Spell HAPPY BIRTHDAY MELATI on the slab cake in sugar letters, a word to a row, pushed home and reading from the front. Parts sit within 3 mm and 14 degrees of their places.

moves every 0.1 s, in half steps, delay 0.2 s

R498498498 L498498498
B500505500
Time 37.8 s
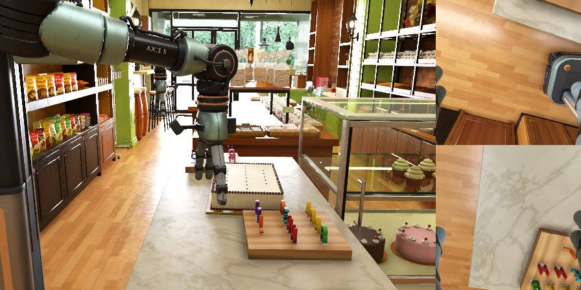C513 R496560427500600500474500597126t500425646i512574647m488574647e428486390 L432561690500600500526500403126t500575645i512426647m488426647e362492652

B500518500
B500532500
B500537500
B500530500
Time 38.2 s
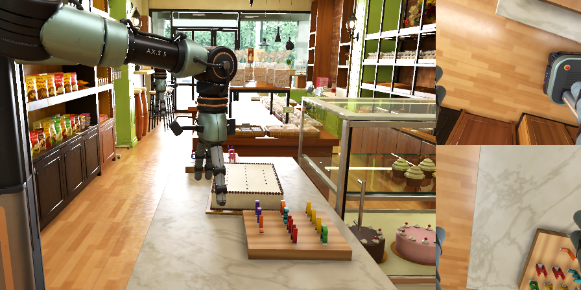C513 R495561430500600501474499597126t500425646i512574647m488574647e427486393 L431559693499600500526501403126t500575645i512426647m488426647e361492655

B500516501
B500504507
B500498518
B500498531
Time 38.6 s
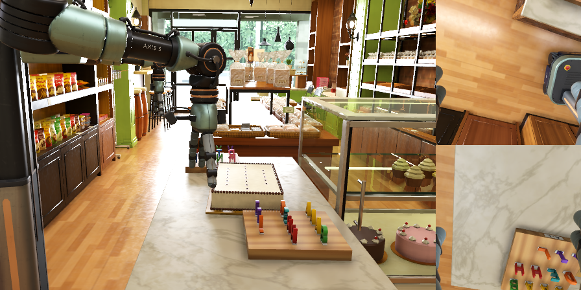C513 R491559446501600499474502597126t500425646i512574647m488574647e424486405 L426563709500600498527498404126t500575645i512426647m488426647e358492667

B500498544
B500500557
B500501564
B500502572
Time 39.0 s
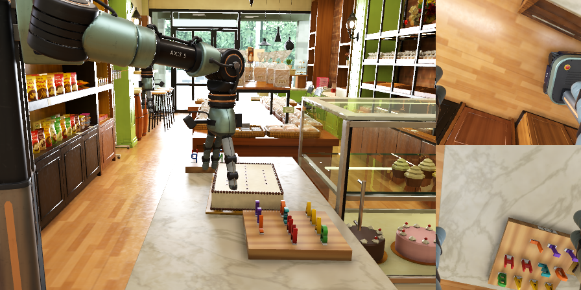C513 R502561453500600501464499593126t500425646i512574647m488574647e435486409 L409559708499600500536501407126t500575645i512426647m488426647e346492665

B500501573
B500500575
B500499571
B500499567
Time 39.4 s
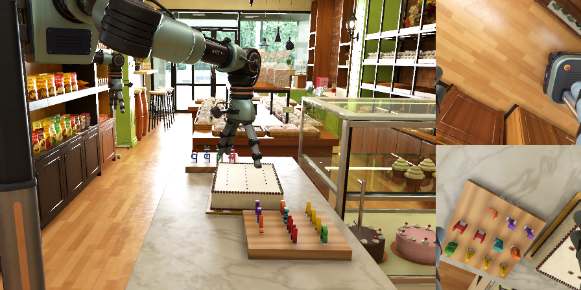C513 R514560486500600500445500583126t500425646i512574647m488574647e458486426 L369561715500600499556499417126t500575645i512426647m488426647e319492657

B500500560
B500500549
B500500539
B500500525
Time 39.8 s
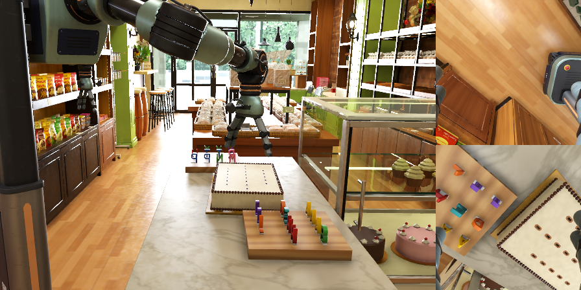C513 R521560514500600500430500571126t500425646i512574647m488574647e478487445 L334560710500600500571500429126t500575645i512426647m488426647e295492644

B500500512
hold
hold
hold
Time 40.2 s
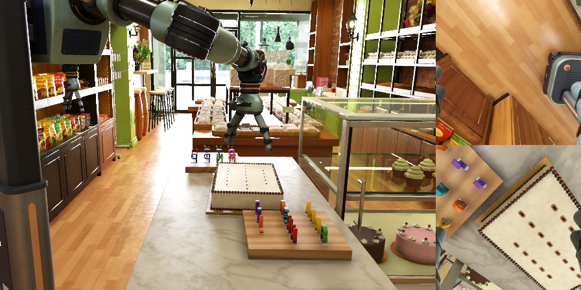C513 R521560524500600500425500566126t500425646i512574647m488574647e484487455 L322561708500600499575499434126t500575645i512426647m488426647e285492638

hold
hold
hold
hold
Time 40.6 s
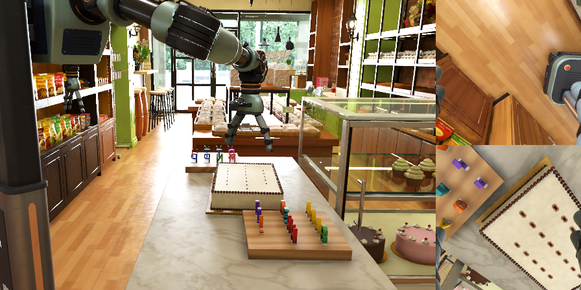C513 R521560523500600500425500567126t500425646i512574647m488574647e484486455 L323561708500600499575500434126t500575645i512426647m488426647e286492638

hold
R501502492500506500500t500507500i500493500m500493500
R503504485500514500500t500512500i500488500m500488500
R506506479500522500500t500511500i500489500m500489500
R508508474500526500500t500509499i500490499m500490499
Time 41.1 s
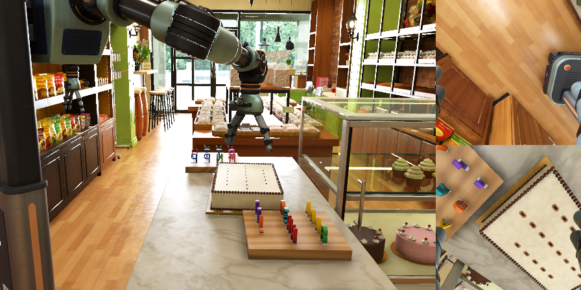C513 R522560523500600500426500568126t500427646i512572647m488572647e485486455 L323561708500600499575500434126t500575645i512426647m488426647e286492638

R507510472500530500500t500507500i500489500m500489500
R506510479500524500500t500506500i500489500m500489500
R504504487500514500500t500506500i500488500m500488500
R499500496t500507500i500489500m500489500
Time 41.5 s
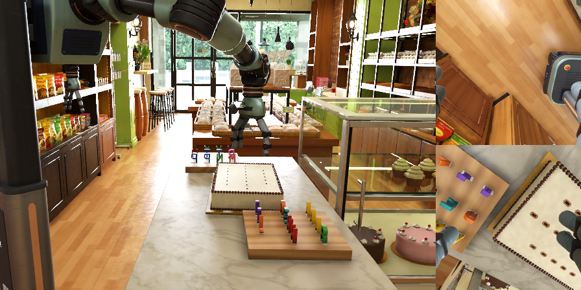C513 R523563518500600500440501580100t500440646i512557647m488557647e488474454 L323561708500600499575500434126t500575645i512426647m488426647e286492638

Rt500507500i500489500m500489500
Rt500508500i500488500m500488500
Rt500508500i500488500m500488500
Rt500509500i500488500m500488500
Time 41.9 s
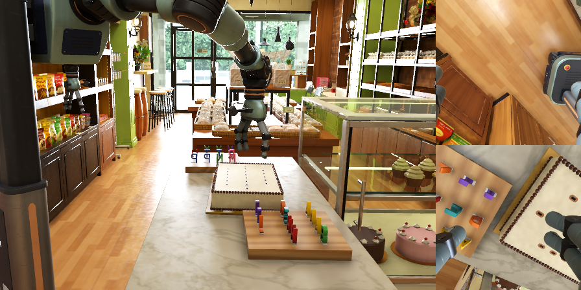C513 R524564517500600499445501584079t500448646i512544647m488544647e488472454 L323561708500600499575500434126t500575645i512426647m488426647e286492638

Rt500509500i500489500m500489500
Rt500509500i500495500m500495500
Rt500512500i500495500m500495500
Rt500512500
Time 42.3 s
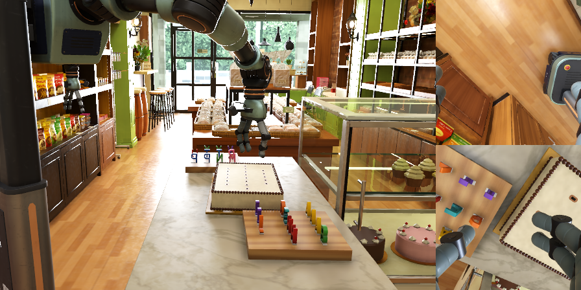C513 R524563517500600499445501584055t500458646i512530647m488530647e488472455 L323561708500600499575500434126t500575645i512426647m488426647e286492638

Rt500503499i500495499m500495499
R499498496t500502500i500499500m500499500
R503500493502504500500t500505499i500497499m500497499
R508502490502512500500t500514497i500492498m500492498e498508498
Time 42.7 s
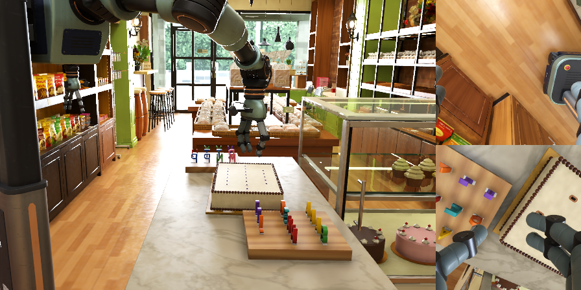C513 R524563517500600499445501584039t500470646i512526647m488526647e488472454 L323561708500600499575500434126t500575645i512426647m488426647e286492638

R514506487500520500500t500501500i500501500m500501500e486538492
R518508485500526500500t500499501
R523510482500530500500
R527510481500532500500
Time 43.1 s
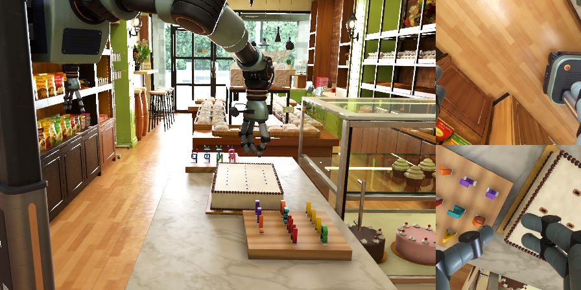C513 R526564516500600500453500588026t500477644i512521645m488521645e487474454 L323561708500600499575500434126t500575645i512426647m488426647e286492638

R527510481500534500500
R529510481500536498500
R527512481500534498500
R527514479500534500500
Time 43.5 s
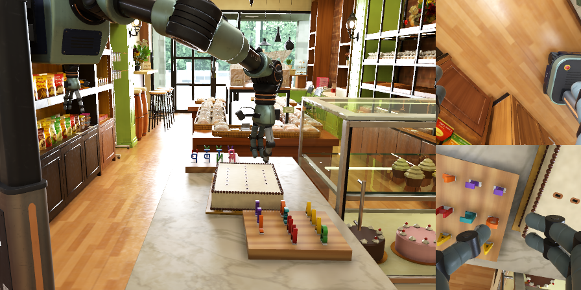C513 R532567513500600500475500597035t500473646i512525646m488525646e485483454 L323560708500600499575500434126t500575645i512426647m488426647e286492638

R527514479500536500500
R524514477500536498500
R522512476500534498500
R517512473500534500500
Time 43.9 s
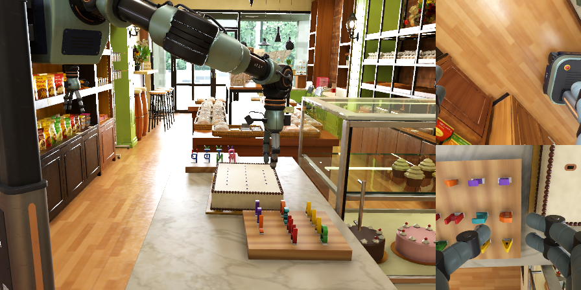C513 R538570509500600500502500600035t500473646i512525646m488525646e483490455 L323561708500600499575500434126t500575645i512426647m488426647e286492638

R513510469500534500500
R508510466500536498500
R504510463500536498500
R502510463500534500500
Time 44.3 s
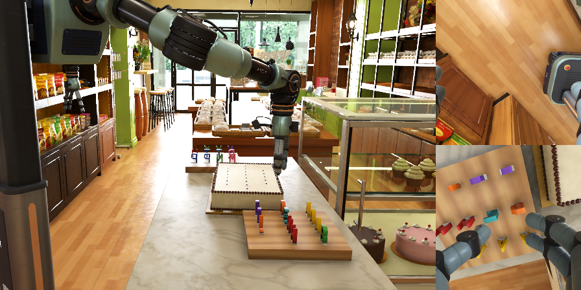C513 R542573503500600500527500596035t500473646i512525646m488525646e483491456 L323561708500600499575500434126t500575645i512426647m488426647e286492638

R503508461500534500500
R501510461500534500500
R501510461500536500500
R502510463500534500500
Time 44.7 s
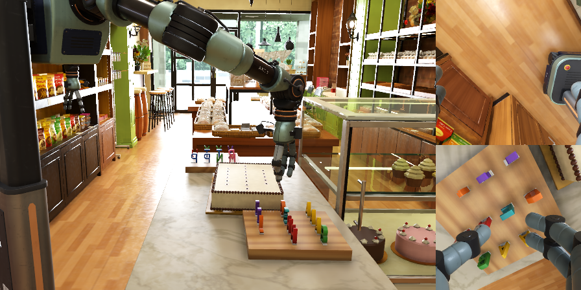C513 R543576496500600500551500586035t500473646i512525646m488525646e483486453 L323561708500600499575500434126t500575645i512426647m488426647e286492638

R502510463500534500500
R504510463500534500500
R504508463500536500500
R501508461500536500500
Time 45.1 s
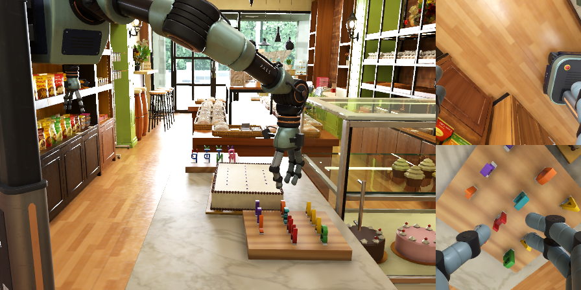C513 R544578488500600500572500569035t500473646i512525646m488525646e484482452 L323561708500600499575500434126t500575645i512426647m488426647e286492638

R499508462500534498500
R500510464500534498500
R500510464500534500500
R502510463500536500500
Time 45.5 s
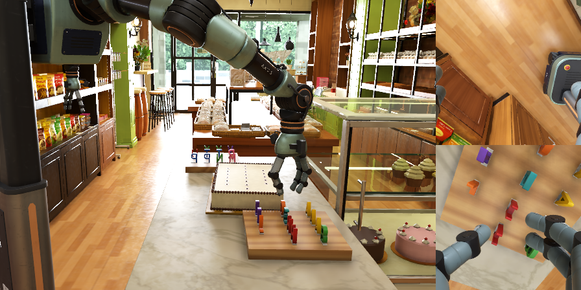C513 R545581480500600500588500548035t500473646i512525646m488525646e484478452 L323560708500600499575500434126t500575645i512426647m488426647e286492638

R501510461500536500500
R502512463500534500500
R502510465500532500500
R501508471500528500500
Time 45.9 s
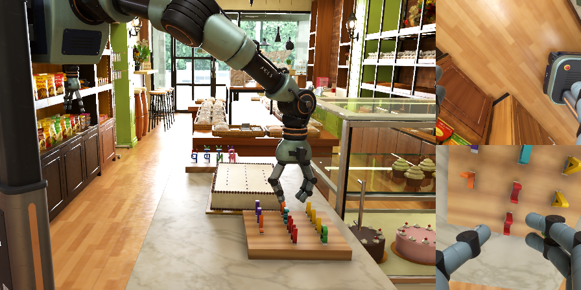C513 R546583472500600499597500523035t500473646i512525646m488525646e484479451 L323561708500600499575500434126t500575645i512426647m488426647e286492638

R500504480500520500500
R500502486500512500500
R499500492500506500500
hold
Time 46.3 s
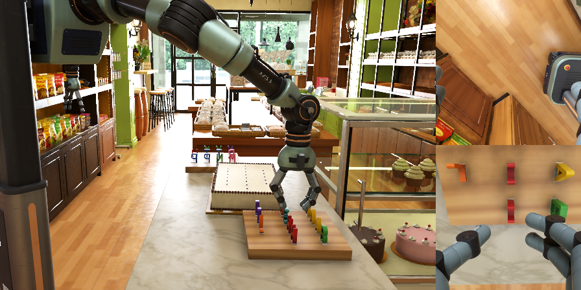C513 R546585466500600500600500503035t500473646i512525646m488525646e482482450 L323560708500600499575500434126t500575645i512426647m488426647e286492638

hold
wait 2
R498496498
hold
hold
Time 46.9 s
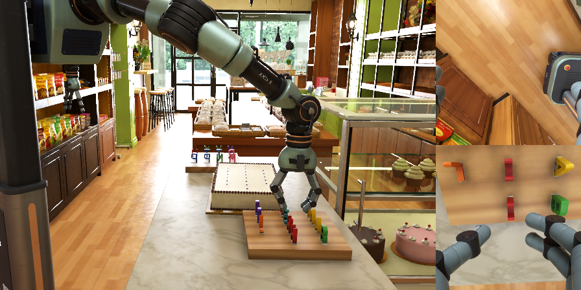C513 R546586465500600500600500500035t500473646i512525646m488525646e482483450 L323561708500600499575500434126t500575645i512426647m488426647e286492638

R500506498
R502518498
R502530500
R500538500500500498500
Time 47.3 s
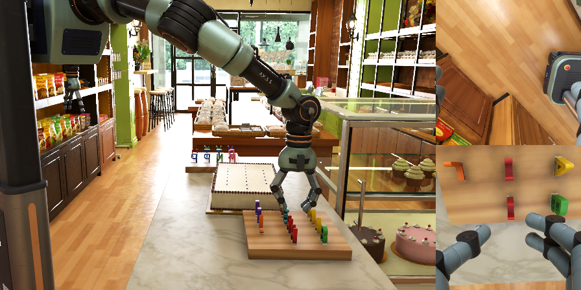C513 R546586465500600499600500500035t500473646i512525646m488525646e482484450 L323561708500600499575500434126t500575645i512426647m488426647e286492638

R500546500
R502548500
R498544500
R498536500
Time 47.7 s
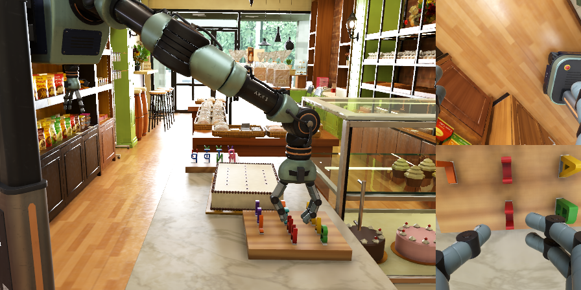C513 R547594465500600500600500500035t500473646i512525646m488525646e478496454 L323560708500600499575500434126t500575645i512426647m488426647e286492638

R498524498
R498516498
R500506498
hold
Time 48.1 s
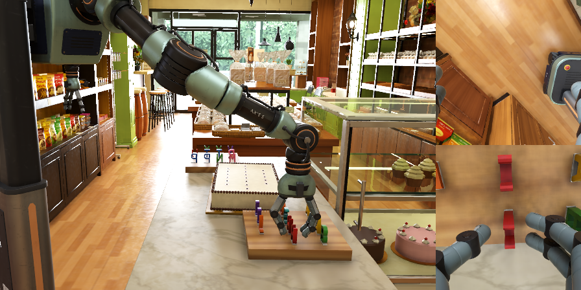C513 R547602465500600500600500500035t500473646i512525646m488525646e477505460 L323561708500600499575500434126t500575645i512426647m488426647e286492638

hold
hold
Rt500506500i500495500m500495500
hold
Rt500506500
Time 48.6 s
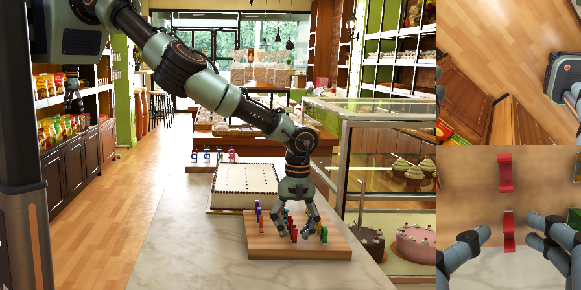C513 R547603465500600499600500500035t500473646i512525646m488525646e477506461 L323561708500600499575500434126t500575645i512426647m488426647e286492638

Rt500506500i500495500m500495500
Rt500506500i500495500m500495500
Rt500506500
Rt500506500i500495500m500495500
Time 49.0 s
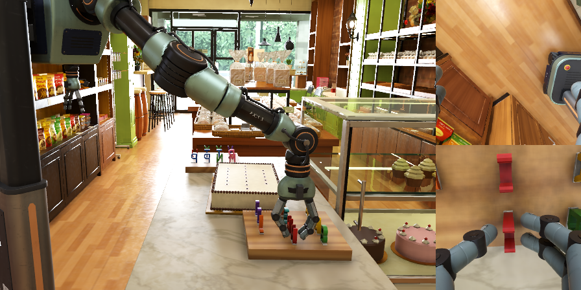C513 R547603465500600499600500500021t500481646i512519646m488519646e477506460 L323561708500600499575500434126t500575645i512426647m488426647e286492638

Rt500506500i500495500m500495500
Rt500506500i500495500m500495500
Rt500506500i500495500m500495500
Rt500502499i500499500m500499500
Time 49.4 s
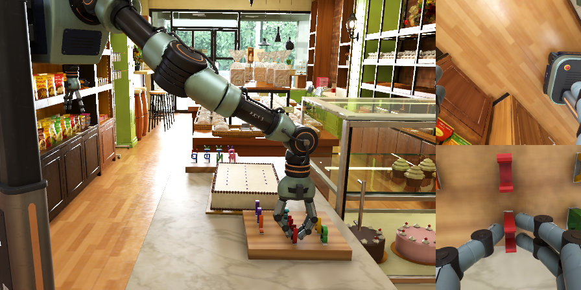C513 R547603465500600499600500500009t500488646i512514647m488514647e477506460 L323561708500600499575500434126t500575645i512426647m488426647e286492638

Rt500507496i500495498m500495498
Rt500512493i500491496m500491496
Rt500515492i500488495m500488495
Ri500489495m500489495
Ri500488495m500488495
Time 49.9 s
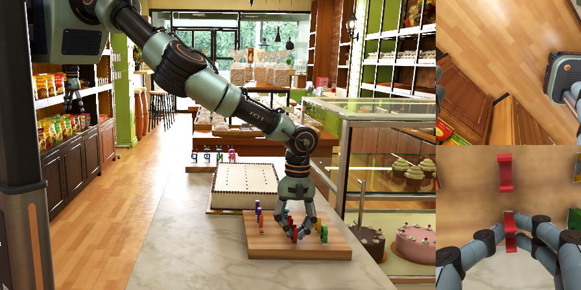C513 R547603465500600499600500500005t500490645i512513647m488513647e477506460 L323561708500600499575500434126t500575645i512426647m488426647e286492638

hold
hold
R498496498
R498492498
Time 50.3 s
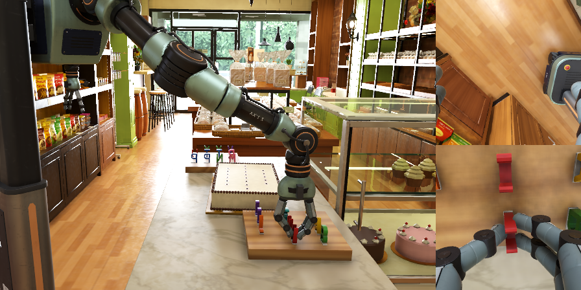C513 R547603465501600499600499500004t500491645i512512646m488512646e477506460 L323561708500600499575500434126t500575645i512426647m488426647e286492638

R500484498
R500480498
R500474498
R500472498
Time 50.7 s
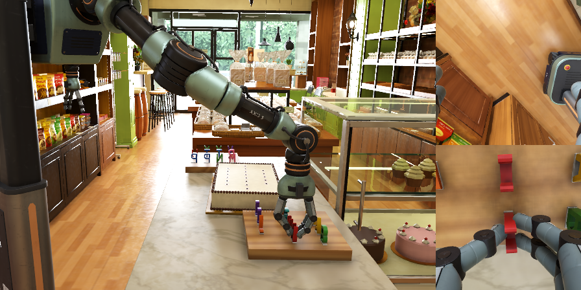C513 R547602465501600499600499500004t500491645i512512646m488512646e477505459 L323561708500600499575500434126t500575645i512426647m488426647e286492638

R500464498
R498460498
R498458498
R498462498
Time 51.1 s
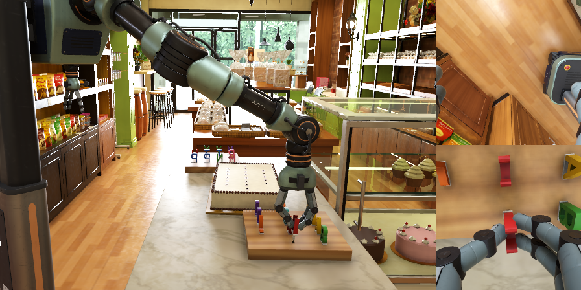C513 R547596465501600499600499500004t500491645i512512646m488512646e478499455 L323561708500600499575500434126t500575645i512426647m488426647e286492638

R498468498
R498478498
R500486500
hold
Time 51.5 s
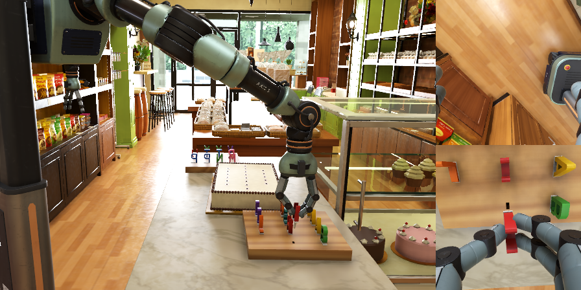C513 R547588465501600499600499500004t500491645i512512646m488512646e480488451 L323560708500600499575500434126t500575645i512426647m488426647e286492638

R498498498
hold
R498498500
R497496515
R496492533
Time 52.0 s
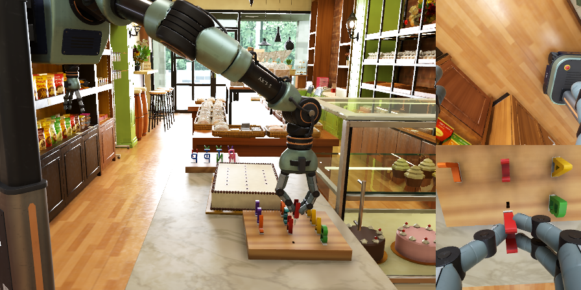C513 R547587465500600499600500500004t500491645i512512646m488512646e481486451 L323560708500600499575500434126t500575645i512426647m488426647e286492638

R497486553
R498482569500502500500
R492484583
R489486587
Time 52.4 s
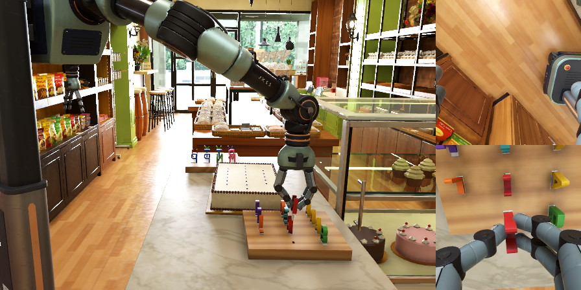C513 R547585472501600499600499500004t500491645i512512646m488512646e481486451 L323560708500600500575500434126t500575645i512426647m488426647e286492638

R484488590
R478490593502502498500
R473496590t500513494
R471502588500502498500
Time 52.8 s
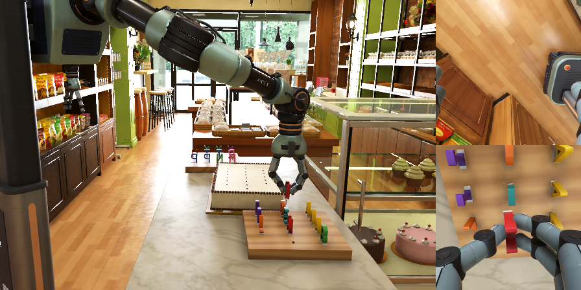C513 R545583491500600499600500499004t500491645i512512646m488512646e481494455 L323561708500600499575500434126t500575645i512426647m488426647e286492638

R473502588500500498500
R474502592501500496500
R472502592
R471500588500502498500
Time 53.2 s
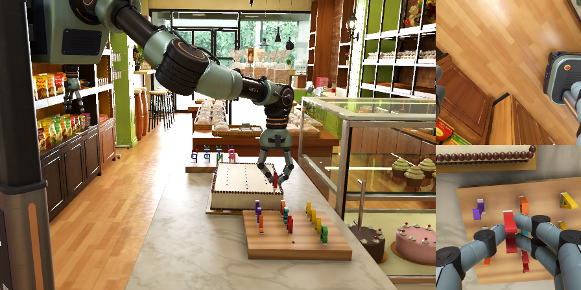C513 R539583511502600499600498498004t500490645i512512646m488512646e478507462 L323561708500600499575500434126t500575645i512426647m488426647e286492638

R469498591500502498500
R471498586499502496500
R473500586
R471500590500502498500
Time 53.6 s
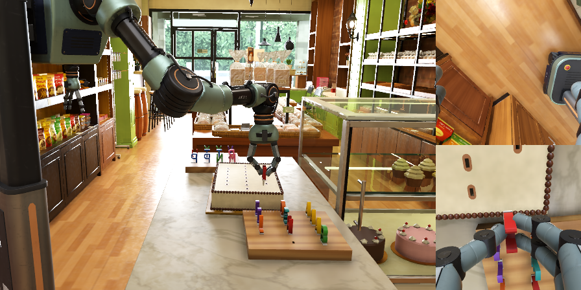C513 R534583531504600499600496497004t500490645i512512646m488512646e474521476 L323561708500600499575500434126t500575645i512426647m488426647e286492638

R473502590500502498500
R475506588
R479512575500500498500
R483514564
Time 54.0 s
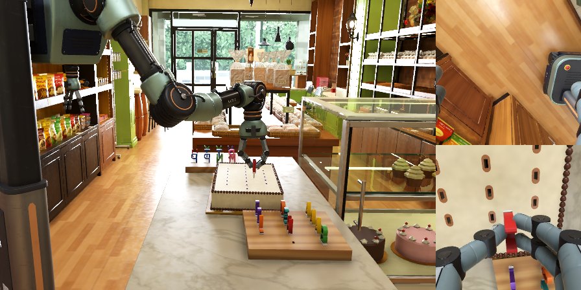C513 R528583551506600499600494495004t500490645i512512646m488512646e468530495 L323561708500600499575500434126t500575645i512426647m488426647e286492638

R488512545
R492510526
R496504511
hold
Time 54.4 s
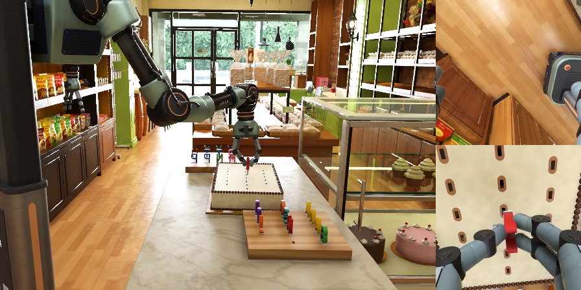C513 R524586565507600498600493495004t500490645i512512646m488512646e464533510 L323561708500600499575500434126t500575645i512426647m488426647e286492638

hold
hold
hold
hold
R501500496
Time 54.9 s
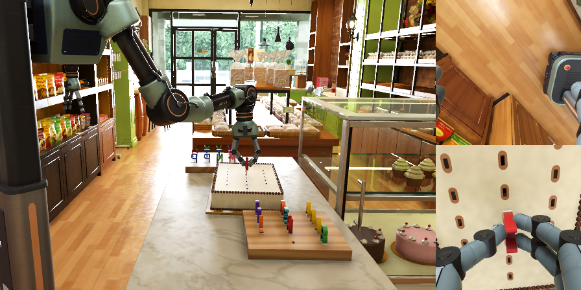C513 R524587567507600499600493495004t500490645i512512646m488512646e463534512 L323561708500600499575500434126t500575645i512426647m488426647e286492638

hold
R501500496
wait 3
R498500490
R495502483t500512495i500488495m500488495
R495504485502500500500
hold
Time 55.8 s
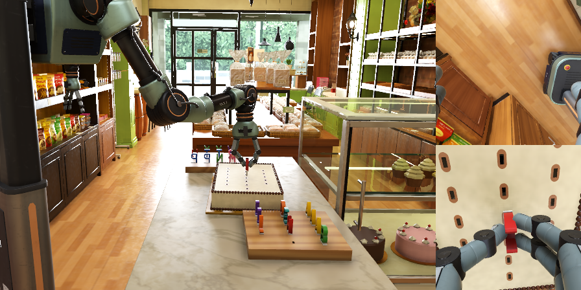C513 R524587566507600499600493495004t500490645i512512646m488512646e463534511 L323561708500600499575500434126t500575645i512426647m488426647e286492638

R500502498
hold
hold
hold
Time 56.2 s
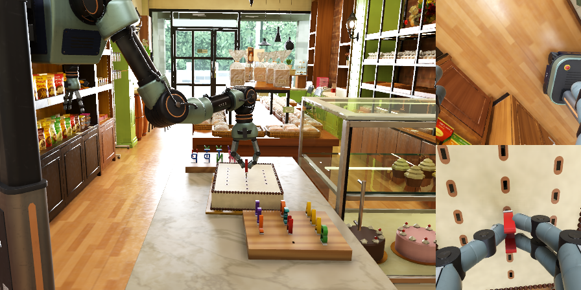C513 R523588565507600499600493495005t500490645i512512646m488512646e463534509 L323561708500600499575500434126t500575645i512426647m488426647e286492638

hold
R502500498499500504500
R502502498499500506500
R502502500
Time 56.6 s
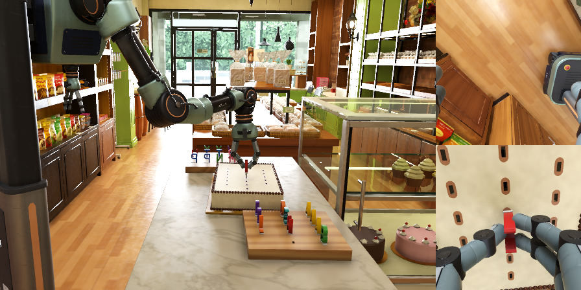C513 R523588565507600499600493495005t500490645i512512646m488512646e463534509 L323561708500600499575500434126t500575645i512426647m488426647e286492638

R502504498
R502508498
R499508496
R499508496
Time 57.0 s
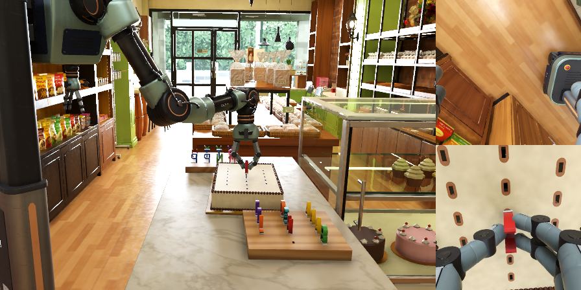C513 R524589565504600499600496495005t500490645i512512646m488512646e464533510 L323561708500600499575500434126t500575645i512426647m488426647e286492638

R500508498
R500508498
R500506498
hold
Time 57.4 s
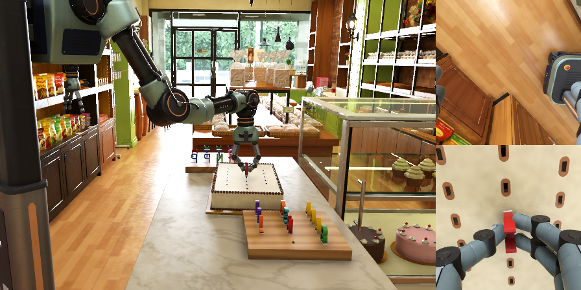C513 R524591565504600499600496495005t500490645i512512646m488512646e463533510 L323561708500600499575500434126t500575645i512426647m488426647e286492638

hold
hold
R501502496
R501504496
R499504496
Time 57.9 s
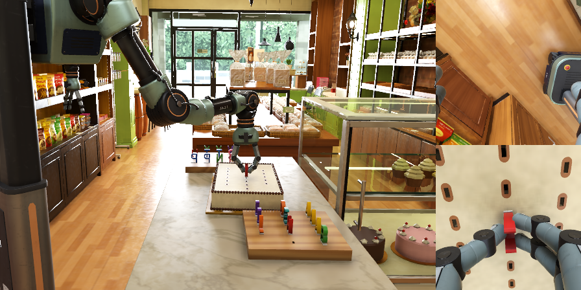C513 R524592565504600499600496495005t500490645i512512646m488512646e463534511 L323561708500600499575500434126t500575645i512426647m488426647e286492638

R500504498
R500504498
R499502496
R499502496
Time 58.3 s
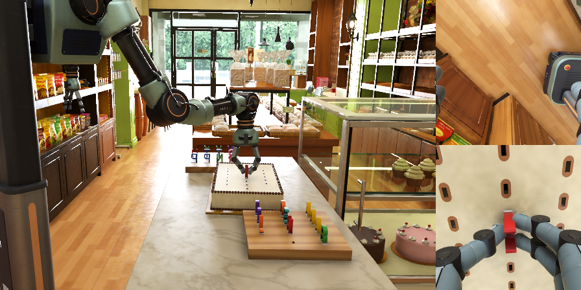C513 R524593565504600499600496495005t500490645i512512646m488512646e463534511 L323561708500600499575500434126t500575645i512426647m488426647e286492638

R499504496
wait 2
R499504496
R499506496
R499508496
R500508498
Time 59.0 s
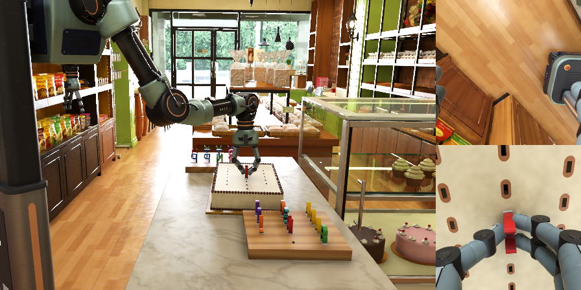C513 R524594565504600499600495495004t500490645i512512646m488512646e463534511 L323561708500600499575500434126t500575645i512426647m488426647e286492638

R500508498500500502500
hold
hold
R499504496
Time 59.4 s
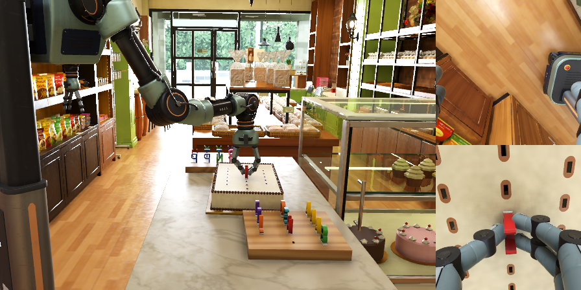C513 R524594565504600499600496495004t500490645i512511646m488511646e463533511 L322561708500600499575500434126t500575645i512426647m488426647e286492638

R499500496
R500498498
R500496498
R499494496
R499496496
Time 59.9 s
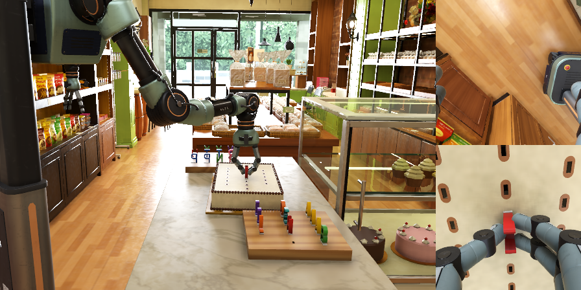C513 R524594565504600499600496495005t500490646i512511646m488511646e463533511 L323561708500600499575500434126t500575645i512426647m488426647e286492638

hold
hold
R500500498t500516492i500487494m500487494
R500504498t500522488i500482491m500482491
R500506498t500523487
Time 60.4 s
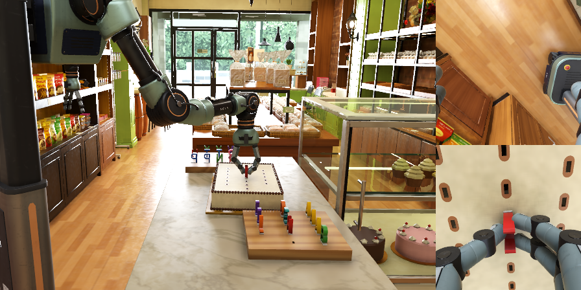C513 R524593565504600499600496495005t500490646i512511646m488511646e463533511 L323561708500600499575500434126t500575645i512426647m488426647e286492638

R500506498
R500508498t500523488m500482491
R500510498
R500512498
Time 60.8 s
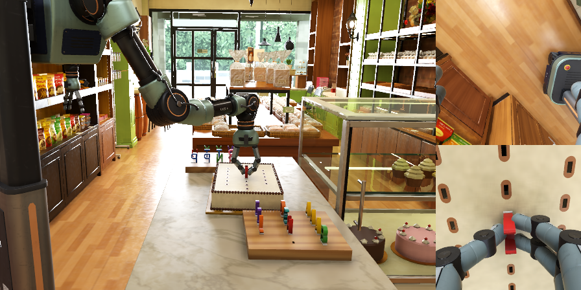C513 R524594565504600499600496495004t500490645i512511645m488511646e463533511 L323561708500600499575500434126t500575645i512426647m488426647e286492638

R499512496
R499514496
hold
R499514496
hold
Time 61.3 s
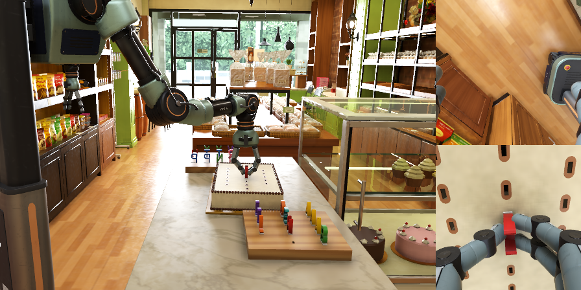C513 R524594565504600499600496496003t500490645i512511645m488511645e463533511 L322561708500600499575500434126t500575645i512426647m488426647e286492638

hold
R499508496t500512495i500491497m500491497
R499504496t500501500i500499500m500499500
R499502496t500499500i500501500m500501500
R499500496t500498500i500502500m500502500
R499498496t500497500i500503500m500503500
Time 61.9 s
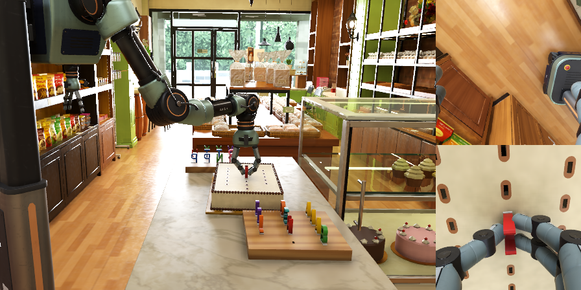C513 R524594565504600499600496496006t500489646i512512646m488512645e463533511 L323561708500600499575500434126t500575645i512426647m488426647e286492638

Rt500490499i500509500m500509500
Rt500486500i500512501m500512501
Rt500489500i500508501m500509501
Ri500505501
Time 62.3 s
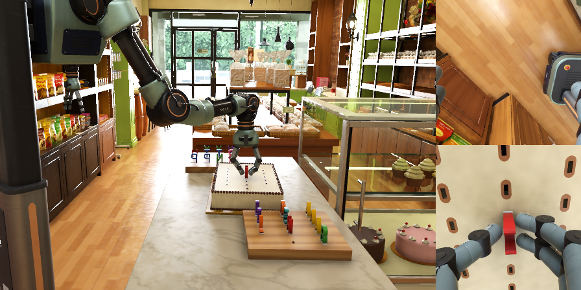C513 R524594565504600499600496495018t500483645i512517646m488517646e463534511 L323561708500600499575500434126t500575645i512426647m488426647e286492638

Rt500499500
R500496498
R500482498
R499466496
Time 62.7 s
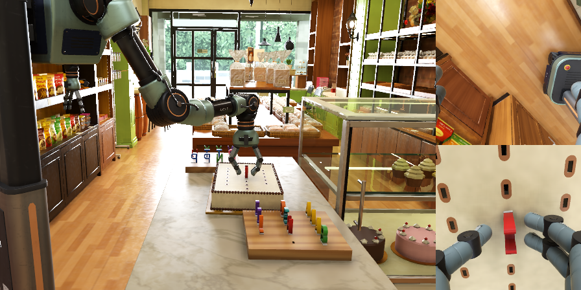C513 R524594565504600499600496495033t500474646i512524647m488524646e463534511 L323561708500600499575500434126t500575645i512426647m488426647e286492638

R501448494
R501442486
R513458461500498500500
R527482434
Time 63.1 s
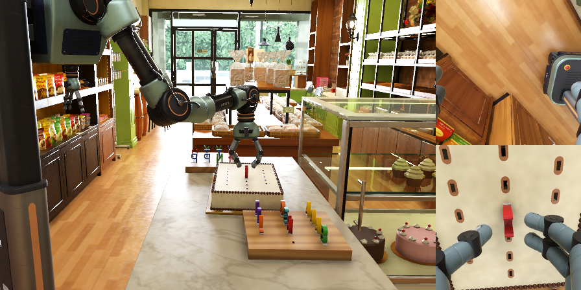C513 R524585564504600499600496496032t500474646i512524647m488524646e464533509 L323561708500600499575500434126t500575645i512426647m488426647e286492638

R535496421
R536502416500498500500
R534504417
R530502419502498500500
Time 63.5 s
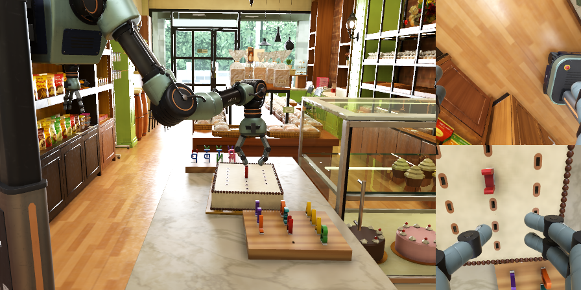C513 R529582551504600499600496497032t500474646i512524647m488524646e469530498 L323561708500600499575500434126t500575645i512426647m488426647e286492638

R530502419
R532504417500498500500
R534506417500498500500
R534506417
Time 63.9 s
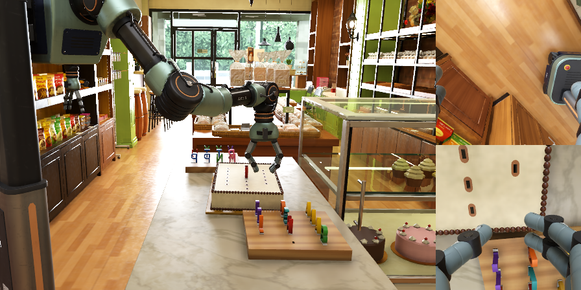C513 R536583534504600499600496498032t500474646i512524647m488524646e474523482 L323561708500600499575500434126t500575645i512426647m488426647e286492638

R530512419500498500500
R525522424
R520534440
R512540455
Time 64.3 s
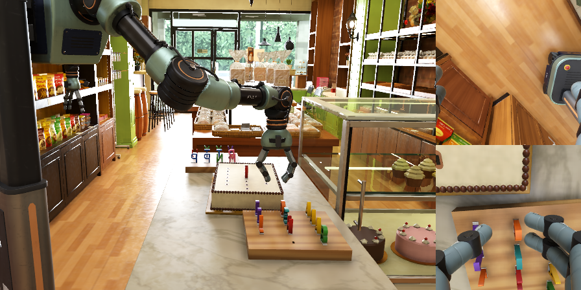C513 R543585516504600499600496500032t500474646i512524647m488524646e477514471 L323560708500600499575500434126t500575645i512426647m488426647e286492638

R507534472
R503522483
R500510490
hold
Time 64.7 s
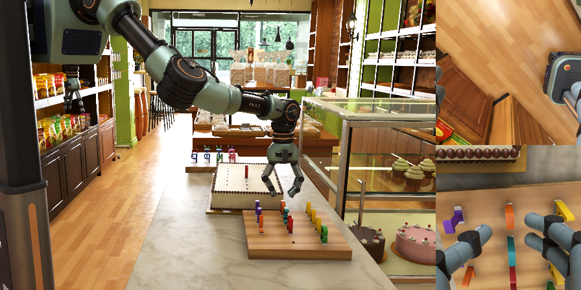C513 R546593508504600499600496500032t500474646i512524647m488524646e477514469 L323561708500600499575500434126t500575645i512426647m488426647e286492638

hold
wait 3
R498498500
hold
R498498500
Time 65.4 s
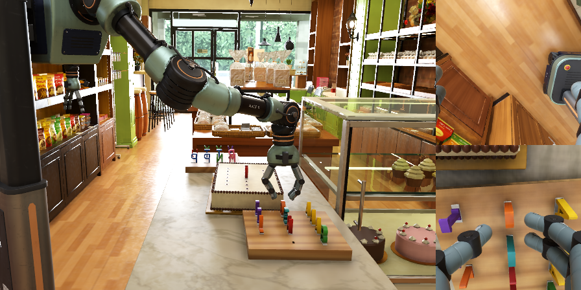C513 R546594507504600499600496500032t500474646i512524647m488524646e477514470 L323561708500600499575500434126t500575645i512426647m488426647e286492638

hold
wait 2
R500506500
R502514502502498500500
R502518502
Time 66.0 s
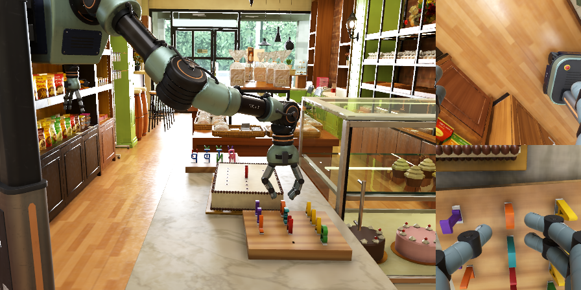C513 R546594507504600499600496500032t500474646i512524647m488524646e477514470 L323561708500600499575500434126t500575645i512426647m488426647e286492638

R500518502
R500514500
R502510498
R500504498
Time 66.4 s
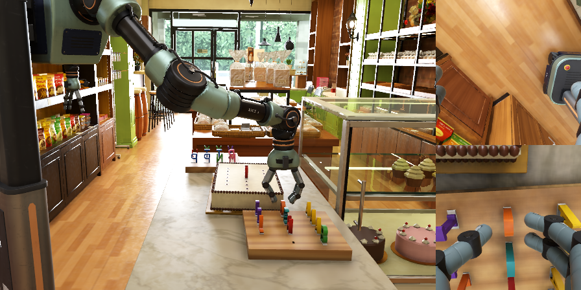C513 R547598508504600500600496501032t500474646i512524647m488524646e476516473 L323561708500600499575500434126t500575645i512426647m488426647e286492638

hold
hold
Rt500505500i500496500m500496500
Ri500495500m500495500
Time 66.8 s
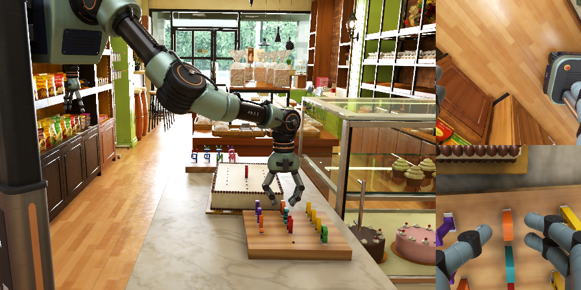C513 R547599508504600500600496501032t500474646i512524647m488524646e476517474 L323561708500600499575500434126t500575645i512426647m488426647e286492638

Rt500505500i500495500
Rt500505500i500495500m500495500
Rt500505500i500495500m500495500
Rt500505500i500495500
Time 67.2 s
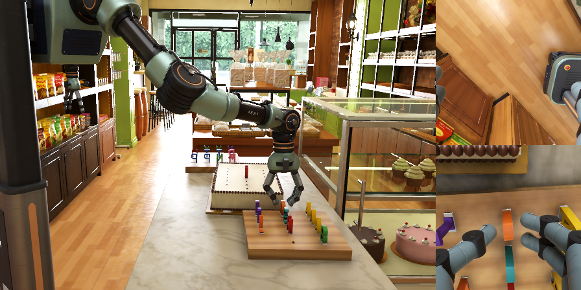C513 R547599508504600500600496501023t500480646i512520647m488520646e476517474 L323561708500600499575500434126t500575645i512426647m488426647e286492638

Rt500505500i500495500m500495500
Rt500505500i500495500m500495500
Rt500505500i500495500m500495500
Rt500505500i500495500m500495500
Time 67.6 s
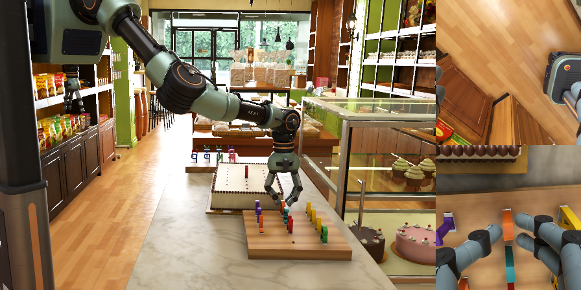C513 R547599508504600500600496501012t500486646i512514647m488515646e476517474 L323561708500600499575500434126t500575645i512426647m488426647e286492638

Rt500501500i500499500m500499500
Rt500506497i500495498m500496498
Rt500512494i500491496m500492496
Rt500516492i500488494m500489495
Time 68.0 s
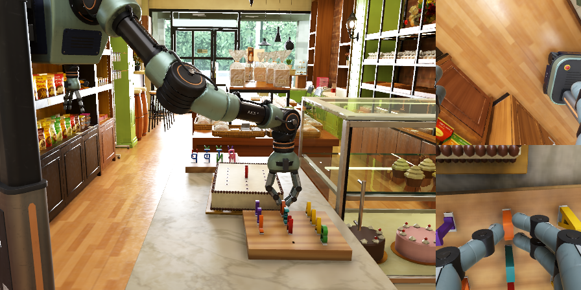C513 R547599508504600500600496501007t500488646i512512647m488512647e476517474 L323561708500600499575500434126t500575645i512426647m488426647e286492638

hold
Ri500488495m500489496
R498494498
R500490498
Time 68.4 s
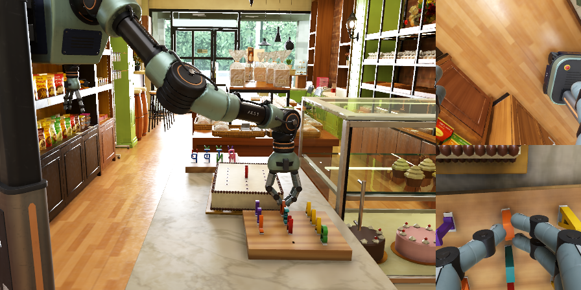C513 R547599508504600500600496501004t500489645i512511646m488511646e476517474 L323561708500600499575500434126t500575645i512426647m488426647e286492638

R500484498
R500480498
R500476498t500510496i500492497m500492497
R498474500
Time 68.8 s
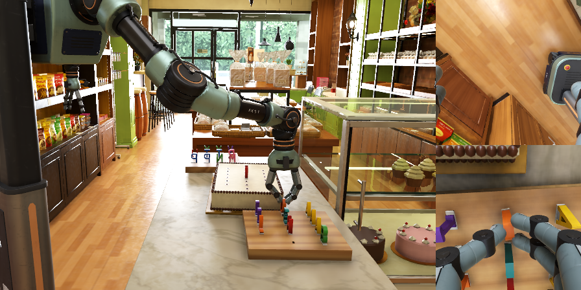C513 R547597508504600500600496501004t500489645i512511646m488511646e477516473 L323561708500600499575500434126t500575645i512426647m488426647e286492638

R495468505
R493460507
R488450514
R484442525500502500500
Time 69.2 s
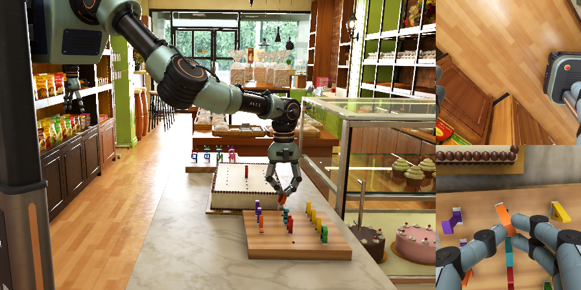C513 R547591509505600500600495501002t500491645i512511646m488510646e477514470 L323561708500600499575500434126t500575645i512426647m488426647e286492638

R476450547
R467466567500504500500
R461482578500506498500
R460492580500506498500
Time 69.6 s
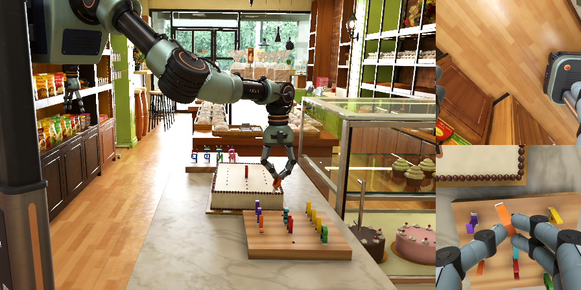C513 R543580517505600500600495499002t500491645i512511646m488510646e479510466 L323560708500600500575500434126t500575645i512426647m488426647e286492638

R460496580500506500500
R460496580500506500500
R458498581500504498500
R458500581500504498500
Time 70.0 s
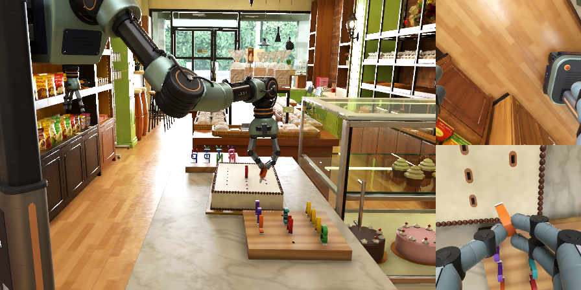C513 R534579535506600499600494495002t500491645i512511647m488509646e475520477 L323561708500600499575500434126t500575645i512426647m488426647e286492638

R462504572500504498500
R468508561500504500500i500491496m500495498
R478514538
R489516520
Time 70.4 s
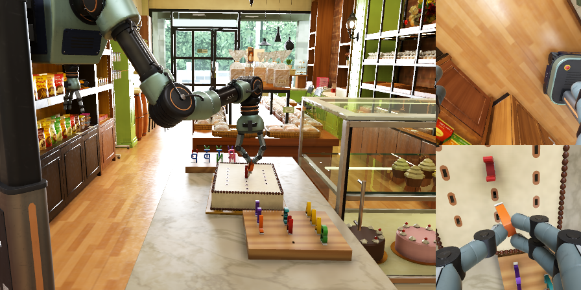C513 R526579552507600499599493492002t500491645i512511647m488509646e468530492 L323561708500600499575500434126t500575645i512426647m488426647e286492638

R495512507
hold
hold
hold
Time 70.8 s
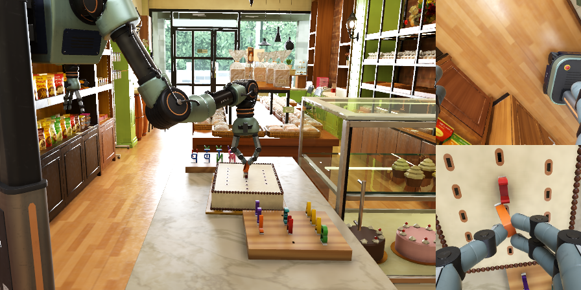C513 R523582556506600498599493491002t500491645i512511646m488509646e465533499 L323561708500600499575500434126t500575645i512426647m488426647e286492638

hold
hold
R501500496
R501500494
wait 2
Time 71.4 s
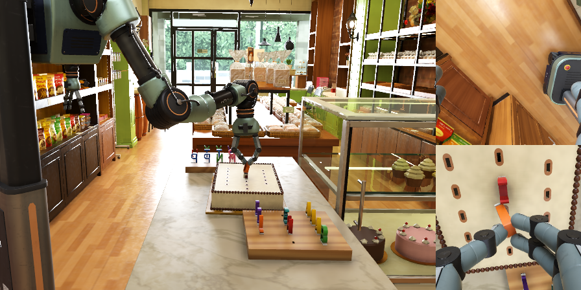C513 R524582556507600499599493491002t500491645i512511646m488509646e465533499 L323561708500600499575500434126t500575645i512426647m488426647e286492638

hold
R500498498497504496500
R498498498493508493500
R496500501486512490500
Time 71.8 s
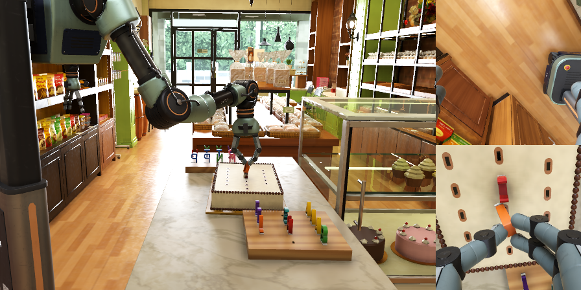C513 R524582556507600498599493491002t500491645i512511646m488509646e465533499 L323561708500600499575500434126t500575645i512426647m488426647e286492638

R494502503481514487500
R494502503481516485500
R496502501481516485500
R496502499484512489500i500490496m500494498
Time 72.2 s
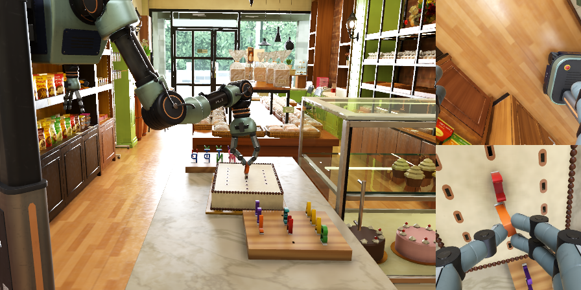C513 R523583556514598487597484483002t500491645i512511646m488509646e461535505 L323561708500600499575500434126t500575645i512426647m488426647e286492638

R498502500488510492500
R498500500491508494500
R498500498493504495500
hold
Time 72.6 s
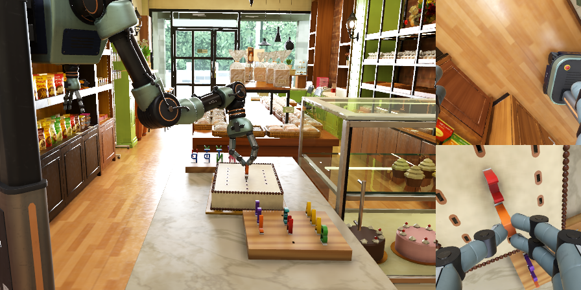C513 R523583557520595474594474476002t500491645i512511646m488509646e457536513 L323561708500600499575500434126t500575645i512426647m488426647e286492638

hold
hold
R501500496
R503502495502502502500
hold
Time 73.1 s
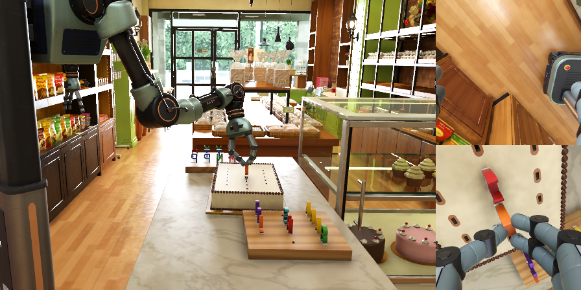C513 R522583557521594472593472476002t500491645i512511646m488509646e456537515 L323561708500600499575500434126t500575645i512426647m488426647e286492638

R502504498
R500506498
R499508496
R499506496
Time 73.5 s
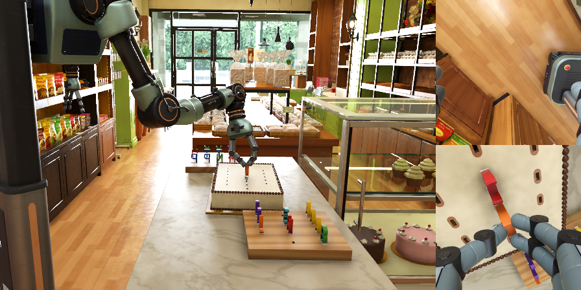C513 R523585557520594473593473475002t500491645i512511646m488509646e456536514 L323561708500600499575500434126t500575645i512426647m488426647e286492638

R499506496
hold
hold
hold
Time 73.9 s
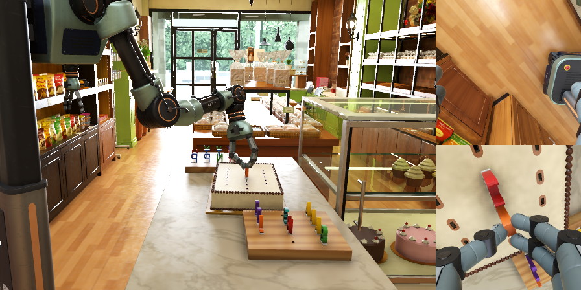C513 R523586556520594473593473475002t500491645i512511646m488509646e456536514 L323561708500600499575500434126t500575645i512426647m488426647e286492638

R500502498
R500506498
R500508498
R500508498
R500508498
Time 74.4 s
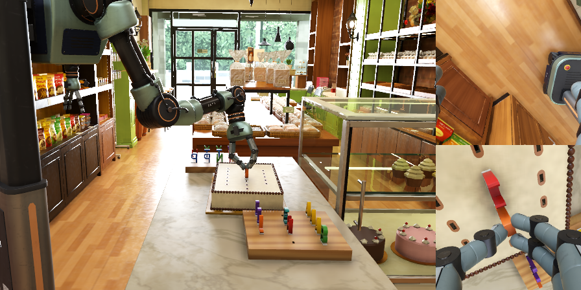C513 R523587556520594473593473475002t500491645i512511646m488509646e456537514 L323561708500600499575500434126t500575645i512426647m488426647e286492638

R502506498
R502504498
R500504498
R499504496
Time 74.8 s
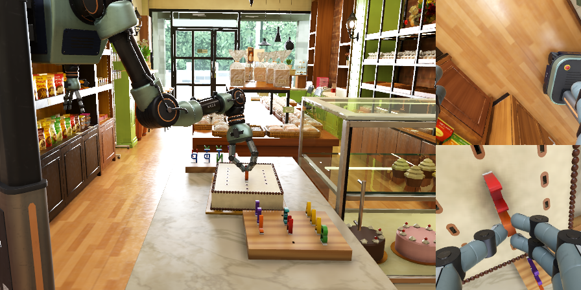C513 R523589557520594473593473475002t500491645i512511646m488509646e456537515 L323561708500600499575500434126t500575645i512426647m488426647e286492638

R499504496
Rt500510496i500488495m500493497
Rt500511495i500487494m500492496
Rt500512494m500491496
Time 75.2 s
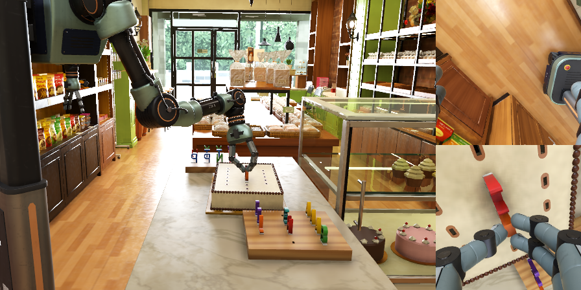C513 R523589557521594473593472475002t500491645i512511646m488509646e455537515 L322561708500600499575500434126t500575645i512426647m488426647e286492638

hold
Rt500509496i500490496m500493497
R499500496t500503499i500497499m500498499
Rt500499500i500501500m500501500
Rt500498500i500502500m500502500
Rt500496500i500503500m500504500
Rt500495500i500504500m500505500
Rt500487501i500512500m500513501
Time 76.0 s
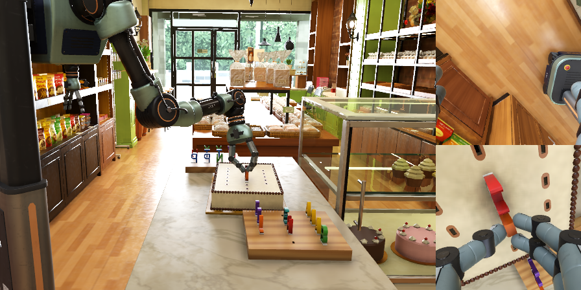C513 R523589557520594473593473475005t500489645i512513647m488510646e455537515 L323561708500600499575500434126t500575645i512426647m488426647e286492638

Rt500488501i500510500
hold
Rt500496500m500504500
R502492498
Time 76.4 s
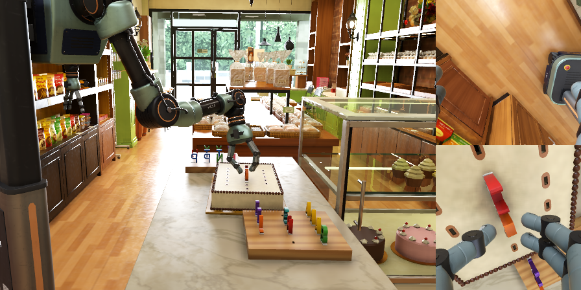C513 R523589557520594473593473475028t500477646i512522647m488522647e455537515 L323561708500600499575500434126t500575645i512426647m488426647e286492638

R502478498m500501500
R503464493
R507458481502498502500
R513464459505494503500
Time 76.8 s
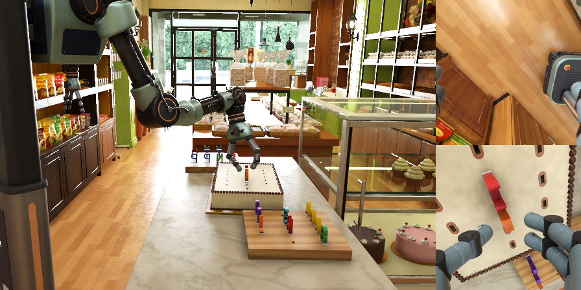C513 R523586557520594473593473475032t500475646i512524647m488524647e456536515 L323561708500600499575500434126t500575645i512426647m488426647e286492638

R523484435507490507500
R530502419510488508500
R532510415510488508500
R530512417510488508500
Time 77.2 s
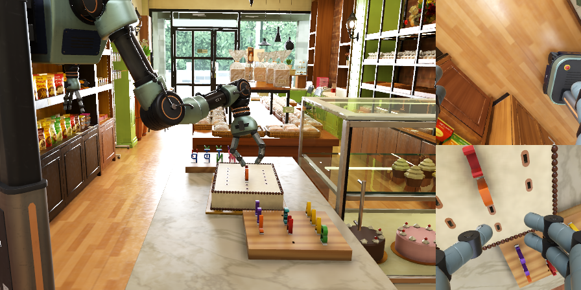C513 R526581547519596477595476479032t500475646i512524647m488524647e460535504 L323561708500600499575499434126t500575645i512426647m488426647e286492638

R530510417510488510500
R530506415512488510500
R530504415512488508500
R530504417510488508500
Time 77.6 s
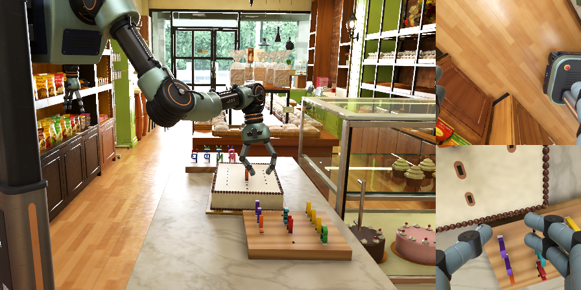C513 R533584529514598486598484487032t500475646i512524647m488524647e469527483 L323561708500600499575500434126t500575645i512426647m488426647e286492638

R532506417510488510500
R532510417512488508500
R532516417509488506500
R529520424507492507500
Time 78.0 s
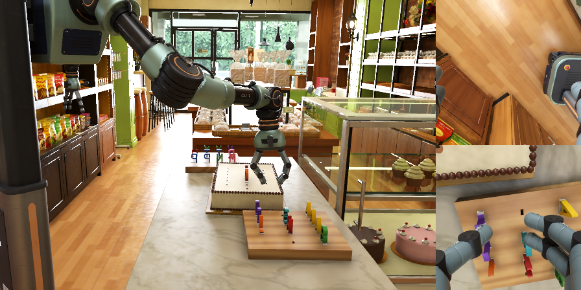C513 R540585512508600494600492495032t500475646i512524647m488524647e475513465 L323561708500600499575500434126t500575645i512426647m488426647e286492638

R523528437505496503500
R516530452502498502500
R509526468
R505516481
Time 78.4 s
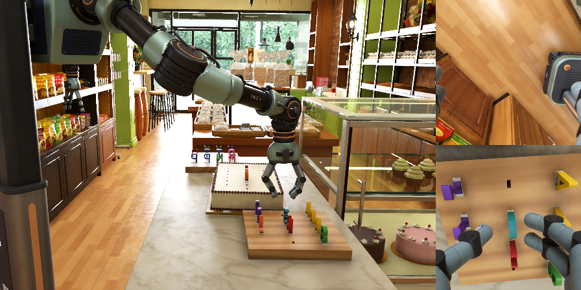C513 R546591497504600499600496500032t500475646i512524647m488524647e478505460 L323560708500600499575500434126t500575645i512426647m488426647e286492638

R500508490
R499500496
hold
hold
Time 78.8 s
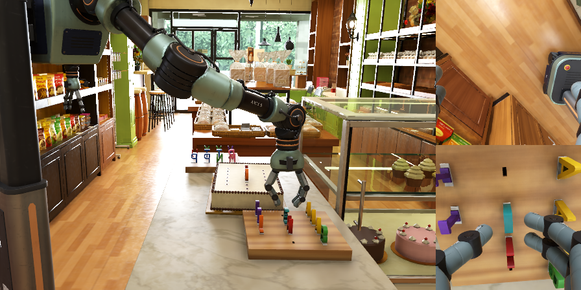C513 R547594493504600500600496500032t500475646i512524647m488524647e477507461 L323561708500600499575500434126t500575645i512426647m488426647e286492638

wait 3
R498498500
hold
hold
R500504500
R500512500502498500500
R500518498
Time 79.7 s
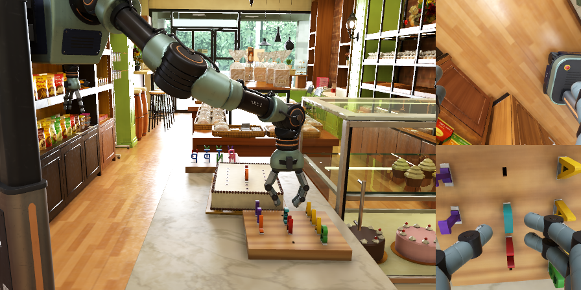C513 R547594494504600499600496500032t500475646i512524647m488524647e477507461 L323561708500600499575500434126t500575645i512426647m488426647e286492638

R500518498
R498514498
R498508498
R498504498
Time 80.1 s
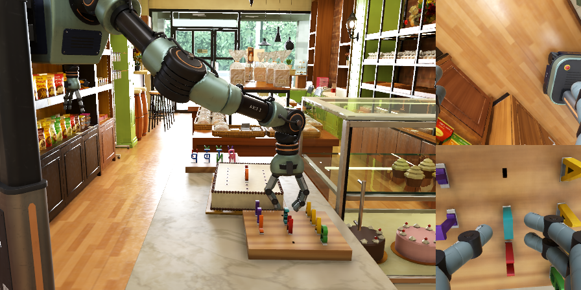C513 R547597494504600500600496501032t500475646i512524647m488524647e477510463 L323561708500600499575500434126t500575645i512426647m488426647e286492638

hold
hold
Rt500505500i500496500m500496500
Ri500495500m500495500
Rt500505500i500495500m500495500
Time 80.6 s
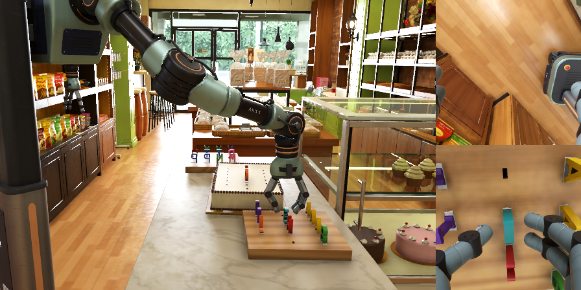C513 R547599494504600500600496501032t500475646i512524647m488524647e476511464 L323561708500600499575500434126t500575645i512426647m488426647e286492638

Rt500505500i500495500m500495500
Rt500505500i500495500m500495500
Rt500505500i500495500m500495500
Rt500505500i500495500m500495500
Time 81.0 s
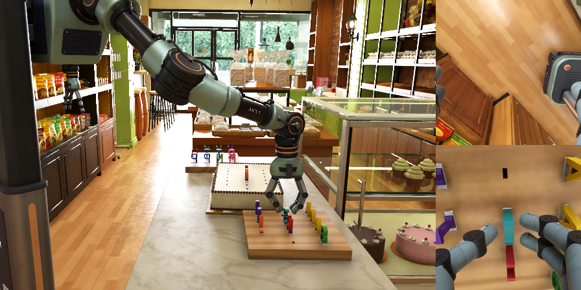C513 R547599494504600500600496501021t500481646i512519647m488519647e476511464 L323561708500600499575500434126t500575645i512426647m488426647e286492638

Rt500505500i500495500m500495500
Rt500505500i500495500m500495500
Rt500505500i500495500m500495500
Rt500502499i500498499m500498499
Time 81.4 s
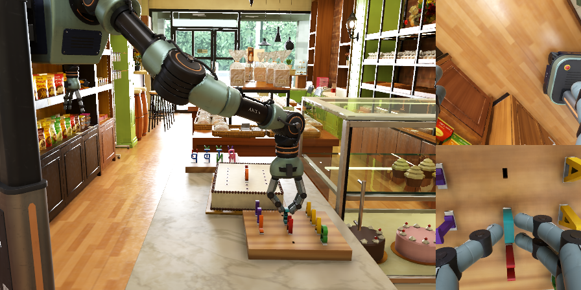C513 R547599494504600500600496501009t500487646i512513647m488513647e476511464 L323561708500600499575500434126t500575645i512426647m488426647e286492638

Rt500505497i500496498m500496498
Rt500508496i500494497m500494497
Rt500509496i500493497m500493497
Rt500509496
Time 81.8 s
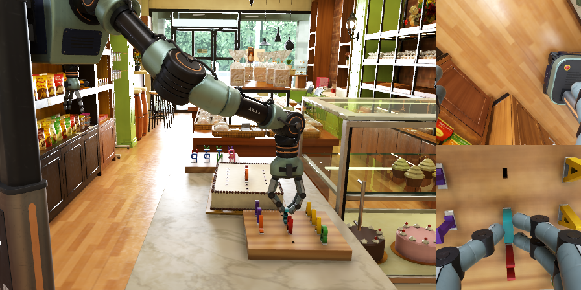C513 R547599494504600500600496501007t500488646i512512647m488512647e476510464 L323561708500600499575500434126t500575645i512426647m488426647e286492638

hold
R500494498
R500490500
R500484500
R500480500
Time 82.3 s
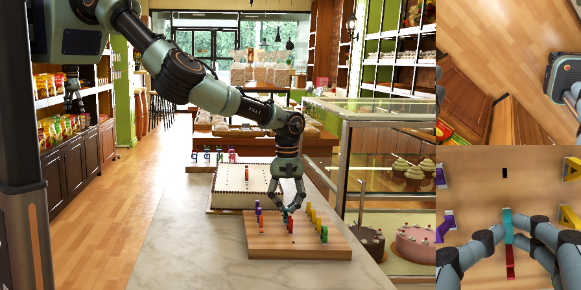C513 R547598494504600500600496501005t500489645i512511646m488511646e476510464 L323561708500600499575500434126t500575645i512426647m488426647e286492638

R500476498
R499472496
R496466501
R493458505
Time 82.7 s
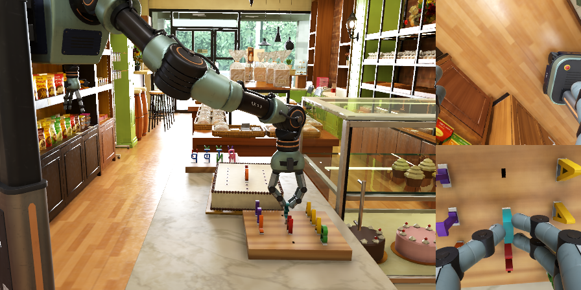C513 R547594494504600500600496501005t500489645i512511646m488511646e477508462 L323561708500600499575500434126t500575645i512426647m488426647e286492638

R484448515500502500500
R476444527
R461454545
R448470562
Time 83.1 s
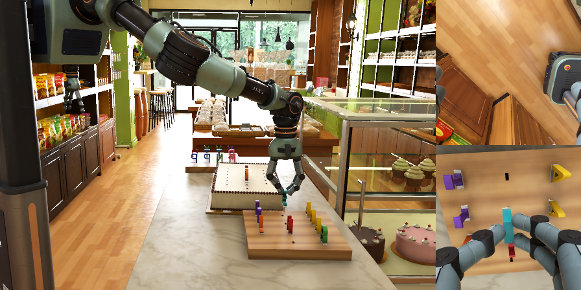C513 R545584496505600500600495500005t500489645i512511646m488511646e479500457 L323560708500600499575500434126t500575645i512426647m488426647e286492638

R441484569
R440490572
R440494572500502500500
R440494572
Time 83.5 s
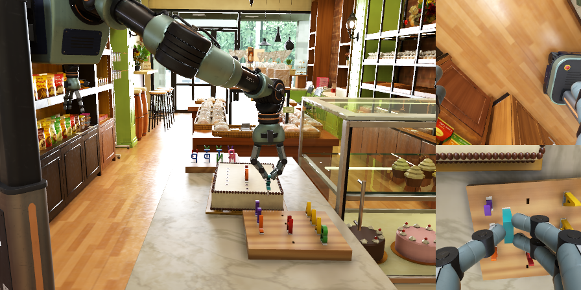C513 R534579510505600500600495500005t500489645i512511646m488511646e479495454 L323561708500600499575500434126t500575645i512426647m488426647e286492638

R439496570
R441496569
R443498569500502500500
R448498570
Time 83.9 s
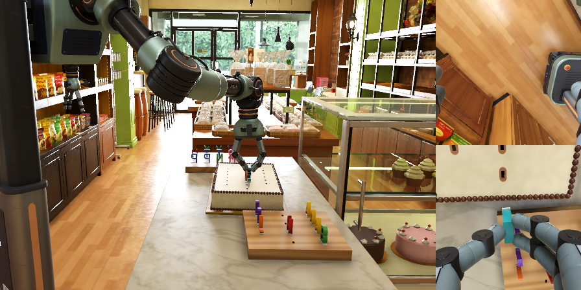C513 R521578526505600500600495499005t500489645i512511646m488511646e474509460 L323561708500600499575500434126t500575645i512426647m488426647e286492638

R453496576
R458494583500502500500
R470496585
R479500589
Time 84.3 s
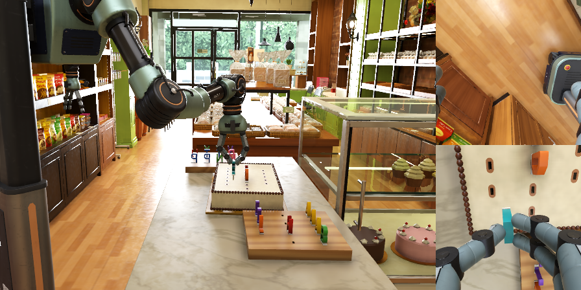C513 R511578542505600500600495498005t500489645i512511646m488511646e464526474 L323561708500600499575500434126t500575645i512426647m488426647e286492638

R493502587
R501502587500502500500
R504502589
R504504589
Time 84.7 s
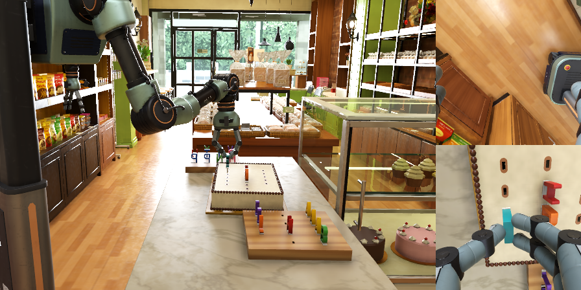C513 R507578562505600499600495497005t500489645i512511646m488511646e455537499 L323561708500600499575500434126t500575645i512426647m488426647e286492638

R502508581
R501512565
R501516538
R502516520
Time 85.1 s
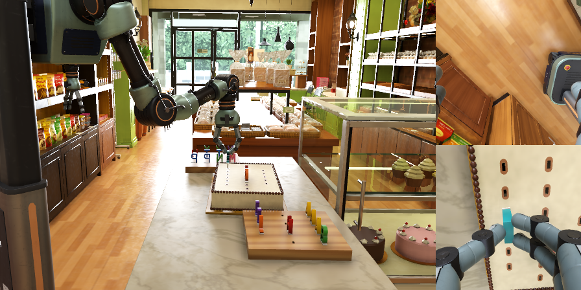C513 R508580581505600499600495496005t500489645i512511646m488511646e453536521 L323561708500600499575500434126t500575645i512426647m488426647e286492638

R501510506
hold
hold
hold
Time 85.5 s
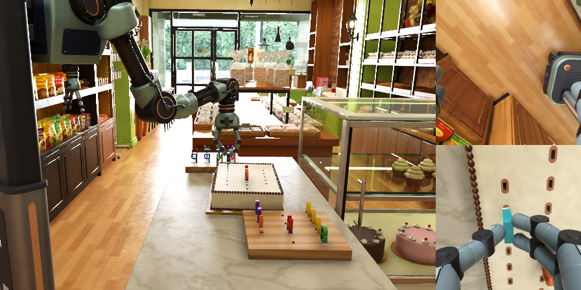C513 R508582585505600499600495496005t500489645i512511646m488511646e452535527 L323561708500600499575500434126t500575645i512426647m488426647e285491638

R500498498
hold
R499500496502500498500
R499502496
R499506496502500498500
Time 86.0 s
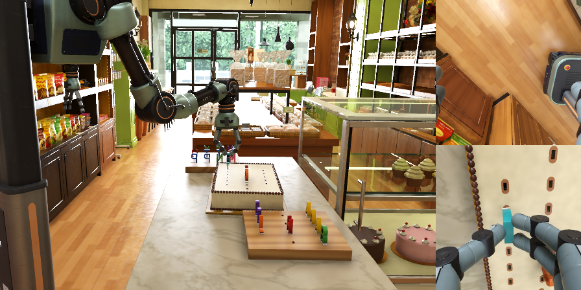C513 R508582586505600499600495496005t500489645i512511646m488511646e452535527 L323561708500600499575500434126t500575645i512426647m488426647e286492638

R499506496
R499508496
R499508496
R499508496
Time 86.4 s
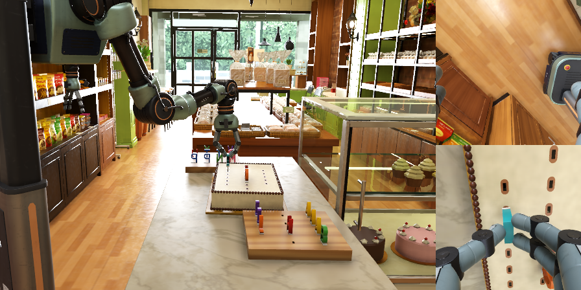C513 R508584585507600500600493496005t500489645i512511646m488511646e451536526 L323561708500600499575500434126t500575645i512426647m488426647e286492638

R501508496
R502506498
hold
R500498498
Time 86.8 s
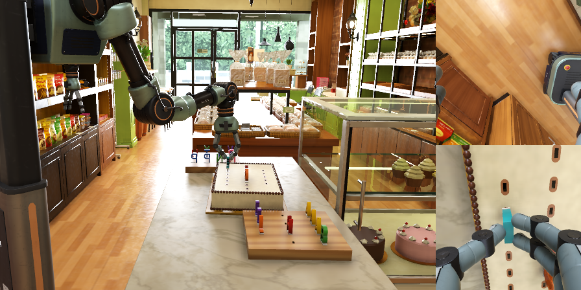C513 R508586585507600500600493496005t500489645i512511646m488511646e451536526 L323561708500600499575500434126t500575645i512426647m488426647e286492638

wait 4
R499500496
hold
R501498496
hold
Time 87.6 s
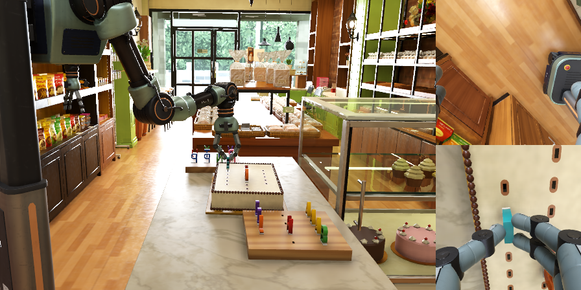C513 R508586585507600500600493496005t500489645i512511646m488511646e451536526 L323561708500600499575500434126t500575645i512426647m488426647e286492638

hold
R500502498
R500506498
R499508496
R499508496
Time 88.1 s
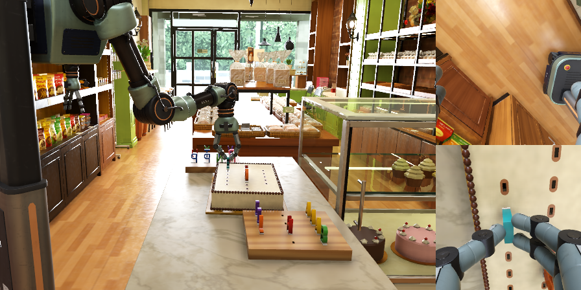C513 R508586585507600500600493496005t500489645i512511646m488511646e451536526 L323561708500600499575500434126t500575645i512426647m488426647e286492638

R502508498
R502506498
R500504498
R500504498
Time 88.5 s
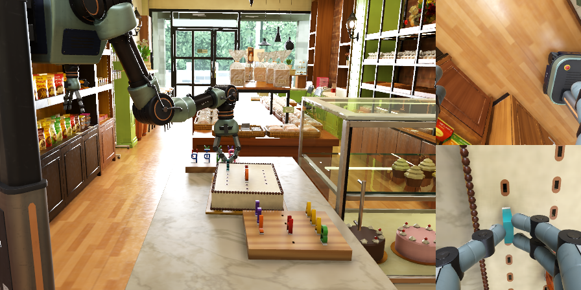C513 R508588585507600500600493496005t500489645i512511646m488511646e451536526 L323561708500600499575500434126t500575645i512426647m488426647e286492638

hold
R499504496
hold
hold
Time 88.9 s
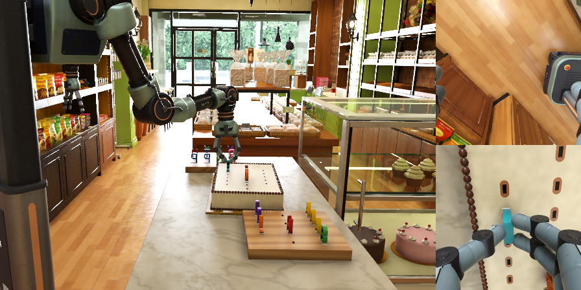C513 R508589585507600500600493496005t500489645i512511646m488511646e451536526 L323561708500600499575500434126t500575645i512426647m488426647e286492638

Rt500506498i500495498m500495498
R501502496t500502499i500498499m500498499
Rt500499500i500501500m500501500
R500502498t500498500i500502500m500502500
R499500496t500497500i500503500m500503500
Rt500496500i500504500m500504500
R499498496t500488500i500511500m500511500
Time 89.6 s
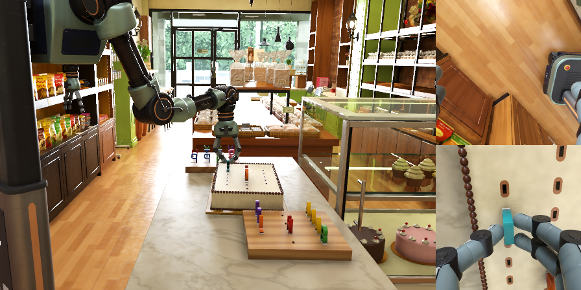C513 R508590585507600500600493496009t500487645i512513647m488513646e451536526 L323561708500600499575500434126t500575645i512426647m488426647e286492638

hold
hold
R500498498
R500496498
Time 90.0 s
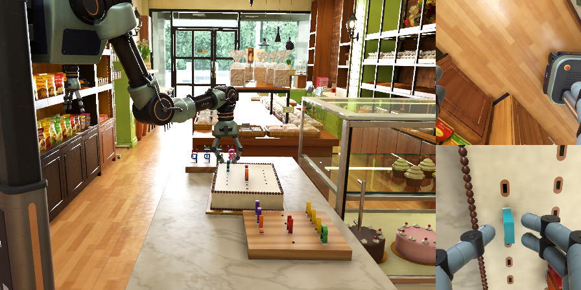C513 R508589585507600500600493496029t500476645i512522646m488522646e451536525 L323561708500600499575500434126t500575645i512426647m488426647e286492638

R502480498
R503464493
R506460479500504500500
R509462460500508500500
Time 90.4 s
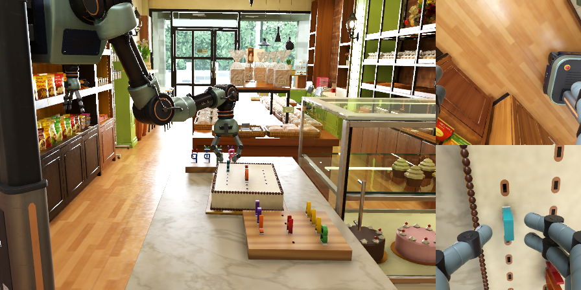C513 R508587585507600500600493496032t500475645i512524647m488524646e451536526 L323561708500600499575500434126t500575645i512426647m488426647e286492638

R515478436500512500500
R518498420500514502500
R522506409500516502500
R523506411502518502500
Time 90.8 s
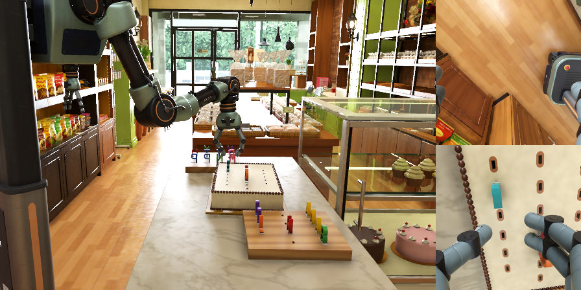C513 R510581575507600500599493489032t500475645i512524647m488524646e453537519 L323561708500600499575500434126t500575645i512426647m488426647e286492638

R522508409500518502500
R520506409500516502500
R521504411502516500500
R520504409500518500500
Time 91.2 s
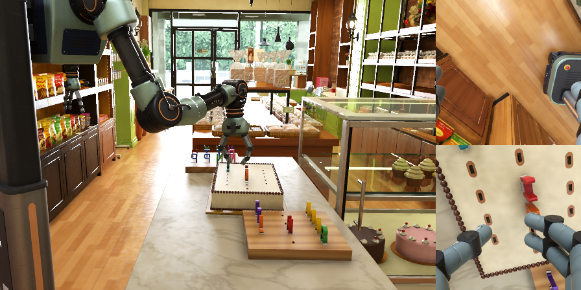C513 R515583556506600499597494477032t500475645i512524647m488524646e459535499 L323561708500600499575500434126t500575645i512426647m488426647e286492638

R522504409500518502500
R523506411502516502500
R523508413502516502500
R522508409500518502500
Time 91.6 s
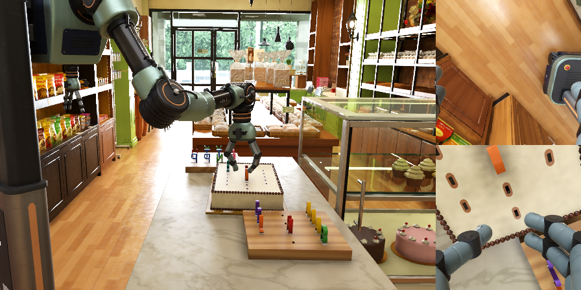C513 R520584537505600499593495464032t500475645i512524647m488524646e466527477 L323561708500600499575500434126t500575645i512426647m488426647e286492638

R521512413500516500500
R520518417500512500500
R518524430500508500500
R514530445
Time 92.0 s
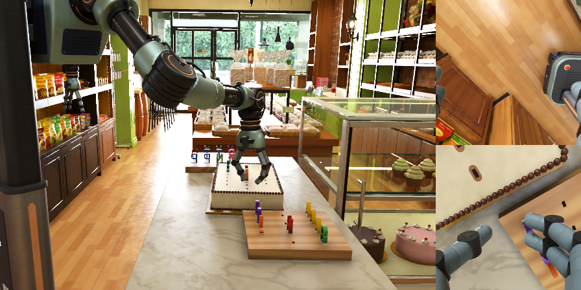C513 R525587518505600499588495453032t500475645i512524647m488524647e471512460 L323561708500600499575500434126t500575645i512426647m488426647e286492638

R509528462
R506520475
R501510486
hold
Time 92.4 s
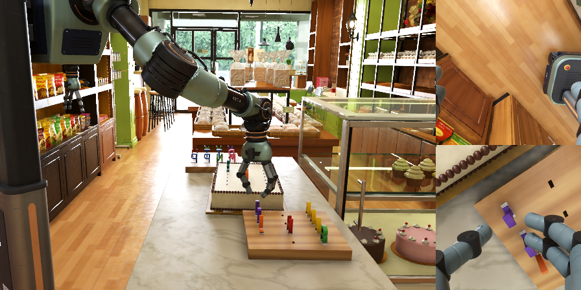C513 R528592507504600499587496451032t500475645i512524647m488524646e472506455 L323561708500600499575500434126t500575645i512426647m488426647e286492638

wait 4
R498498500
R498498502
hold
hold
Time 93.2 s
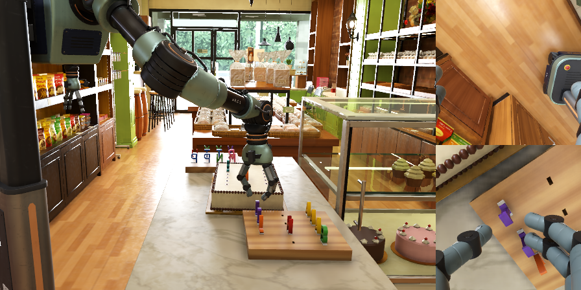C513 R528593506505600499587496451032t500475645i512524647m488524646e472506455 L323561708500600499575500434126t500575645i512426647m488426647e286492638

hold
R497508496502502502500
R495518495
R495522495502500500500
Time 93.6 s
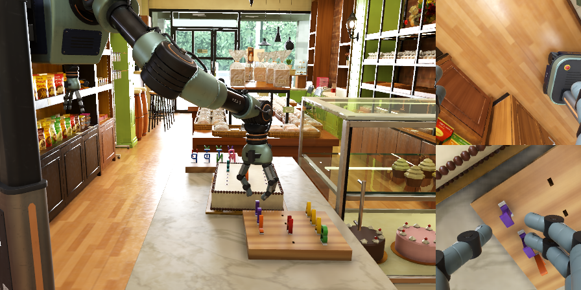C513 R528593507504600499587496451032t500475645i512524647m488524646e472506455 L323561708500600499575500434126t500575645i512426647m488426647e286492638

R497522496
R497516496
R498512498
hold
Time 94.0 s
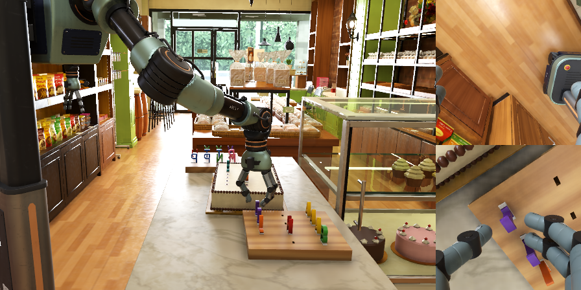C513 R527598506504600500587497451032t500475645i512524647m488524646e470510456 L323561708500600499575500434126t500575645i512426647m488426647e286492638

hold
hold
Rt500504500i500495500m500495500
hold
Rt500504500i500495500
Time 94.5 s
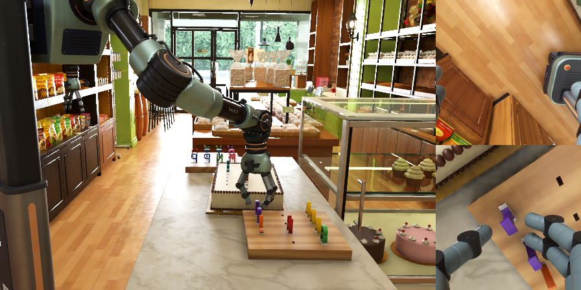C513 R527600506504600500587497450032t500475645i512524647m488524646e469511457 L323561708500600499575500434126t500575645i512426647m488426647e286492638

Rt500504500i500495500m500495500
Rt500504500i500495500m500495500
Rt500504500i500495500m500495500
Rt500504500i500495500m500495500
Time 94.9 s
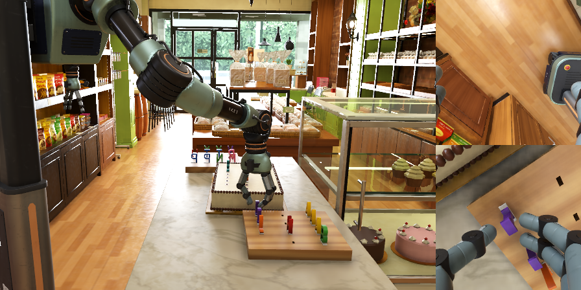C513 R527599506504600500587496450021t500480645i512518647m488518647e469511457 L323561708500600499575500434126t500575645i512426647m488426647e286492638

Rt500504500i500495500m500495500
Rt500504500i500495500m500495500
Rt500504500i500495500m500495500
Rt500504500i500495500m500495500
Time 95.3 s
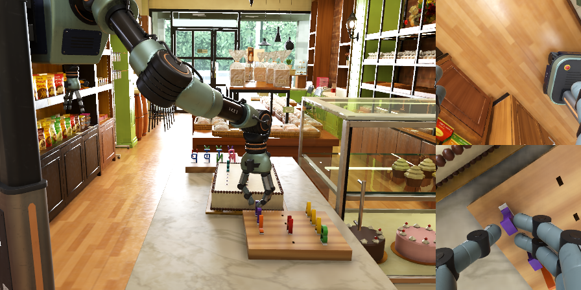C513 R527599506504600500587496450011t500485645i512512647m488513647e469511457 L323561708500600499575500434126t500575645i512426647m488426647e286492638

Rt500504500i500495500m500495500
Rt500499500i500499500m500495500
Rt500502499i500497498m500499499
Rt500506497i500494497m500498498
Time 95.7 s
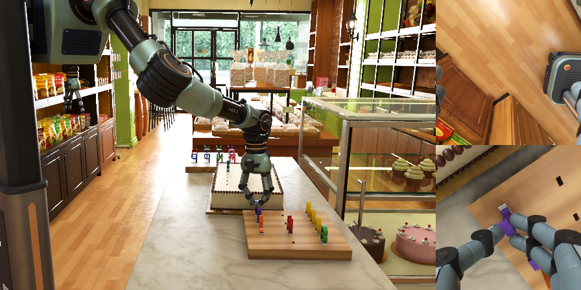C513 R527599506504600500587496450003t500488646i512509648m488507647e469511457 L323561708500600499575500434126t500575645i512426647m488426647e286492638

Rt500509496i500493497m500497497
hold
Ri500493497m500497499
Ri500492497
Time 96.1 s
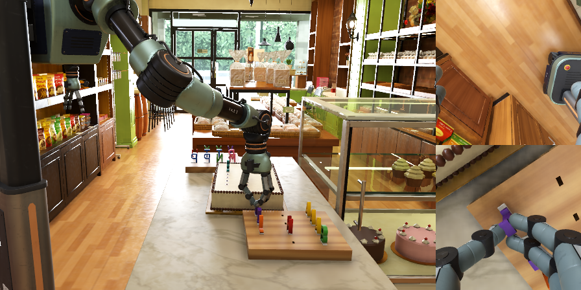C513 R527599506504600500587496450000t500489645i512509647m488504645e469511457 L323561708500600499575500434126t500575645i512426647m488426647e286492638

Rt500506498
Rm500499500
R498496498
R498492498
R500488498
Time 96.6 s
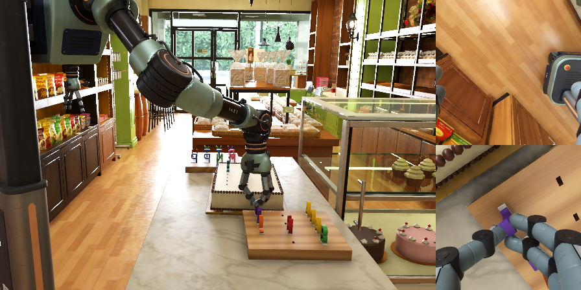C513 R527599506504600500587496450000t500489645i512509647m488503645e469511457 L323561708500600499575500434126t500575645i512426647m488426647e286492638

R501482496
R499476496
R498474498
R498472500
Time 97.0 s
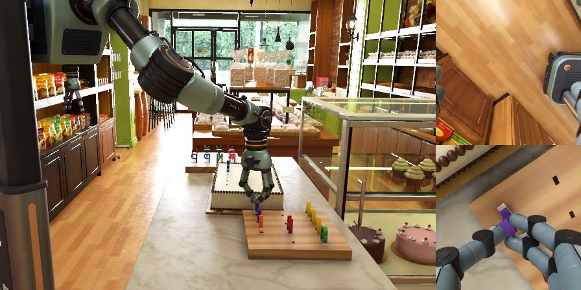C513 R527597506504600500587496450000t500489645i512509647m488503645e470509456 L323561708500600499575500434126t500575645i512426647m488426647e286492638

R497468505
R496458509
R492446512500502502500i500491496m500498499
R482444526
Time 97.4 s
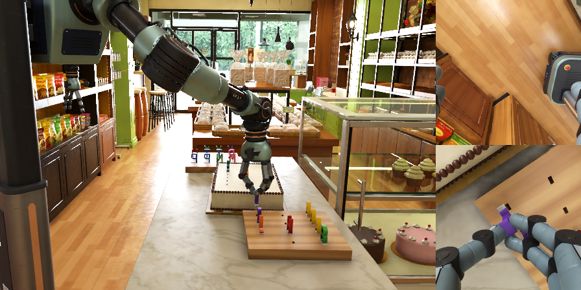C513 R527590507504600500587496450000t500490645i512509647m488503645e473503453 L323561708500600499575500434126t500575645i512426647m488426647e286492638

R471458544500502500500
R462472558500504500500
R455486565500504500500
R453496569500504500500
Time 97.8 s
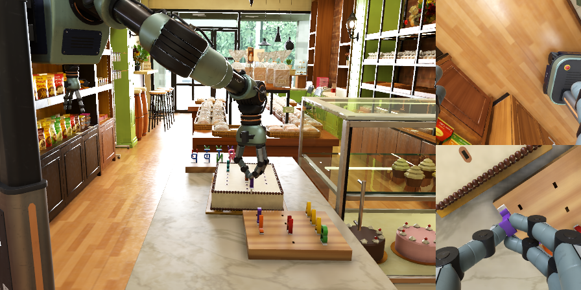C513 R522580514504600500586496449000t500490645i512509647m488502644e477495452 L323561708500600499575500434126t500575645i512426647m488426647e286492638

R454500571500504500500
R456500571498504500500
R455500569498504500500
R463502566500504500500
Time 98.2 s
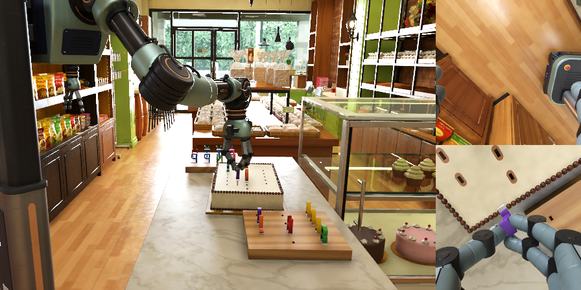C513 R513579529504600500584496446000t500490645i512509647m488502644e469514460 L323561708500600499575500434126t500575645i512426647m488426647e286492638

R473510556
R483516540500502500500
R492520524
R498514511
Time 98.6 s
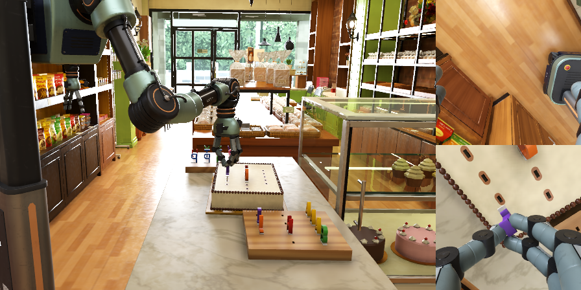C513 R506581543504600499583497444000t500490645i512509647m488502644e459530477 L323561708500600499575500434126t500575645i512426647m488426647e286492638

R500506502
hold
hold
hold
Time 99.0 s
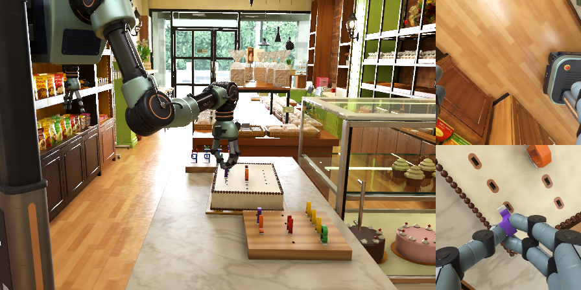C513 R505584546504600499583496444000t500490645i512509647m488502644e456534483 L323561708500600499575500434126t500575645i512426647m488426647e286492638

hold
hold
hold
R501500496
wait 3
R502500498503502495500
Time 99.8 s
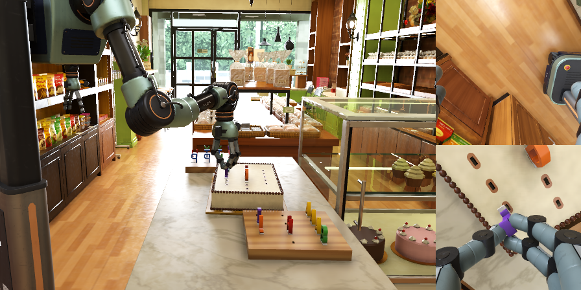C513 R505584546504600499583496444000t500490645i512509647m488502644e456534482 L323561708500600499575500434126t500575645i512426647m488426647e286492638

R502500498507504493500
R501500496
R501502496
R500504498502500500500
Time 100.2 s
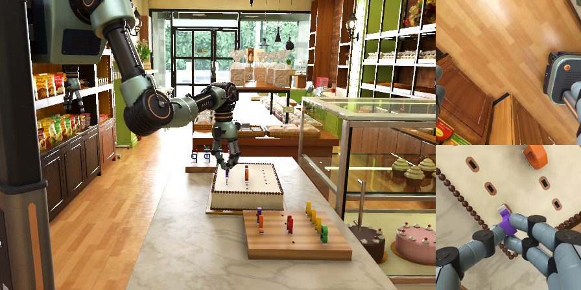C513 R506584546507600502582495443000t500490645i512509647m488502644e455533480 L323561708500600499575500434126t500575645i512426647m488426647e286492638

R500506498
R499506496
R501506496
R502506498
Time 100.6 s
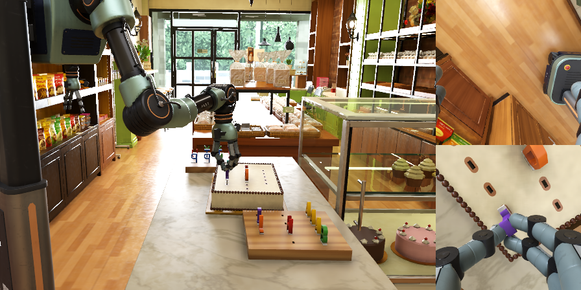C513 R506585545507600502582496442000t500490645i512509647m488502644e455533479 L323561708500600499575500434126t500575645i512426647m488426647e286492638

R502506498
hold
hold
hold
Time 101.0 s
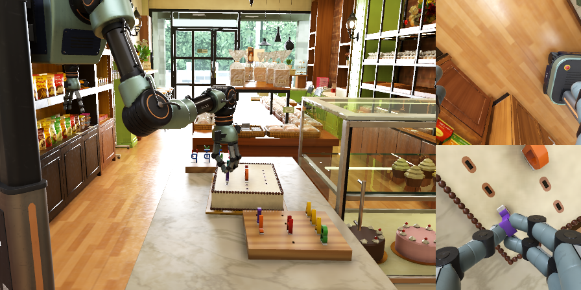C513 R506587545507600502582496442000t500490645i512509647m488502644e455533480 L323561708500600499575500434126t500575645i512426647m488426647e286492638

R499504496
R499508496
R500510498
R498510498
R500508498
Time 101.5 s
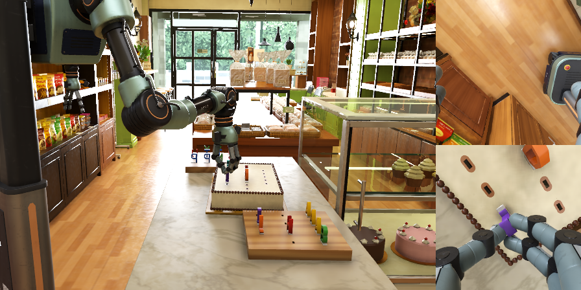C513 R506588545507600502582496442000t500490645i512509647m488502644e454533480 L323561708500600499575500434126t500575645i512426647m488426647e286492638

R499506496i500490496m500499500
R500504498
hold
R500504498
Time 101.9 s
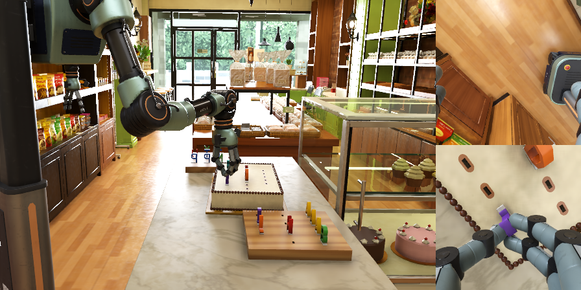C513 R506590545507600502582496442000t500490645i512509647m488502644e453534480 L323561708500600499575500434126t500575645i512426647m488426647e286492638

R500504498
hold
hold
Rt500503499i500495498
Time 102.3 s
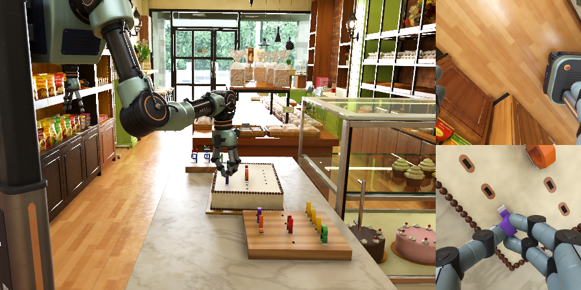C513 R506590546507600503582495443000t500490645i512509647m488502644e453534481 L323561708500600499575500434126t500575645i512426647m488426647e286492638

R500502498t500501500i500499500
Rt500498500i500502500m500502500
R502500498t500497500i500503500m500503500
Rt500496500i500503500m500505501
R500498498t500491500i500509500m500512501
Rt500487501i500513500m500518502
Rt500490500m500517501
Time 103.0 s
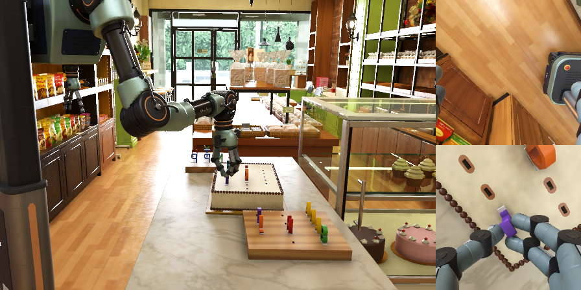C513 R506590546507600502582496442004t500487645i512512647m488504644e453534481 L323561708500600499575500434126t500575645i512426647m488426647e286492638

R499498496t500494500
Rt500498500
R500496498
R500482498
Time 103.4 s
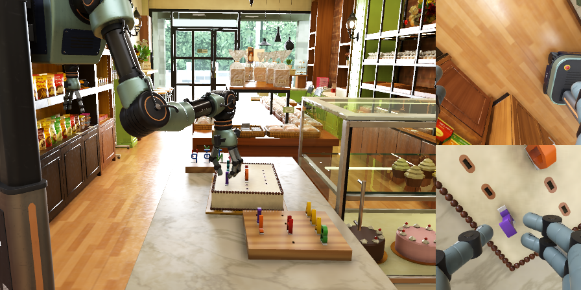C513 R506590546507600502582496442030t500475645i512524647m488522646e453534481 L323561708500600499575500434126t500575645i512426647m488426647e286492638

R501466496
R513462481
R524466463498498500500m500501501
R537478447
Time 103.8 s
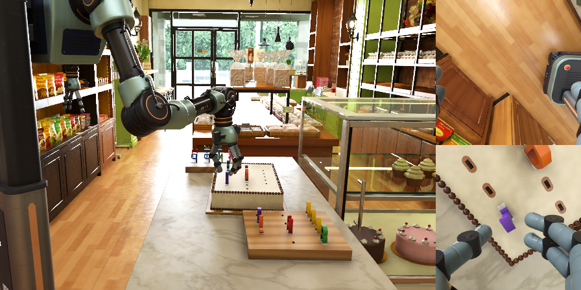C513 R506586546507600502582495442033t500474645i512525647m488524646e455533480 L323561708500600499575500434126t500575645i512426647m488426647e286492638

R545494435498496500500
R552502428498496500500
R552504426498496500500
R550504426498496500500
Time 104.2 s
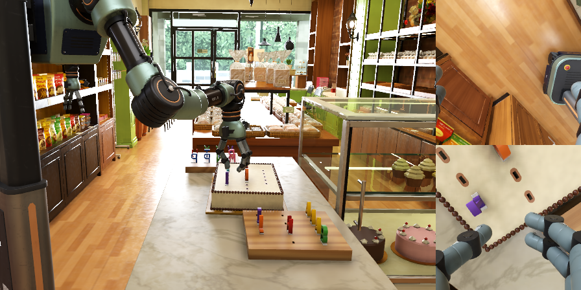C513 R513582535507600501583494444033t500474645i512525647m488525647e464523469 L323561708500600499575500434126t500575645i512426647m488426647e286492638

R545506425498496500500
R537512422
R528520418500498500500
R513528416
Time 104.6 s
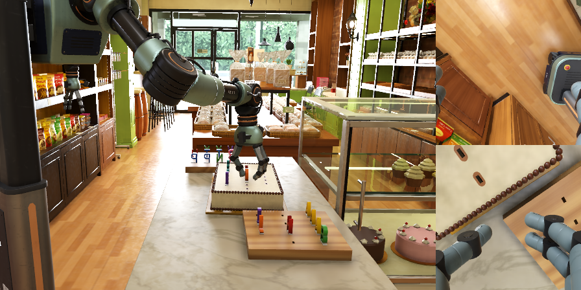C513 R524583520507600500584494447033t500474645i512525647m488525647e473509458 L323561708500600499575500434126t500575645i512426647m488426647e286492638

R504532418
R496530430
R493526440
R495518458
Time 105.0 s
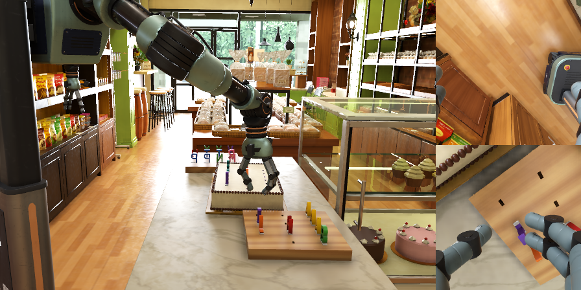C513 R528589502507600500585494447033t500474645i512525647m488525647e476495450 L323560708500600499575500434126t500575645i512426647m488426647e286492638

R497510472
R499504484
hold
hold
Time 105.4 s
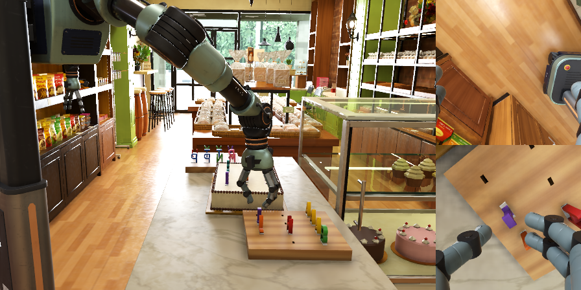C513 R527594493507600500585494447033t500474645i512525647m488525647e476489448 L323561708500600499575500434126t500575645i512426647m488426647e286492638

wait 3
R498498500
hold
hold
R498500498
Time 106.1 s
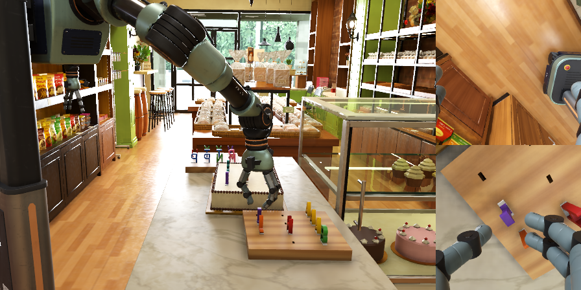C513 R527594492507600499585494447033t500474645i512525647m488525647e476489448 L323561708500600499575500434126t500575645i512426647m488426647e286492638

hold
hold
R499506496
R499514496500498500500
R499518496
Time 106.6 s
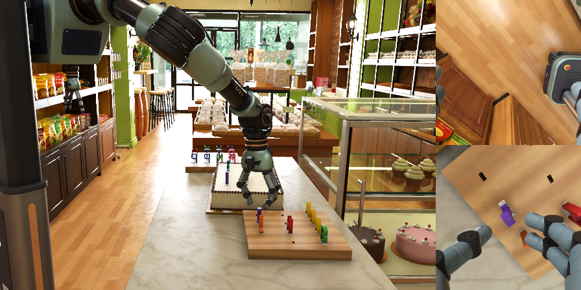C513 R527594492507600499585494447033t500474645i512525647m488525647e476489448 L323561708500600499575500434126t500575645i512426647m488426647e286492638

R502518498
R500516498
R500510500
hold
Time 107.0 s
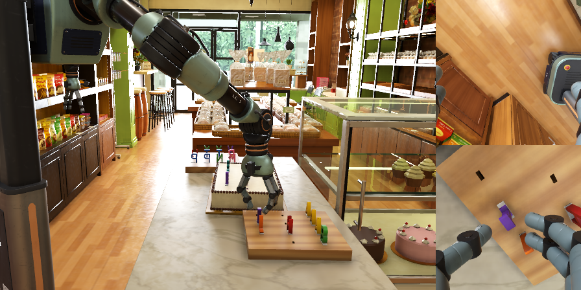C513 R527598492506600499585494448033t500474645i512525647m488525647e473496449 L323561708500600499575500434126t500575645i512426647m488426647e286492638

hold
hold
hold
Rt500504500i500495500m500495500
Rt500505500i500494500m500494500
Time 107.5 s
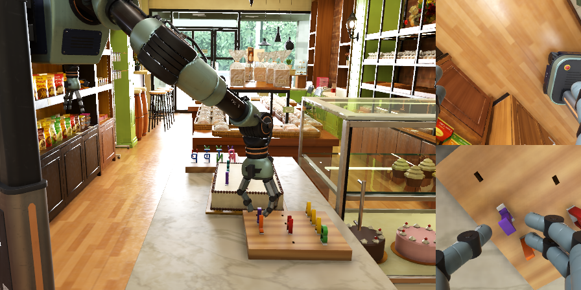C513 R528599492507600499585494448033t500474645i512525647m488525647e472498449 L323561708500600499575500434126t500575645i512426647m488426647e286492638

Rt500505500m500494500
Rt500505500i500494500m500494500
Rt500505500i500494500m500494500
Rt500505500i500494499m500494499
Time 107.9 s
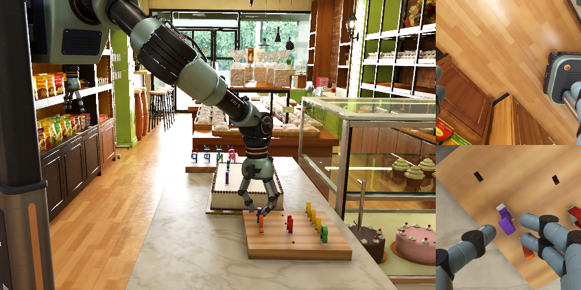C513 R528599492507600499585494448023t500479645i512519647m488519647e472498449 L323561708500600499575500434126t500575645i512426647m488426647e286492638

Rt500505500i500494499m500494499
Rt500505500i500494500m500494500
Rt500505500
Rt500505500i500495500m500495500
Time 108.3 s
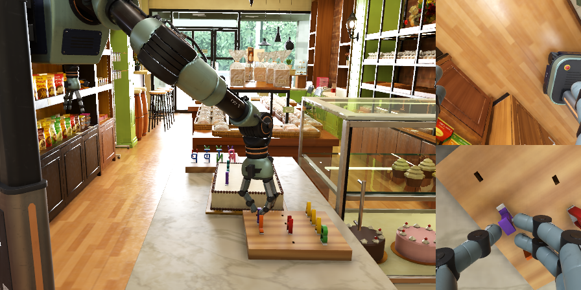C513 R527599492507600499585494448010t500485645i512513646m488513646e472498449 L323561708500600499575500434126t500575645i512426647m488426647e286492638

Rt500502500i500494500m500494500
Ri500498499m500499499
Rt500504498i500496498m500498499
Rt500508497i500494497m500497498
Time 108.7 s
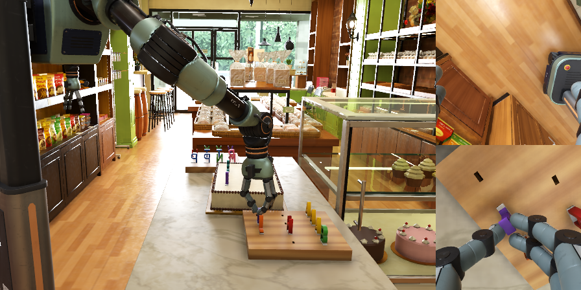C513 R528599492507600499585494448003t500488646i512509648m488507647e472498449 L323561708500600499575500434126t500575645i512426647m488426647e286492638

Rt500509496i500493497m500496498
hold
Ri500491496m500497499
Ri500490496
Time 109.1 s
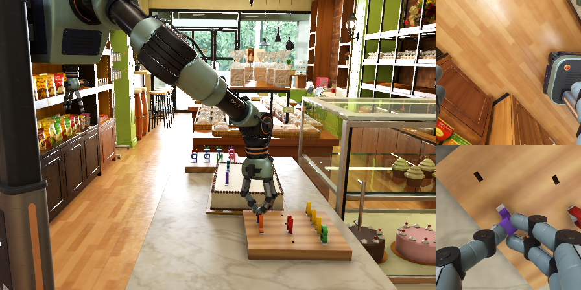C513 R528599492507600499585494448000t500490645i512510647m488504645e472498449 L323561708500600499575500434126t500575645i512426647m488426647e286492638

hold
R498498498
R498494498
R498490498
R499484496
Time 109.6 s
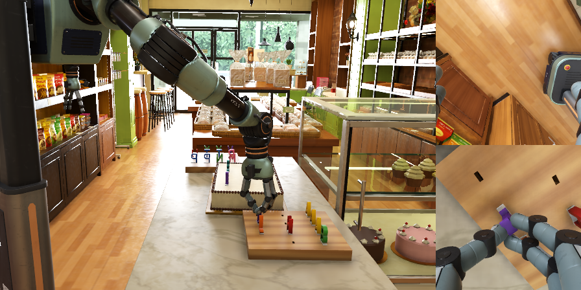C513 R527599492507600499585494448000t500491645i512510647m488502644e472498449 L323561708500600499575500434126t500575645i512426647m488426647e286492638

R499478496
R498476498
R496476501
R500472510
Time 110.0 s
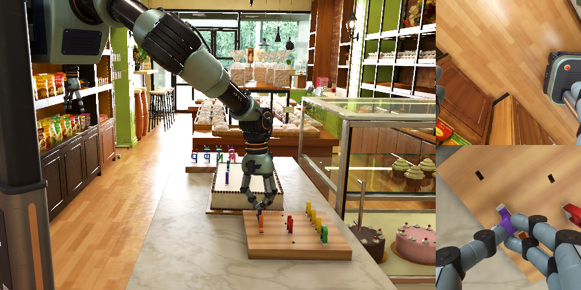C513 R527596492507600499585494448000t500491645i512510647m488502644e474493448 L323561708500600499575500434126t500575645i512426647m488426647e286492638

R506468523
R509466539502502500500
R511462553
R514460565
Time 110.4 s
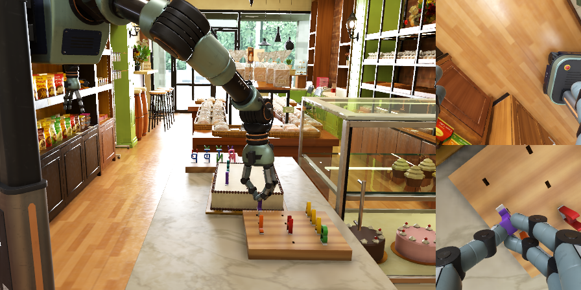C513 R528590496507600500585494448000t500491645i512510647m488502644e479486448 L323561708500600499575500434126t500575645i512426647m488426647e286492638

R513458571500502498500
R507462576
R502470581500502498500
R497480584
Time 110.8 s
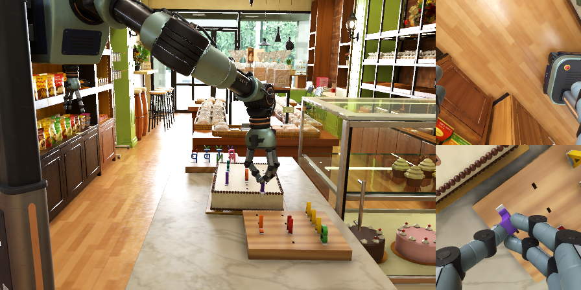C513 R531581510508600500584493447000t500491645i512510647m488502644e478494452 L323561708500600499575500434126t500575645i512426647m488426647e286492638

R493486589500502498500
R491490587
R490492583498502498500
R492492583
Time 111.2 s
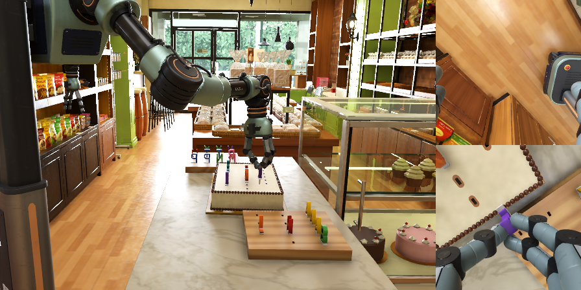C513 R531577529508600500584493446000t500491645i512510647m488502644e474514466 L323561708500600499575500434126t500575645i512426647m488426647e286492638

R497492588500502500500
R502496589500502498500
R503498587500502498500
R501500587
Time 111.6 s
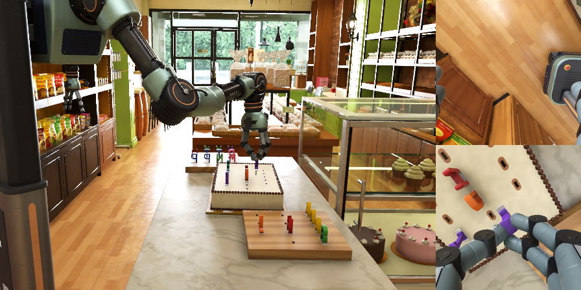C513 R530576548508600499583492444000t500491645i512510647m488502644e471527488 L323561708500600499575500434126t500575645i512426647m488426647e286492638

R499502584500502498500
R494504582502504498500
R490502581
R480504581500502498500
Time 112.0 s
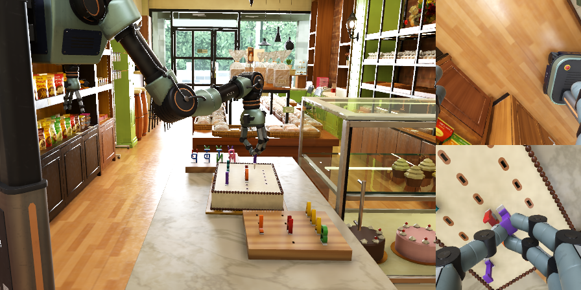C513 R530576567509600498582491443000t500491645i512510647m488502644e469530511 L323561708500600499575500434126t500575645i512426647m488426647e286492638

R473508576500502498500
R473516566t500505498i500489495m500498499
R479520553
R488522533
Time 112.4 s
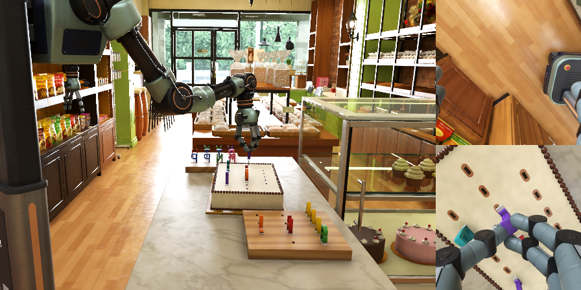C513 R526578585510599498581491442000t500491645i512510647m488502644e465529528 L323561708500600499575500434126t500575645i512426647m488426647e285492638

R497520517
R499512506
hold
hold
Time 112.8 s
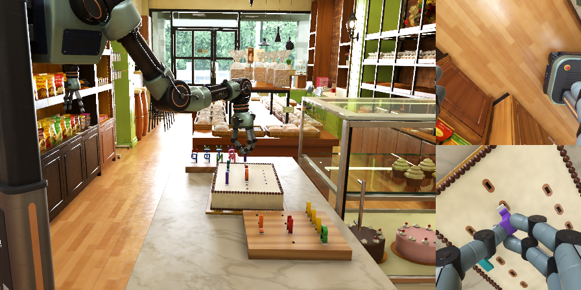C513 R523583592510599498581491442000t500490645i512509647m488502644e462527535 L323561708500600499575500434126t500575645i512426647m488426647e285491638

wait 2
R501498496
R503498493
R503498495
hold
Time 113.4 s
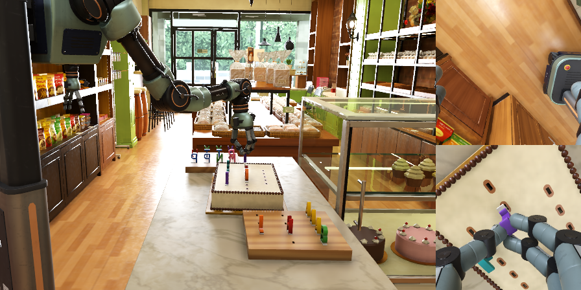C513 R523583592510599498581491442000t500490645i512509647m488502644e462528535 L323561708500600499575500434126t500575645i512426647m488426647e285492638

hold
R499498496
hold
R502500498502502500500
R502502502502504502500
R502504502502502502500
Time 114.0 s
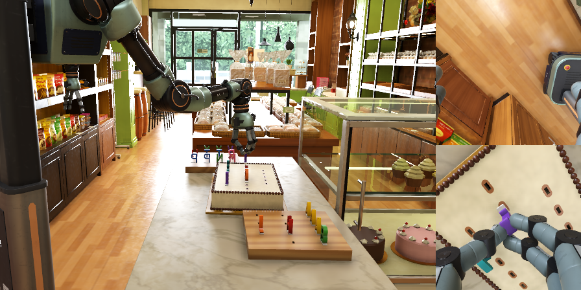C513 R524583592510599498581491442000t500490645i512509647m488502644e462527535 L323561708500600499575500434126t500575645i512426647m488426647e285492638

R502504500
R499504496
R499504496
R502504498
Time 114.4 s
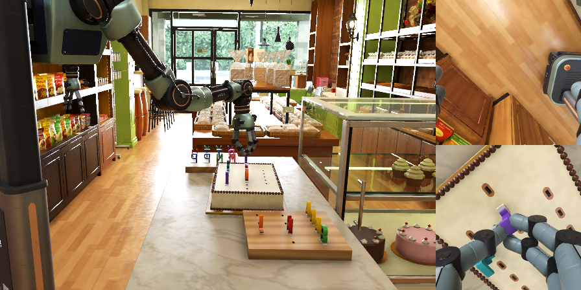C513 R524584593510600499580492440000t500490645i512509647m488502644e463527535 L323561708500600499575500434126t500575645i512426647m488426647e285492638

R502506498
R500506498
R499506496
hold
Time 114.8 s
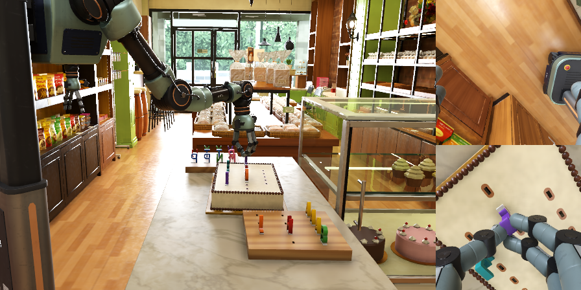C513 R524585593510600499580492440000t500490645i512509647m488502644e463527535 L323561708500600499575500434126t500575645i512426647m488426647e285492638

R499500496
hold
hold
R500502498
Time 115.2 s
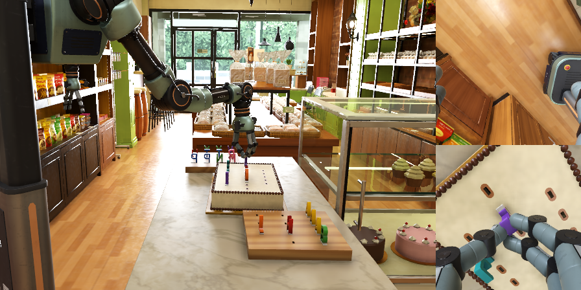C513 R524586593510600499580492440000t500490645i512509647m488501644e463527535 L323561708500600499575500434126t500575645i512426647m488426647e285492638

R500506498
R500508498
R502508498
R502508498
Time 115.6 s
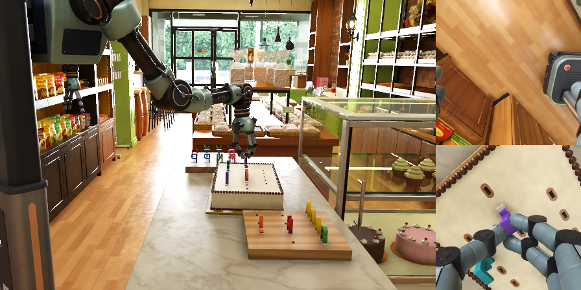C513 R524587593510600499580492440000t500490645i512509647m488501644e463527535 L323561708500600499575500434126t500575645i512426647m488426647e285492638

R500506498
R500504498
R500504498
hold
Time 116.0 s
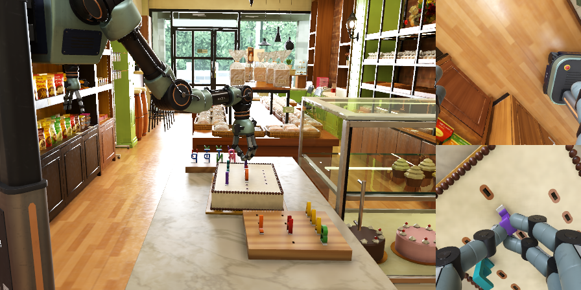C513 R524589593509600499580492440000t500490645i512509647m488501644e463527536 L323561708500600499575500434126t500575645i512426647m488426647e285492638

R501504496
hold
hold
R500502498
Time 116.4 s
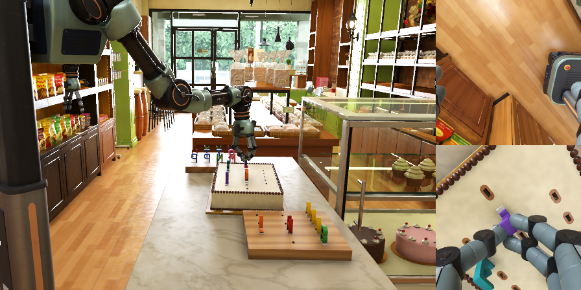C513 R524590593510600499580492440000t500490645i512509646m488501644e463527536 L322561708500600499575500434126t500575645i512426647m488426647e286492638

hold
Rt500504498i500493497
Rt500501500i500497499m500499500
R499500496t500499500i500501500m500501500
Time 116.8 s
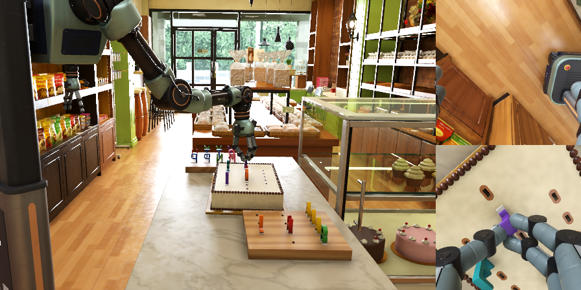C513 R524590593510600499580492440000t500491645i512509647m488501644e463527536 L323561708500600499575500434126t500575645i512426647m488426647e286492638

Rt500498500i500502500m500503500
Rt500497500i500503500m500504500
R499498496t500496500i500504500m500505501
Rt500487501i500512500m500518502
Rt500488500i500512500m500519502
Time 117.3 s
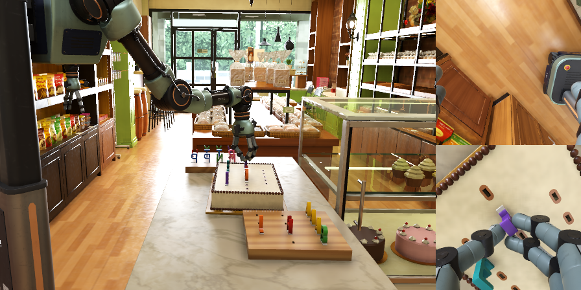C513 R524590593510600499580492440003t500488645i512512647m488504644e463527536 L323561708500600499575500434126t500575645i512426647m488426647e286492638

hold
Rt500496500
hold
R500496498m500502501
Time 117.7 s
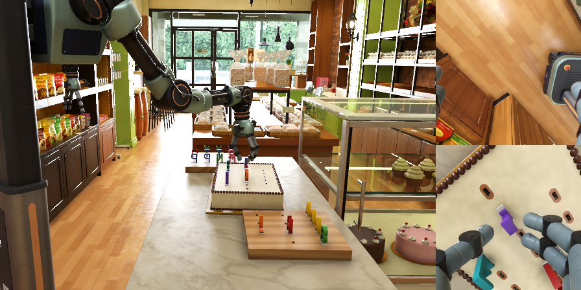C513 R524590593510600499580492440030t500476645i512524647m488522646e463527536 L323561708500600499575500434126t500575645i512426647m488426647e285491638

R502480498t500499500
R501462496
R499448484
R498446468
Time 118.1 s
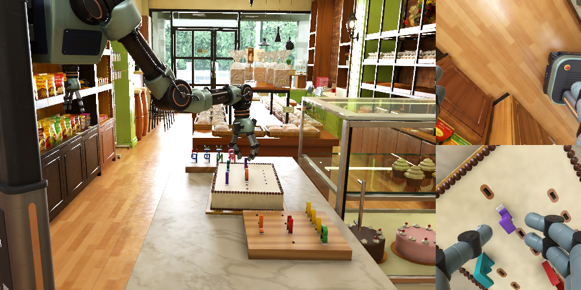C513 R524587593510600499580492440033t500475645i512525647m488525647e463527536 L323561708500600499575500434126t500575645i512426647m488426647e285492638

R500464441501498504500
R499486415499498506500
R499498405499496506500
R498500407
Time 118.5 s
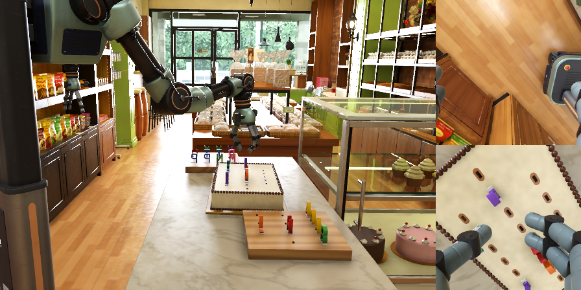C513 R524578584508600500580493441033t500474645i512525647m488525647e463529529 L323561708500600499575499434126t500575645i512426647m488426647e285491638

R497500405499498506500
R497500403499498506500
R497498403501496506500
R495498405501496504500
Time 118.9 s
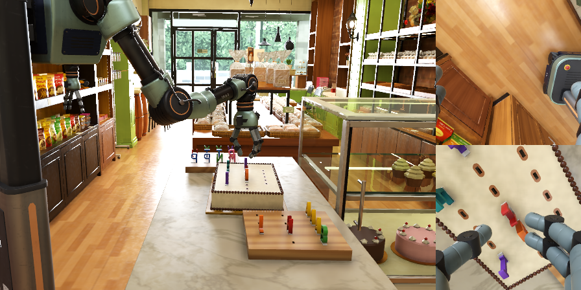C513 R523578564505600499582496443033t500474645i512525647m488525647e465533510 L323561708500600499575500434126t500575645i512426647m488426647e286492638

R499500405499498504500
R503504402497498505500
R507510401494498503500
R509516405494498499500
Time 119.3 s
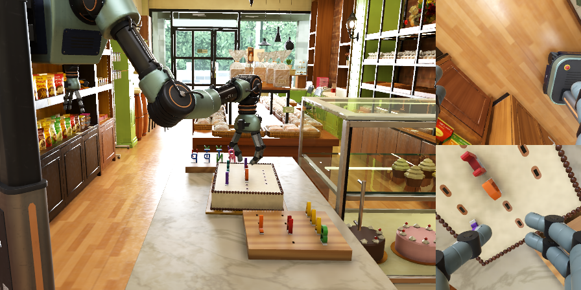C513 R523578543502600499583498445033t500474645i512525647m488525647e469528487 L323561708500600499575500434126t500575645i512426647m488426647e286492638

R512518406493500497500
R514518410491500496500
R517520412491500496500
R516522410491500496500
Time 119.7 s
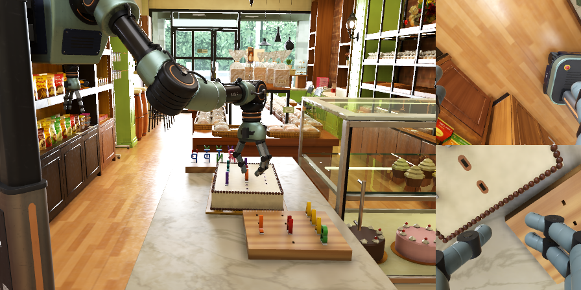C513 R525582523503600494584494446033t500474645i512525647m488525647e472517467 L323561708500600499575500434126t500575645i512426647m488426647e286492638

R514522408491500496500
R509520413493500497500
R503522412496500499500
R497526413498500498500
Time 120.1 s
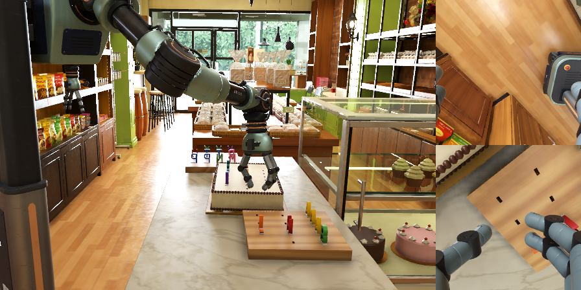C513 R528587504506599487584488446033t500474645i512525647m488525647e474505456 L323561708500600499575500434126t500575645i512426647m488426647e286492638

R494524422
R494520434
R495514452
R496508468
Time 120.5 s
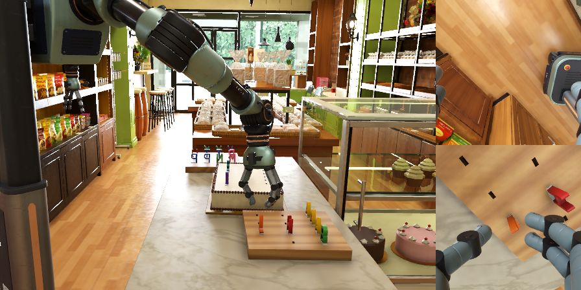C513 R528592486507599486583486447033t500474645i512525647m488525647e476492449 L323560708500600499575500434126t500575645i512426647m488426647e286492638

R497502484
hold
R498498498
hold
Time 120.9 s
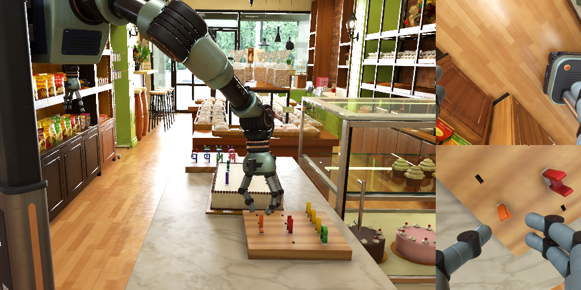C513 R528594481507599486583486447033t500474645i512525647m488525647e477487447 L323561708500600499575500434126t500575645i512426647m488426647e286492638

R498500498
R498508498
R498518500
R498524502
R498522502500498500500
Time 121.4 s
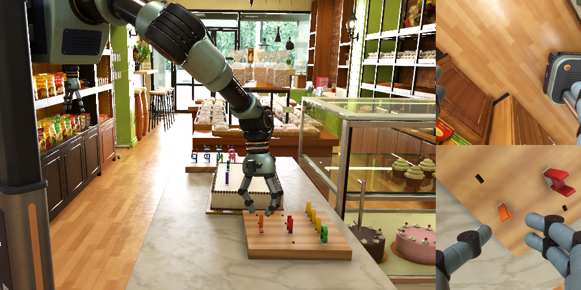C513 R527595481507599486583487447033t500474645i512525647m488525647e476488447 L323561708500600499575500434126t500575645i512426647m488426647e286492638

R498518500
R498512498
R498506498
hold
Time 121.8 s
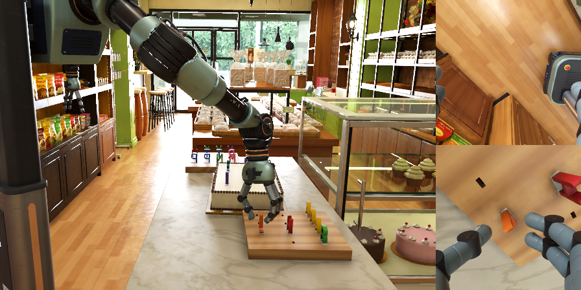C513 R527600481507599486584487447033t500474645i512525647m488525647e472497448 L323561708500600499575500434126t500575645i512426647m488426647e286492638

hold
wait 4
R498498498
hold
hold
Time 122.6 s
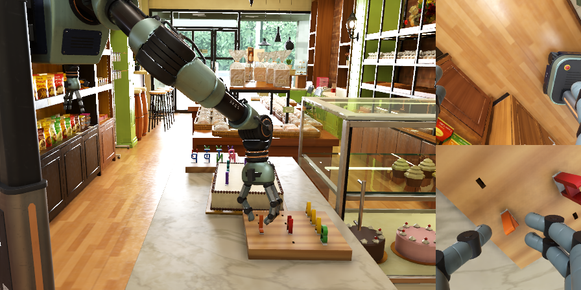C513 R527601481507599486584487447033t500474645i512525647m488525647e471499449 L323561708500600499575500434126t500575645i512426647m488426647e286492638

R502500498
hold
R502498498
hold
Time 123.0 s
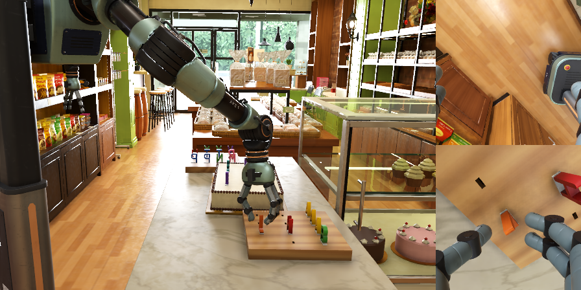C513 R527601481507599486584487447033t500474645i512525647m488525647e471499449 L323561708500600499575500434126t500575645i512426647m488426647e286492638

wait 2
Rt500505500i500494500m500494500
hold
Rt500505500m500494500
Rt500505500i500494500m500494500
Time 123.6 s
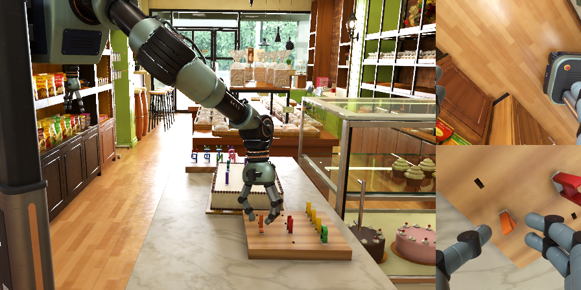C513 R528601481507599486584487447032t500475645i512524647m488524647e471499449 L323561708500600499575500434126t500575645i512426647m488426647e286492638

Rt500505500i500494500m500494500
Rt500505500i500494500m500494500
Rt500505500i500494499m500494499
Rt500505500i500494499m500494499
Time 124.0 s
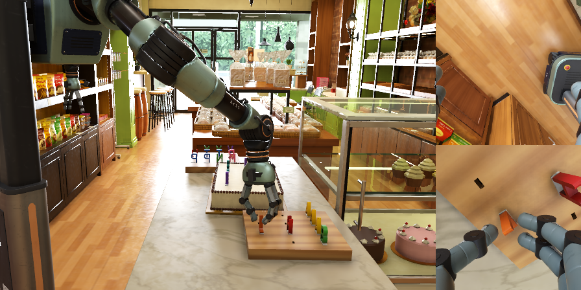C513 R528601481507599486584487447018t500482645i512517647m488516647e471499449 L323561708500600499575500434126t500575645i512426647m488426647e286492638

Rt500505500i500495500m500494500
Rt500505500i500495500m500495500
Rt500499500i500501500m500495500
Rt500502499i500498499m500499499
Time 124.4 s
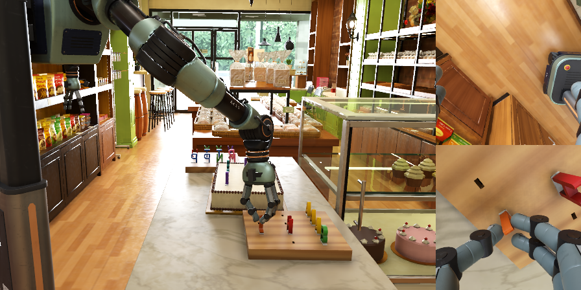C513 R528601481507599486584487447006t500487645i512510646m488510646e471499449 L323561708500600499575500434126t500575645i512426647m488426647e286492638

Rt500505498i500496498m500498499
Rt500509496i500493497m500496497
Ri500493497
Rt500507497i500492497m500496498
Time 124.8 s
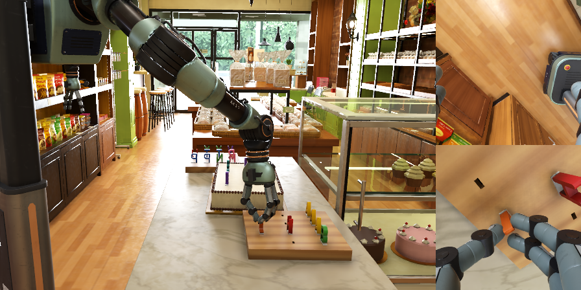C513 R528601481507599486584487447002t500488645i512510647m488506646e471499449 L323561708500600499575500434126t500575645i512426647m488426647e286492638

Rt500506498i500491497
Rm500499500
hold
hold
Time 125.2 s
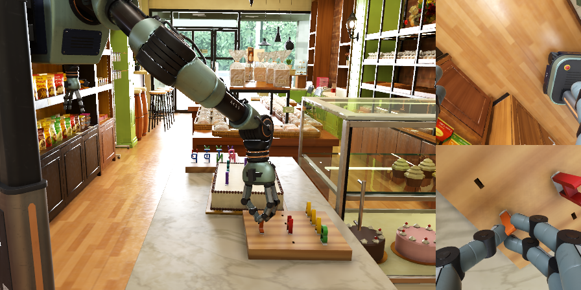C513 R528601481507599486584487447000t500491644i512510647m488502644e471499449 L323561708500600499575500434126t500575645i512426647m488426647e286492638

R498494498
R498488498
R500482498
R500478498
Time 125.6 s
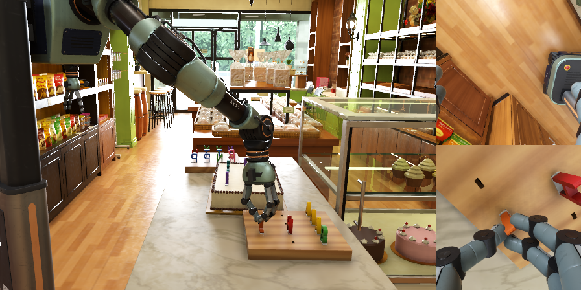C513 R528600481507599486584487447000t500491645i512510647m488502644e471498449 L323561708500600499575500434126t500575645i512426647m488426647e286492638

R500474498
R499476506
R502478522
R507476539500502500500
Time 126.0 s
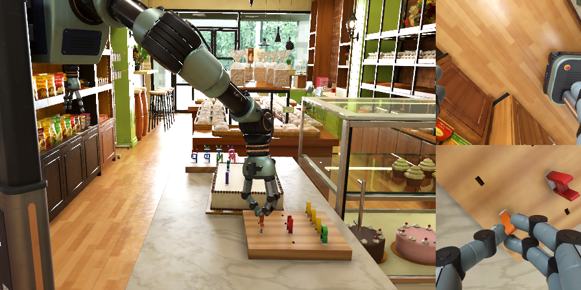C513 R528596481507599486584486447000t500491645i512510647m488502644e475491447 L323561708500600499575500434126t500575645i512426647m488426647e286492638

R510472555
R510466569500502498500
R508464580
R501466585
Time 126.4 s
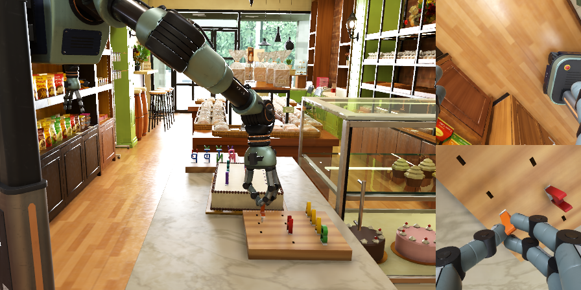C513 R529591489507599486583486447000t500491645i512510647m488502644e476493449 L323560708500600499575500434126t500575645i512426647m488426647e286492638

R491472587500500498500i500490496m500499500
R477478587499502496500
R462482582
R455486579498502498500
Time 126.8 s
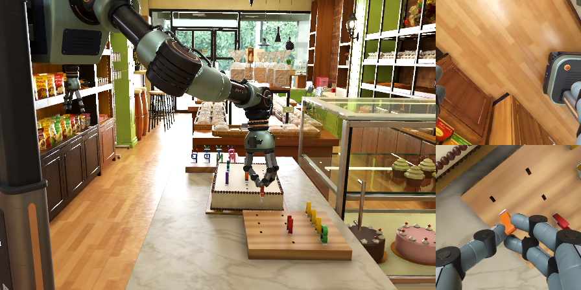C513 R530584508508599485583486446000t500491645i512510647m488502644e474507458 L323561708500600499575500434126t500575645i512426647m488426647e286492638

R453490579
R456492583500502498500
R460492584
R466494585500502498500
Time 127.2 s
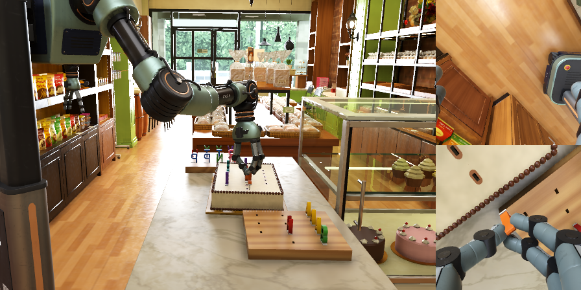C513 R521581526509598484582484445000t500491645i512510647m488502644e467523472 L323561708500600499575500434126t500575645i512426647m488426647e286492638

R475496590
R486500590500500498500
R494502590499500496500
R491504587499502496500
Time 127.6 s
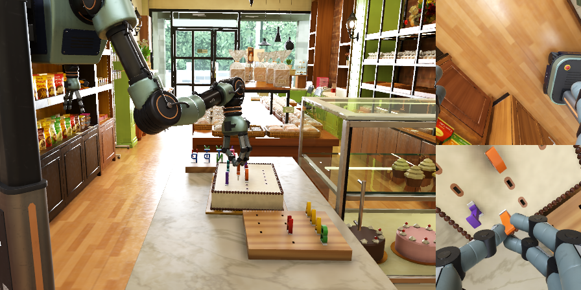C513 R514580545510598484581482444000t500491645i512510647m488502644e458535493 L323561708500600499575500434126t500575645i512426647m488426647e286492638

R481506587500502498500
R474510580
R471512566500500498500
R478514547
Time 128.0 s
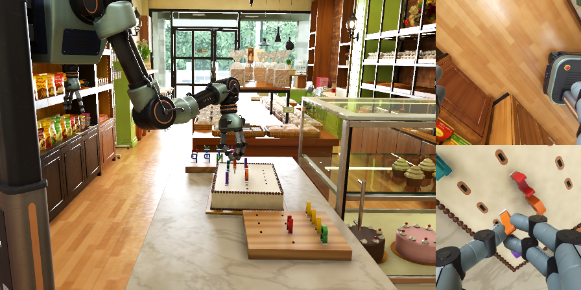C513 R512581565511598483580481443000t500491645i512510647m488502644e452538516 L323561708500600499575500434126t500575645i512426647m488426647e286492638

R489514528
R494512513
hold
hold
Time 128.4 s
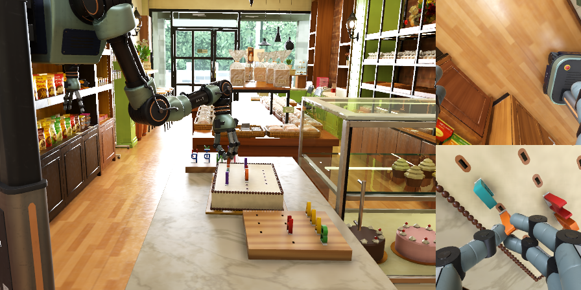C513 R507584577512598482580480443000t500491645i512510647m488502644e447537527 L322561708500600499575500434126t500575645i512426647m488426647e285492638

hold
R500498498
R500500498
R499500496502500502500
R499502494
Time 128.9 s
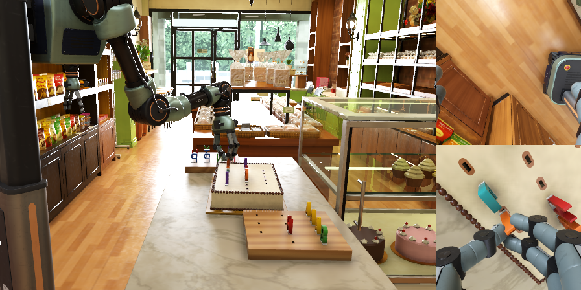C513 R507585577512598483580480443000t500491645i512510647m488502644e447537528 L323561708500600499575500434126t500575645i512426647m488426647e286492638

R499504494t500505498i500489495
R499504496
R500504498
R500504500
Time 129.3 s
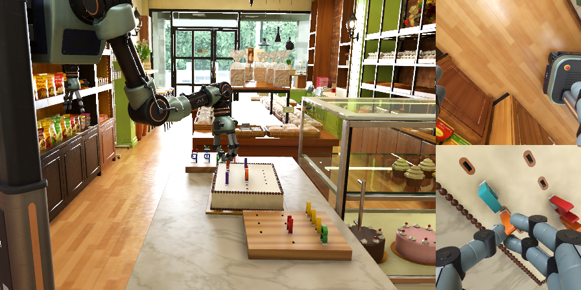C513 R507586577512598483580481443000t500491645i512510647m488502644e447537527 L323561708500600499575500434126t500575645i512426647m488426647e286492638

R500506500
R500508498
R501508496
hold
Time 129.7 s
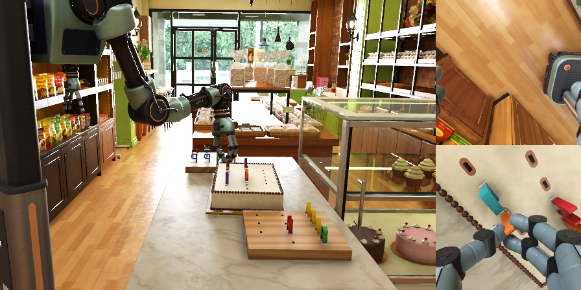C513 R506587577512598483580481443000t500490645i512509646m488502644e447537527 L323561708500600499575500434126t500575645i512426647m488426647e286492638

hold
hold
R500504498
R499508496
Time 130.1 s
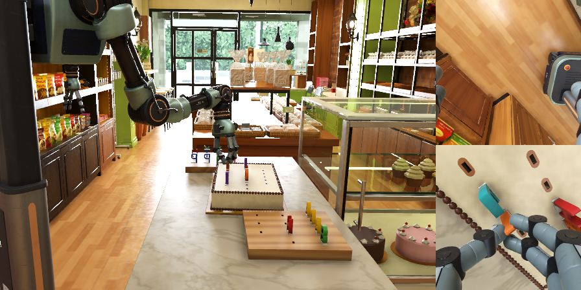C513 R507588577512598483580481443000t500490645i512509646m488502644e447537527 L323561708500600499575500434126t500575645i512426647m488426647e286492638

R499508496
R499508496
R500508498
R500506498
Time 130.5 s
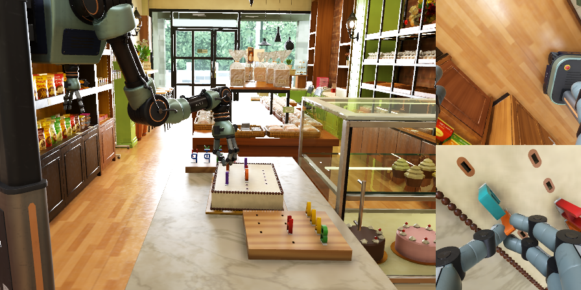C513 R507590577512598483580481443000t500490645i512509646m488502644e447537527 L323561708500600499575500434126t500575645i512426647m488426647e286492638

R499502496
R499502496
R499504496
hold
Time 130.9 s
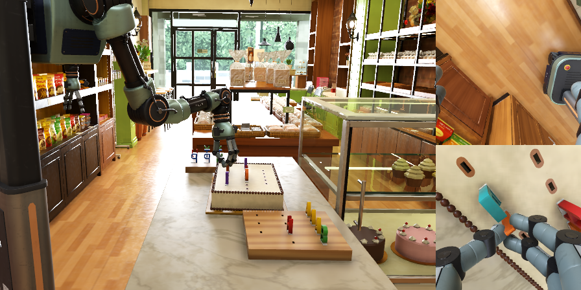C513 R506591577512598484580481443000t500490645i512509646m488502644e447537527 L323561708500600499575500434126t500575645i512426647m488426647e286492638

R499504496
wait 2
Rt500504499i500492497
Rt500501500i500497499
R499502496t500499500i500501500m500501500
Rt500498500i500502500m500503500
Rt500497500i500503500m500504500
Rt500496500i500504500m500505501
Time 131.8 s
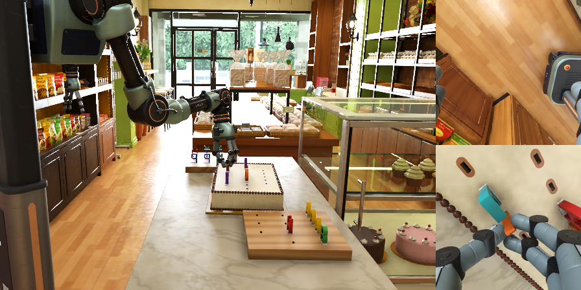C513 R506591577512598484580481443000t500489645i512511647m488502644e447537527 L323561708500600499575500434126t500575645i512426647m488426647e286492638

R500498498t500487500i500512500m500516502
Ri500512500m500518502
Rt500490500i500509500
Rm500509500
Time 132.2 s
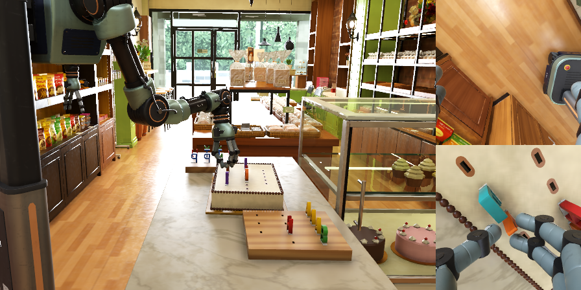C513 R506592577512598483580481443016t500481645i512518647m488512646e447537527 L323561708500600499575500434126t500575645i512426647m488426647e286492638

Rm500504500
hold
hold
hold
hold
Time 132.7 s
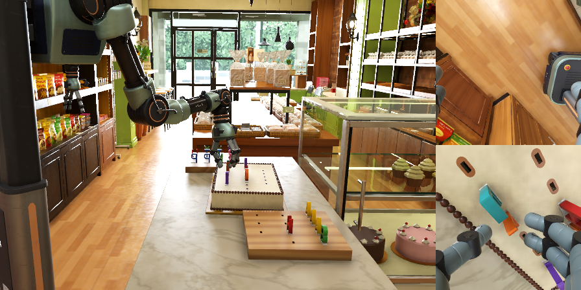C513 R506591577512598483580481443032t500474645i512524647m488524646e447537527 L323561708500600499575500434126t500575645i512426647m488426647e286492638

hold
R501498496
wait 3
R499482496
R499462496
R502448489502498502500
R506446477502494502500
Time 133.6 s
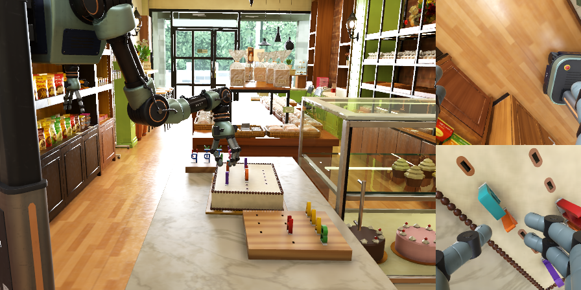C513 R506589577512598483580481443032t500474645i512524647m488524646e447537527 L323561708500600499575500434126t500575645i512426647m488426647e286492638

R515464449505488505500
R521486423508482509500
R524498408508480509500
R524500408508480509500
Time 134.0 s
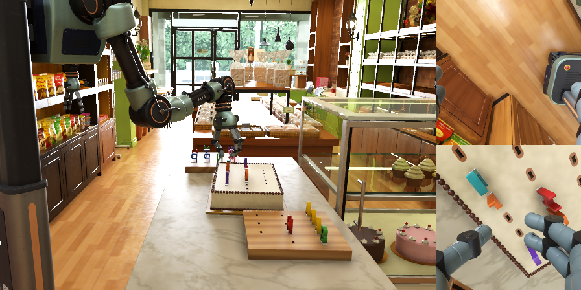C513 R508580570510599487584484448033t500474645i512524647m488524646e449538521 L323561708500600499575499434126t500575645i512426647m488426647e286492638

R524500408508478509500
R523498411508478509500
R523500413508480509500
R527504412508480509500
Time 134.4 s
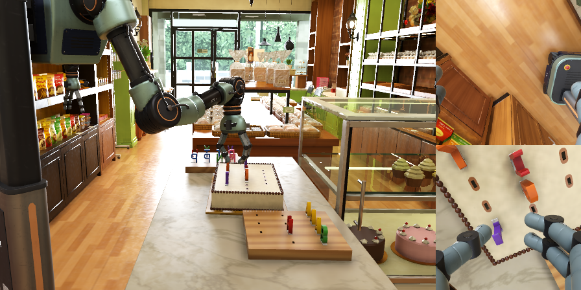C513 R513580551506600494592492461033t500474645i512524647m488524646e458536497 L323561708500600499575500434126t500575645i512426647m488426647e286492638

R534506415505482505500
R540506416503484504500
R543508421502486502500
R545508423502486498500
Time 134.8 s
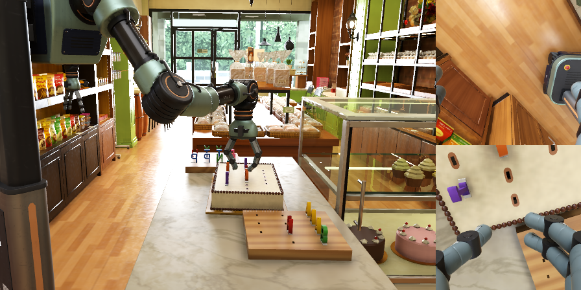C513 R520581532502600498597498475033t500474645i512524647m488524646e468523473 L323561708500600499575500434126t500575645i512426647m488426647e286492638

R545510423500486498500
R545510425500488498500
R545510425500488498500
R548510426499488496500
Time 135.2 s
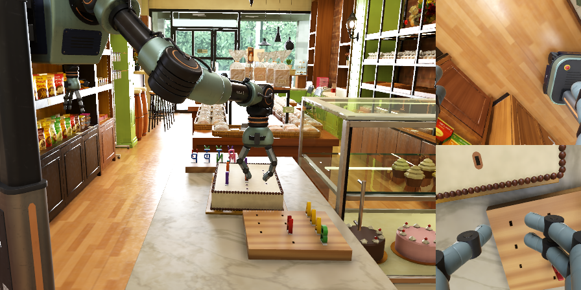C513 R530584516502600499599498485033t500474645i512524647m488524646e474509461 L323561708500600499575500434126t500575645i512426647m488426647e286492638

R547512424499488496500
R545512425502488498500
R541514422500488498500
R533518423499490496500
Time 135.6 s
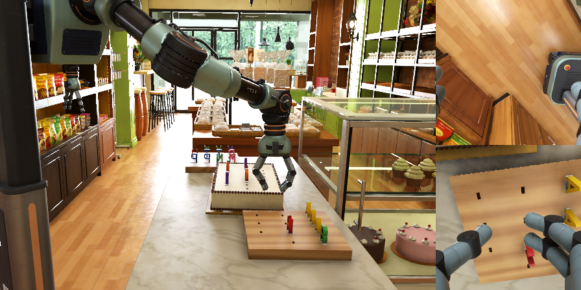C513 R540586500504600499600496494033t500474645i512524647m488524646e478501456 L323561708500600499575500434126t500575645i512426647m488426647e286492638

R520524429
R507526438
R500522455
R499514472
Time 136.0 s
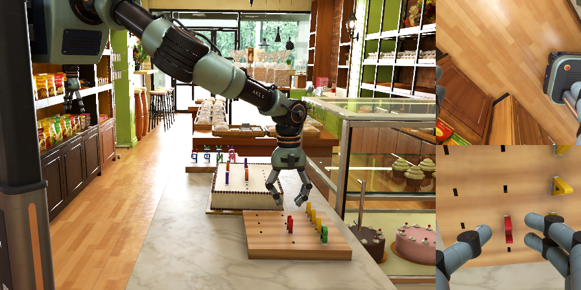C513 R547591484505600500600495500033t500474645i512524647m488524646e478498455 L323561708500600499575500434126t500575645i512426647m488426647e286492638

R500506486
hold
R498498498
hold
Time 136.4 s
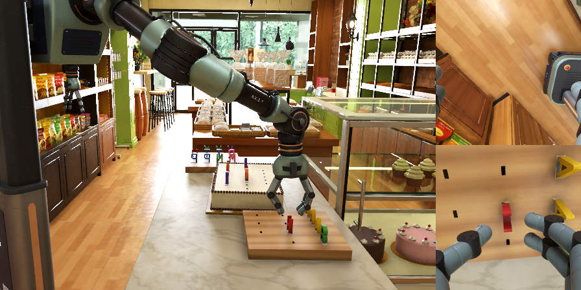C513 R547594479506600500600494500033t500474645i512524647m488524646e477499454 L323561708500600499575500434126t500575645i512426647m488426647e286492638

R498500498
R498508500
R498516502500500502500
R498524502
R500528502
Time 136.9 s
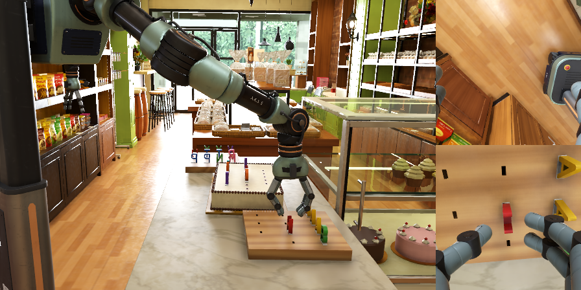C513 R547595479505600499600495500033t500474645i512524647m488524646e477499455 L323560708500600499575500434126t500575645i512426647m488426647e286492638

R500526500
R498522500
R498516498
R500510498
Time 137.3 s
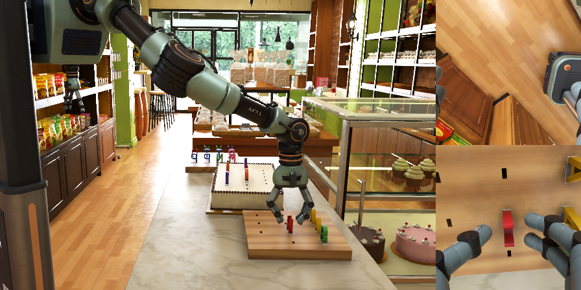C513 R547601480505600500600495500033t500474645i512524647m488524646e476506459 L323561708500600499575500434126t500575645i512426647m488426647e286492638

hold
hold
R498498498
hold
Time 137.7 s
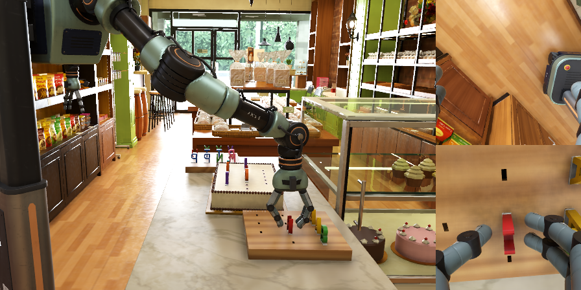C513 R547603480505600500600495500033t500474645i512524647m488524646e476508461 L323561708500600499575500434126t500575645i512426647m488426647e286492638

hold
R497500496
R497500494
hold
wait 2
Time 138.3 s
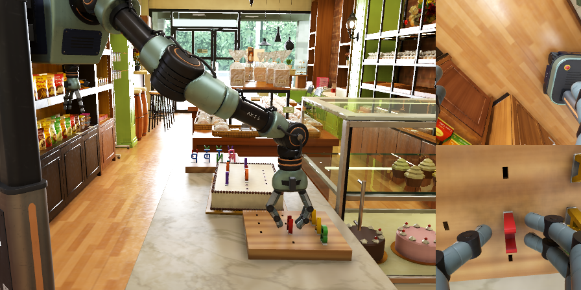C513 R547603479505600499600495500033t500474645i512524647m488524646e476508461 L323561708500600499575500434126t500575645i512426647m488426647e286492638

Rt500504500i500495500m500496500
hold
Rt500504500i500495500m500496500
Rt500504500i500495500m500496500
Rt500504500i500495500m500496500
Rt500504500i500495500m500496500
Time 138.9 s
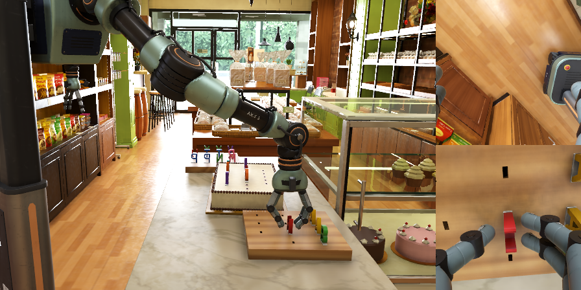C513 R547603479505600500600495500025t500478645i512520647m488520646e476508461 L323561708500600499575500434126t500575645i512426647m488426647e286492638

Rt500504500i500495500m500496500
Rt500504500i500495500m500496500
Rt500504500i500495500m500496500
Rt500504500i500495500m500496500
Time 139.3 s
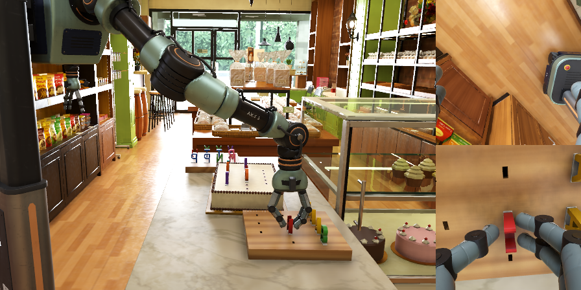C513 R547603479505600500600495500016t500483645i512515647m488516646e476508461 L323561708500600499575500434126t500575645i512426647m488426647e286492638

Rt500504500i500495500m500496500
Rt500499500i500497500m500496500
Rt500502500i500498499m500499500
Rt500505498i500496498m500497499
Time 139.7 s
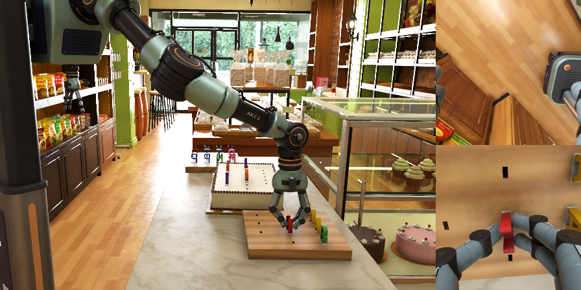C513 R547603479505600500600495500008t500486646i512510647m488512647e476508461 L323561708500600499575500434126t500575645i512426647m488426647e286492638

Rt500509496i500494497m500496498
Rt500509496i500493497m500495497
Rt500509496i500492497m500494497
R498496498t500508497
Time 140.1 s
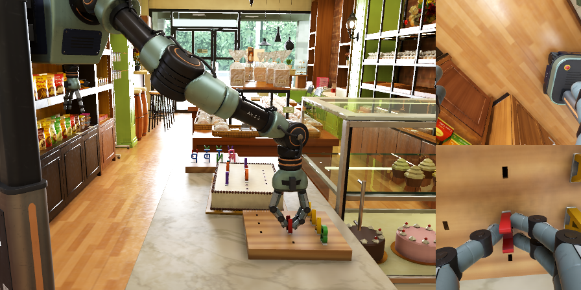C513 R547603479505600500600495500006t500487645i512509647m488511647e476508461 L323561708500600499575500434126t500575645i512426647m488426647e286492638

R498492498m500494498
R498486498
R498482498
R500478498
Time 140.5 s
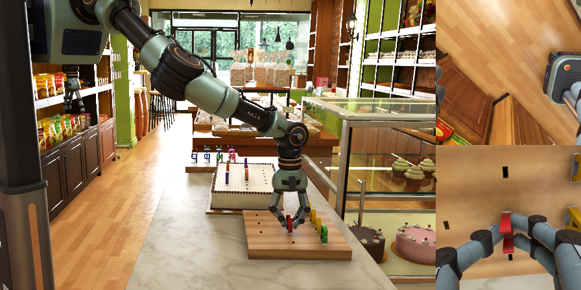C513 R547603479505600500600495500006t500487645i512509647m488511646e476508460 L323561708500600499575500434126t500575645i512426647m488426647e286492638

R500476500
R496472503
R496466513
R497462529
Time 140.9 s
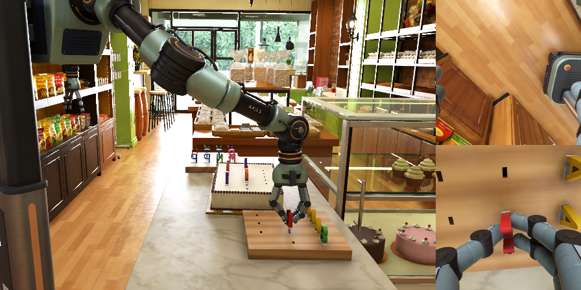C513 R547599479505600499600495500006t500487645i512509647m488511646e476504457 L323561708500600499575500434126t500575645i512426647m488426647e286492638

R499462549
R499464565
R499464575
R499468584
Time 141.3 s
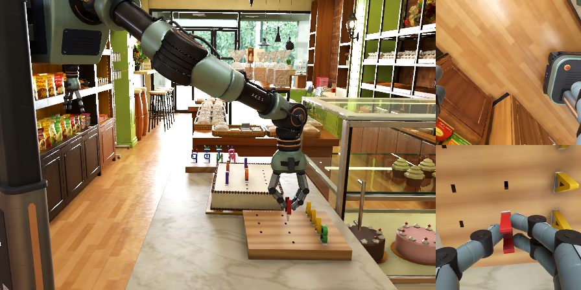C513 R546591486505600500600495500006t500487645i512509647m488511646e478499455 L323560708500600499575500434126t500575645i512426647m488426647e286492638

R495474584500502500500
R489480587
R484482590
R480486591500502500500
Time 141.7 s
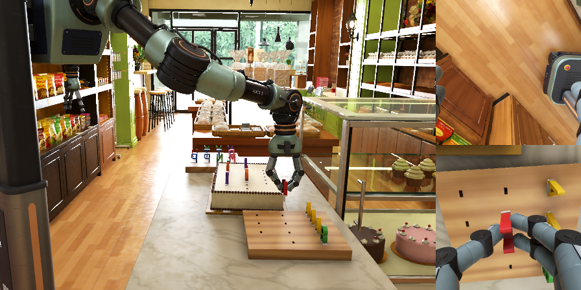C513 R546585504505600499600495499006t500487645i512509647m488511646e479505462 L323561708500600499575500434126t500575645i512426647m488426647e286492638

R478492591
R478496593
R480496595
R484496594500502500500
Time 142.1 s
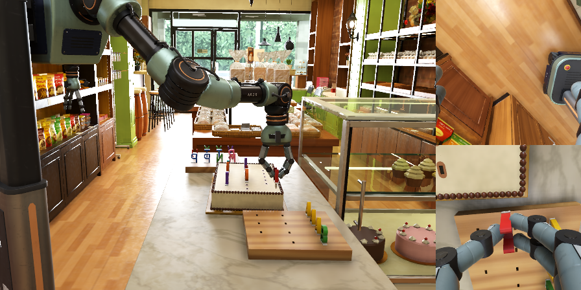C513 R542582523505600499600495498006t500487645i512509647m488511646e478516474 L323561708500600499575500434126t500575645i512426647m488426647e286492638

R490498591
R496500590
R498502592
R500500591500502498500
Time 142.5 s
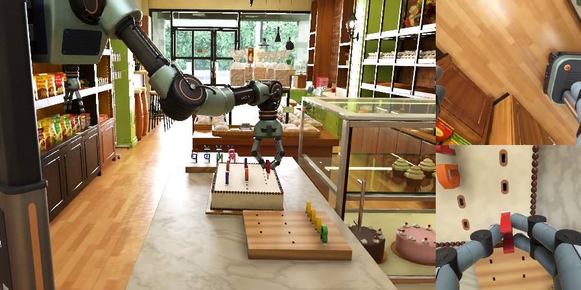C513 R539582544505600499600495497006t500487645i512509647m488511646e475525493 L323561708500600499575500434126t500575645i512426647m488426647e286492638

R502500591
R504500589
R502502591
R503506585
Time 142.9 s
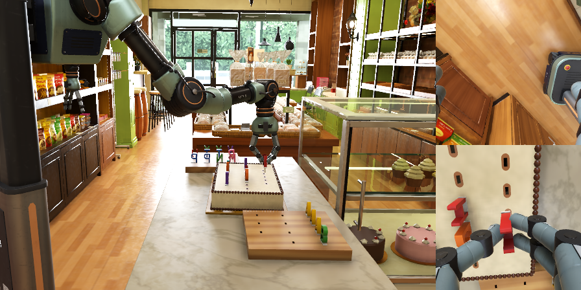C513 R540582564505600499600495496006t500487645i512509647m488511646e475526514 L323561708500600499575500434126t500575645i512426647m488426647e286492638

R503512573
R504516554
R502518532502502500500
R500514514
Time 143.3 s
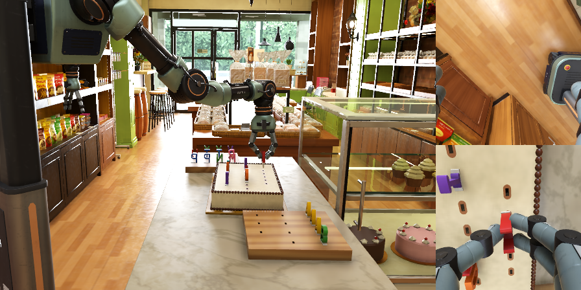C513 R540584583505600498600495496005t500487645i512509647m488511646e476519533 L323561708500600499575500434126t500575645i512426647m488426647e285492638

R500506502
hold
hold
hold
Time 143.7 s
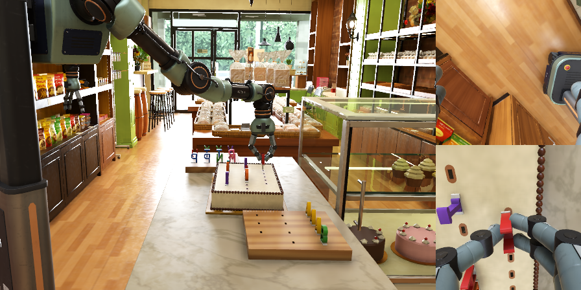C513 R541587588505600499600495495005t500487645i512509647m488511646e477515539 L323561708500600499575500434126t500575645i512426647m488426647e285491638

R503498495500508502500
R505500495501514506500
R505500495501512504500
hold
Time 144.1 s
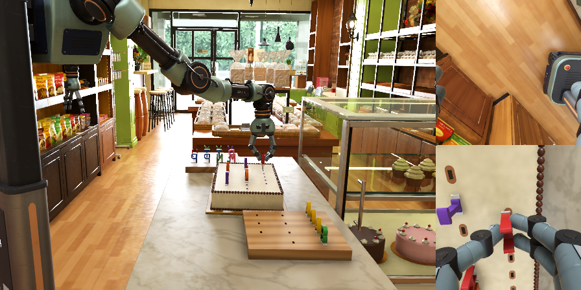C513 R541587588504600499600496493005t500487645i512509647m488511646e477514539 L323561708500600499575500434126t500575645i512426647m488426647e285491638

R499502496
R497504496
R499504496
R499506496
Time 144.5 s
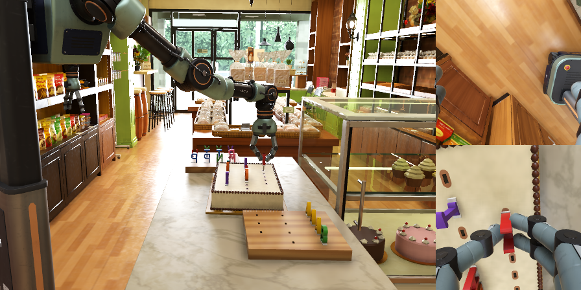C513 R542588588503600499599497488005t500487645i512509647m488511646e479512540 L323561708500600499575500434126t500575645i512426647m488426647e285491638

R501506496
R501504496
R499502496
hold
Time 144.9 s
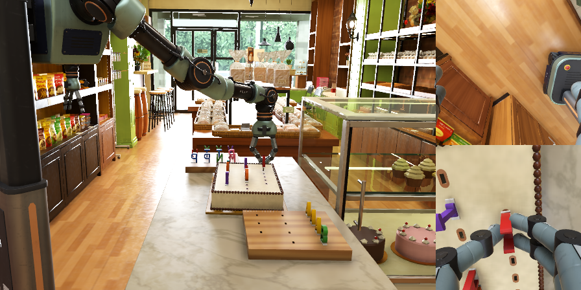C513 R542590588503600499599497488005t500487645i512509647m488511646e479511541 L323561708500600499575500434126t500575645i512426647m488426647e285491638

hold
hold
hold
hold
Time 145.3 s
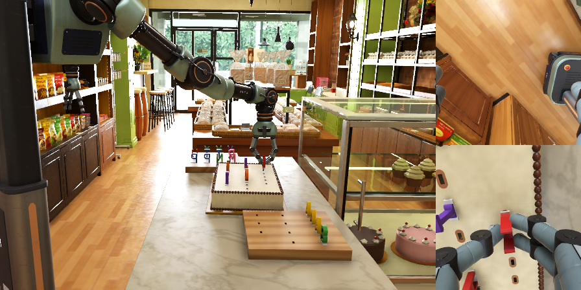C513 R542590588503600499599497488005t500487645i512509647m488511646e479511541 L323561708500600499575500434126t500575645i512426647m488426647e285491638

R499498494
hold
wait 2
R499502496
R498506498
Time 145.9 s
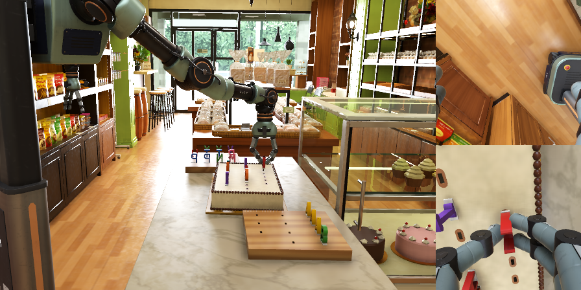C513 R542590588503600499599497488005t500487645i512509647m488511646e479511540 L323561708500600499575500434126t500575645i512426647m488426647e285491638

R498508498
R497508496
R499506496
R499504496
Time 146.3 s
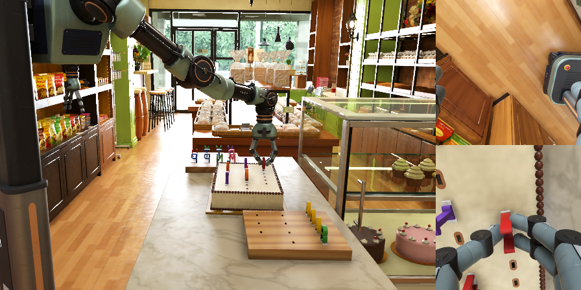C513 R542592588503600499599497488005t500487645i512509647m488511646e480510541 L323561708500600499575500434126t500575645i512426647m488426647e285491638

R499502496
R499502496
R499502496
R497502496
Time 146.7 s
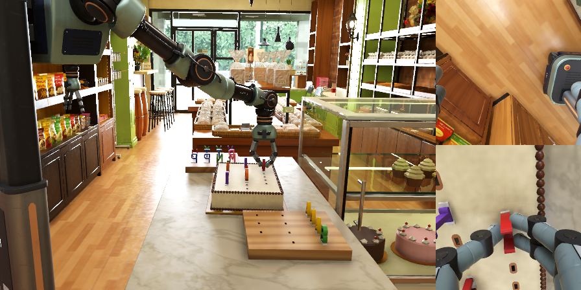C513 R542593588503600499599497488005t500487645i512509647m488511646e480509542 L323561708500600499575500434126t500575645i512426647m488426647e285491638

hold
hold
Rt500506498i500495498m500496499
R499500496t500502499i500498499m500499499
Rt500499500i500501500m500501500
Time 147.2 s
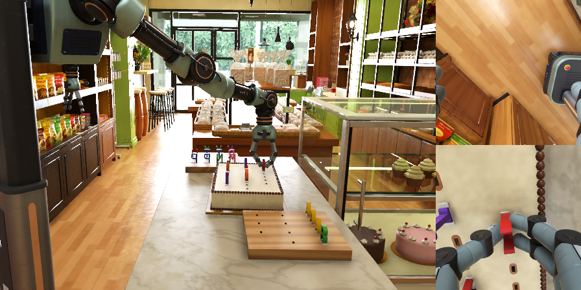C513 R542594588503600499599497488005t500487645i512509647m488511646e481508543 L323561708500600499575500434126t500575645i512426647m488426647e285492638

R497500494t500498500i500502500m500502500
R497498494t500497500i500504500m500504500
Rt500496500i500504500m500505500
Rt500489500i500514500m500511500
Rt500491500i500512500
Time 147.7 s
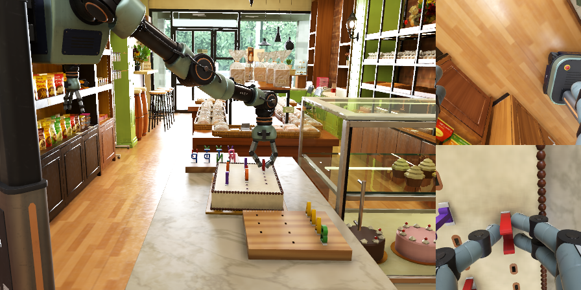C513 R542594588503600499599497488010t500485645i512511647m488513646e480509542 L323561708500600499575500434126t500575645i512426647m488426647e285492638

hold
hold
R499480496
R499460496
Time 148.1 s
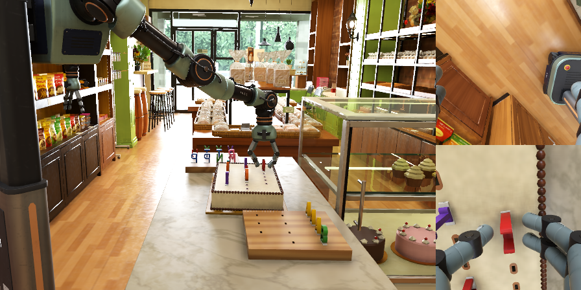C513 R542594588503600499599497488030t500475645i512523647m488523646e480509542 L323561708500600499575500434126t500575645i512426647m488426647e285491638

R500446490
R498442476500504502500
R498458445500510502500
R497484417500512502500
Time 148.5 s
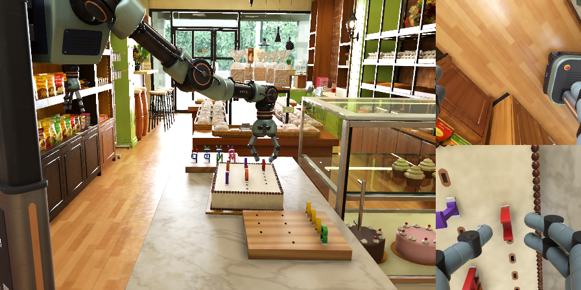C513 R542587588503600499599497488032t500475645i512524647m488524646e479513539 L323561708500600499575500434126t500575645i512426647m488426647e285491638

R499500403500514502500
R499504403500516502500
R499504405500516502500
R500502407500516502500
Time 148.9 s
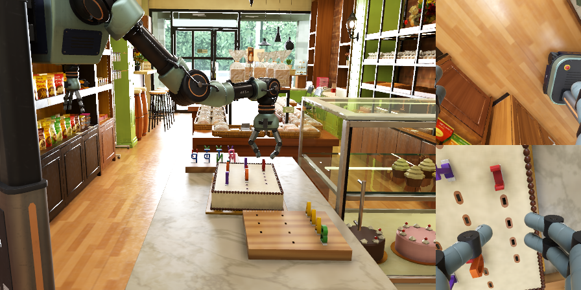C513 R541582573502600499598498480032t500475645i512524647m488524646e477522524 L323561708500600499575500434126t500575645i512426647m488426647e285491638

R498500407500516502500
R498502409500516502500
R506504410500514502500
R514504410500514500500
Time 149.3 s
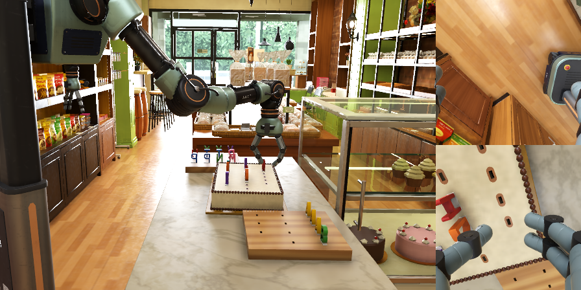C513 R541582553501600499595499468032t500475645i512524647m488524646e477525504 L323561708500600499575500434126t500575645i512426647m488426647e286492638

R525504414502514498500
R534508417502514498500
R545512423501514496500
R552514430501512494500
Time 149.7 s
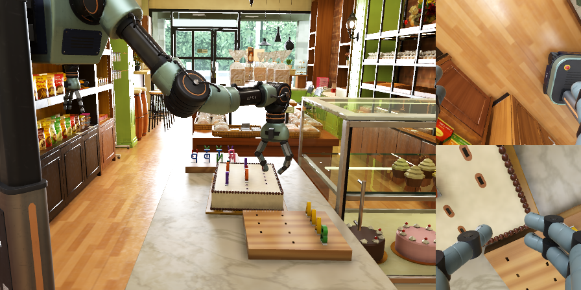C513 R544583534501600500591499458032t500475645i512524647m488524646e478521487 L323561708500600499575500434126t500575645i512426647m488426647e286492638

R559514431499512494500
R557516433499510494500
R548524441499506496500
R536528453499504496500
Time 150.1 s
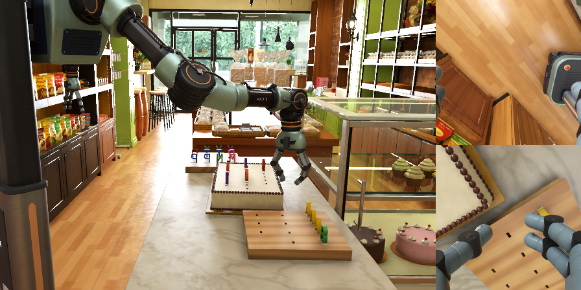C513 R555586518504600500586496449032t500475645i512524647m488524646e482516483 L323561708500600499575500434126t500575645i512426647m488426647e286492638

R525524467
R512520477
R504510489
hold
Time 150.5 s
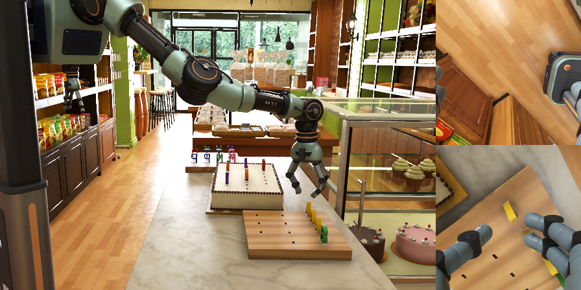C513 R564592508506600499584494446032t500475645i512524647m488524646e486513487 L323561708500600499575500434126t500575645i512426647m488426647e286492638

hold
hold
hold
hold
R498498500
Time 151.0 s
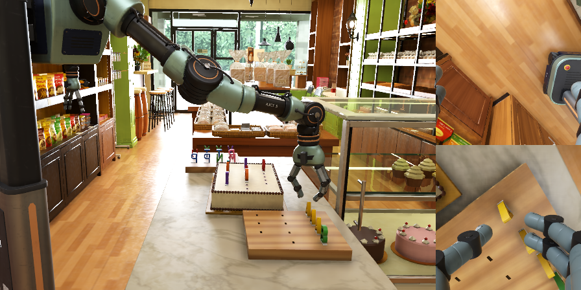C513 R565594506507600499584494446032t500475645i512524647m488524646e487513488 L323561708500600499575500434126t500575645i512426647m488426647e286492638

hold
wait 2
R498506498502500500500
R498514498
R498518498502500502500
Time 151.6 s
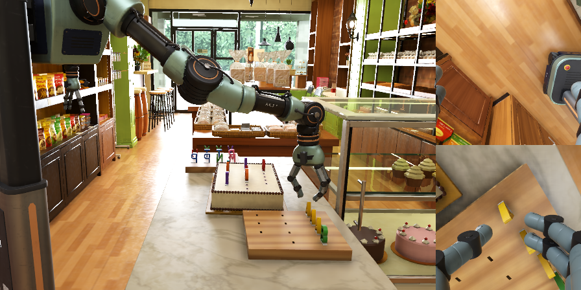C513 R565594507507600499584494446032t500475645i512524647m488524646e486513488 L323561708500600499575500434126t500575645i512426647m488426647e286492638

R500520498
R499520496
R500518498
R500512498
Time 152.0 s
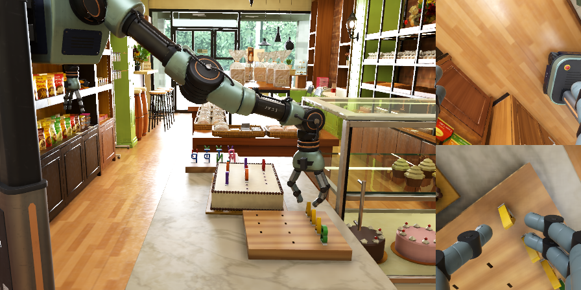C513 R565598507506600500584495446032t500475645i512524647m488524646e487513491 L323561708500600499575500434126t500575645i512426647m488426647e286492638

R498506498
hold
hold
hold
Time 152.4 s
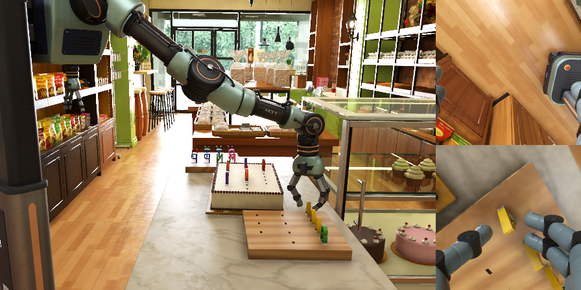C513 R565601507506600500584495446032t500475645i512524647m488524646e488513494 L323561708500600499575500434126t500575645i512426647m488426647e286492638

Rt500505500i500495500m500496500
hold
Ri500495500m500496500
Rt500504500i500494500m500496500
Rt500504500i500495500m500496500
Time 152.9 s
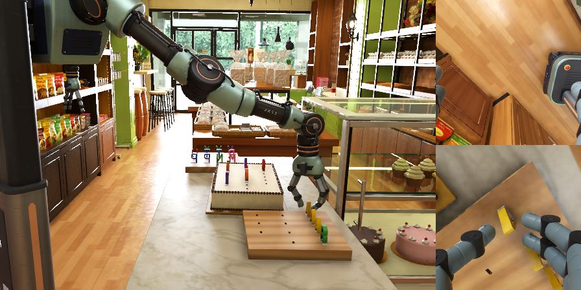C513 R565601507506600500584495446025t500479645i512521647m488521646e488513494 L323561708500600499575500434126t500575645i512426647m488426647e286492638

Rt500504500i500494499m500496500
Rt500504500i500494499m500496500
Rt500504500i500495500m500496500
Rt500504500i500496500m500496500
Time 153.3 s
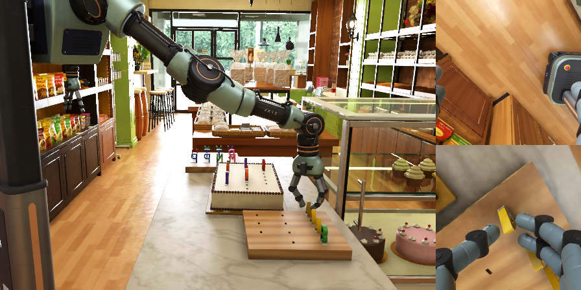C513 R565601507506600500584495446015t500483645i512515646m488517646e488513494 L323561708500600499575500434126t500575645i512426647m488426647e286492638

Rt500504500i500496500m500496500
Rt500504500i500495500m500496500
Rt500505500m500496500
Rt500499500i500501500m500496500
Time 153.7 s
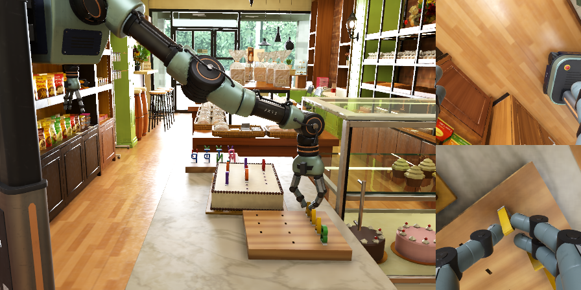C513 R565601507506600500584495446007t500487645i512510647m488512646e488513494 L323561708500600499575500434126t500575645i512426647m488426647e286492638

Ri500501499m500496500
Rm500496500
Rm500496501
Rt500504498i500497499m500499499
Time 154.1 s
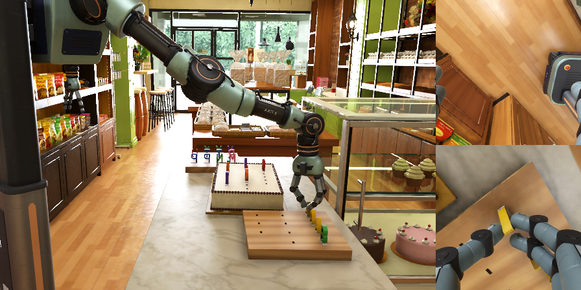C513 R565601507506600500584495446005t500487646i512511647m488508646e488513494 L323561708500600499575500434126t500575645i512426647m488426647e286492638

R498496498t500508497i500494498m500498498
R498492498t500510496i500492497m500497497
R498486498t500508497
R498482498t500506498i500492497
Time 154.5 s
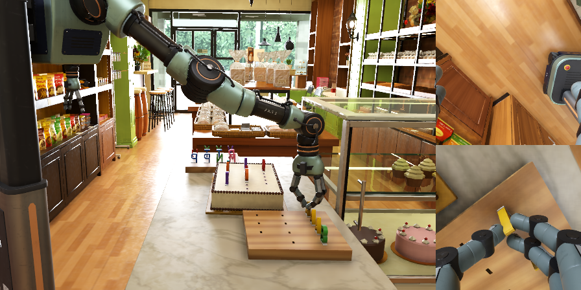C513 R565601507506600500584495446001t500490644i512510646m488505645e488513494 L323561708500600499575500434126t500575645i512426647m488426647e286492638

R499478496
R499474496
R496468499
R492462501
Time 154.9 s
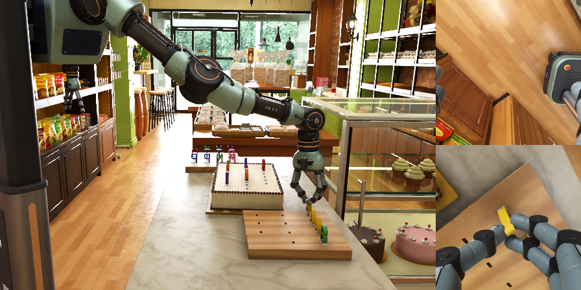C513 R565597506506600500584495446000t500491644i512510646m488503644e487513491 L323561708500600499575500434126t500575645i512426647m488426647e286492638

R485452507
R474442513
R455446520
R432462530
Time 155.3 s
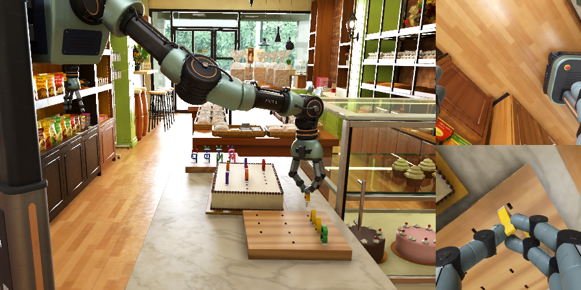C513 R563588508507600500584494446000t500491644i512510646m488503644e485512483 L323561708500600499575500434126t500575645i512426647m488426647e286492638

R416482539
R412492544
R415494546
R415494546
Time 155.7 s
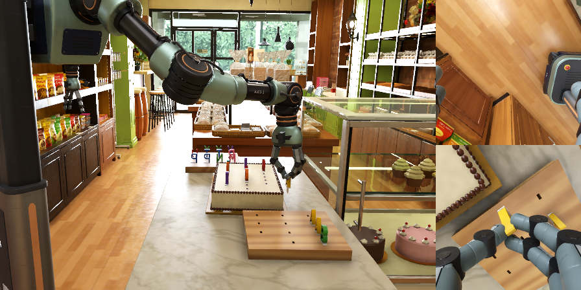C513 R548581515507600500584494446000t500491644i512510646m488503644e480511470 L323560708500600499575500434126t500575645i512426647m488426647e286492638

R414494544
R414492544500500502500
R422490551
R434494561
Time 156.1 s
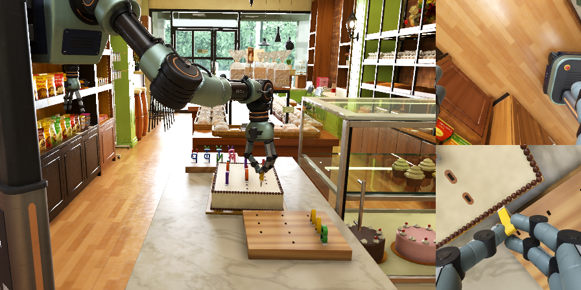C513 R529580525507600500584494446000t500491644i512510646m488503644e474513465 L323561708500600499575500434126t500575645i512426647m488426647e286492638

R449496576500500502500
R466498585
R473500590500502502500
R473504588t500505498i500491496
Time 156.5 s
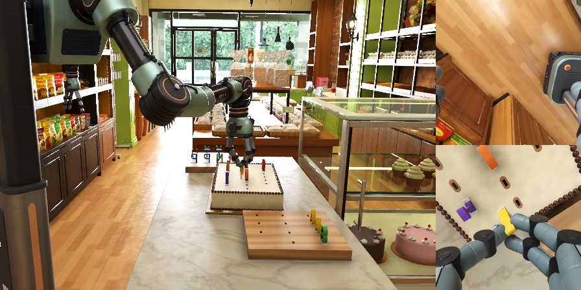C513 R516579540506600500584495446000t500491644i512510646m488503644e467524473 L323560708500600500575500434126t500575645i512426647m488426647e286492638

R468508581
R467514565
R474516547
R483518529500500500500
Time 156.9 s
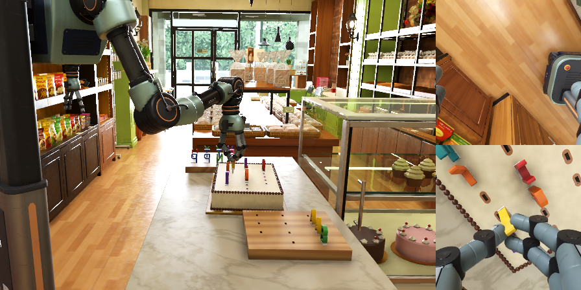C513 R510580559505600500584496445000t500491644i512510646m488503644e458536496 L323561708500600499575500434126t500575645i512426647m488426647e286492638

R491514516
hold
hold
hold
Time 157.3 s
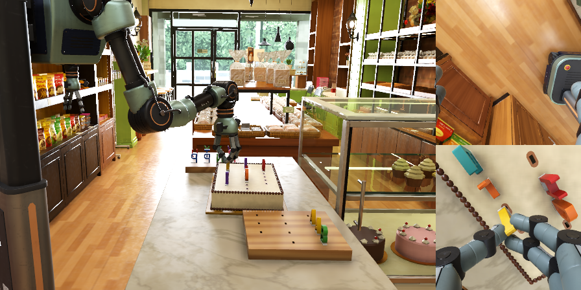C513 R507584565505600500584496445000t500491644i512510646m488503644e452539505 L323561708500600499575500434126t500575645i512426647m488426647e286492638

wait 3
R501500496
hold
hold
R501498496
hold
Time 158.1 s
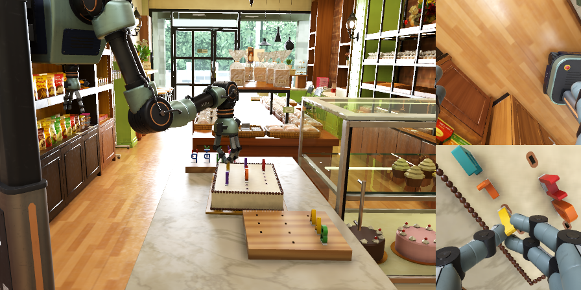C513 R507584565505600500584496445000t500491644i512510646m488503644e452539505 L323561708500600499575500434126t500575645i512426647m488426647e286492638

hold
R496502499498506498500
R494506499497512494500
R496506499497510496500
R498506498
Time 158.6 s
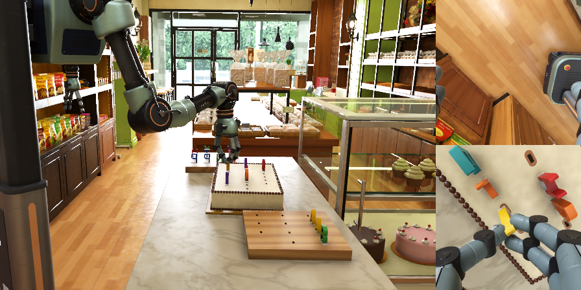C513 R507584565506600499582494443000t500491644i512510646m488503644e452539506 L323561708500600499575500434126t500575645i512426647m488426647e286492638

R501506496
R501508496
R499508496
R500508498
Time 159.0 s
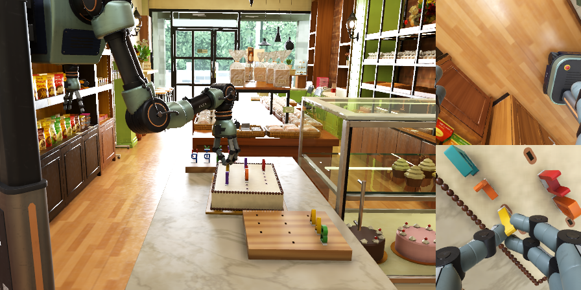C513 R506586565507600497580493440000t500491644i512510646m488503644e450539507 L323561708500600499575500434126t500575645i512426647m488426647e286492638

R500508498
R500506498
R499504496
hold
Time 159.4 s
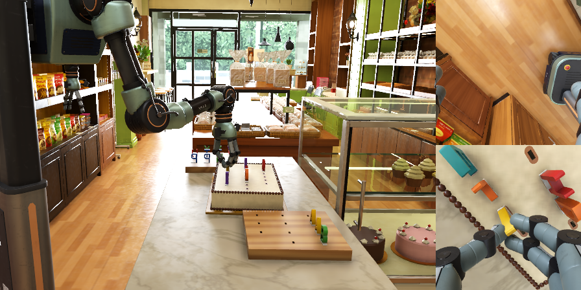C513 R506588565507600497580493440000t500491644i512510646m488503644e450539507 L323561708500600499575500434126t500575645i512426647m488426647e286492638

hold
hold
R500502498
R500506498
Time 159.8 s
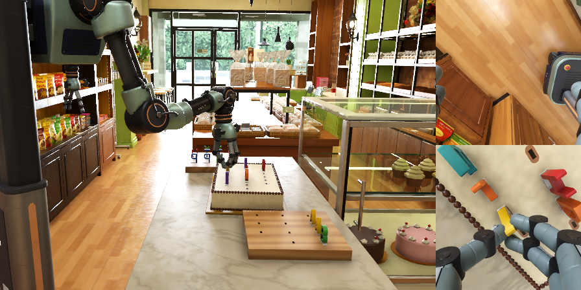C513 R506589565507600497580493440000t500491644i512510646m488503644e449539507 L323561708500600499575500434126t500575645i512426647m488426647e286492638

R500508498
R502508498
R502506498
R502504498
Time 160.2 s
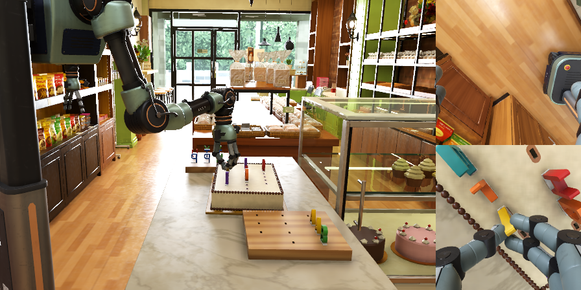C513 R506590565507600497580493440000t500491644i512510646m488503644e449539507 L323561708500600499575500434126t500575645i512426647m488426647e286492638

R499504496
R499504496
R499504496
R499506496
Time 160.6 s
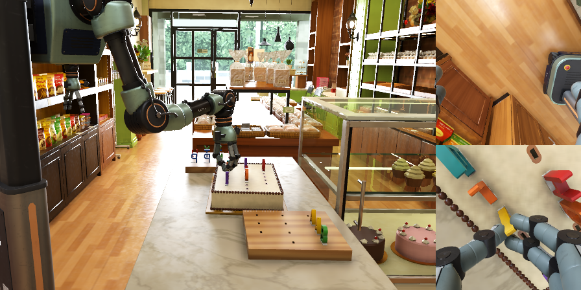C513 R506591565507600498580493440000t500491644i512510646m488503644e449539507 L323561708500600499575500434126t500575645i512426647m488426647e286492638

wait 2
R499502496t500503499i500493498
Rt500501500i500498499
Rt500499500i500501500m500501500
R499500496t500498500i500502500m500503500
R501500496t500497500i500503500m500504500
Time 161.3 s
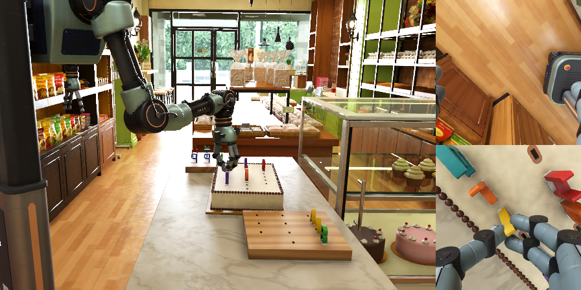C513 R506591565507600498580493440000t500491645i512510646m488503644e449539507 L323561708500600499575500434126t500575645i512426647m488426647e286492638

Rt500496500i500504500m500505501
Rt500486500i500513500m500516502
Ri500511500m500516502
Rm500514501
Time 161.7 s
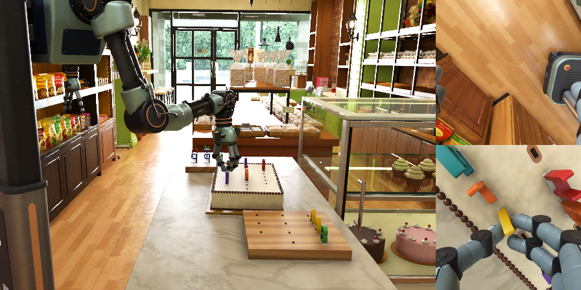C513 R506592565507600497580493440005t500487645i512513646m488506644e449539507 L323561708500600499575500434126t500575645i512426647m488426647e286492638

Rt500496501m500508501
R500496498
R500480498
R502462498
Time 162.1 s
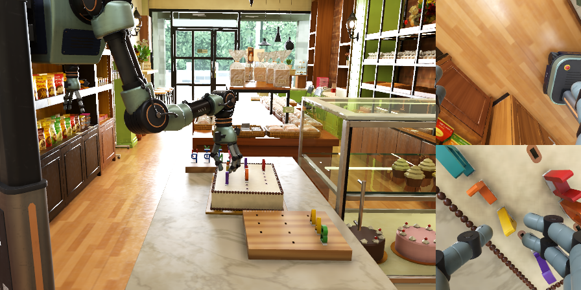C513 R506592565507600497580493440031t500475645i512524646m488522646e449539507 L323561708500600499575500434126t500575645i512426647m488426647e286492638

R506448491
R514444477
R533462456
R552486436500498500500
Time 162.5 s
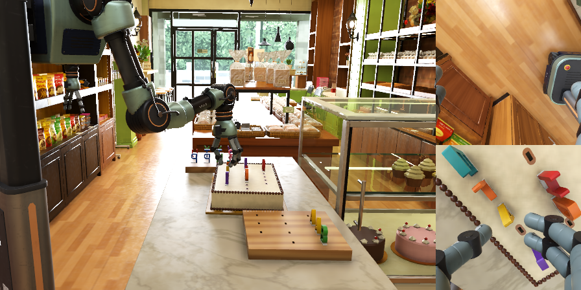C513 R507585565507600498580493440032t500474646i512524646m488524647e451539506 L323561708500600499575500434126t500575645i512426647m488426647e286492638

R560496424
R559498422
R560498424502498500500
R558498427
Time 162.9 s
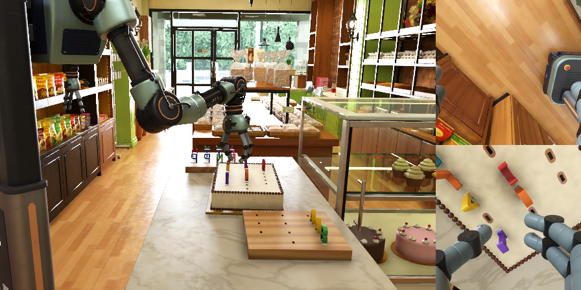C513 R516580553508600497581492441032t500474646i512524646m488524647e461534494 L323561708500600499575500434126t500575645i512426647m488426647e286492638

R560496424500498500500
R557494423500498502500
R556496427502498500500
R556498425500498500500
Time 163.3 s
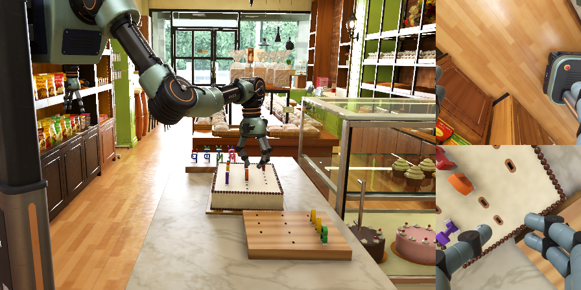C513 R529579537507600498581493442032t500474646i512524646m488524647e471524479 L323561708500600499575500434126t500575645i512426647m488426647e286492638

R556498425500498500500
R554498429
R556496427500498500500
R556496427500496500500
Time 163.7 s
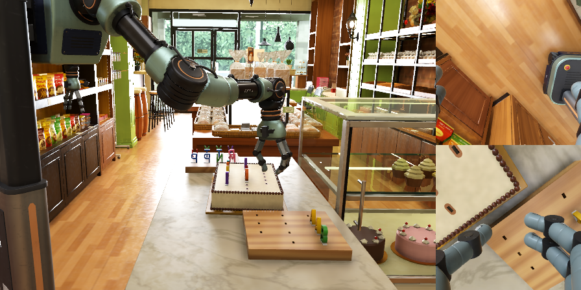C513 R542579521507600499582494443032t500474646i512524646m488524647e478513469 L323561708500600499575500434126t500575645i512426647m488426647e286492638

R558494425
R554494427502498498500
R549496432
R539500444500498500500
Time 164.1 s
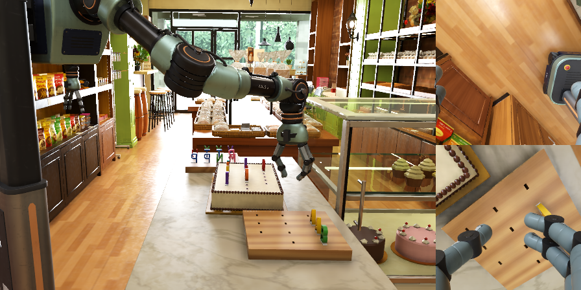C513 R554579506506600499583494445032t500474646i512524646m488524647e482506467 L323561708500600499575500434126t500575645i512426647m488426647e286492638

R529498460
R520496474
R508496486
hold
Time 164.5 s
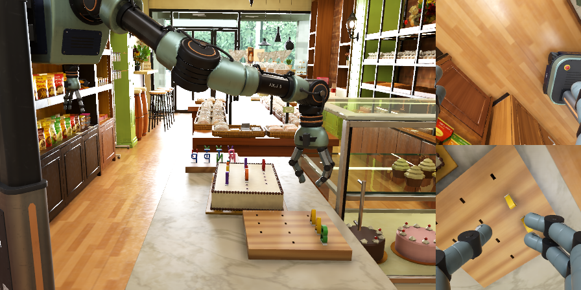C513 R563578494506600500584495446032t500474646i512524646m488524647e485503469 L323560708500600499575500434126t500575645i512426647m488426647e286492638

hold
hold
hold
hold
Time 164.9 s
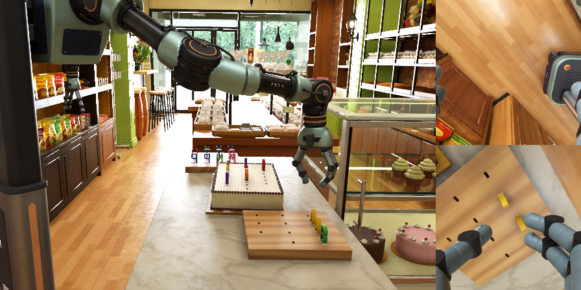C513 R565578492507600500584494446032t500474646i512524646m488524647e486503469 L323561708500600499575500434126t500575645i512426647m488426647e286492638

R498498500
R496498501
hold
hold
hold
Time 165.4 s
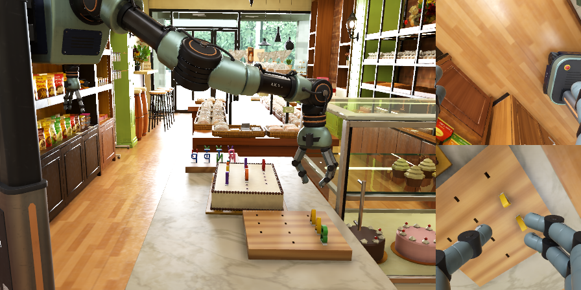C513 R564578492507600499584494446032t500474646i512524646m488524647e486503469 L323561708500600499575500434126t500575645i512426647m488426647e286492638

R500504498 L498502498
R500516498e501518504 L498516498e502520500
R498532500e500536502 L500534498e502538500
R498544500e500546502 L500544498e502548500
R498550498e499550506 L500550498e504552499
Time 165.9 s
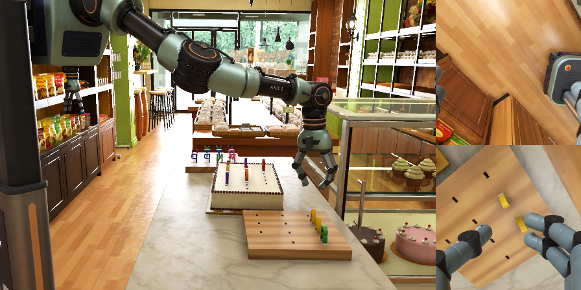C513 R564581492507600499584494446032t500474646i512524646m488524647e486505470 L323563708500600499575500434126t500575645i512426647m488426647e286494638

R498548498e499548506 L498548498e504550499
R500540498e500542502 L498540498e502544500
R500528498e501536496 L498528498e496534503
R498512498
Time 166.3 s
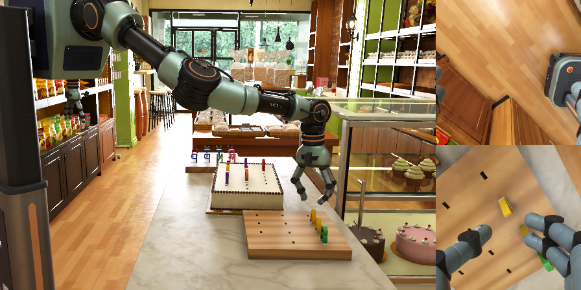C513 R564591492507600499584494446032t500474646i512524646m488524647e486515470 L323574708500600499575500434126t500575645i512426647m488426647e286504637

hold
hold
hold
hold
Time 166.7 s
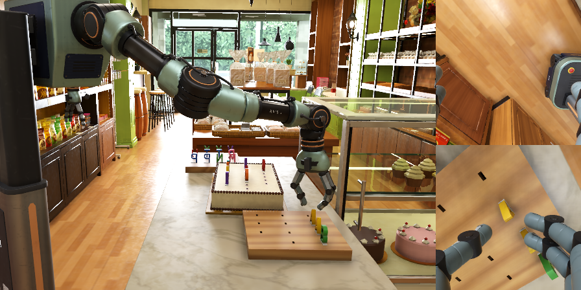C513 R564594492507600499584494446032t500474646i512524646m488524647e486519469 L323576708500600500575500434126t500575645i512426647m488426647e286508638

R500508500
R500518500
R500522500502498500500
R500522500
R500518500500500500500
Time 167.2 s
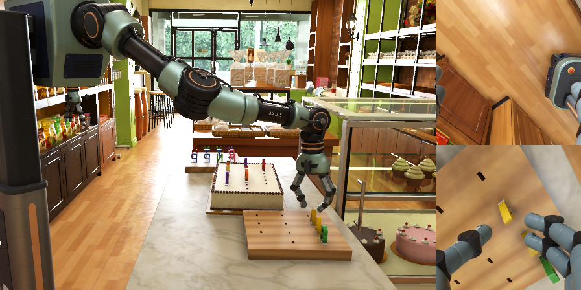C513 R564596492507600499584494446032t500474646i512524646m488524647e486520471 L323577708500600499575500434126t500575645i512426647m488426647e286508638

R500512498
R500504498
hold
hold
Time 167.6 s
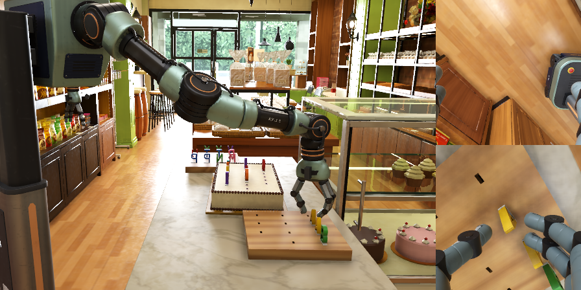C513 R565600493506600500584495446032t500474646i512524646m488524647e486522474 L323577708500600499575500434126t500575645i512426647m488426647e286508638

Rt500506500i500496501m500495500
hold
Rt500506499i500496500m500495500
Rt500506500i500494500m500495500
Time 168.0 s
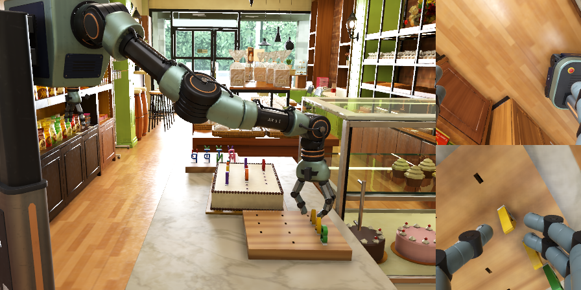C513 R565601492507600500584494446028t500477646i512523647m488522647e486523474 L323577708500600499575500434126t500575645i512426647m488426647e286508638

Rt500506500i500494500m500495500
Ri500495500m500495500
Rt500505500i500494500m500495500
Rt500506500i500494500m500495500
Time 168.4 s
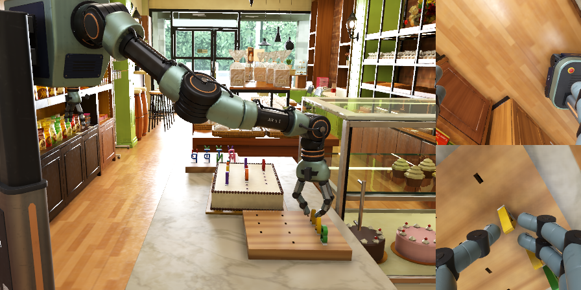C513 R565601492507600500584494446015t500484646i512517647m488516647e486523474 L323577708500600499575500434126t500575645i512426647m488426647e286508638

Ri500494500m500495500
Rt500506500i500494500m500495500
Rt500501500i500499500m500495500
Ri500499499m500495500
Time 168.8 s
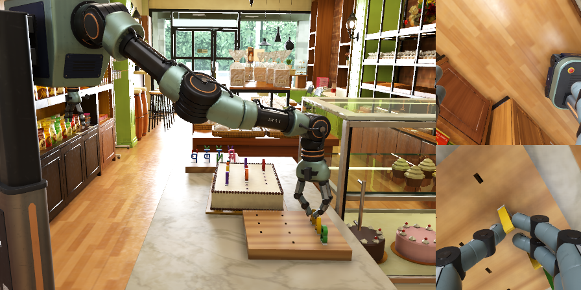C513 R565601492507600500584494446005t500489646i512511647m488511647e486523474 L323577708500600499575500434126t500575645i512426647m488426647e286508638

R498500498t500503498i500496498m500499499
Rt500507497i500493497m500498498
Rt500510496i500491497m500497498
Rt500510496i500490497m500496498
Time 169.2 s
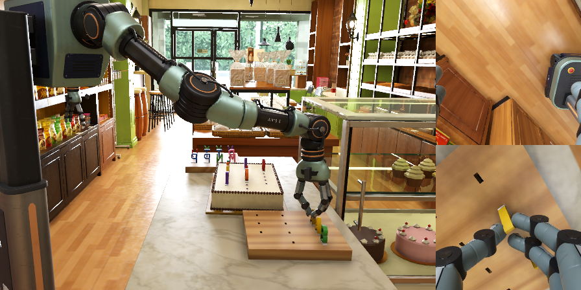C513 R565601492507600500584494446002t500490646i512511647m488506646e486523474 L323577708500600499575500434126t500575645i512426647m488426647e286508638

hold
R498496498i500489496
R500492498
R500488498
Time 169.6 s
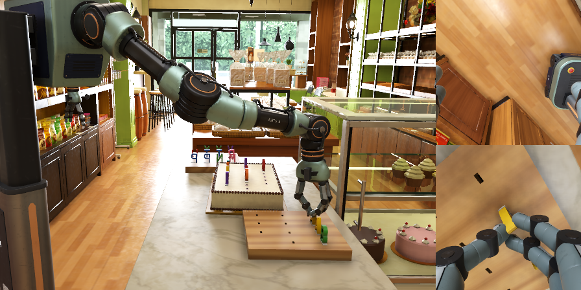C513 R565601493507600500584494446000t500493645i512512648m488504644e486523474 L323577708500600499575500434126t500575645i512426647m488426647e286508638

R498482498
R496476499
R498472498
R496470499
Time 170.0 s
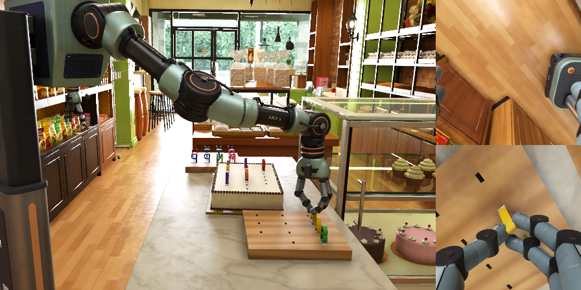C513 R565598492507600500584494446000t500493645i512512648m488504644e486522472 L323577708500600499575500434126t500575645i512426647m488426647e286508638

R492466503
R485456509
R478446514
R464448527500502500500
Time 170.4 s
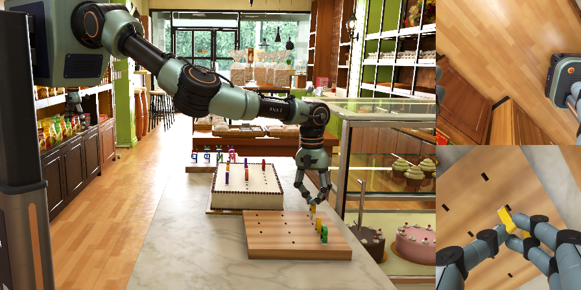C513 R564591493507600500584494446000t500493645i512512648m488504644e486518468 L323577708500600499575500434126t500575645i512426647m488426647e286508638

R446462540
R432476551502502500500t500507497i500488495
R425488556502504500500
R423494556
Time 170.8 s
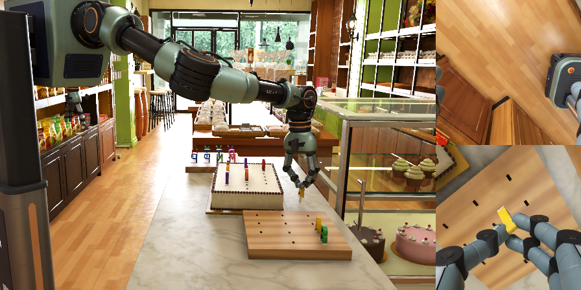C513 R555582500507600499584493446000t500493645i512512648m488504644e485509459 L323577708500600499575500434126t500575645i512426647m488426647e286508638

R430494553500502500500
R431494555500502500500
R431494557500504500500
R431496559502504500500
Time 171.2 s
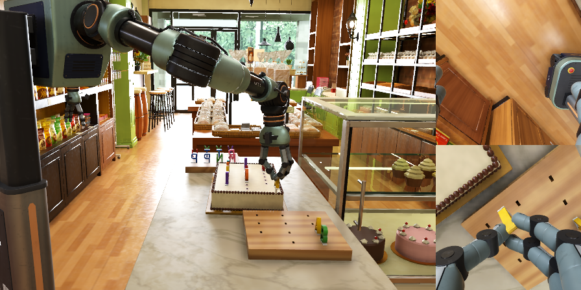C513 R539581513508600499582492444000t500493645i512511648m488504644e485501455 L323577708500600499575500434126t500575645i512426647m488426647e286508638

R438498560
R448500564500502498500
R466502571500504498500
R479506575 L500500498
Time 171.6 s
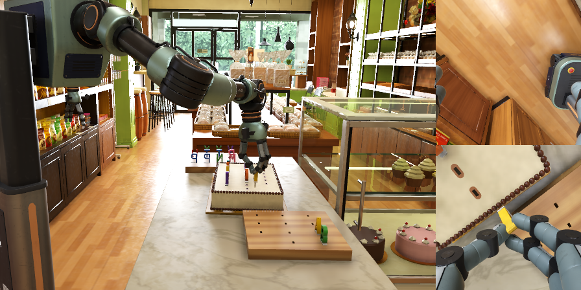C513 R526580526509600499581492442000t500493645i512511648m488504644e481512457 L323577708500600499575500434126t500575645i512426647m488426647e286508638

R490512569
R493514554
R498516533
R499512516
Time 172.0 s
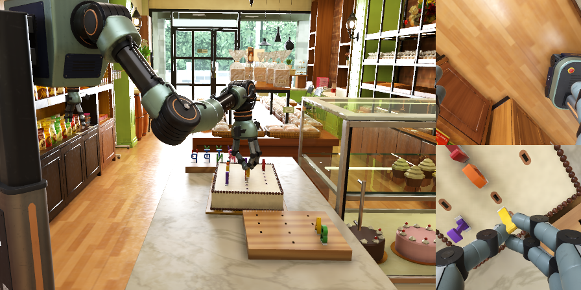C513 R522582541509600499580492441000t500493645i512511648m488504644e473536475 L323577708500600499575500434126t500575645i512426647m488426647e286508638

R499506504500502498500
hold
hold
hold
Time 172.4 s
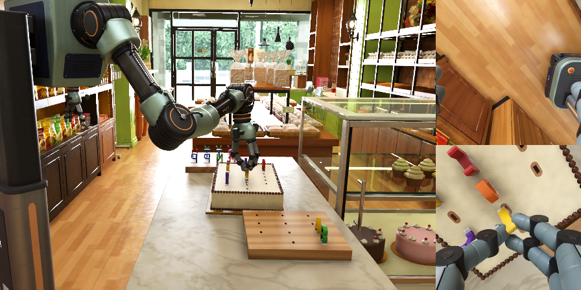C513 R521585545510600498580491440000t500493645i512511648m488504644e470542483 L323577708500600499575500434126t500575645i512426647m488426647e286508638

R500500498501502496500
R498502498503504493500
R498504498503504495500
R500506498502502498500
R500506498
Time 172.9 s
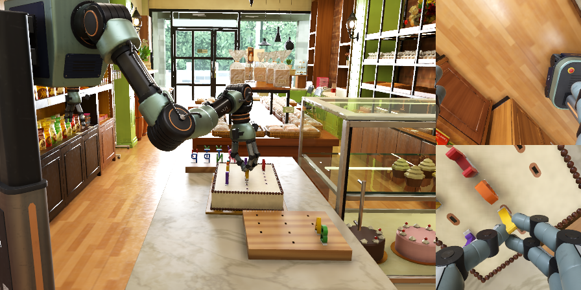C513 R521585545512599499578490439000t500493645i512511648m488504644e469543482 L323577708500600499575500434126t500575645i512426647m488426647e286508638

R500506498
R500506498
R500506498
R499506496
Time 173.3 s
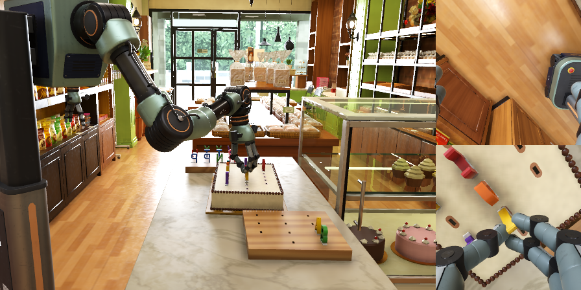C513 R521587545513599500578489438000t500493645i512511648m488504644e468543482 L323577708500600499575500434126t500575645i512426647m488426647e286508638

R499504496
R500502498t500506498i500487495
R500500498
hold
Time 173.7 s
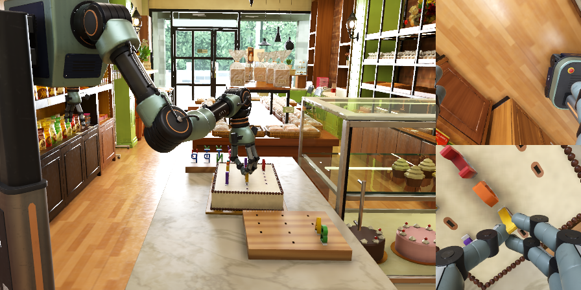C513 R521588545513599500578489438000t500493645i512511648m488504644e467544482 L323577708500600499575500434126t500575645i512426647m488426647e286508638

hold
R500502498
R500506498
R500508498
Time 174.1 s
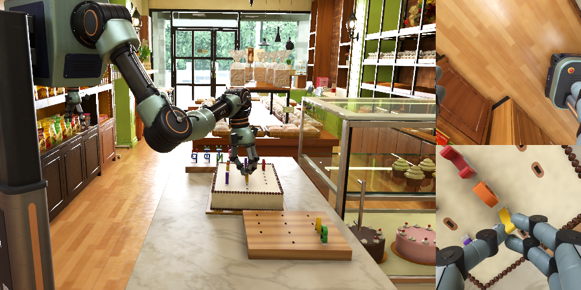C513 R521588545513599500578489438000t500492646i512511647m488503644e467544482 L323577708500600499575500434126t500575645i512426647m488426647e286508638

R500508498
R500508498
R500508498
R499506496
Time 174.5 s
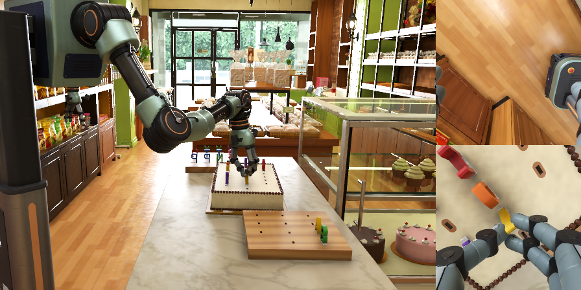C513 R521590546513599500578489438000t500492646i512511647m488503644e466544482 L323577708500600499575500434126t500575645i512426647m488426647e286508638

R499504496
R499504496
R499506496
hold
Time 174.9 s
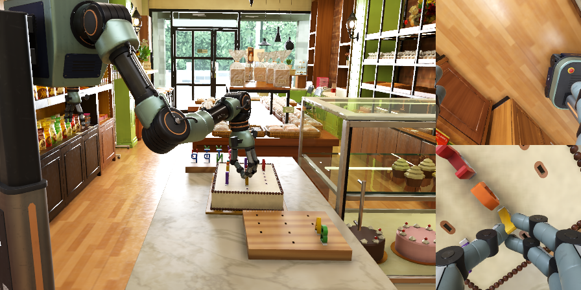C513 R521591546514599500578489438000t500492646i512511647m488503644e466545483 L323577708500600499575500434126t500575645i512426647m488426647e286508638

hold
R499504496t500505498i500491497
R499502496t500502499i500497499
Rt500499500i500501500m500501500
R499502496t500498500i500502500m500503500
R499500496t500496500i500503499m500504500
Rt500495500i500503499m500505500
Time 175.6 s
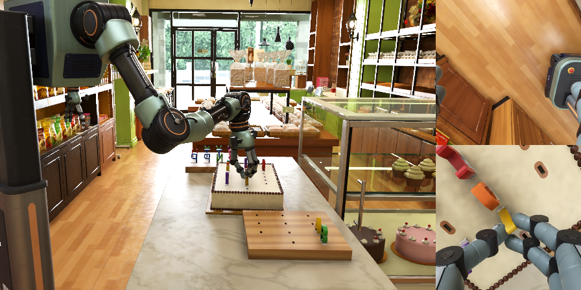C513 R521591546514599500578489438000t500492646i512512648m488503644e466545483 L323577708500600499575500434126t500575645i512426647m488426647e286508638

Rt500487500i500511499m500514502
Rt500486500i500511500m500516502
Rm500514502
Ri500504500m500509501
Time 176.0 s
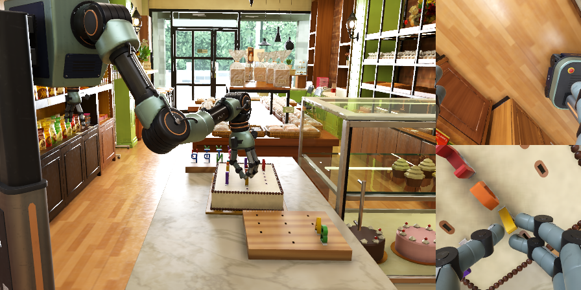C513 R521591545513599500578489438010t500485646i512516647m488509645e466545483 L323577708500600499575500434126t500575645i512426647m488426647e286508638

hold
hold
hold
R502498498
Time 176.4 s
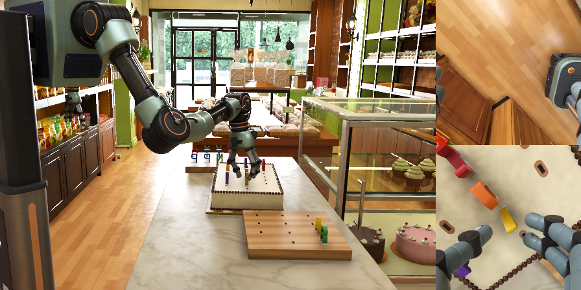C513 R521591545513599500578489438032t500475646i512525647m488524646e466545483 L323577708500600499575500434126t500575645i512426647m488426647e286508638

hold
hold
hold
R499482496
R501464494
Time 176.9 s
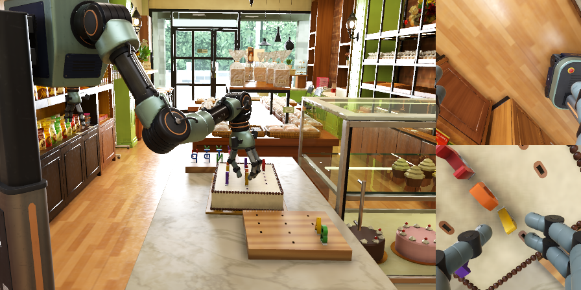C513 R522591545513599500578489438033t500475646i512525647m488524647e466545483 L323577708500600499575500434126t500575645i512426647m488426647e286508638

R507456484500498502500
R519456468501496504500
R535470445499492506500
R546490429499490506500
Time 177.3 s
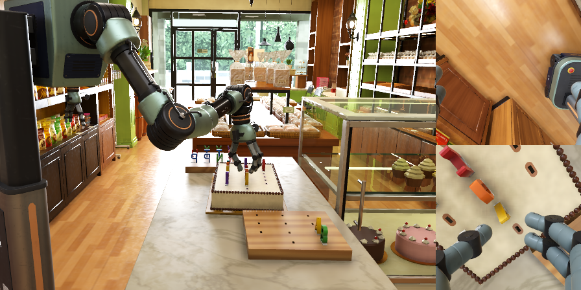C513 R523584543513599500578490439033t500474646i512525647m488524647e469542480 L323577708500600499575500434126t500575645i512426647m488426647e286508638

R549500424499490506500
R547504424499492506500
R548506426
R550508426500498502500
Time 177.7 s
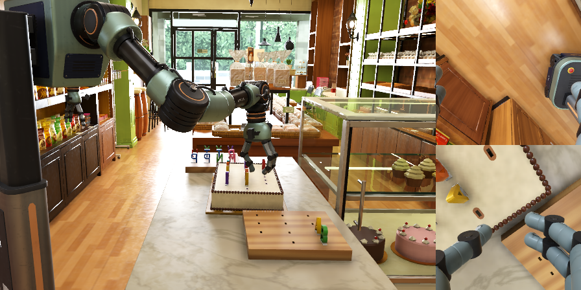C513 R532582529508600499583493445033t500474646i512525647m488524647e478527467 L323577708500600499575500434126t500575645i512426647m488426647e286508638

R548508426500498500500
R546508427
R547510424
R550510426
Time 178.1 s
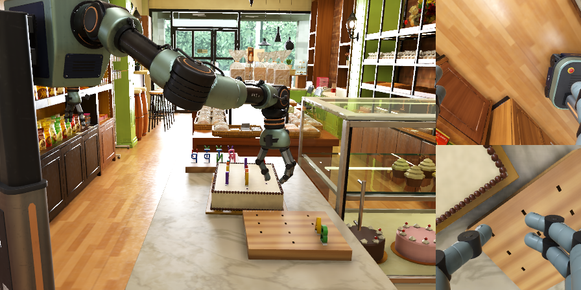C513 R543584513507600499584494446033t500474646i512525647m488524647e482514459 L323577708500600499575500434126t500575645i512426647m488426647e286508638

R549508424
R547508424
R545512425
R542516426
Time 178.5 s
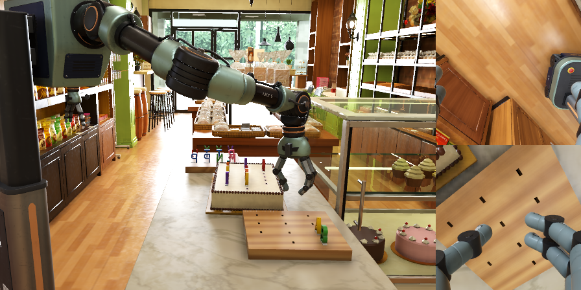C513 R554586497507600500584494446033t500474646i512525647m488524647e484507457 L323577708500600499575500434126t500575645i512426647m488426647e286508638

R535522437
R528528450
R518524466
R512516476
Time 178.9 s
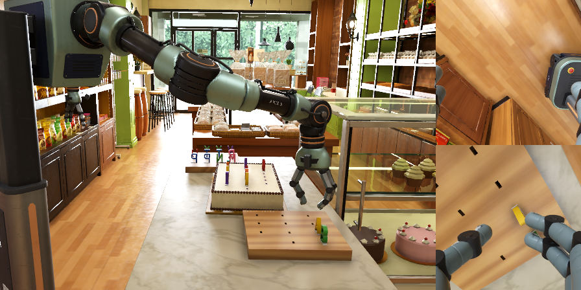C513 R563591483507600500584494446033t500474646i512525647m488524647e485510460 L323577708500600499575500434126t500575645i512426647m488426647e286508638

R506508487
hold
hold
hold
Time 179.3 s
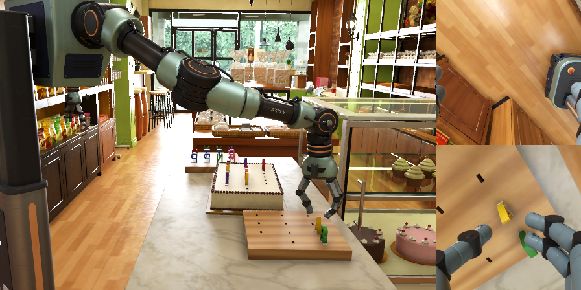C513 R565594478507600500584494446033t500474646i512525647m488524647e486514464 L323577708500600499575500434126t500575645i512426647m488426647e286508638

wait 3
R496496501
hold
R498498498
hold
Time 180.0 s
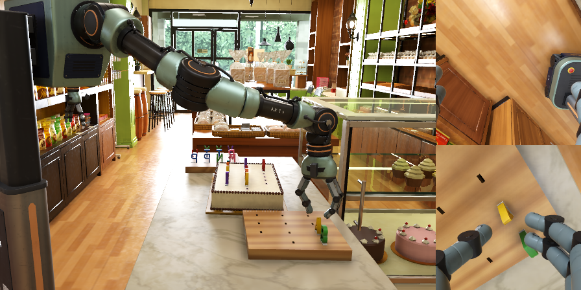C513 R565594479507600499584494446033t500474646i512525647m488524647e485514464 L323577708500600499575500434126t500575645i512426647m488426647e286508638

hold
R498510498
R496520499502500502500
R496526499
R500524498
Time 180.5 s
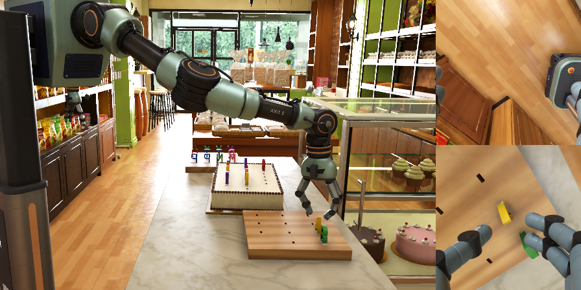C513 R565596479507600500584494446033t500474646i512525647m488524647e485515464 L323577708500600499575500434126t500575645i512426647m488426647e286508638

R498520500
R498510500 L498498498
R498506498
hold
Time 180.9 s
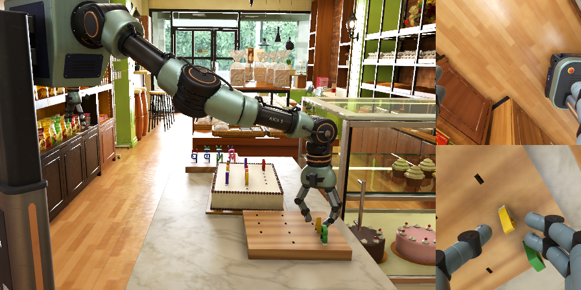C513 R565601479506600500584495446033t500474646i512525647m488524647e486518468 L323577708500600499575500434126t500575645i512426647m488426647e286508638

R498498498
hold
hold
R500496498
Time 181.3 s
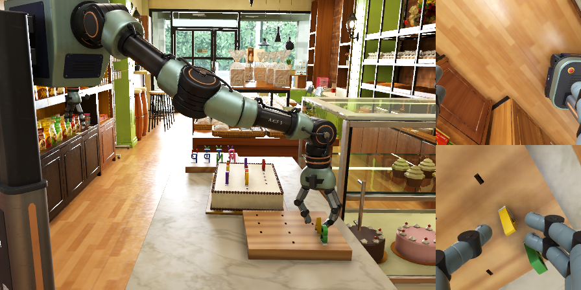C513 R565601479506600500584495446033t500474646i512525647m488524647e486519469 L323577708500600499575500434126t500575645i512426647m488426647e286508638

R500494498
hold
hold
hold
Rt500506500i500494500m500495500
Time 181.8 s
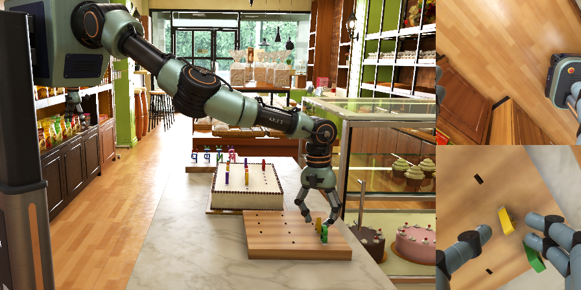C513 R565601479506600500584495446033t500474646i512525647m488524647e486519468 L323577708500600499575500434126t500575645i512426647m488426647e286508638

hold
Rt500506500m500495500
Rt500506500i500494500m500495500
Rt500506500i500494500m500495500
Rt500506500i500494500m500495500
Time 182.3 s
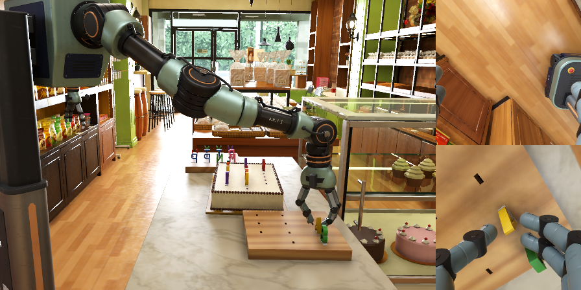C513 R565601479506600500584495446022t500481646i512519647m488519647e486519468 L323577708500600499575500434126t500575645i512426647m488426647e286508638

Rt500506500i500494500m500495500
Rt500506500i500494500m500495500
Rt500506500i500494500m500495500
Rt500503500i500497500m500495500
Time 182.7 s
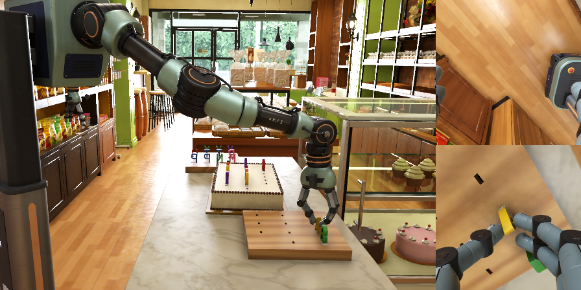C513 R565601479506600500584495446008t500488646i512513647m488514647e486519468 L323577708500600499575500434126t500575645i512426647m488426647e286508638

Rt500500499i500499499m500495500
Rm500495500
Rt500503499i500497499m500499500
Rt500507498i500494498m500498499
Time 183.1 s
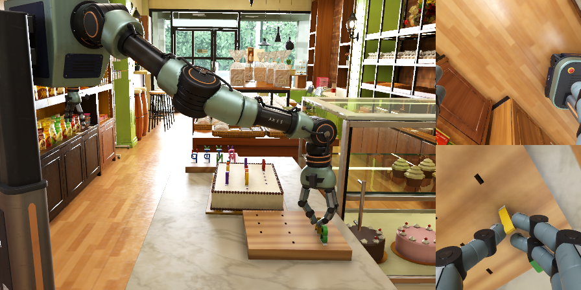C513 R565601479506600500584495446003t500489646i512511648m488508647e486519468 L323577708500600499575500434126t500575645i512426647m488426647e286508638

Rt500510497i500492498m500497498
R500496498t500510496i500490496m500495497
R500492498
R500486498i500488496
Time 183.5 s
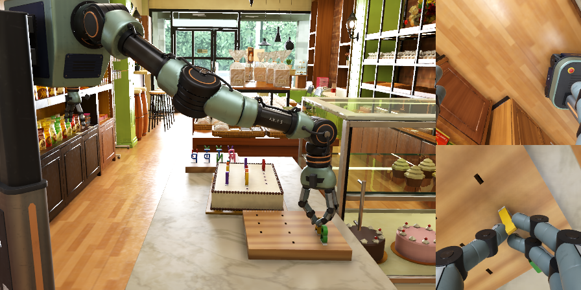C513 R565601479506600500584495446000t500492645i512512648m488505646e486519468 L323577708500600499575500434126t500575645i512426647m488426647e286508638

R498480498
R498476500t500507497
R498474498
R496470503
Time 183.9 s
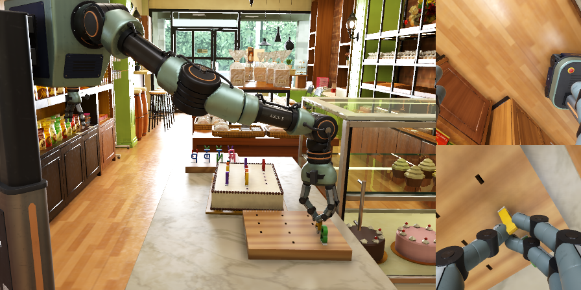C513 R565598479506600500584495446000t500493645i512512648m488503644e486517467 L323577708500600499575500434126t500575645i512426647m488426647e286508638

R491466508
R487456519
R481448530500500500500
R472454546
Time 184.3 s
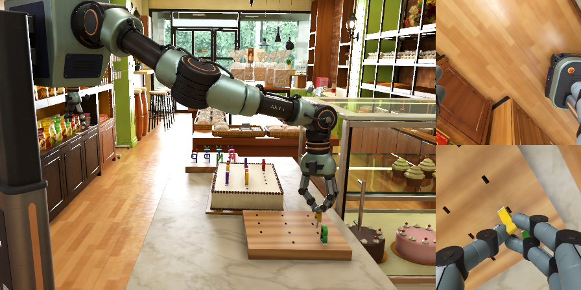C513 R564591480506600500584495446000t500493645i512512648m488503644e485513463 L323577708500600499575500434126t500575645i512426647m488426647e286508638

R462466562
R456480573
R453486579
R454490581500502500500
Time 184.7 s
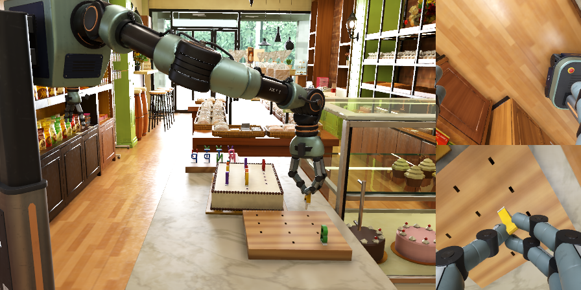C513 R558583491507600500584494446000t500493645i512511648m488503644e485504457 L323577708500600499575500434126t500575645i512426647m488426647e286508638

R455492579
R457492577
R457490579
R460492582
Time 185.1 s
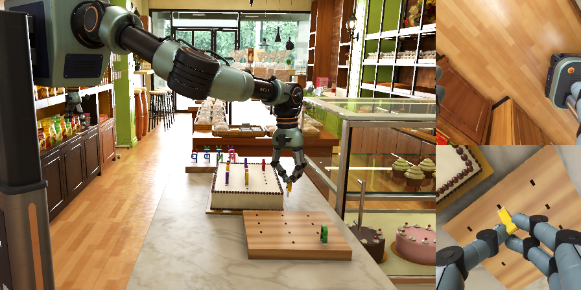C513 R548581509507600499583494445000t500493645i512511648m488503644e484508458 L323577708500600499575500434126t500575645i512426647m488426647e286508638

R466494585500502500500
R477496587i500488495
R488496590
R495500588
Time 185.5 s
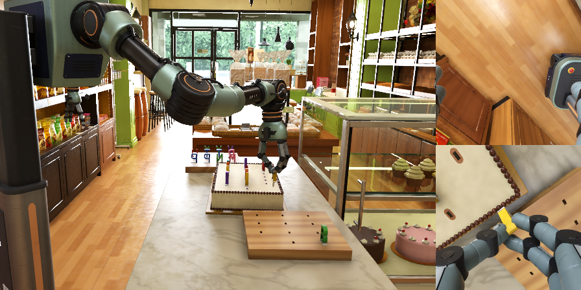C513 R541580527507600499583494445000t500493645i512511648m488503644e482523467 L323577708500600499575500434126t500575645i512426647m488426647e286508638

R498500590500500498500
R500500589
R501500587
R501502587500502498500
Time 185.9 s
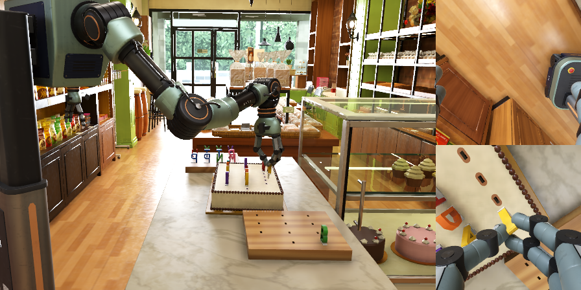C513 R540580547507600499583494444000t500493645i512511648m488503644e480537490 L323577708500600499575500434126t500575645i512426647m488426647e286508638

R501502585
R500504581
R500508567
R499514551
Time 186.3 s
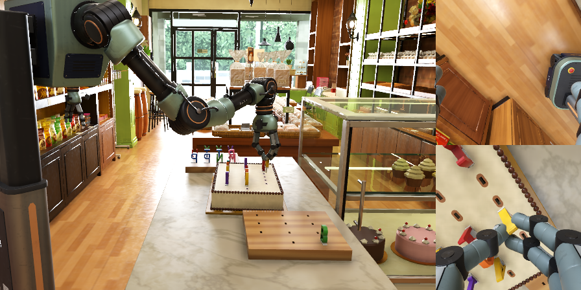C513 R540581567508600499582493444000t500493645i512511648m488503644e478539513 L323577708500600499575500434126t500575645i512426647m488426647e286508638

R499518531
R499514514
hold
hold
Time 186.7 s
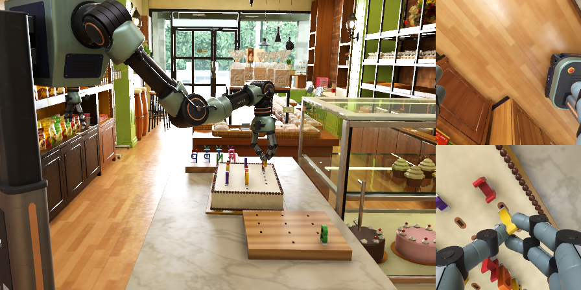C513 R540584577508600498582493444000t500493645i512511648m488503644e476538525 L323577708500600499575500434126t500575645i512426647m488426647e286508638

hold
R500500498
Rt500506497i500487494
R494500501503508493500
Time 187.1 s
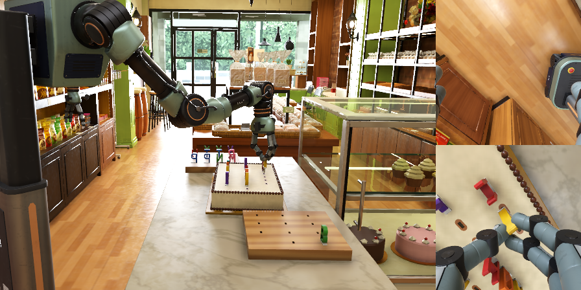C513 R540585577508600499582493444000t500493645i512511648m488503644e476538526 L323577708500600499575500434126t500575645i512426647m488426647e286508638

R490502502504512487500
R492506499502510489500
R496506499
R498506498
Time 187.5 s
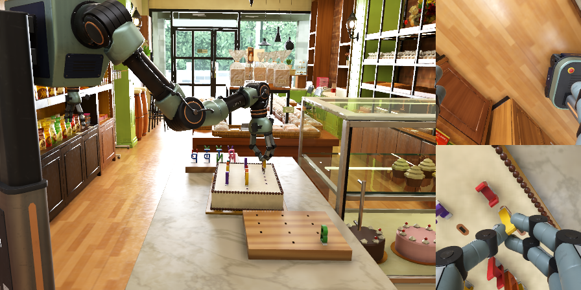C513 R539585578514599500579489439000t500492645i512510647m488503644e474540525 L323577708500600499575500434126t500575645i512426647m488426647e286508638

R500506498
R500508498
R499508496
R499506496
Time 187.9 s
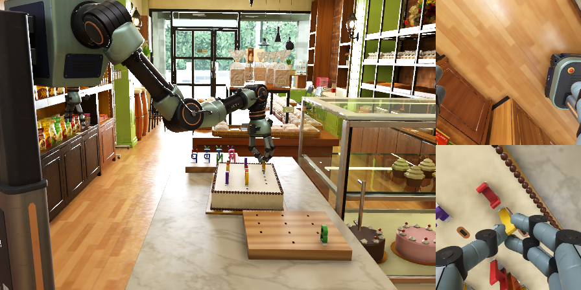C513 R539587578515599500578488438000t500492645i512510647m488503644e472541525 L323577708500600499575500434126t500575645i512426647m488426647e286508638

R500506498
hold
hold
hold
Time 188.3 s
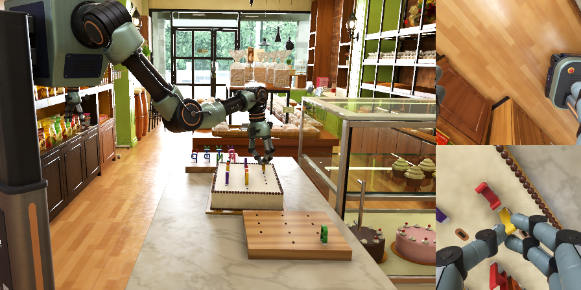C513 R539589578515599500578488438000t500492645i512510647m488503644e472541525 L323577708500600499575500434126t500575645i512426647m488426647e286508638

hold
R499498496
hold
hold
R501498496
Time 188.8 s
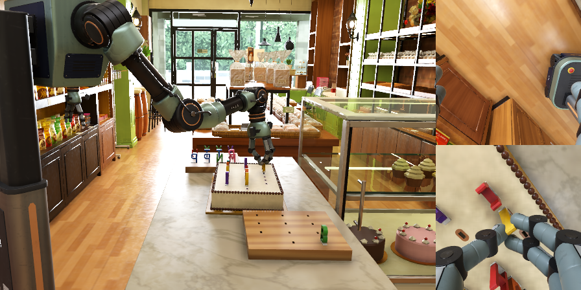C513 R539589578515599500578488438000t500492645i512510647m488503644e472541525 L323577708500600499575500434126t500575645i512426647m488426647e286508638

hold
hold
R500500498
R500504498
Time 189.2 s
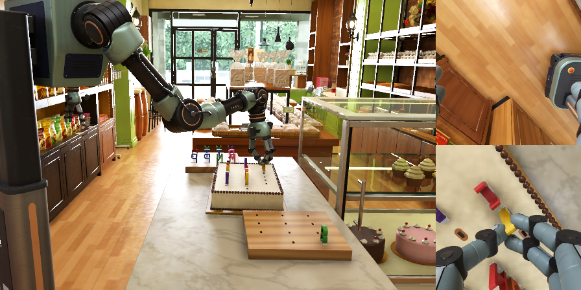C513 R539589578515599500578488438000t500492645i512510647m488503644e472541525 L323577708500600499575500434126t500575645i512426647m488426647e286508638

R500506498
R499508496
R499508496
R499506496
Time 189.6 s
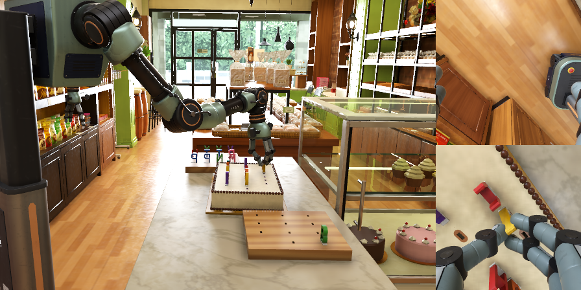C513 R539590578515599500578488438000t500492645i512510647m488503644e472541525 L323577708500600499575500434126t500575645i512426647m488426647e286508638

R500506498
R500504498
R500504498
hold
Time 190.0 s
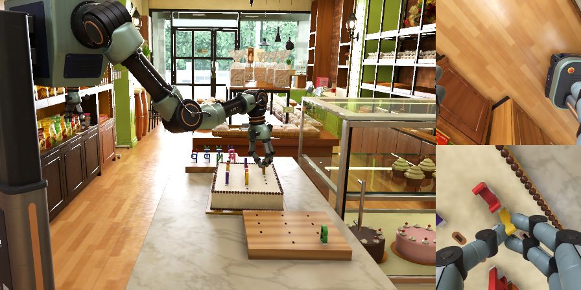C513 R539591578515599500578488438000t500492645i512510647m488503644e472542525 L323577708500600499575500434126t500575645i512426647m488426647e286508638

R499504496
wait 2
Rt500503499i500494498
R499502496t500499500i500499500m500499500
Rt500498500i500501500m500502500
Rt500497500i500502500m500503500
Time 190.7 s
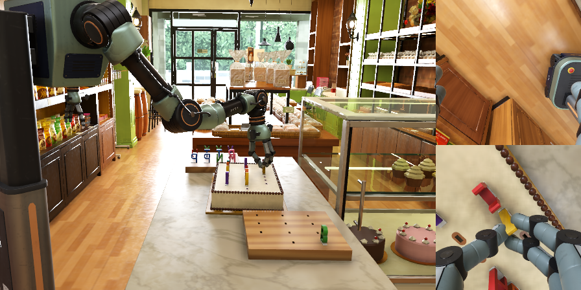C513 R539591578515599500578488438000t500492645i512511647m488503644e472541525 L323577708500600499575500434126t500575645i512426647m488426647e286508638

Rt500496500i500504500m500505500
R500498498t500492500i500507499m500510501
Rt500485500i500513499m500517502
Rt500488500i500510499m500516502
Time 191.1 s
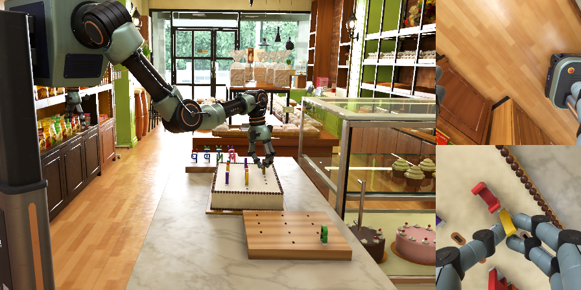C513 R539592578515599500578488438003t500489645i512513647m488505644e472542525 L323577708500600499575500434126t500575645i512426647m488426647e286508638

Rt500492500i500506500
Rm500506501
R500494498
R499480496
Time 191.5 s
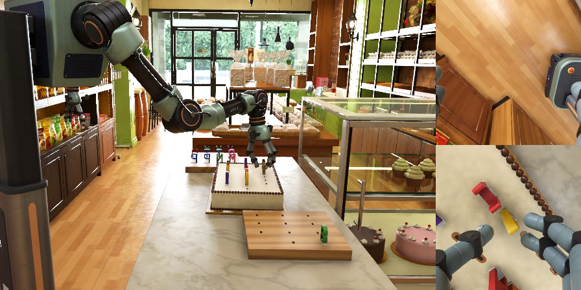C513 R539592578515599500578488438030t500476645i512524646m488522646e472542525 L323577708500600499575500434126t500575645i512426647m488426647e286508638

R499464494
R499456482500498502500
R502454465
R503470438500498502500
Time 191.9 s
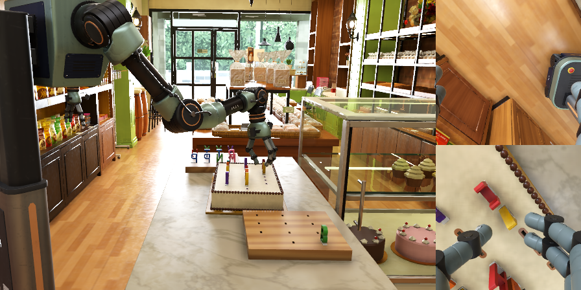C513 R539588578515599500578488438032t500475645i512525647m488524647e472541524 L323577708500600499575500434126t500575645i512426647m488426647e286508638

R505490416499496504500
R504500406499494504500
R502500406501496504500
R502498408501496504500
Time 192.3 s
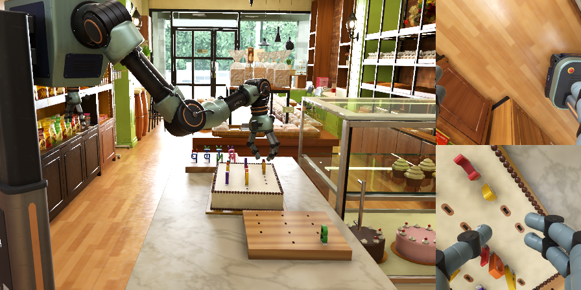C513 R539582567513599500579489440032t500475645i512525647m488524647e475542513 L323577708500600499575499434126t500575645i512426647m488426647e286508638

R504496406499494504500
R504498408499494504500
R508500407499496504500
R512502408499498504500
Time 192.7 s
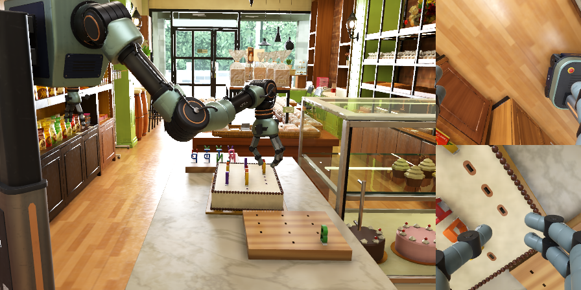C513 R540581547511599500582491443032t500475645i512525647m488524647e478538491 L323577708500600499575500434126t500575645i512426647m488426647e286508638

R514504408501498504500
R519504411501498504500
R523504413500498502500
R526506416
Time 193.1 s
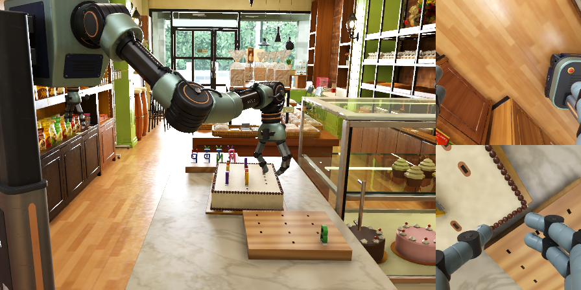C513 R542582527508600499583493445032t500475645i512525647m488524647e481526471 L323577708500600499575500434126t500575645i512426647m488426647e286508638

R528506416
R529508414
R531508411
R533508413
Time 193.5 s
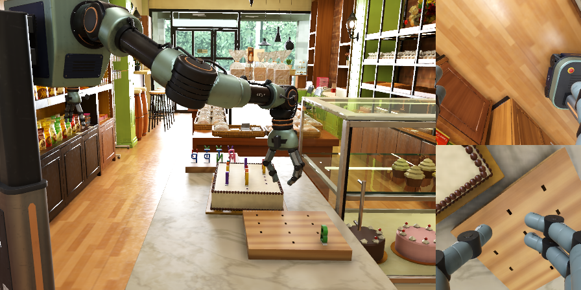C513 R548584509507600500584494446032t500475645i512525647m488524647e484511459 L323577708500600499575500434126t500575645i512426647m488426647e286508638

R534508417
R532510417
R530512415
R530514415
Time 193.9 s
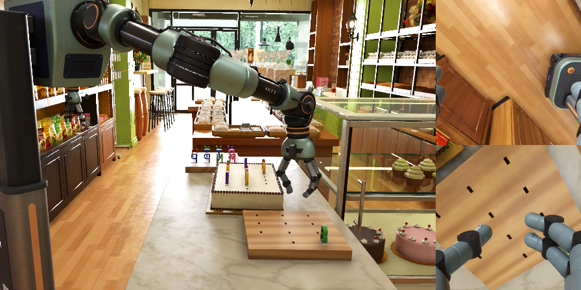C513 R555586491507600500584494446032t500475645i512525647m488524647e485501455 L323577708500600499575500434126t500575645i512426647m488426647e286508638

R528516416
R522520429
R516524444
R511522461
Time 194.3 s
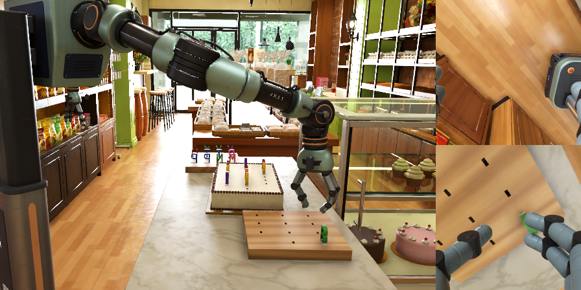C513 R562589472507600500584494446032t500475645i512525647m488524647e485504456 L323577708500600499575500434126t500575645i512426647m488426647e286508638

R506516475
R502506487
R499500494
hold
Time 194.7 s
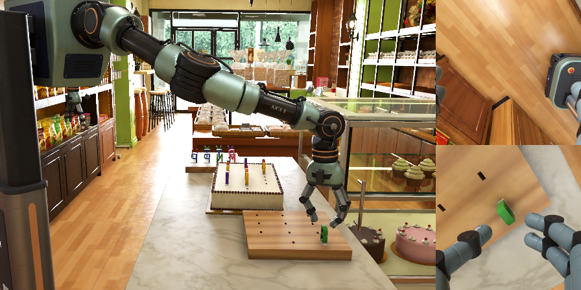C513 R565594463507600500584495446032t500475645i512525647m488524647e485510460 L323577708500600499575500434126t500575645i512426647m488426647e286508638

hold
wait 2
R498498500
R498498502
hold
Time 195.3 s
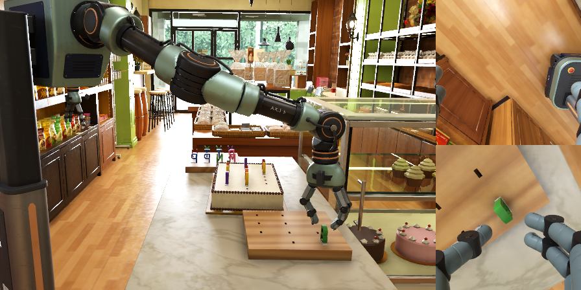C513 R565594463507600500584494446032t500475645i512525647m488524647e485510461 L323577708500600499575500434126t500575645i512426647m488426647e286508638

hold
hold
R498508498
R498518498
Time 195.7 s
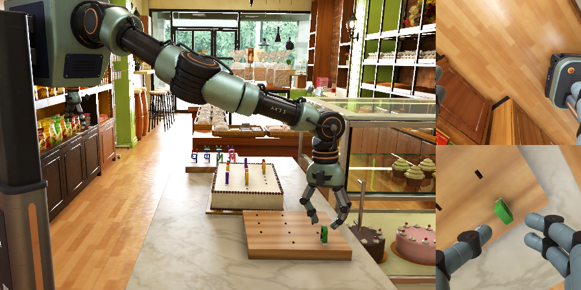C513 R565594463507600500584494446032t500475645i512525647m488524647e485510461 L323577708500600499575500434126t500575645i512426647m488426647e286508638

R496524499
R498524498
R498524498
R498520498
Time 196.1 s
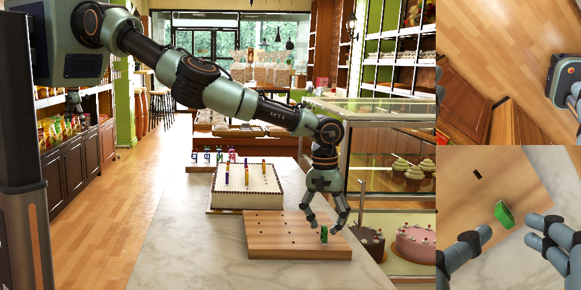C513 R565598463507600500584494446032t500475645i512525647m488524647e485513463 L323577708500600499575500434126t500575645i512426647m488426647e286508638

R498514500
R498508500
hold
R498500498
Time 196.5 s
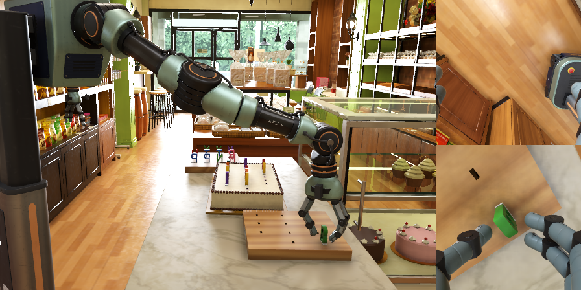C513 R565603463507600500584494446032t500475645i512525647m488524647e486516466 L323577708500600499575500434126t500575645i512426647m488426647e286508638

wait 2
R498498498t500504501i500497501
Rt500505500i500494499
Rt500505500i500494499
Rt500506499i500493498
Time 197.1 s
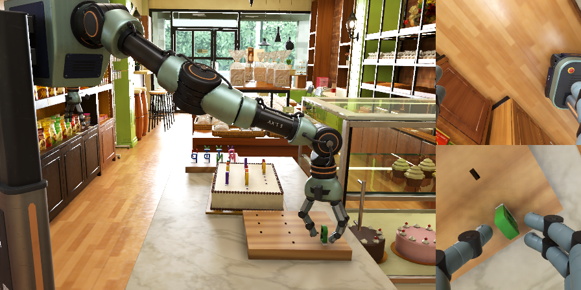C513 R564603463507600500584494446030t500476646i512523647m488524647e486517467 L323577708500600499575500434126t500575645i512426647m488426647e286508638

Rt500506499i500494499
Rt500506499i500495499
Rt500506499i500495499
Rt500506499i500495499
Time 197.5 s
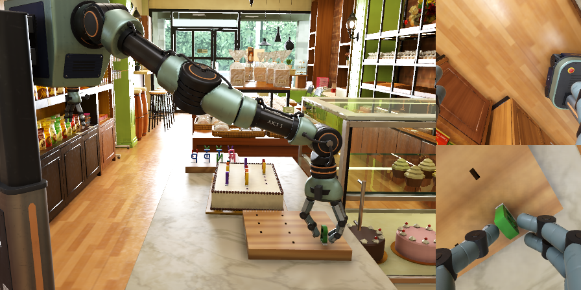C513 R564603463507600500584494446020t500483645i512516645m488524647e486517467 L323577708500600499575500434126t500575645i512426647m488426647e286508638

Rt500506499i500495499
Rt500506499i500495499
Rt500506499i500495499
Ri500495498
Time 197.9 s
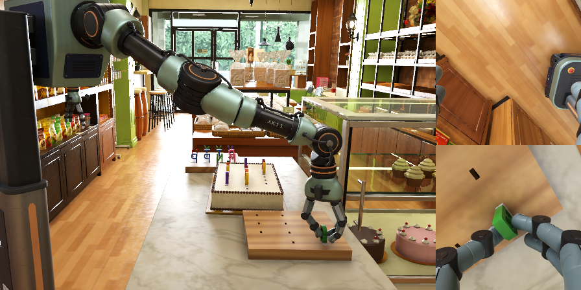C513 R564603463507600500584494446011t500489644i512511645m488524647e486517467 L323577708500600499575500434126t500575645i512426647m488426647e286508638

Rt500505499m500505500
Rt500506499m500506501
Rm500506501
Ri500494498m500506501
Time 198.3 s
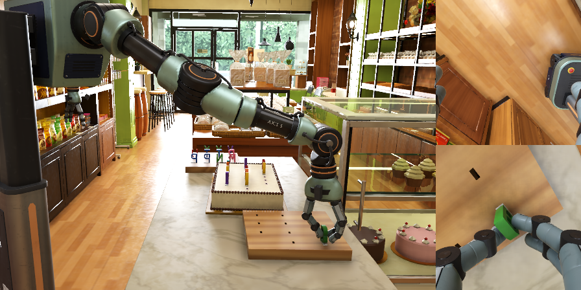C513 R564603463507600500584494446010t500491645i512512645m488526647e486516467 L323577708500600499575500434126t500575645i512426647m488426647e286508638

Rm500505500
Rt500504498m500505500
Ri500493497m500505500
hold
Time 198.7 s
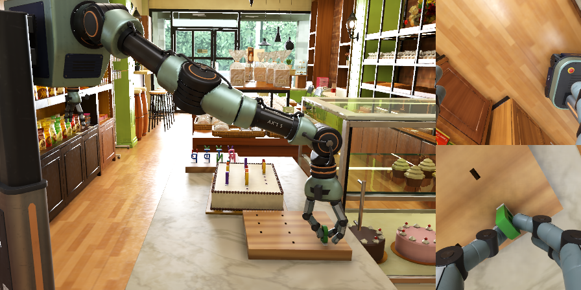C513 R564603463507600500584494446013t500493645i512513646m488533648e486516467 L323577708500600499575500434126t500575645i512426647m488426647e286508638

hold
hold
R498494498
R498490498
R500484498
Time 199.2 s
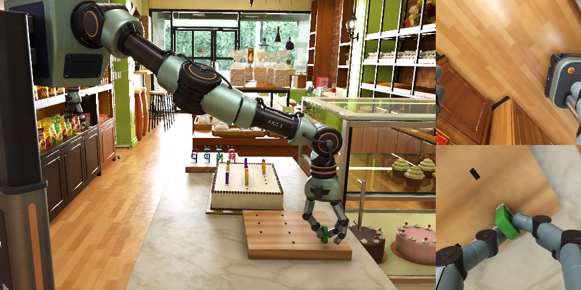C513 R564603463507600500584494446015t500492645i512512645m488536648e486516467 L323577708500600499575500434126t500575645i512426647m488426647e286508638

R500480498
R498476498
R498472502
R496474513
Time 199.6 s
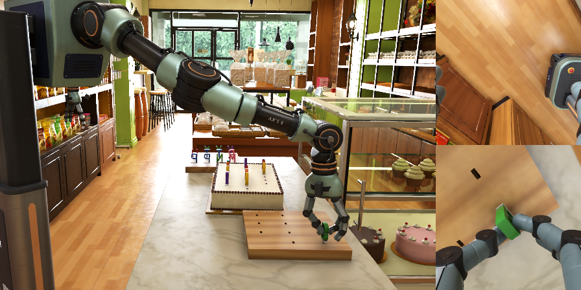C513 R565600463507600499584494446015t500492645i512512645m488537648e486515464 L323577708500600499575500434126t500575645i512426647m488426647e286508638

R495474529
R492474548
R492474560
R493476572
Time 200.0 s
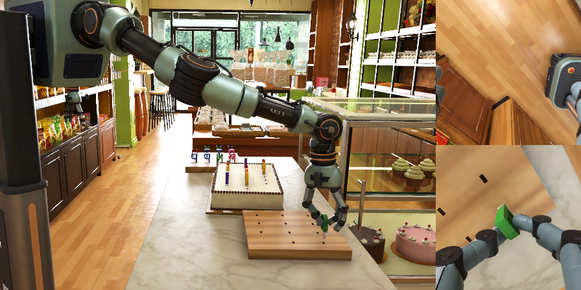C513 R564595466507600499584494446015t500492645i512512645m488537648e485511460 L323577708500600499575500434126t500575645i512426647m488426647e286508638

R492478581
R491478589502502502500
R491478589
R487478586500502500500
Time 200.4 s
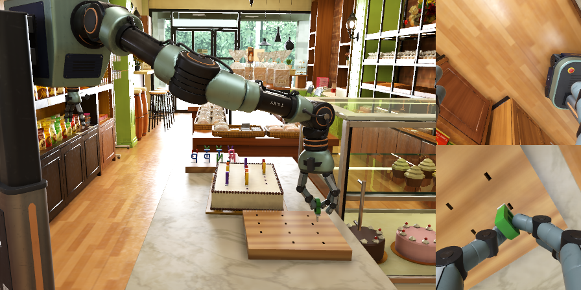C513 R563590482507600499584494446015t500492645i512512645m488537648e485511460 L323577708500600499575500434126t500575645i512426647m488426647e286508638

R479480585
R470480581
R461482578
R450484572500502500500
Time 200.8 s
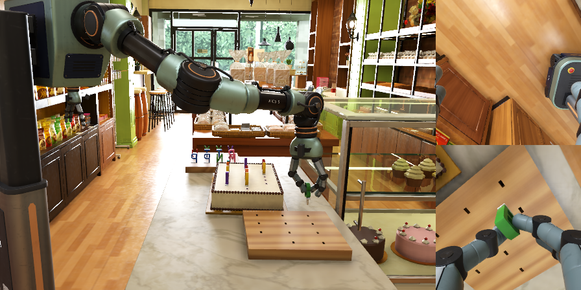C513 R560586501507600499583494445015t500492645i512512645m488537648e485516466 L323577708500600499575500434126t500575645i512426647m488426647e286508638

R441486565
R436488560
R434488563
R438488564500502502500
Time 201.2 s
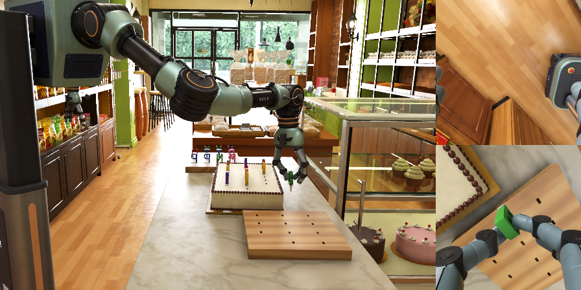C513 R550583517507600499583493444015t500492645i512512645m488537648e484521468 L323577708500600499575500434126t500575645i512426647m488426647e286508638

R443486569
R452486574
R461486580500502500500
R474486584
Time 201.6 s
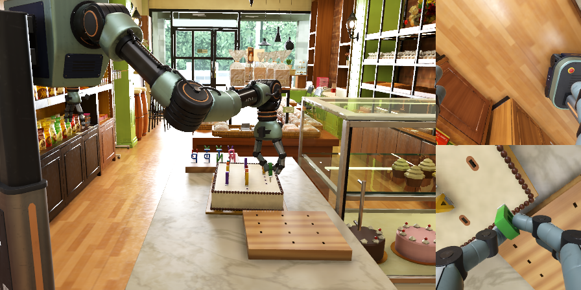C513 R537580532506600499582494443015t500492645i512512645m488537648e480529473 L323577708500600499575500434126t500575645i512426647m488426647e286508638

R481488589
R487490588
R489492587500502500500
R491494589
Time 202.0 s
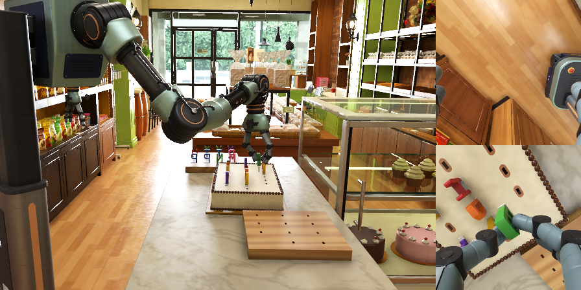C513 R531578551506600499582494442015t500492645i512512645m488537648e476540493 L323577708500600499575500434126t500575645i512426647m488426647e286508638

R494498590
R493500589
R493500587500502498500
R494500582
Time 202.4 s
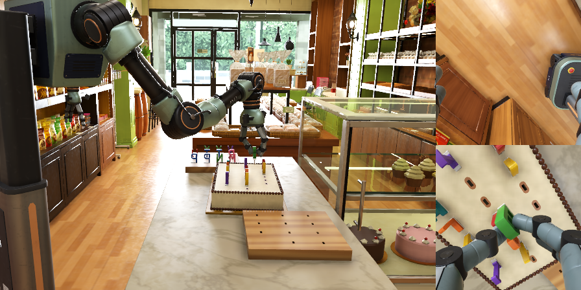C513 R529577570506600499581494442015t500492645i512512645m488537648e472543516 L323577708500600499575500434126t500575645i512426647m488426647e286508638

R495500584
R493504585
R490510579502502500500
R482526550
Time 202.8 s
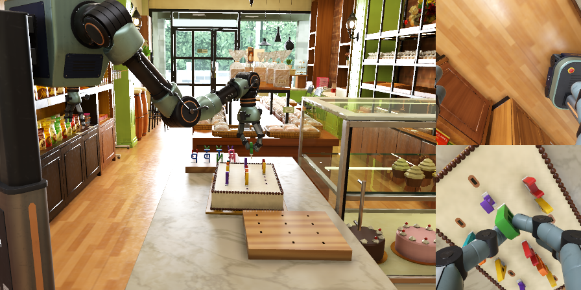C513 R528577590506600498580494441015t500492645i512512645m488537648e470539535 L323577708500600499575500434126t500575645i512426647m488426647e286508638

R479542518
R483542497
R493528493
R499514494
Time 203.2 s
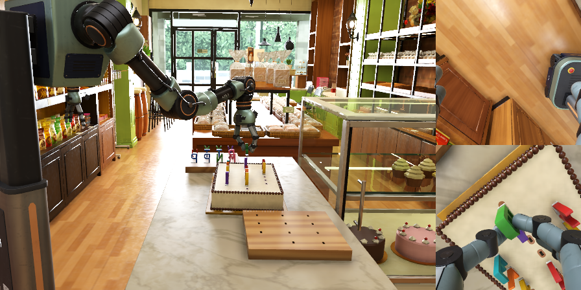C513 R524583602506600498580494440015t500492645i512512645m488537648e467535544 L323577708500600499575500434126t500575645i512426647m488426647e286508638

hold
hold
hold
hold
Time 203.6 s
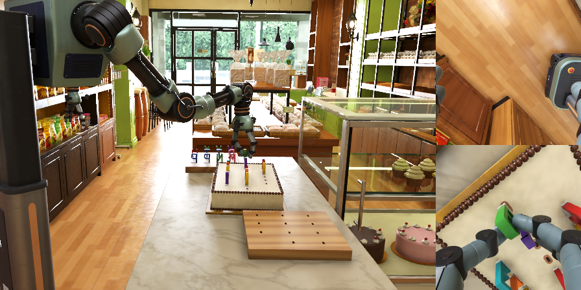C513 R523587601506600499580494440015t500492645i512512645m488537648e466537544 L323577708500600499575500434126t500575645i512426647m488426647e286508638

hold
R501498496
R503498493
hold
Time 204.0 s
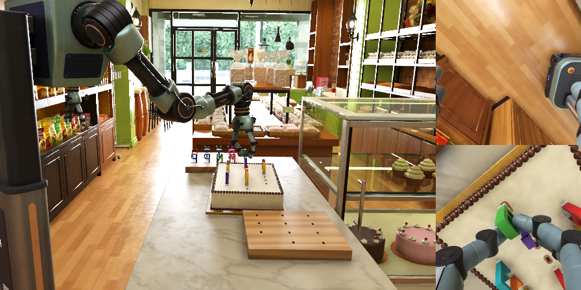C513 R524587601506600499580494440015t500492645i512512645m488537648e466537543 L323577708500600499575500434126t500575645i512426647m488426647e286508638

hold
hold
R498500498503500506500
R498500500506500509500
R500500500
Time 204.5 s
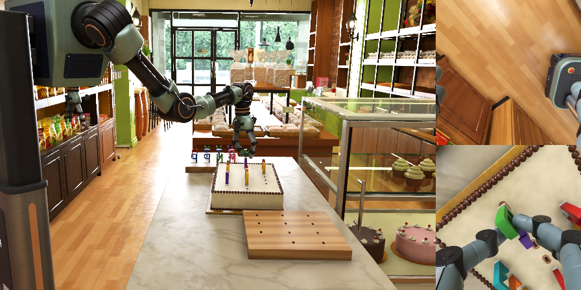C513 R524587601506600499580494440015t500492645i512512645m488537648e466537543 L323577708500600499575500434126t500575645i512426647m488426647e286508638

R500504498
R500504498
R500504498
R500504498
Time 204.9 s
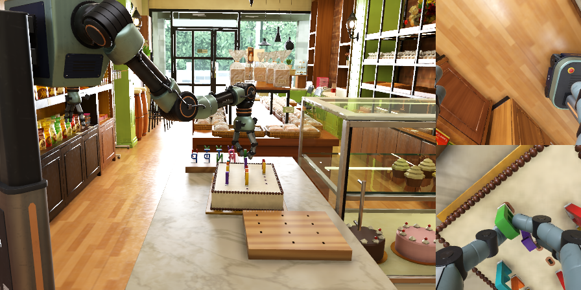C513 R524588601503600501580499440015t500492645i512512645m488537648e467536543 L323577708500600499575500434126t500575645i512426647m488426647e286508638

R500506498
R499506496
R499506496
hold
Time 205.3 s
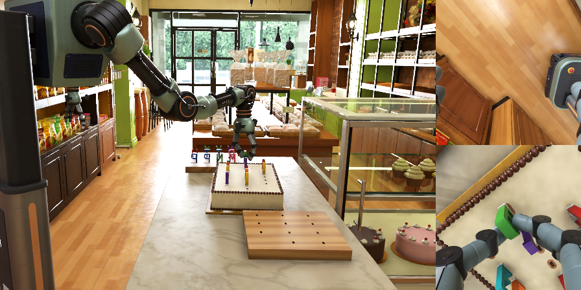C513 R524589601502600501580499440015t500492645i512512645m488537648e467536543 L323577708500600499575500434126t500575645i512426647m488426647e286508638

hold
hold
hold
R500500498
R498500498500500502500
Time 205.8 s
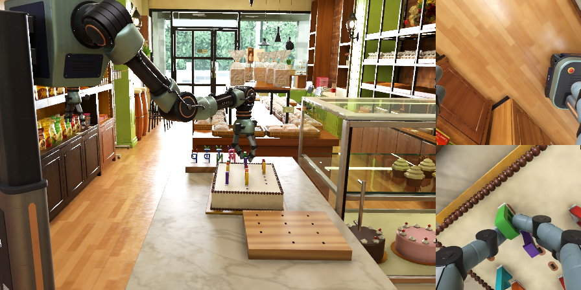C513 R524590601503600501580498440015t500492645i512512645m488537648e467536543 L323577708500600499575500434126t500575645i512426647m488426647e286508638

hold
hold
hold
R501500496
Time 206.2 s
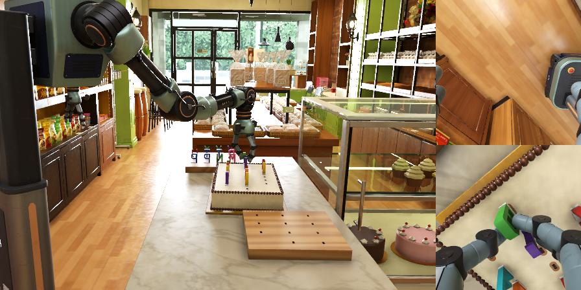C513 R523591602502600501580499440015t500492645i512512645m488537648e467536543 L323577708500600499575500434126t500575645i512426647m488426647e286508638

R503502495
R503504495
R502506498
R500508498
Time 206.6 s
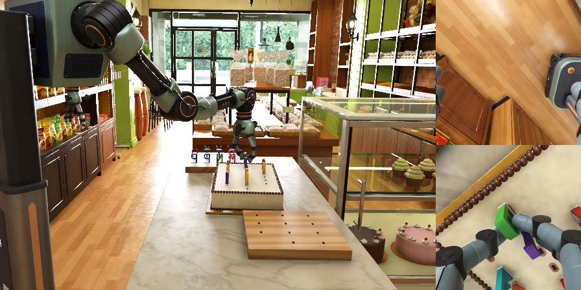C513 R524591601502600501580499440015t500492645i512512645m488537648e467536543 L323577708500600499575500434126t500575645i512426647m488426647e286508638

R500506498
R500504498
R499502496
R499502496
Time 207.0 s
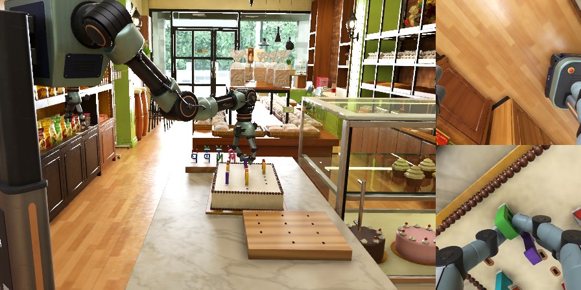C513 R524593601502600501580499440015t500492645i512512645m488537648e467536543 L323577708500600499575500434126t500575645i512426647m488426647e286508638

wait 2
Rt500497499i500503499m500504499
hold
Rt500497499m500505499
Rt500497499i500503499m500505499
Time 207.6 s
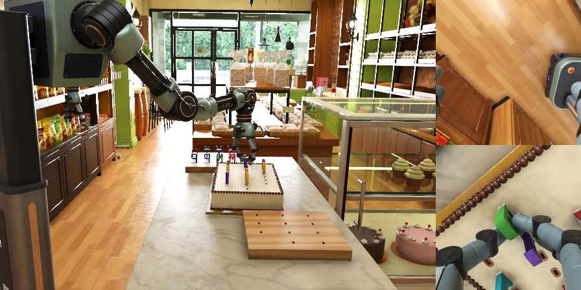C513 R524593601502600501580499440016t500492645i512512645m488537648e467536543 L323577708500600499575500434126t500575645i512426647m488426647e286508638

Rt500496500i500503500m500504500
Rt500494501i500506501
Rt500493502i500507502
Rt500493502i500507502
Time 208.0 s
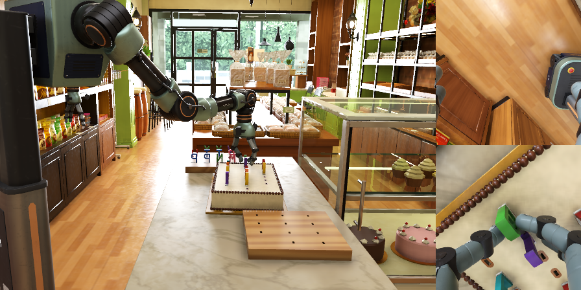C513 R524594601502600501580499440024t500488643i512516644m488543646e467536543 L323577708500600499575500434126t500575645i512426647m488426647e286508638

Rt500494501i500506502
Rt500494500
Rt500495500i500503501
Rt500496500
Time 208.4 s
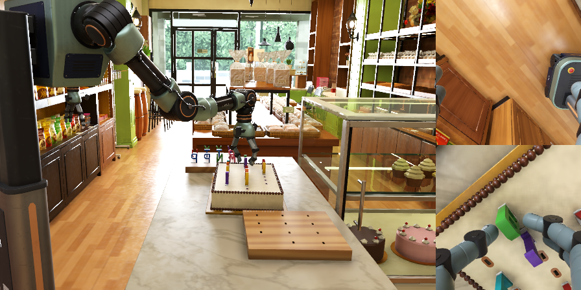C513 R524593601502600501580499440036t500480645i512523646m488544647e467536543 L323577708500600499575500434126t500575645i512426647m488426647e286508638

L499496496
R500490498e500492502 L499488496e502496502
R500474498e500476502 L499472496e502482502
R500458498e500462502 L499456496e502466502
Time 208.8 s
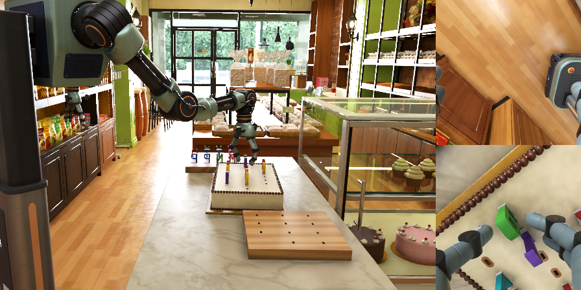C513 R524593601502600501580499440043t500475645i512526647m488544647e467536543 L323577708500600499575500434126t500575645i512426647m488426647e286508638

R501448496e502456502 L499446496e500456502
R501448496e502456502 L499448494e500456502
R499458496e500458502 L499456494e502464500
R499462496e500458502 L499460496e504468499
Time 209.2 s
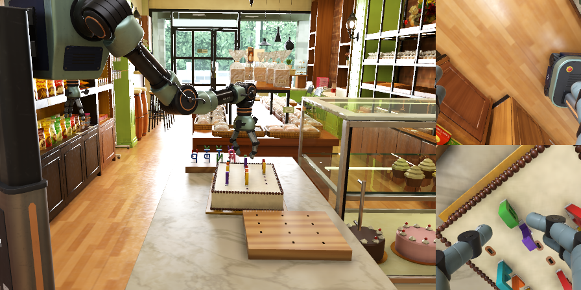C513 R524585602502600501580499440043t500475645i512526647m488544647e467530543 L323569708500600499575500434126t500575645i512426647m488426647e285500638

R500460498e500456502 L499458496e504466499
R500458498e500456502 L501456496e504466499
R499464496e500458502 L499462496e506472499
R499476496e500462502 L499474496e508482499
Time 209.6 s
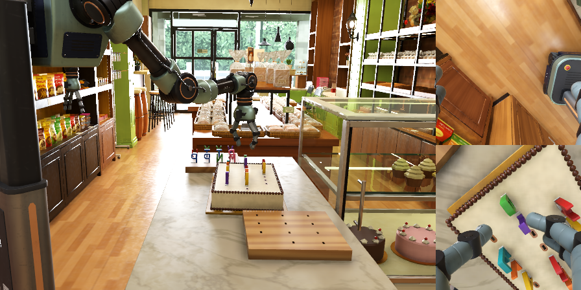C513 R524576601502600501580499440043t500475645i512526647m488544647e467521543 L323560708500600499575500434126t500575645i512426647m488426647e285491638

hold
hold
hold
hold
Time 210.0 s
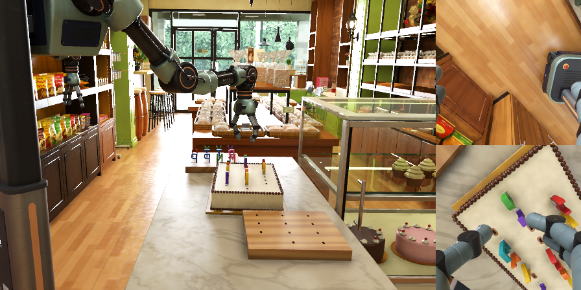C513 R524572601502600501580499440043t500475645i512526647m488544647e467514543 L323555708500600499575500434126t500575645i512426647m488426647e286486638

hold
B500500498
B501501493
B502501484
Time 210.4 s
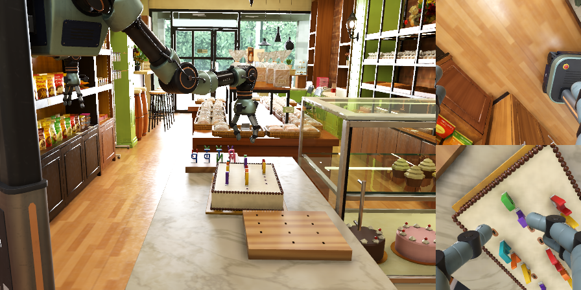C513 R524572602502600501580499440043t500475645i512526647m488544647e467514543 L323555708500600499575500434126t500575645i512426647m488426647e285486638

B503502474
B503502464
B504503456
R501498496 B505504449
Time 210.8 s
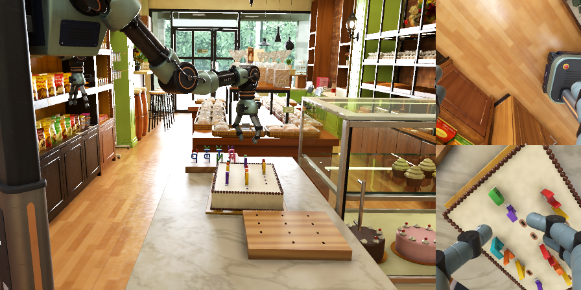C513 R527571595502600501577499437043t500475645i512526647m488544647e468514539 L331555711500600499572500430126t500575645i512426647m488426647e291486642

L499496494 B506504441
B507504435
B508505431
B508506424
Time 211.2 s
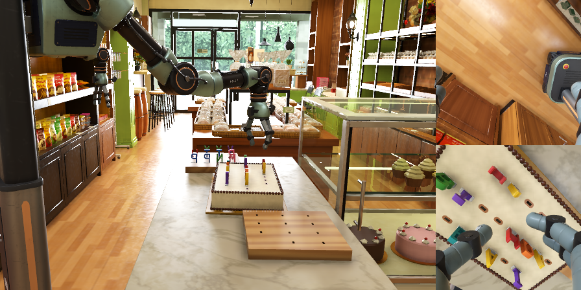C513 R535571573502600501567499425043t500475645i512526647m488544647e468514527 L359555717500600499560500420126t500575645i512426647m488426647e309486656

B508505422
B508505420
B509506417
B509506419
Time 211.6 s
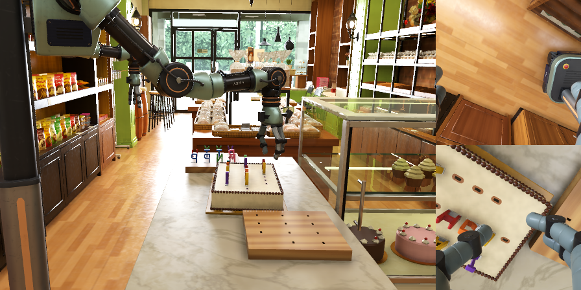C513 R541572540502600500549499413043t500475645i512526647m488544647e466514510 L401555719500600499542500409126t500575645i512426647m488426647e338486670

B509505418
B508505421
B508505424
B507505429
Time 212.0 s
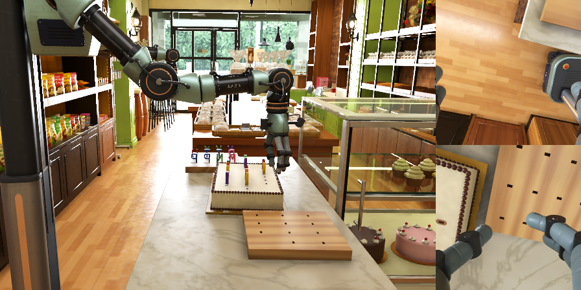C513 R539572502502600500526499403043t500475645i512526647m488544647e459514491 L447555710499600499518500402126t500575645i512426647m488426647e374486678

B507505434
B506504440
B505503448
B504503455
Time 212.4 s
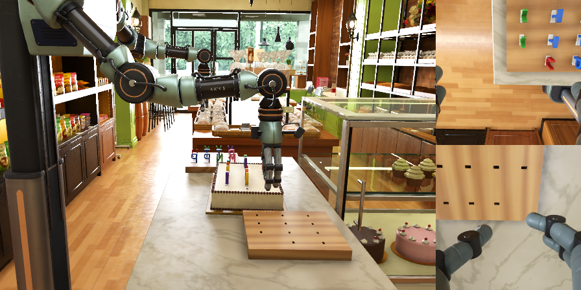C513 R530572470502600499504499400043t500475645i512526647m488544647e448514477 L485555693499600500496500400126t500575645i512426647m488426647e407486678

B504503462
B503502472
B502501480
B501501491
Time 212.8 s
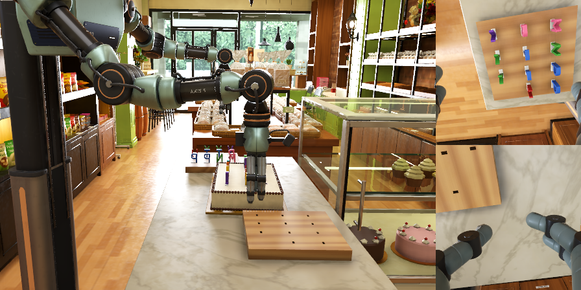C513 R520572451502600499490499400043t500475645i512526647m488544647e440514469 L507555678499600500482500402126t500575645i512426647m488426647e427486673

hold
hold
hold
hold
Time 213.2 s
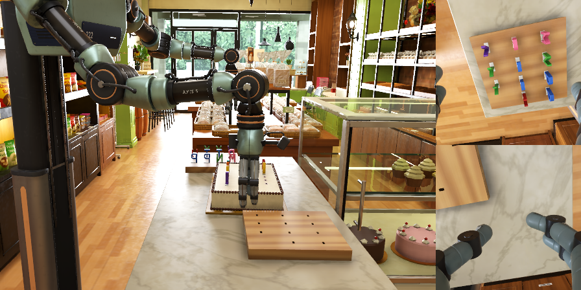C513 R517572446502600499487499401043t500475645i512526647m488544647e438514467 L512555673499600500479500402126t500575645i512426647m488426647e433486672

hold
Lt500499500i500501500m500501500
L495500497500506500500t500491500i500509500m500509500
L495502495500514500500t500488500i500512500m500512500
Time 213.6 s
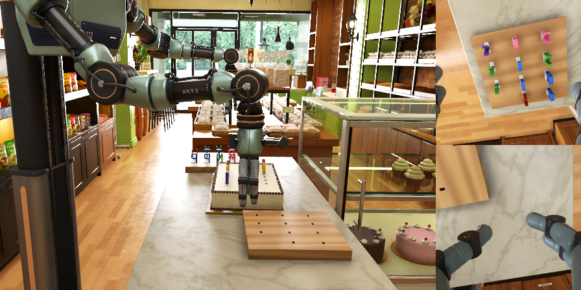C513 R517572446502600499487499401043t500475645i512526647m488544647e438514467 L512555674499600500479500402126t500575645i512426647m488426647e432486672

L495506493500520500500t500489500i500511500m500511500
L494508489500526500500t500492500i500511500m500511500
L494510487500530500500t500493500i500511500m500511500
L494512487500534500500t500494500i500511500m500511500
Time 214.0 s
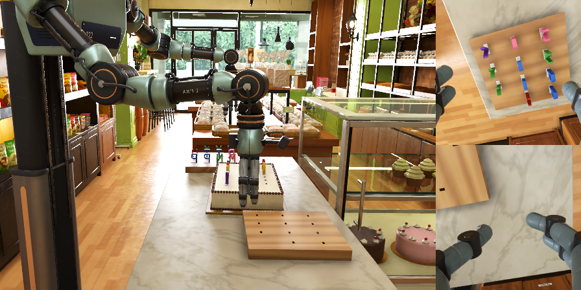C513 R517571446502600499487499401043t500475645i512526647m488544647e438514467 L512556673499600500470500405109t500564646i512437647m488437647e432487671

L496512487500536498500t500494500i500511500m500511500
L496512487500534498500t500494500i500511500m500511500
L494512487500534500500t500493500i500511500m500511500
L494512487500534500500t500492500i500511500m500511500
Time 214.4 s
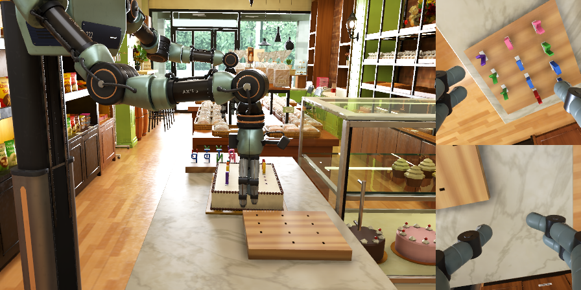C513 R517572446502600499487499401043t500475645i512526647m488544647e438514467 L511559670499600500447499415089t500556646i512450647m488450647e432489670

L494514487500534500500t500491500i500512500m500512500
L494514487500534500500t500491500i500512500m500512500
L494512489502534500500t500491500i500512500m500512500
L494512487500534498500t500491500i500506500m500506500
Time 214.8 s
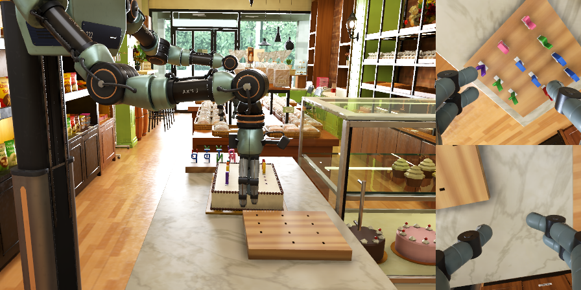C513 R517572446502600499487499401043t500475645i512526647m488544647e438514467 L511563668499600500427499431067t500547646i512463647m488463647e431493669

L494514487500534498500t500489500i500506500m500506500
L496514487500534500500t500488500
L496512487500534500500t500499499
L496512487500536500500t500496499i500504499m500504499
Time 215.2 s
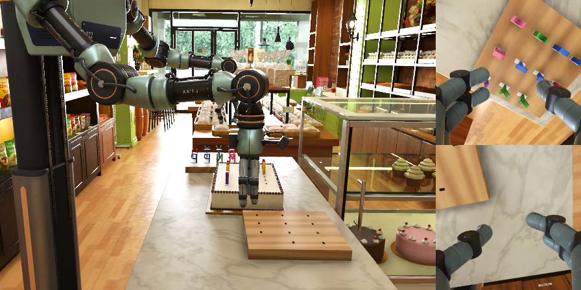C513 R517572446502600499487499401043t500475645i512526647m488544647e438514467 L510566665500600500412500452046t500536646i512473647m488473647e431495668

L496512487500536500500i500501499m500501499
L496512487500534500500t500493499i500503499m500503499
L496510487502534500500t500491498i500504499m500504499
L496512487500534500500t500491498i500505499m500505499
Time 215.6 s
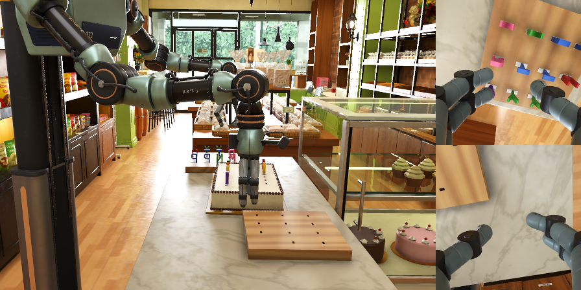C513 R517572446502600499487499401043t500475645i512526647m488544647e438514467 L510570663500600500403500477036t500530645i512477646m488477646e431499666

L496510489500530500500t500500501i500497501m500497501
L494508491500524498500
L494506491500518498500
L497504494500512500500
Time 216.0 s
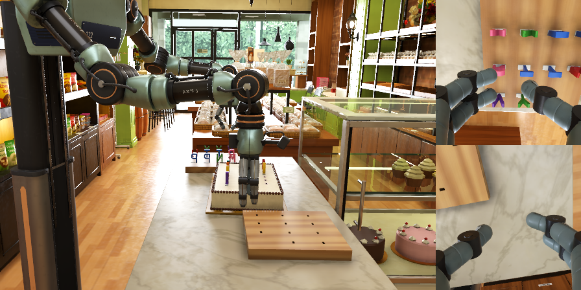C513 R517572446502600499487499401043t500475645i512526647m488544647e438514467 L509573660499600500400499502024t500522644i512480646m488480646e431502663

L497500496500506500500i500499500m500499500
hold
hold
hold
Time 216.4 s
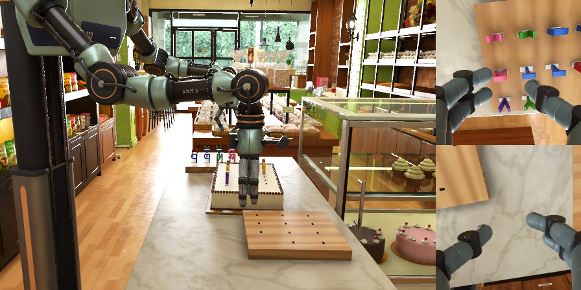C513 R517572446502600499487499401043t500475645i512526647m488544647e438514467 L509574659500600500401500512033t500525645i512476647m488476647e430503663

hold
L495494497
hold
L496496499
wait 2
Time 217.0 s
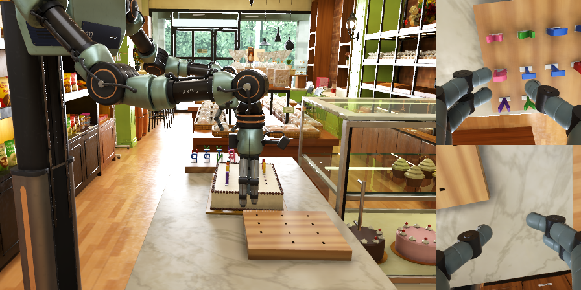C513 R517572446502600499487499401043t500475645i512526647m488544647e438514467 L509574659500600500401500512033t500526646i512476647m488475647e430503663

L497500496500508500500
L499502494500514500500
L501506494500522500500
L501510492500528498500
L500512490500532498500
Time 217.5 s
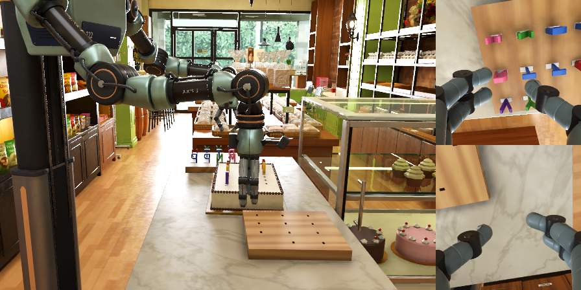C513 R517572446502600499487499401043t500475645i512526647m488544647e438514467 L509574659500600500401500517033t500526646i512476647m488475647e430503663

L500512490500536498500
L503512491500536498500
L503514491498536498500
L502514489498536500500
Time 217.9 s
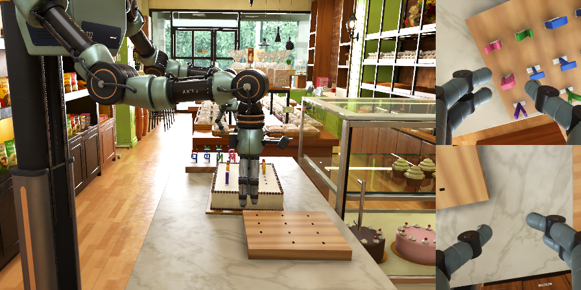C513 R517572446502600499487499401043t500475645i512526647m488544647e438514467 L510577657501600499408501540033t500526646i512475647m488475647e430506660

L502514489500536500500
L503514491500536498500
L504514491500536498500
L503514491500536498500
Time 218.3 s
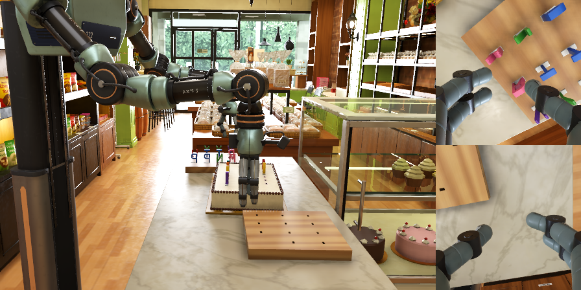C513 R517572446502600499487499401043t500475645i512526647m488544647e438514467 L511581655500600498422502563033t500526646i512475647m488475647e432509657

L502514489500536498500
L503514491500536498500
L503512493500536498500
L503512491498538498500
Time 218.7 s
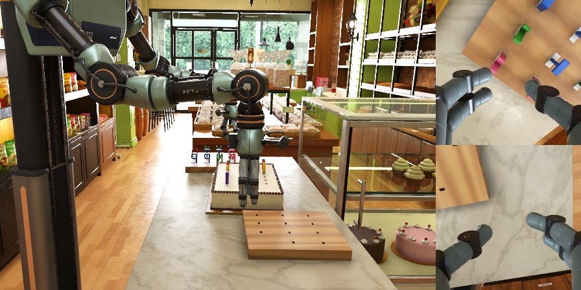C513 R517572446502600499487499401043t500475645i512526647m488544647e438514467 L512585654501600497442503582033t500526646i512475647m488475647e433512654

L501514492498538498500
L502514489500536498500
L502514489500536500500
L502510489500532500500
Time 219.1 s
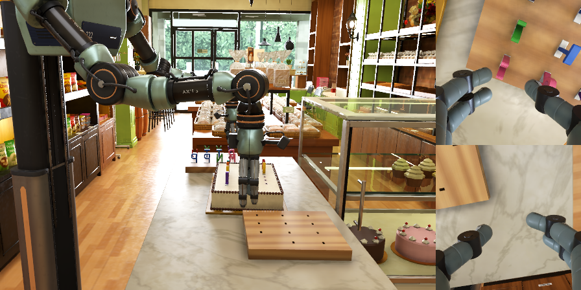C513 R517572446502600499487499401043t500475645i512526647m488544647e438514467 L513588652501600495467505594033t500526646i512475647m488475647e434514651

L501508492500526498500
L501506494500520498500
L499502496500514500500
hold
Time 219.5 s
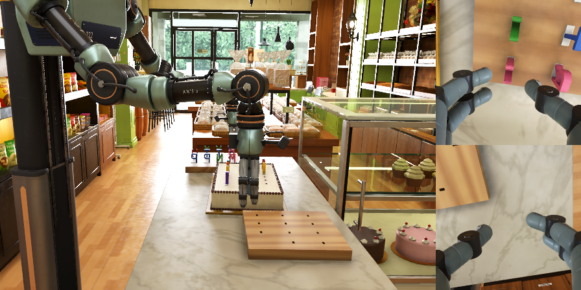C513 R517572446502600499487499401043t500475645i512526647m488544647e438514467 L514591650500600495490505599033t500526646i512475647m488475647e436516648

hold
L496508499500500498500
L496518501
L496524501
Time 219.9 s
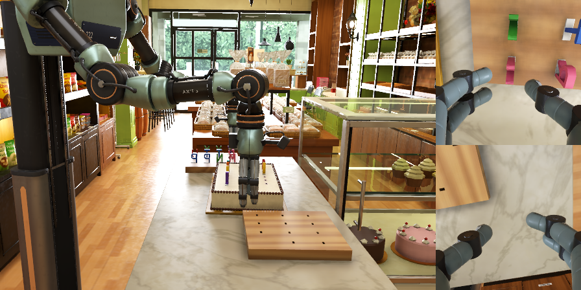C513 R517572446502600499487499401043t500475645i512526647m488544647e438514467 L514592650500600495497505600033t500526646i512475647m488475647e437516647

L498526498502500500500
L498528498
L498526498
L496522499
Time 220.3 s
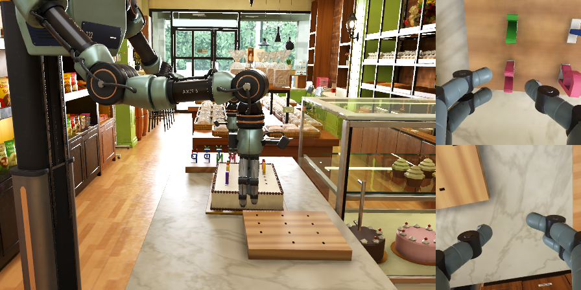C513 R517572446502600499487499401043t500475645i512526647m488544647e438514467 L514597650500600495497505600033t500526646i512475647m488475647e437518645

L494518499
L496512499
L498508498
hold
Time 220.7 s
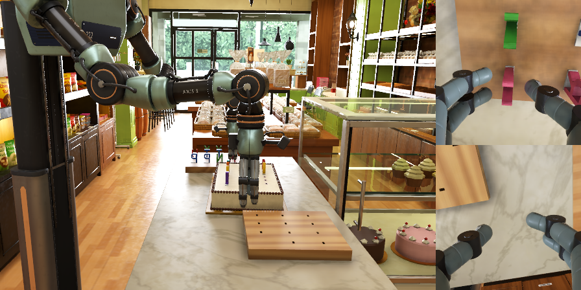C513 R517572446502600499487499401043t500475645i512526647m488544647e438514467 L514603650500600495497505600033t500526646i512475647m488475647e439519642

hold
hold
L496496501
L498494500
L498496500
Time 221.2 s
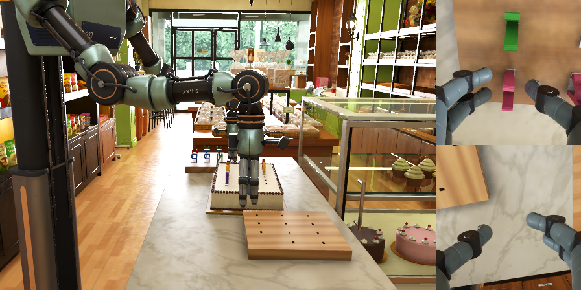C513 R517572446502600499487499401043t500475645i512526647m488544647e438514467 L514604650500600495497505600033t500526646i512475647m488475647e439519641

hold
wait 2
Lt500495500i500505500m500505500
hold
Lt500495500i500505500m500505500
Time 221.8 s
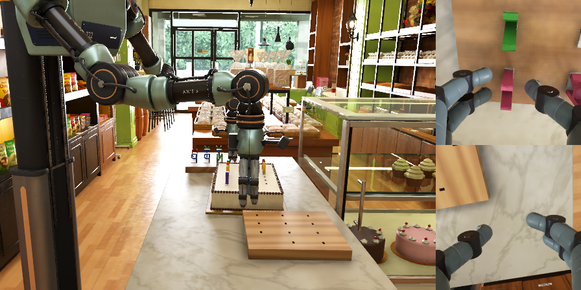C513 R517572446502600499487499401043t500475645i512526647m488544647e438514467 L514604650500600495497505600033t500526646i512475647m488475647e439519642

Lt500495500i500505500m500505500
Lt500495500i500505500m500505500
Lt500495500i500505500m500505500
Lt500495500i500506500m500506500
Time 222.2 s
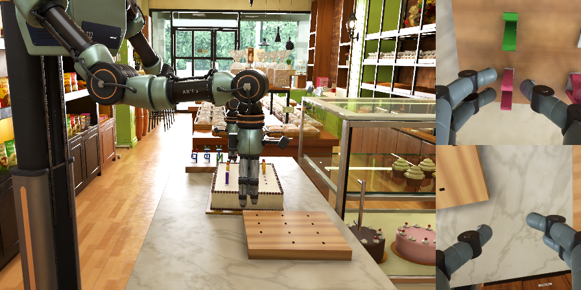C513 R517572446502600499487499401043t500475645i512526647m488544647e438514467 L514604650500600495497505600022t500520646i512481647m488481647e439519642

Lt500495500i500506500m500506500
Lt500495500i500506500m500506500
Lt500495500i500506500m500506500
Lt500498499i500502499m500502499
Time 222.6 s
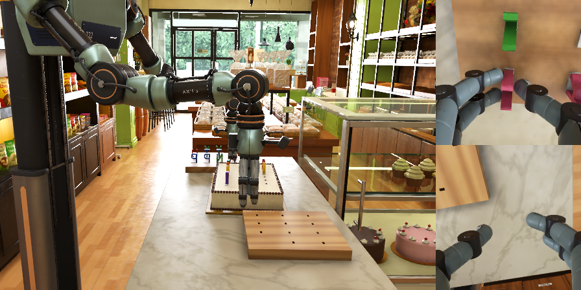C513 R517572446502600499487499401043t500475645i512526647m488544647e438514467 L514604650500600495497505600010t500514646i512487647m488487647e439519642

Lt500495498i500504498m500504498
Lt500492496i500506497m500506497
Lt500491496i500507497m500507497
Lt500490496i500507497m500507497
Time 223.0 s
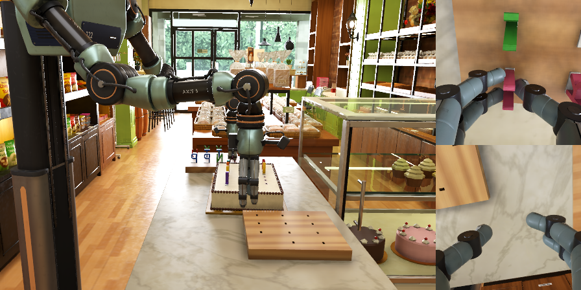C513 R517572446502600499487499401043t500475645i512526647m488544647e438514467 L514604650500600495497505600007t500513646i512489647m488489647e439519642

L498496498
hold
hold
hold
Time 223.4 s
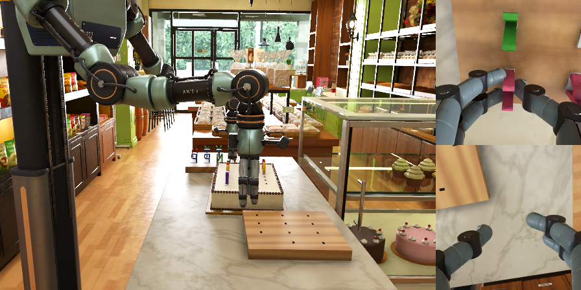C513 R517572446502600499487499401043t500475645i512526647m488544647e438514467 L514604650500600495497505600005t500512645i512489647m488489647e439519642

L498492500
L498488500
L498482498
L498478498
L498474498
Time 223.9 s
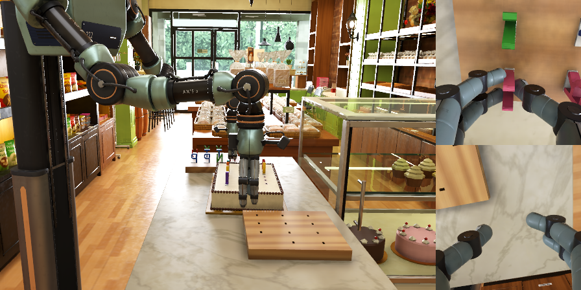C513 R517572446502600499487499401043t500475645i512526647m488544647e438514467 L514602650501600495497505600005t500512645i512489647m488489647e439519642

L498470498
L497466494500496500500
L496460489500490500500
L496448480500484500500
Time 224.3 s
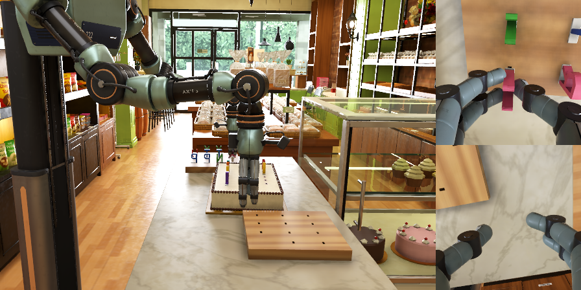C513 R517572446502600499487499401043t500475645i512526647m488544647e438514467 L514597650501600495496505600005t500512645i512489647m488489647e437518645

L493440475500478500500
L494452467498472500500
L493470461498468500500
L494484456500466500500
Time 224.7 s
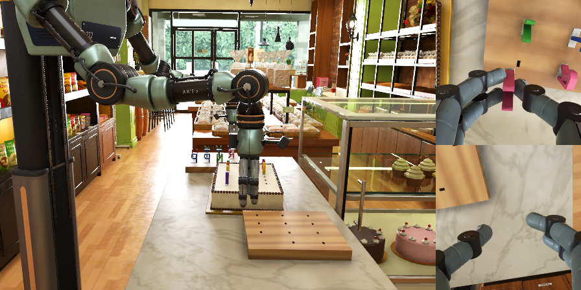C513 R517572446502600499487499401043t500475645i512526647m488544647e438514467 L514586646501600496483504598005t500512645i512489647m488489647e434516649

L496490456500466500500
L496492456500466500500
L494494456500466500500
L494494456500466500500
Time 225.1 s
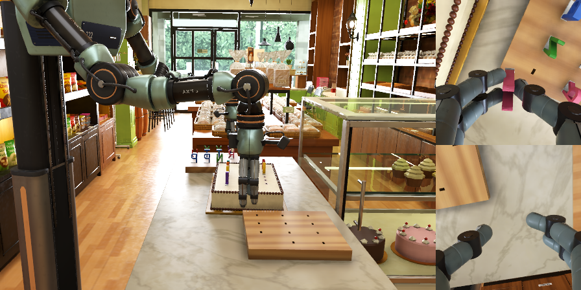C513 R517572446502600499487499401043t500475645i512526647m488544647e438514467 L513583637503600496458505591005t500512645i512489647m488489647e433518647

L492494457498466500500
L494492456498466500500
L494494456500466500500
L494496456500466500500
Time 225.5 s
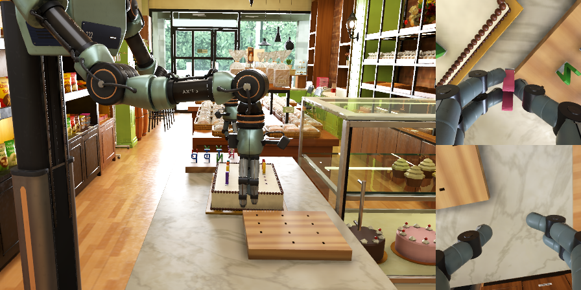C513 R517572446502600499487499401043t500475645i512526647m488544647e438514467 L512582627503600496436505577005t500512645i512489647m488489647e432522643

L492496457500466500500
L491496459500466500500
L493498459500466500500
L493500459500468502500
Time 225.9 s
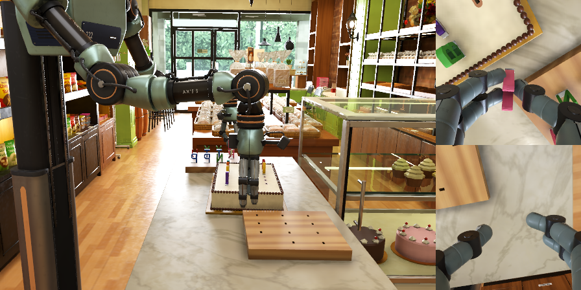C513 R517572446502600499487499401043t500475645i512526647m488544647e438514467 L511582618504600497419505558005t500512645i512489647m488489647e431526636

L492500457500466500500
L492500457500466500500
L492502457500466500500
L493500459500466500500
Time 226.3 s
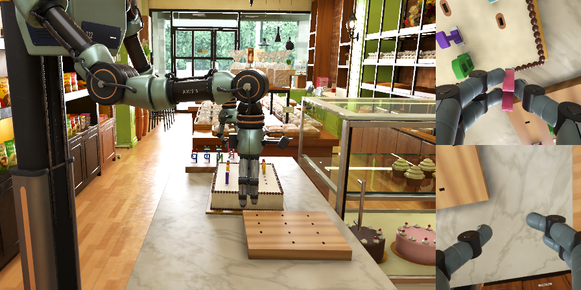C513 R517572446502600499487499401043t500475645i512526647m488544647e438514467 L510582609504600498407505536005t500512645i512489647m488489647e430529628

L493500459500466500500
L493504459500472500500
L495512460500478500500
L494516468500488500500
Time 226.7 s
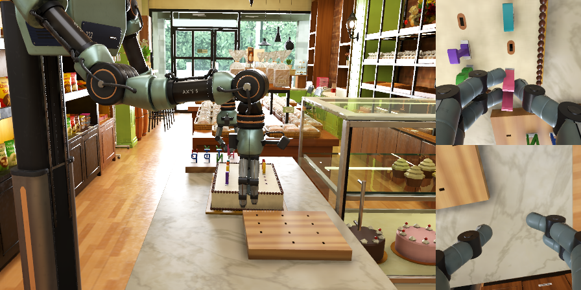C513 R517572446502600499487499401043t500475645i512526647m488544647e438514467 L509583600504600499401504511005t500512645i512489647m488489647e429533619

L496516478
L496512491
hold
hold
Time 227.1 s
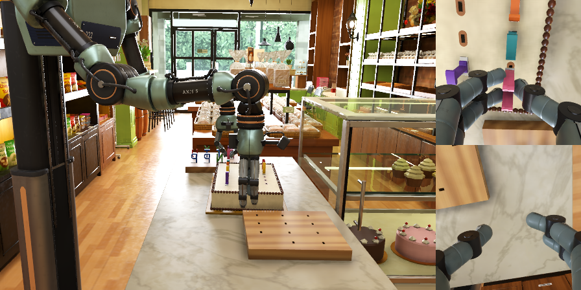C513 R517572446502600499487499401043t500475645i512526647m488544647e438514467 L509587593504600500400504503005t500512645i512489647m488489647e428534611

hold
hold
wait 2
L500498502
hold
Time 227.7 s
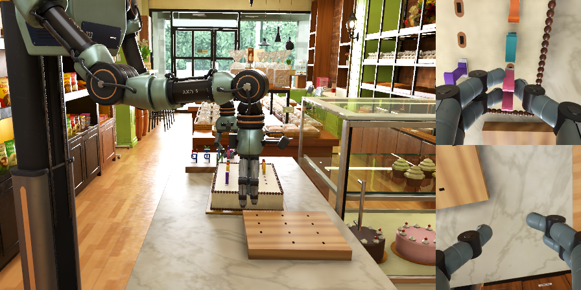C513 R517572446502600499487499401043t500475645i512526647m488544647e438514467 L509587594504600500400504504005t500512645i512489647m488489647e428534611

L498498500
hold
hold
L496502501
L496504501500498502500
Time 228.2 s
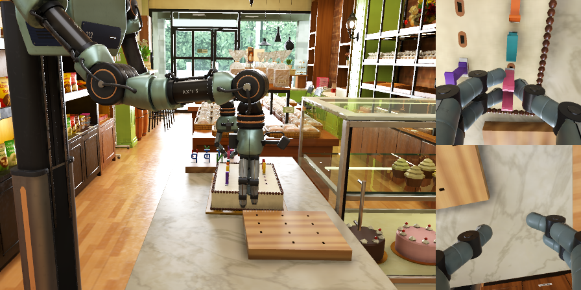C513 R517572446502600499487499401043t500475645i512526647m488544647e438514467 L509587594504600500400504504005t500512645i512489647m488489647e428534611

L498506500
L500506500
L498506500
L498504500
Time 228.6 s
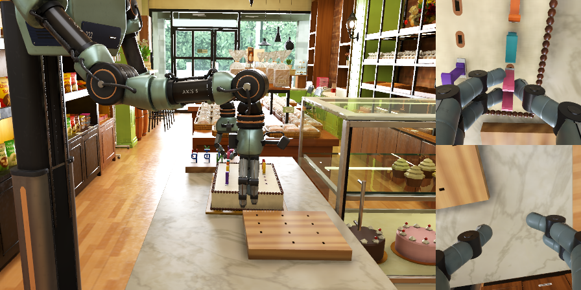C513 R517572446502600499487499401043t500475645i512526647m488544647e438514467 L509588594503600500400503503005t500512645i512489647m488489647e429534611

L498504500
L498504500
L498506498
L498506498
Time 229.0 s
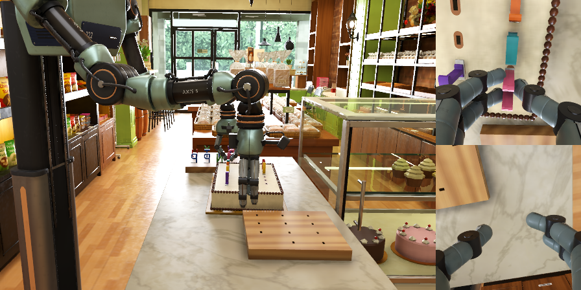C513 R517572446502600499487499401043t500475645i512526647m488544647e438514467 L509590594503600500400503503005t500512645i512489647m488489647e429534611

L498502500
hold
hold
L498504500
L496508501
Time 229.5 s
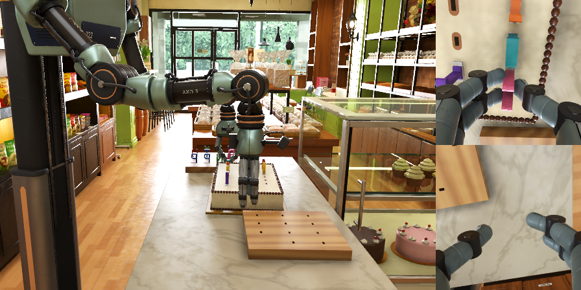C513 R517572446502600499487499401043t500475645i512526647m488544647e438514467 L509591594503600500400503503005t500512645i512489647m488489647e428534610

L496510501
L498508500
L498508500
L498506500
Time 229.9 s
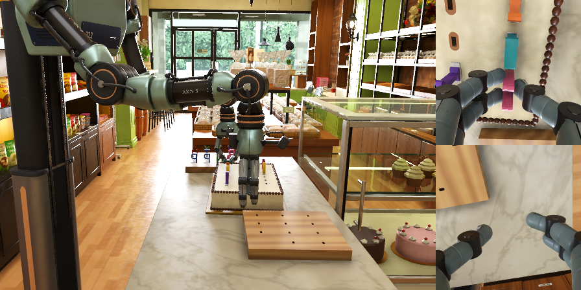C513 R517572446502600499487499401043t500475645i512526647m488544647e438514467 L509593594503600500400503503005t500512645i512489647m488489647e428535610

L498504500
L498502500
hold
L498504500
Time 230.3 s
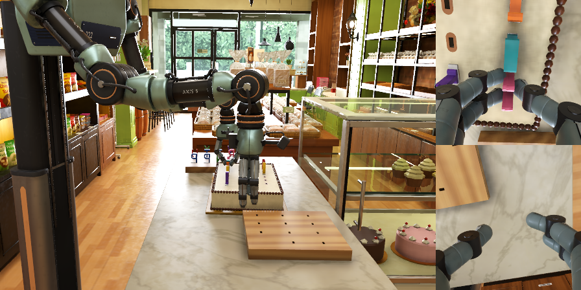C513 R517572446502600499487499401043t500475645i512526647m488544647e438514467 L509594594503600500400503503005t500512645i512489647m488489647e428535610

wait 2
L498502500t500493497i500505498m500505498
Lt500498499i500502499m500502499
L498500500t500501500i500499500m500499500
L496500501t500502500i500498500m500498500
Lt500503500i500497500m500497500
Lt500504500i500496500m500496500
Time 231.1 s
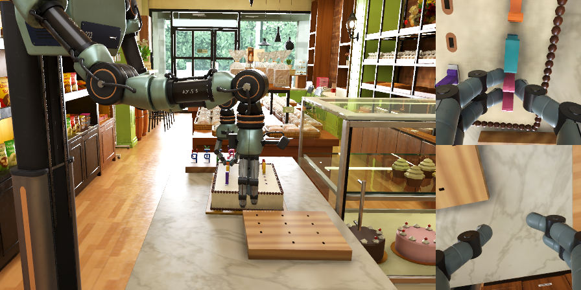C513 R517572446502600499487499401043t500475645i512526647m488544647e438514467 L509594594503600500400503503007t500513646i512489647m488489646e428535610

Lt500512500i500488500m500488500
L498496500t500510500
hold
hold
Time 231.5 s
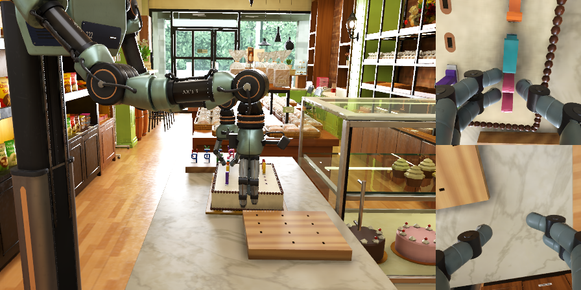C513 R517572446502600499487499401043t500475645i512526647m488544647e438514467 L509595594503600500400503503017t500518646i512484647m488484647e428535610

L498480500
L498460500
L499442504500504500500
L498436511502508500500
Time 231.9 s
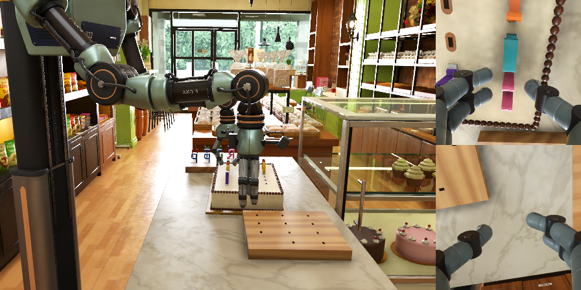C513 R517572446502600499487499401043t500475645i512526647m488544647e438514467 L509593594503600500400503503033t500525646i512476647m488476647e428535610

L498456523502518500500
L500484535500530500500
L500498543500536502500
L500502543500536502500
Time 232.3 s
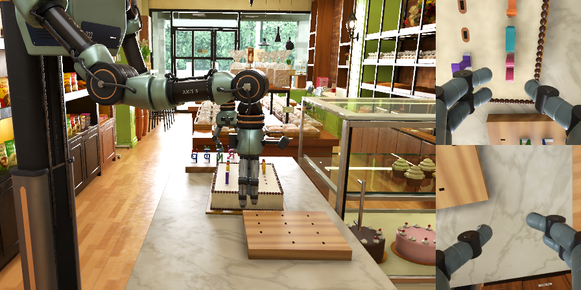C513 R517572446502600499487499401043t500475645i512526647m488544647e438514467 L509582596504600500401504510033t500525646i512476647m488476647e429534614

L500502543500536500500
L498502543500536500500
L500502543500536500500
L500502543502536500500
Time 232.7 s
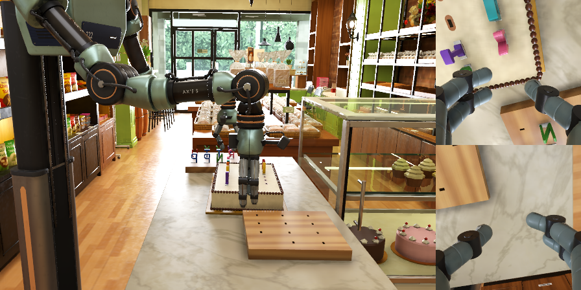C513 R517572446502600499487499401043t500475645i512526647m488544647e438514467 L509582605503600500407503536033t500525646i512476647m488476647e430531623

L499500541502536500500
L499502541500536500500
L500502543500536500500
L500502543500536500500
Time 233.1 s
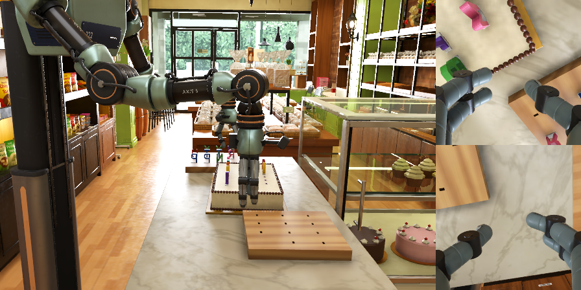C513 R517572446502600499487499401043t500475645i512526647m488544647e438514467 L509583614503600500420502561033t500525646i512476647m488476647e430528632

L501500540500536502500
L501500538502536500500
L501500538502536500500
L499502539500536500500
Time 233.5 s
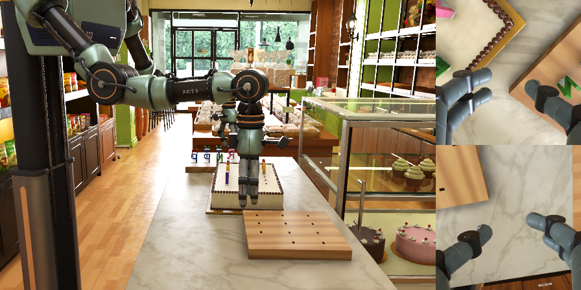C513 R517572446502600499487499401043t500475645i512526647m488544647e438514467 L509584624502600499440502580033t500525646i512476647m488476647e430524639

L501500542500536500500
L500502543502536500500
L499502541502536500500
L499502541500536502500
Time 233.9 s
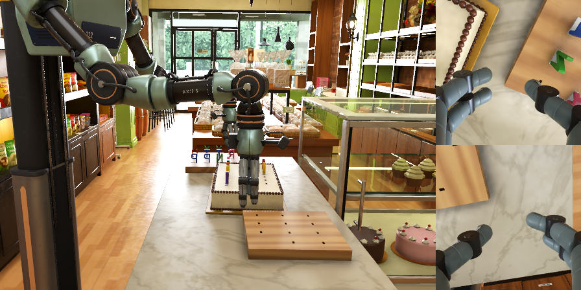C513 R517572446502600499487499401043t500475645i512526647m488544647e438514467 L510584633501600499464501593033t500525646i512476647m488475647e431521644

L500502543500536500500
L500502543502536500500
L498502543502536500500
L499500541500536500500
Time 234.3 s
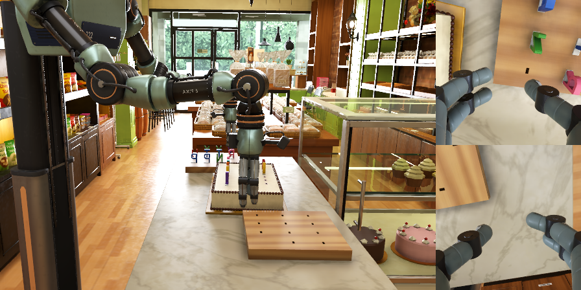C513 R517572446502600499487499401043t500475645i512526647m488544647e438514467 L511585642501600499490501600033t500525646i512476647m488475647e431517649

L500502545500536500500
L503506548500536500500
L504514556496536499500
L505522560493534497500
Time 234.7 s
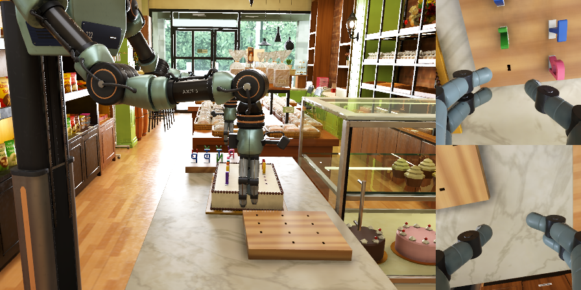C513 R517572446502600499487499401043t500475645i512526647m488544647e438514467 L511586652500600499517501598033t500525646i512476647m488475647e432514652

L504524558493530497500
L503522550496526499500
L502514536498520498500
L500508520498514498500
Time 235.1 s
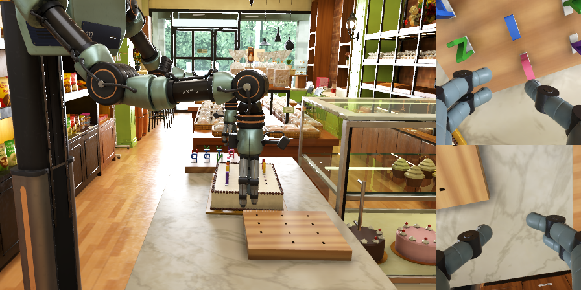C513 R517572446502600499487499401043t500475645i512526647m488544647e438514467 L512591665500600495542505591033t500525646i512476647m488475647e437511653

L497502509
hold
hold
hold
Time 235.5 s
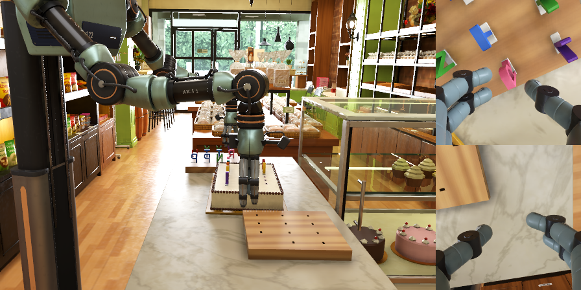C513 R517572446502600499487499401043t500475645i512526647m488544647e438514467 L513594670500600492551506586033t500525646i512476647m488475647e441510652

hold
hold
L497496496
hold
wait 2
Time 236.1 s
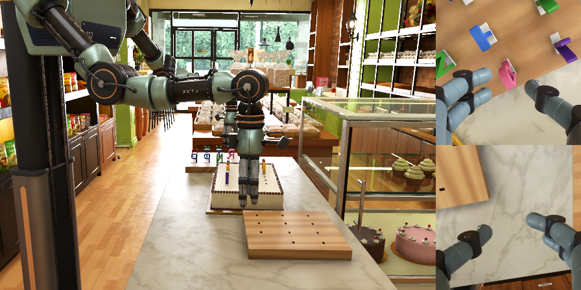C513 R517572446502600499487499401043t500475645i512526647m488544647e438514467 L513594670500600493551506586033t500525646i512476647m488475647e441510652

L496504499
L494512499502502500500
L495516497
L498516498
L498512498
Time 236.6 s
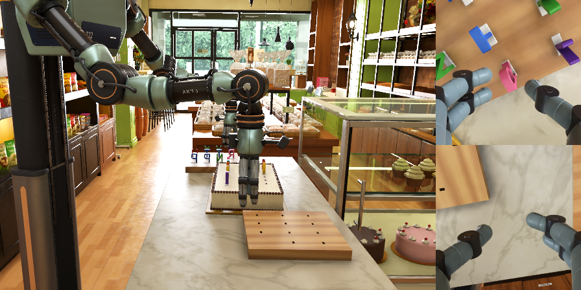C513 R517572446502600499487499401043t500475645i512526647m488544647e438514467 L513595670500600493551506586033t500525646i512476647m488475647e441511651

L498508498
hold
hold
hold
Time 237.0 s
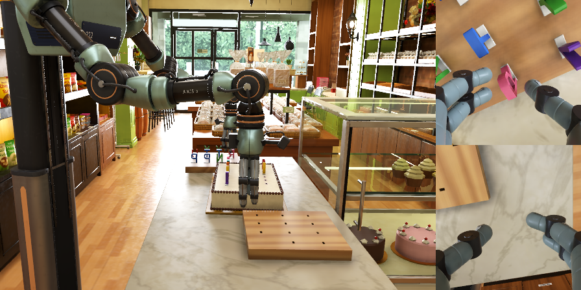C513 R517572446502600499487499401043t500475645i512526647m488544647e438514467 L513599670500600493552506585033t500525646i512476647m488475647e442512649

hold
L496498499
hold
L498498498
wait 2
Lt500496501m500503501
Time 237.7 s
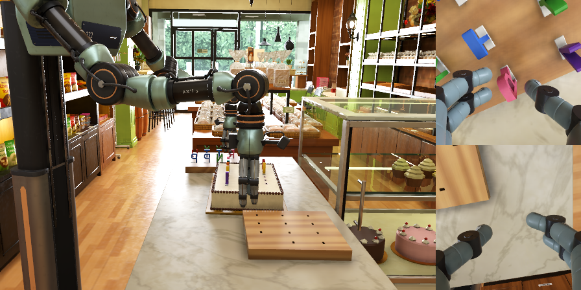C513 R517572446502600499487499401043t500475645i512526647m488544647e438514467 L513599670500600493552505585033t500525646i512476647m488475647e442512649

Lt500494500m500506499
Lt500494500
Lt500493499m500507498
Lt500493499m500505499
Lt500493499m500505499
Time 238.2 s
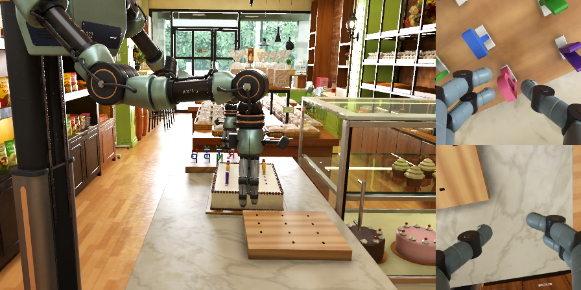C513 R517572446502600499487499401043t500475645i512526647m488544647e438514467 L513599670500600493552505585026t500521646i512476647m488480646e442512649

Lt500493499m500505499
Lt500493498m500505499
Lt500493498m500505499
Lt500493498m500505499
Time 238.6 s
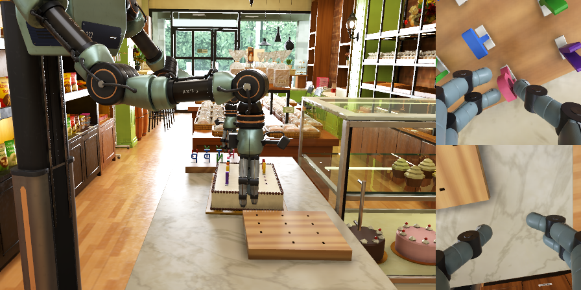C513 R517572446502600499487499401043t500475645i512526647m488544647e438514467 L513599670500600493552505585015t500513645i512476647m488486645e442512649

hold
hold
Lt500503499m500497500
hold
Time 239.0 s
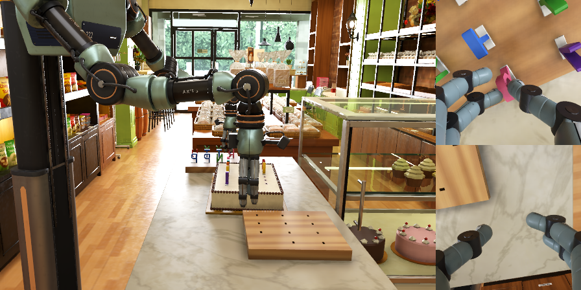C513 R517572446502600499487499401043t500475645i512526647m488544647e438514467 L513599670500600493552505585009t500508644i512476647m488487645e442512649

hold
Lt500503499m500497499
Lt500506501m500497500
Lt500508502m500498501
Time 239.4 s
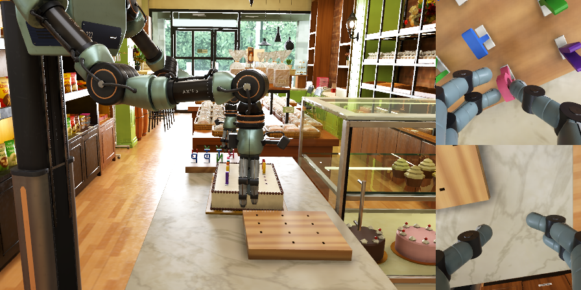C513 R517572446502600499487499401043t500475645i512526647m488544647e438514467 L513599670500600493552505585013t500510643i512476647m488485645e442512649

Lm500500501
Lt500504502m500500501
Lm500500501
hold
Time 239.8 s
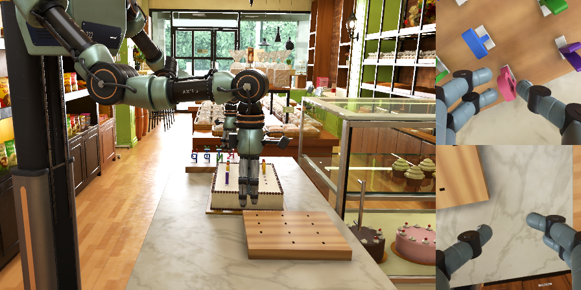C513 R517572446502600499487499401043t500475645i512526647m488544647e438514467 L513599670500600493552505585021t500517644i512476647m488482646e442512649

hold
hold
L498498498
L498500498
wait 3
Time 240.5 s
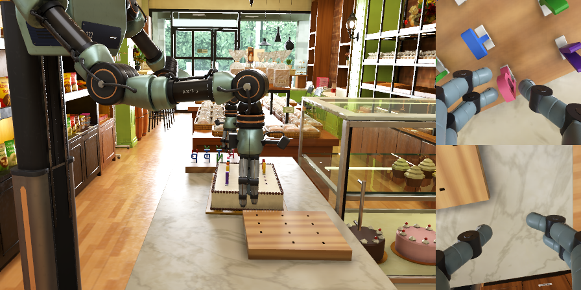C513 R517572446502600499487499401043t500475645i512526647m488544647e438514467 L513600670500600493552505585023t500519646i512476647m488482647e443512649

Lt500494499m500507498
hold
Lt500494499
Lt500494499m500506498
Lt500494499m500505499
Lt500494499m500505499
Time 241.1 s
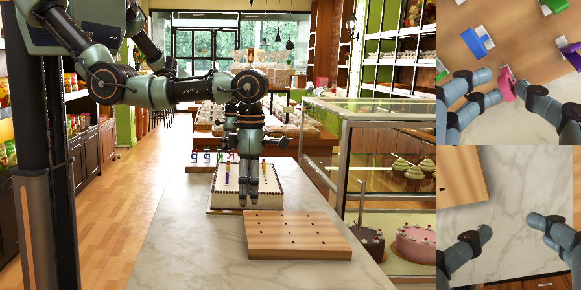C513 R517572446502600499487499401043t500475645i512526647m488544647e438514467 L513600670500600493552505585015t500514645i512476647m488488645e443512649

Lt500494498m500505498
Lt500493498
Lm500506498
hold
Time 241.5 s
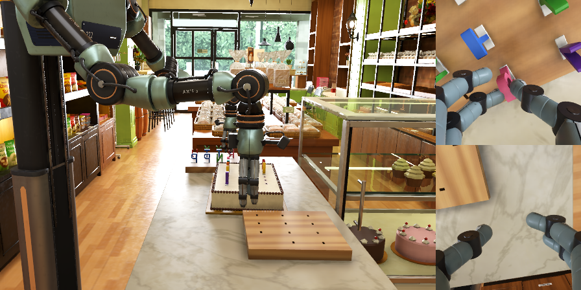C513 R517572446502600499487499401043t500475645i512526647m488544647e438514467 L513600670500600493552505585010t500510645i512476647m488489645e443512649

hold
L496494499m500507497
L496490499
L498484498
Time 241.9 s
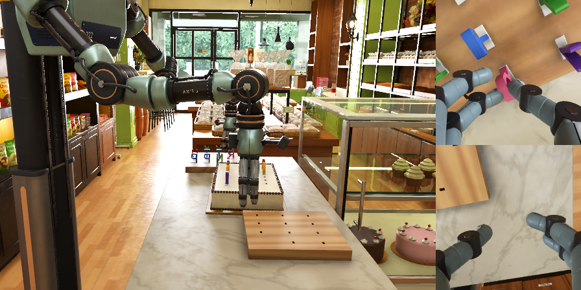C513 R517572446502600499487499401043t500475645i512526647m488544647e438514467 L513600670500600493552505585009t500508645i512476647m488488645e443512649

L497478496
L497474496
L497470496
L501464494500496500500
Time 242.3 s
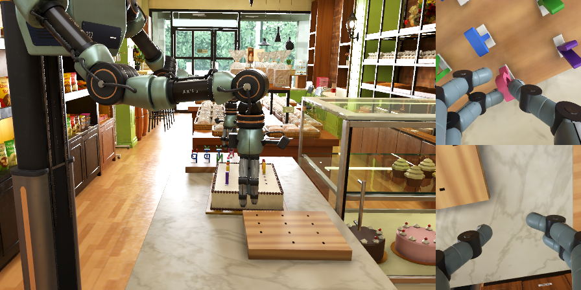C513 R517572446502600499487499401043t500475645i512526647m488544647e438514467 L513597670500600494552505585009t500508645i512476647m488489645e441512650

L502456489500494500500
L507442482500492500500
L510432474500488500500
L514446455500478500500
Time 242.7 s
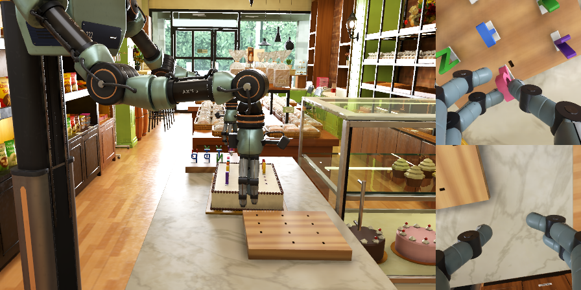C513 R517572446502600499487499401043t500475645i512526647m488544647e438514467 L513590669501600494550505587009t500508645i512476647m488489645e439510654

L519468438498468500500
L526480428498464498500
L527486426500464498500
L525488424500464500500
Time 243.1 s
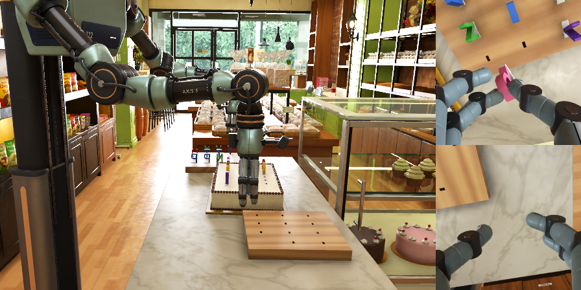C513 R517571446502600499487499401043t500475645i512526647m488544647e438514467 L517579660502600494535505593009t500508645i512476647m488489645e438509655

L527488422500462500500
L525488424500464500500
L525488422500464498500
L523488427502464498500
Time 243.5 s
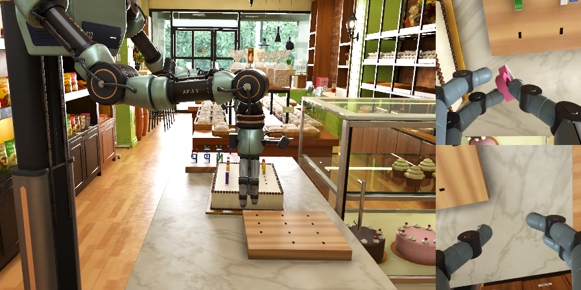C513 R517572446502600499487499401043t500475645i512526647m488544647e438514467 L523577644504600494509505599009t500508645i512476647m488489645e442514647

L522488429500464500500
L521490425500464500500
L515494426500464500500
L509492423502464498500
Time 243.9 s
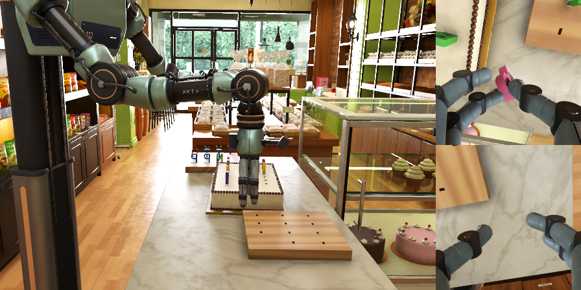C513 R517572446502600499487499401043t500475645i512526647m488544647e438514467 L529575628506600496481505598009t500508645i512476647m488489645e446520635

L504490422502464498500
L498492419500464500500
L494494422500464500500
L494494420500462498500
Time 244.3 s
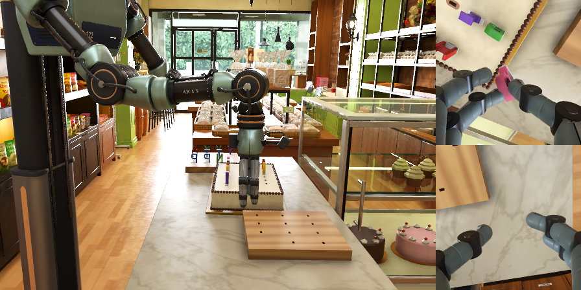C513 R517572446502600499487499401043t500475645i512526647m488544647e438514467 L532574611507600498455505589009t500508645i512476647m488489645e449524622

L494496422500464498500
L483504428500464500500
L469514439500466500500
L462528456500474500500
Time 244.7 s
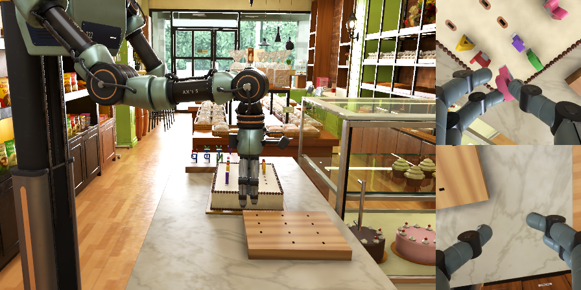C513 R517572446502600499487499401043t500475645i512526647m488544647e438515467 L531573594508600500433505574009t500508645i512476647m488489645e449527608

L465536474500482498500
L476536488
L487528498500498500500
L494514501
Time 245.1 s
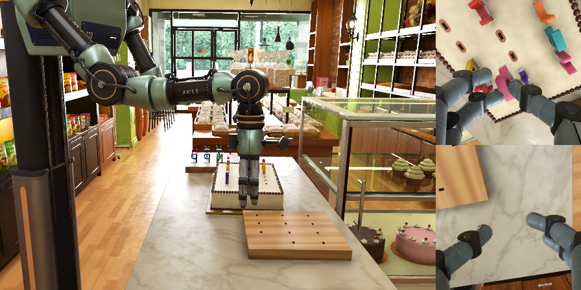C513 R517572446502600499487499401043t500475645i512526647m488544647e438515467 L525579584508600502419505558009t500508645i512476647m488489645e442530599

L496504501
hold
hold
hold
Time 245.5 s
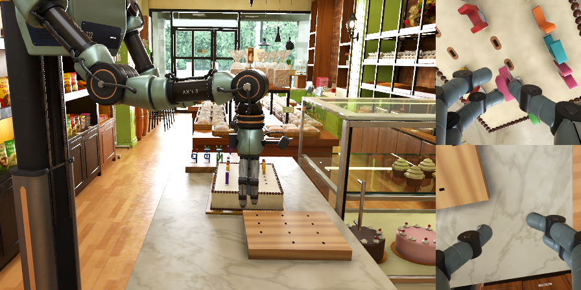C513 R517572446502600499487499401043t500475645i512526647m488544647e438514467 L523583583508600502418505557009t500508645i512476647m488489645e441531599

hold
L498498502
L499500504
hold
L498498500
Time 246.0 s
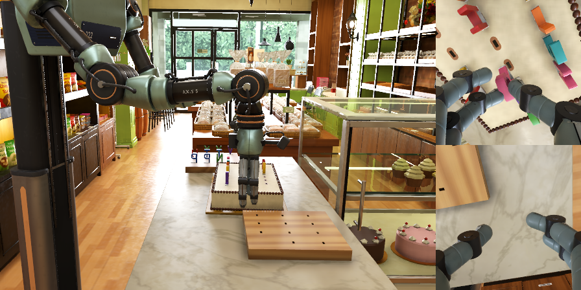C513 R517572446502600499487499401043t500475645i512526647m488544647e438514467 L523583583508600502418505557009t500508645i512476647m488489645e441531599

hold
hold
L498498498496502503500
L498500498495504505500
L498504500496504503500
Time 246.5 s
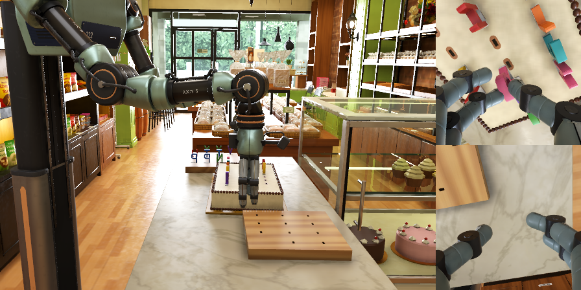C513 R517572446502600499487499401043t500475645i512526647m488544647e438514467 L523583584508600502418505558009t500508645i512476647m488489645e441531599

L498506500
L496506501
L498504500
L498504500
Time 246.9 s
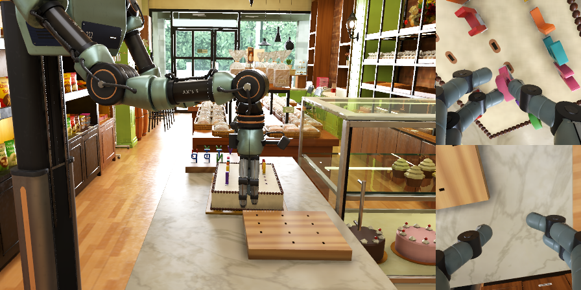C513 R517572446502600499487499401043t500475645i512526647m488544647e438514467 L523584583506600500420505559009t500508645i512476647m488489645e442531600

L498504500
L498504500
L498504500
L498502500
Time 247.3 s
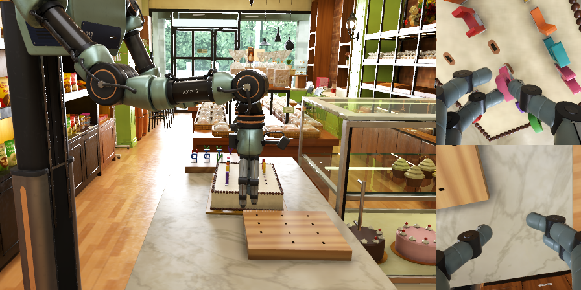C513 R517572446502600499487499401043t500475645i512526647m488544647e438514467 L523586583506600500420505559009t500508645i512476647m488489645e442531600

hold
hold
L498504500
L498508500
L498510500
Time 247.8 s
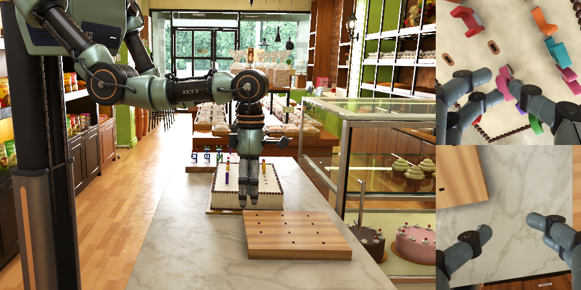C513 R517572446502600499487499401043t500475645i512526647m488544647e438514467 L523586583506600500420505559009t500508645i512476647m488489645e442531600

L498508498
L498506498
L498506500
L498504500
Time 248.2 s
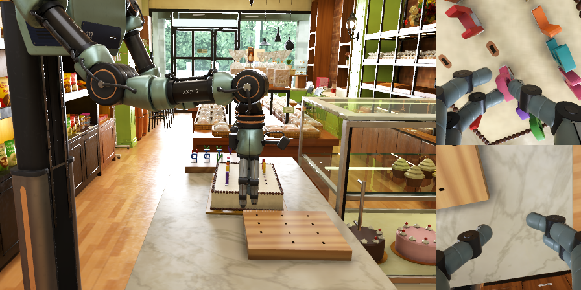C513 R517572446502600499487499401043t500475645i512526647m488544647e438514467 L523589583506600500420505559009t500508645i512476647m488489645e442531599

L498502500
L498502500
L498502500
hold
L498502500
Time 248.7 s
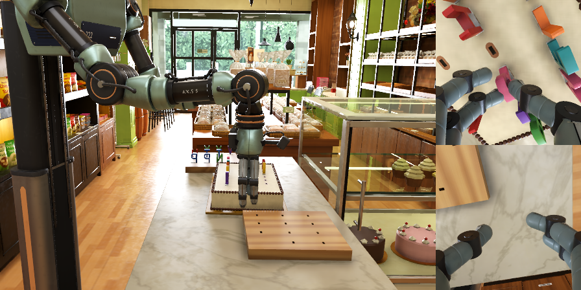C513 R517572446502600499487499401043t500475645i512526647m488544647e438514467 L523590583506600500420505559009t500508645i512476647m488489645e442531599

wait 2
Lt500503499m500497499
hold
Lt500503499
Lt500503499m500497499
Lt500504500m500497500
Lt500506501m500494501
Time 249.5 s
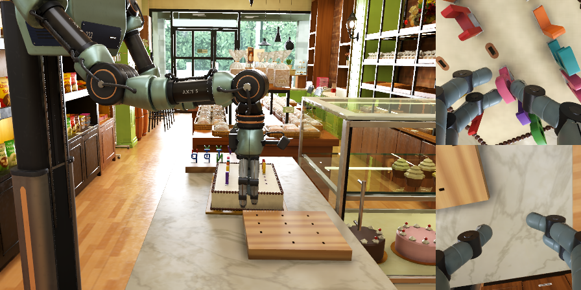C513 R517572446502600499487499401043t500475645i512526647m488544647e438514467 L523591583506600500420505559013t500511644i512476647m488486644e442531599

Lt500507502m500493502
Lt500507502m500493502
Lt500507501m500493502
Lt500506500
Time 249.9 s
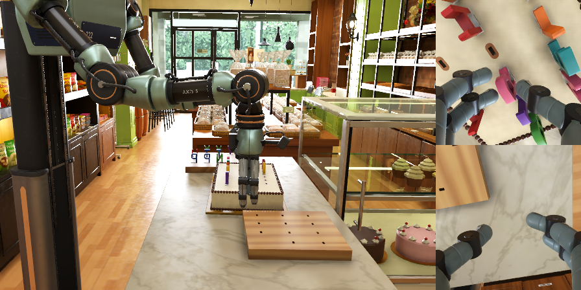C513 R517572446502600499487499401043t500475645i512526647m488544647e438514467 L523590583506600500420505559021t500517644i512476647m488481644e442531599

Lt500505500
hold
L498496500m500501500
L498482500m500501500
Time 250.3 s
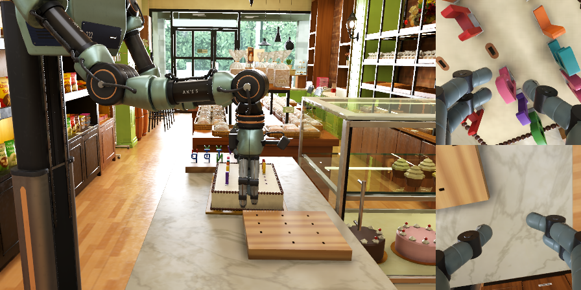C513 R517572446502600499487499401043t500475645i512526647m488544647e438514467 L523590583506600500420505559032t500525645i512476647m488475646e442531599

L497466505
L491456520500504500500
L484458537500510502500
L478476557500518502500
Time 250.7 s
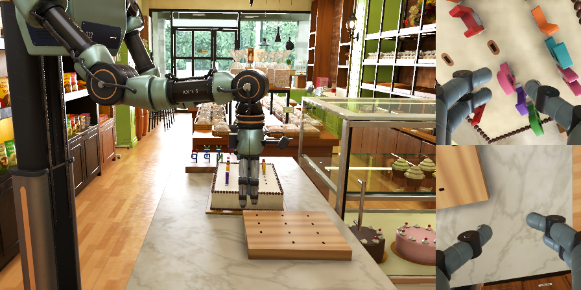C513 R517572446502600499487499401043t500475645i512526647m488544647e438514467 L523586584506600500420505560033t500525645i512476647m488476646e441531600

L473494574500524502500
L470504581500526502500
L470504583500526502500
L472504582500526502500
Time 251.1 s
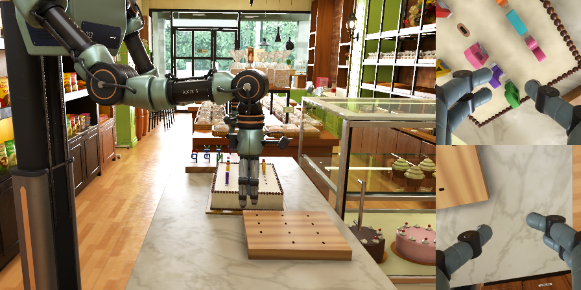C513 R517572446502600499487499401043t500475645i512526647m488544647e438514467 L518582597505600499429504571033t500525645i512476647m488476646e438531611

L470504585500526502500
L472504584500526502500
L472502582502526502500
L470504581502526502500
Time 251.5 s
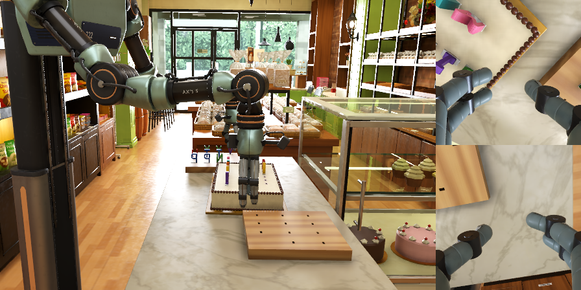C513 R517572446502600499487499401043t500475645i512526647m488544647e438514467 L512583615503600499444503583033t500525645i512476647m488476646e433528629

L468504583500526502500
L468504583500526502500
L468504585500526502500
L472506582500526502500
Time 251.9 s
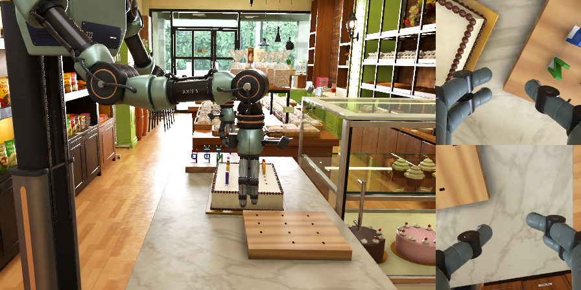C513 R517572446502600499487499401043t500475645i512526647m488544647e438514467 L506584633502600499462501592033t500525645i512476647m488476646e428521645

L476508580500526500500
L480514581498524500500
L486520580496522501500
L490524571496520499500
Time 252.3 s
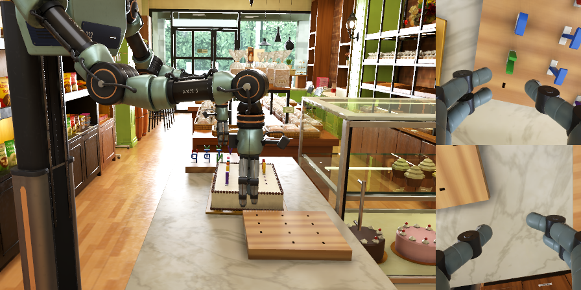C513 R517572446502600499487499401043t500475645i512526647m488544647e438514467 L501587651500600499481501598033t500526645i512476647m488476646e424511658

L494524556496516499500
L497520541498512498500
L498512525498508498500
L496504511
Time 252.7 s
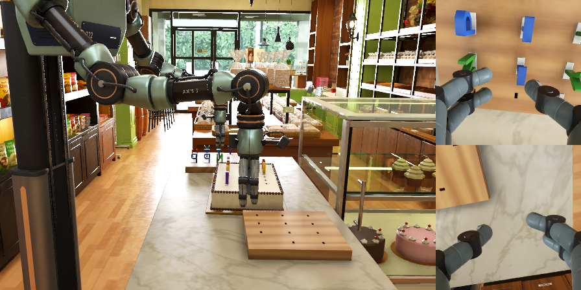C513 R517572446502600499487499401043t500475645i512526647m488544647e438514467 L500592666500600495494505600033t500526645i512476647m488476646e425507662

hold
hold
hold
hold
hold
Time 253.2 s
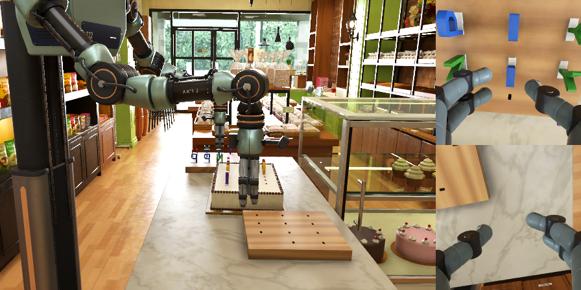C513 R517572446502600499487499401043t500475645i512526647m488544647e438514467 L500594668500600494497506600033t500526645i512476647m488476646e426507661

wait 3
L498506498502502500500
L496514501
L496518501
L496518501
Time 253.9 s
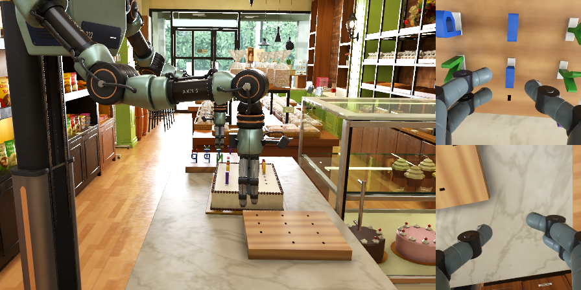C513 R517572446502600499487499401043t500475645i512526647m488544647e438514467 L500595668500600495497505600033t500526645i512476647m488476646e426507661

L496514499
L498508500
hold
L498498498
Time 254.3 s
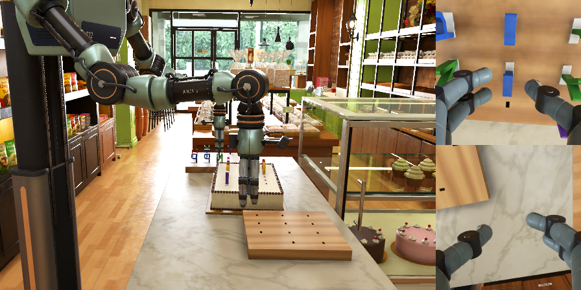C513 R517572446502600499487499401043t500475645i512526647m488544647e438514467 L499599669500600495497505600033t500526645i512476647m488476646e427510658

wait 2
Lt500496500i500504500m500504500
Li500505500
Lt500496500i500505500m500504500
Lt500496500i500505500m500504500
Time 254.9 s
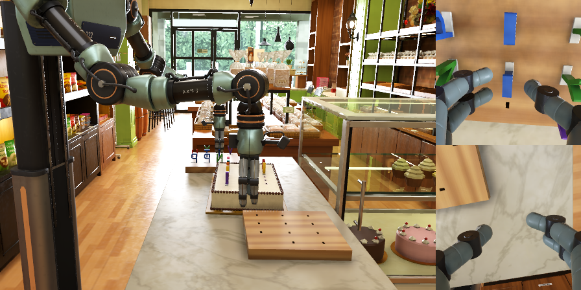C513 R517572446502600499487499401043t500475645i512526647m488544647e438514467 L500599669500600495497505600030t500524645i512477647m488477646e427510658

Lt500496500i500505500m500504500
Lt500496500i500505500m500504500
Lt500496500i500505500m500504500
Lt500496500i500505500m500504500
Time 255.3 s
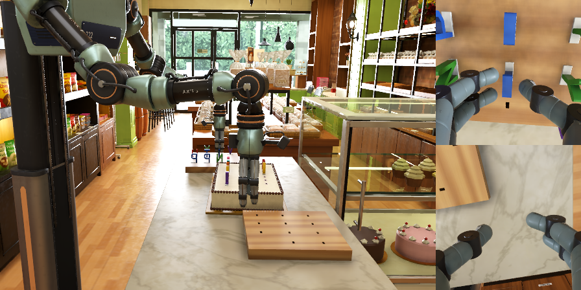C513 R517572446502600499487499401043t500475645i512526647m488544647e438514467 L500599669500600495497505600020t500519645i512483647m488482646e427510658

Lt500496500i500505500m500504500
Lt500496500i500505500m500504500
Lt500496500i500505500m500504500
Lt500498500i500506500m500505500
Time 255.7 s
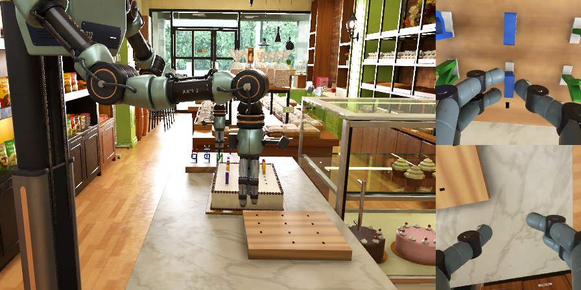C513 R517572446502600499487499401043t500475645i512526647m488544647e438514467 L500599669500600495497505600010t500514645i512488647m488486646e427510658

Li500502499m500501500
Lt500496498i500504498m500502499
Lt500492497i500505497m500504498
Lt500491496i500506497m500506497
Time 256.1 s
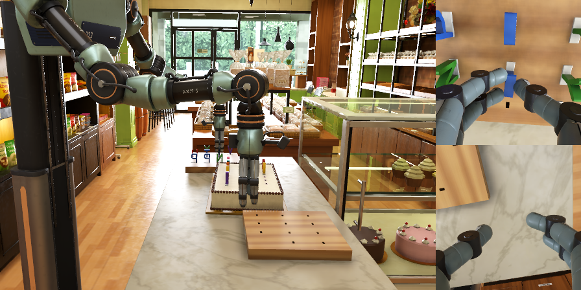C513 R517572446502600499487499401043t500475645i512526647m488544647e438514467 L500599669500600495497505600007t500514646i512491647m488488647e427510658

Lt500491496i500507497
hold
L498492498
L498488498t500492497m500506498
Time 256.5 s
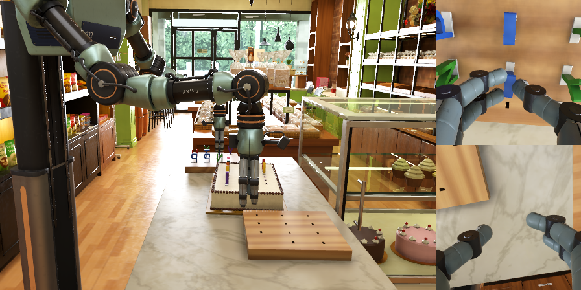C513 R517572446502600499487499401043t500475645i512526647m488544647e438514467 L500599669500600495497505600006t500512645i512491647m488489646e427510658

L498482498
L498478498
L498474498
L500472498
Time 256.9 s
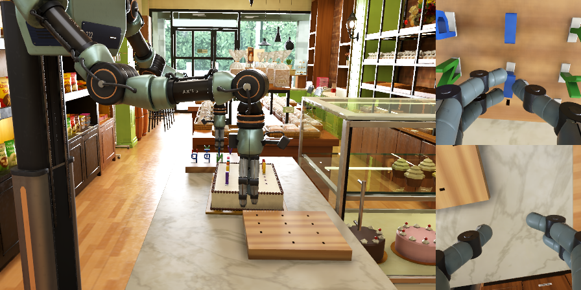C513 R517572446502600499487499401043t500475645i512526647m488544647e438514467 L500597669500600495497505600006t500512645i512491647m488489646e427509659

L501466494500498500500
L504456487500494500500
L507446481500492500500
L513438473500488500500
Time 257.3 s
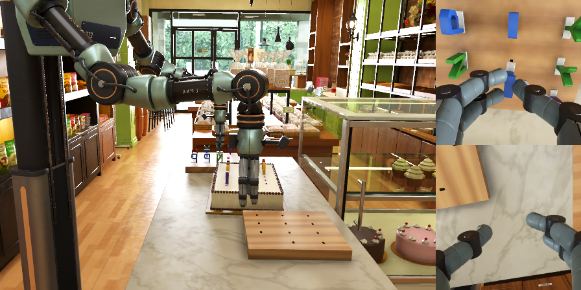C513 R517572446502600499487499401043t500475645i512526647m488544647e438514467 L500590668500600495496505600006t500512645i512491647m488489646e426506662

L525448457500478500500
L536464439500470500500
L544482429500466500500
L547490431500464502500
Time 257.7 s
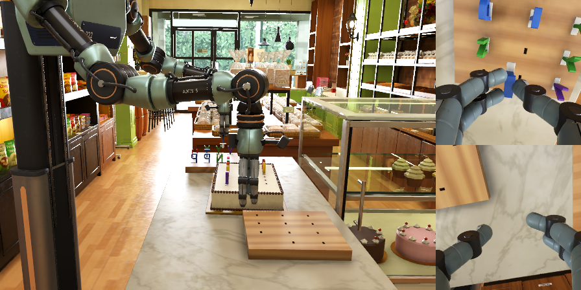C513 R517571446502600499487499401043t500475645i512526647m488544647e438514467 L505580661501600496483504598006t500512645i512491647m488489646e426501665

L546490429500464502500
L544488429500464500500
L543488431500466500500
L545488431502464500500
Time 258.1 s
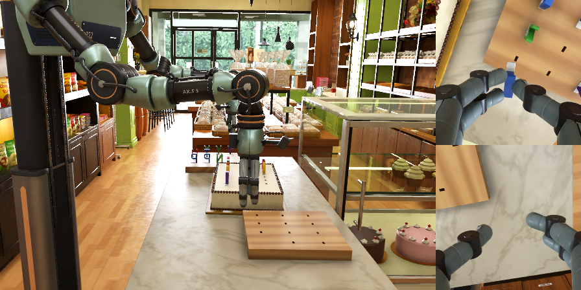C513 R517572446502600499487499401043t500475645i512526647m488544647e438514467 L515577645501600496458504590006t500512645i512491647m488489646e434512653

L545490431502464500500
L542490429500466500500
L538490428500466500500
L534490427502464500500
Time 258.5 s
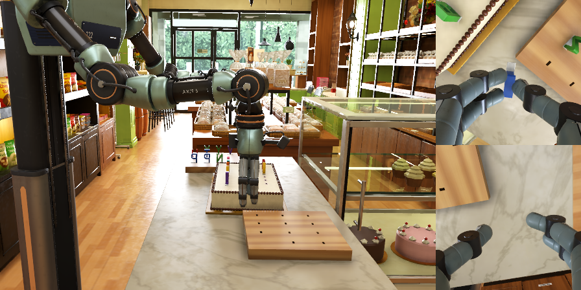C513 R517572446502600499487499401043t500475645i512526647m488544647e438514467 L526576630502600497435503576006t500512645i512491647m488489646e444519639

L523492427502464500500
L515492424500466498500
L502494422500466500500
L496494421500464500500
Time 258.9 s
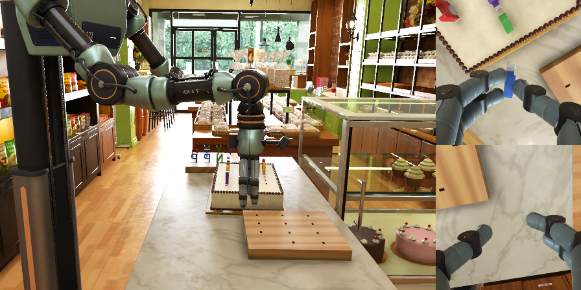C513 R517572446502600499487499401043t500475645i512526647m488544647e438514467 L533574614502600498417503556006t500512645i512491647m488489646e452521624

L493496418500464500500
L493496418500466500500
L495496414500464500500
L493496418502464500500
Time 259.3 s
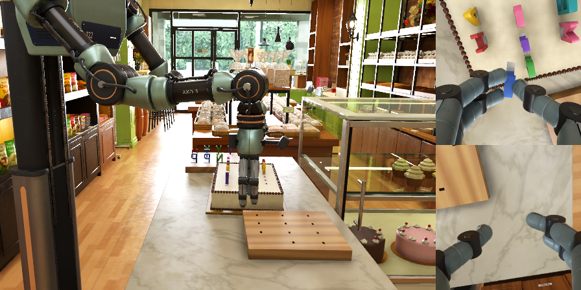C513 R517572446502600499487499401043t500475645i512526647m488544647e438515467 L533574597502600499405503532006t500512645i512491647m488489646e453524611

L480504424500466500500
L468514435500466500500
L463528454500474500500
L466536471500484500500
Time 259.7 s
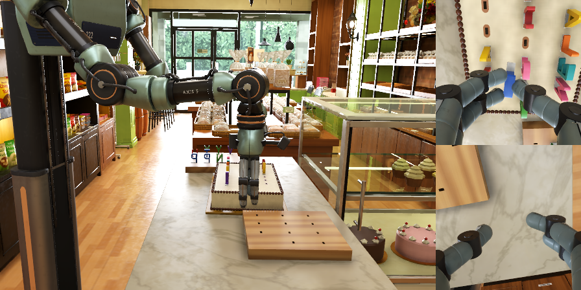C513 R517572446502600499487499401043t500475645i512526647m488544647e438515467 L530574579502600500400502506006t500512645i512491647m488489646e451526597

L476536488500492500500
L487528496
L496514503
hold
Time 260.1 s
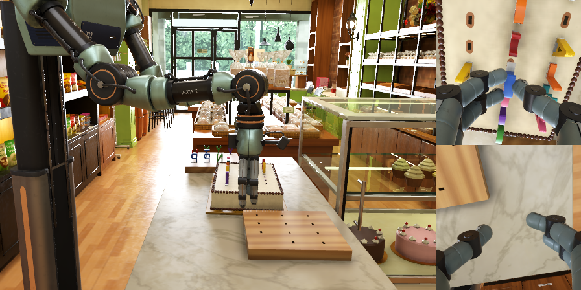C513 R517572446502600499487499401043t500475645i512526647m488544647e438515467 L524582574502600501400502494006t500512645i512491647m488489646e445529592

hold
hold
hold
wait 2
L498498502
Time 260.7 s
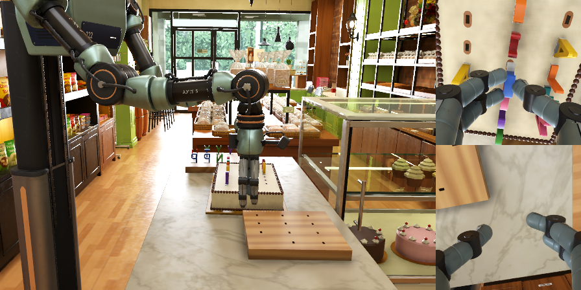C513 R517572446502600499487499401043t500475645i512526647m488544647e438514467 L524583574502600500400502495006t500512645i512491647m488489646e445529592

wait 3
L496500501498502498500
L496502501497502496500
L496504503
L498504502
L498504500
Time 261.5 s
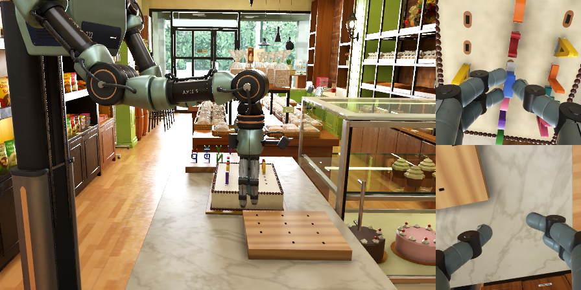C513 R517572446502600499487499401043t500475645i512526647m488544647e438514467 L524583574504600499400504495006t500512645i512491647m488489646e444529592

L498504500
L498506500
L498506500
L498504500
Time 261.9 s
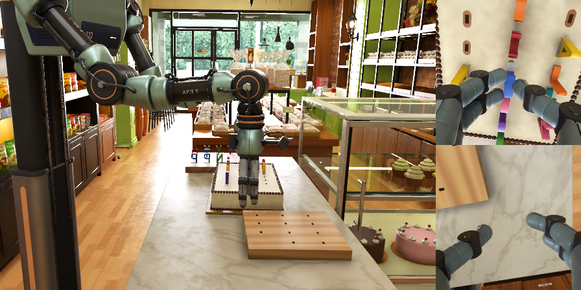C513 R517572446502600499487499401043t500475645i512526647m488544647e438514467 L524585574504600499400504495006t500512645i512491647m488489646e444529593

L498504498
L498504498
L498500500
hold
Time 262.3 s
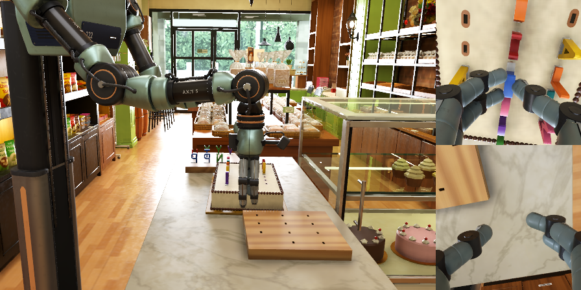C513 R517572446502600499487499401043t500475645i512526647m488544647e438514467 L524586574504600499400504495006t500512645i512491647m488489646e444529592

hold
L498502500
L498508500
L498508500
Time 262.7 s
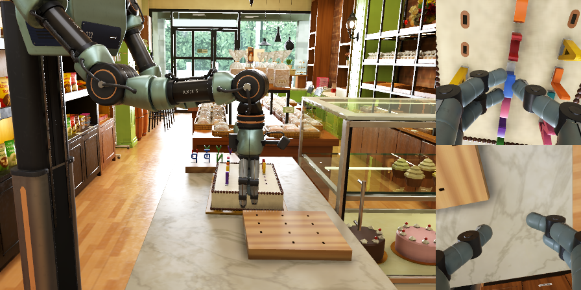C513 R517572446502600499487499401043t500475645i512526647m488544647e438514467 L524586574504600499400504495006t500512645i512491647m488489646e444529592

L498508500
L496506501
L496504501
L498504500
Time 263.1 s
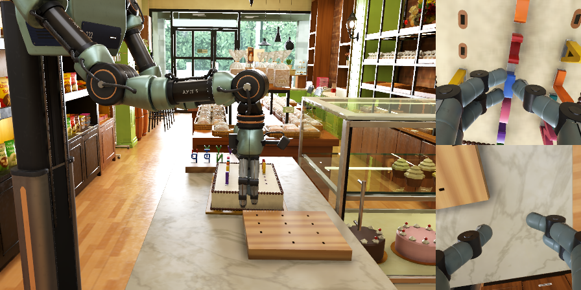C513 R517572446502600499487499401043t500475645i512526647m488544647e438514467 L525589574504600499400504495006t500512645i512491647m488489646e444529592

L498504500
L498504502
hold
L498504502500502500500
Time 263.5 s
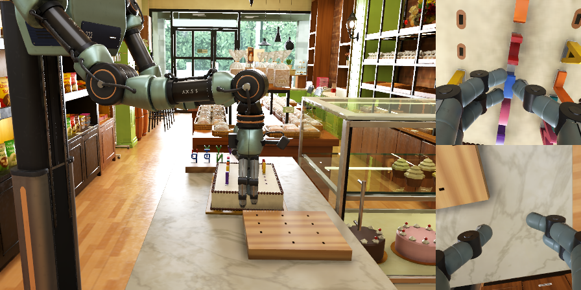C513 R517572446502600499487499401043t500475645i512526647m488544647e438514467 L524589574504600499400504495006t500512645i512491647m488489646e444529592

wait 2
Lt500494498i500506498m500504499
L498502500t500498499i500502499m500501499
Lt500501500i500499500m500499500
L498500502t500502500i500498500m500498500
Lt500503500i500497500m500497500
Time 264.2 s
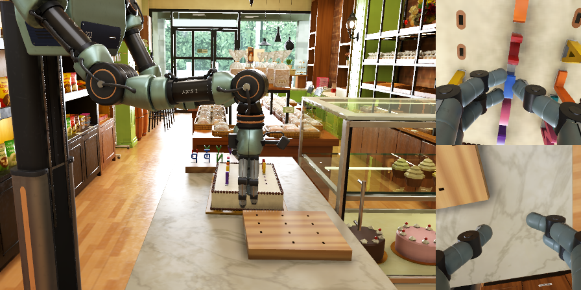C513 R517572446502600499487499401043t500475645i512526647m488544647e438514467 L524589574504600499400504496006t500513645i512491647m488489646e444529592

L498498500t500504500i500496500m500495500
Lt500511500i500487500m500489500
hold
hold
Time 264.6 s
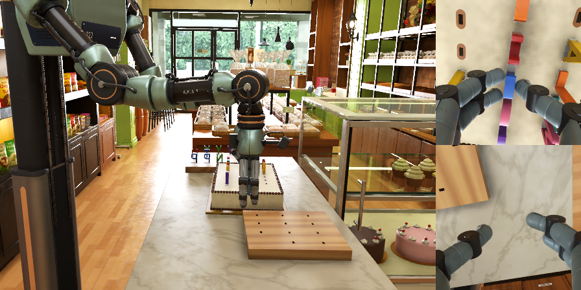C513 R517572446502600499487499401043t500475645i512526647m488544647e438514467 L525590574504600499400504496012t500516645i512488647m488486646e444529592

hold
L498480500
L496462503
L489456518500508500500
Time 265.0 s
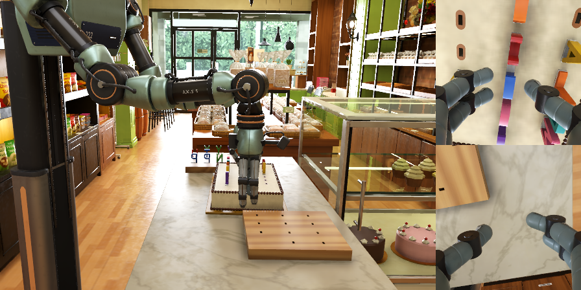C513 R517572446502600499487499401043t500475645i512526647m488544647e438515467 L525590574504600499400504496032t500525645i512476647m488476646e444529592

L482462536500516500500
L475478553500526500500
L470496568500534502500
L467502577500536502500
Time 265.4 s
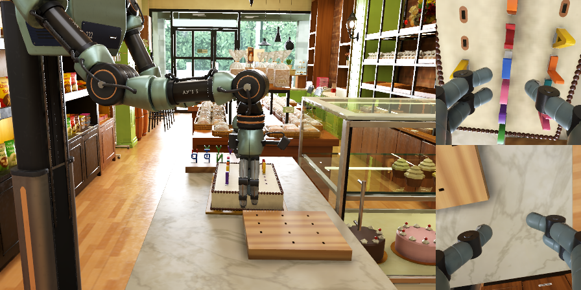C513 R517572446502600499487499401043t500475645i512526647m488544647e438514467 L523582578504600499400504502033t500526645i512476647m488476646e442530596

L467502577500536502500
L464502573502536502500
L460504572502538500500
L462504570500538500500
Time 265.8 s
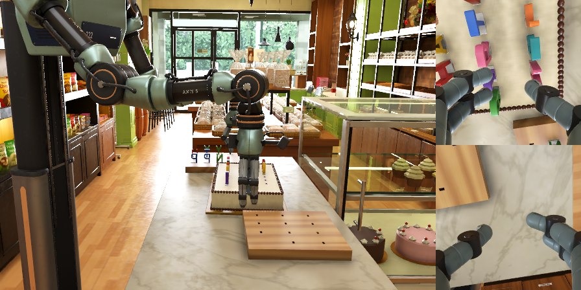C513 R517572446502600499487499401043t500475645i512526647m488544647e438514467 L516582593503600498404503528033t500526645i512476647m488476646e437532610

L464504571500536502500
L466504571502536502500
L464504573502536502500
L466502571500536500500
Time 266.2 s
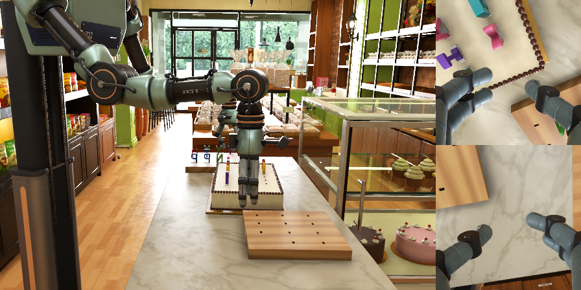C513 R517572446502600499487499401043t500475645i512526647m488544647e438514467 L509583608502600498415503553033t500526645i512476647m488476646e430530627

L466502571500536500500
L466502569500536500500
L466502571502536502500
L466502573502536502500
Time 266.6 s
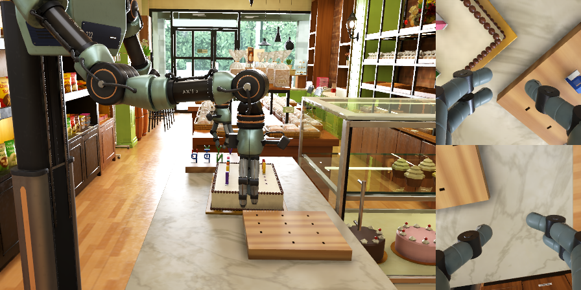C513 R517572446502600499487499401043t500475645i512526647m488544647e438514467 L501584624501600499433502574033t500526645i512476647m488476646e423523644

L466504573500536500500
L466504573500536500500
L466506573500536500500
L471514574498536500500
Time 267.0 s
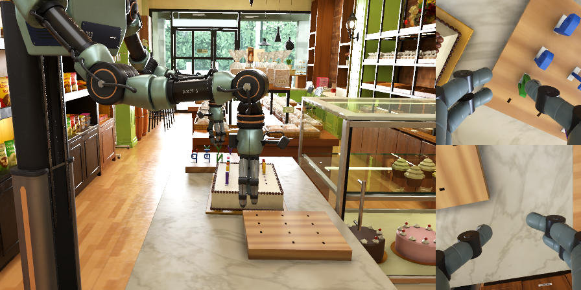C513 R517572446502600499487499401043t500475645i512526647m488544647e438514467 L494585640501600499456501590033t500526645i512476647m488476646e418510660

L477524575496534499500
L480526573496530499500
L485524564496524499500
L488518549496518499500
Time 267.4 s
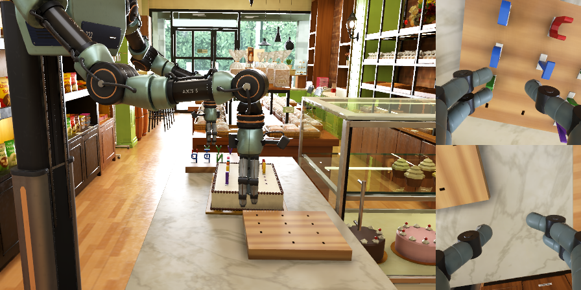C513 R517572446502600499487499401043t500475645i512526647m488544647e438514467 L489589657500600498482502598033t500526645i512476647m488476646e417498669

L491512530498512500500
L492504514500508500500
hold
L498496498
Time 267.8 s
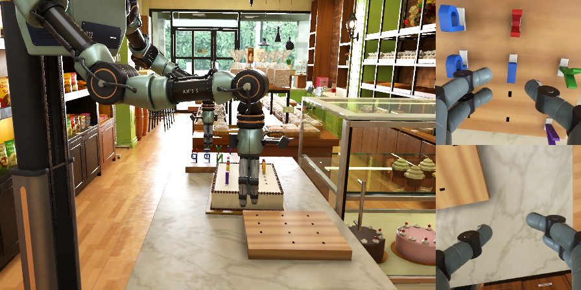C513 R517571446502600499487499401043t500475645i512526647m488544647e438514467 L487593668500600494496506600033t500526645i512476647m488476646e417496670

hold
L496500499
L496506499502498500500
L493512497
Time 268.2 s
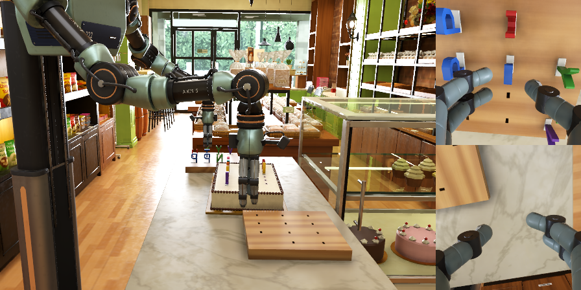C513 R517572446502600499487499401043t500475645i512526647m488544647e438514467 L486593668500600494497506600033t500526645i512476647m488476646e417496670

L495516497
L496518499
L496514499
L496508499
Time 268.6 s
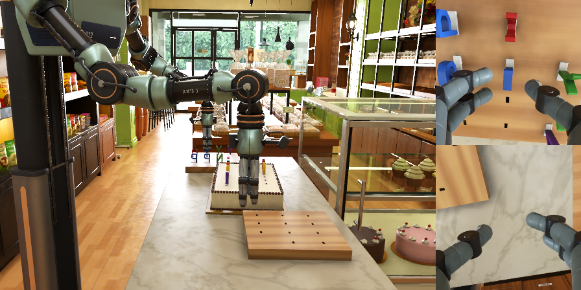C513 R517572446502600499487499401043t500475645i512526647m488544647e438514467 L486596668500600495496505600033t500526645i512476647m488476646e416499668

L498502498
hold
hold
hold
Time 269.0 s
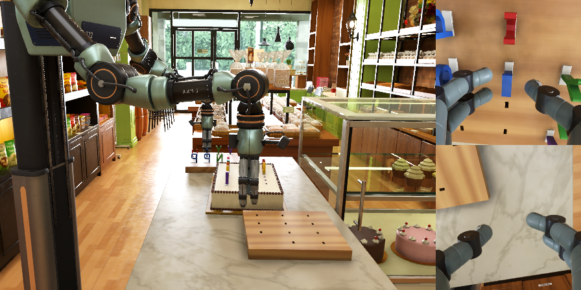C513 R517572446502600499487499401043t500475645i512526647m488544647e438514467 L486599668500600495496505600033t500526645i512476647m488476646e416502667

hold
hold
L497496496
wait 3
L496498499
hold
hold
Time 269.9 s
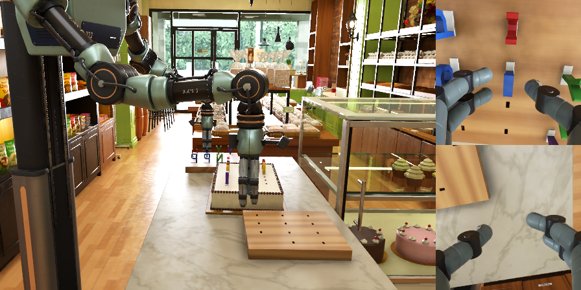C513 R517572446502600499487499401043t500475645i512526647m488544647e438514467 L486599668500600495496505600033t500526645i512476647m488476646e416502667

L498498498
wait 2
Lt500496500i500505500m500503500
Lm500504500
Lt500495500i500505500
Lt500496500i500505500m500504500
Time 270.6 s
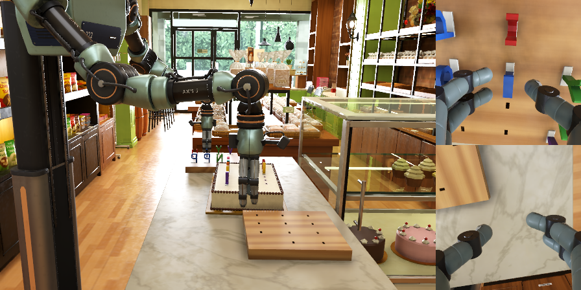C513 R517572446502600499487499401043t500475645i512526647m488544647e438514467 L485599668500600495496505600032t500525645i512476647m488476646e416502667

Lt500496500i500505500m500504500
Lt500496500i500505500m500504500
Lt500496500i500505500m500504500
Lt500496500i500505500m500504500
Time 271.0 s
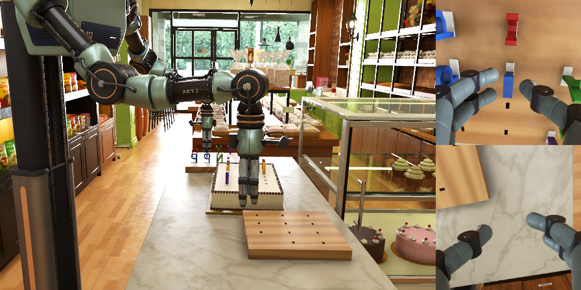C513 R517572446502600499487499401043t500475645i512526647m488544647e438514467 L485599668500600495496505600020t500519645i512483647m488481646e416502667

Lt500496501i500505500m500504501
Lt500496500i500506499m500504500
Lt500495500i500506500m500505500
Lt500499500i500501500m500505500
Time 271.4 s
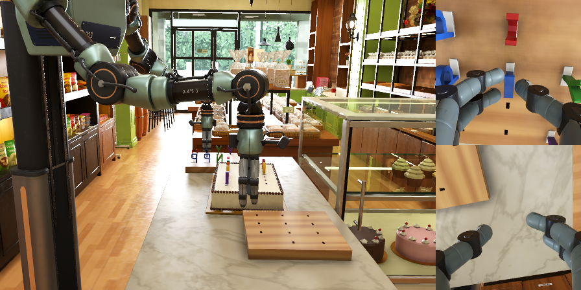C513 R517572446502600499487499401043t500475645i512526647m488544647e438514467 L485599668500600495496505600011t500515645i512488647m488486646e416502667

Lt500497499i500501499m500501499
Lt500494497i500504497m500503498
Lt500490496i500507497m500505498
Lm500506498
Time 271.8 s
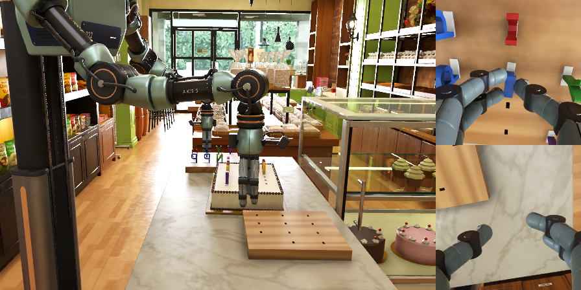C513 R517572446502600499487499401043t500475645i512526647m488544647e438514467 L485599668500600495496505600008t500514646i512490647m488488647e416502667

hold
Li500508497
hold
hold
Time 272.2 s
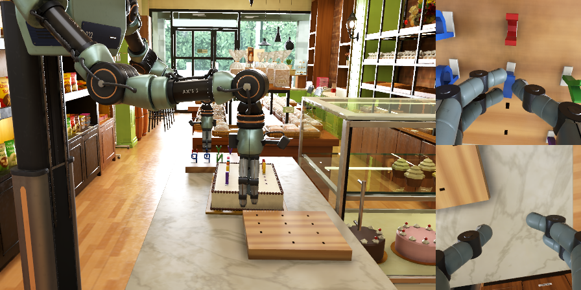C513 R517572446502600499487499401043t500475645i512526647m488544647e438514467 L485599668500600495496505600006t500512645i512490647m488488647e416502667

L498494498
L496488501
L496484501
L496480499
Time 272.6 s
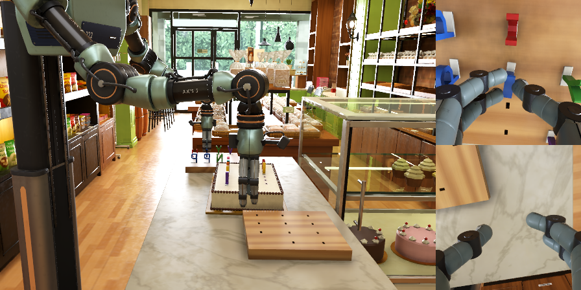C513 R517572446502600499487499401043t500475645i512526647m488544647e438514467 L485599668500600495496505600006t500512645i512490647m488488647e416502667

L498474498
L498470498
L501466494500496500500
L504458489500492500500
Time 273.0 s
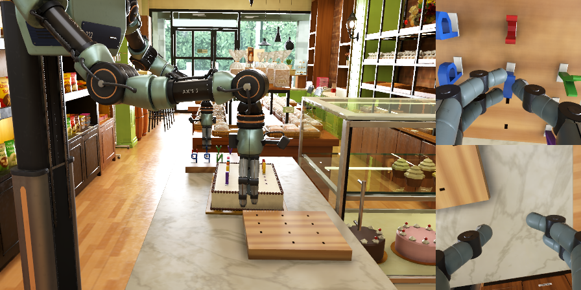C513 R517572446502600499487499401043t500475645i512526647m488544647e438514467 L485595668500600495496505600006t500512645i512491647m488488647e416497670

L510446486500490500500
L515438479500486500500
L523450468500476500500
L533468456500468500500
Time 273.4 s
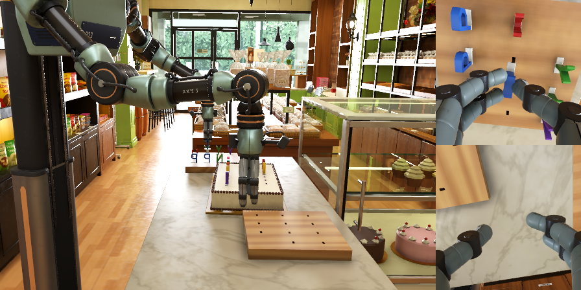C513 R517572446502600499487499401043t500475645i512526647m488544647e438514467 L487586666501600496491504600006t500512645i512491647m488488647e419487674

L540482450498466500500
L544488450500466498500
L545490447500466498500
L545490445500466500500
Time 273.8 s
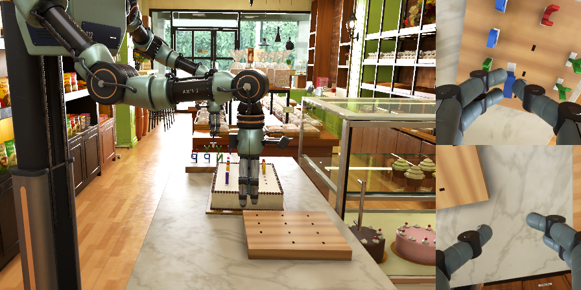C513 R517572446502600499487499401043t500475645i512526647m488544647e438514467 L494579658501600496471505595006t500512645i512491647m488488647e421489673

L545490445500464500500
L547488443502464498500
L543486446502466498500
L541488448500468500500
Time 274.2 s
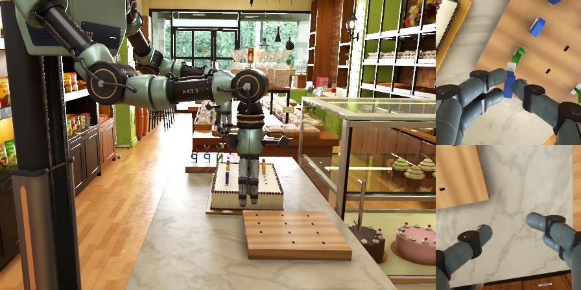C513 R517572446502600499487499401043t500475645i512526647m488544647e438514467 L505577646503600496447505584006t500512645i512491647m488488647e425506662

L537488455500472500500
L534488461500474498500
L523490471500480498500
L513494481500488500500
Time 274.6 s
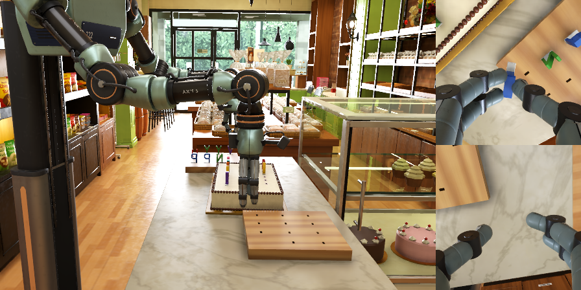C513 R517572446502600499487499401043t500475645i512526647m488544647e438514467 L514575635504600497428505569006t500512645i512491647m488488647e433516649

L504496489
hold
hold
hold
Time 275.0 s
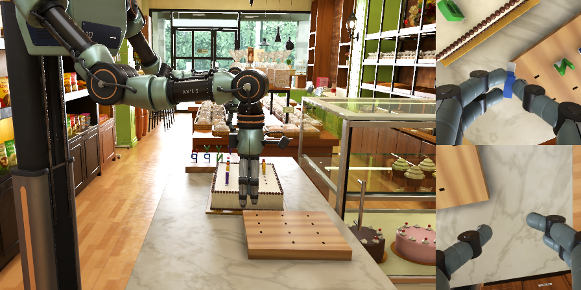C513 R517572446502600499487499401043t500475645i512526647m488544647e438514467 L518574631504600497421505561006t500512645i512491647m488488647e437519644

L498496500
hold
hold
L498498500
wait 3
B498499495
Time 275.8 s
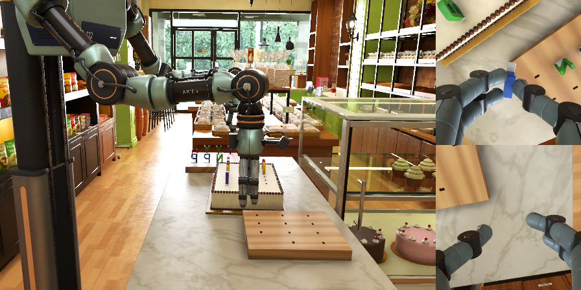C513 R517572446502600499487499401043t500475645i512526647m488544647e438514467 L519574631505600497421505561006t500512645i512491647m488488647e437519644

B491496482
B485493470
B483492467
B488494478
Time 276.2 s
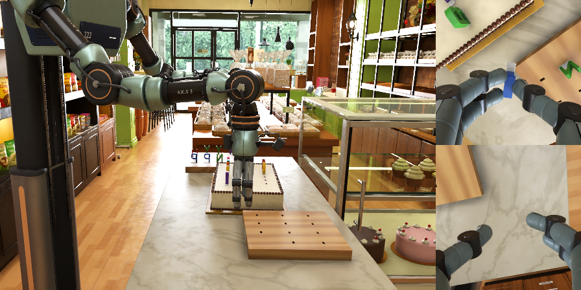C513 R512572441501600499483499401043t500475645i512526647m488544647e435514465 L520575626504600497424505564006t500512645i512491647m488488647e437519643

hold
hold
hold
hold
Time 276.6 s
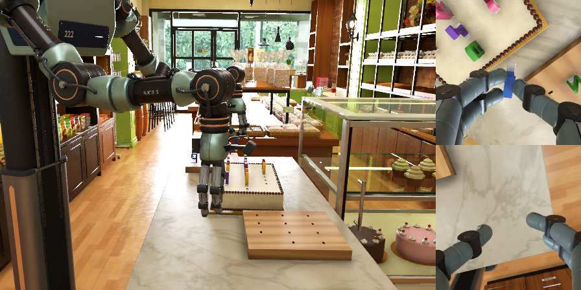C513 R498571432502600499478500402043t500475645i512526647m488544647e423514460 L517573616505600497427505568006t500512645i512491647m488488647e438519637

hold
hold
hold
hold
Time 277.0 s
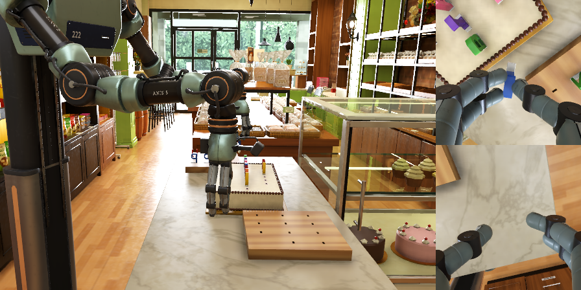C513 R502572433501600499478499402043t500475645i512526647m488544647e424514461 L519575618504600497427505568006t500512645i512491647m488488647e439519637

hold
hold
L499498484500494500500
R496498499 L494496465500486500500
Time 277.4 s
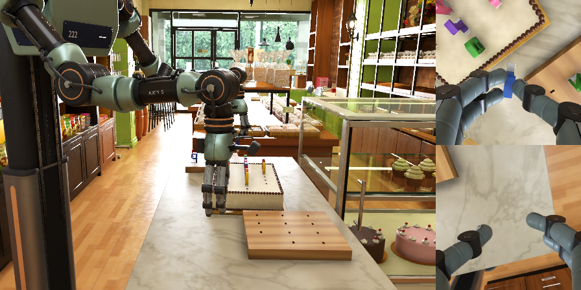C513 R500572433502600499478499402043t500475645i512526647m488544647e424514461 L518574617504600497427505568006t500512645i512491647m488488647e438519637

L492494445500478500500
R493498497 L492496432500472500500
L494498420500468500500
L495500414500464498500
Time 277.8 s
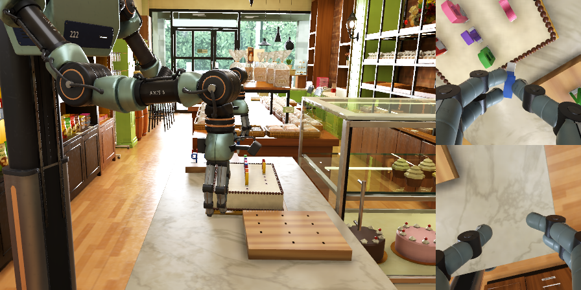C513 R501572433502600499478499402043t500475645i512526647m488544647e424514461 L518574609505600497419505559006t500512645i512491647m488488647e439522632

L495500414500464498500
L494498412500464500500
L494494412500464500500
L494496412500464500500
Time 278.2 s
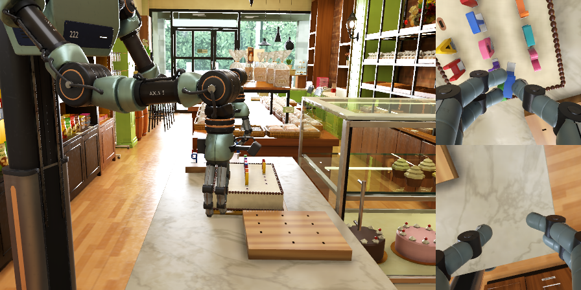C513 R501572433501600499478499402043t500475645i512526647m488544647e424515461 L517574590506600498407506536006t500512645i512491647m488488647e438528617

L497496413498464500500
L495498416498466500500
L483506418500470498500
L468514422500476498500
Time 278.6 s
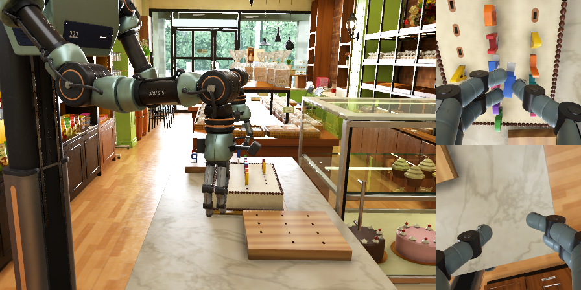C513 R500572433502600499478499402043t500475645i512526647m488544647e424515461 L517574571506600499401506509006t500512645i512491647m488488647e439531597

L455526443500486500500
L456534469
L470534489
L484528499
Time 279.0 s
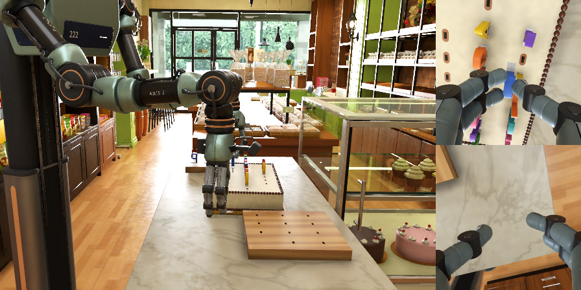C513 R500572432502600499478499402043t500475645i512526647m488544647e424515461 L510578556506600500400506494006t500512645i512491647m488488647e433532582

L492516503
hold
hold
hold
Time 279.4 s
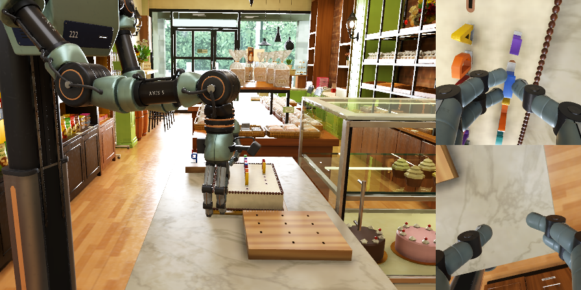C513 R500572433502600499478499402043t500475645i512526647m488544647e424515461 L507583556506600500400506494006t500512645i512491647m488488647e428533581

hold
L496498501
hold
L498500500
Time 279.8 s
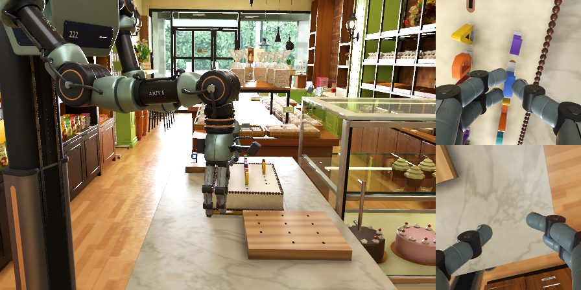C513 R500572433502600499478499402043t500475645i512526647m488544647e424515461 L507583556506600500400506494006t500512645i512491647m488488647e428533581

L498502500
L498502500t500493497m500507497
L498504502
L498506502502500500500
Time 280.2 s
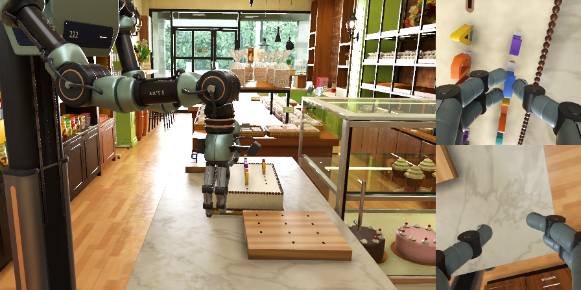C513 R500572433502600499478499402043t500475645i512526647m488544647e424515461 L507584556506600500400506494006t500512645i512491647m488488647e428533581

L498508502
L498506500500500500500
hold
hold
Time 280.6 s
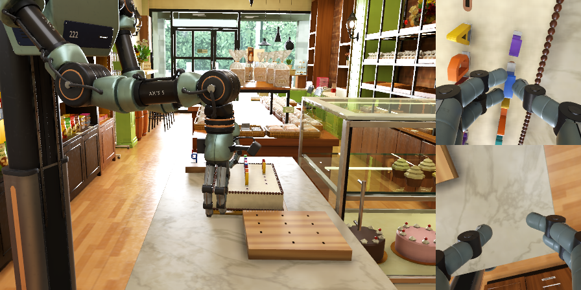C513 R500572433502600499478499402043t500475645i512526647m488544647e424515461 L507586556506600501400506494006t500512646i512491646m488489646e428533581

hold
hold
hold
L498500502
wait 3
L498502500
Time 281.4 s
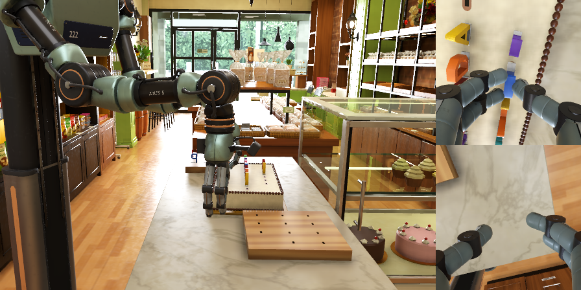C513 R500572433502600499478499402043t500475645i512526647m488544647e424515461 L507586556506600501400506494006t500512646i512491646m488489646e428533581

L498506500
L498508500
L498508500
L498508500t500492497m500505498
L498506500
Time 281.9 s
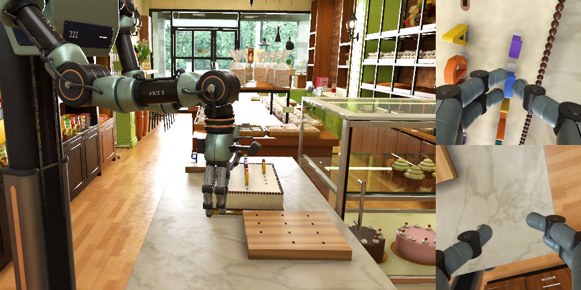C513 R500572433502600499478499402043t500475645i512526647m488544647e424515461 L507587556506600501400506494006t500512646i512491646m488489646e428533581

L498504502
L498502502
L498502500
hold
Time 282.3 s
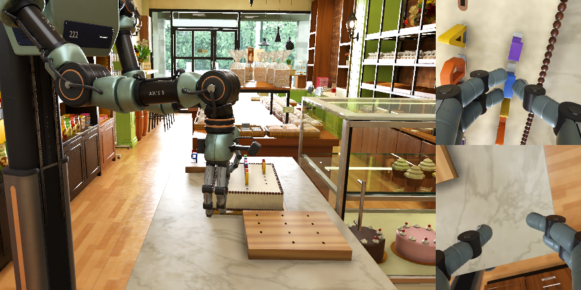C513 R500572433502600499478499402043t500475645i512526647m488544647e424515461 L507589556506600501400506494006t500512646i512491646m488489646e428533581

hold
Lt500494498i500506498m500504499
L498500500t500498499i500502499m500501499
Lt500501500i500499500m500499500
Lt500502500i500498500m500498500
L496498503t500503500i500497500m500497500
Lt500504500i500496500m500496500
Lt500511500i500487500m500489500
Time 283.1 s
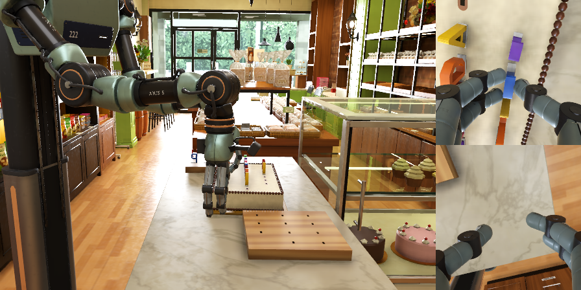C513 R500572433502600499478499402043t500475645i512526647m488544647e424515461 L507589556506600501400506494009t500514646i512489647m488487646e428533581

L498498500
hold
hold
L498480500
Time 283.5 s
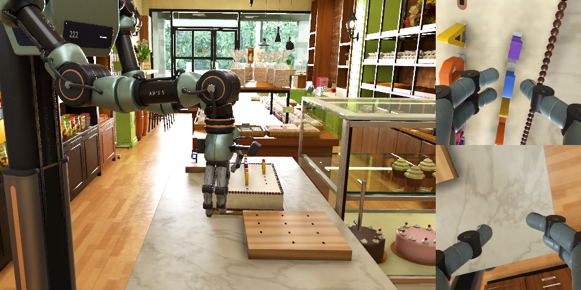C513 R500572433502600499478499402043t500475645i512526647m488544647e424515461 L507589556506600501400506494026t500523646i512480647m488479646e428533581

L496464503
L494458511500508500500
L490466524500518502500
L490478536500526502500
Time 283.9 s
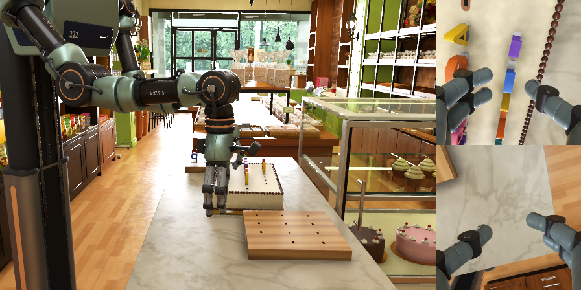C513 R500572433502600499478499402043t500475645i512526647m488544647e424515461 L507586556506600501400506494033t500525646i512476647m488476646e428533581

L494492544500532502500
L495498550500536502500
L493496552500534502500
L489496553500534502500
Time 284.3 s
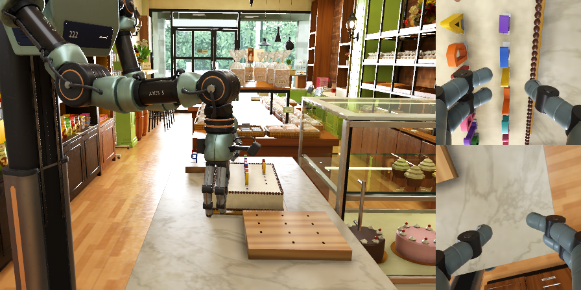C513 R500572433502600499478499402043t500475645i512526647m488544647e424515461 L505581563505600500401505513033t500526646i512476647m488476646e427534587

L489498553502536502500
L490500548502534502500
L492498548500534502500
L491498552500534502500
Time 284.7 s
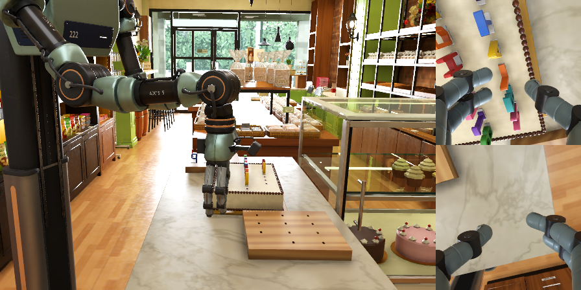C513 R500572433502600499478499402043t500475645i512526647m488544647e424515461 L504581574503600500408503539033t500526646i512476647m488476646e427535598

L491500550500534502500
L491498550500534502500
L491498550500534502500
L490498548500534502500
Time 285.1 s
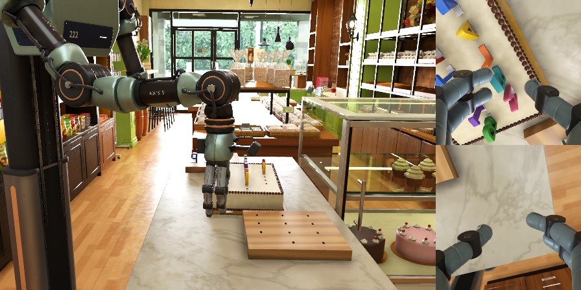C513 R500572433502600499478499402043t500475645i512526647m488544647e424515461 L502581585502600500421502561033t500526646i512476647m488476646e426534610

L491498550500536502500
L489500551500534502500
L489500551500534500500
L486504549500534500500
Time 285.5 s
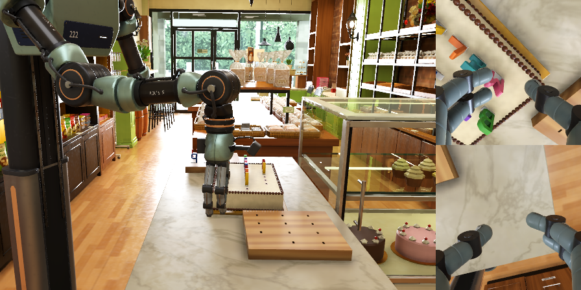C513 R500572433502600499478499402043t500475645i512526647m488544647e424514461 L500581596500600500440501580033t500526646i512476647m488476646e426530623

L484506550500534500500
L483508552500534500500
L483508552500534500500
L481508552500534500500
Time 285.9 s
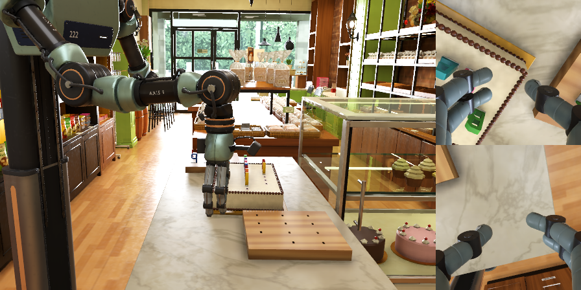C513 R500572433502600499478499402043t500475645i512526647m488544647e424514461 L498582607500600500462500593033t500526646i512476647m488476646e424525635

L481510552500534500500
L482510550500534500500
L482508550500536500500
L483508552502536500500
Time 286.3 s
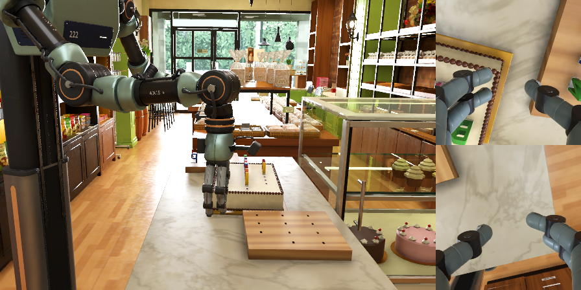C513 R500572433502600499478499402043t500475645i512526647m488544647e424514461 L495584618500600500487500599033t500526646i512476647m488476646e421518647

L483508552500534498500
L482508550500534498500
L481510552500534500500
L480514556498534500500
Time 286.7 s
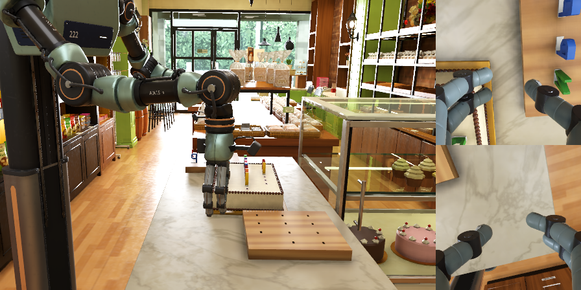C513 R500572433502600499478499402043t500475645i512526647m488544647e424514461 L492587629500600500514500599033t500526646i512476647m488476646e419509656

L480518558494532499500
L483520554494528499500
L484518548494524499500
L488514537494518499500
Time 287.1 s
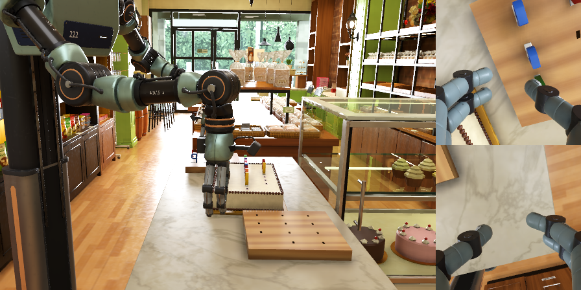C513 R500572433502600499478499402043t500475645i512526647m488544647e424514461 L488590642500600497538502592033t500526646i512476647m488476646e418499664

L492508524496510499500
L494502511500504498500
hold
hold
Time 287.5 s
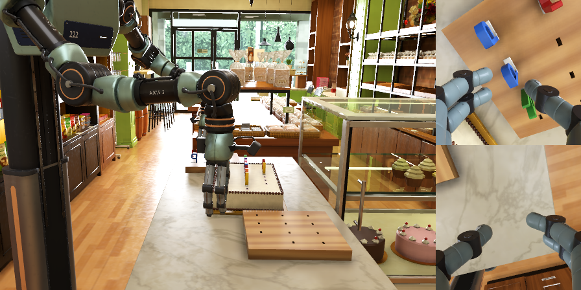C513 R500572433502600499478499402043t500475645i512526647m488544647e424514461 L486594650500600493551506586033t500526646i512476647m488476646e418496666

L498498498500500500500
hold
hold
hold
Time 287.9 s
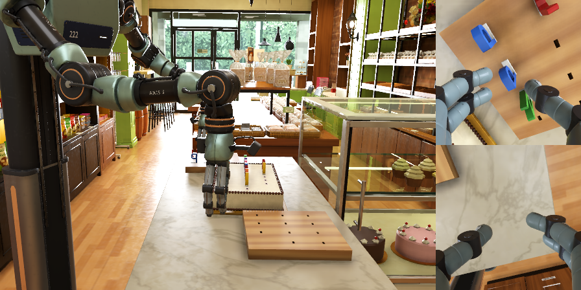C513 R500572433502600499478499402043t500475645i512526647m488544647e424514461 L486594651500600493551506586033t500526646i512476647m488476646e418495666

hold
L495496497
hold
L497498496
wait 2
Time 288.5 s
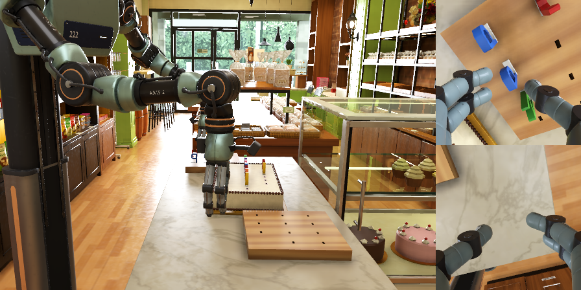C513 R500572433502600499478499402043t500475645i512526647m488544647e424514461 L485594650500600493551506586033t500526646i512476647m488476646e418495666

hold
L496504501
L494512501
L496518501
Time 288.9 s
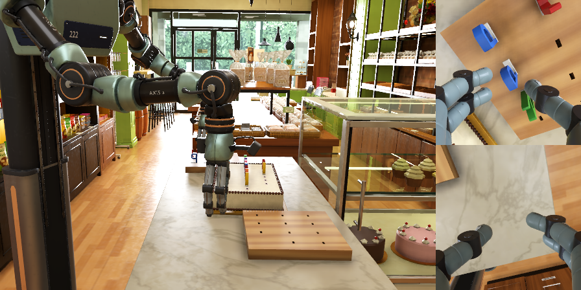C513 R500572433502600499478499402043t500475645i512526647m488544647e424514461 L486595650500600493551506586033t500526646i512476647m488476646e418496666

L498518500500500498500
L498514500
L496508499
L498502498500500500500
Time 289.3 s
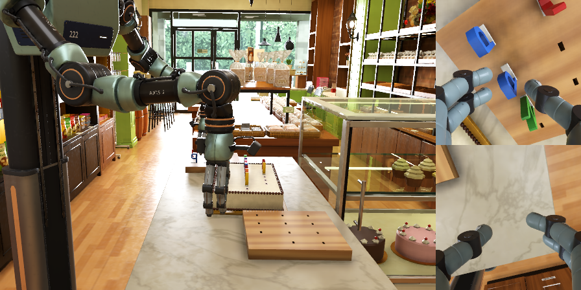C513 R500572433502600499478499402043t500475645i512526647m488544647e424514461 L485599651501600493551506586033t500526646i512476647m488476646e417500663

hold
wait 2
Lt500496501m500503501
Lt500494500m500505499
Lt500494500m500505499
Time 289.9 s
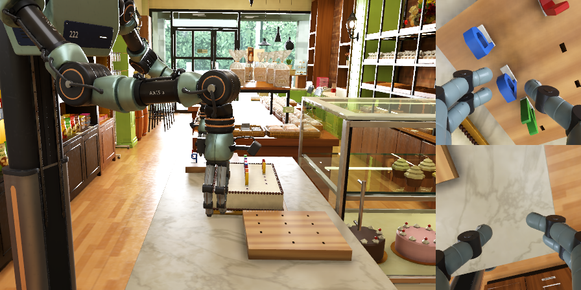C513 R500572433502600499478499402043t500475645i512526647m488544647e424514461 L485600651500600493551506586033t500525646i512476647m488476646e417501662

Lt500493499m500506499
Lt500493499m500505499
Lt500493499m500505500
Lt500493498m500505499
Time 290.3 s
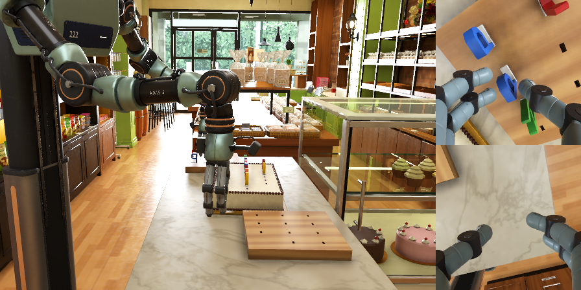C513 R500572433502600499478499402043t500475645i512526647m488544647e424514461 L485600651501600493551506586022t500518646i512476647m488481646e417501662

Lt500493498m500505499
Lt500493498m500505499
Lt500494499m500505499
Lt500495499m500505499
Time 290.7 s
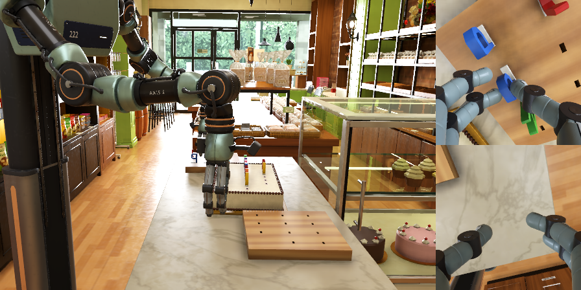C513 R500572433502600499478499402043t500475645i512526647m488544647e424514461 L485600651500600493551506586012t500510644i512476647m488487645e417501662

Lt500495499
Lt500495499
L496494499t500495499
L496490499
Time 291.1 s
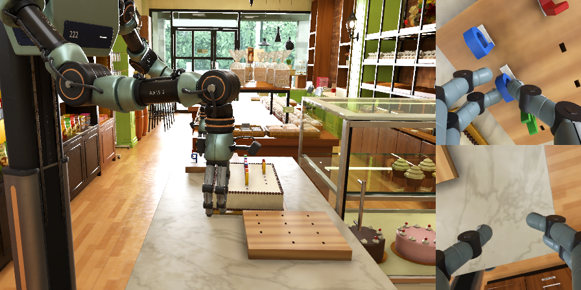C513 R500572433502600499478499402043t500475645i512526647m488544647e424514461 L485600651501600493551506586009t500507644i512476647m488487646e417501662

L496484501m500506498
L498478500
L498474500
L498474498
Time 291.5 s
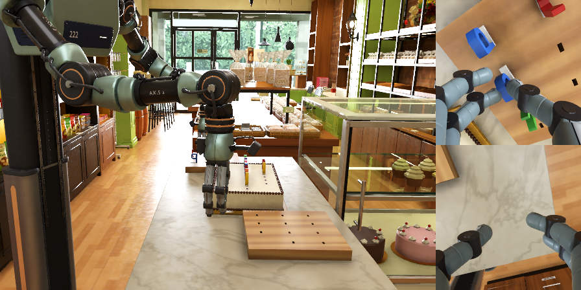C513 R500572433502600499478499402043t500475645i512526647m488544647e424514461 L485597651500600493551506586008t500507645i512476647m488486646e417499664

L504472489500496500500
L513466479500490500500
L519456468498486500500
L528450463498482500500
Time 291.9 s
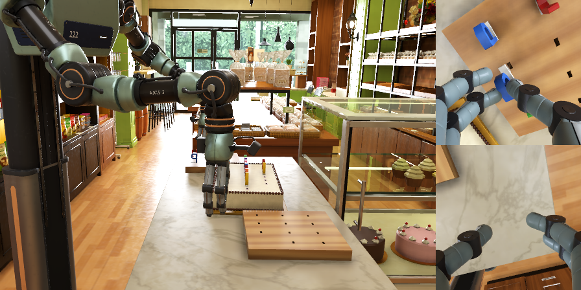C513 R500572433502600499478499402043t500475645i512526647m488544647e424514461 L486592650501600493550506587008t500507645i512476647m488486646e419493667

L545450455500474500500
L559458453500470500500
L570466451500466498500
L573474454500466498500
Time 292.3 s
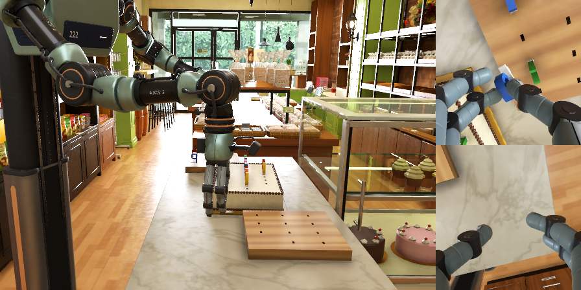C513 R500572433502600499478499402043t500475645i512526647m488544647e424514461 L495582641502600493535506594008t500507645i512476647m488486646e422492667

L573478456500466498500
L573480456500466500500
L575480454500464500500
L573480452500464498500
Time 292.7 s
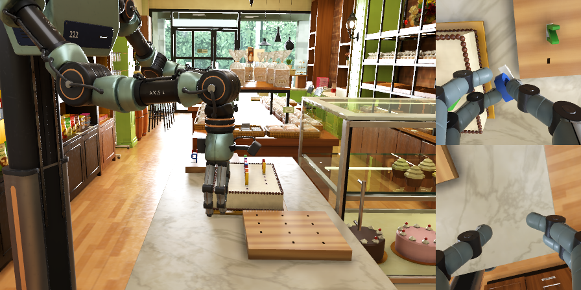C513 R501572433502600499478499402043t500475645i512526647m488544647e424514461 L511577632504600493510507599008t500506645i512476647m488486646e430507654

L560482451500466498500
L549484446500466498500
L535490435502466498500
L519496423502466498500
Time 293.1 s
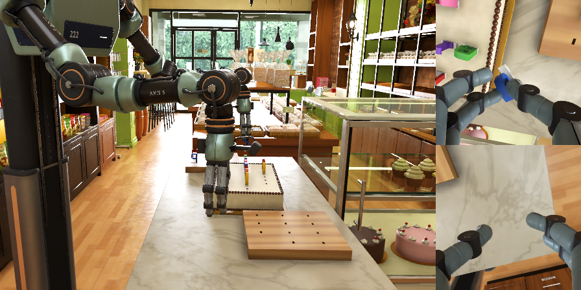C513 R501572433502600499478499402043t500475645i512526647m488544647e424515461 L526574621506600493483508598008t500506645i512476647m488486646e442516638

L505498412500464498500
L498498409500464498500
L496498409500466498500
L496500411500466500500
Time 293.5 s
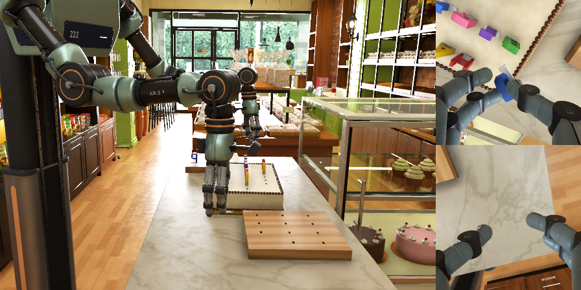C513 R501572433502600499478499402043t500475645i512526647m488544647e424515461 L530573604508600495458508590008t500506645i512476647m488486646e447521624

L500502407498466500500
L502504408500466498500
L511508415500466498500
L520514421500468498500
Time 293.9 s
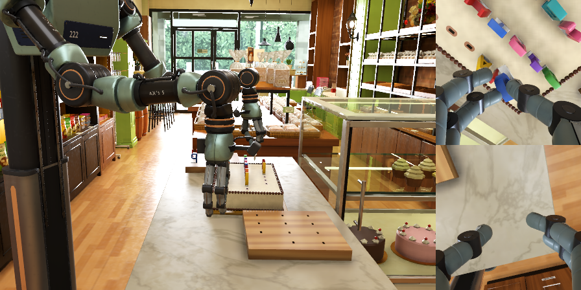C513 R500572433502600499478499402043t500475645i512526647m488544647e424515461 L530574584509600497437508577008t500506645i512476647m488486646e448526607

L529522444500474500500
L530530464498482500500
L522530486500490498500
L511524496
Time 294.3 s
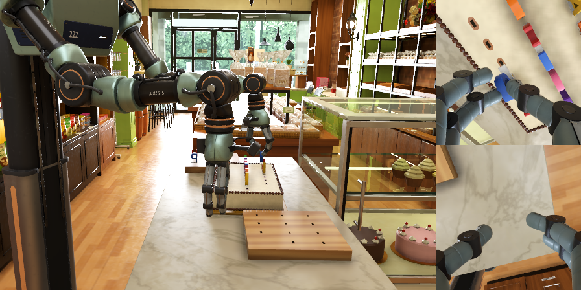C513 R500572432502600499478499402043t500475645i512526647m488544647e424515461 L536578569510600500421508561008t500506645i512476647m488486646e452524591

L502512502
hold
hold
L496498501
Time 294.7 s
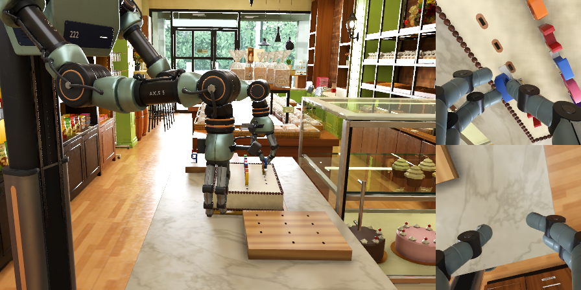C513 R501572433502600499478499402043t500475645i512526647m488544647e424515461 L539583568511599500419509559008t500506645i512476647m488486646e455522589

hold
L498498502499500504500
L499500504497500507500
L498502502
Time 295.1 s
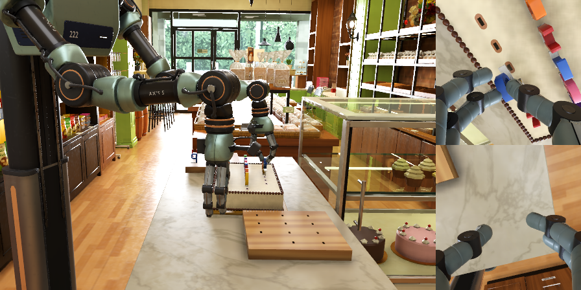C513 R500572433502600499478499402043t500475645i512526647m488544647e424515461 L538583568511599500420509559008t500506645i512476647m488486646e455522589

L498504500
L498502500
L498502500
L498504500
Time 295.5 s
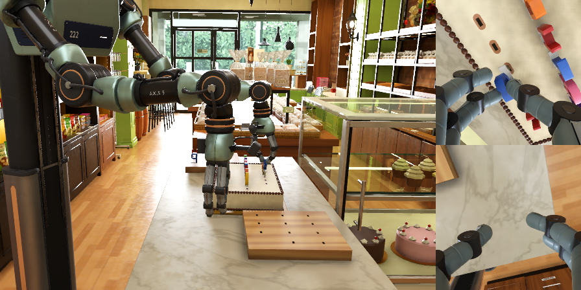C513 R501572433502600499478499402043t500475645i512526647m488544647e424515461 L539584568508600499419507559008t500506645i512476647m488486646e457521589

L498504500
L498506500
L498506500
hold
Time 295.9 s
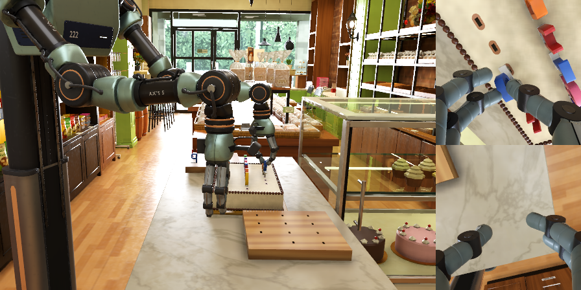C513 R500572433502600499478499402043t500475645i512526647m488544647e424515461 L539586568508600499419507559008t500506645i512476647m488486646e457520589

L498498500
hold
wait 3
L498498502
hold
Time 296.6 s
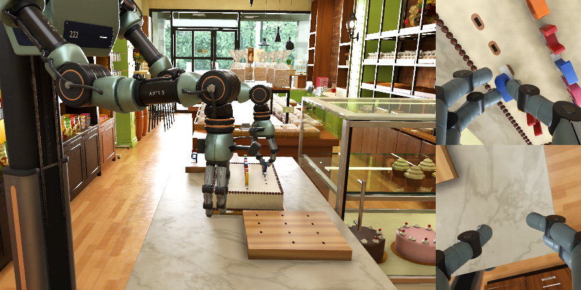C513 R500572433502600499478499402043t500475645i512526647m488544647e424515461 L539586568508600499419507559008t500506645i512476647m488486646e457520589

hold
hold
L496500501
L494504501
L494508501
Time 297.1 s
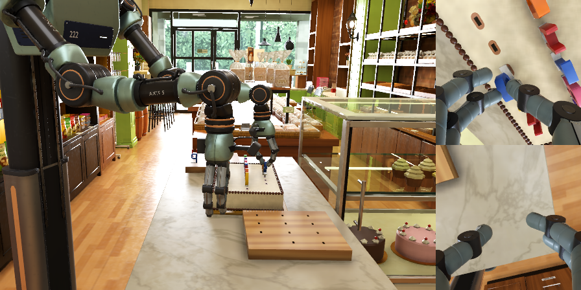C513 R500572433502600499478499402043t500475645i512526647m488544647e424515461 L539587568508600499419507559008t500506645i512476647m488486646e457520589

L496510501
L498508500
L498504500
L498502500
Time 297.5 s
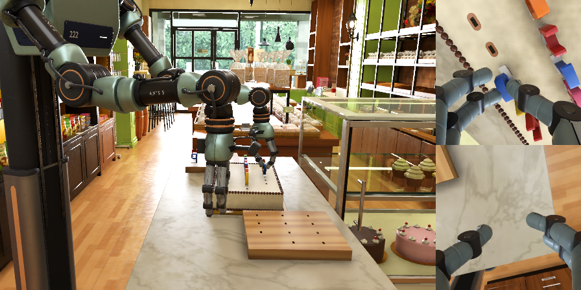C513 R500572433502600499478499402043t500475645i512526647m488544647e424515461 L538589569508600499419507559008t500506645i512476647m488486646e457520589

L498502500
L496502501
L496502503
hold
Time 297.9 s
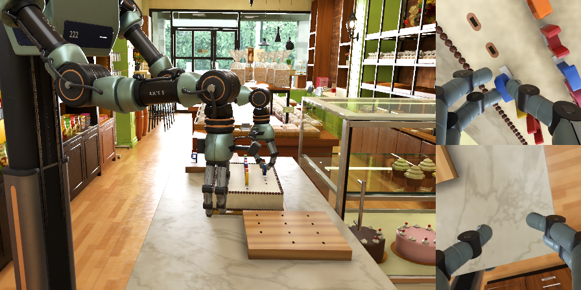C513 R500572433502600499478499402043t500475645i512526647m488544647e424515461 L539590568508600499419507559008t500506645i512476647m488486646e457520589

L498502502
hold
hold
Lt500503499m500497499
hold
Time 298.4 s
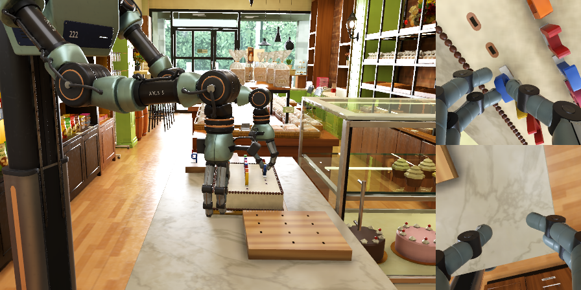C513 R500572433502600499478499402043t500475645i512526647m488544647e424515461 L539590569508600499419507559008t500506644i512476647m488486646e457520589

Lt500503499
Lt500503499m500497499
Lt500504500m500495501
Lt500506501m500494501
Lt500507502m500493502
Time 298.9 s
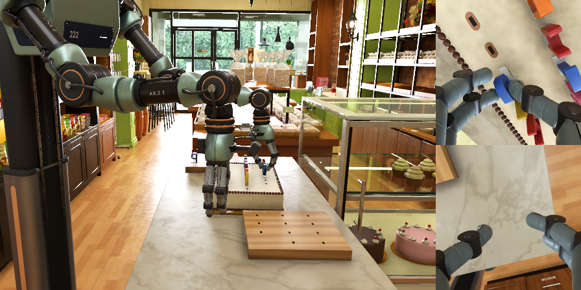C513 R501572433502600499478499402043t500475645i512526647m488544647e424515461 L539590569508600499419507559013t500509643i512476647m488483645e457520589

Lt500507502m500494501
Lt500507501
Lt500506501
Lt500506500
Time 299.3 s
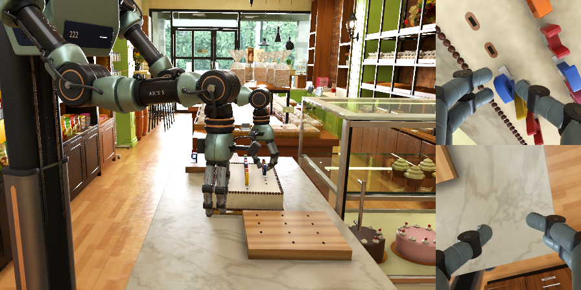C513 R500572433502600499478499402043t500475645i512526647m488544647e424515461 L539590569508600499419507559023t500516645i512476647m488476646e457520589

Lt500505500
L496494501
L496480501
L496466503500502500500
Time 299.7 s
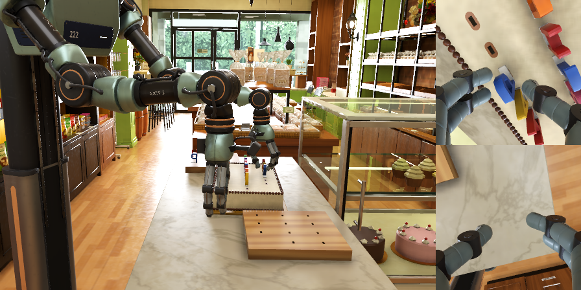C513 R500572433502600499478499402043t500475645i512526647m488544647e424515461 L539590569508600499419507559031t500524645i512476647m488474646e457520589

L491458516500508502500
L482460534500516502500
L471478554502526502500
L465494565503532504500
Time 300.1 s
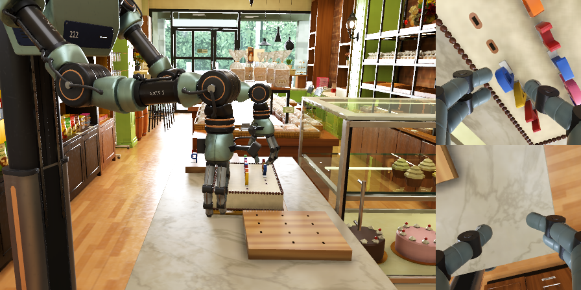C513 R500572433502600499478499402043t500475645i512526647m488544647e424515461 L538584570508600499421507561033t500525645i512476647m488474646e456521590

L460500572501536504500
L462498570501534504500
L462498572503534504500
L462496570503536504500
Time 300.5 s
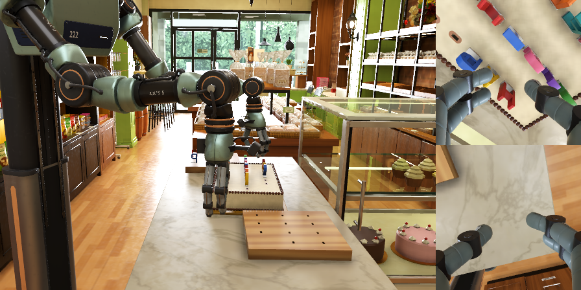C513 R500572433502600499478499402043t500475645i512526647m488544647e424515461 L531582583505600498436505577033t500525645i512476647m488474646e450525602

L459496568503536504500
L460496570501536504500
L459498568501534504500
L457500565501534504500
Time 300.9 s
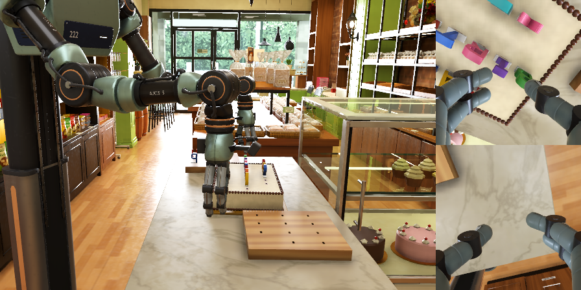C513 R500572433502600499478499402043t500475645i512526647m488544647e424515461 L523581598503600499459502591033t500525645i512476647m488474646e444526616

L452504561499534504500
L449508554497534505500
L444508549497534505500
L441508545494534503500
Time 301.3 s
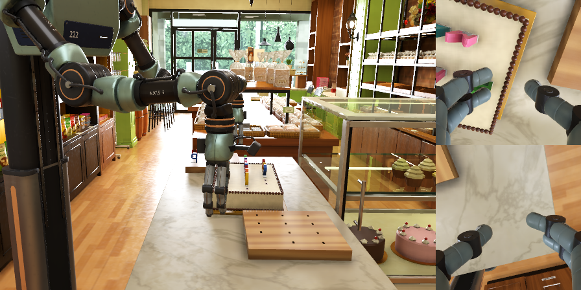C513 R500572433502600499478499402043t500475645i512526647m488544647e424515461 L514582613500600499484501599033t500525645i512476647m488474646e437523631

L439510545494536503500
L439512543495534505500
L441512545495534505500
L443512545495534505500
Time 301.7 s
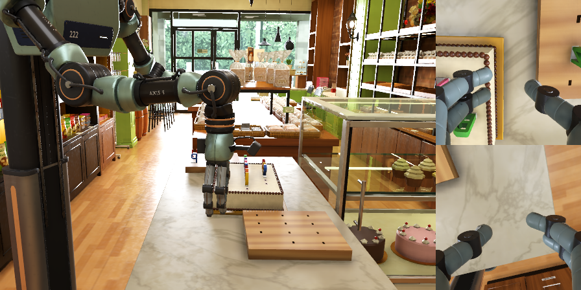C513 R500572433502600499478499402043t500475645i512526647m488544647e424514461 L502584623496600496511504599033t500525645i512476647m488474646e428517646

L441512545495534505500
L439514545495534505500
L436516550494530503500
L437518554496522503500
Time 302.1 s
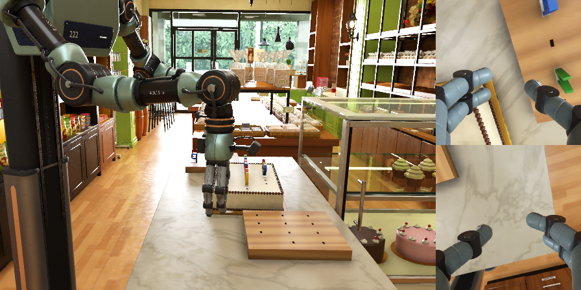C513 R500572433502600499478499402043t500475645i512526647m488544647e424514461 L489588633491599494536509593033t500525645i512476647m488474646e421507658

L444516553498512502500
L455516547
L468512536
L478506526500500500500
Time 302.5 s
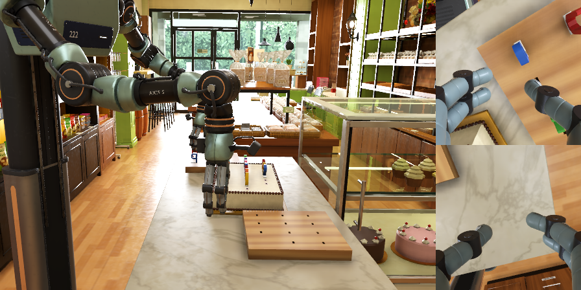C513 R500572433502600499478499402043t500475645i512526647m488544647e424514461 L476592645488599493551512585033t500525645i512476647m488474646e417494667

L488500512
hold
hold
hold
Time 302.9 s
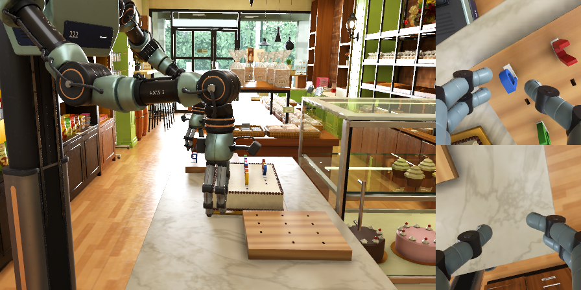C513 R500572433502600499478499402043t500475645i512526647m488544647e424514461 L472594651488599493551513585033t500525645i512476647m488474646e417488669

hold
hold
L495498497
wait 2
L498498498
hold
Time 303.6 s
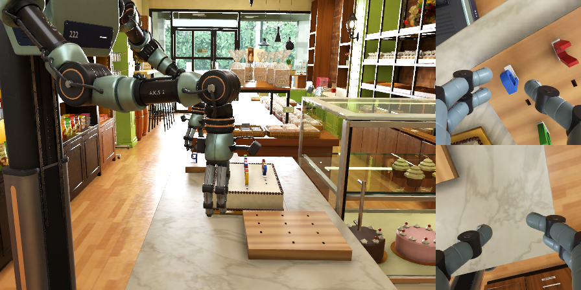C513 R500572433502600499478499402043t500475645i512526647m488544647e424514461 L471594650488599493551513585033t500525645i512476647m488474646e417488669

hold
L498504498500500498500
L498512498
L498518498
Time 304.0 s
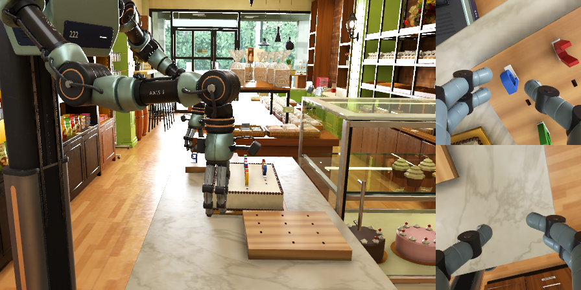C513 R500572433502600499478499402043t500475645i512526647m488544647e424514461 L472594650488599493551513585033t500525645i512476647m488474646e417489669

L498518498
L497514496
L500508498
hold
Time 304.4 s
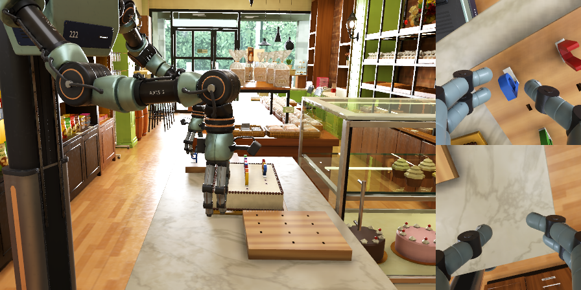C513 R500572433502600499478499402043t500475645i512526647m488544647e424514461 L472599650488599492551513585033t500525645i512476647m488474646e415494667

L498498498
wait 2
Lt500496501m500503501
Lt500495500m500505499
Lt500495500m500505499
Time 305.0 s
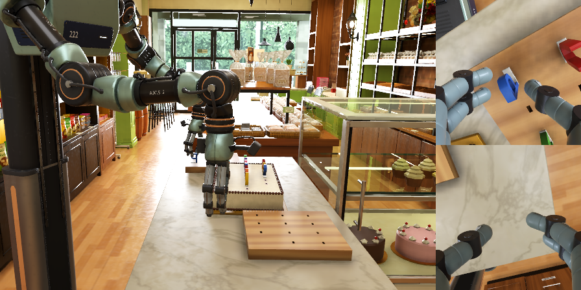C513 R500572433502600499478499402043t500475645i512526647m488544647e424514461 L472600650488599493551512585033t500525645i512476647m488474646e414497666

Lt500494499m500506499
Lt500494500
Lt500494500m500505500
Lt500494499m500505499
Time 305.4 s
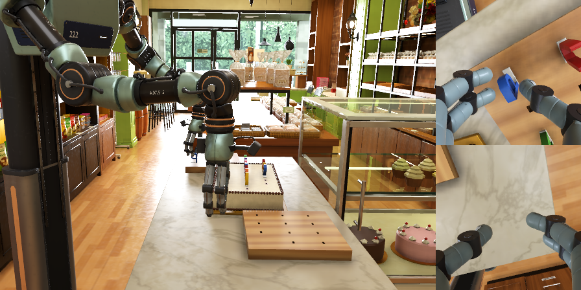C513 R500572433502600499478499402043t500475645i512526647m488544647e424514461 L472600650488599493551512585024t500519645i512476647m488480646e414497666

Lt500493498m500505499
Lt500493498m500505499
Lt500494498m500505499
Lt500494499m500505499
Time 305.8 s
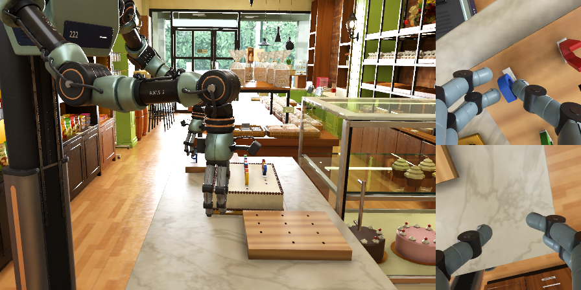C513 R500572433502600499478499402043t500475645i512526647m488544647e424514461 L472600650488599493551512585014t500511644i512476647m488485645e414497666

Lm500505499
hold
L498494498
L498490500
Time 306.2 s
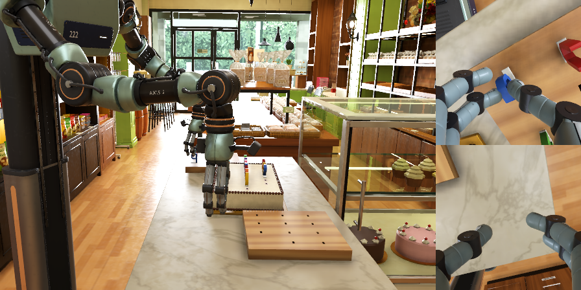C513 R500572433502600499478499402043t500475645i512526647m488544647e424514461 L472600650488599493551512585009t500507644i512476647m488487645e414497666

L498482500t500497499
L498476500
L498474500
L500474498
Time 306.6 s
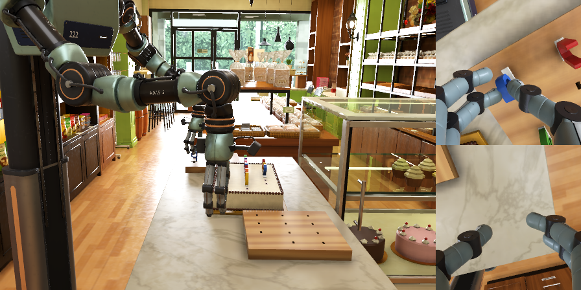C513 R500572433502600499478499402043t500475645i512526647m488544647e424514461 L472597650488599493551512585009t500507644i512476647m488487646e415494667

L510476490500494500500
L522474478500488500500
L537470467500484498500
L548466461500480498500
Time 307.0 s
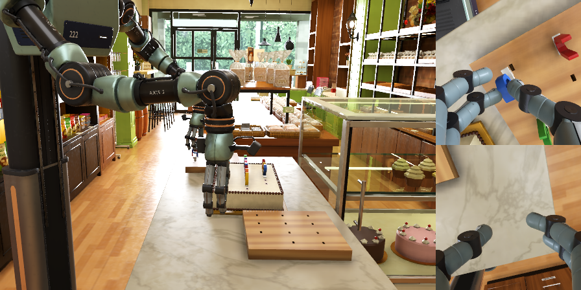C513 R500572433502600499478499402043t500475645i512526647m488544647e424514461 L474592649488599492548512587009t500507644i512476647m488487646e418488670

L562466459500476500500
L570470459500472500500
L578474458498470498500
L580474459500470498500
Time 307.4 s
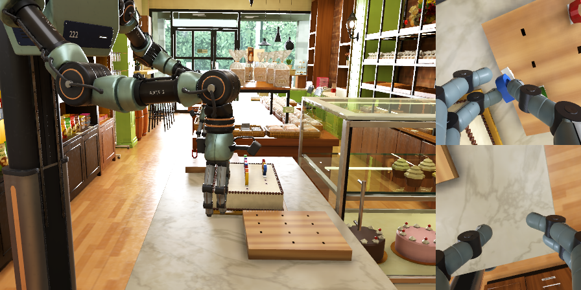C513 R500572433502600499478499402043t500475645i512526647m488544647e424514461 L486586641490599490534512593009t500507644i512476647m488487646e421494666

L581474463500470498500
L583474463500470498500
L581476465500470498500
L581476465500470498500
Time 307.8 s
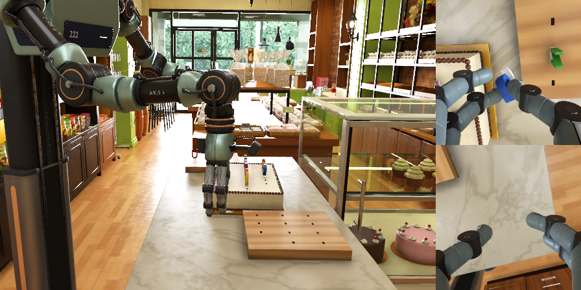C513 R501572433502600499478499402043t500475645i512526647m488544647e424514461 L504581632494599487511513598009t500507644i512476647m488487646e429508654

L578478462500468500500
L577480456500468498500
L562484440500466498500
L546488427502466498500
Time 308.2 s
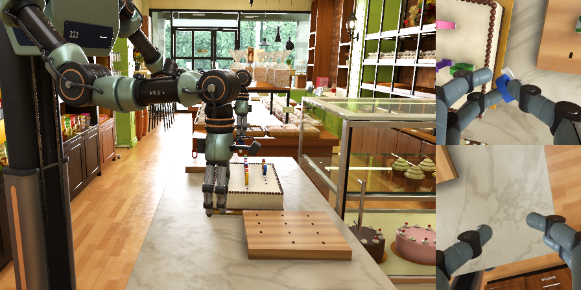C513 R501572433502600499478499402043t500475645i512526647m488544647e424515461 L522576624497599485488514598009t500507644i512476647m488487646e443514640

L521492415502466498500
L504494408500468498500
L496498407500470498500
L494500410500470498500
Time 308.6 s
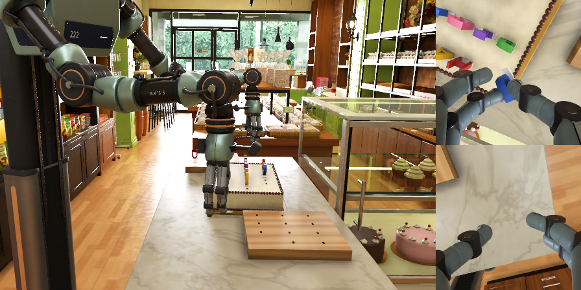C513 R501572433501600499478499402043t500475645i512526647m488544647e424515461 L531575607501599485464514592009t500507644i512476647m488487646e451517626

L496500407498470498500
L496500409498470498500
L496502407500470498500
L497502405500468500500
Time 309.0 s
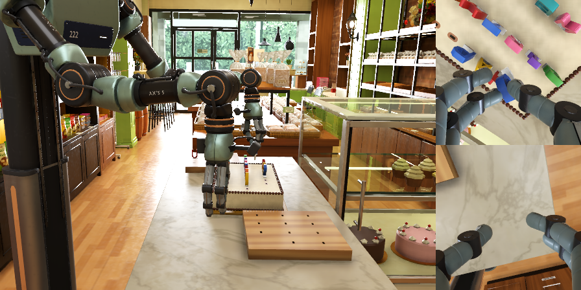C513 R500572433502600499478499402043t500475645i512526647m488544647e424515461 L531575587506599485444515581009t500507644i512476647m488487646e450523613

L506506408500468500500
L515512416500470498500
L527522434498476498500
L533530458498484498500
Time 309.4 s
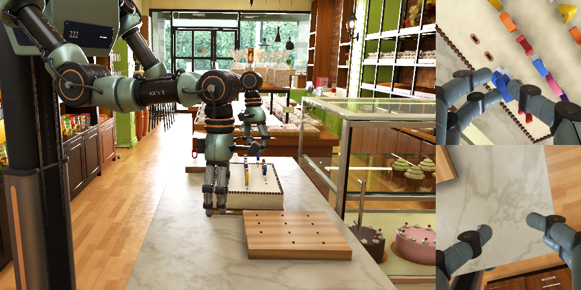C513 R500572433502600499478499402043t500475645i512526647m488544647e424515461 L532577567509599487426515566009t500507644i512476647m488487646e450526597

L525530481
L512524498500498498500
L503512504
L498504502
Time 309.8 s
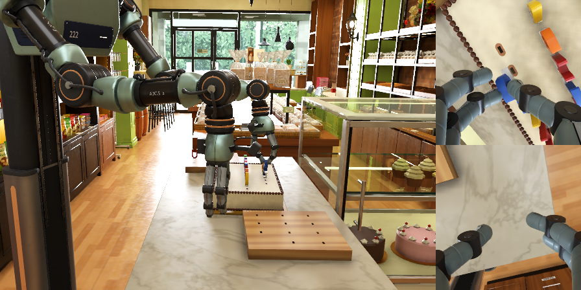C513 R501572433502600499478499402043t500475645i512526647m488544647e424515461 L538583559511599488420516558009t500507644i512476647m488487646e455522588

L496498501500500500500
hold
hold
L498498500501500504500
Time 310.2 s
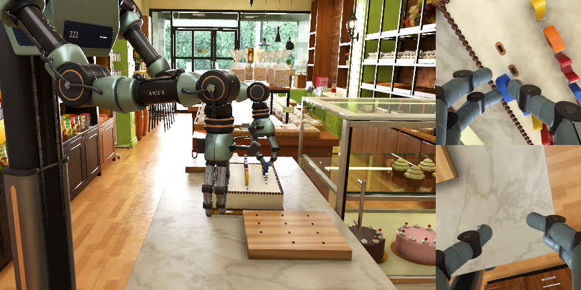C513 R500572433502600499478499402043t500475645i512526647m488544647e424515461 L539584559511599488420516558009t500507644i512476647m488487646e455521588

L496496501499498508500
L496496501
L498498500
L498502500
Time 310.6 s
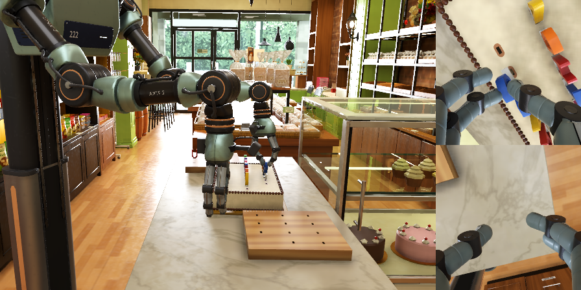C513 R500572433502600499478499402043t500475645i512526647m488544647e424515461 L539584559508599487419513557009t500507644i512476647m488487646e457520587

L498502500
L496504501
L496506501
L496506501
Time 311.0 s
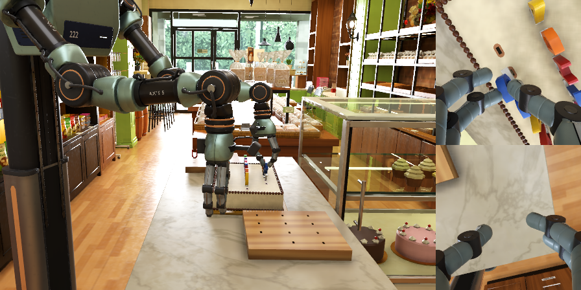C513 R500572433502600499478499402043t500475645i512526647m488544647e424515461 L539585559508599487419513557009t500507644i512476647m488487646e457520587

L498504500
L498502500
hold
hold
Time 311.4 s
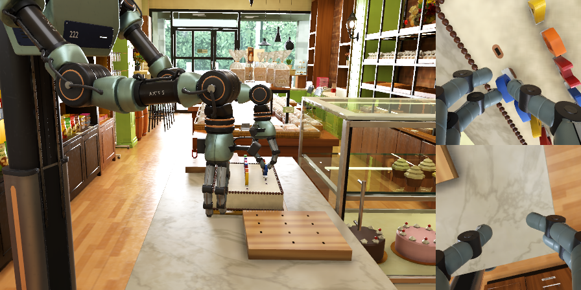C513 R500572433502600499478499402043t500475645i512526647m488544647e424515461 L538587559507599487419513557009t500507644i512476647m488487646e457520587

hold
hold
L496498503
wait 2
L498496502
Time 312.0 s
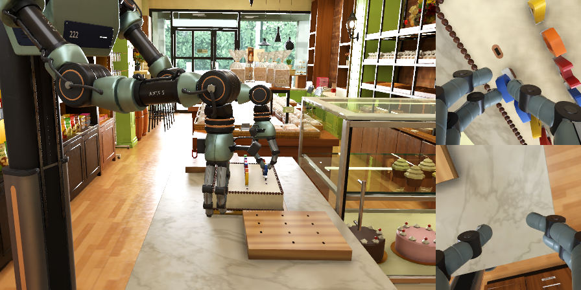C513 R500572433502600499478499402043t500475645i512526647m488544647e424515461 L538587559508599487419513557009t500507644i512476647m488487646e457520587

hold
hold
L498502500
L498508500
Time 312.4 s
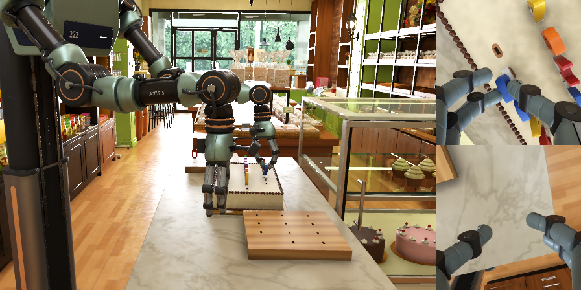C513 R500572433502600499478499402043t500475645i512526647m488544647e424515461 L538587559508599487419513557009t500507644i512476647m488487646e457520587

L498510500
L496508503
L496506501
L496504501
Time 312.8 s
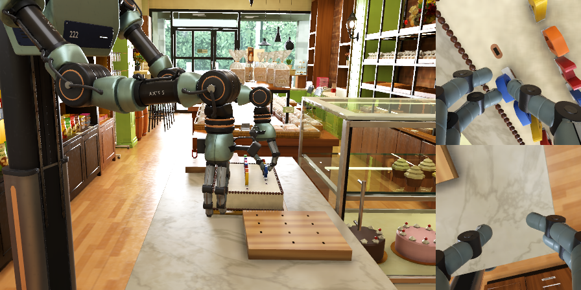C513 R500572433502600499478499402043t500475645i512526647m488544647e424515461 L539589559507599487419513557009t500507644i512476647m488487646e457519587

L498502500
L496504503
hold
hold
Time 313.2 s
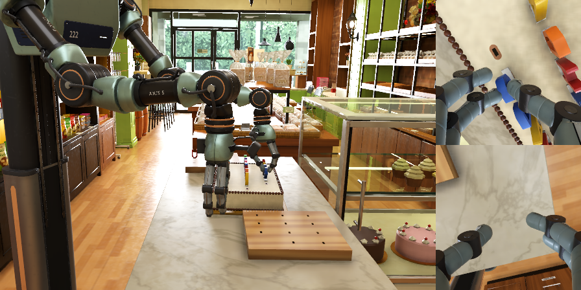C513 R500572433502600499478499402043t500475645i512526647m488544647e424515461 L539590559508599487419514557009t500507644i512476647m488487645e458519587

hold
Lt500503499m500497499
hold
Lt500503499
Lt500504499m500497499
L498498500t500505500m500495501
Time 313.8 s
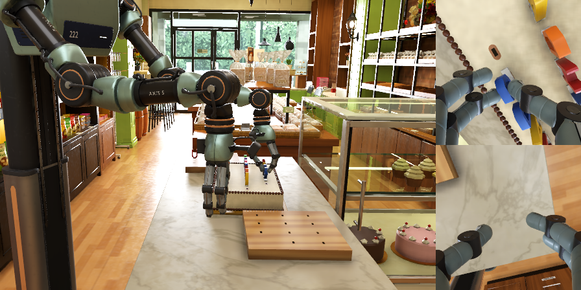C513 R500572433502600499478499402043t500475645i512526647m488544647e424515461 L538590559508599487419513557011t500509643i512476647m488485645e457520587

Lt500506501m500494501
Lt500508502m500493502
Lt500508502m500494501
Lt500508502m500495501
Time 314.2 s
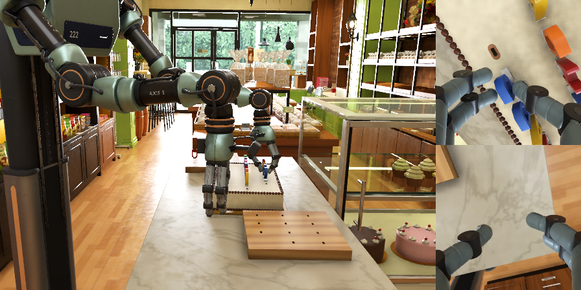C513 R500572433502600499478499402043t500475645i512526647m488544647e424515461 L538591559507599487419513557019t500514643i512476647m488481645e458519587

Lt500507501
hold
hold
L496480501
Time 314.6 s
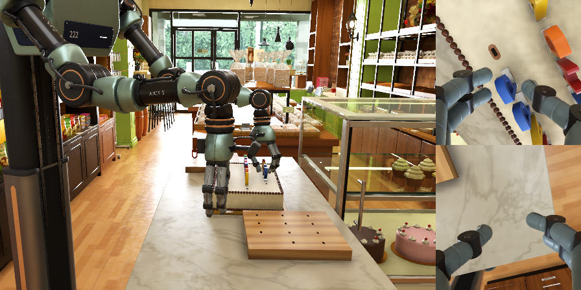C513 R500572433502600499478499402043t500475645i512526647m488544647e424515461 L539590559508599487419513557031t500523645i512476647m488475646e458519587

L495462505500502500500
L492458522502506500500
L485462541502514500500
L477476565502522500500
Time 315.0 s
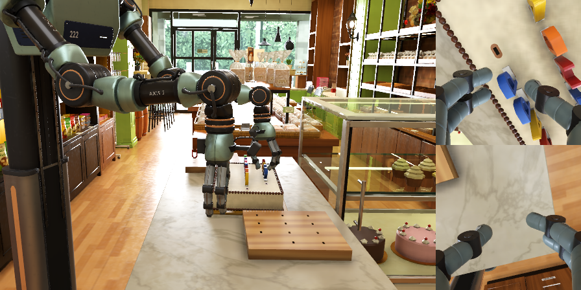C513 R500572433502600499478499402043t500475645i512526647m488544647e424515461 L538587560508599487419513557034t500526645i512476647m488474646e457520587

L470492583502528502500
L467500589502530502500
L468502591504532499500
L469504587504532499500
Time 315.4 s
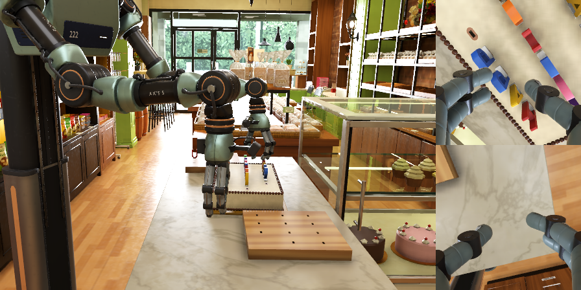C513 R500572433502600499478499402043t500475645i512526647m488544647e424515461 L534582572506599488429512569034t500526645i512476647m488474646e453524597

L470502585504530499500
L472500584504530499500
L471500586504530501500
L471502586504530501500
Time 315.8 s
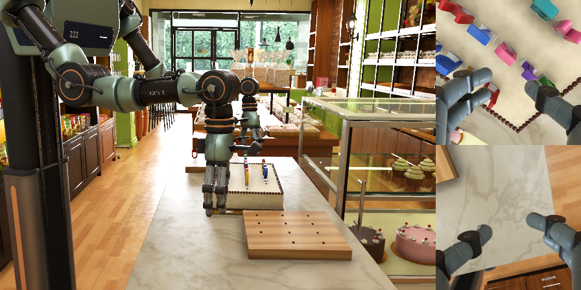C513 R500572433502600499478499402043t500475645i512526647m488544647e424515461 L528583592504599490447511584034t500526645i512476647m488474646e447525613

L471502588504530499500
L471502586502530500500
L469502587502530500500
L469502587504530499500
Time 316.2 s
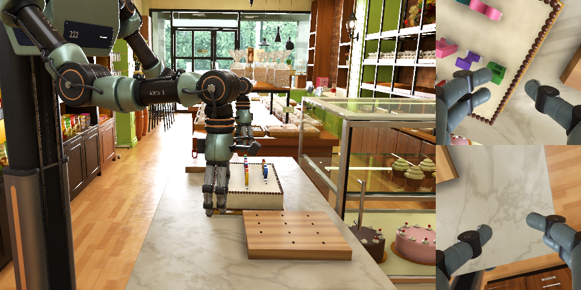C513 R500572433502600499478499402043t500475645i512526647m488544647e424515461 L522583611502600492468508594034t500526645i512476647m488474646e442522628

L468502585504530499500
L469500587504532499500
L471500586504532499500
L470500585504530499500
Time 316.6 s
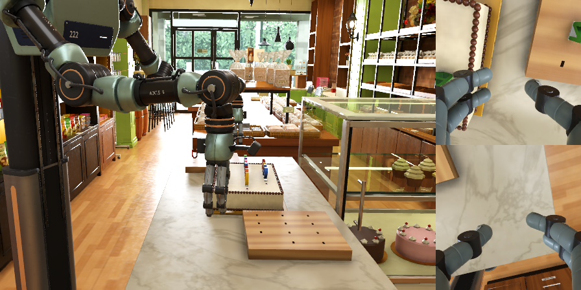C513 R500572433502600499478499402043t500475645i512526647m488544647e424515461 L516584630501600494490506599034t500526645i512476647m488474646e437516642

L468500585504530499500
L467498587504530499500
L469498587504530499500
L471502586504530499500
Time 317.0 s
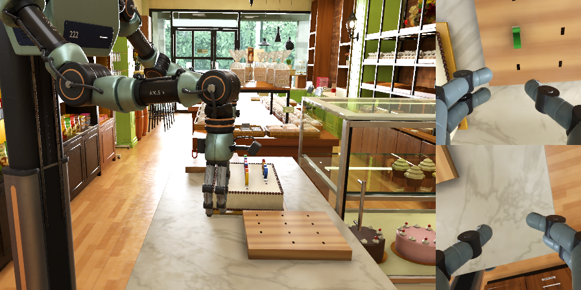C513 R501572433502600499478499402043t500475645i512526647m488544647e424514461 L510585649500600497514503599034t500526645i512476647m488474646e432507654

L472508584502528498500
L472518584499526496500
L474526582495522497500
L477528573495518497500
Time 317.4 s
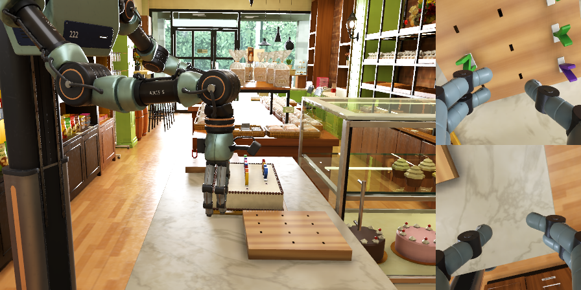C513 R500572433502600499478499402043t500475645i512526647m488544647e424514461 L504586668500600499535501593034t500526645i512476647m488474646e430499661

L481526562495516495500
L486518545495512495500
L488510524497506496500
L492504512500504500500
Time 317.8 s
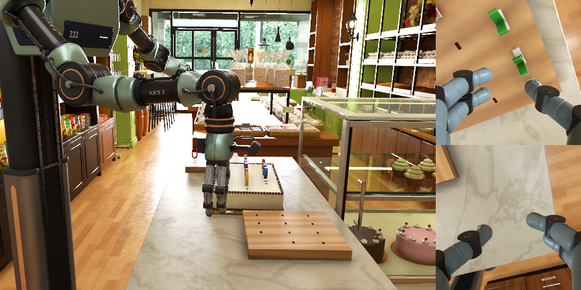C513 R500572433502600499478499402043t500475645i512526647m488544647e424514461 L499592685502600494549504587034t500526645i512476647m488474646e432499660

hold
hold
hold
L496496499
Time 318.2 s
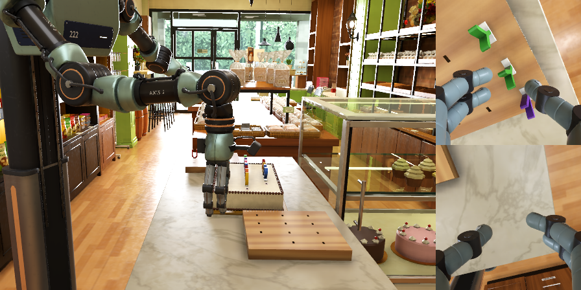C513 R500572433502600499478499402043t500475645i512526647m488544647e424514461 L498594688503600493552505585034t500526645i512476647m488474646e434500658

L496498499
L496506499502500498500
L496516499502498498500
L496524499
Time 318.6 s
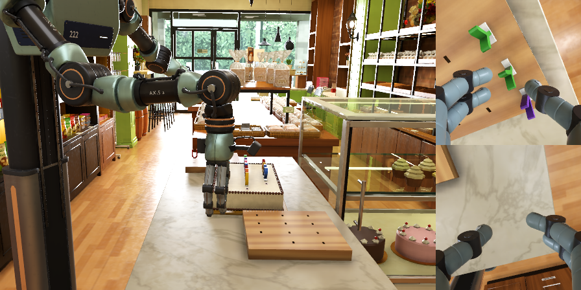C513 R500572433502600499478499402043t500475645i512526647m488544647e424514461 L498594689503600493552504586034t500526645i512476647m488474646e434500658

L498528498
L498526500
L498522498
L496514499
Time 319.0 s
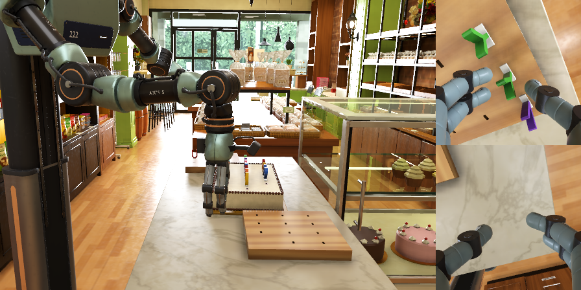C513 R500572433502600499478499402043t500475645i512526647m488544647e424514461 L498600689504600494551503586034t500526645i512476647m488474646e436504655

L495510497
L498502498
hold
hold
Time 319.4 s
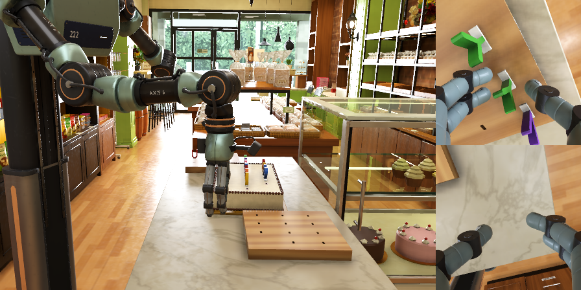C513 R501572433502600499478499402043t500475645i512526647m488544647e424514461 L498604689504600494551504586034t500526645i512476647m488474646e440505651

hold
hold
L497496496
hold
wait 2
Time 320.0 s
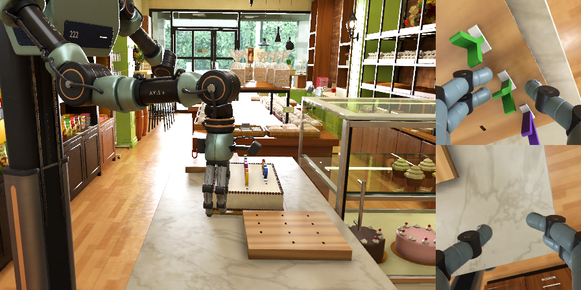C513 R501572433502600499478499402043t500475645i512526647m488544647e424514461 L498604689504600494551503586034t500526645i512476647m488474646e440506651

hold
L496496499
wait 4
L496496499
hold
hold
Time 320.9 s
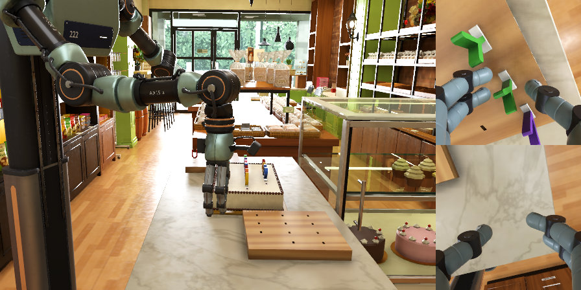C513 R500572433502600499478499402043t500475645i512526647m488544647e424514461 L498604688504600494551503586034t500526645i512476647m488474646e440506651

hold
Lt500496501m500503501
Lt500495500m500505500
Lt500494500m500505499
Lt500494499m500506499
Lt500494499m500506499
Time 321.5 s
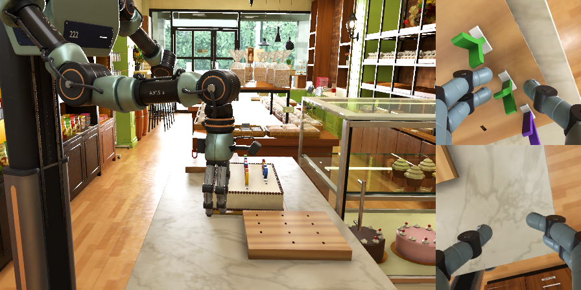C513 R500572433502600499478499402043t500475645i512526647m488544647e424514461 L498604689504600494551503586030t500523646i512476647m488476647e440506652

Lt500494499
Lt500494499m500505499
Lt500494499m500505499
Lt500494499m500505499
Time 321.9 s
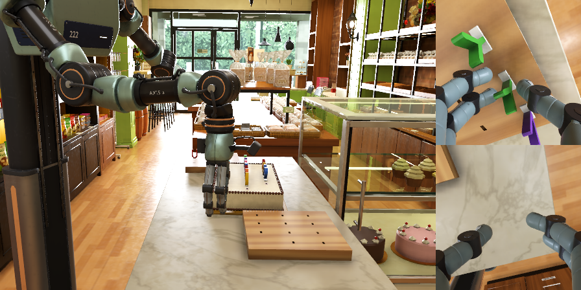C513 R500572433502600499478499402043t500475645i512526647m488544647e424514461 L498604689504600494551503586020t500516645i512476647m488483646e440506652

Lt500494499m500505499
Lt500494499m500505499
Lt500494499m500505499
L495496497t500494499
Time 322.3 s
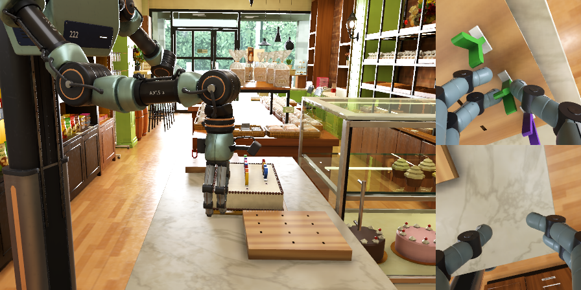C513 R500572433502600499478499402043t500475645i512526647m488544647e424514461 L498604689504600494551503586011t500510644i512476647m488487645e440506652

L495492497t500494498
L498486498t500494498
L498482498m500506498
L497478496500500498500
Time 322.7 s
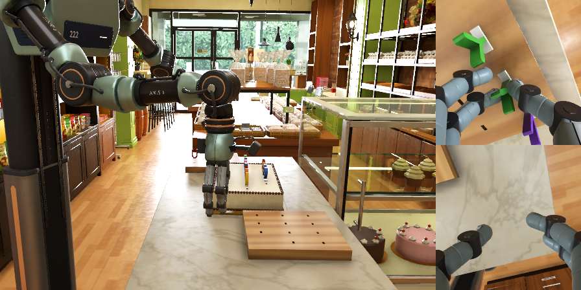C513 R501572433502600499478499402043t500475645i512526647m488544647e424514461 L498604688504600494551503586009t500507644i512476647m488487646e439505652

L496474499
L498470498
L502466489500498500500
L506462479500494500500
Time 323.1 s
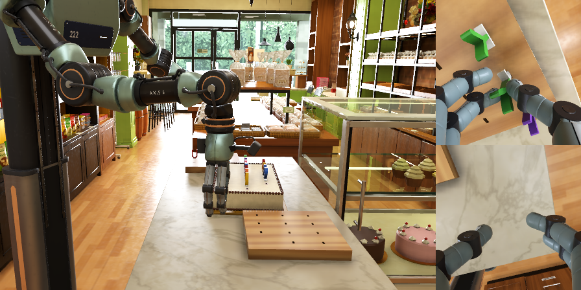C513 R501572433502600499478499402043t500475645i512526647m488544647e424514461 L498600688505600494551503586008t500506644i512476647m488486646e435503656

L514452467498488500500
L518448454498486500500
L527454436500480500500
L533468421500476500500
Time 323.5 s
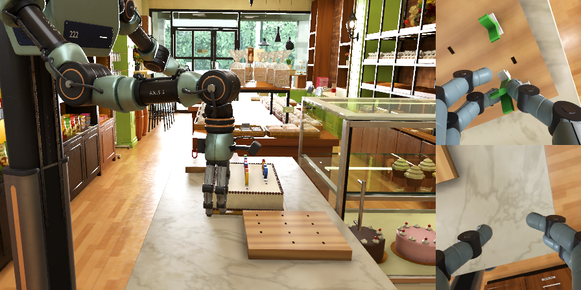C513 R500572433501600499478499402043t500475645i512526647m488544647e424514461 L500592684505600494547503588008t500506644i512476647m488486646e431499661

L539476412500474500500
L541482411498472500500
L543484409498472498500
L541484411500474498500
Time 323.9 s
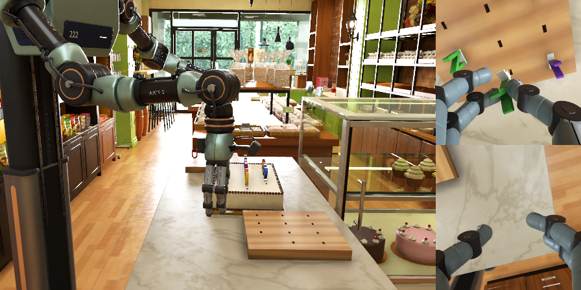C513 R500572433502600499478499402043t500475645i512526647m488544647e424514461 L507585669505600495532503595008t500506644i512476647m488486646e430498661

L541484411500472500500
L539482414500472500500
L539484414500474500500
L540486416500474500500
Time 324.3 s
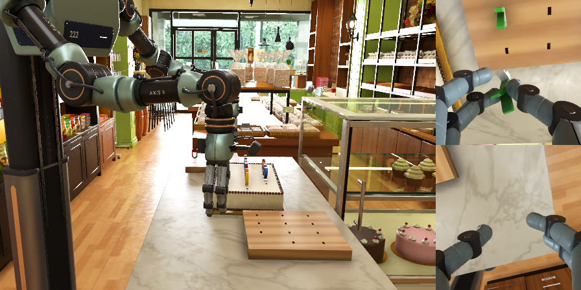C513 R501572433502600499478499402043t500475645i512526647m488544647e424514461 L517582650507600496511504599008t500506644i512476647m488486646e435507653

L536486416500472500500
L532486415500472500500
L525488410500474500500
L518490407500474500500
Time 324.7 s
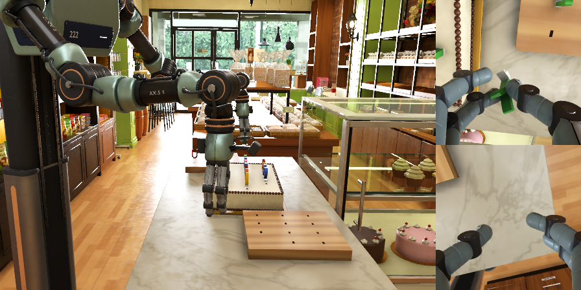C513 R501572433502600499478499402043t500475645i512526647m488544647e424515461 L526579631507600497490504599008t500506644i512476647m488486646e442515639

L509492405500472500500
L501494402500472498500
L497498405500474498500
L497498405500474500500
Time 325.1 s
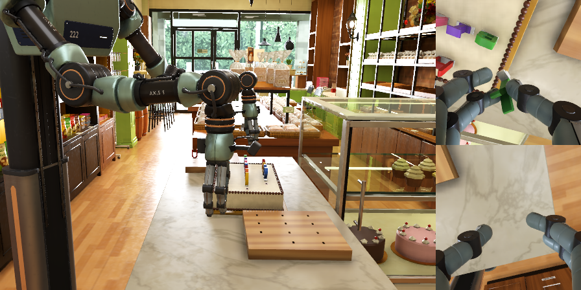C513 R501572433502600499478499402043t500475645i512526647m488544647e424515461 L531577611507600499470504595008t500506644i512476647m488486646e448521624

L499500403500472500500
L497504403500472500500
L497502401500472500500
L495500405500474500500
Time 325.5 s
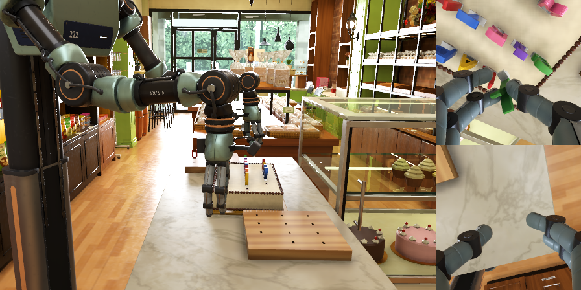C513 R500572433502600499478499402043t500475645i512526647m488544647e424515461 L531578590508600500451504587008t500506644i512476647m488486646e448525608

L497498401500474500500
L497498405500474500500
L506502410500472500500
L518510418500474498500
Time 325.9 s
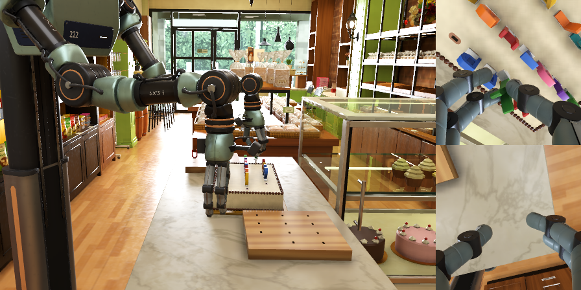C513 R500572433502600499478499402043t500475645i512526647m488544647e424515461 L530578569507600502434503575008t500506644i512476647m488486646e449525590

L530522438500480498500
L536532461500484500500
L525532483
L511526496498498498500
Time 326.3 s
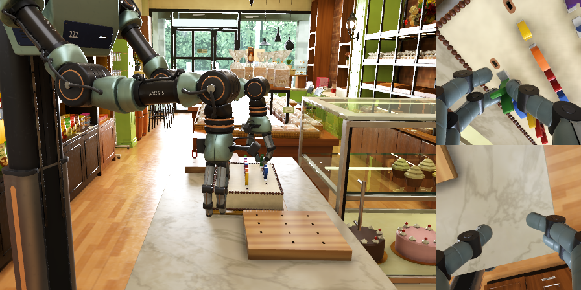C513 R500572433502600499478499402043t500475645i512526647m488544647e424515461 L534581551507600504421503562008t500506644i512476647m488486646e455519576

L500514502
hold
hold
hold
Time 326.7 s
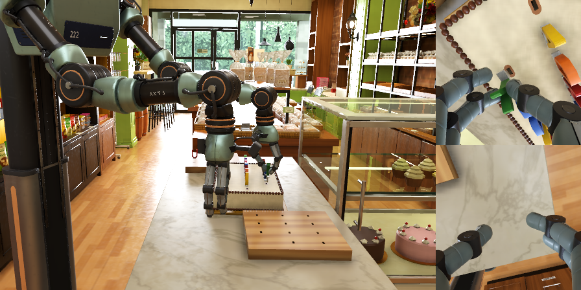C513 R501572433502600499478499402043t500475645i512526647m488544647e424515461 L539587549507600504419503559008t500506644i512476647m488486646e460514574

L498498502
hold
L499498504
hold
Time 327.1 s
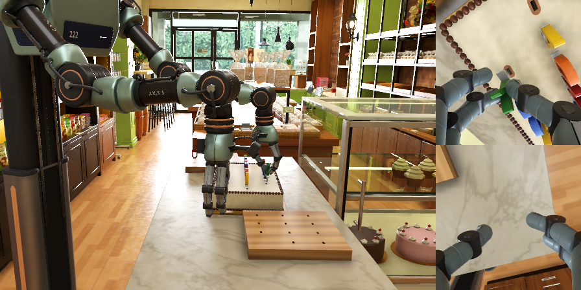C513 R500572433502600499478499402043t500475645i512526647m488544647e424515461 L538587549507600503419504559008t500506644i512476647m488486646e460514574

L497498505
hold
hold
hold
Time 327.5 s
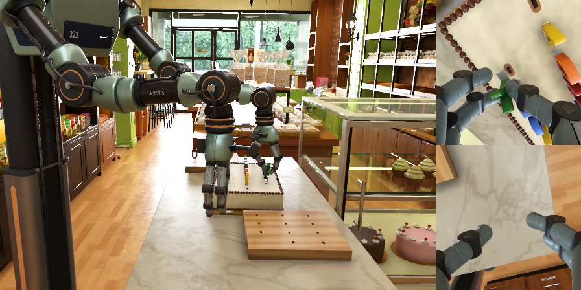C513 R500572433502600499478499402043t500475645i512526647m488544647e424515461 L539587549507600503419504559008t500506644i512476647m488486646e460514575

L494500501501500496500
L492500499501500492500
L490502500
L494504501499500496500
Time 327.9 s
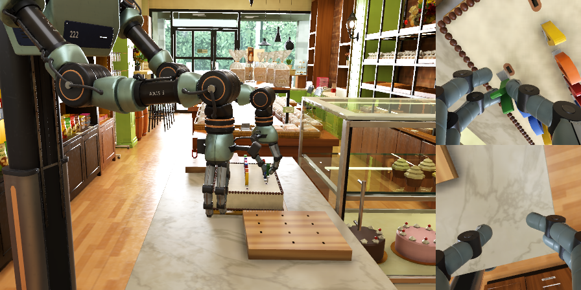C513 R501572433501600499478499402043t500475645i512526647m488544647e424515461 L538588549509600504419505559008t500506644i512476647m488486646e459515575

L496506503
L498504502
L498504502
L496506501
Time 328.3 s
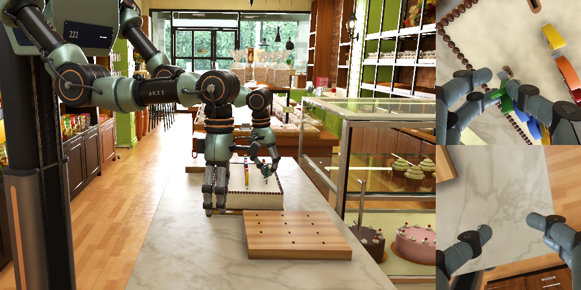C513 R500572433502600499478499402043t500475645i512526647m488544647e424515461 L538589549512599503420507559008t500506644i512476647m488486646e457517575

L496506501
L496504501
hold
L496500503
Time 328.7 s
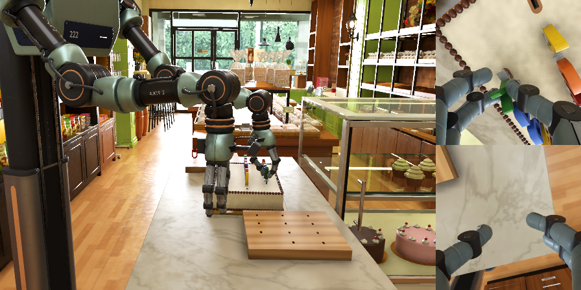C513 R500572433502600499478499402043t500475645i512526647m488544647e424515461 L538591549512599503419507559008t500506644i512476647m488486646e457517575

hold
hold
hold
hold
L496496501
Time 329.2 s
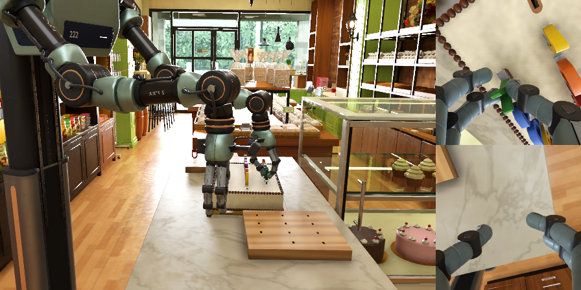C513 R500572433502600499478499402043t500475645i512526647m488544647e424515461 L538591549512599503419507559008t500506644i512476647m488486646e457517575

L496496499
hold
hold
hold
L498500502
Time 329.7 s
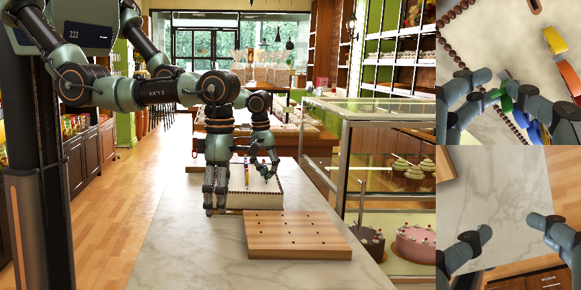C513 R500572433502600499478499402043t500475645i512526647m488544647e424515461 L537591549512599503419507559008t500506644i512476647m488486646e457517575

L501502504
L499504504
L498506502
L498508500
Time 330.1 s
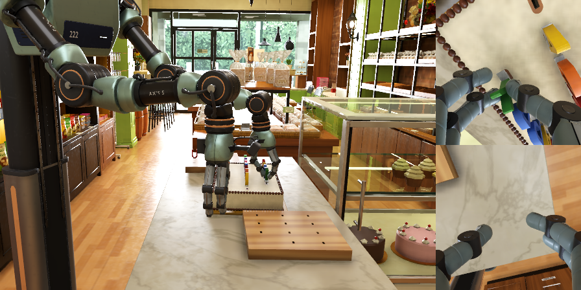C513 R500572433502600499478499402043t500475645i512526647m488544647e424515461 L538592549512599503419507559008t500506644i512476647m488486646e457517575

L498504500
L498502502
L498502502
hold
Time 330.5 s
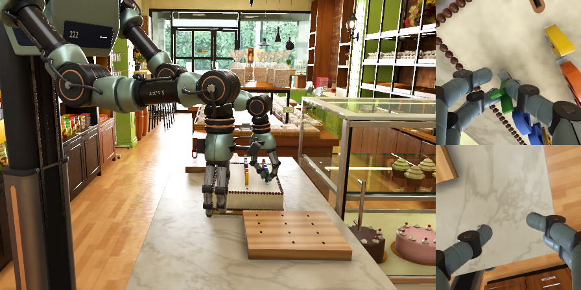C513 R500572433502600499478499402043t500475645i512526647m488544647e424515461 L538593549512599503419507559008t500506644i512476647m488486646e458516575

L498500500
hold
hold
Lt500503499m500497499
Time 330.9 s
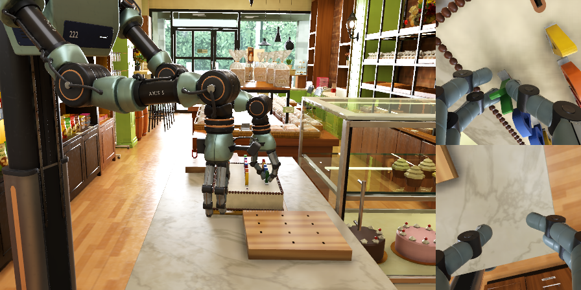C513 R500572433502600499478499402043t500475645i512526647m488544647e424515461 L538594549512599503419507559008t500506644i512476647m488486646e459516575

hold
Lt500503499
Lt500503499m500497499
L496496501t500504500m500495500
Lt500506501m500494501
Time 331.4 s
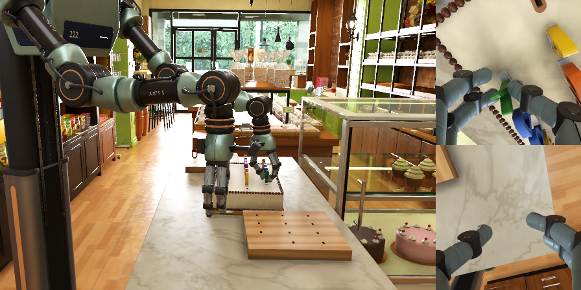C513 R500572433502600499478499402043t500475645i512526647m488544647e424515461 L538594549512599503419507559012t500508643i512476647m488484645e459515575

Lt500507502m500493502
Lt500507502m500494502
Lt500507501m500496501
Lt500506501
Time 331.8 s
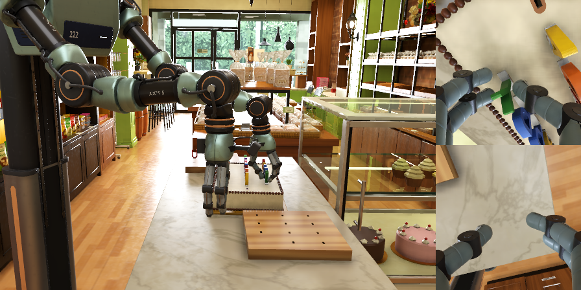C513 R500572433502600499478499402043t500475645i512526647m488544647e424515461 L538594549512599503419507559020t500514644i512476647m488478646e458516575

Lt500506500
Lt500505500
L496494503t500504500
L496480501
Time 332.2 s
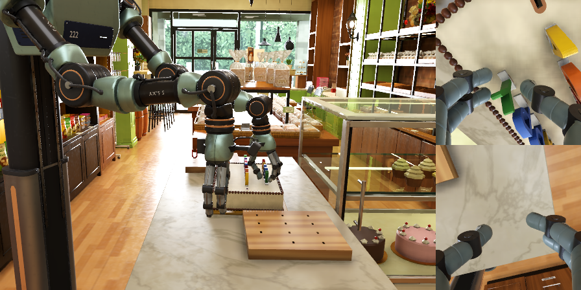C513 R500572433502600499478499402043t500475645i512526647m488544647e424515461 L538594549512599503419507559030t500522645i512476647m488474647e459516575

L496462503
L495444507500502500500
L491440518500504502500
L482458546500514502500
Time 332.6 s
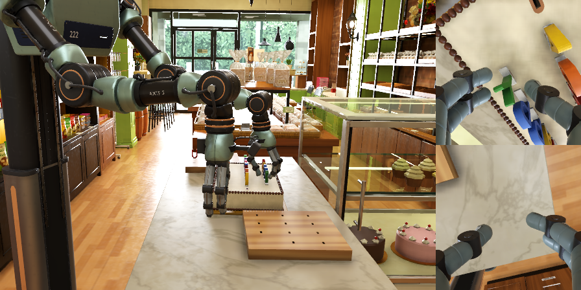C513 R500572433502600499478499402043t500475645i512526647m488544647e424515461 L538590549512599503419508559033t500525645i512476647m488474647e457517575

L468484573500522502500
L465500588501526504500
L467504587501528504500
L469504587502528502500
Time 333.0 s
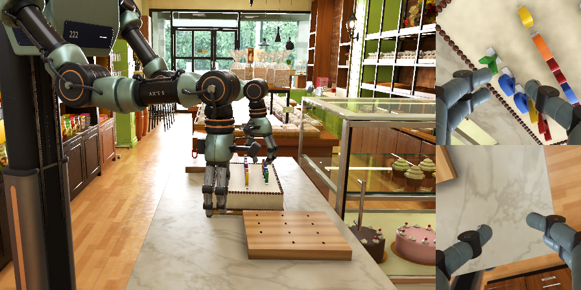C513 R500572432502600499478499402043t500475645i512526647m488544647e424515461 L534582558511599502425507566033t500525645i512476647m488474647e451523582

L467504587502526502500
L466502585501526504500
L467500587501528504500
L467498589500528502500
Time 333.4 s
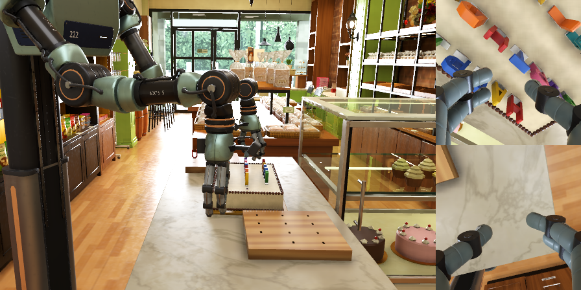C513 R500572433502600499478499402043t500475645i512526647m488544647e424515461 L528583577510599501440505580033t500525645i512476647m488474647e445528597

L467500587500526502500
L466502583503526504500
L466502581503526504500
L466502583500526502500
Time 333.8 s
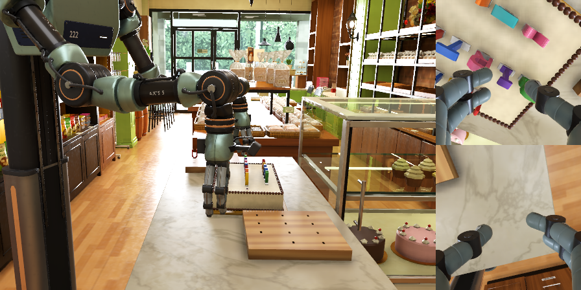C513 R500572433502600499478499402043t500475645i512526647m488544647e424515461 L521583596508600500458504591033t500525645i512476647m488474647e439528615

L468500585500526502500
L468502585500526502500
L469502587500526502500
L466500585501528504500
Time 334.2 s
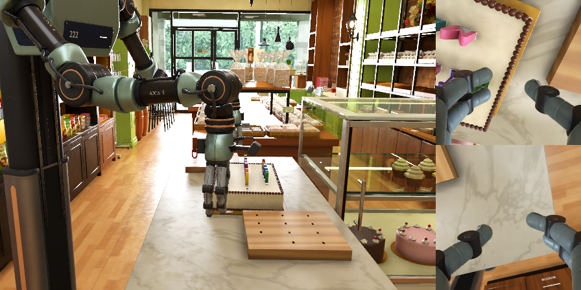C513 R500572433502600499478499402043t500475645i512526647m488544647e424515461 L514584614506600500477502597033t500525645i512476647m488474647e433523634

L466498585503528504500
L468498583502526502500
L466498585500526502500
L464500584500526502500
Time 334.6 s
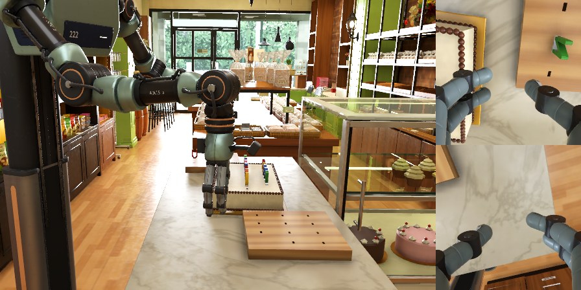C513 R500572433502600499478499402043t500475645i512526647m488544647e424514461 L507584633504600499497501600033t500525645i512476647m488474647e428513650

L464504584500526502500
L464502586500528502500
L465502588500528502500
L464504584501526504500
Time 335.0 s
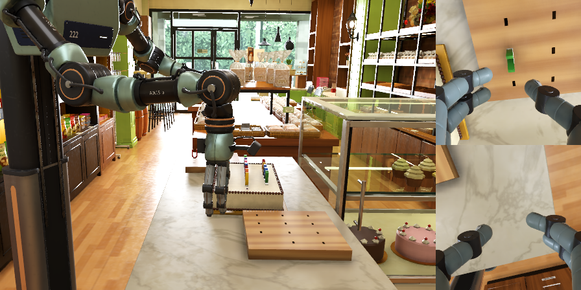C513 R500572433502600499478499402043t500475645i512526647m488544647e424514461 L500585651502600499517500599033t500525645i512476647m488474647e425499662

L462508582501526504500
L461514578497524507500
L461522576494520509500
L465526567492518510500
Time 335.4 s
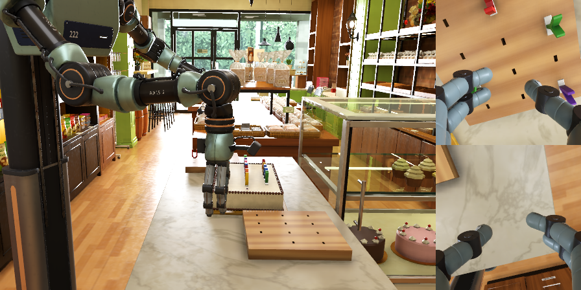C513 R500572433502600499478499402043t500475645i512526647m488544647e424514461 L493587670500600499537501593033t500525645i512476647m488474647e424489668

L470526558494516509500
L478518536495510507500
L483512521497506505500
L490504510500504502500
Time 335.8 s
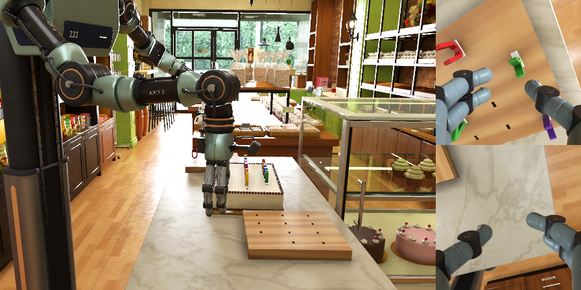C513 R500572433502600499478499402043t500475645i512526647m488544647e424514461 L486592685492599494549509587033t500525645i512476647m488474647e426495665

hold
hold
hold
hold
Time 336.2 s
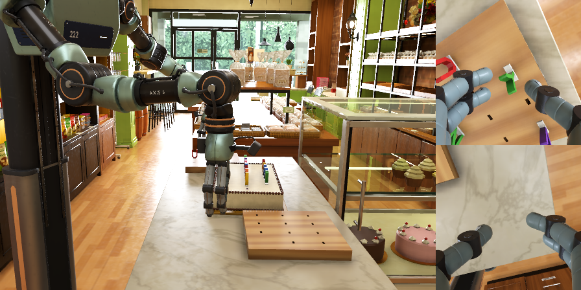C513 R501572433502600499478499402043t500475645i512526647m488544647e424514461 L484594688490599493551512585033t500525645i512476647m488474647e428497663

L499496496
hold
hold
hold
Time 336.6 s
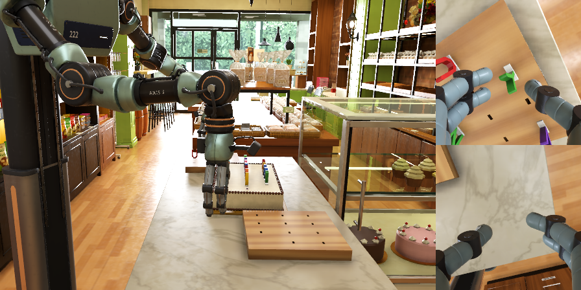C513 R500572433501600499478499402043t500475645i512526647m488544647e424514461 L484594688490599493551511585033t500525645i512476647m488474647e427497663

L498506498
L495516497
L495524495
L497526496
L498526498
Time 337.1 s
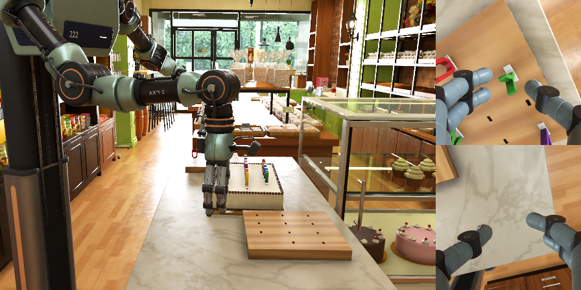C513 R500572433502600499478499402043t500475645i512526647m488544647e424514461 L484596688490599493551512585033t500525645i512476647m488474647e428499661

L498522498
L498514498
L496508499
hold
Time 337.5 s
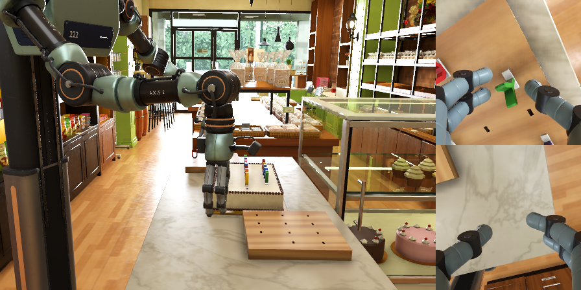C513 R501572433502600499478499402043t500475645i512526647m488544647e424514461 L484602688490599493551512585033t500525645i512476647m488474647e431504657

hold
hold
hold
L498496500
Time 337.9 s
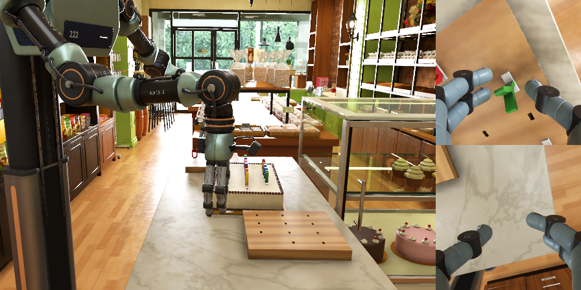C513 R500572433502600499478499402043t500475645i512526647m488544647e424514461 L484604688490599493551511585033t500525645i512476647m488474647e432505656

hold
hold
hold
L496496501
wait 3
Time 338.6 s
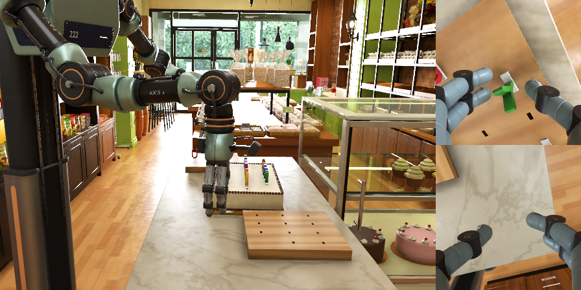C513 R500572433502600499478499402043t500475645i512526647m488544647e424514461 L484603688490599493551511585033t500525645i512476647m488474647e432505656

Lt500496501m500503501
Lt500495500m500506499
Lt500495500
Lt500494499m500507498
Lt500494500m500505499
Lt500494499m500505499
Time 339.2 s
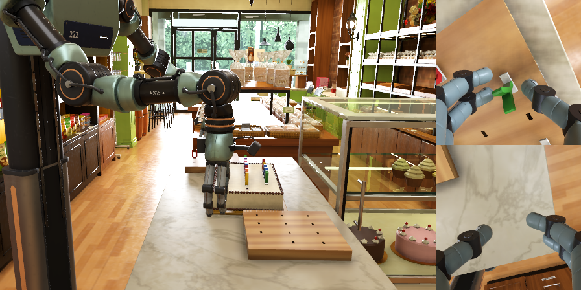C513 R500572433502600499478499402043t500475645i512526647m488544647e424514461 L484603688490599493551511585027t500521646i512476647m488479646e432504656

Lt500494499m500505499
Lt500494499m500505499
Lt500494499m500504499
Lt500494499m500504500
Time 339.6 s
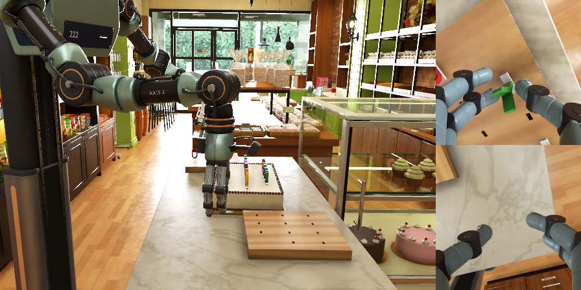C513 R500572433502600499478499402043t500475645i512526647m488544647e424514461 L484603688490599493551511585018t500515645i512476647m488484645e432504656

Lt500494498m500504499
Lt500494499
L496496499m500505499
L496492499
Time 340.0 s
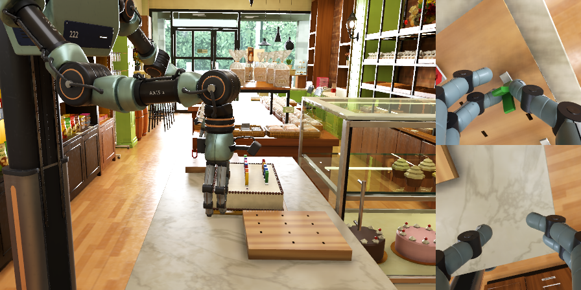C513 R500572433502600499478499402043t500475645i512526647m488544647e424514461 L484603688490599493551511585010t500509644i512476647m488487645e432504656

L498488498
L498484498m500506498
L498478498
L498474500
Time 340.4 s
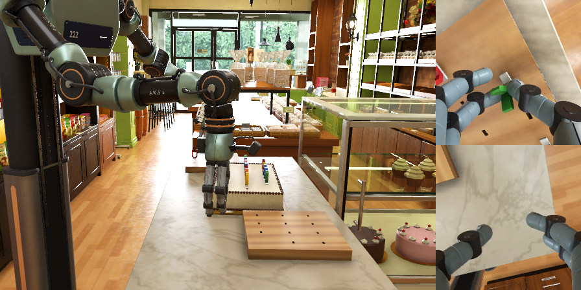C513 R500572433502600499478499402043t500475645i512526647m488544647e424514461 L484603688490599493551511585009t500507644i512476647m488487646e431504657

L500472498
L504468487500496500500
L510464478500494500500
L516454467500490500500
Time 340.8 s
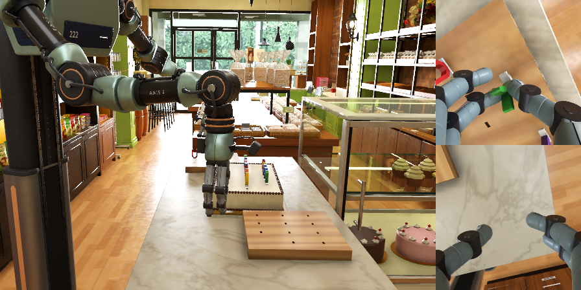C513 R500572433502600499478499402043t500475645i512526647m488544647e424514461 L484598688490599493551511585009t500507645i512476647m488487646e429500660

L522448455498486500500
L532456441498484500500
L544468429500480498500
L551478420500476498500
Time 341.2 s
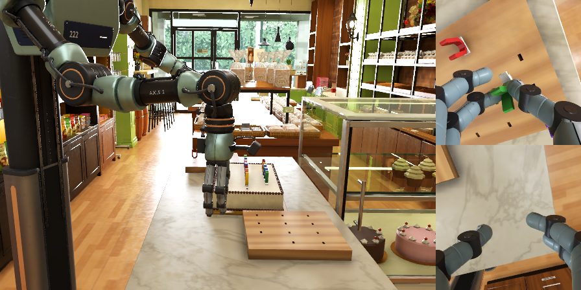C513 R500572433502600499478499402043t500475645i512526647m488544647e424514461 L488589682490599492545511589009t500507645i512476647m488487646e427493665

L552484418498476500500
L555488419498476500500
L553488423500476500500
L553488423500476500500
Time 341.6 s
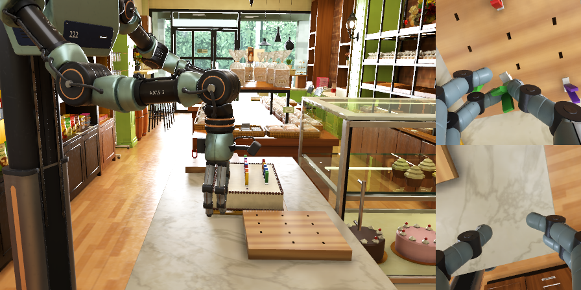C513 R500572433502600499478499402043t500475645i512526647m488544647e424514461 L499584665492599490530512595009t500507645i512476647m488487646e430498662

L551486424500476500500
L549484422500476498500
L547484423500476498500
L547484421500476500500
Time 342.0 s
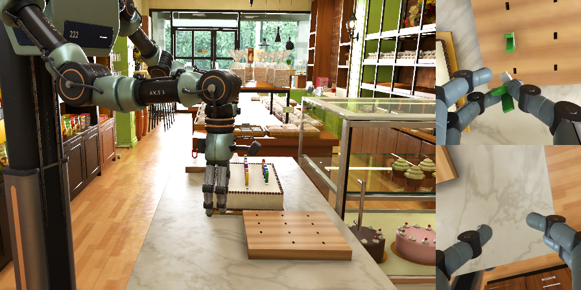C513 R501572433502600499478499402043t500475645i512526647m488544647e424514461 L511582649493599489512512599009t500507645i512476647m488487646e437507651

L547484421500476500500
L544486419502476500500
L539490414502476500500
L527492410500476498500
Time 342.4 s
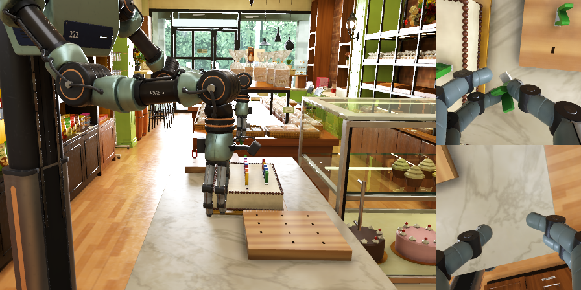C513 R500572433502600499478499402043t500475645i512526647m488544647e424515461 L522579632496599488494512599009t500507644i512476647m488487646e445513639

L516494406500476498500
L505496406500476500500
L501498404500476500500
L499498405500476500500
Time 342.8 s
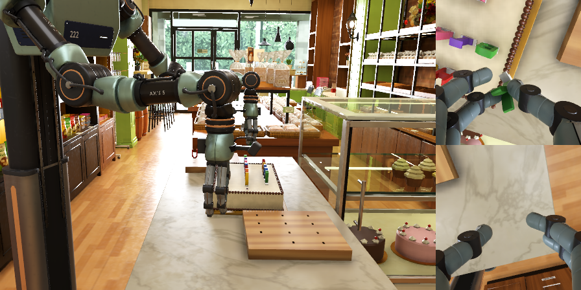C513 R501572433501600499478499402043t500475645i512526647m488544647e424515461 L529578612498599488476511596009t500507644i512476647m488487646e451518626

L498500409500476500500
L500498407500476498500
L497498405500478498500
L495500403498476500500
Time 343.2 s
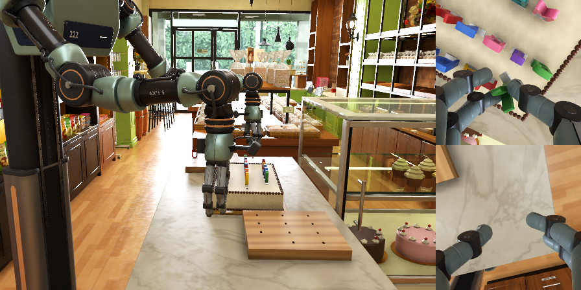C513 R500572433502600499478499402043t500475645i512526647m488544647e424515461 L530578592500599488458511590009t500507644i512476647m488487646e451523612

L493502404498476500500
L493502404500476500500
L493500402500476500500
L493498404500476500500
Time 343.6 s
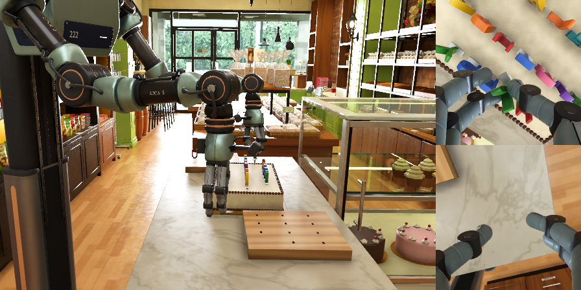C513 R500572433502600499478499402043t500475645i512526647m488544647e424515461 L530579571503599487443512581009t500507644i512476647m488487646e451525598

L491498406500476498500
L484504411500476498500
L475510415500476500500
L469520439500482500500
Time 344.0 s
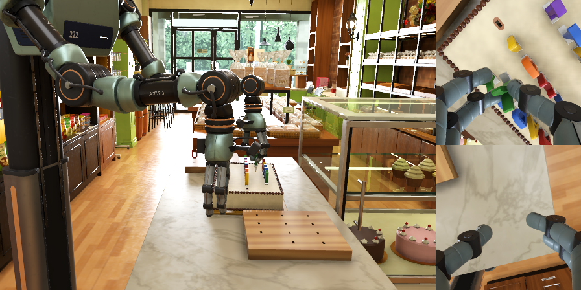C513 R500572433502600499478499402043t500475645i512526647m488544647e424515461 L529579550505599488429512570009t500507644i512476647m488487646e450524582

L465530462500488498500
L471532485500494498500
L484524499
L494514503
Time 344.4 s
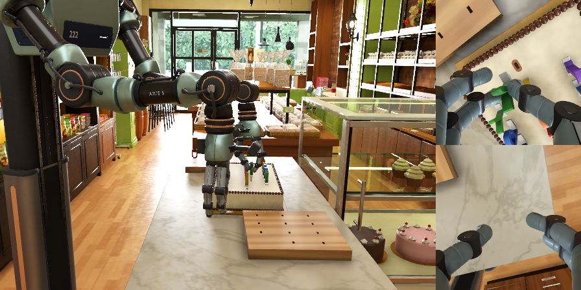C513 R500572432502600499478499402043t500475645i512526647m488544647e424515461 L523584536507599490420512559009t500507644i512476647m488487646e444524572

hold
hold
L498496502
hold
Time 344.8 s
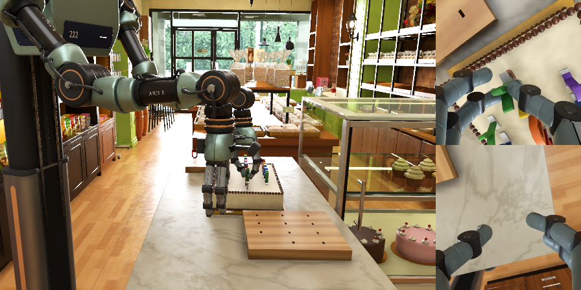C513 R500572433502600499478499402043t500475645i512526647m488544647e424515461 L521588535507599489420512559009t500507644i512476647m488487646e443525572

L496498503498498500500
hold
L496498503498498500500
L498500500
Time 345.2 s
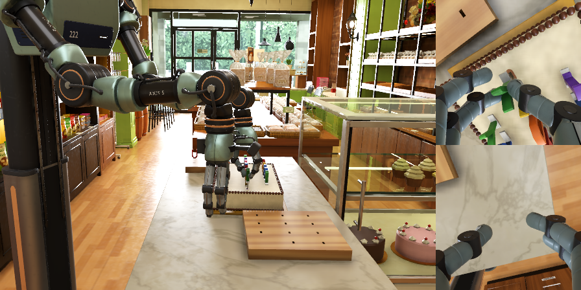C513 R500572433502600499478499402043t500475645i512526647m488544647e424515461 L521587535507599489420512558009t500507644i512476647m488487646e442525572

L498502500
L498502500
L496504501
L496506501
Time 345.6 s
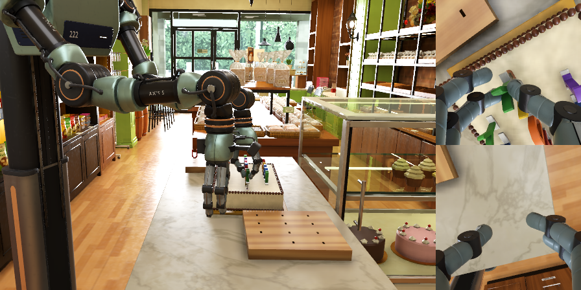C513 R500572433502600499478499402043t500475645i512526647m488544647e424515461 L521588535507599488419513557009t500507644i512476647m488487646e442525572

L498506500
L498504500
L498502500
hold
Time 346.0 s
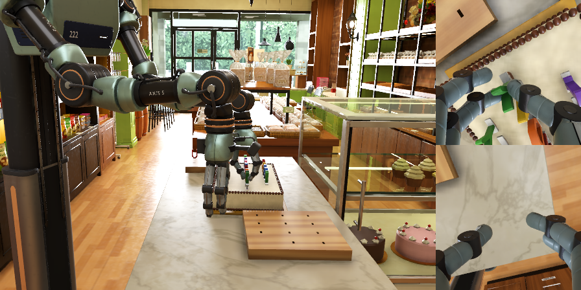C513 R500572433502600499478499402043t500475645i512526647m488544647e424515461 L521590535507599488419513557009t500507644i512476647m488487646e443525572

hold
hold
hold
L498498502
hold
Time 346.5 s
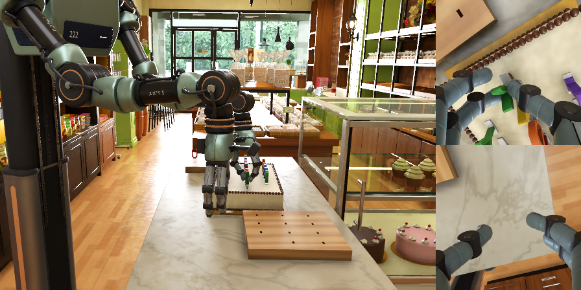C513 R500572433502600499478499402043t500475645i512526647m488544647e424515461 L521590535507599488419513557009t500507644i512476647m488487646e443525572

L499498504
hold
hold
hold
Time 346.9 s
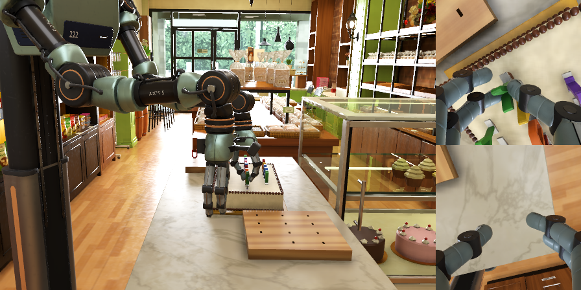C513 R500572433502600499478499402043t500475645i512526647m488544647e424515461 L521590536507599488419513557009t500507644i512476647m488487646e443525572

L496504503
L496510503
L498512502
L500508502
L498506502
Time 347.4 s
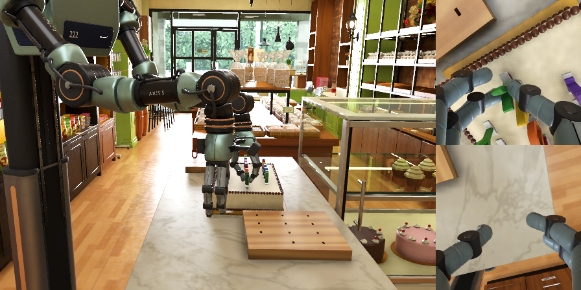C513 R500572433502600499478499402043t500475645i512526647m488544647e424515461 L521591536507599488419513557009t500507644i512476647m488487646e443525573

L496506501
L496504501
L498502500
L498504502
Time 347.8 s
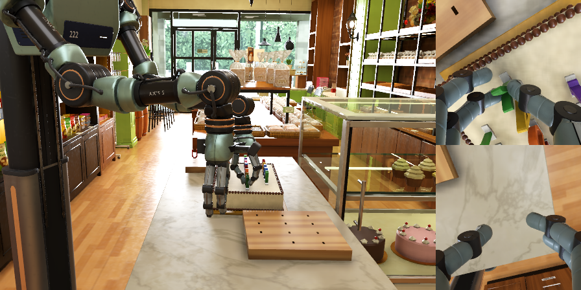C513 R500572433502600499478499402043t500475645i512526647m488544647e424515461 L521593536507599488419513557009t500507644i512476647m488487646e443525573

hold
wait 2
Lt500503499m500497499
hold
Lt500503499
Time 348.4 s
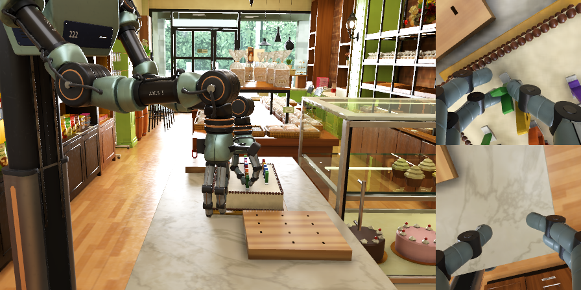C513 R500572433502600499478499402043t500475645i512526647m488544647e424515461 L521594536507599488419513557008t500507644i512476647m488487645e443525573

Lt500503499m500497499
Lt500505500m500496500
L496498501t500506501m500494501
Lt500508502m500493502
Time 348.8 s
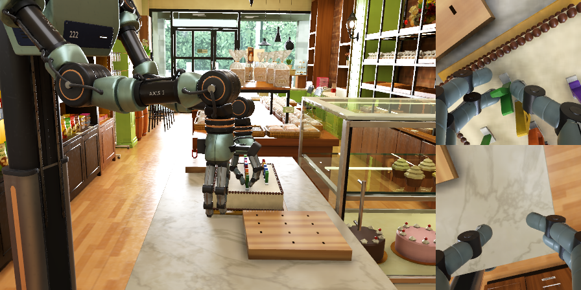C513 R501572433502600499478499402043t500475645i512526647m488544647e424515461 L521594536507599488419513557014t500511643i512476647m488484644e443525573

Lt500508502m500493502
Lt500507501
Lt500507501m500497501
hold
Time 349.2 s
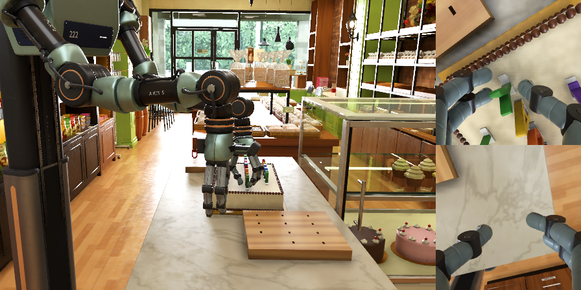C513 R500572433502600499478499402043t500475645i512526647m488544647e424515461 L521594536507599488419513557026t500519645i512476647m488476646e443525573

hold
L498480502m500499500
L498460500
L496442501
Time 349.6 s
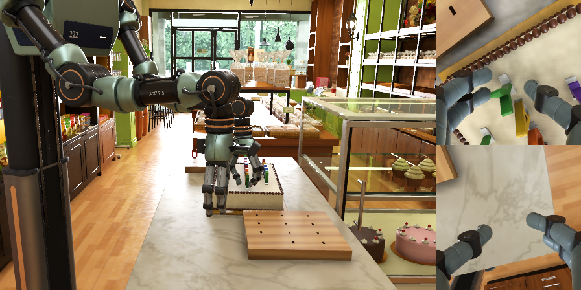C513 R500572433502600499478499402043t500475645i512526647m488544647e424515461 L521594536507599488419513557033t500525646i512476647m488474647e443525573

L497434505500502500500
L500438522504512497500
L503452538507520495500
L502474532505516495500
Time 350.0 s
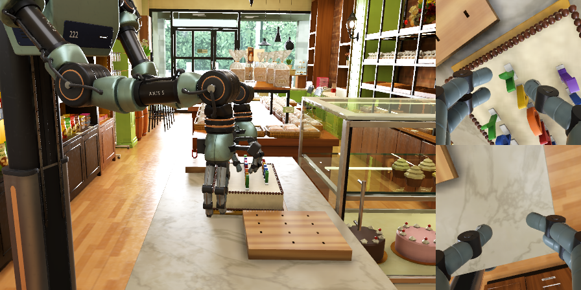C513 R500572433502600499478499402043t500475645i512526647m488544647e424515461 L521582536508599488420513559033t500525646i512476647m488474647e442526572

hold
L498498502
hold
hold
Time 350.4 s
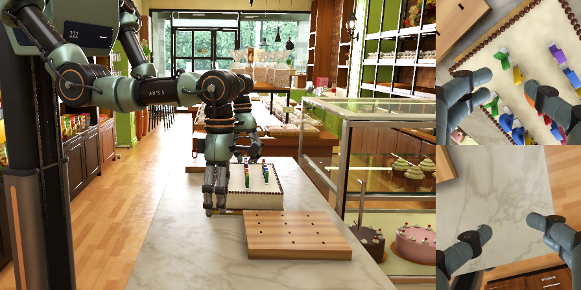C513 R500572433502600499478499402043t500475645i512526647m488544647e424515461 L521577542509599490426513566033t500525646i512476647m488474647e441527574

hold
L494486525505514495500t500509500i500491500m500493500
L490474546508526490500t500517500i500483500m500485500
L475474551510530490500t500524500i500476500m500478500
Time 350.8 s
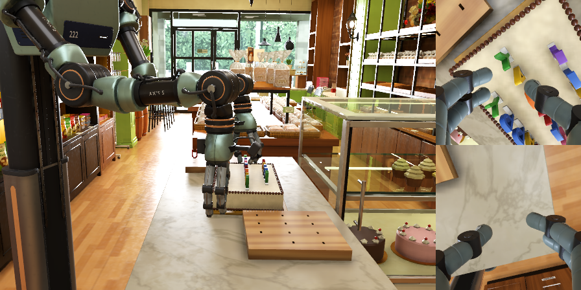C513 R500572432502600499478499402043t500475645i512526647m488544647e424515461 L521577542510599491427513567034t500525646i512476647m488474647e441527574

L457474546510530490500t500527500i500473500m500474500
L449476544510532490500t500528500i500473500m500473500
L449476542510532490500t500526500i500473499m500476500
L449476542512530490500t500516500
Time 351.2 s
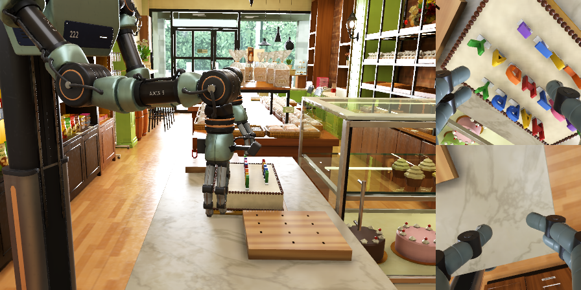C513 R500572433502600499478499402043t500475645i512526647m488544647e424515461 L515571552516599495445513582086t500552646i512449647m488449647e433531579

L451476541512530490500m500489499
L451478541510530490500t500504499
L447478544510530490500
L447478544510530490500t500502499
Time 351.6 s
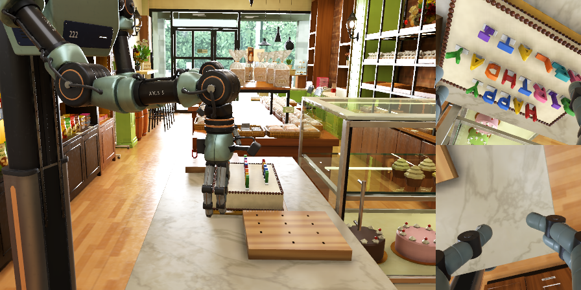C513 R500572433502600499478499402043t500475645i512526647m488544647e424515461 L505566561524597499467509594126t500573646i512427646m488427647e420535582

L449478542510530490500
L456480538511528492500
L463484531509522494500
L474488523505516495500
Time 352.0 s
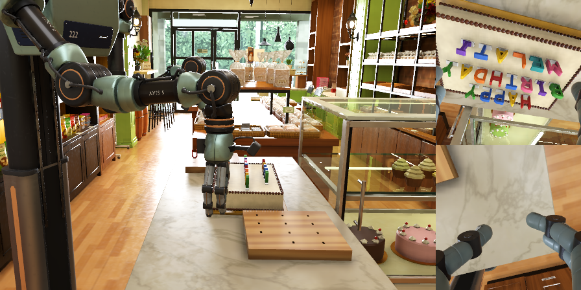C513 R500572433502600499478499402043t500475645i512526647m488544647e424514461 L494562571531595500490504599126t500575645i512426646m488426646e407537589

L484492515504510497500
L491494508
L496496503500502500500
L498498500
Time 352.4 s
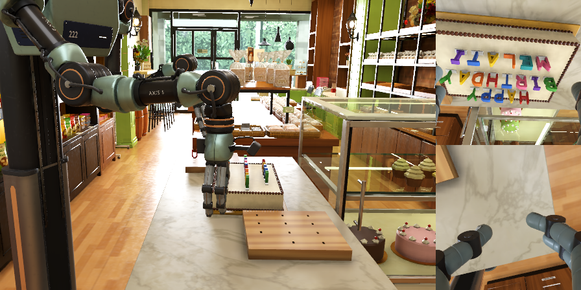C513 R500572433502600499478499402043t500475645i512526647m488544647e424514461 L489560575534594500501500600126t500575645i512426646m488426646e400537595

hold
hold
hold
hold
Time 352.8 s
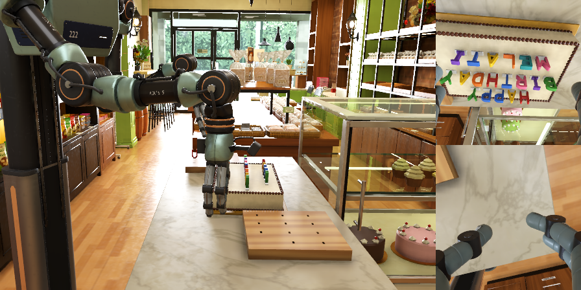C513 R500572433502600499478499402043t500475645i512526647m488544647e424514461 L489560575534594500501500600126t500575645i512426646m488426646e400537596

hold
hold
hold
hold
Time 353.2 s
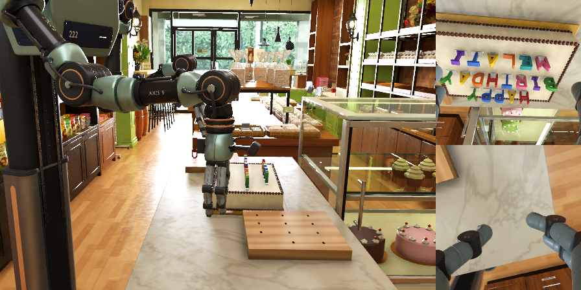C513 R500572433502600499478499402043t500475645i512526647m488544647e424514461 L489560575534594500501500600126t500575645i512426646m488426646e400537596

hold
hold
hold
hold
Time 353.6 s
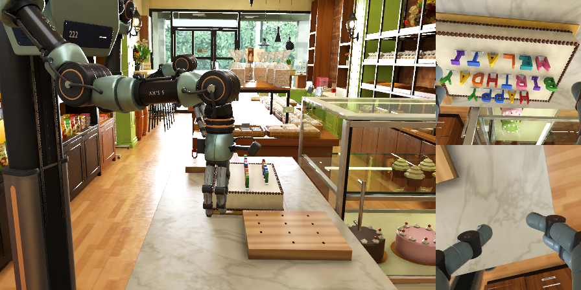C513 R500572433502600499478499402043t500475645i512526647m488544647e424514461 L489560575534594500501500600126t500575645i512426646m488426646e400537596

done
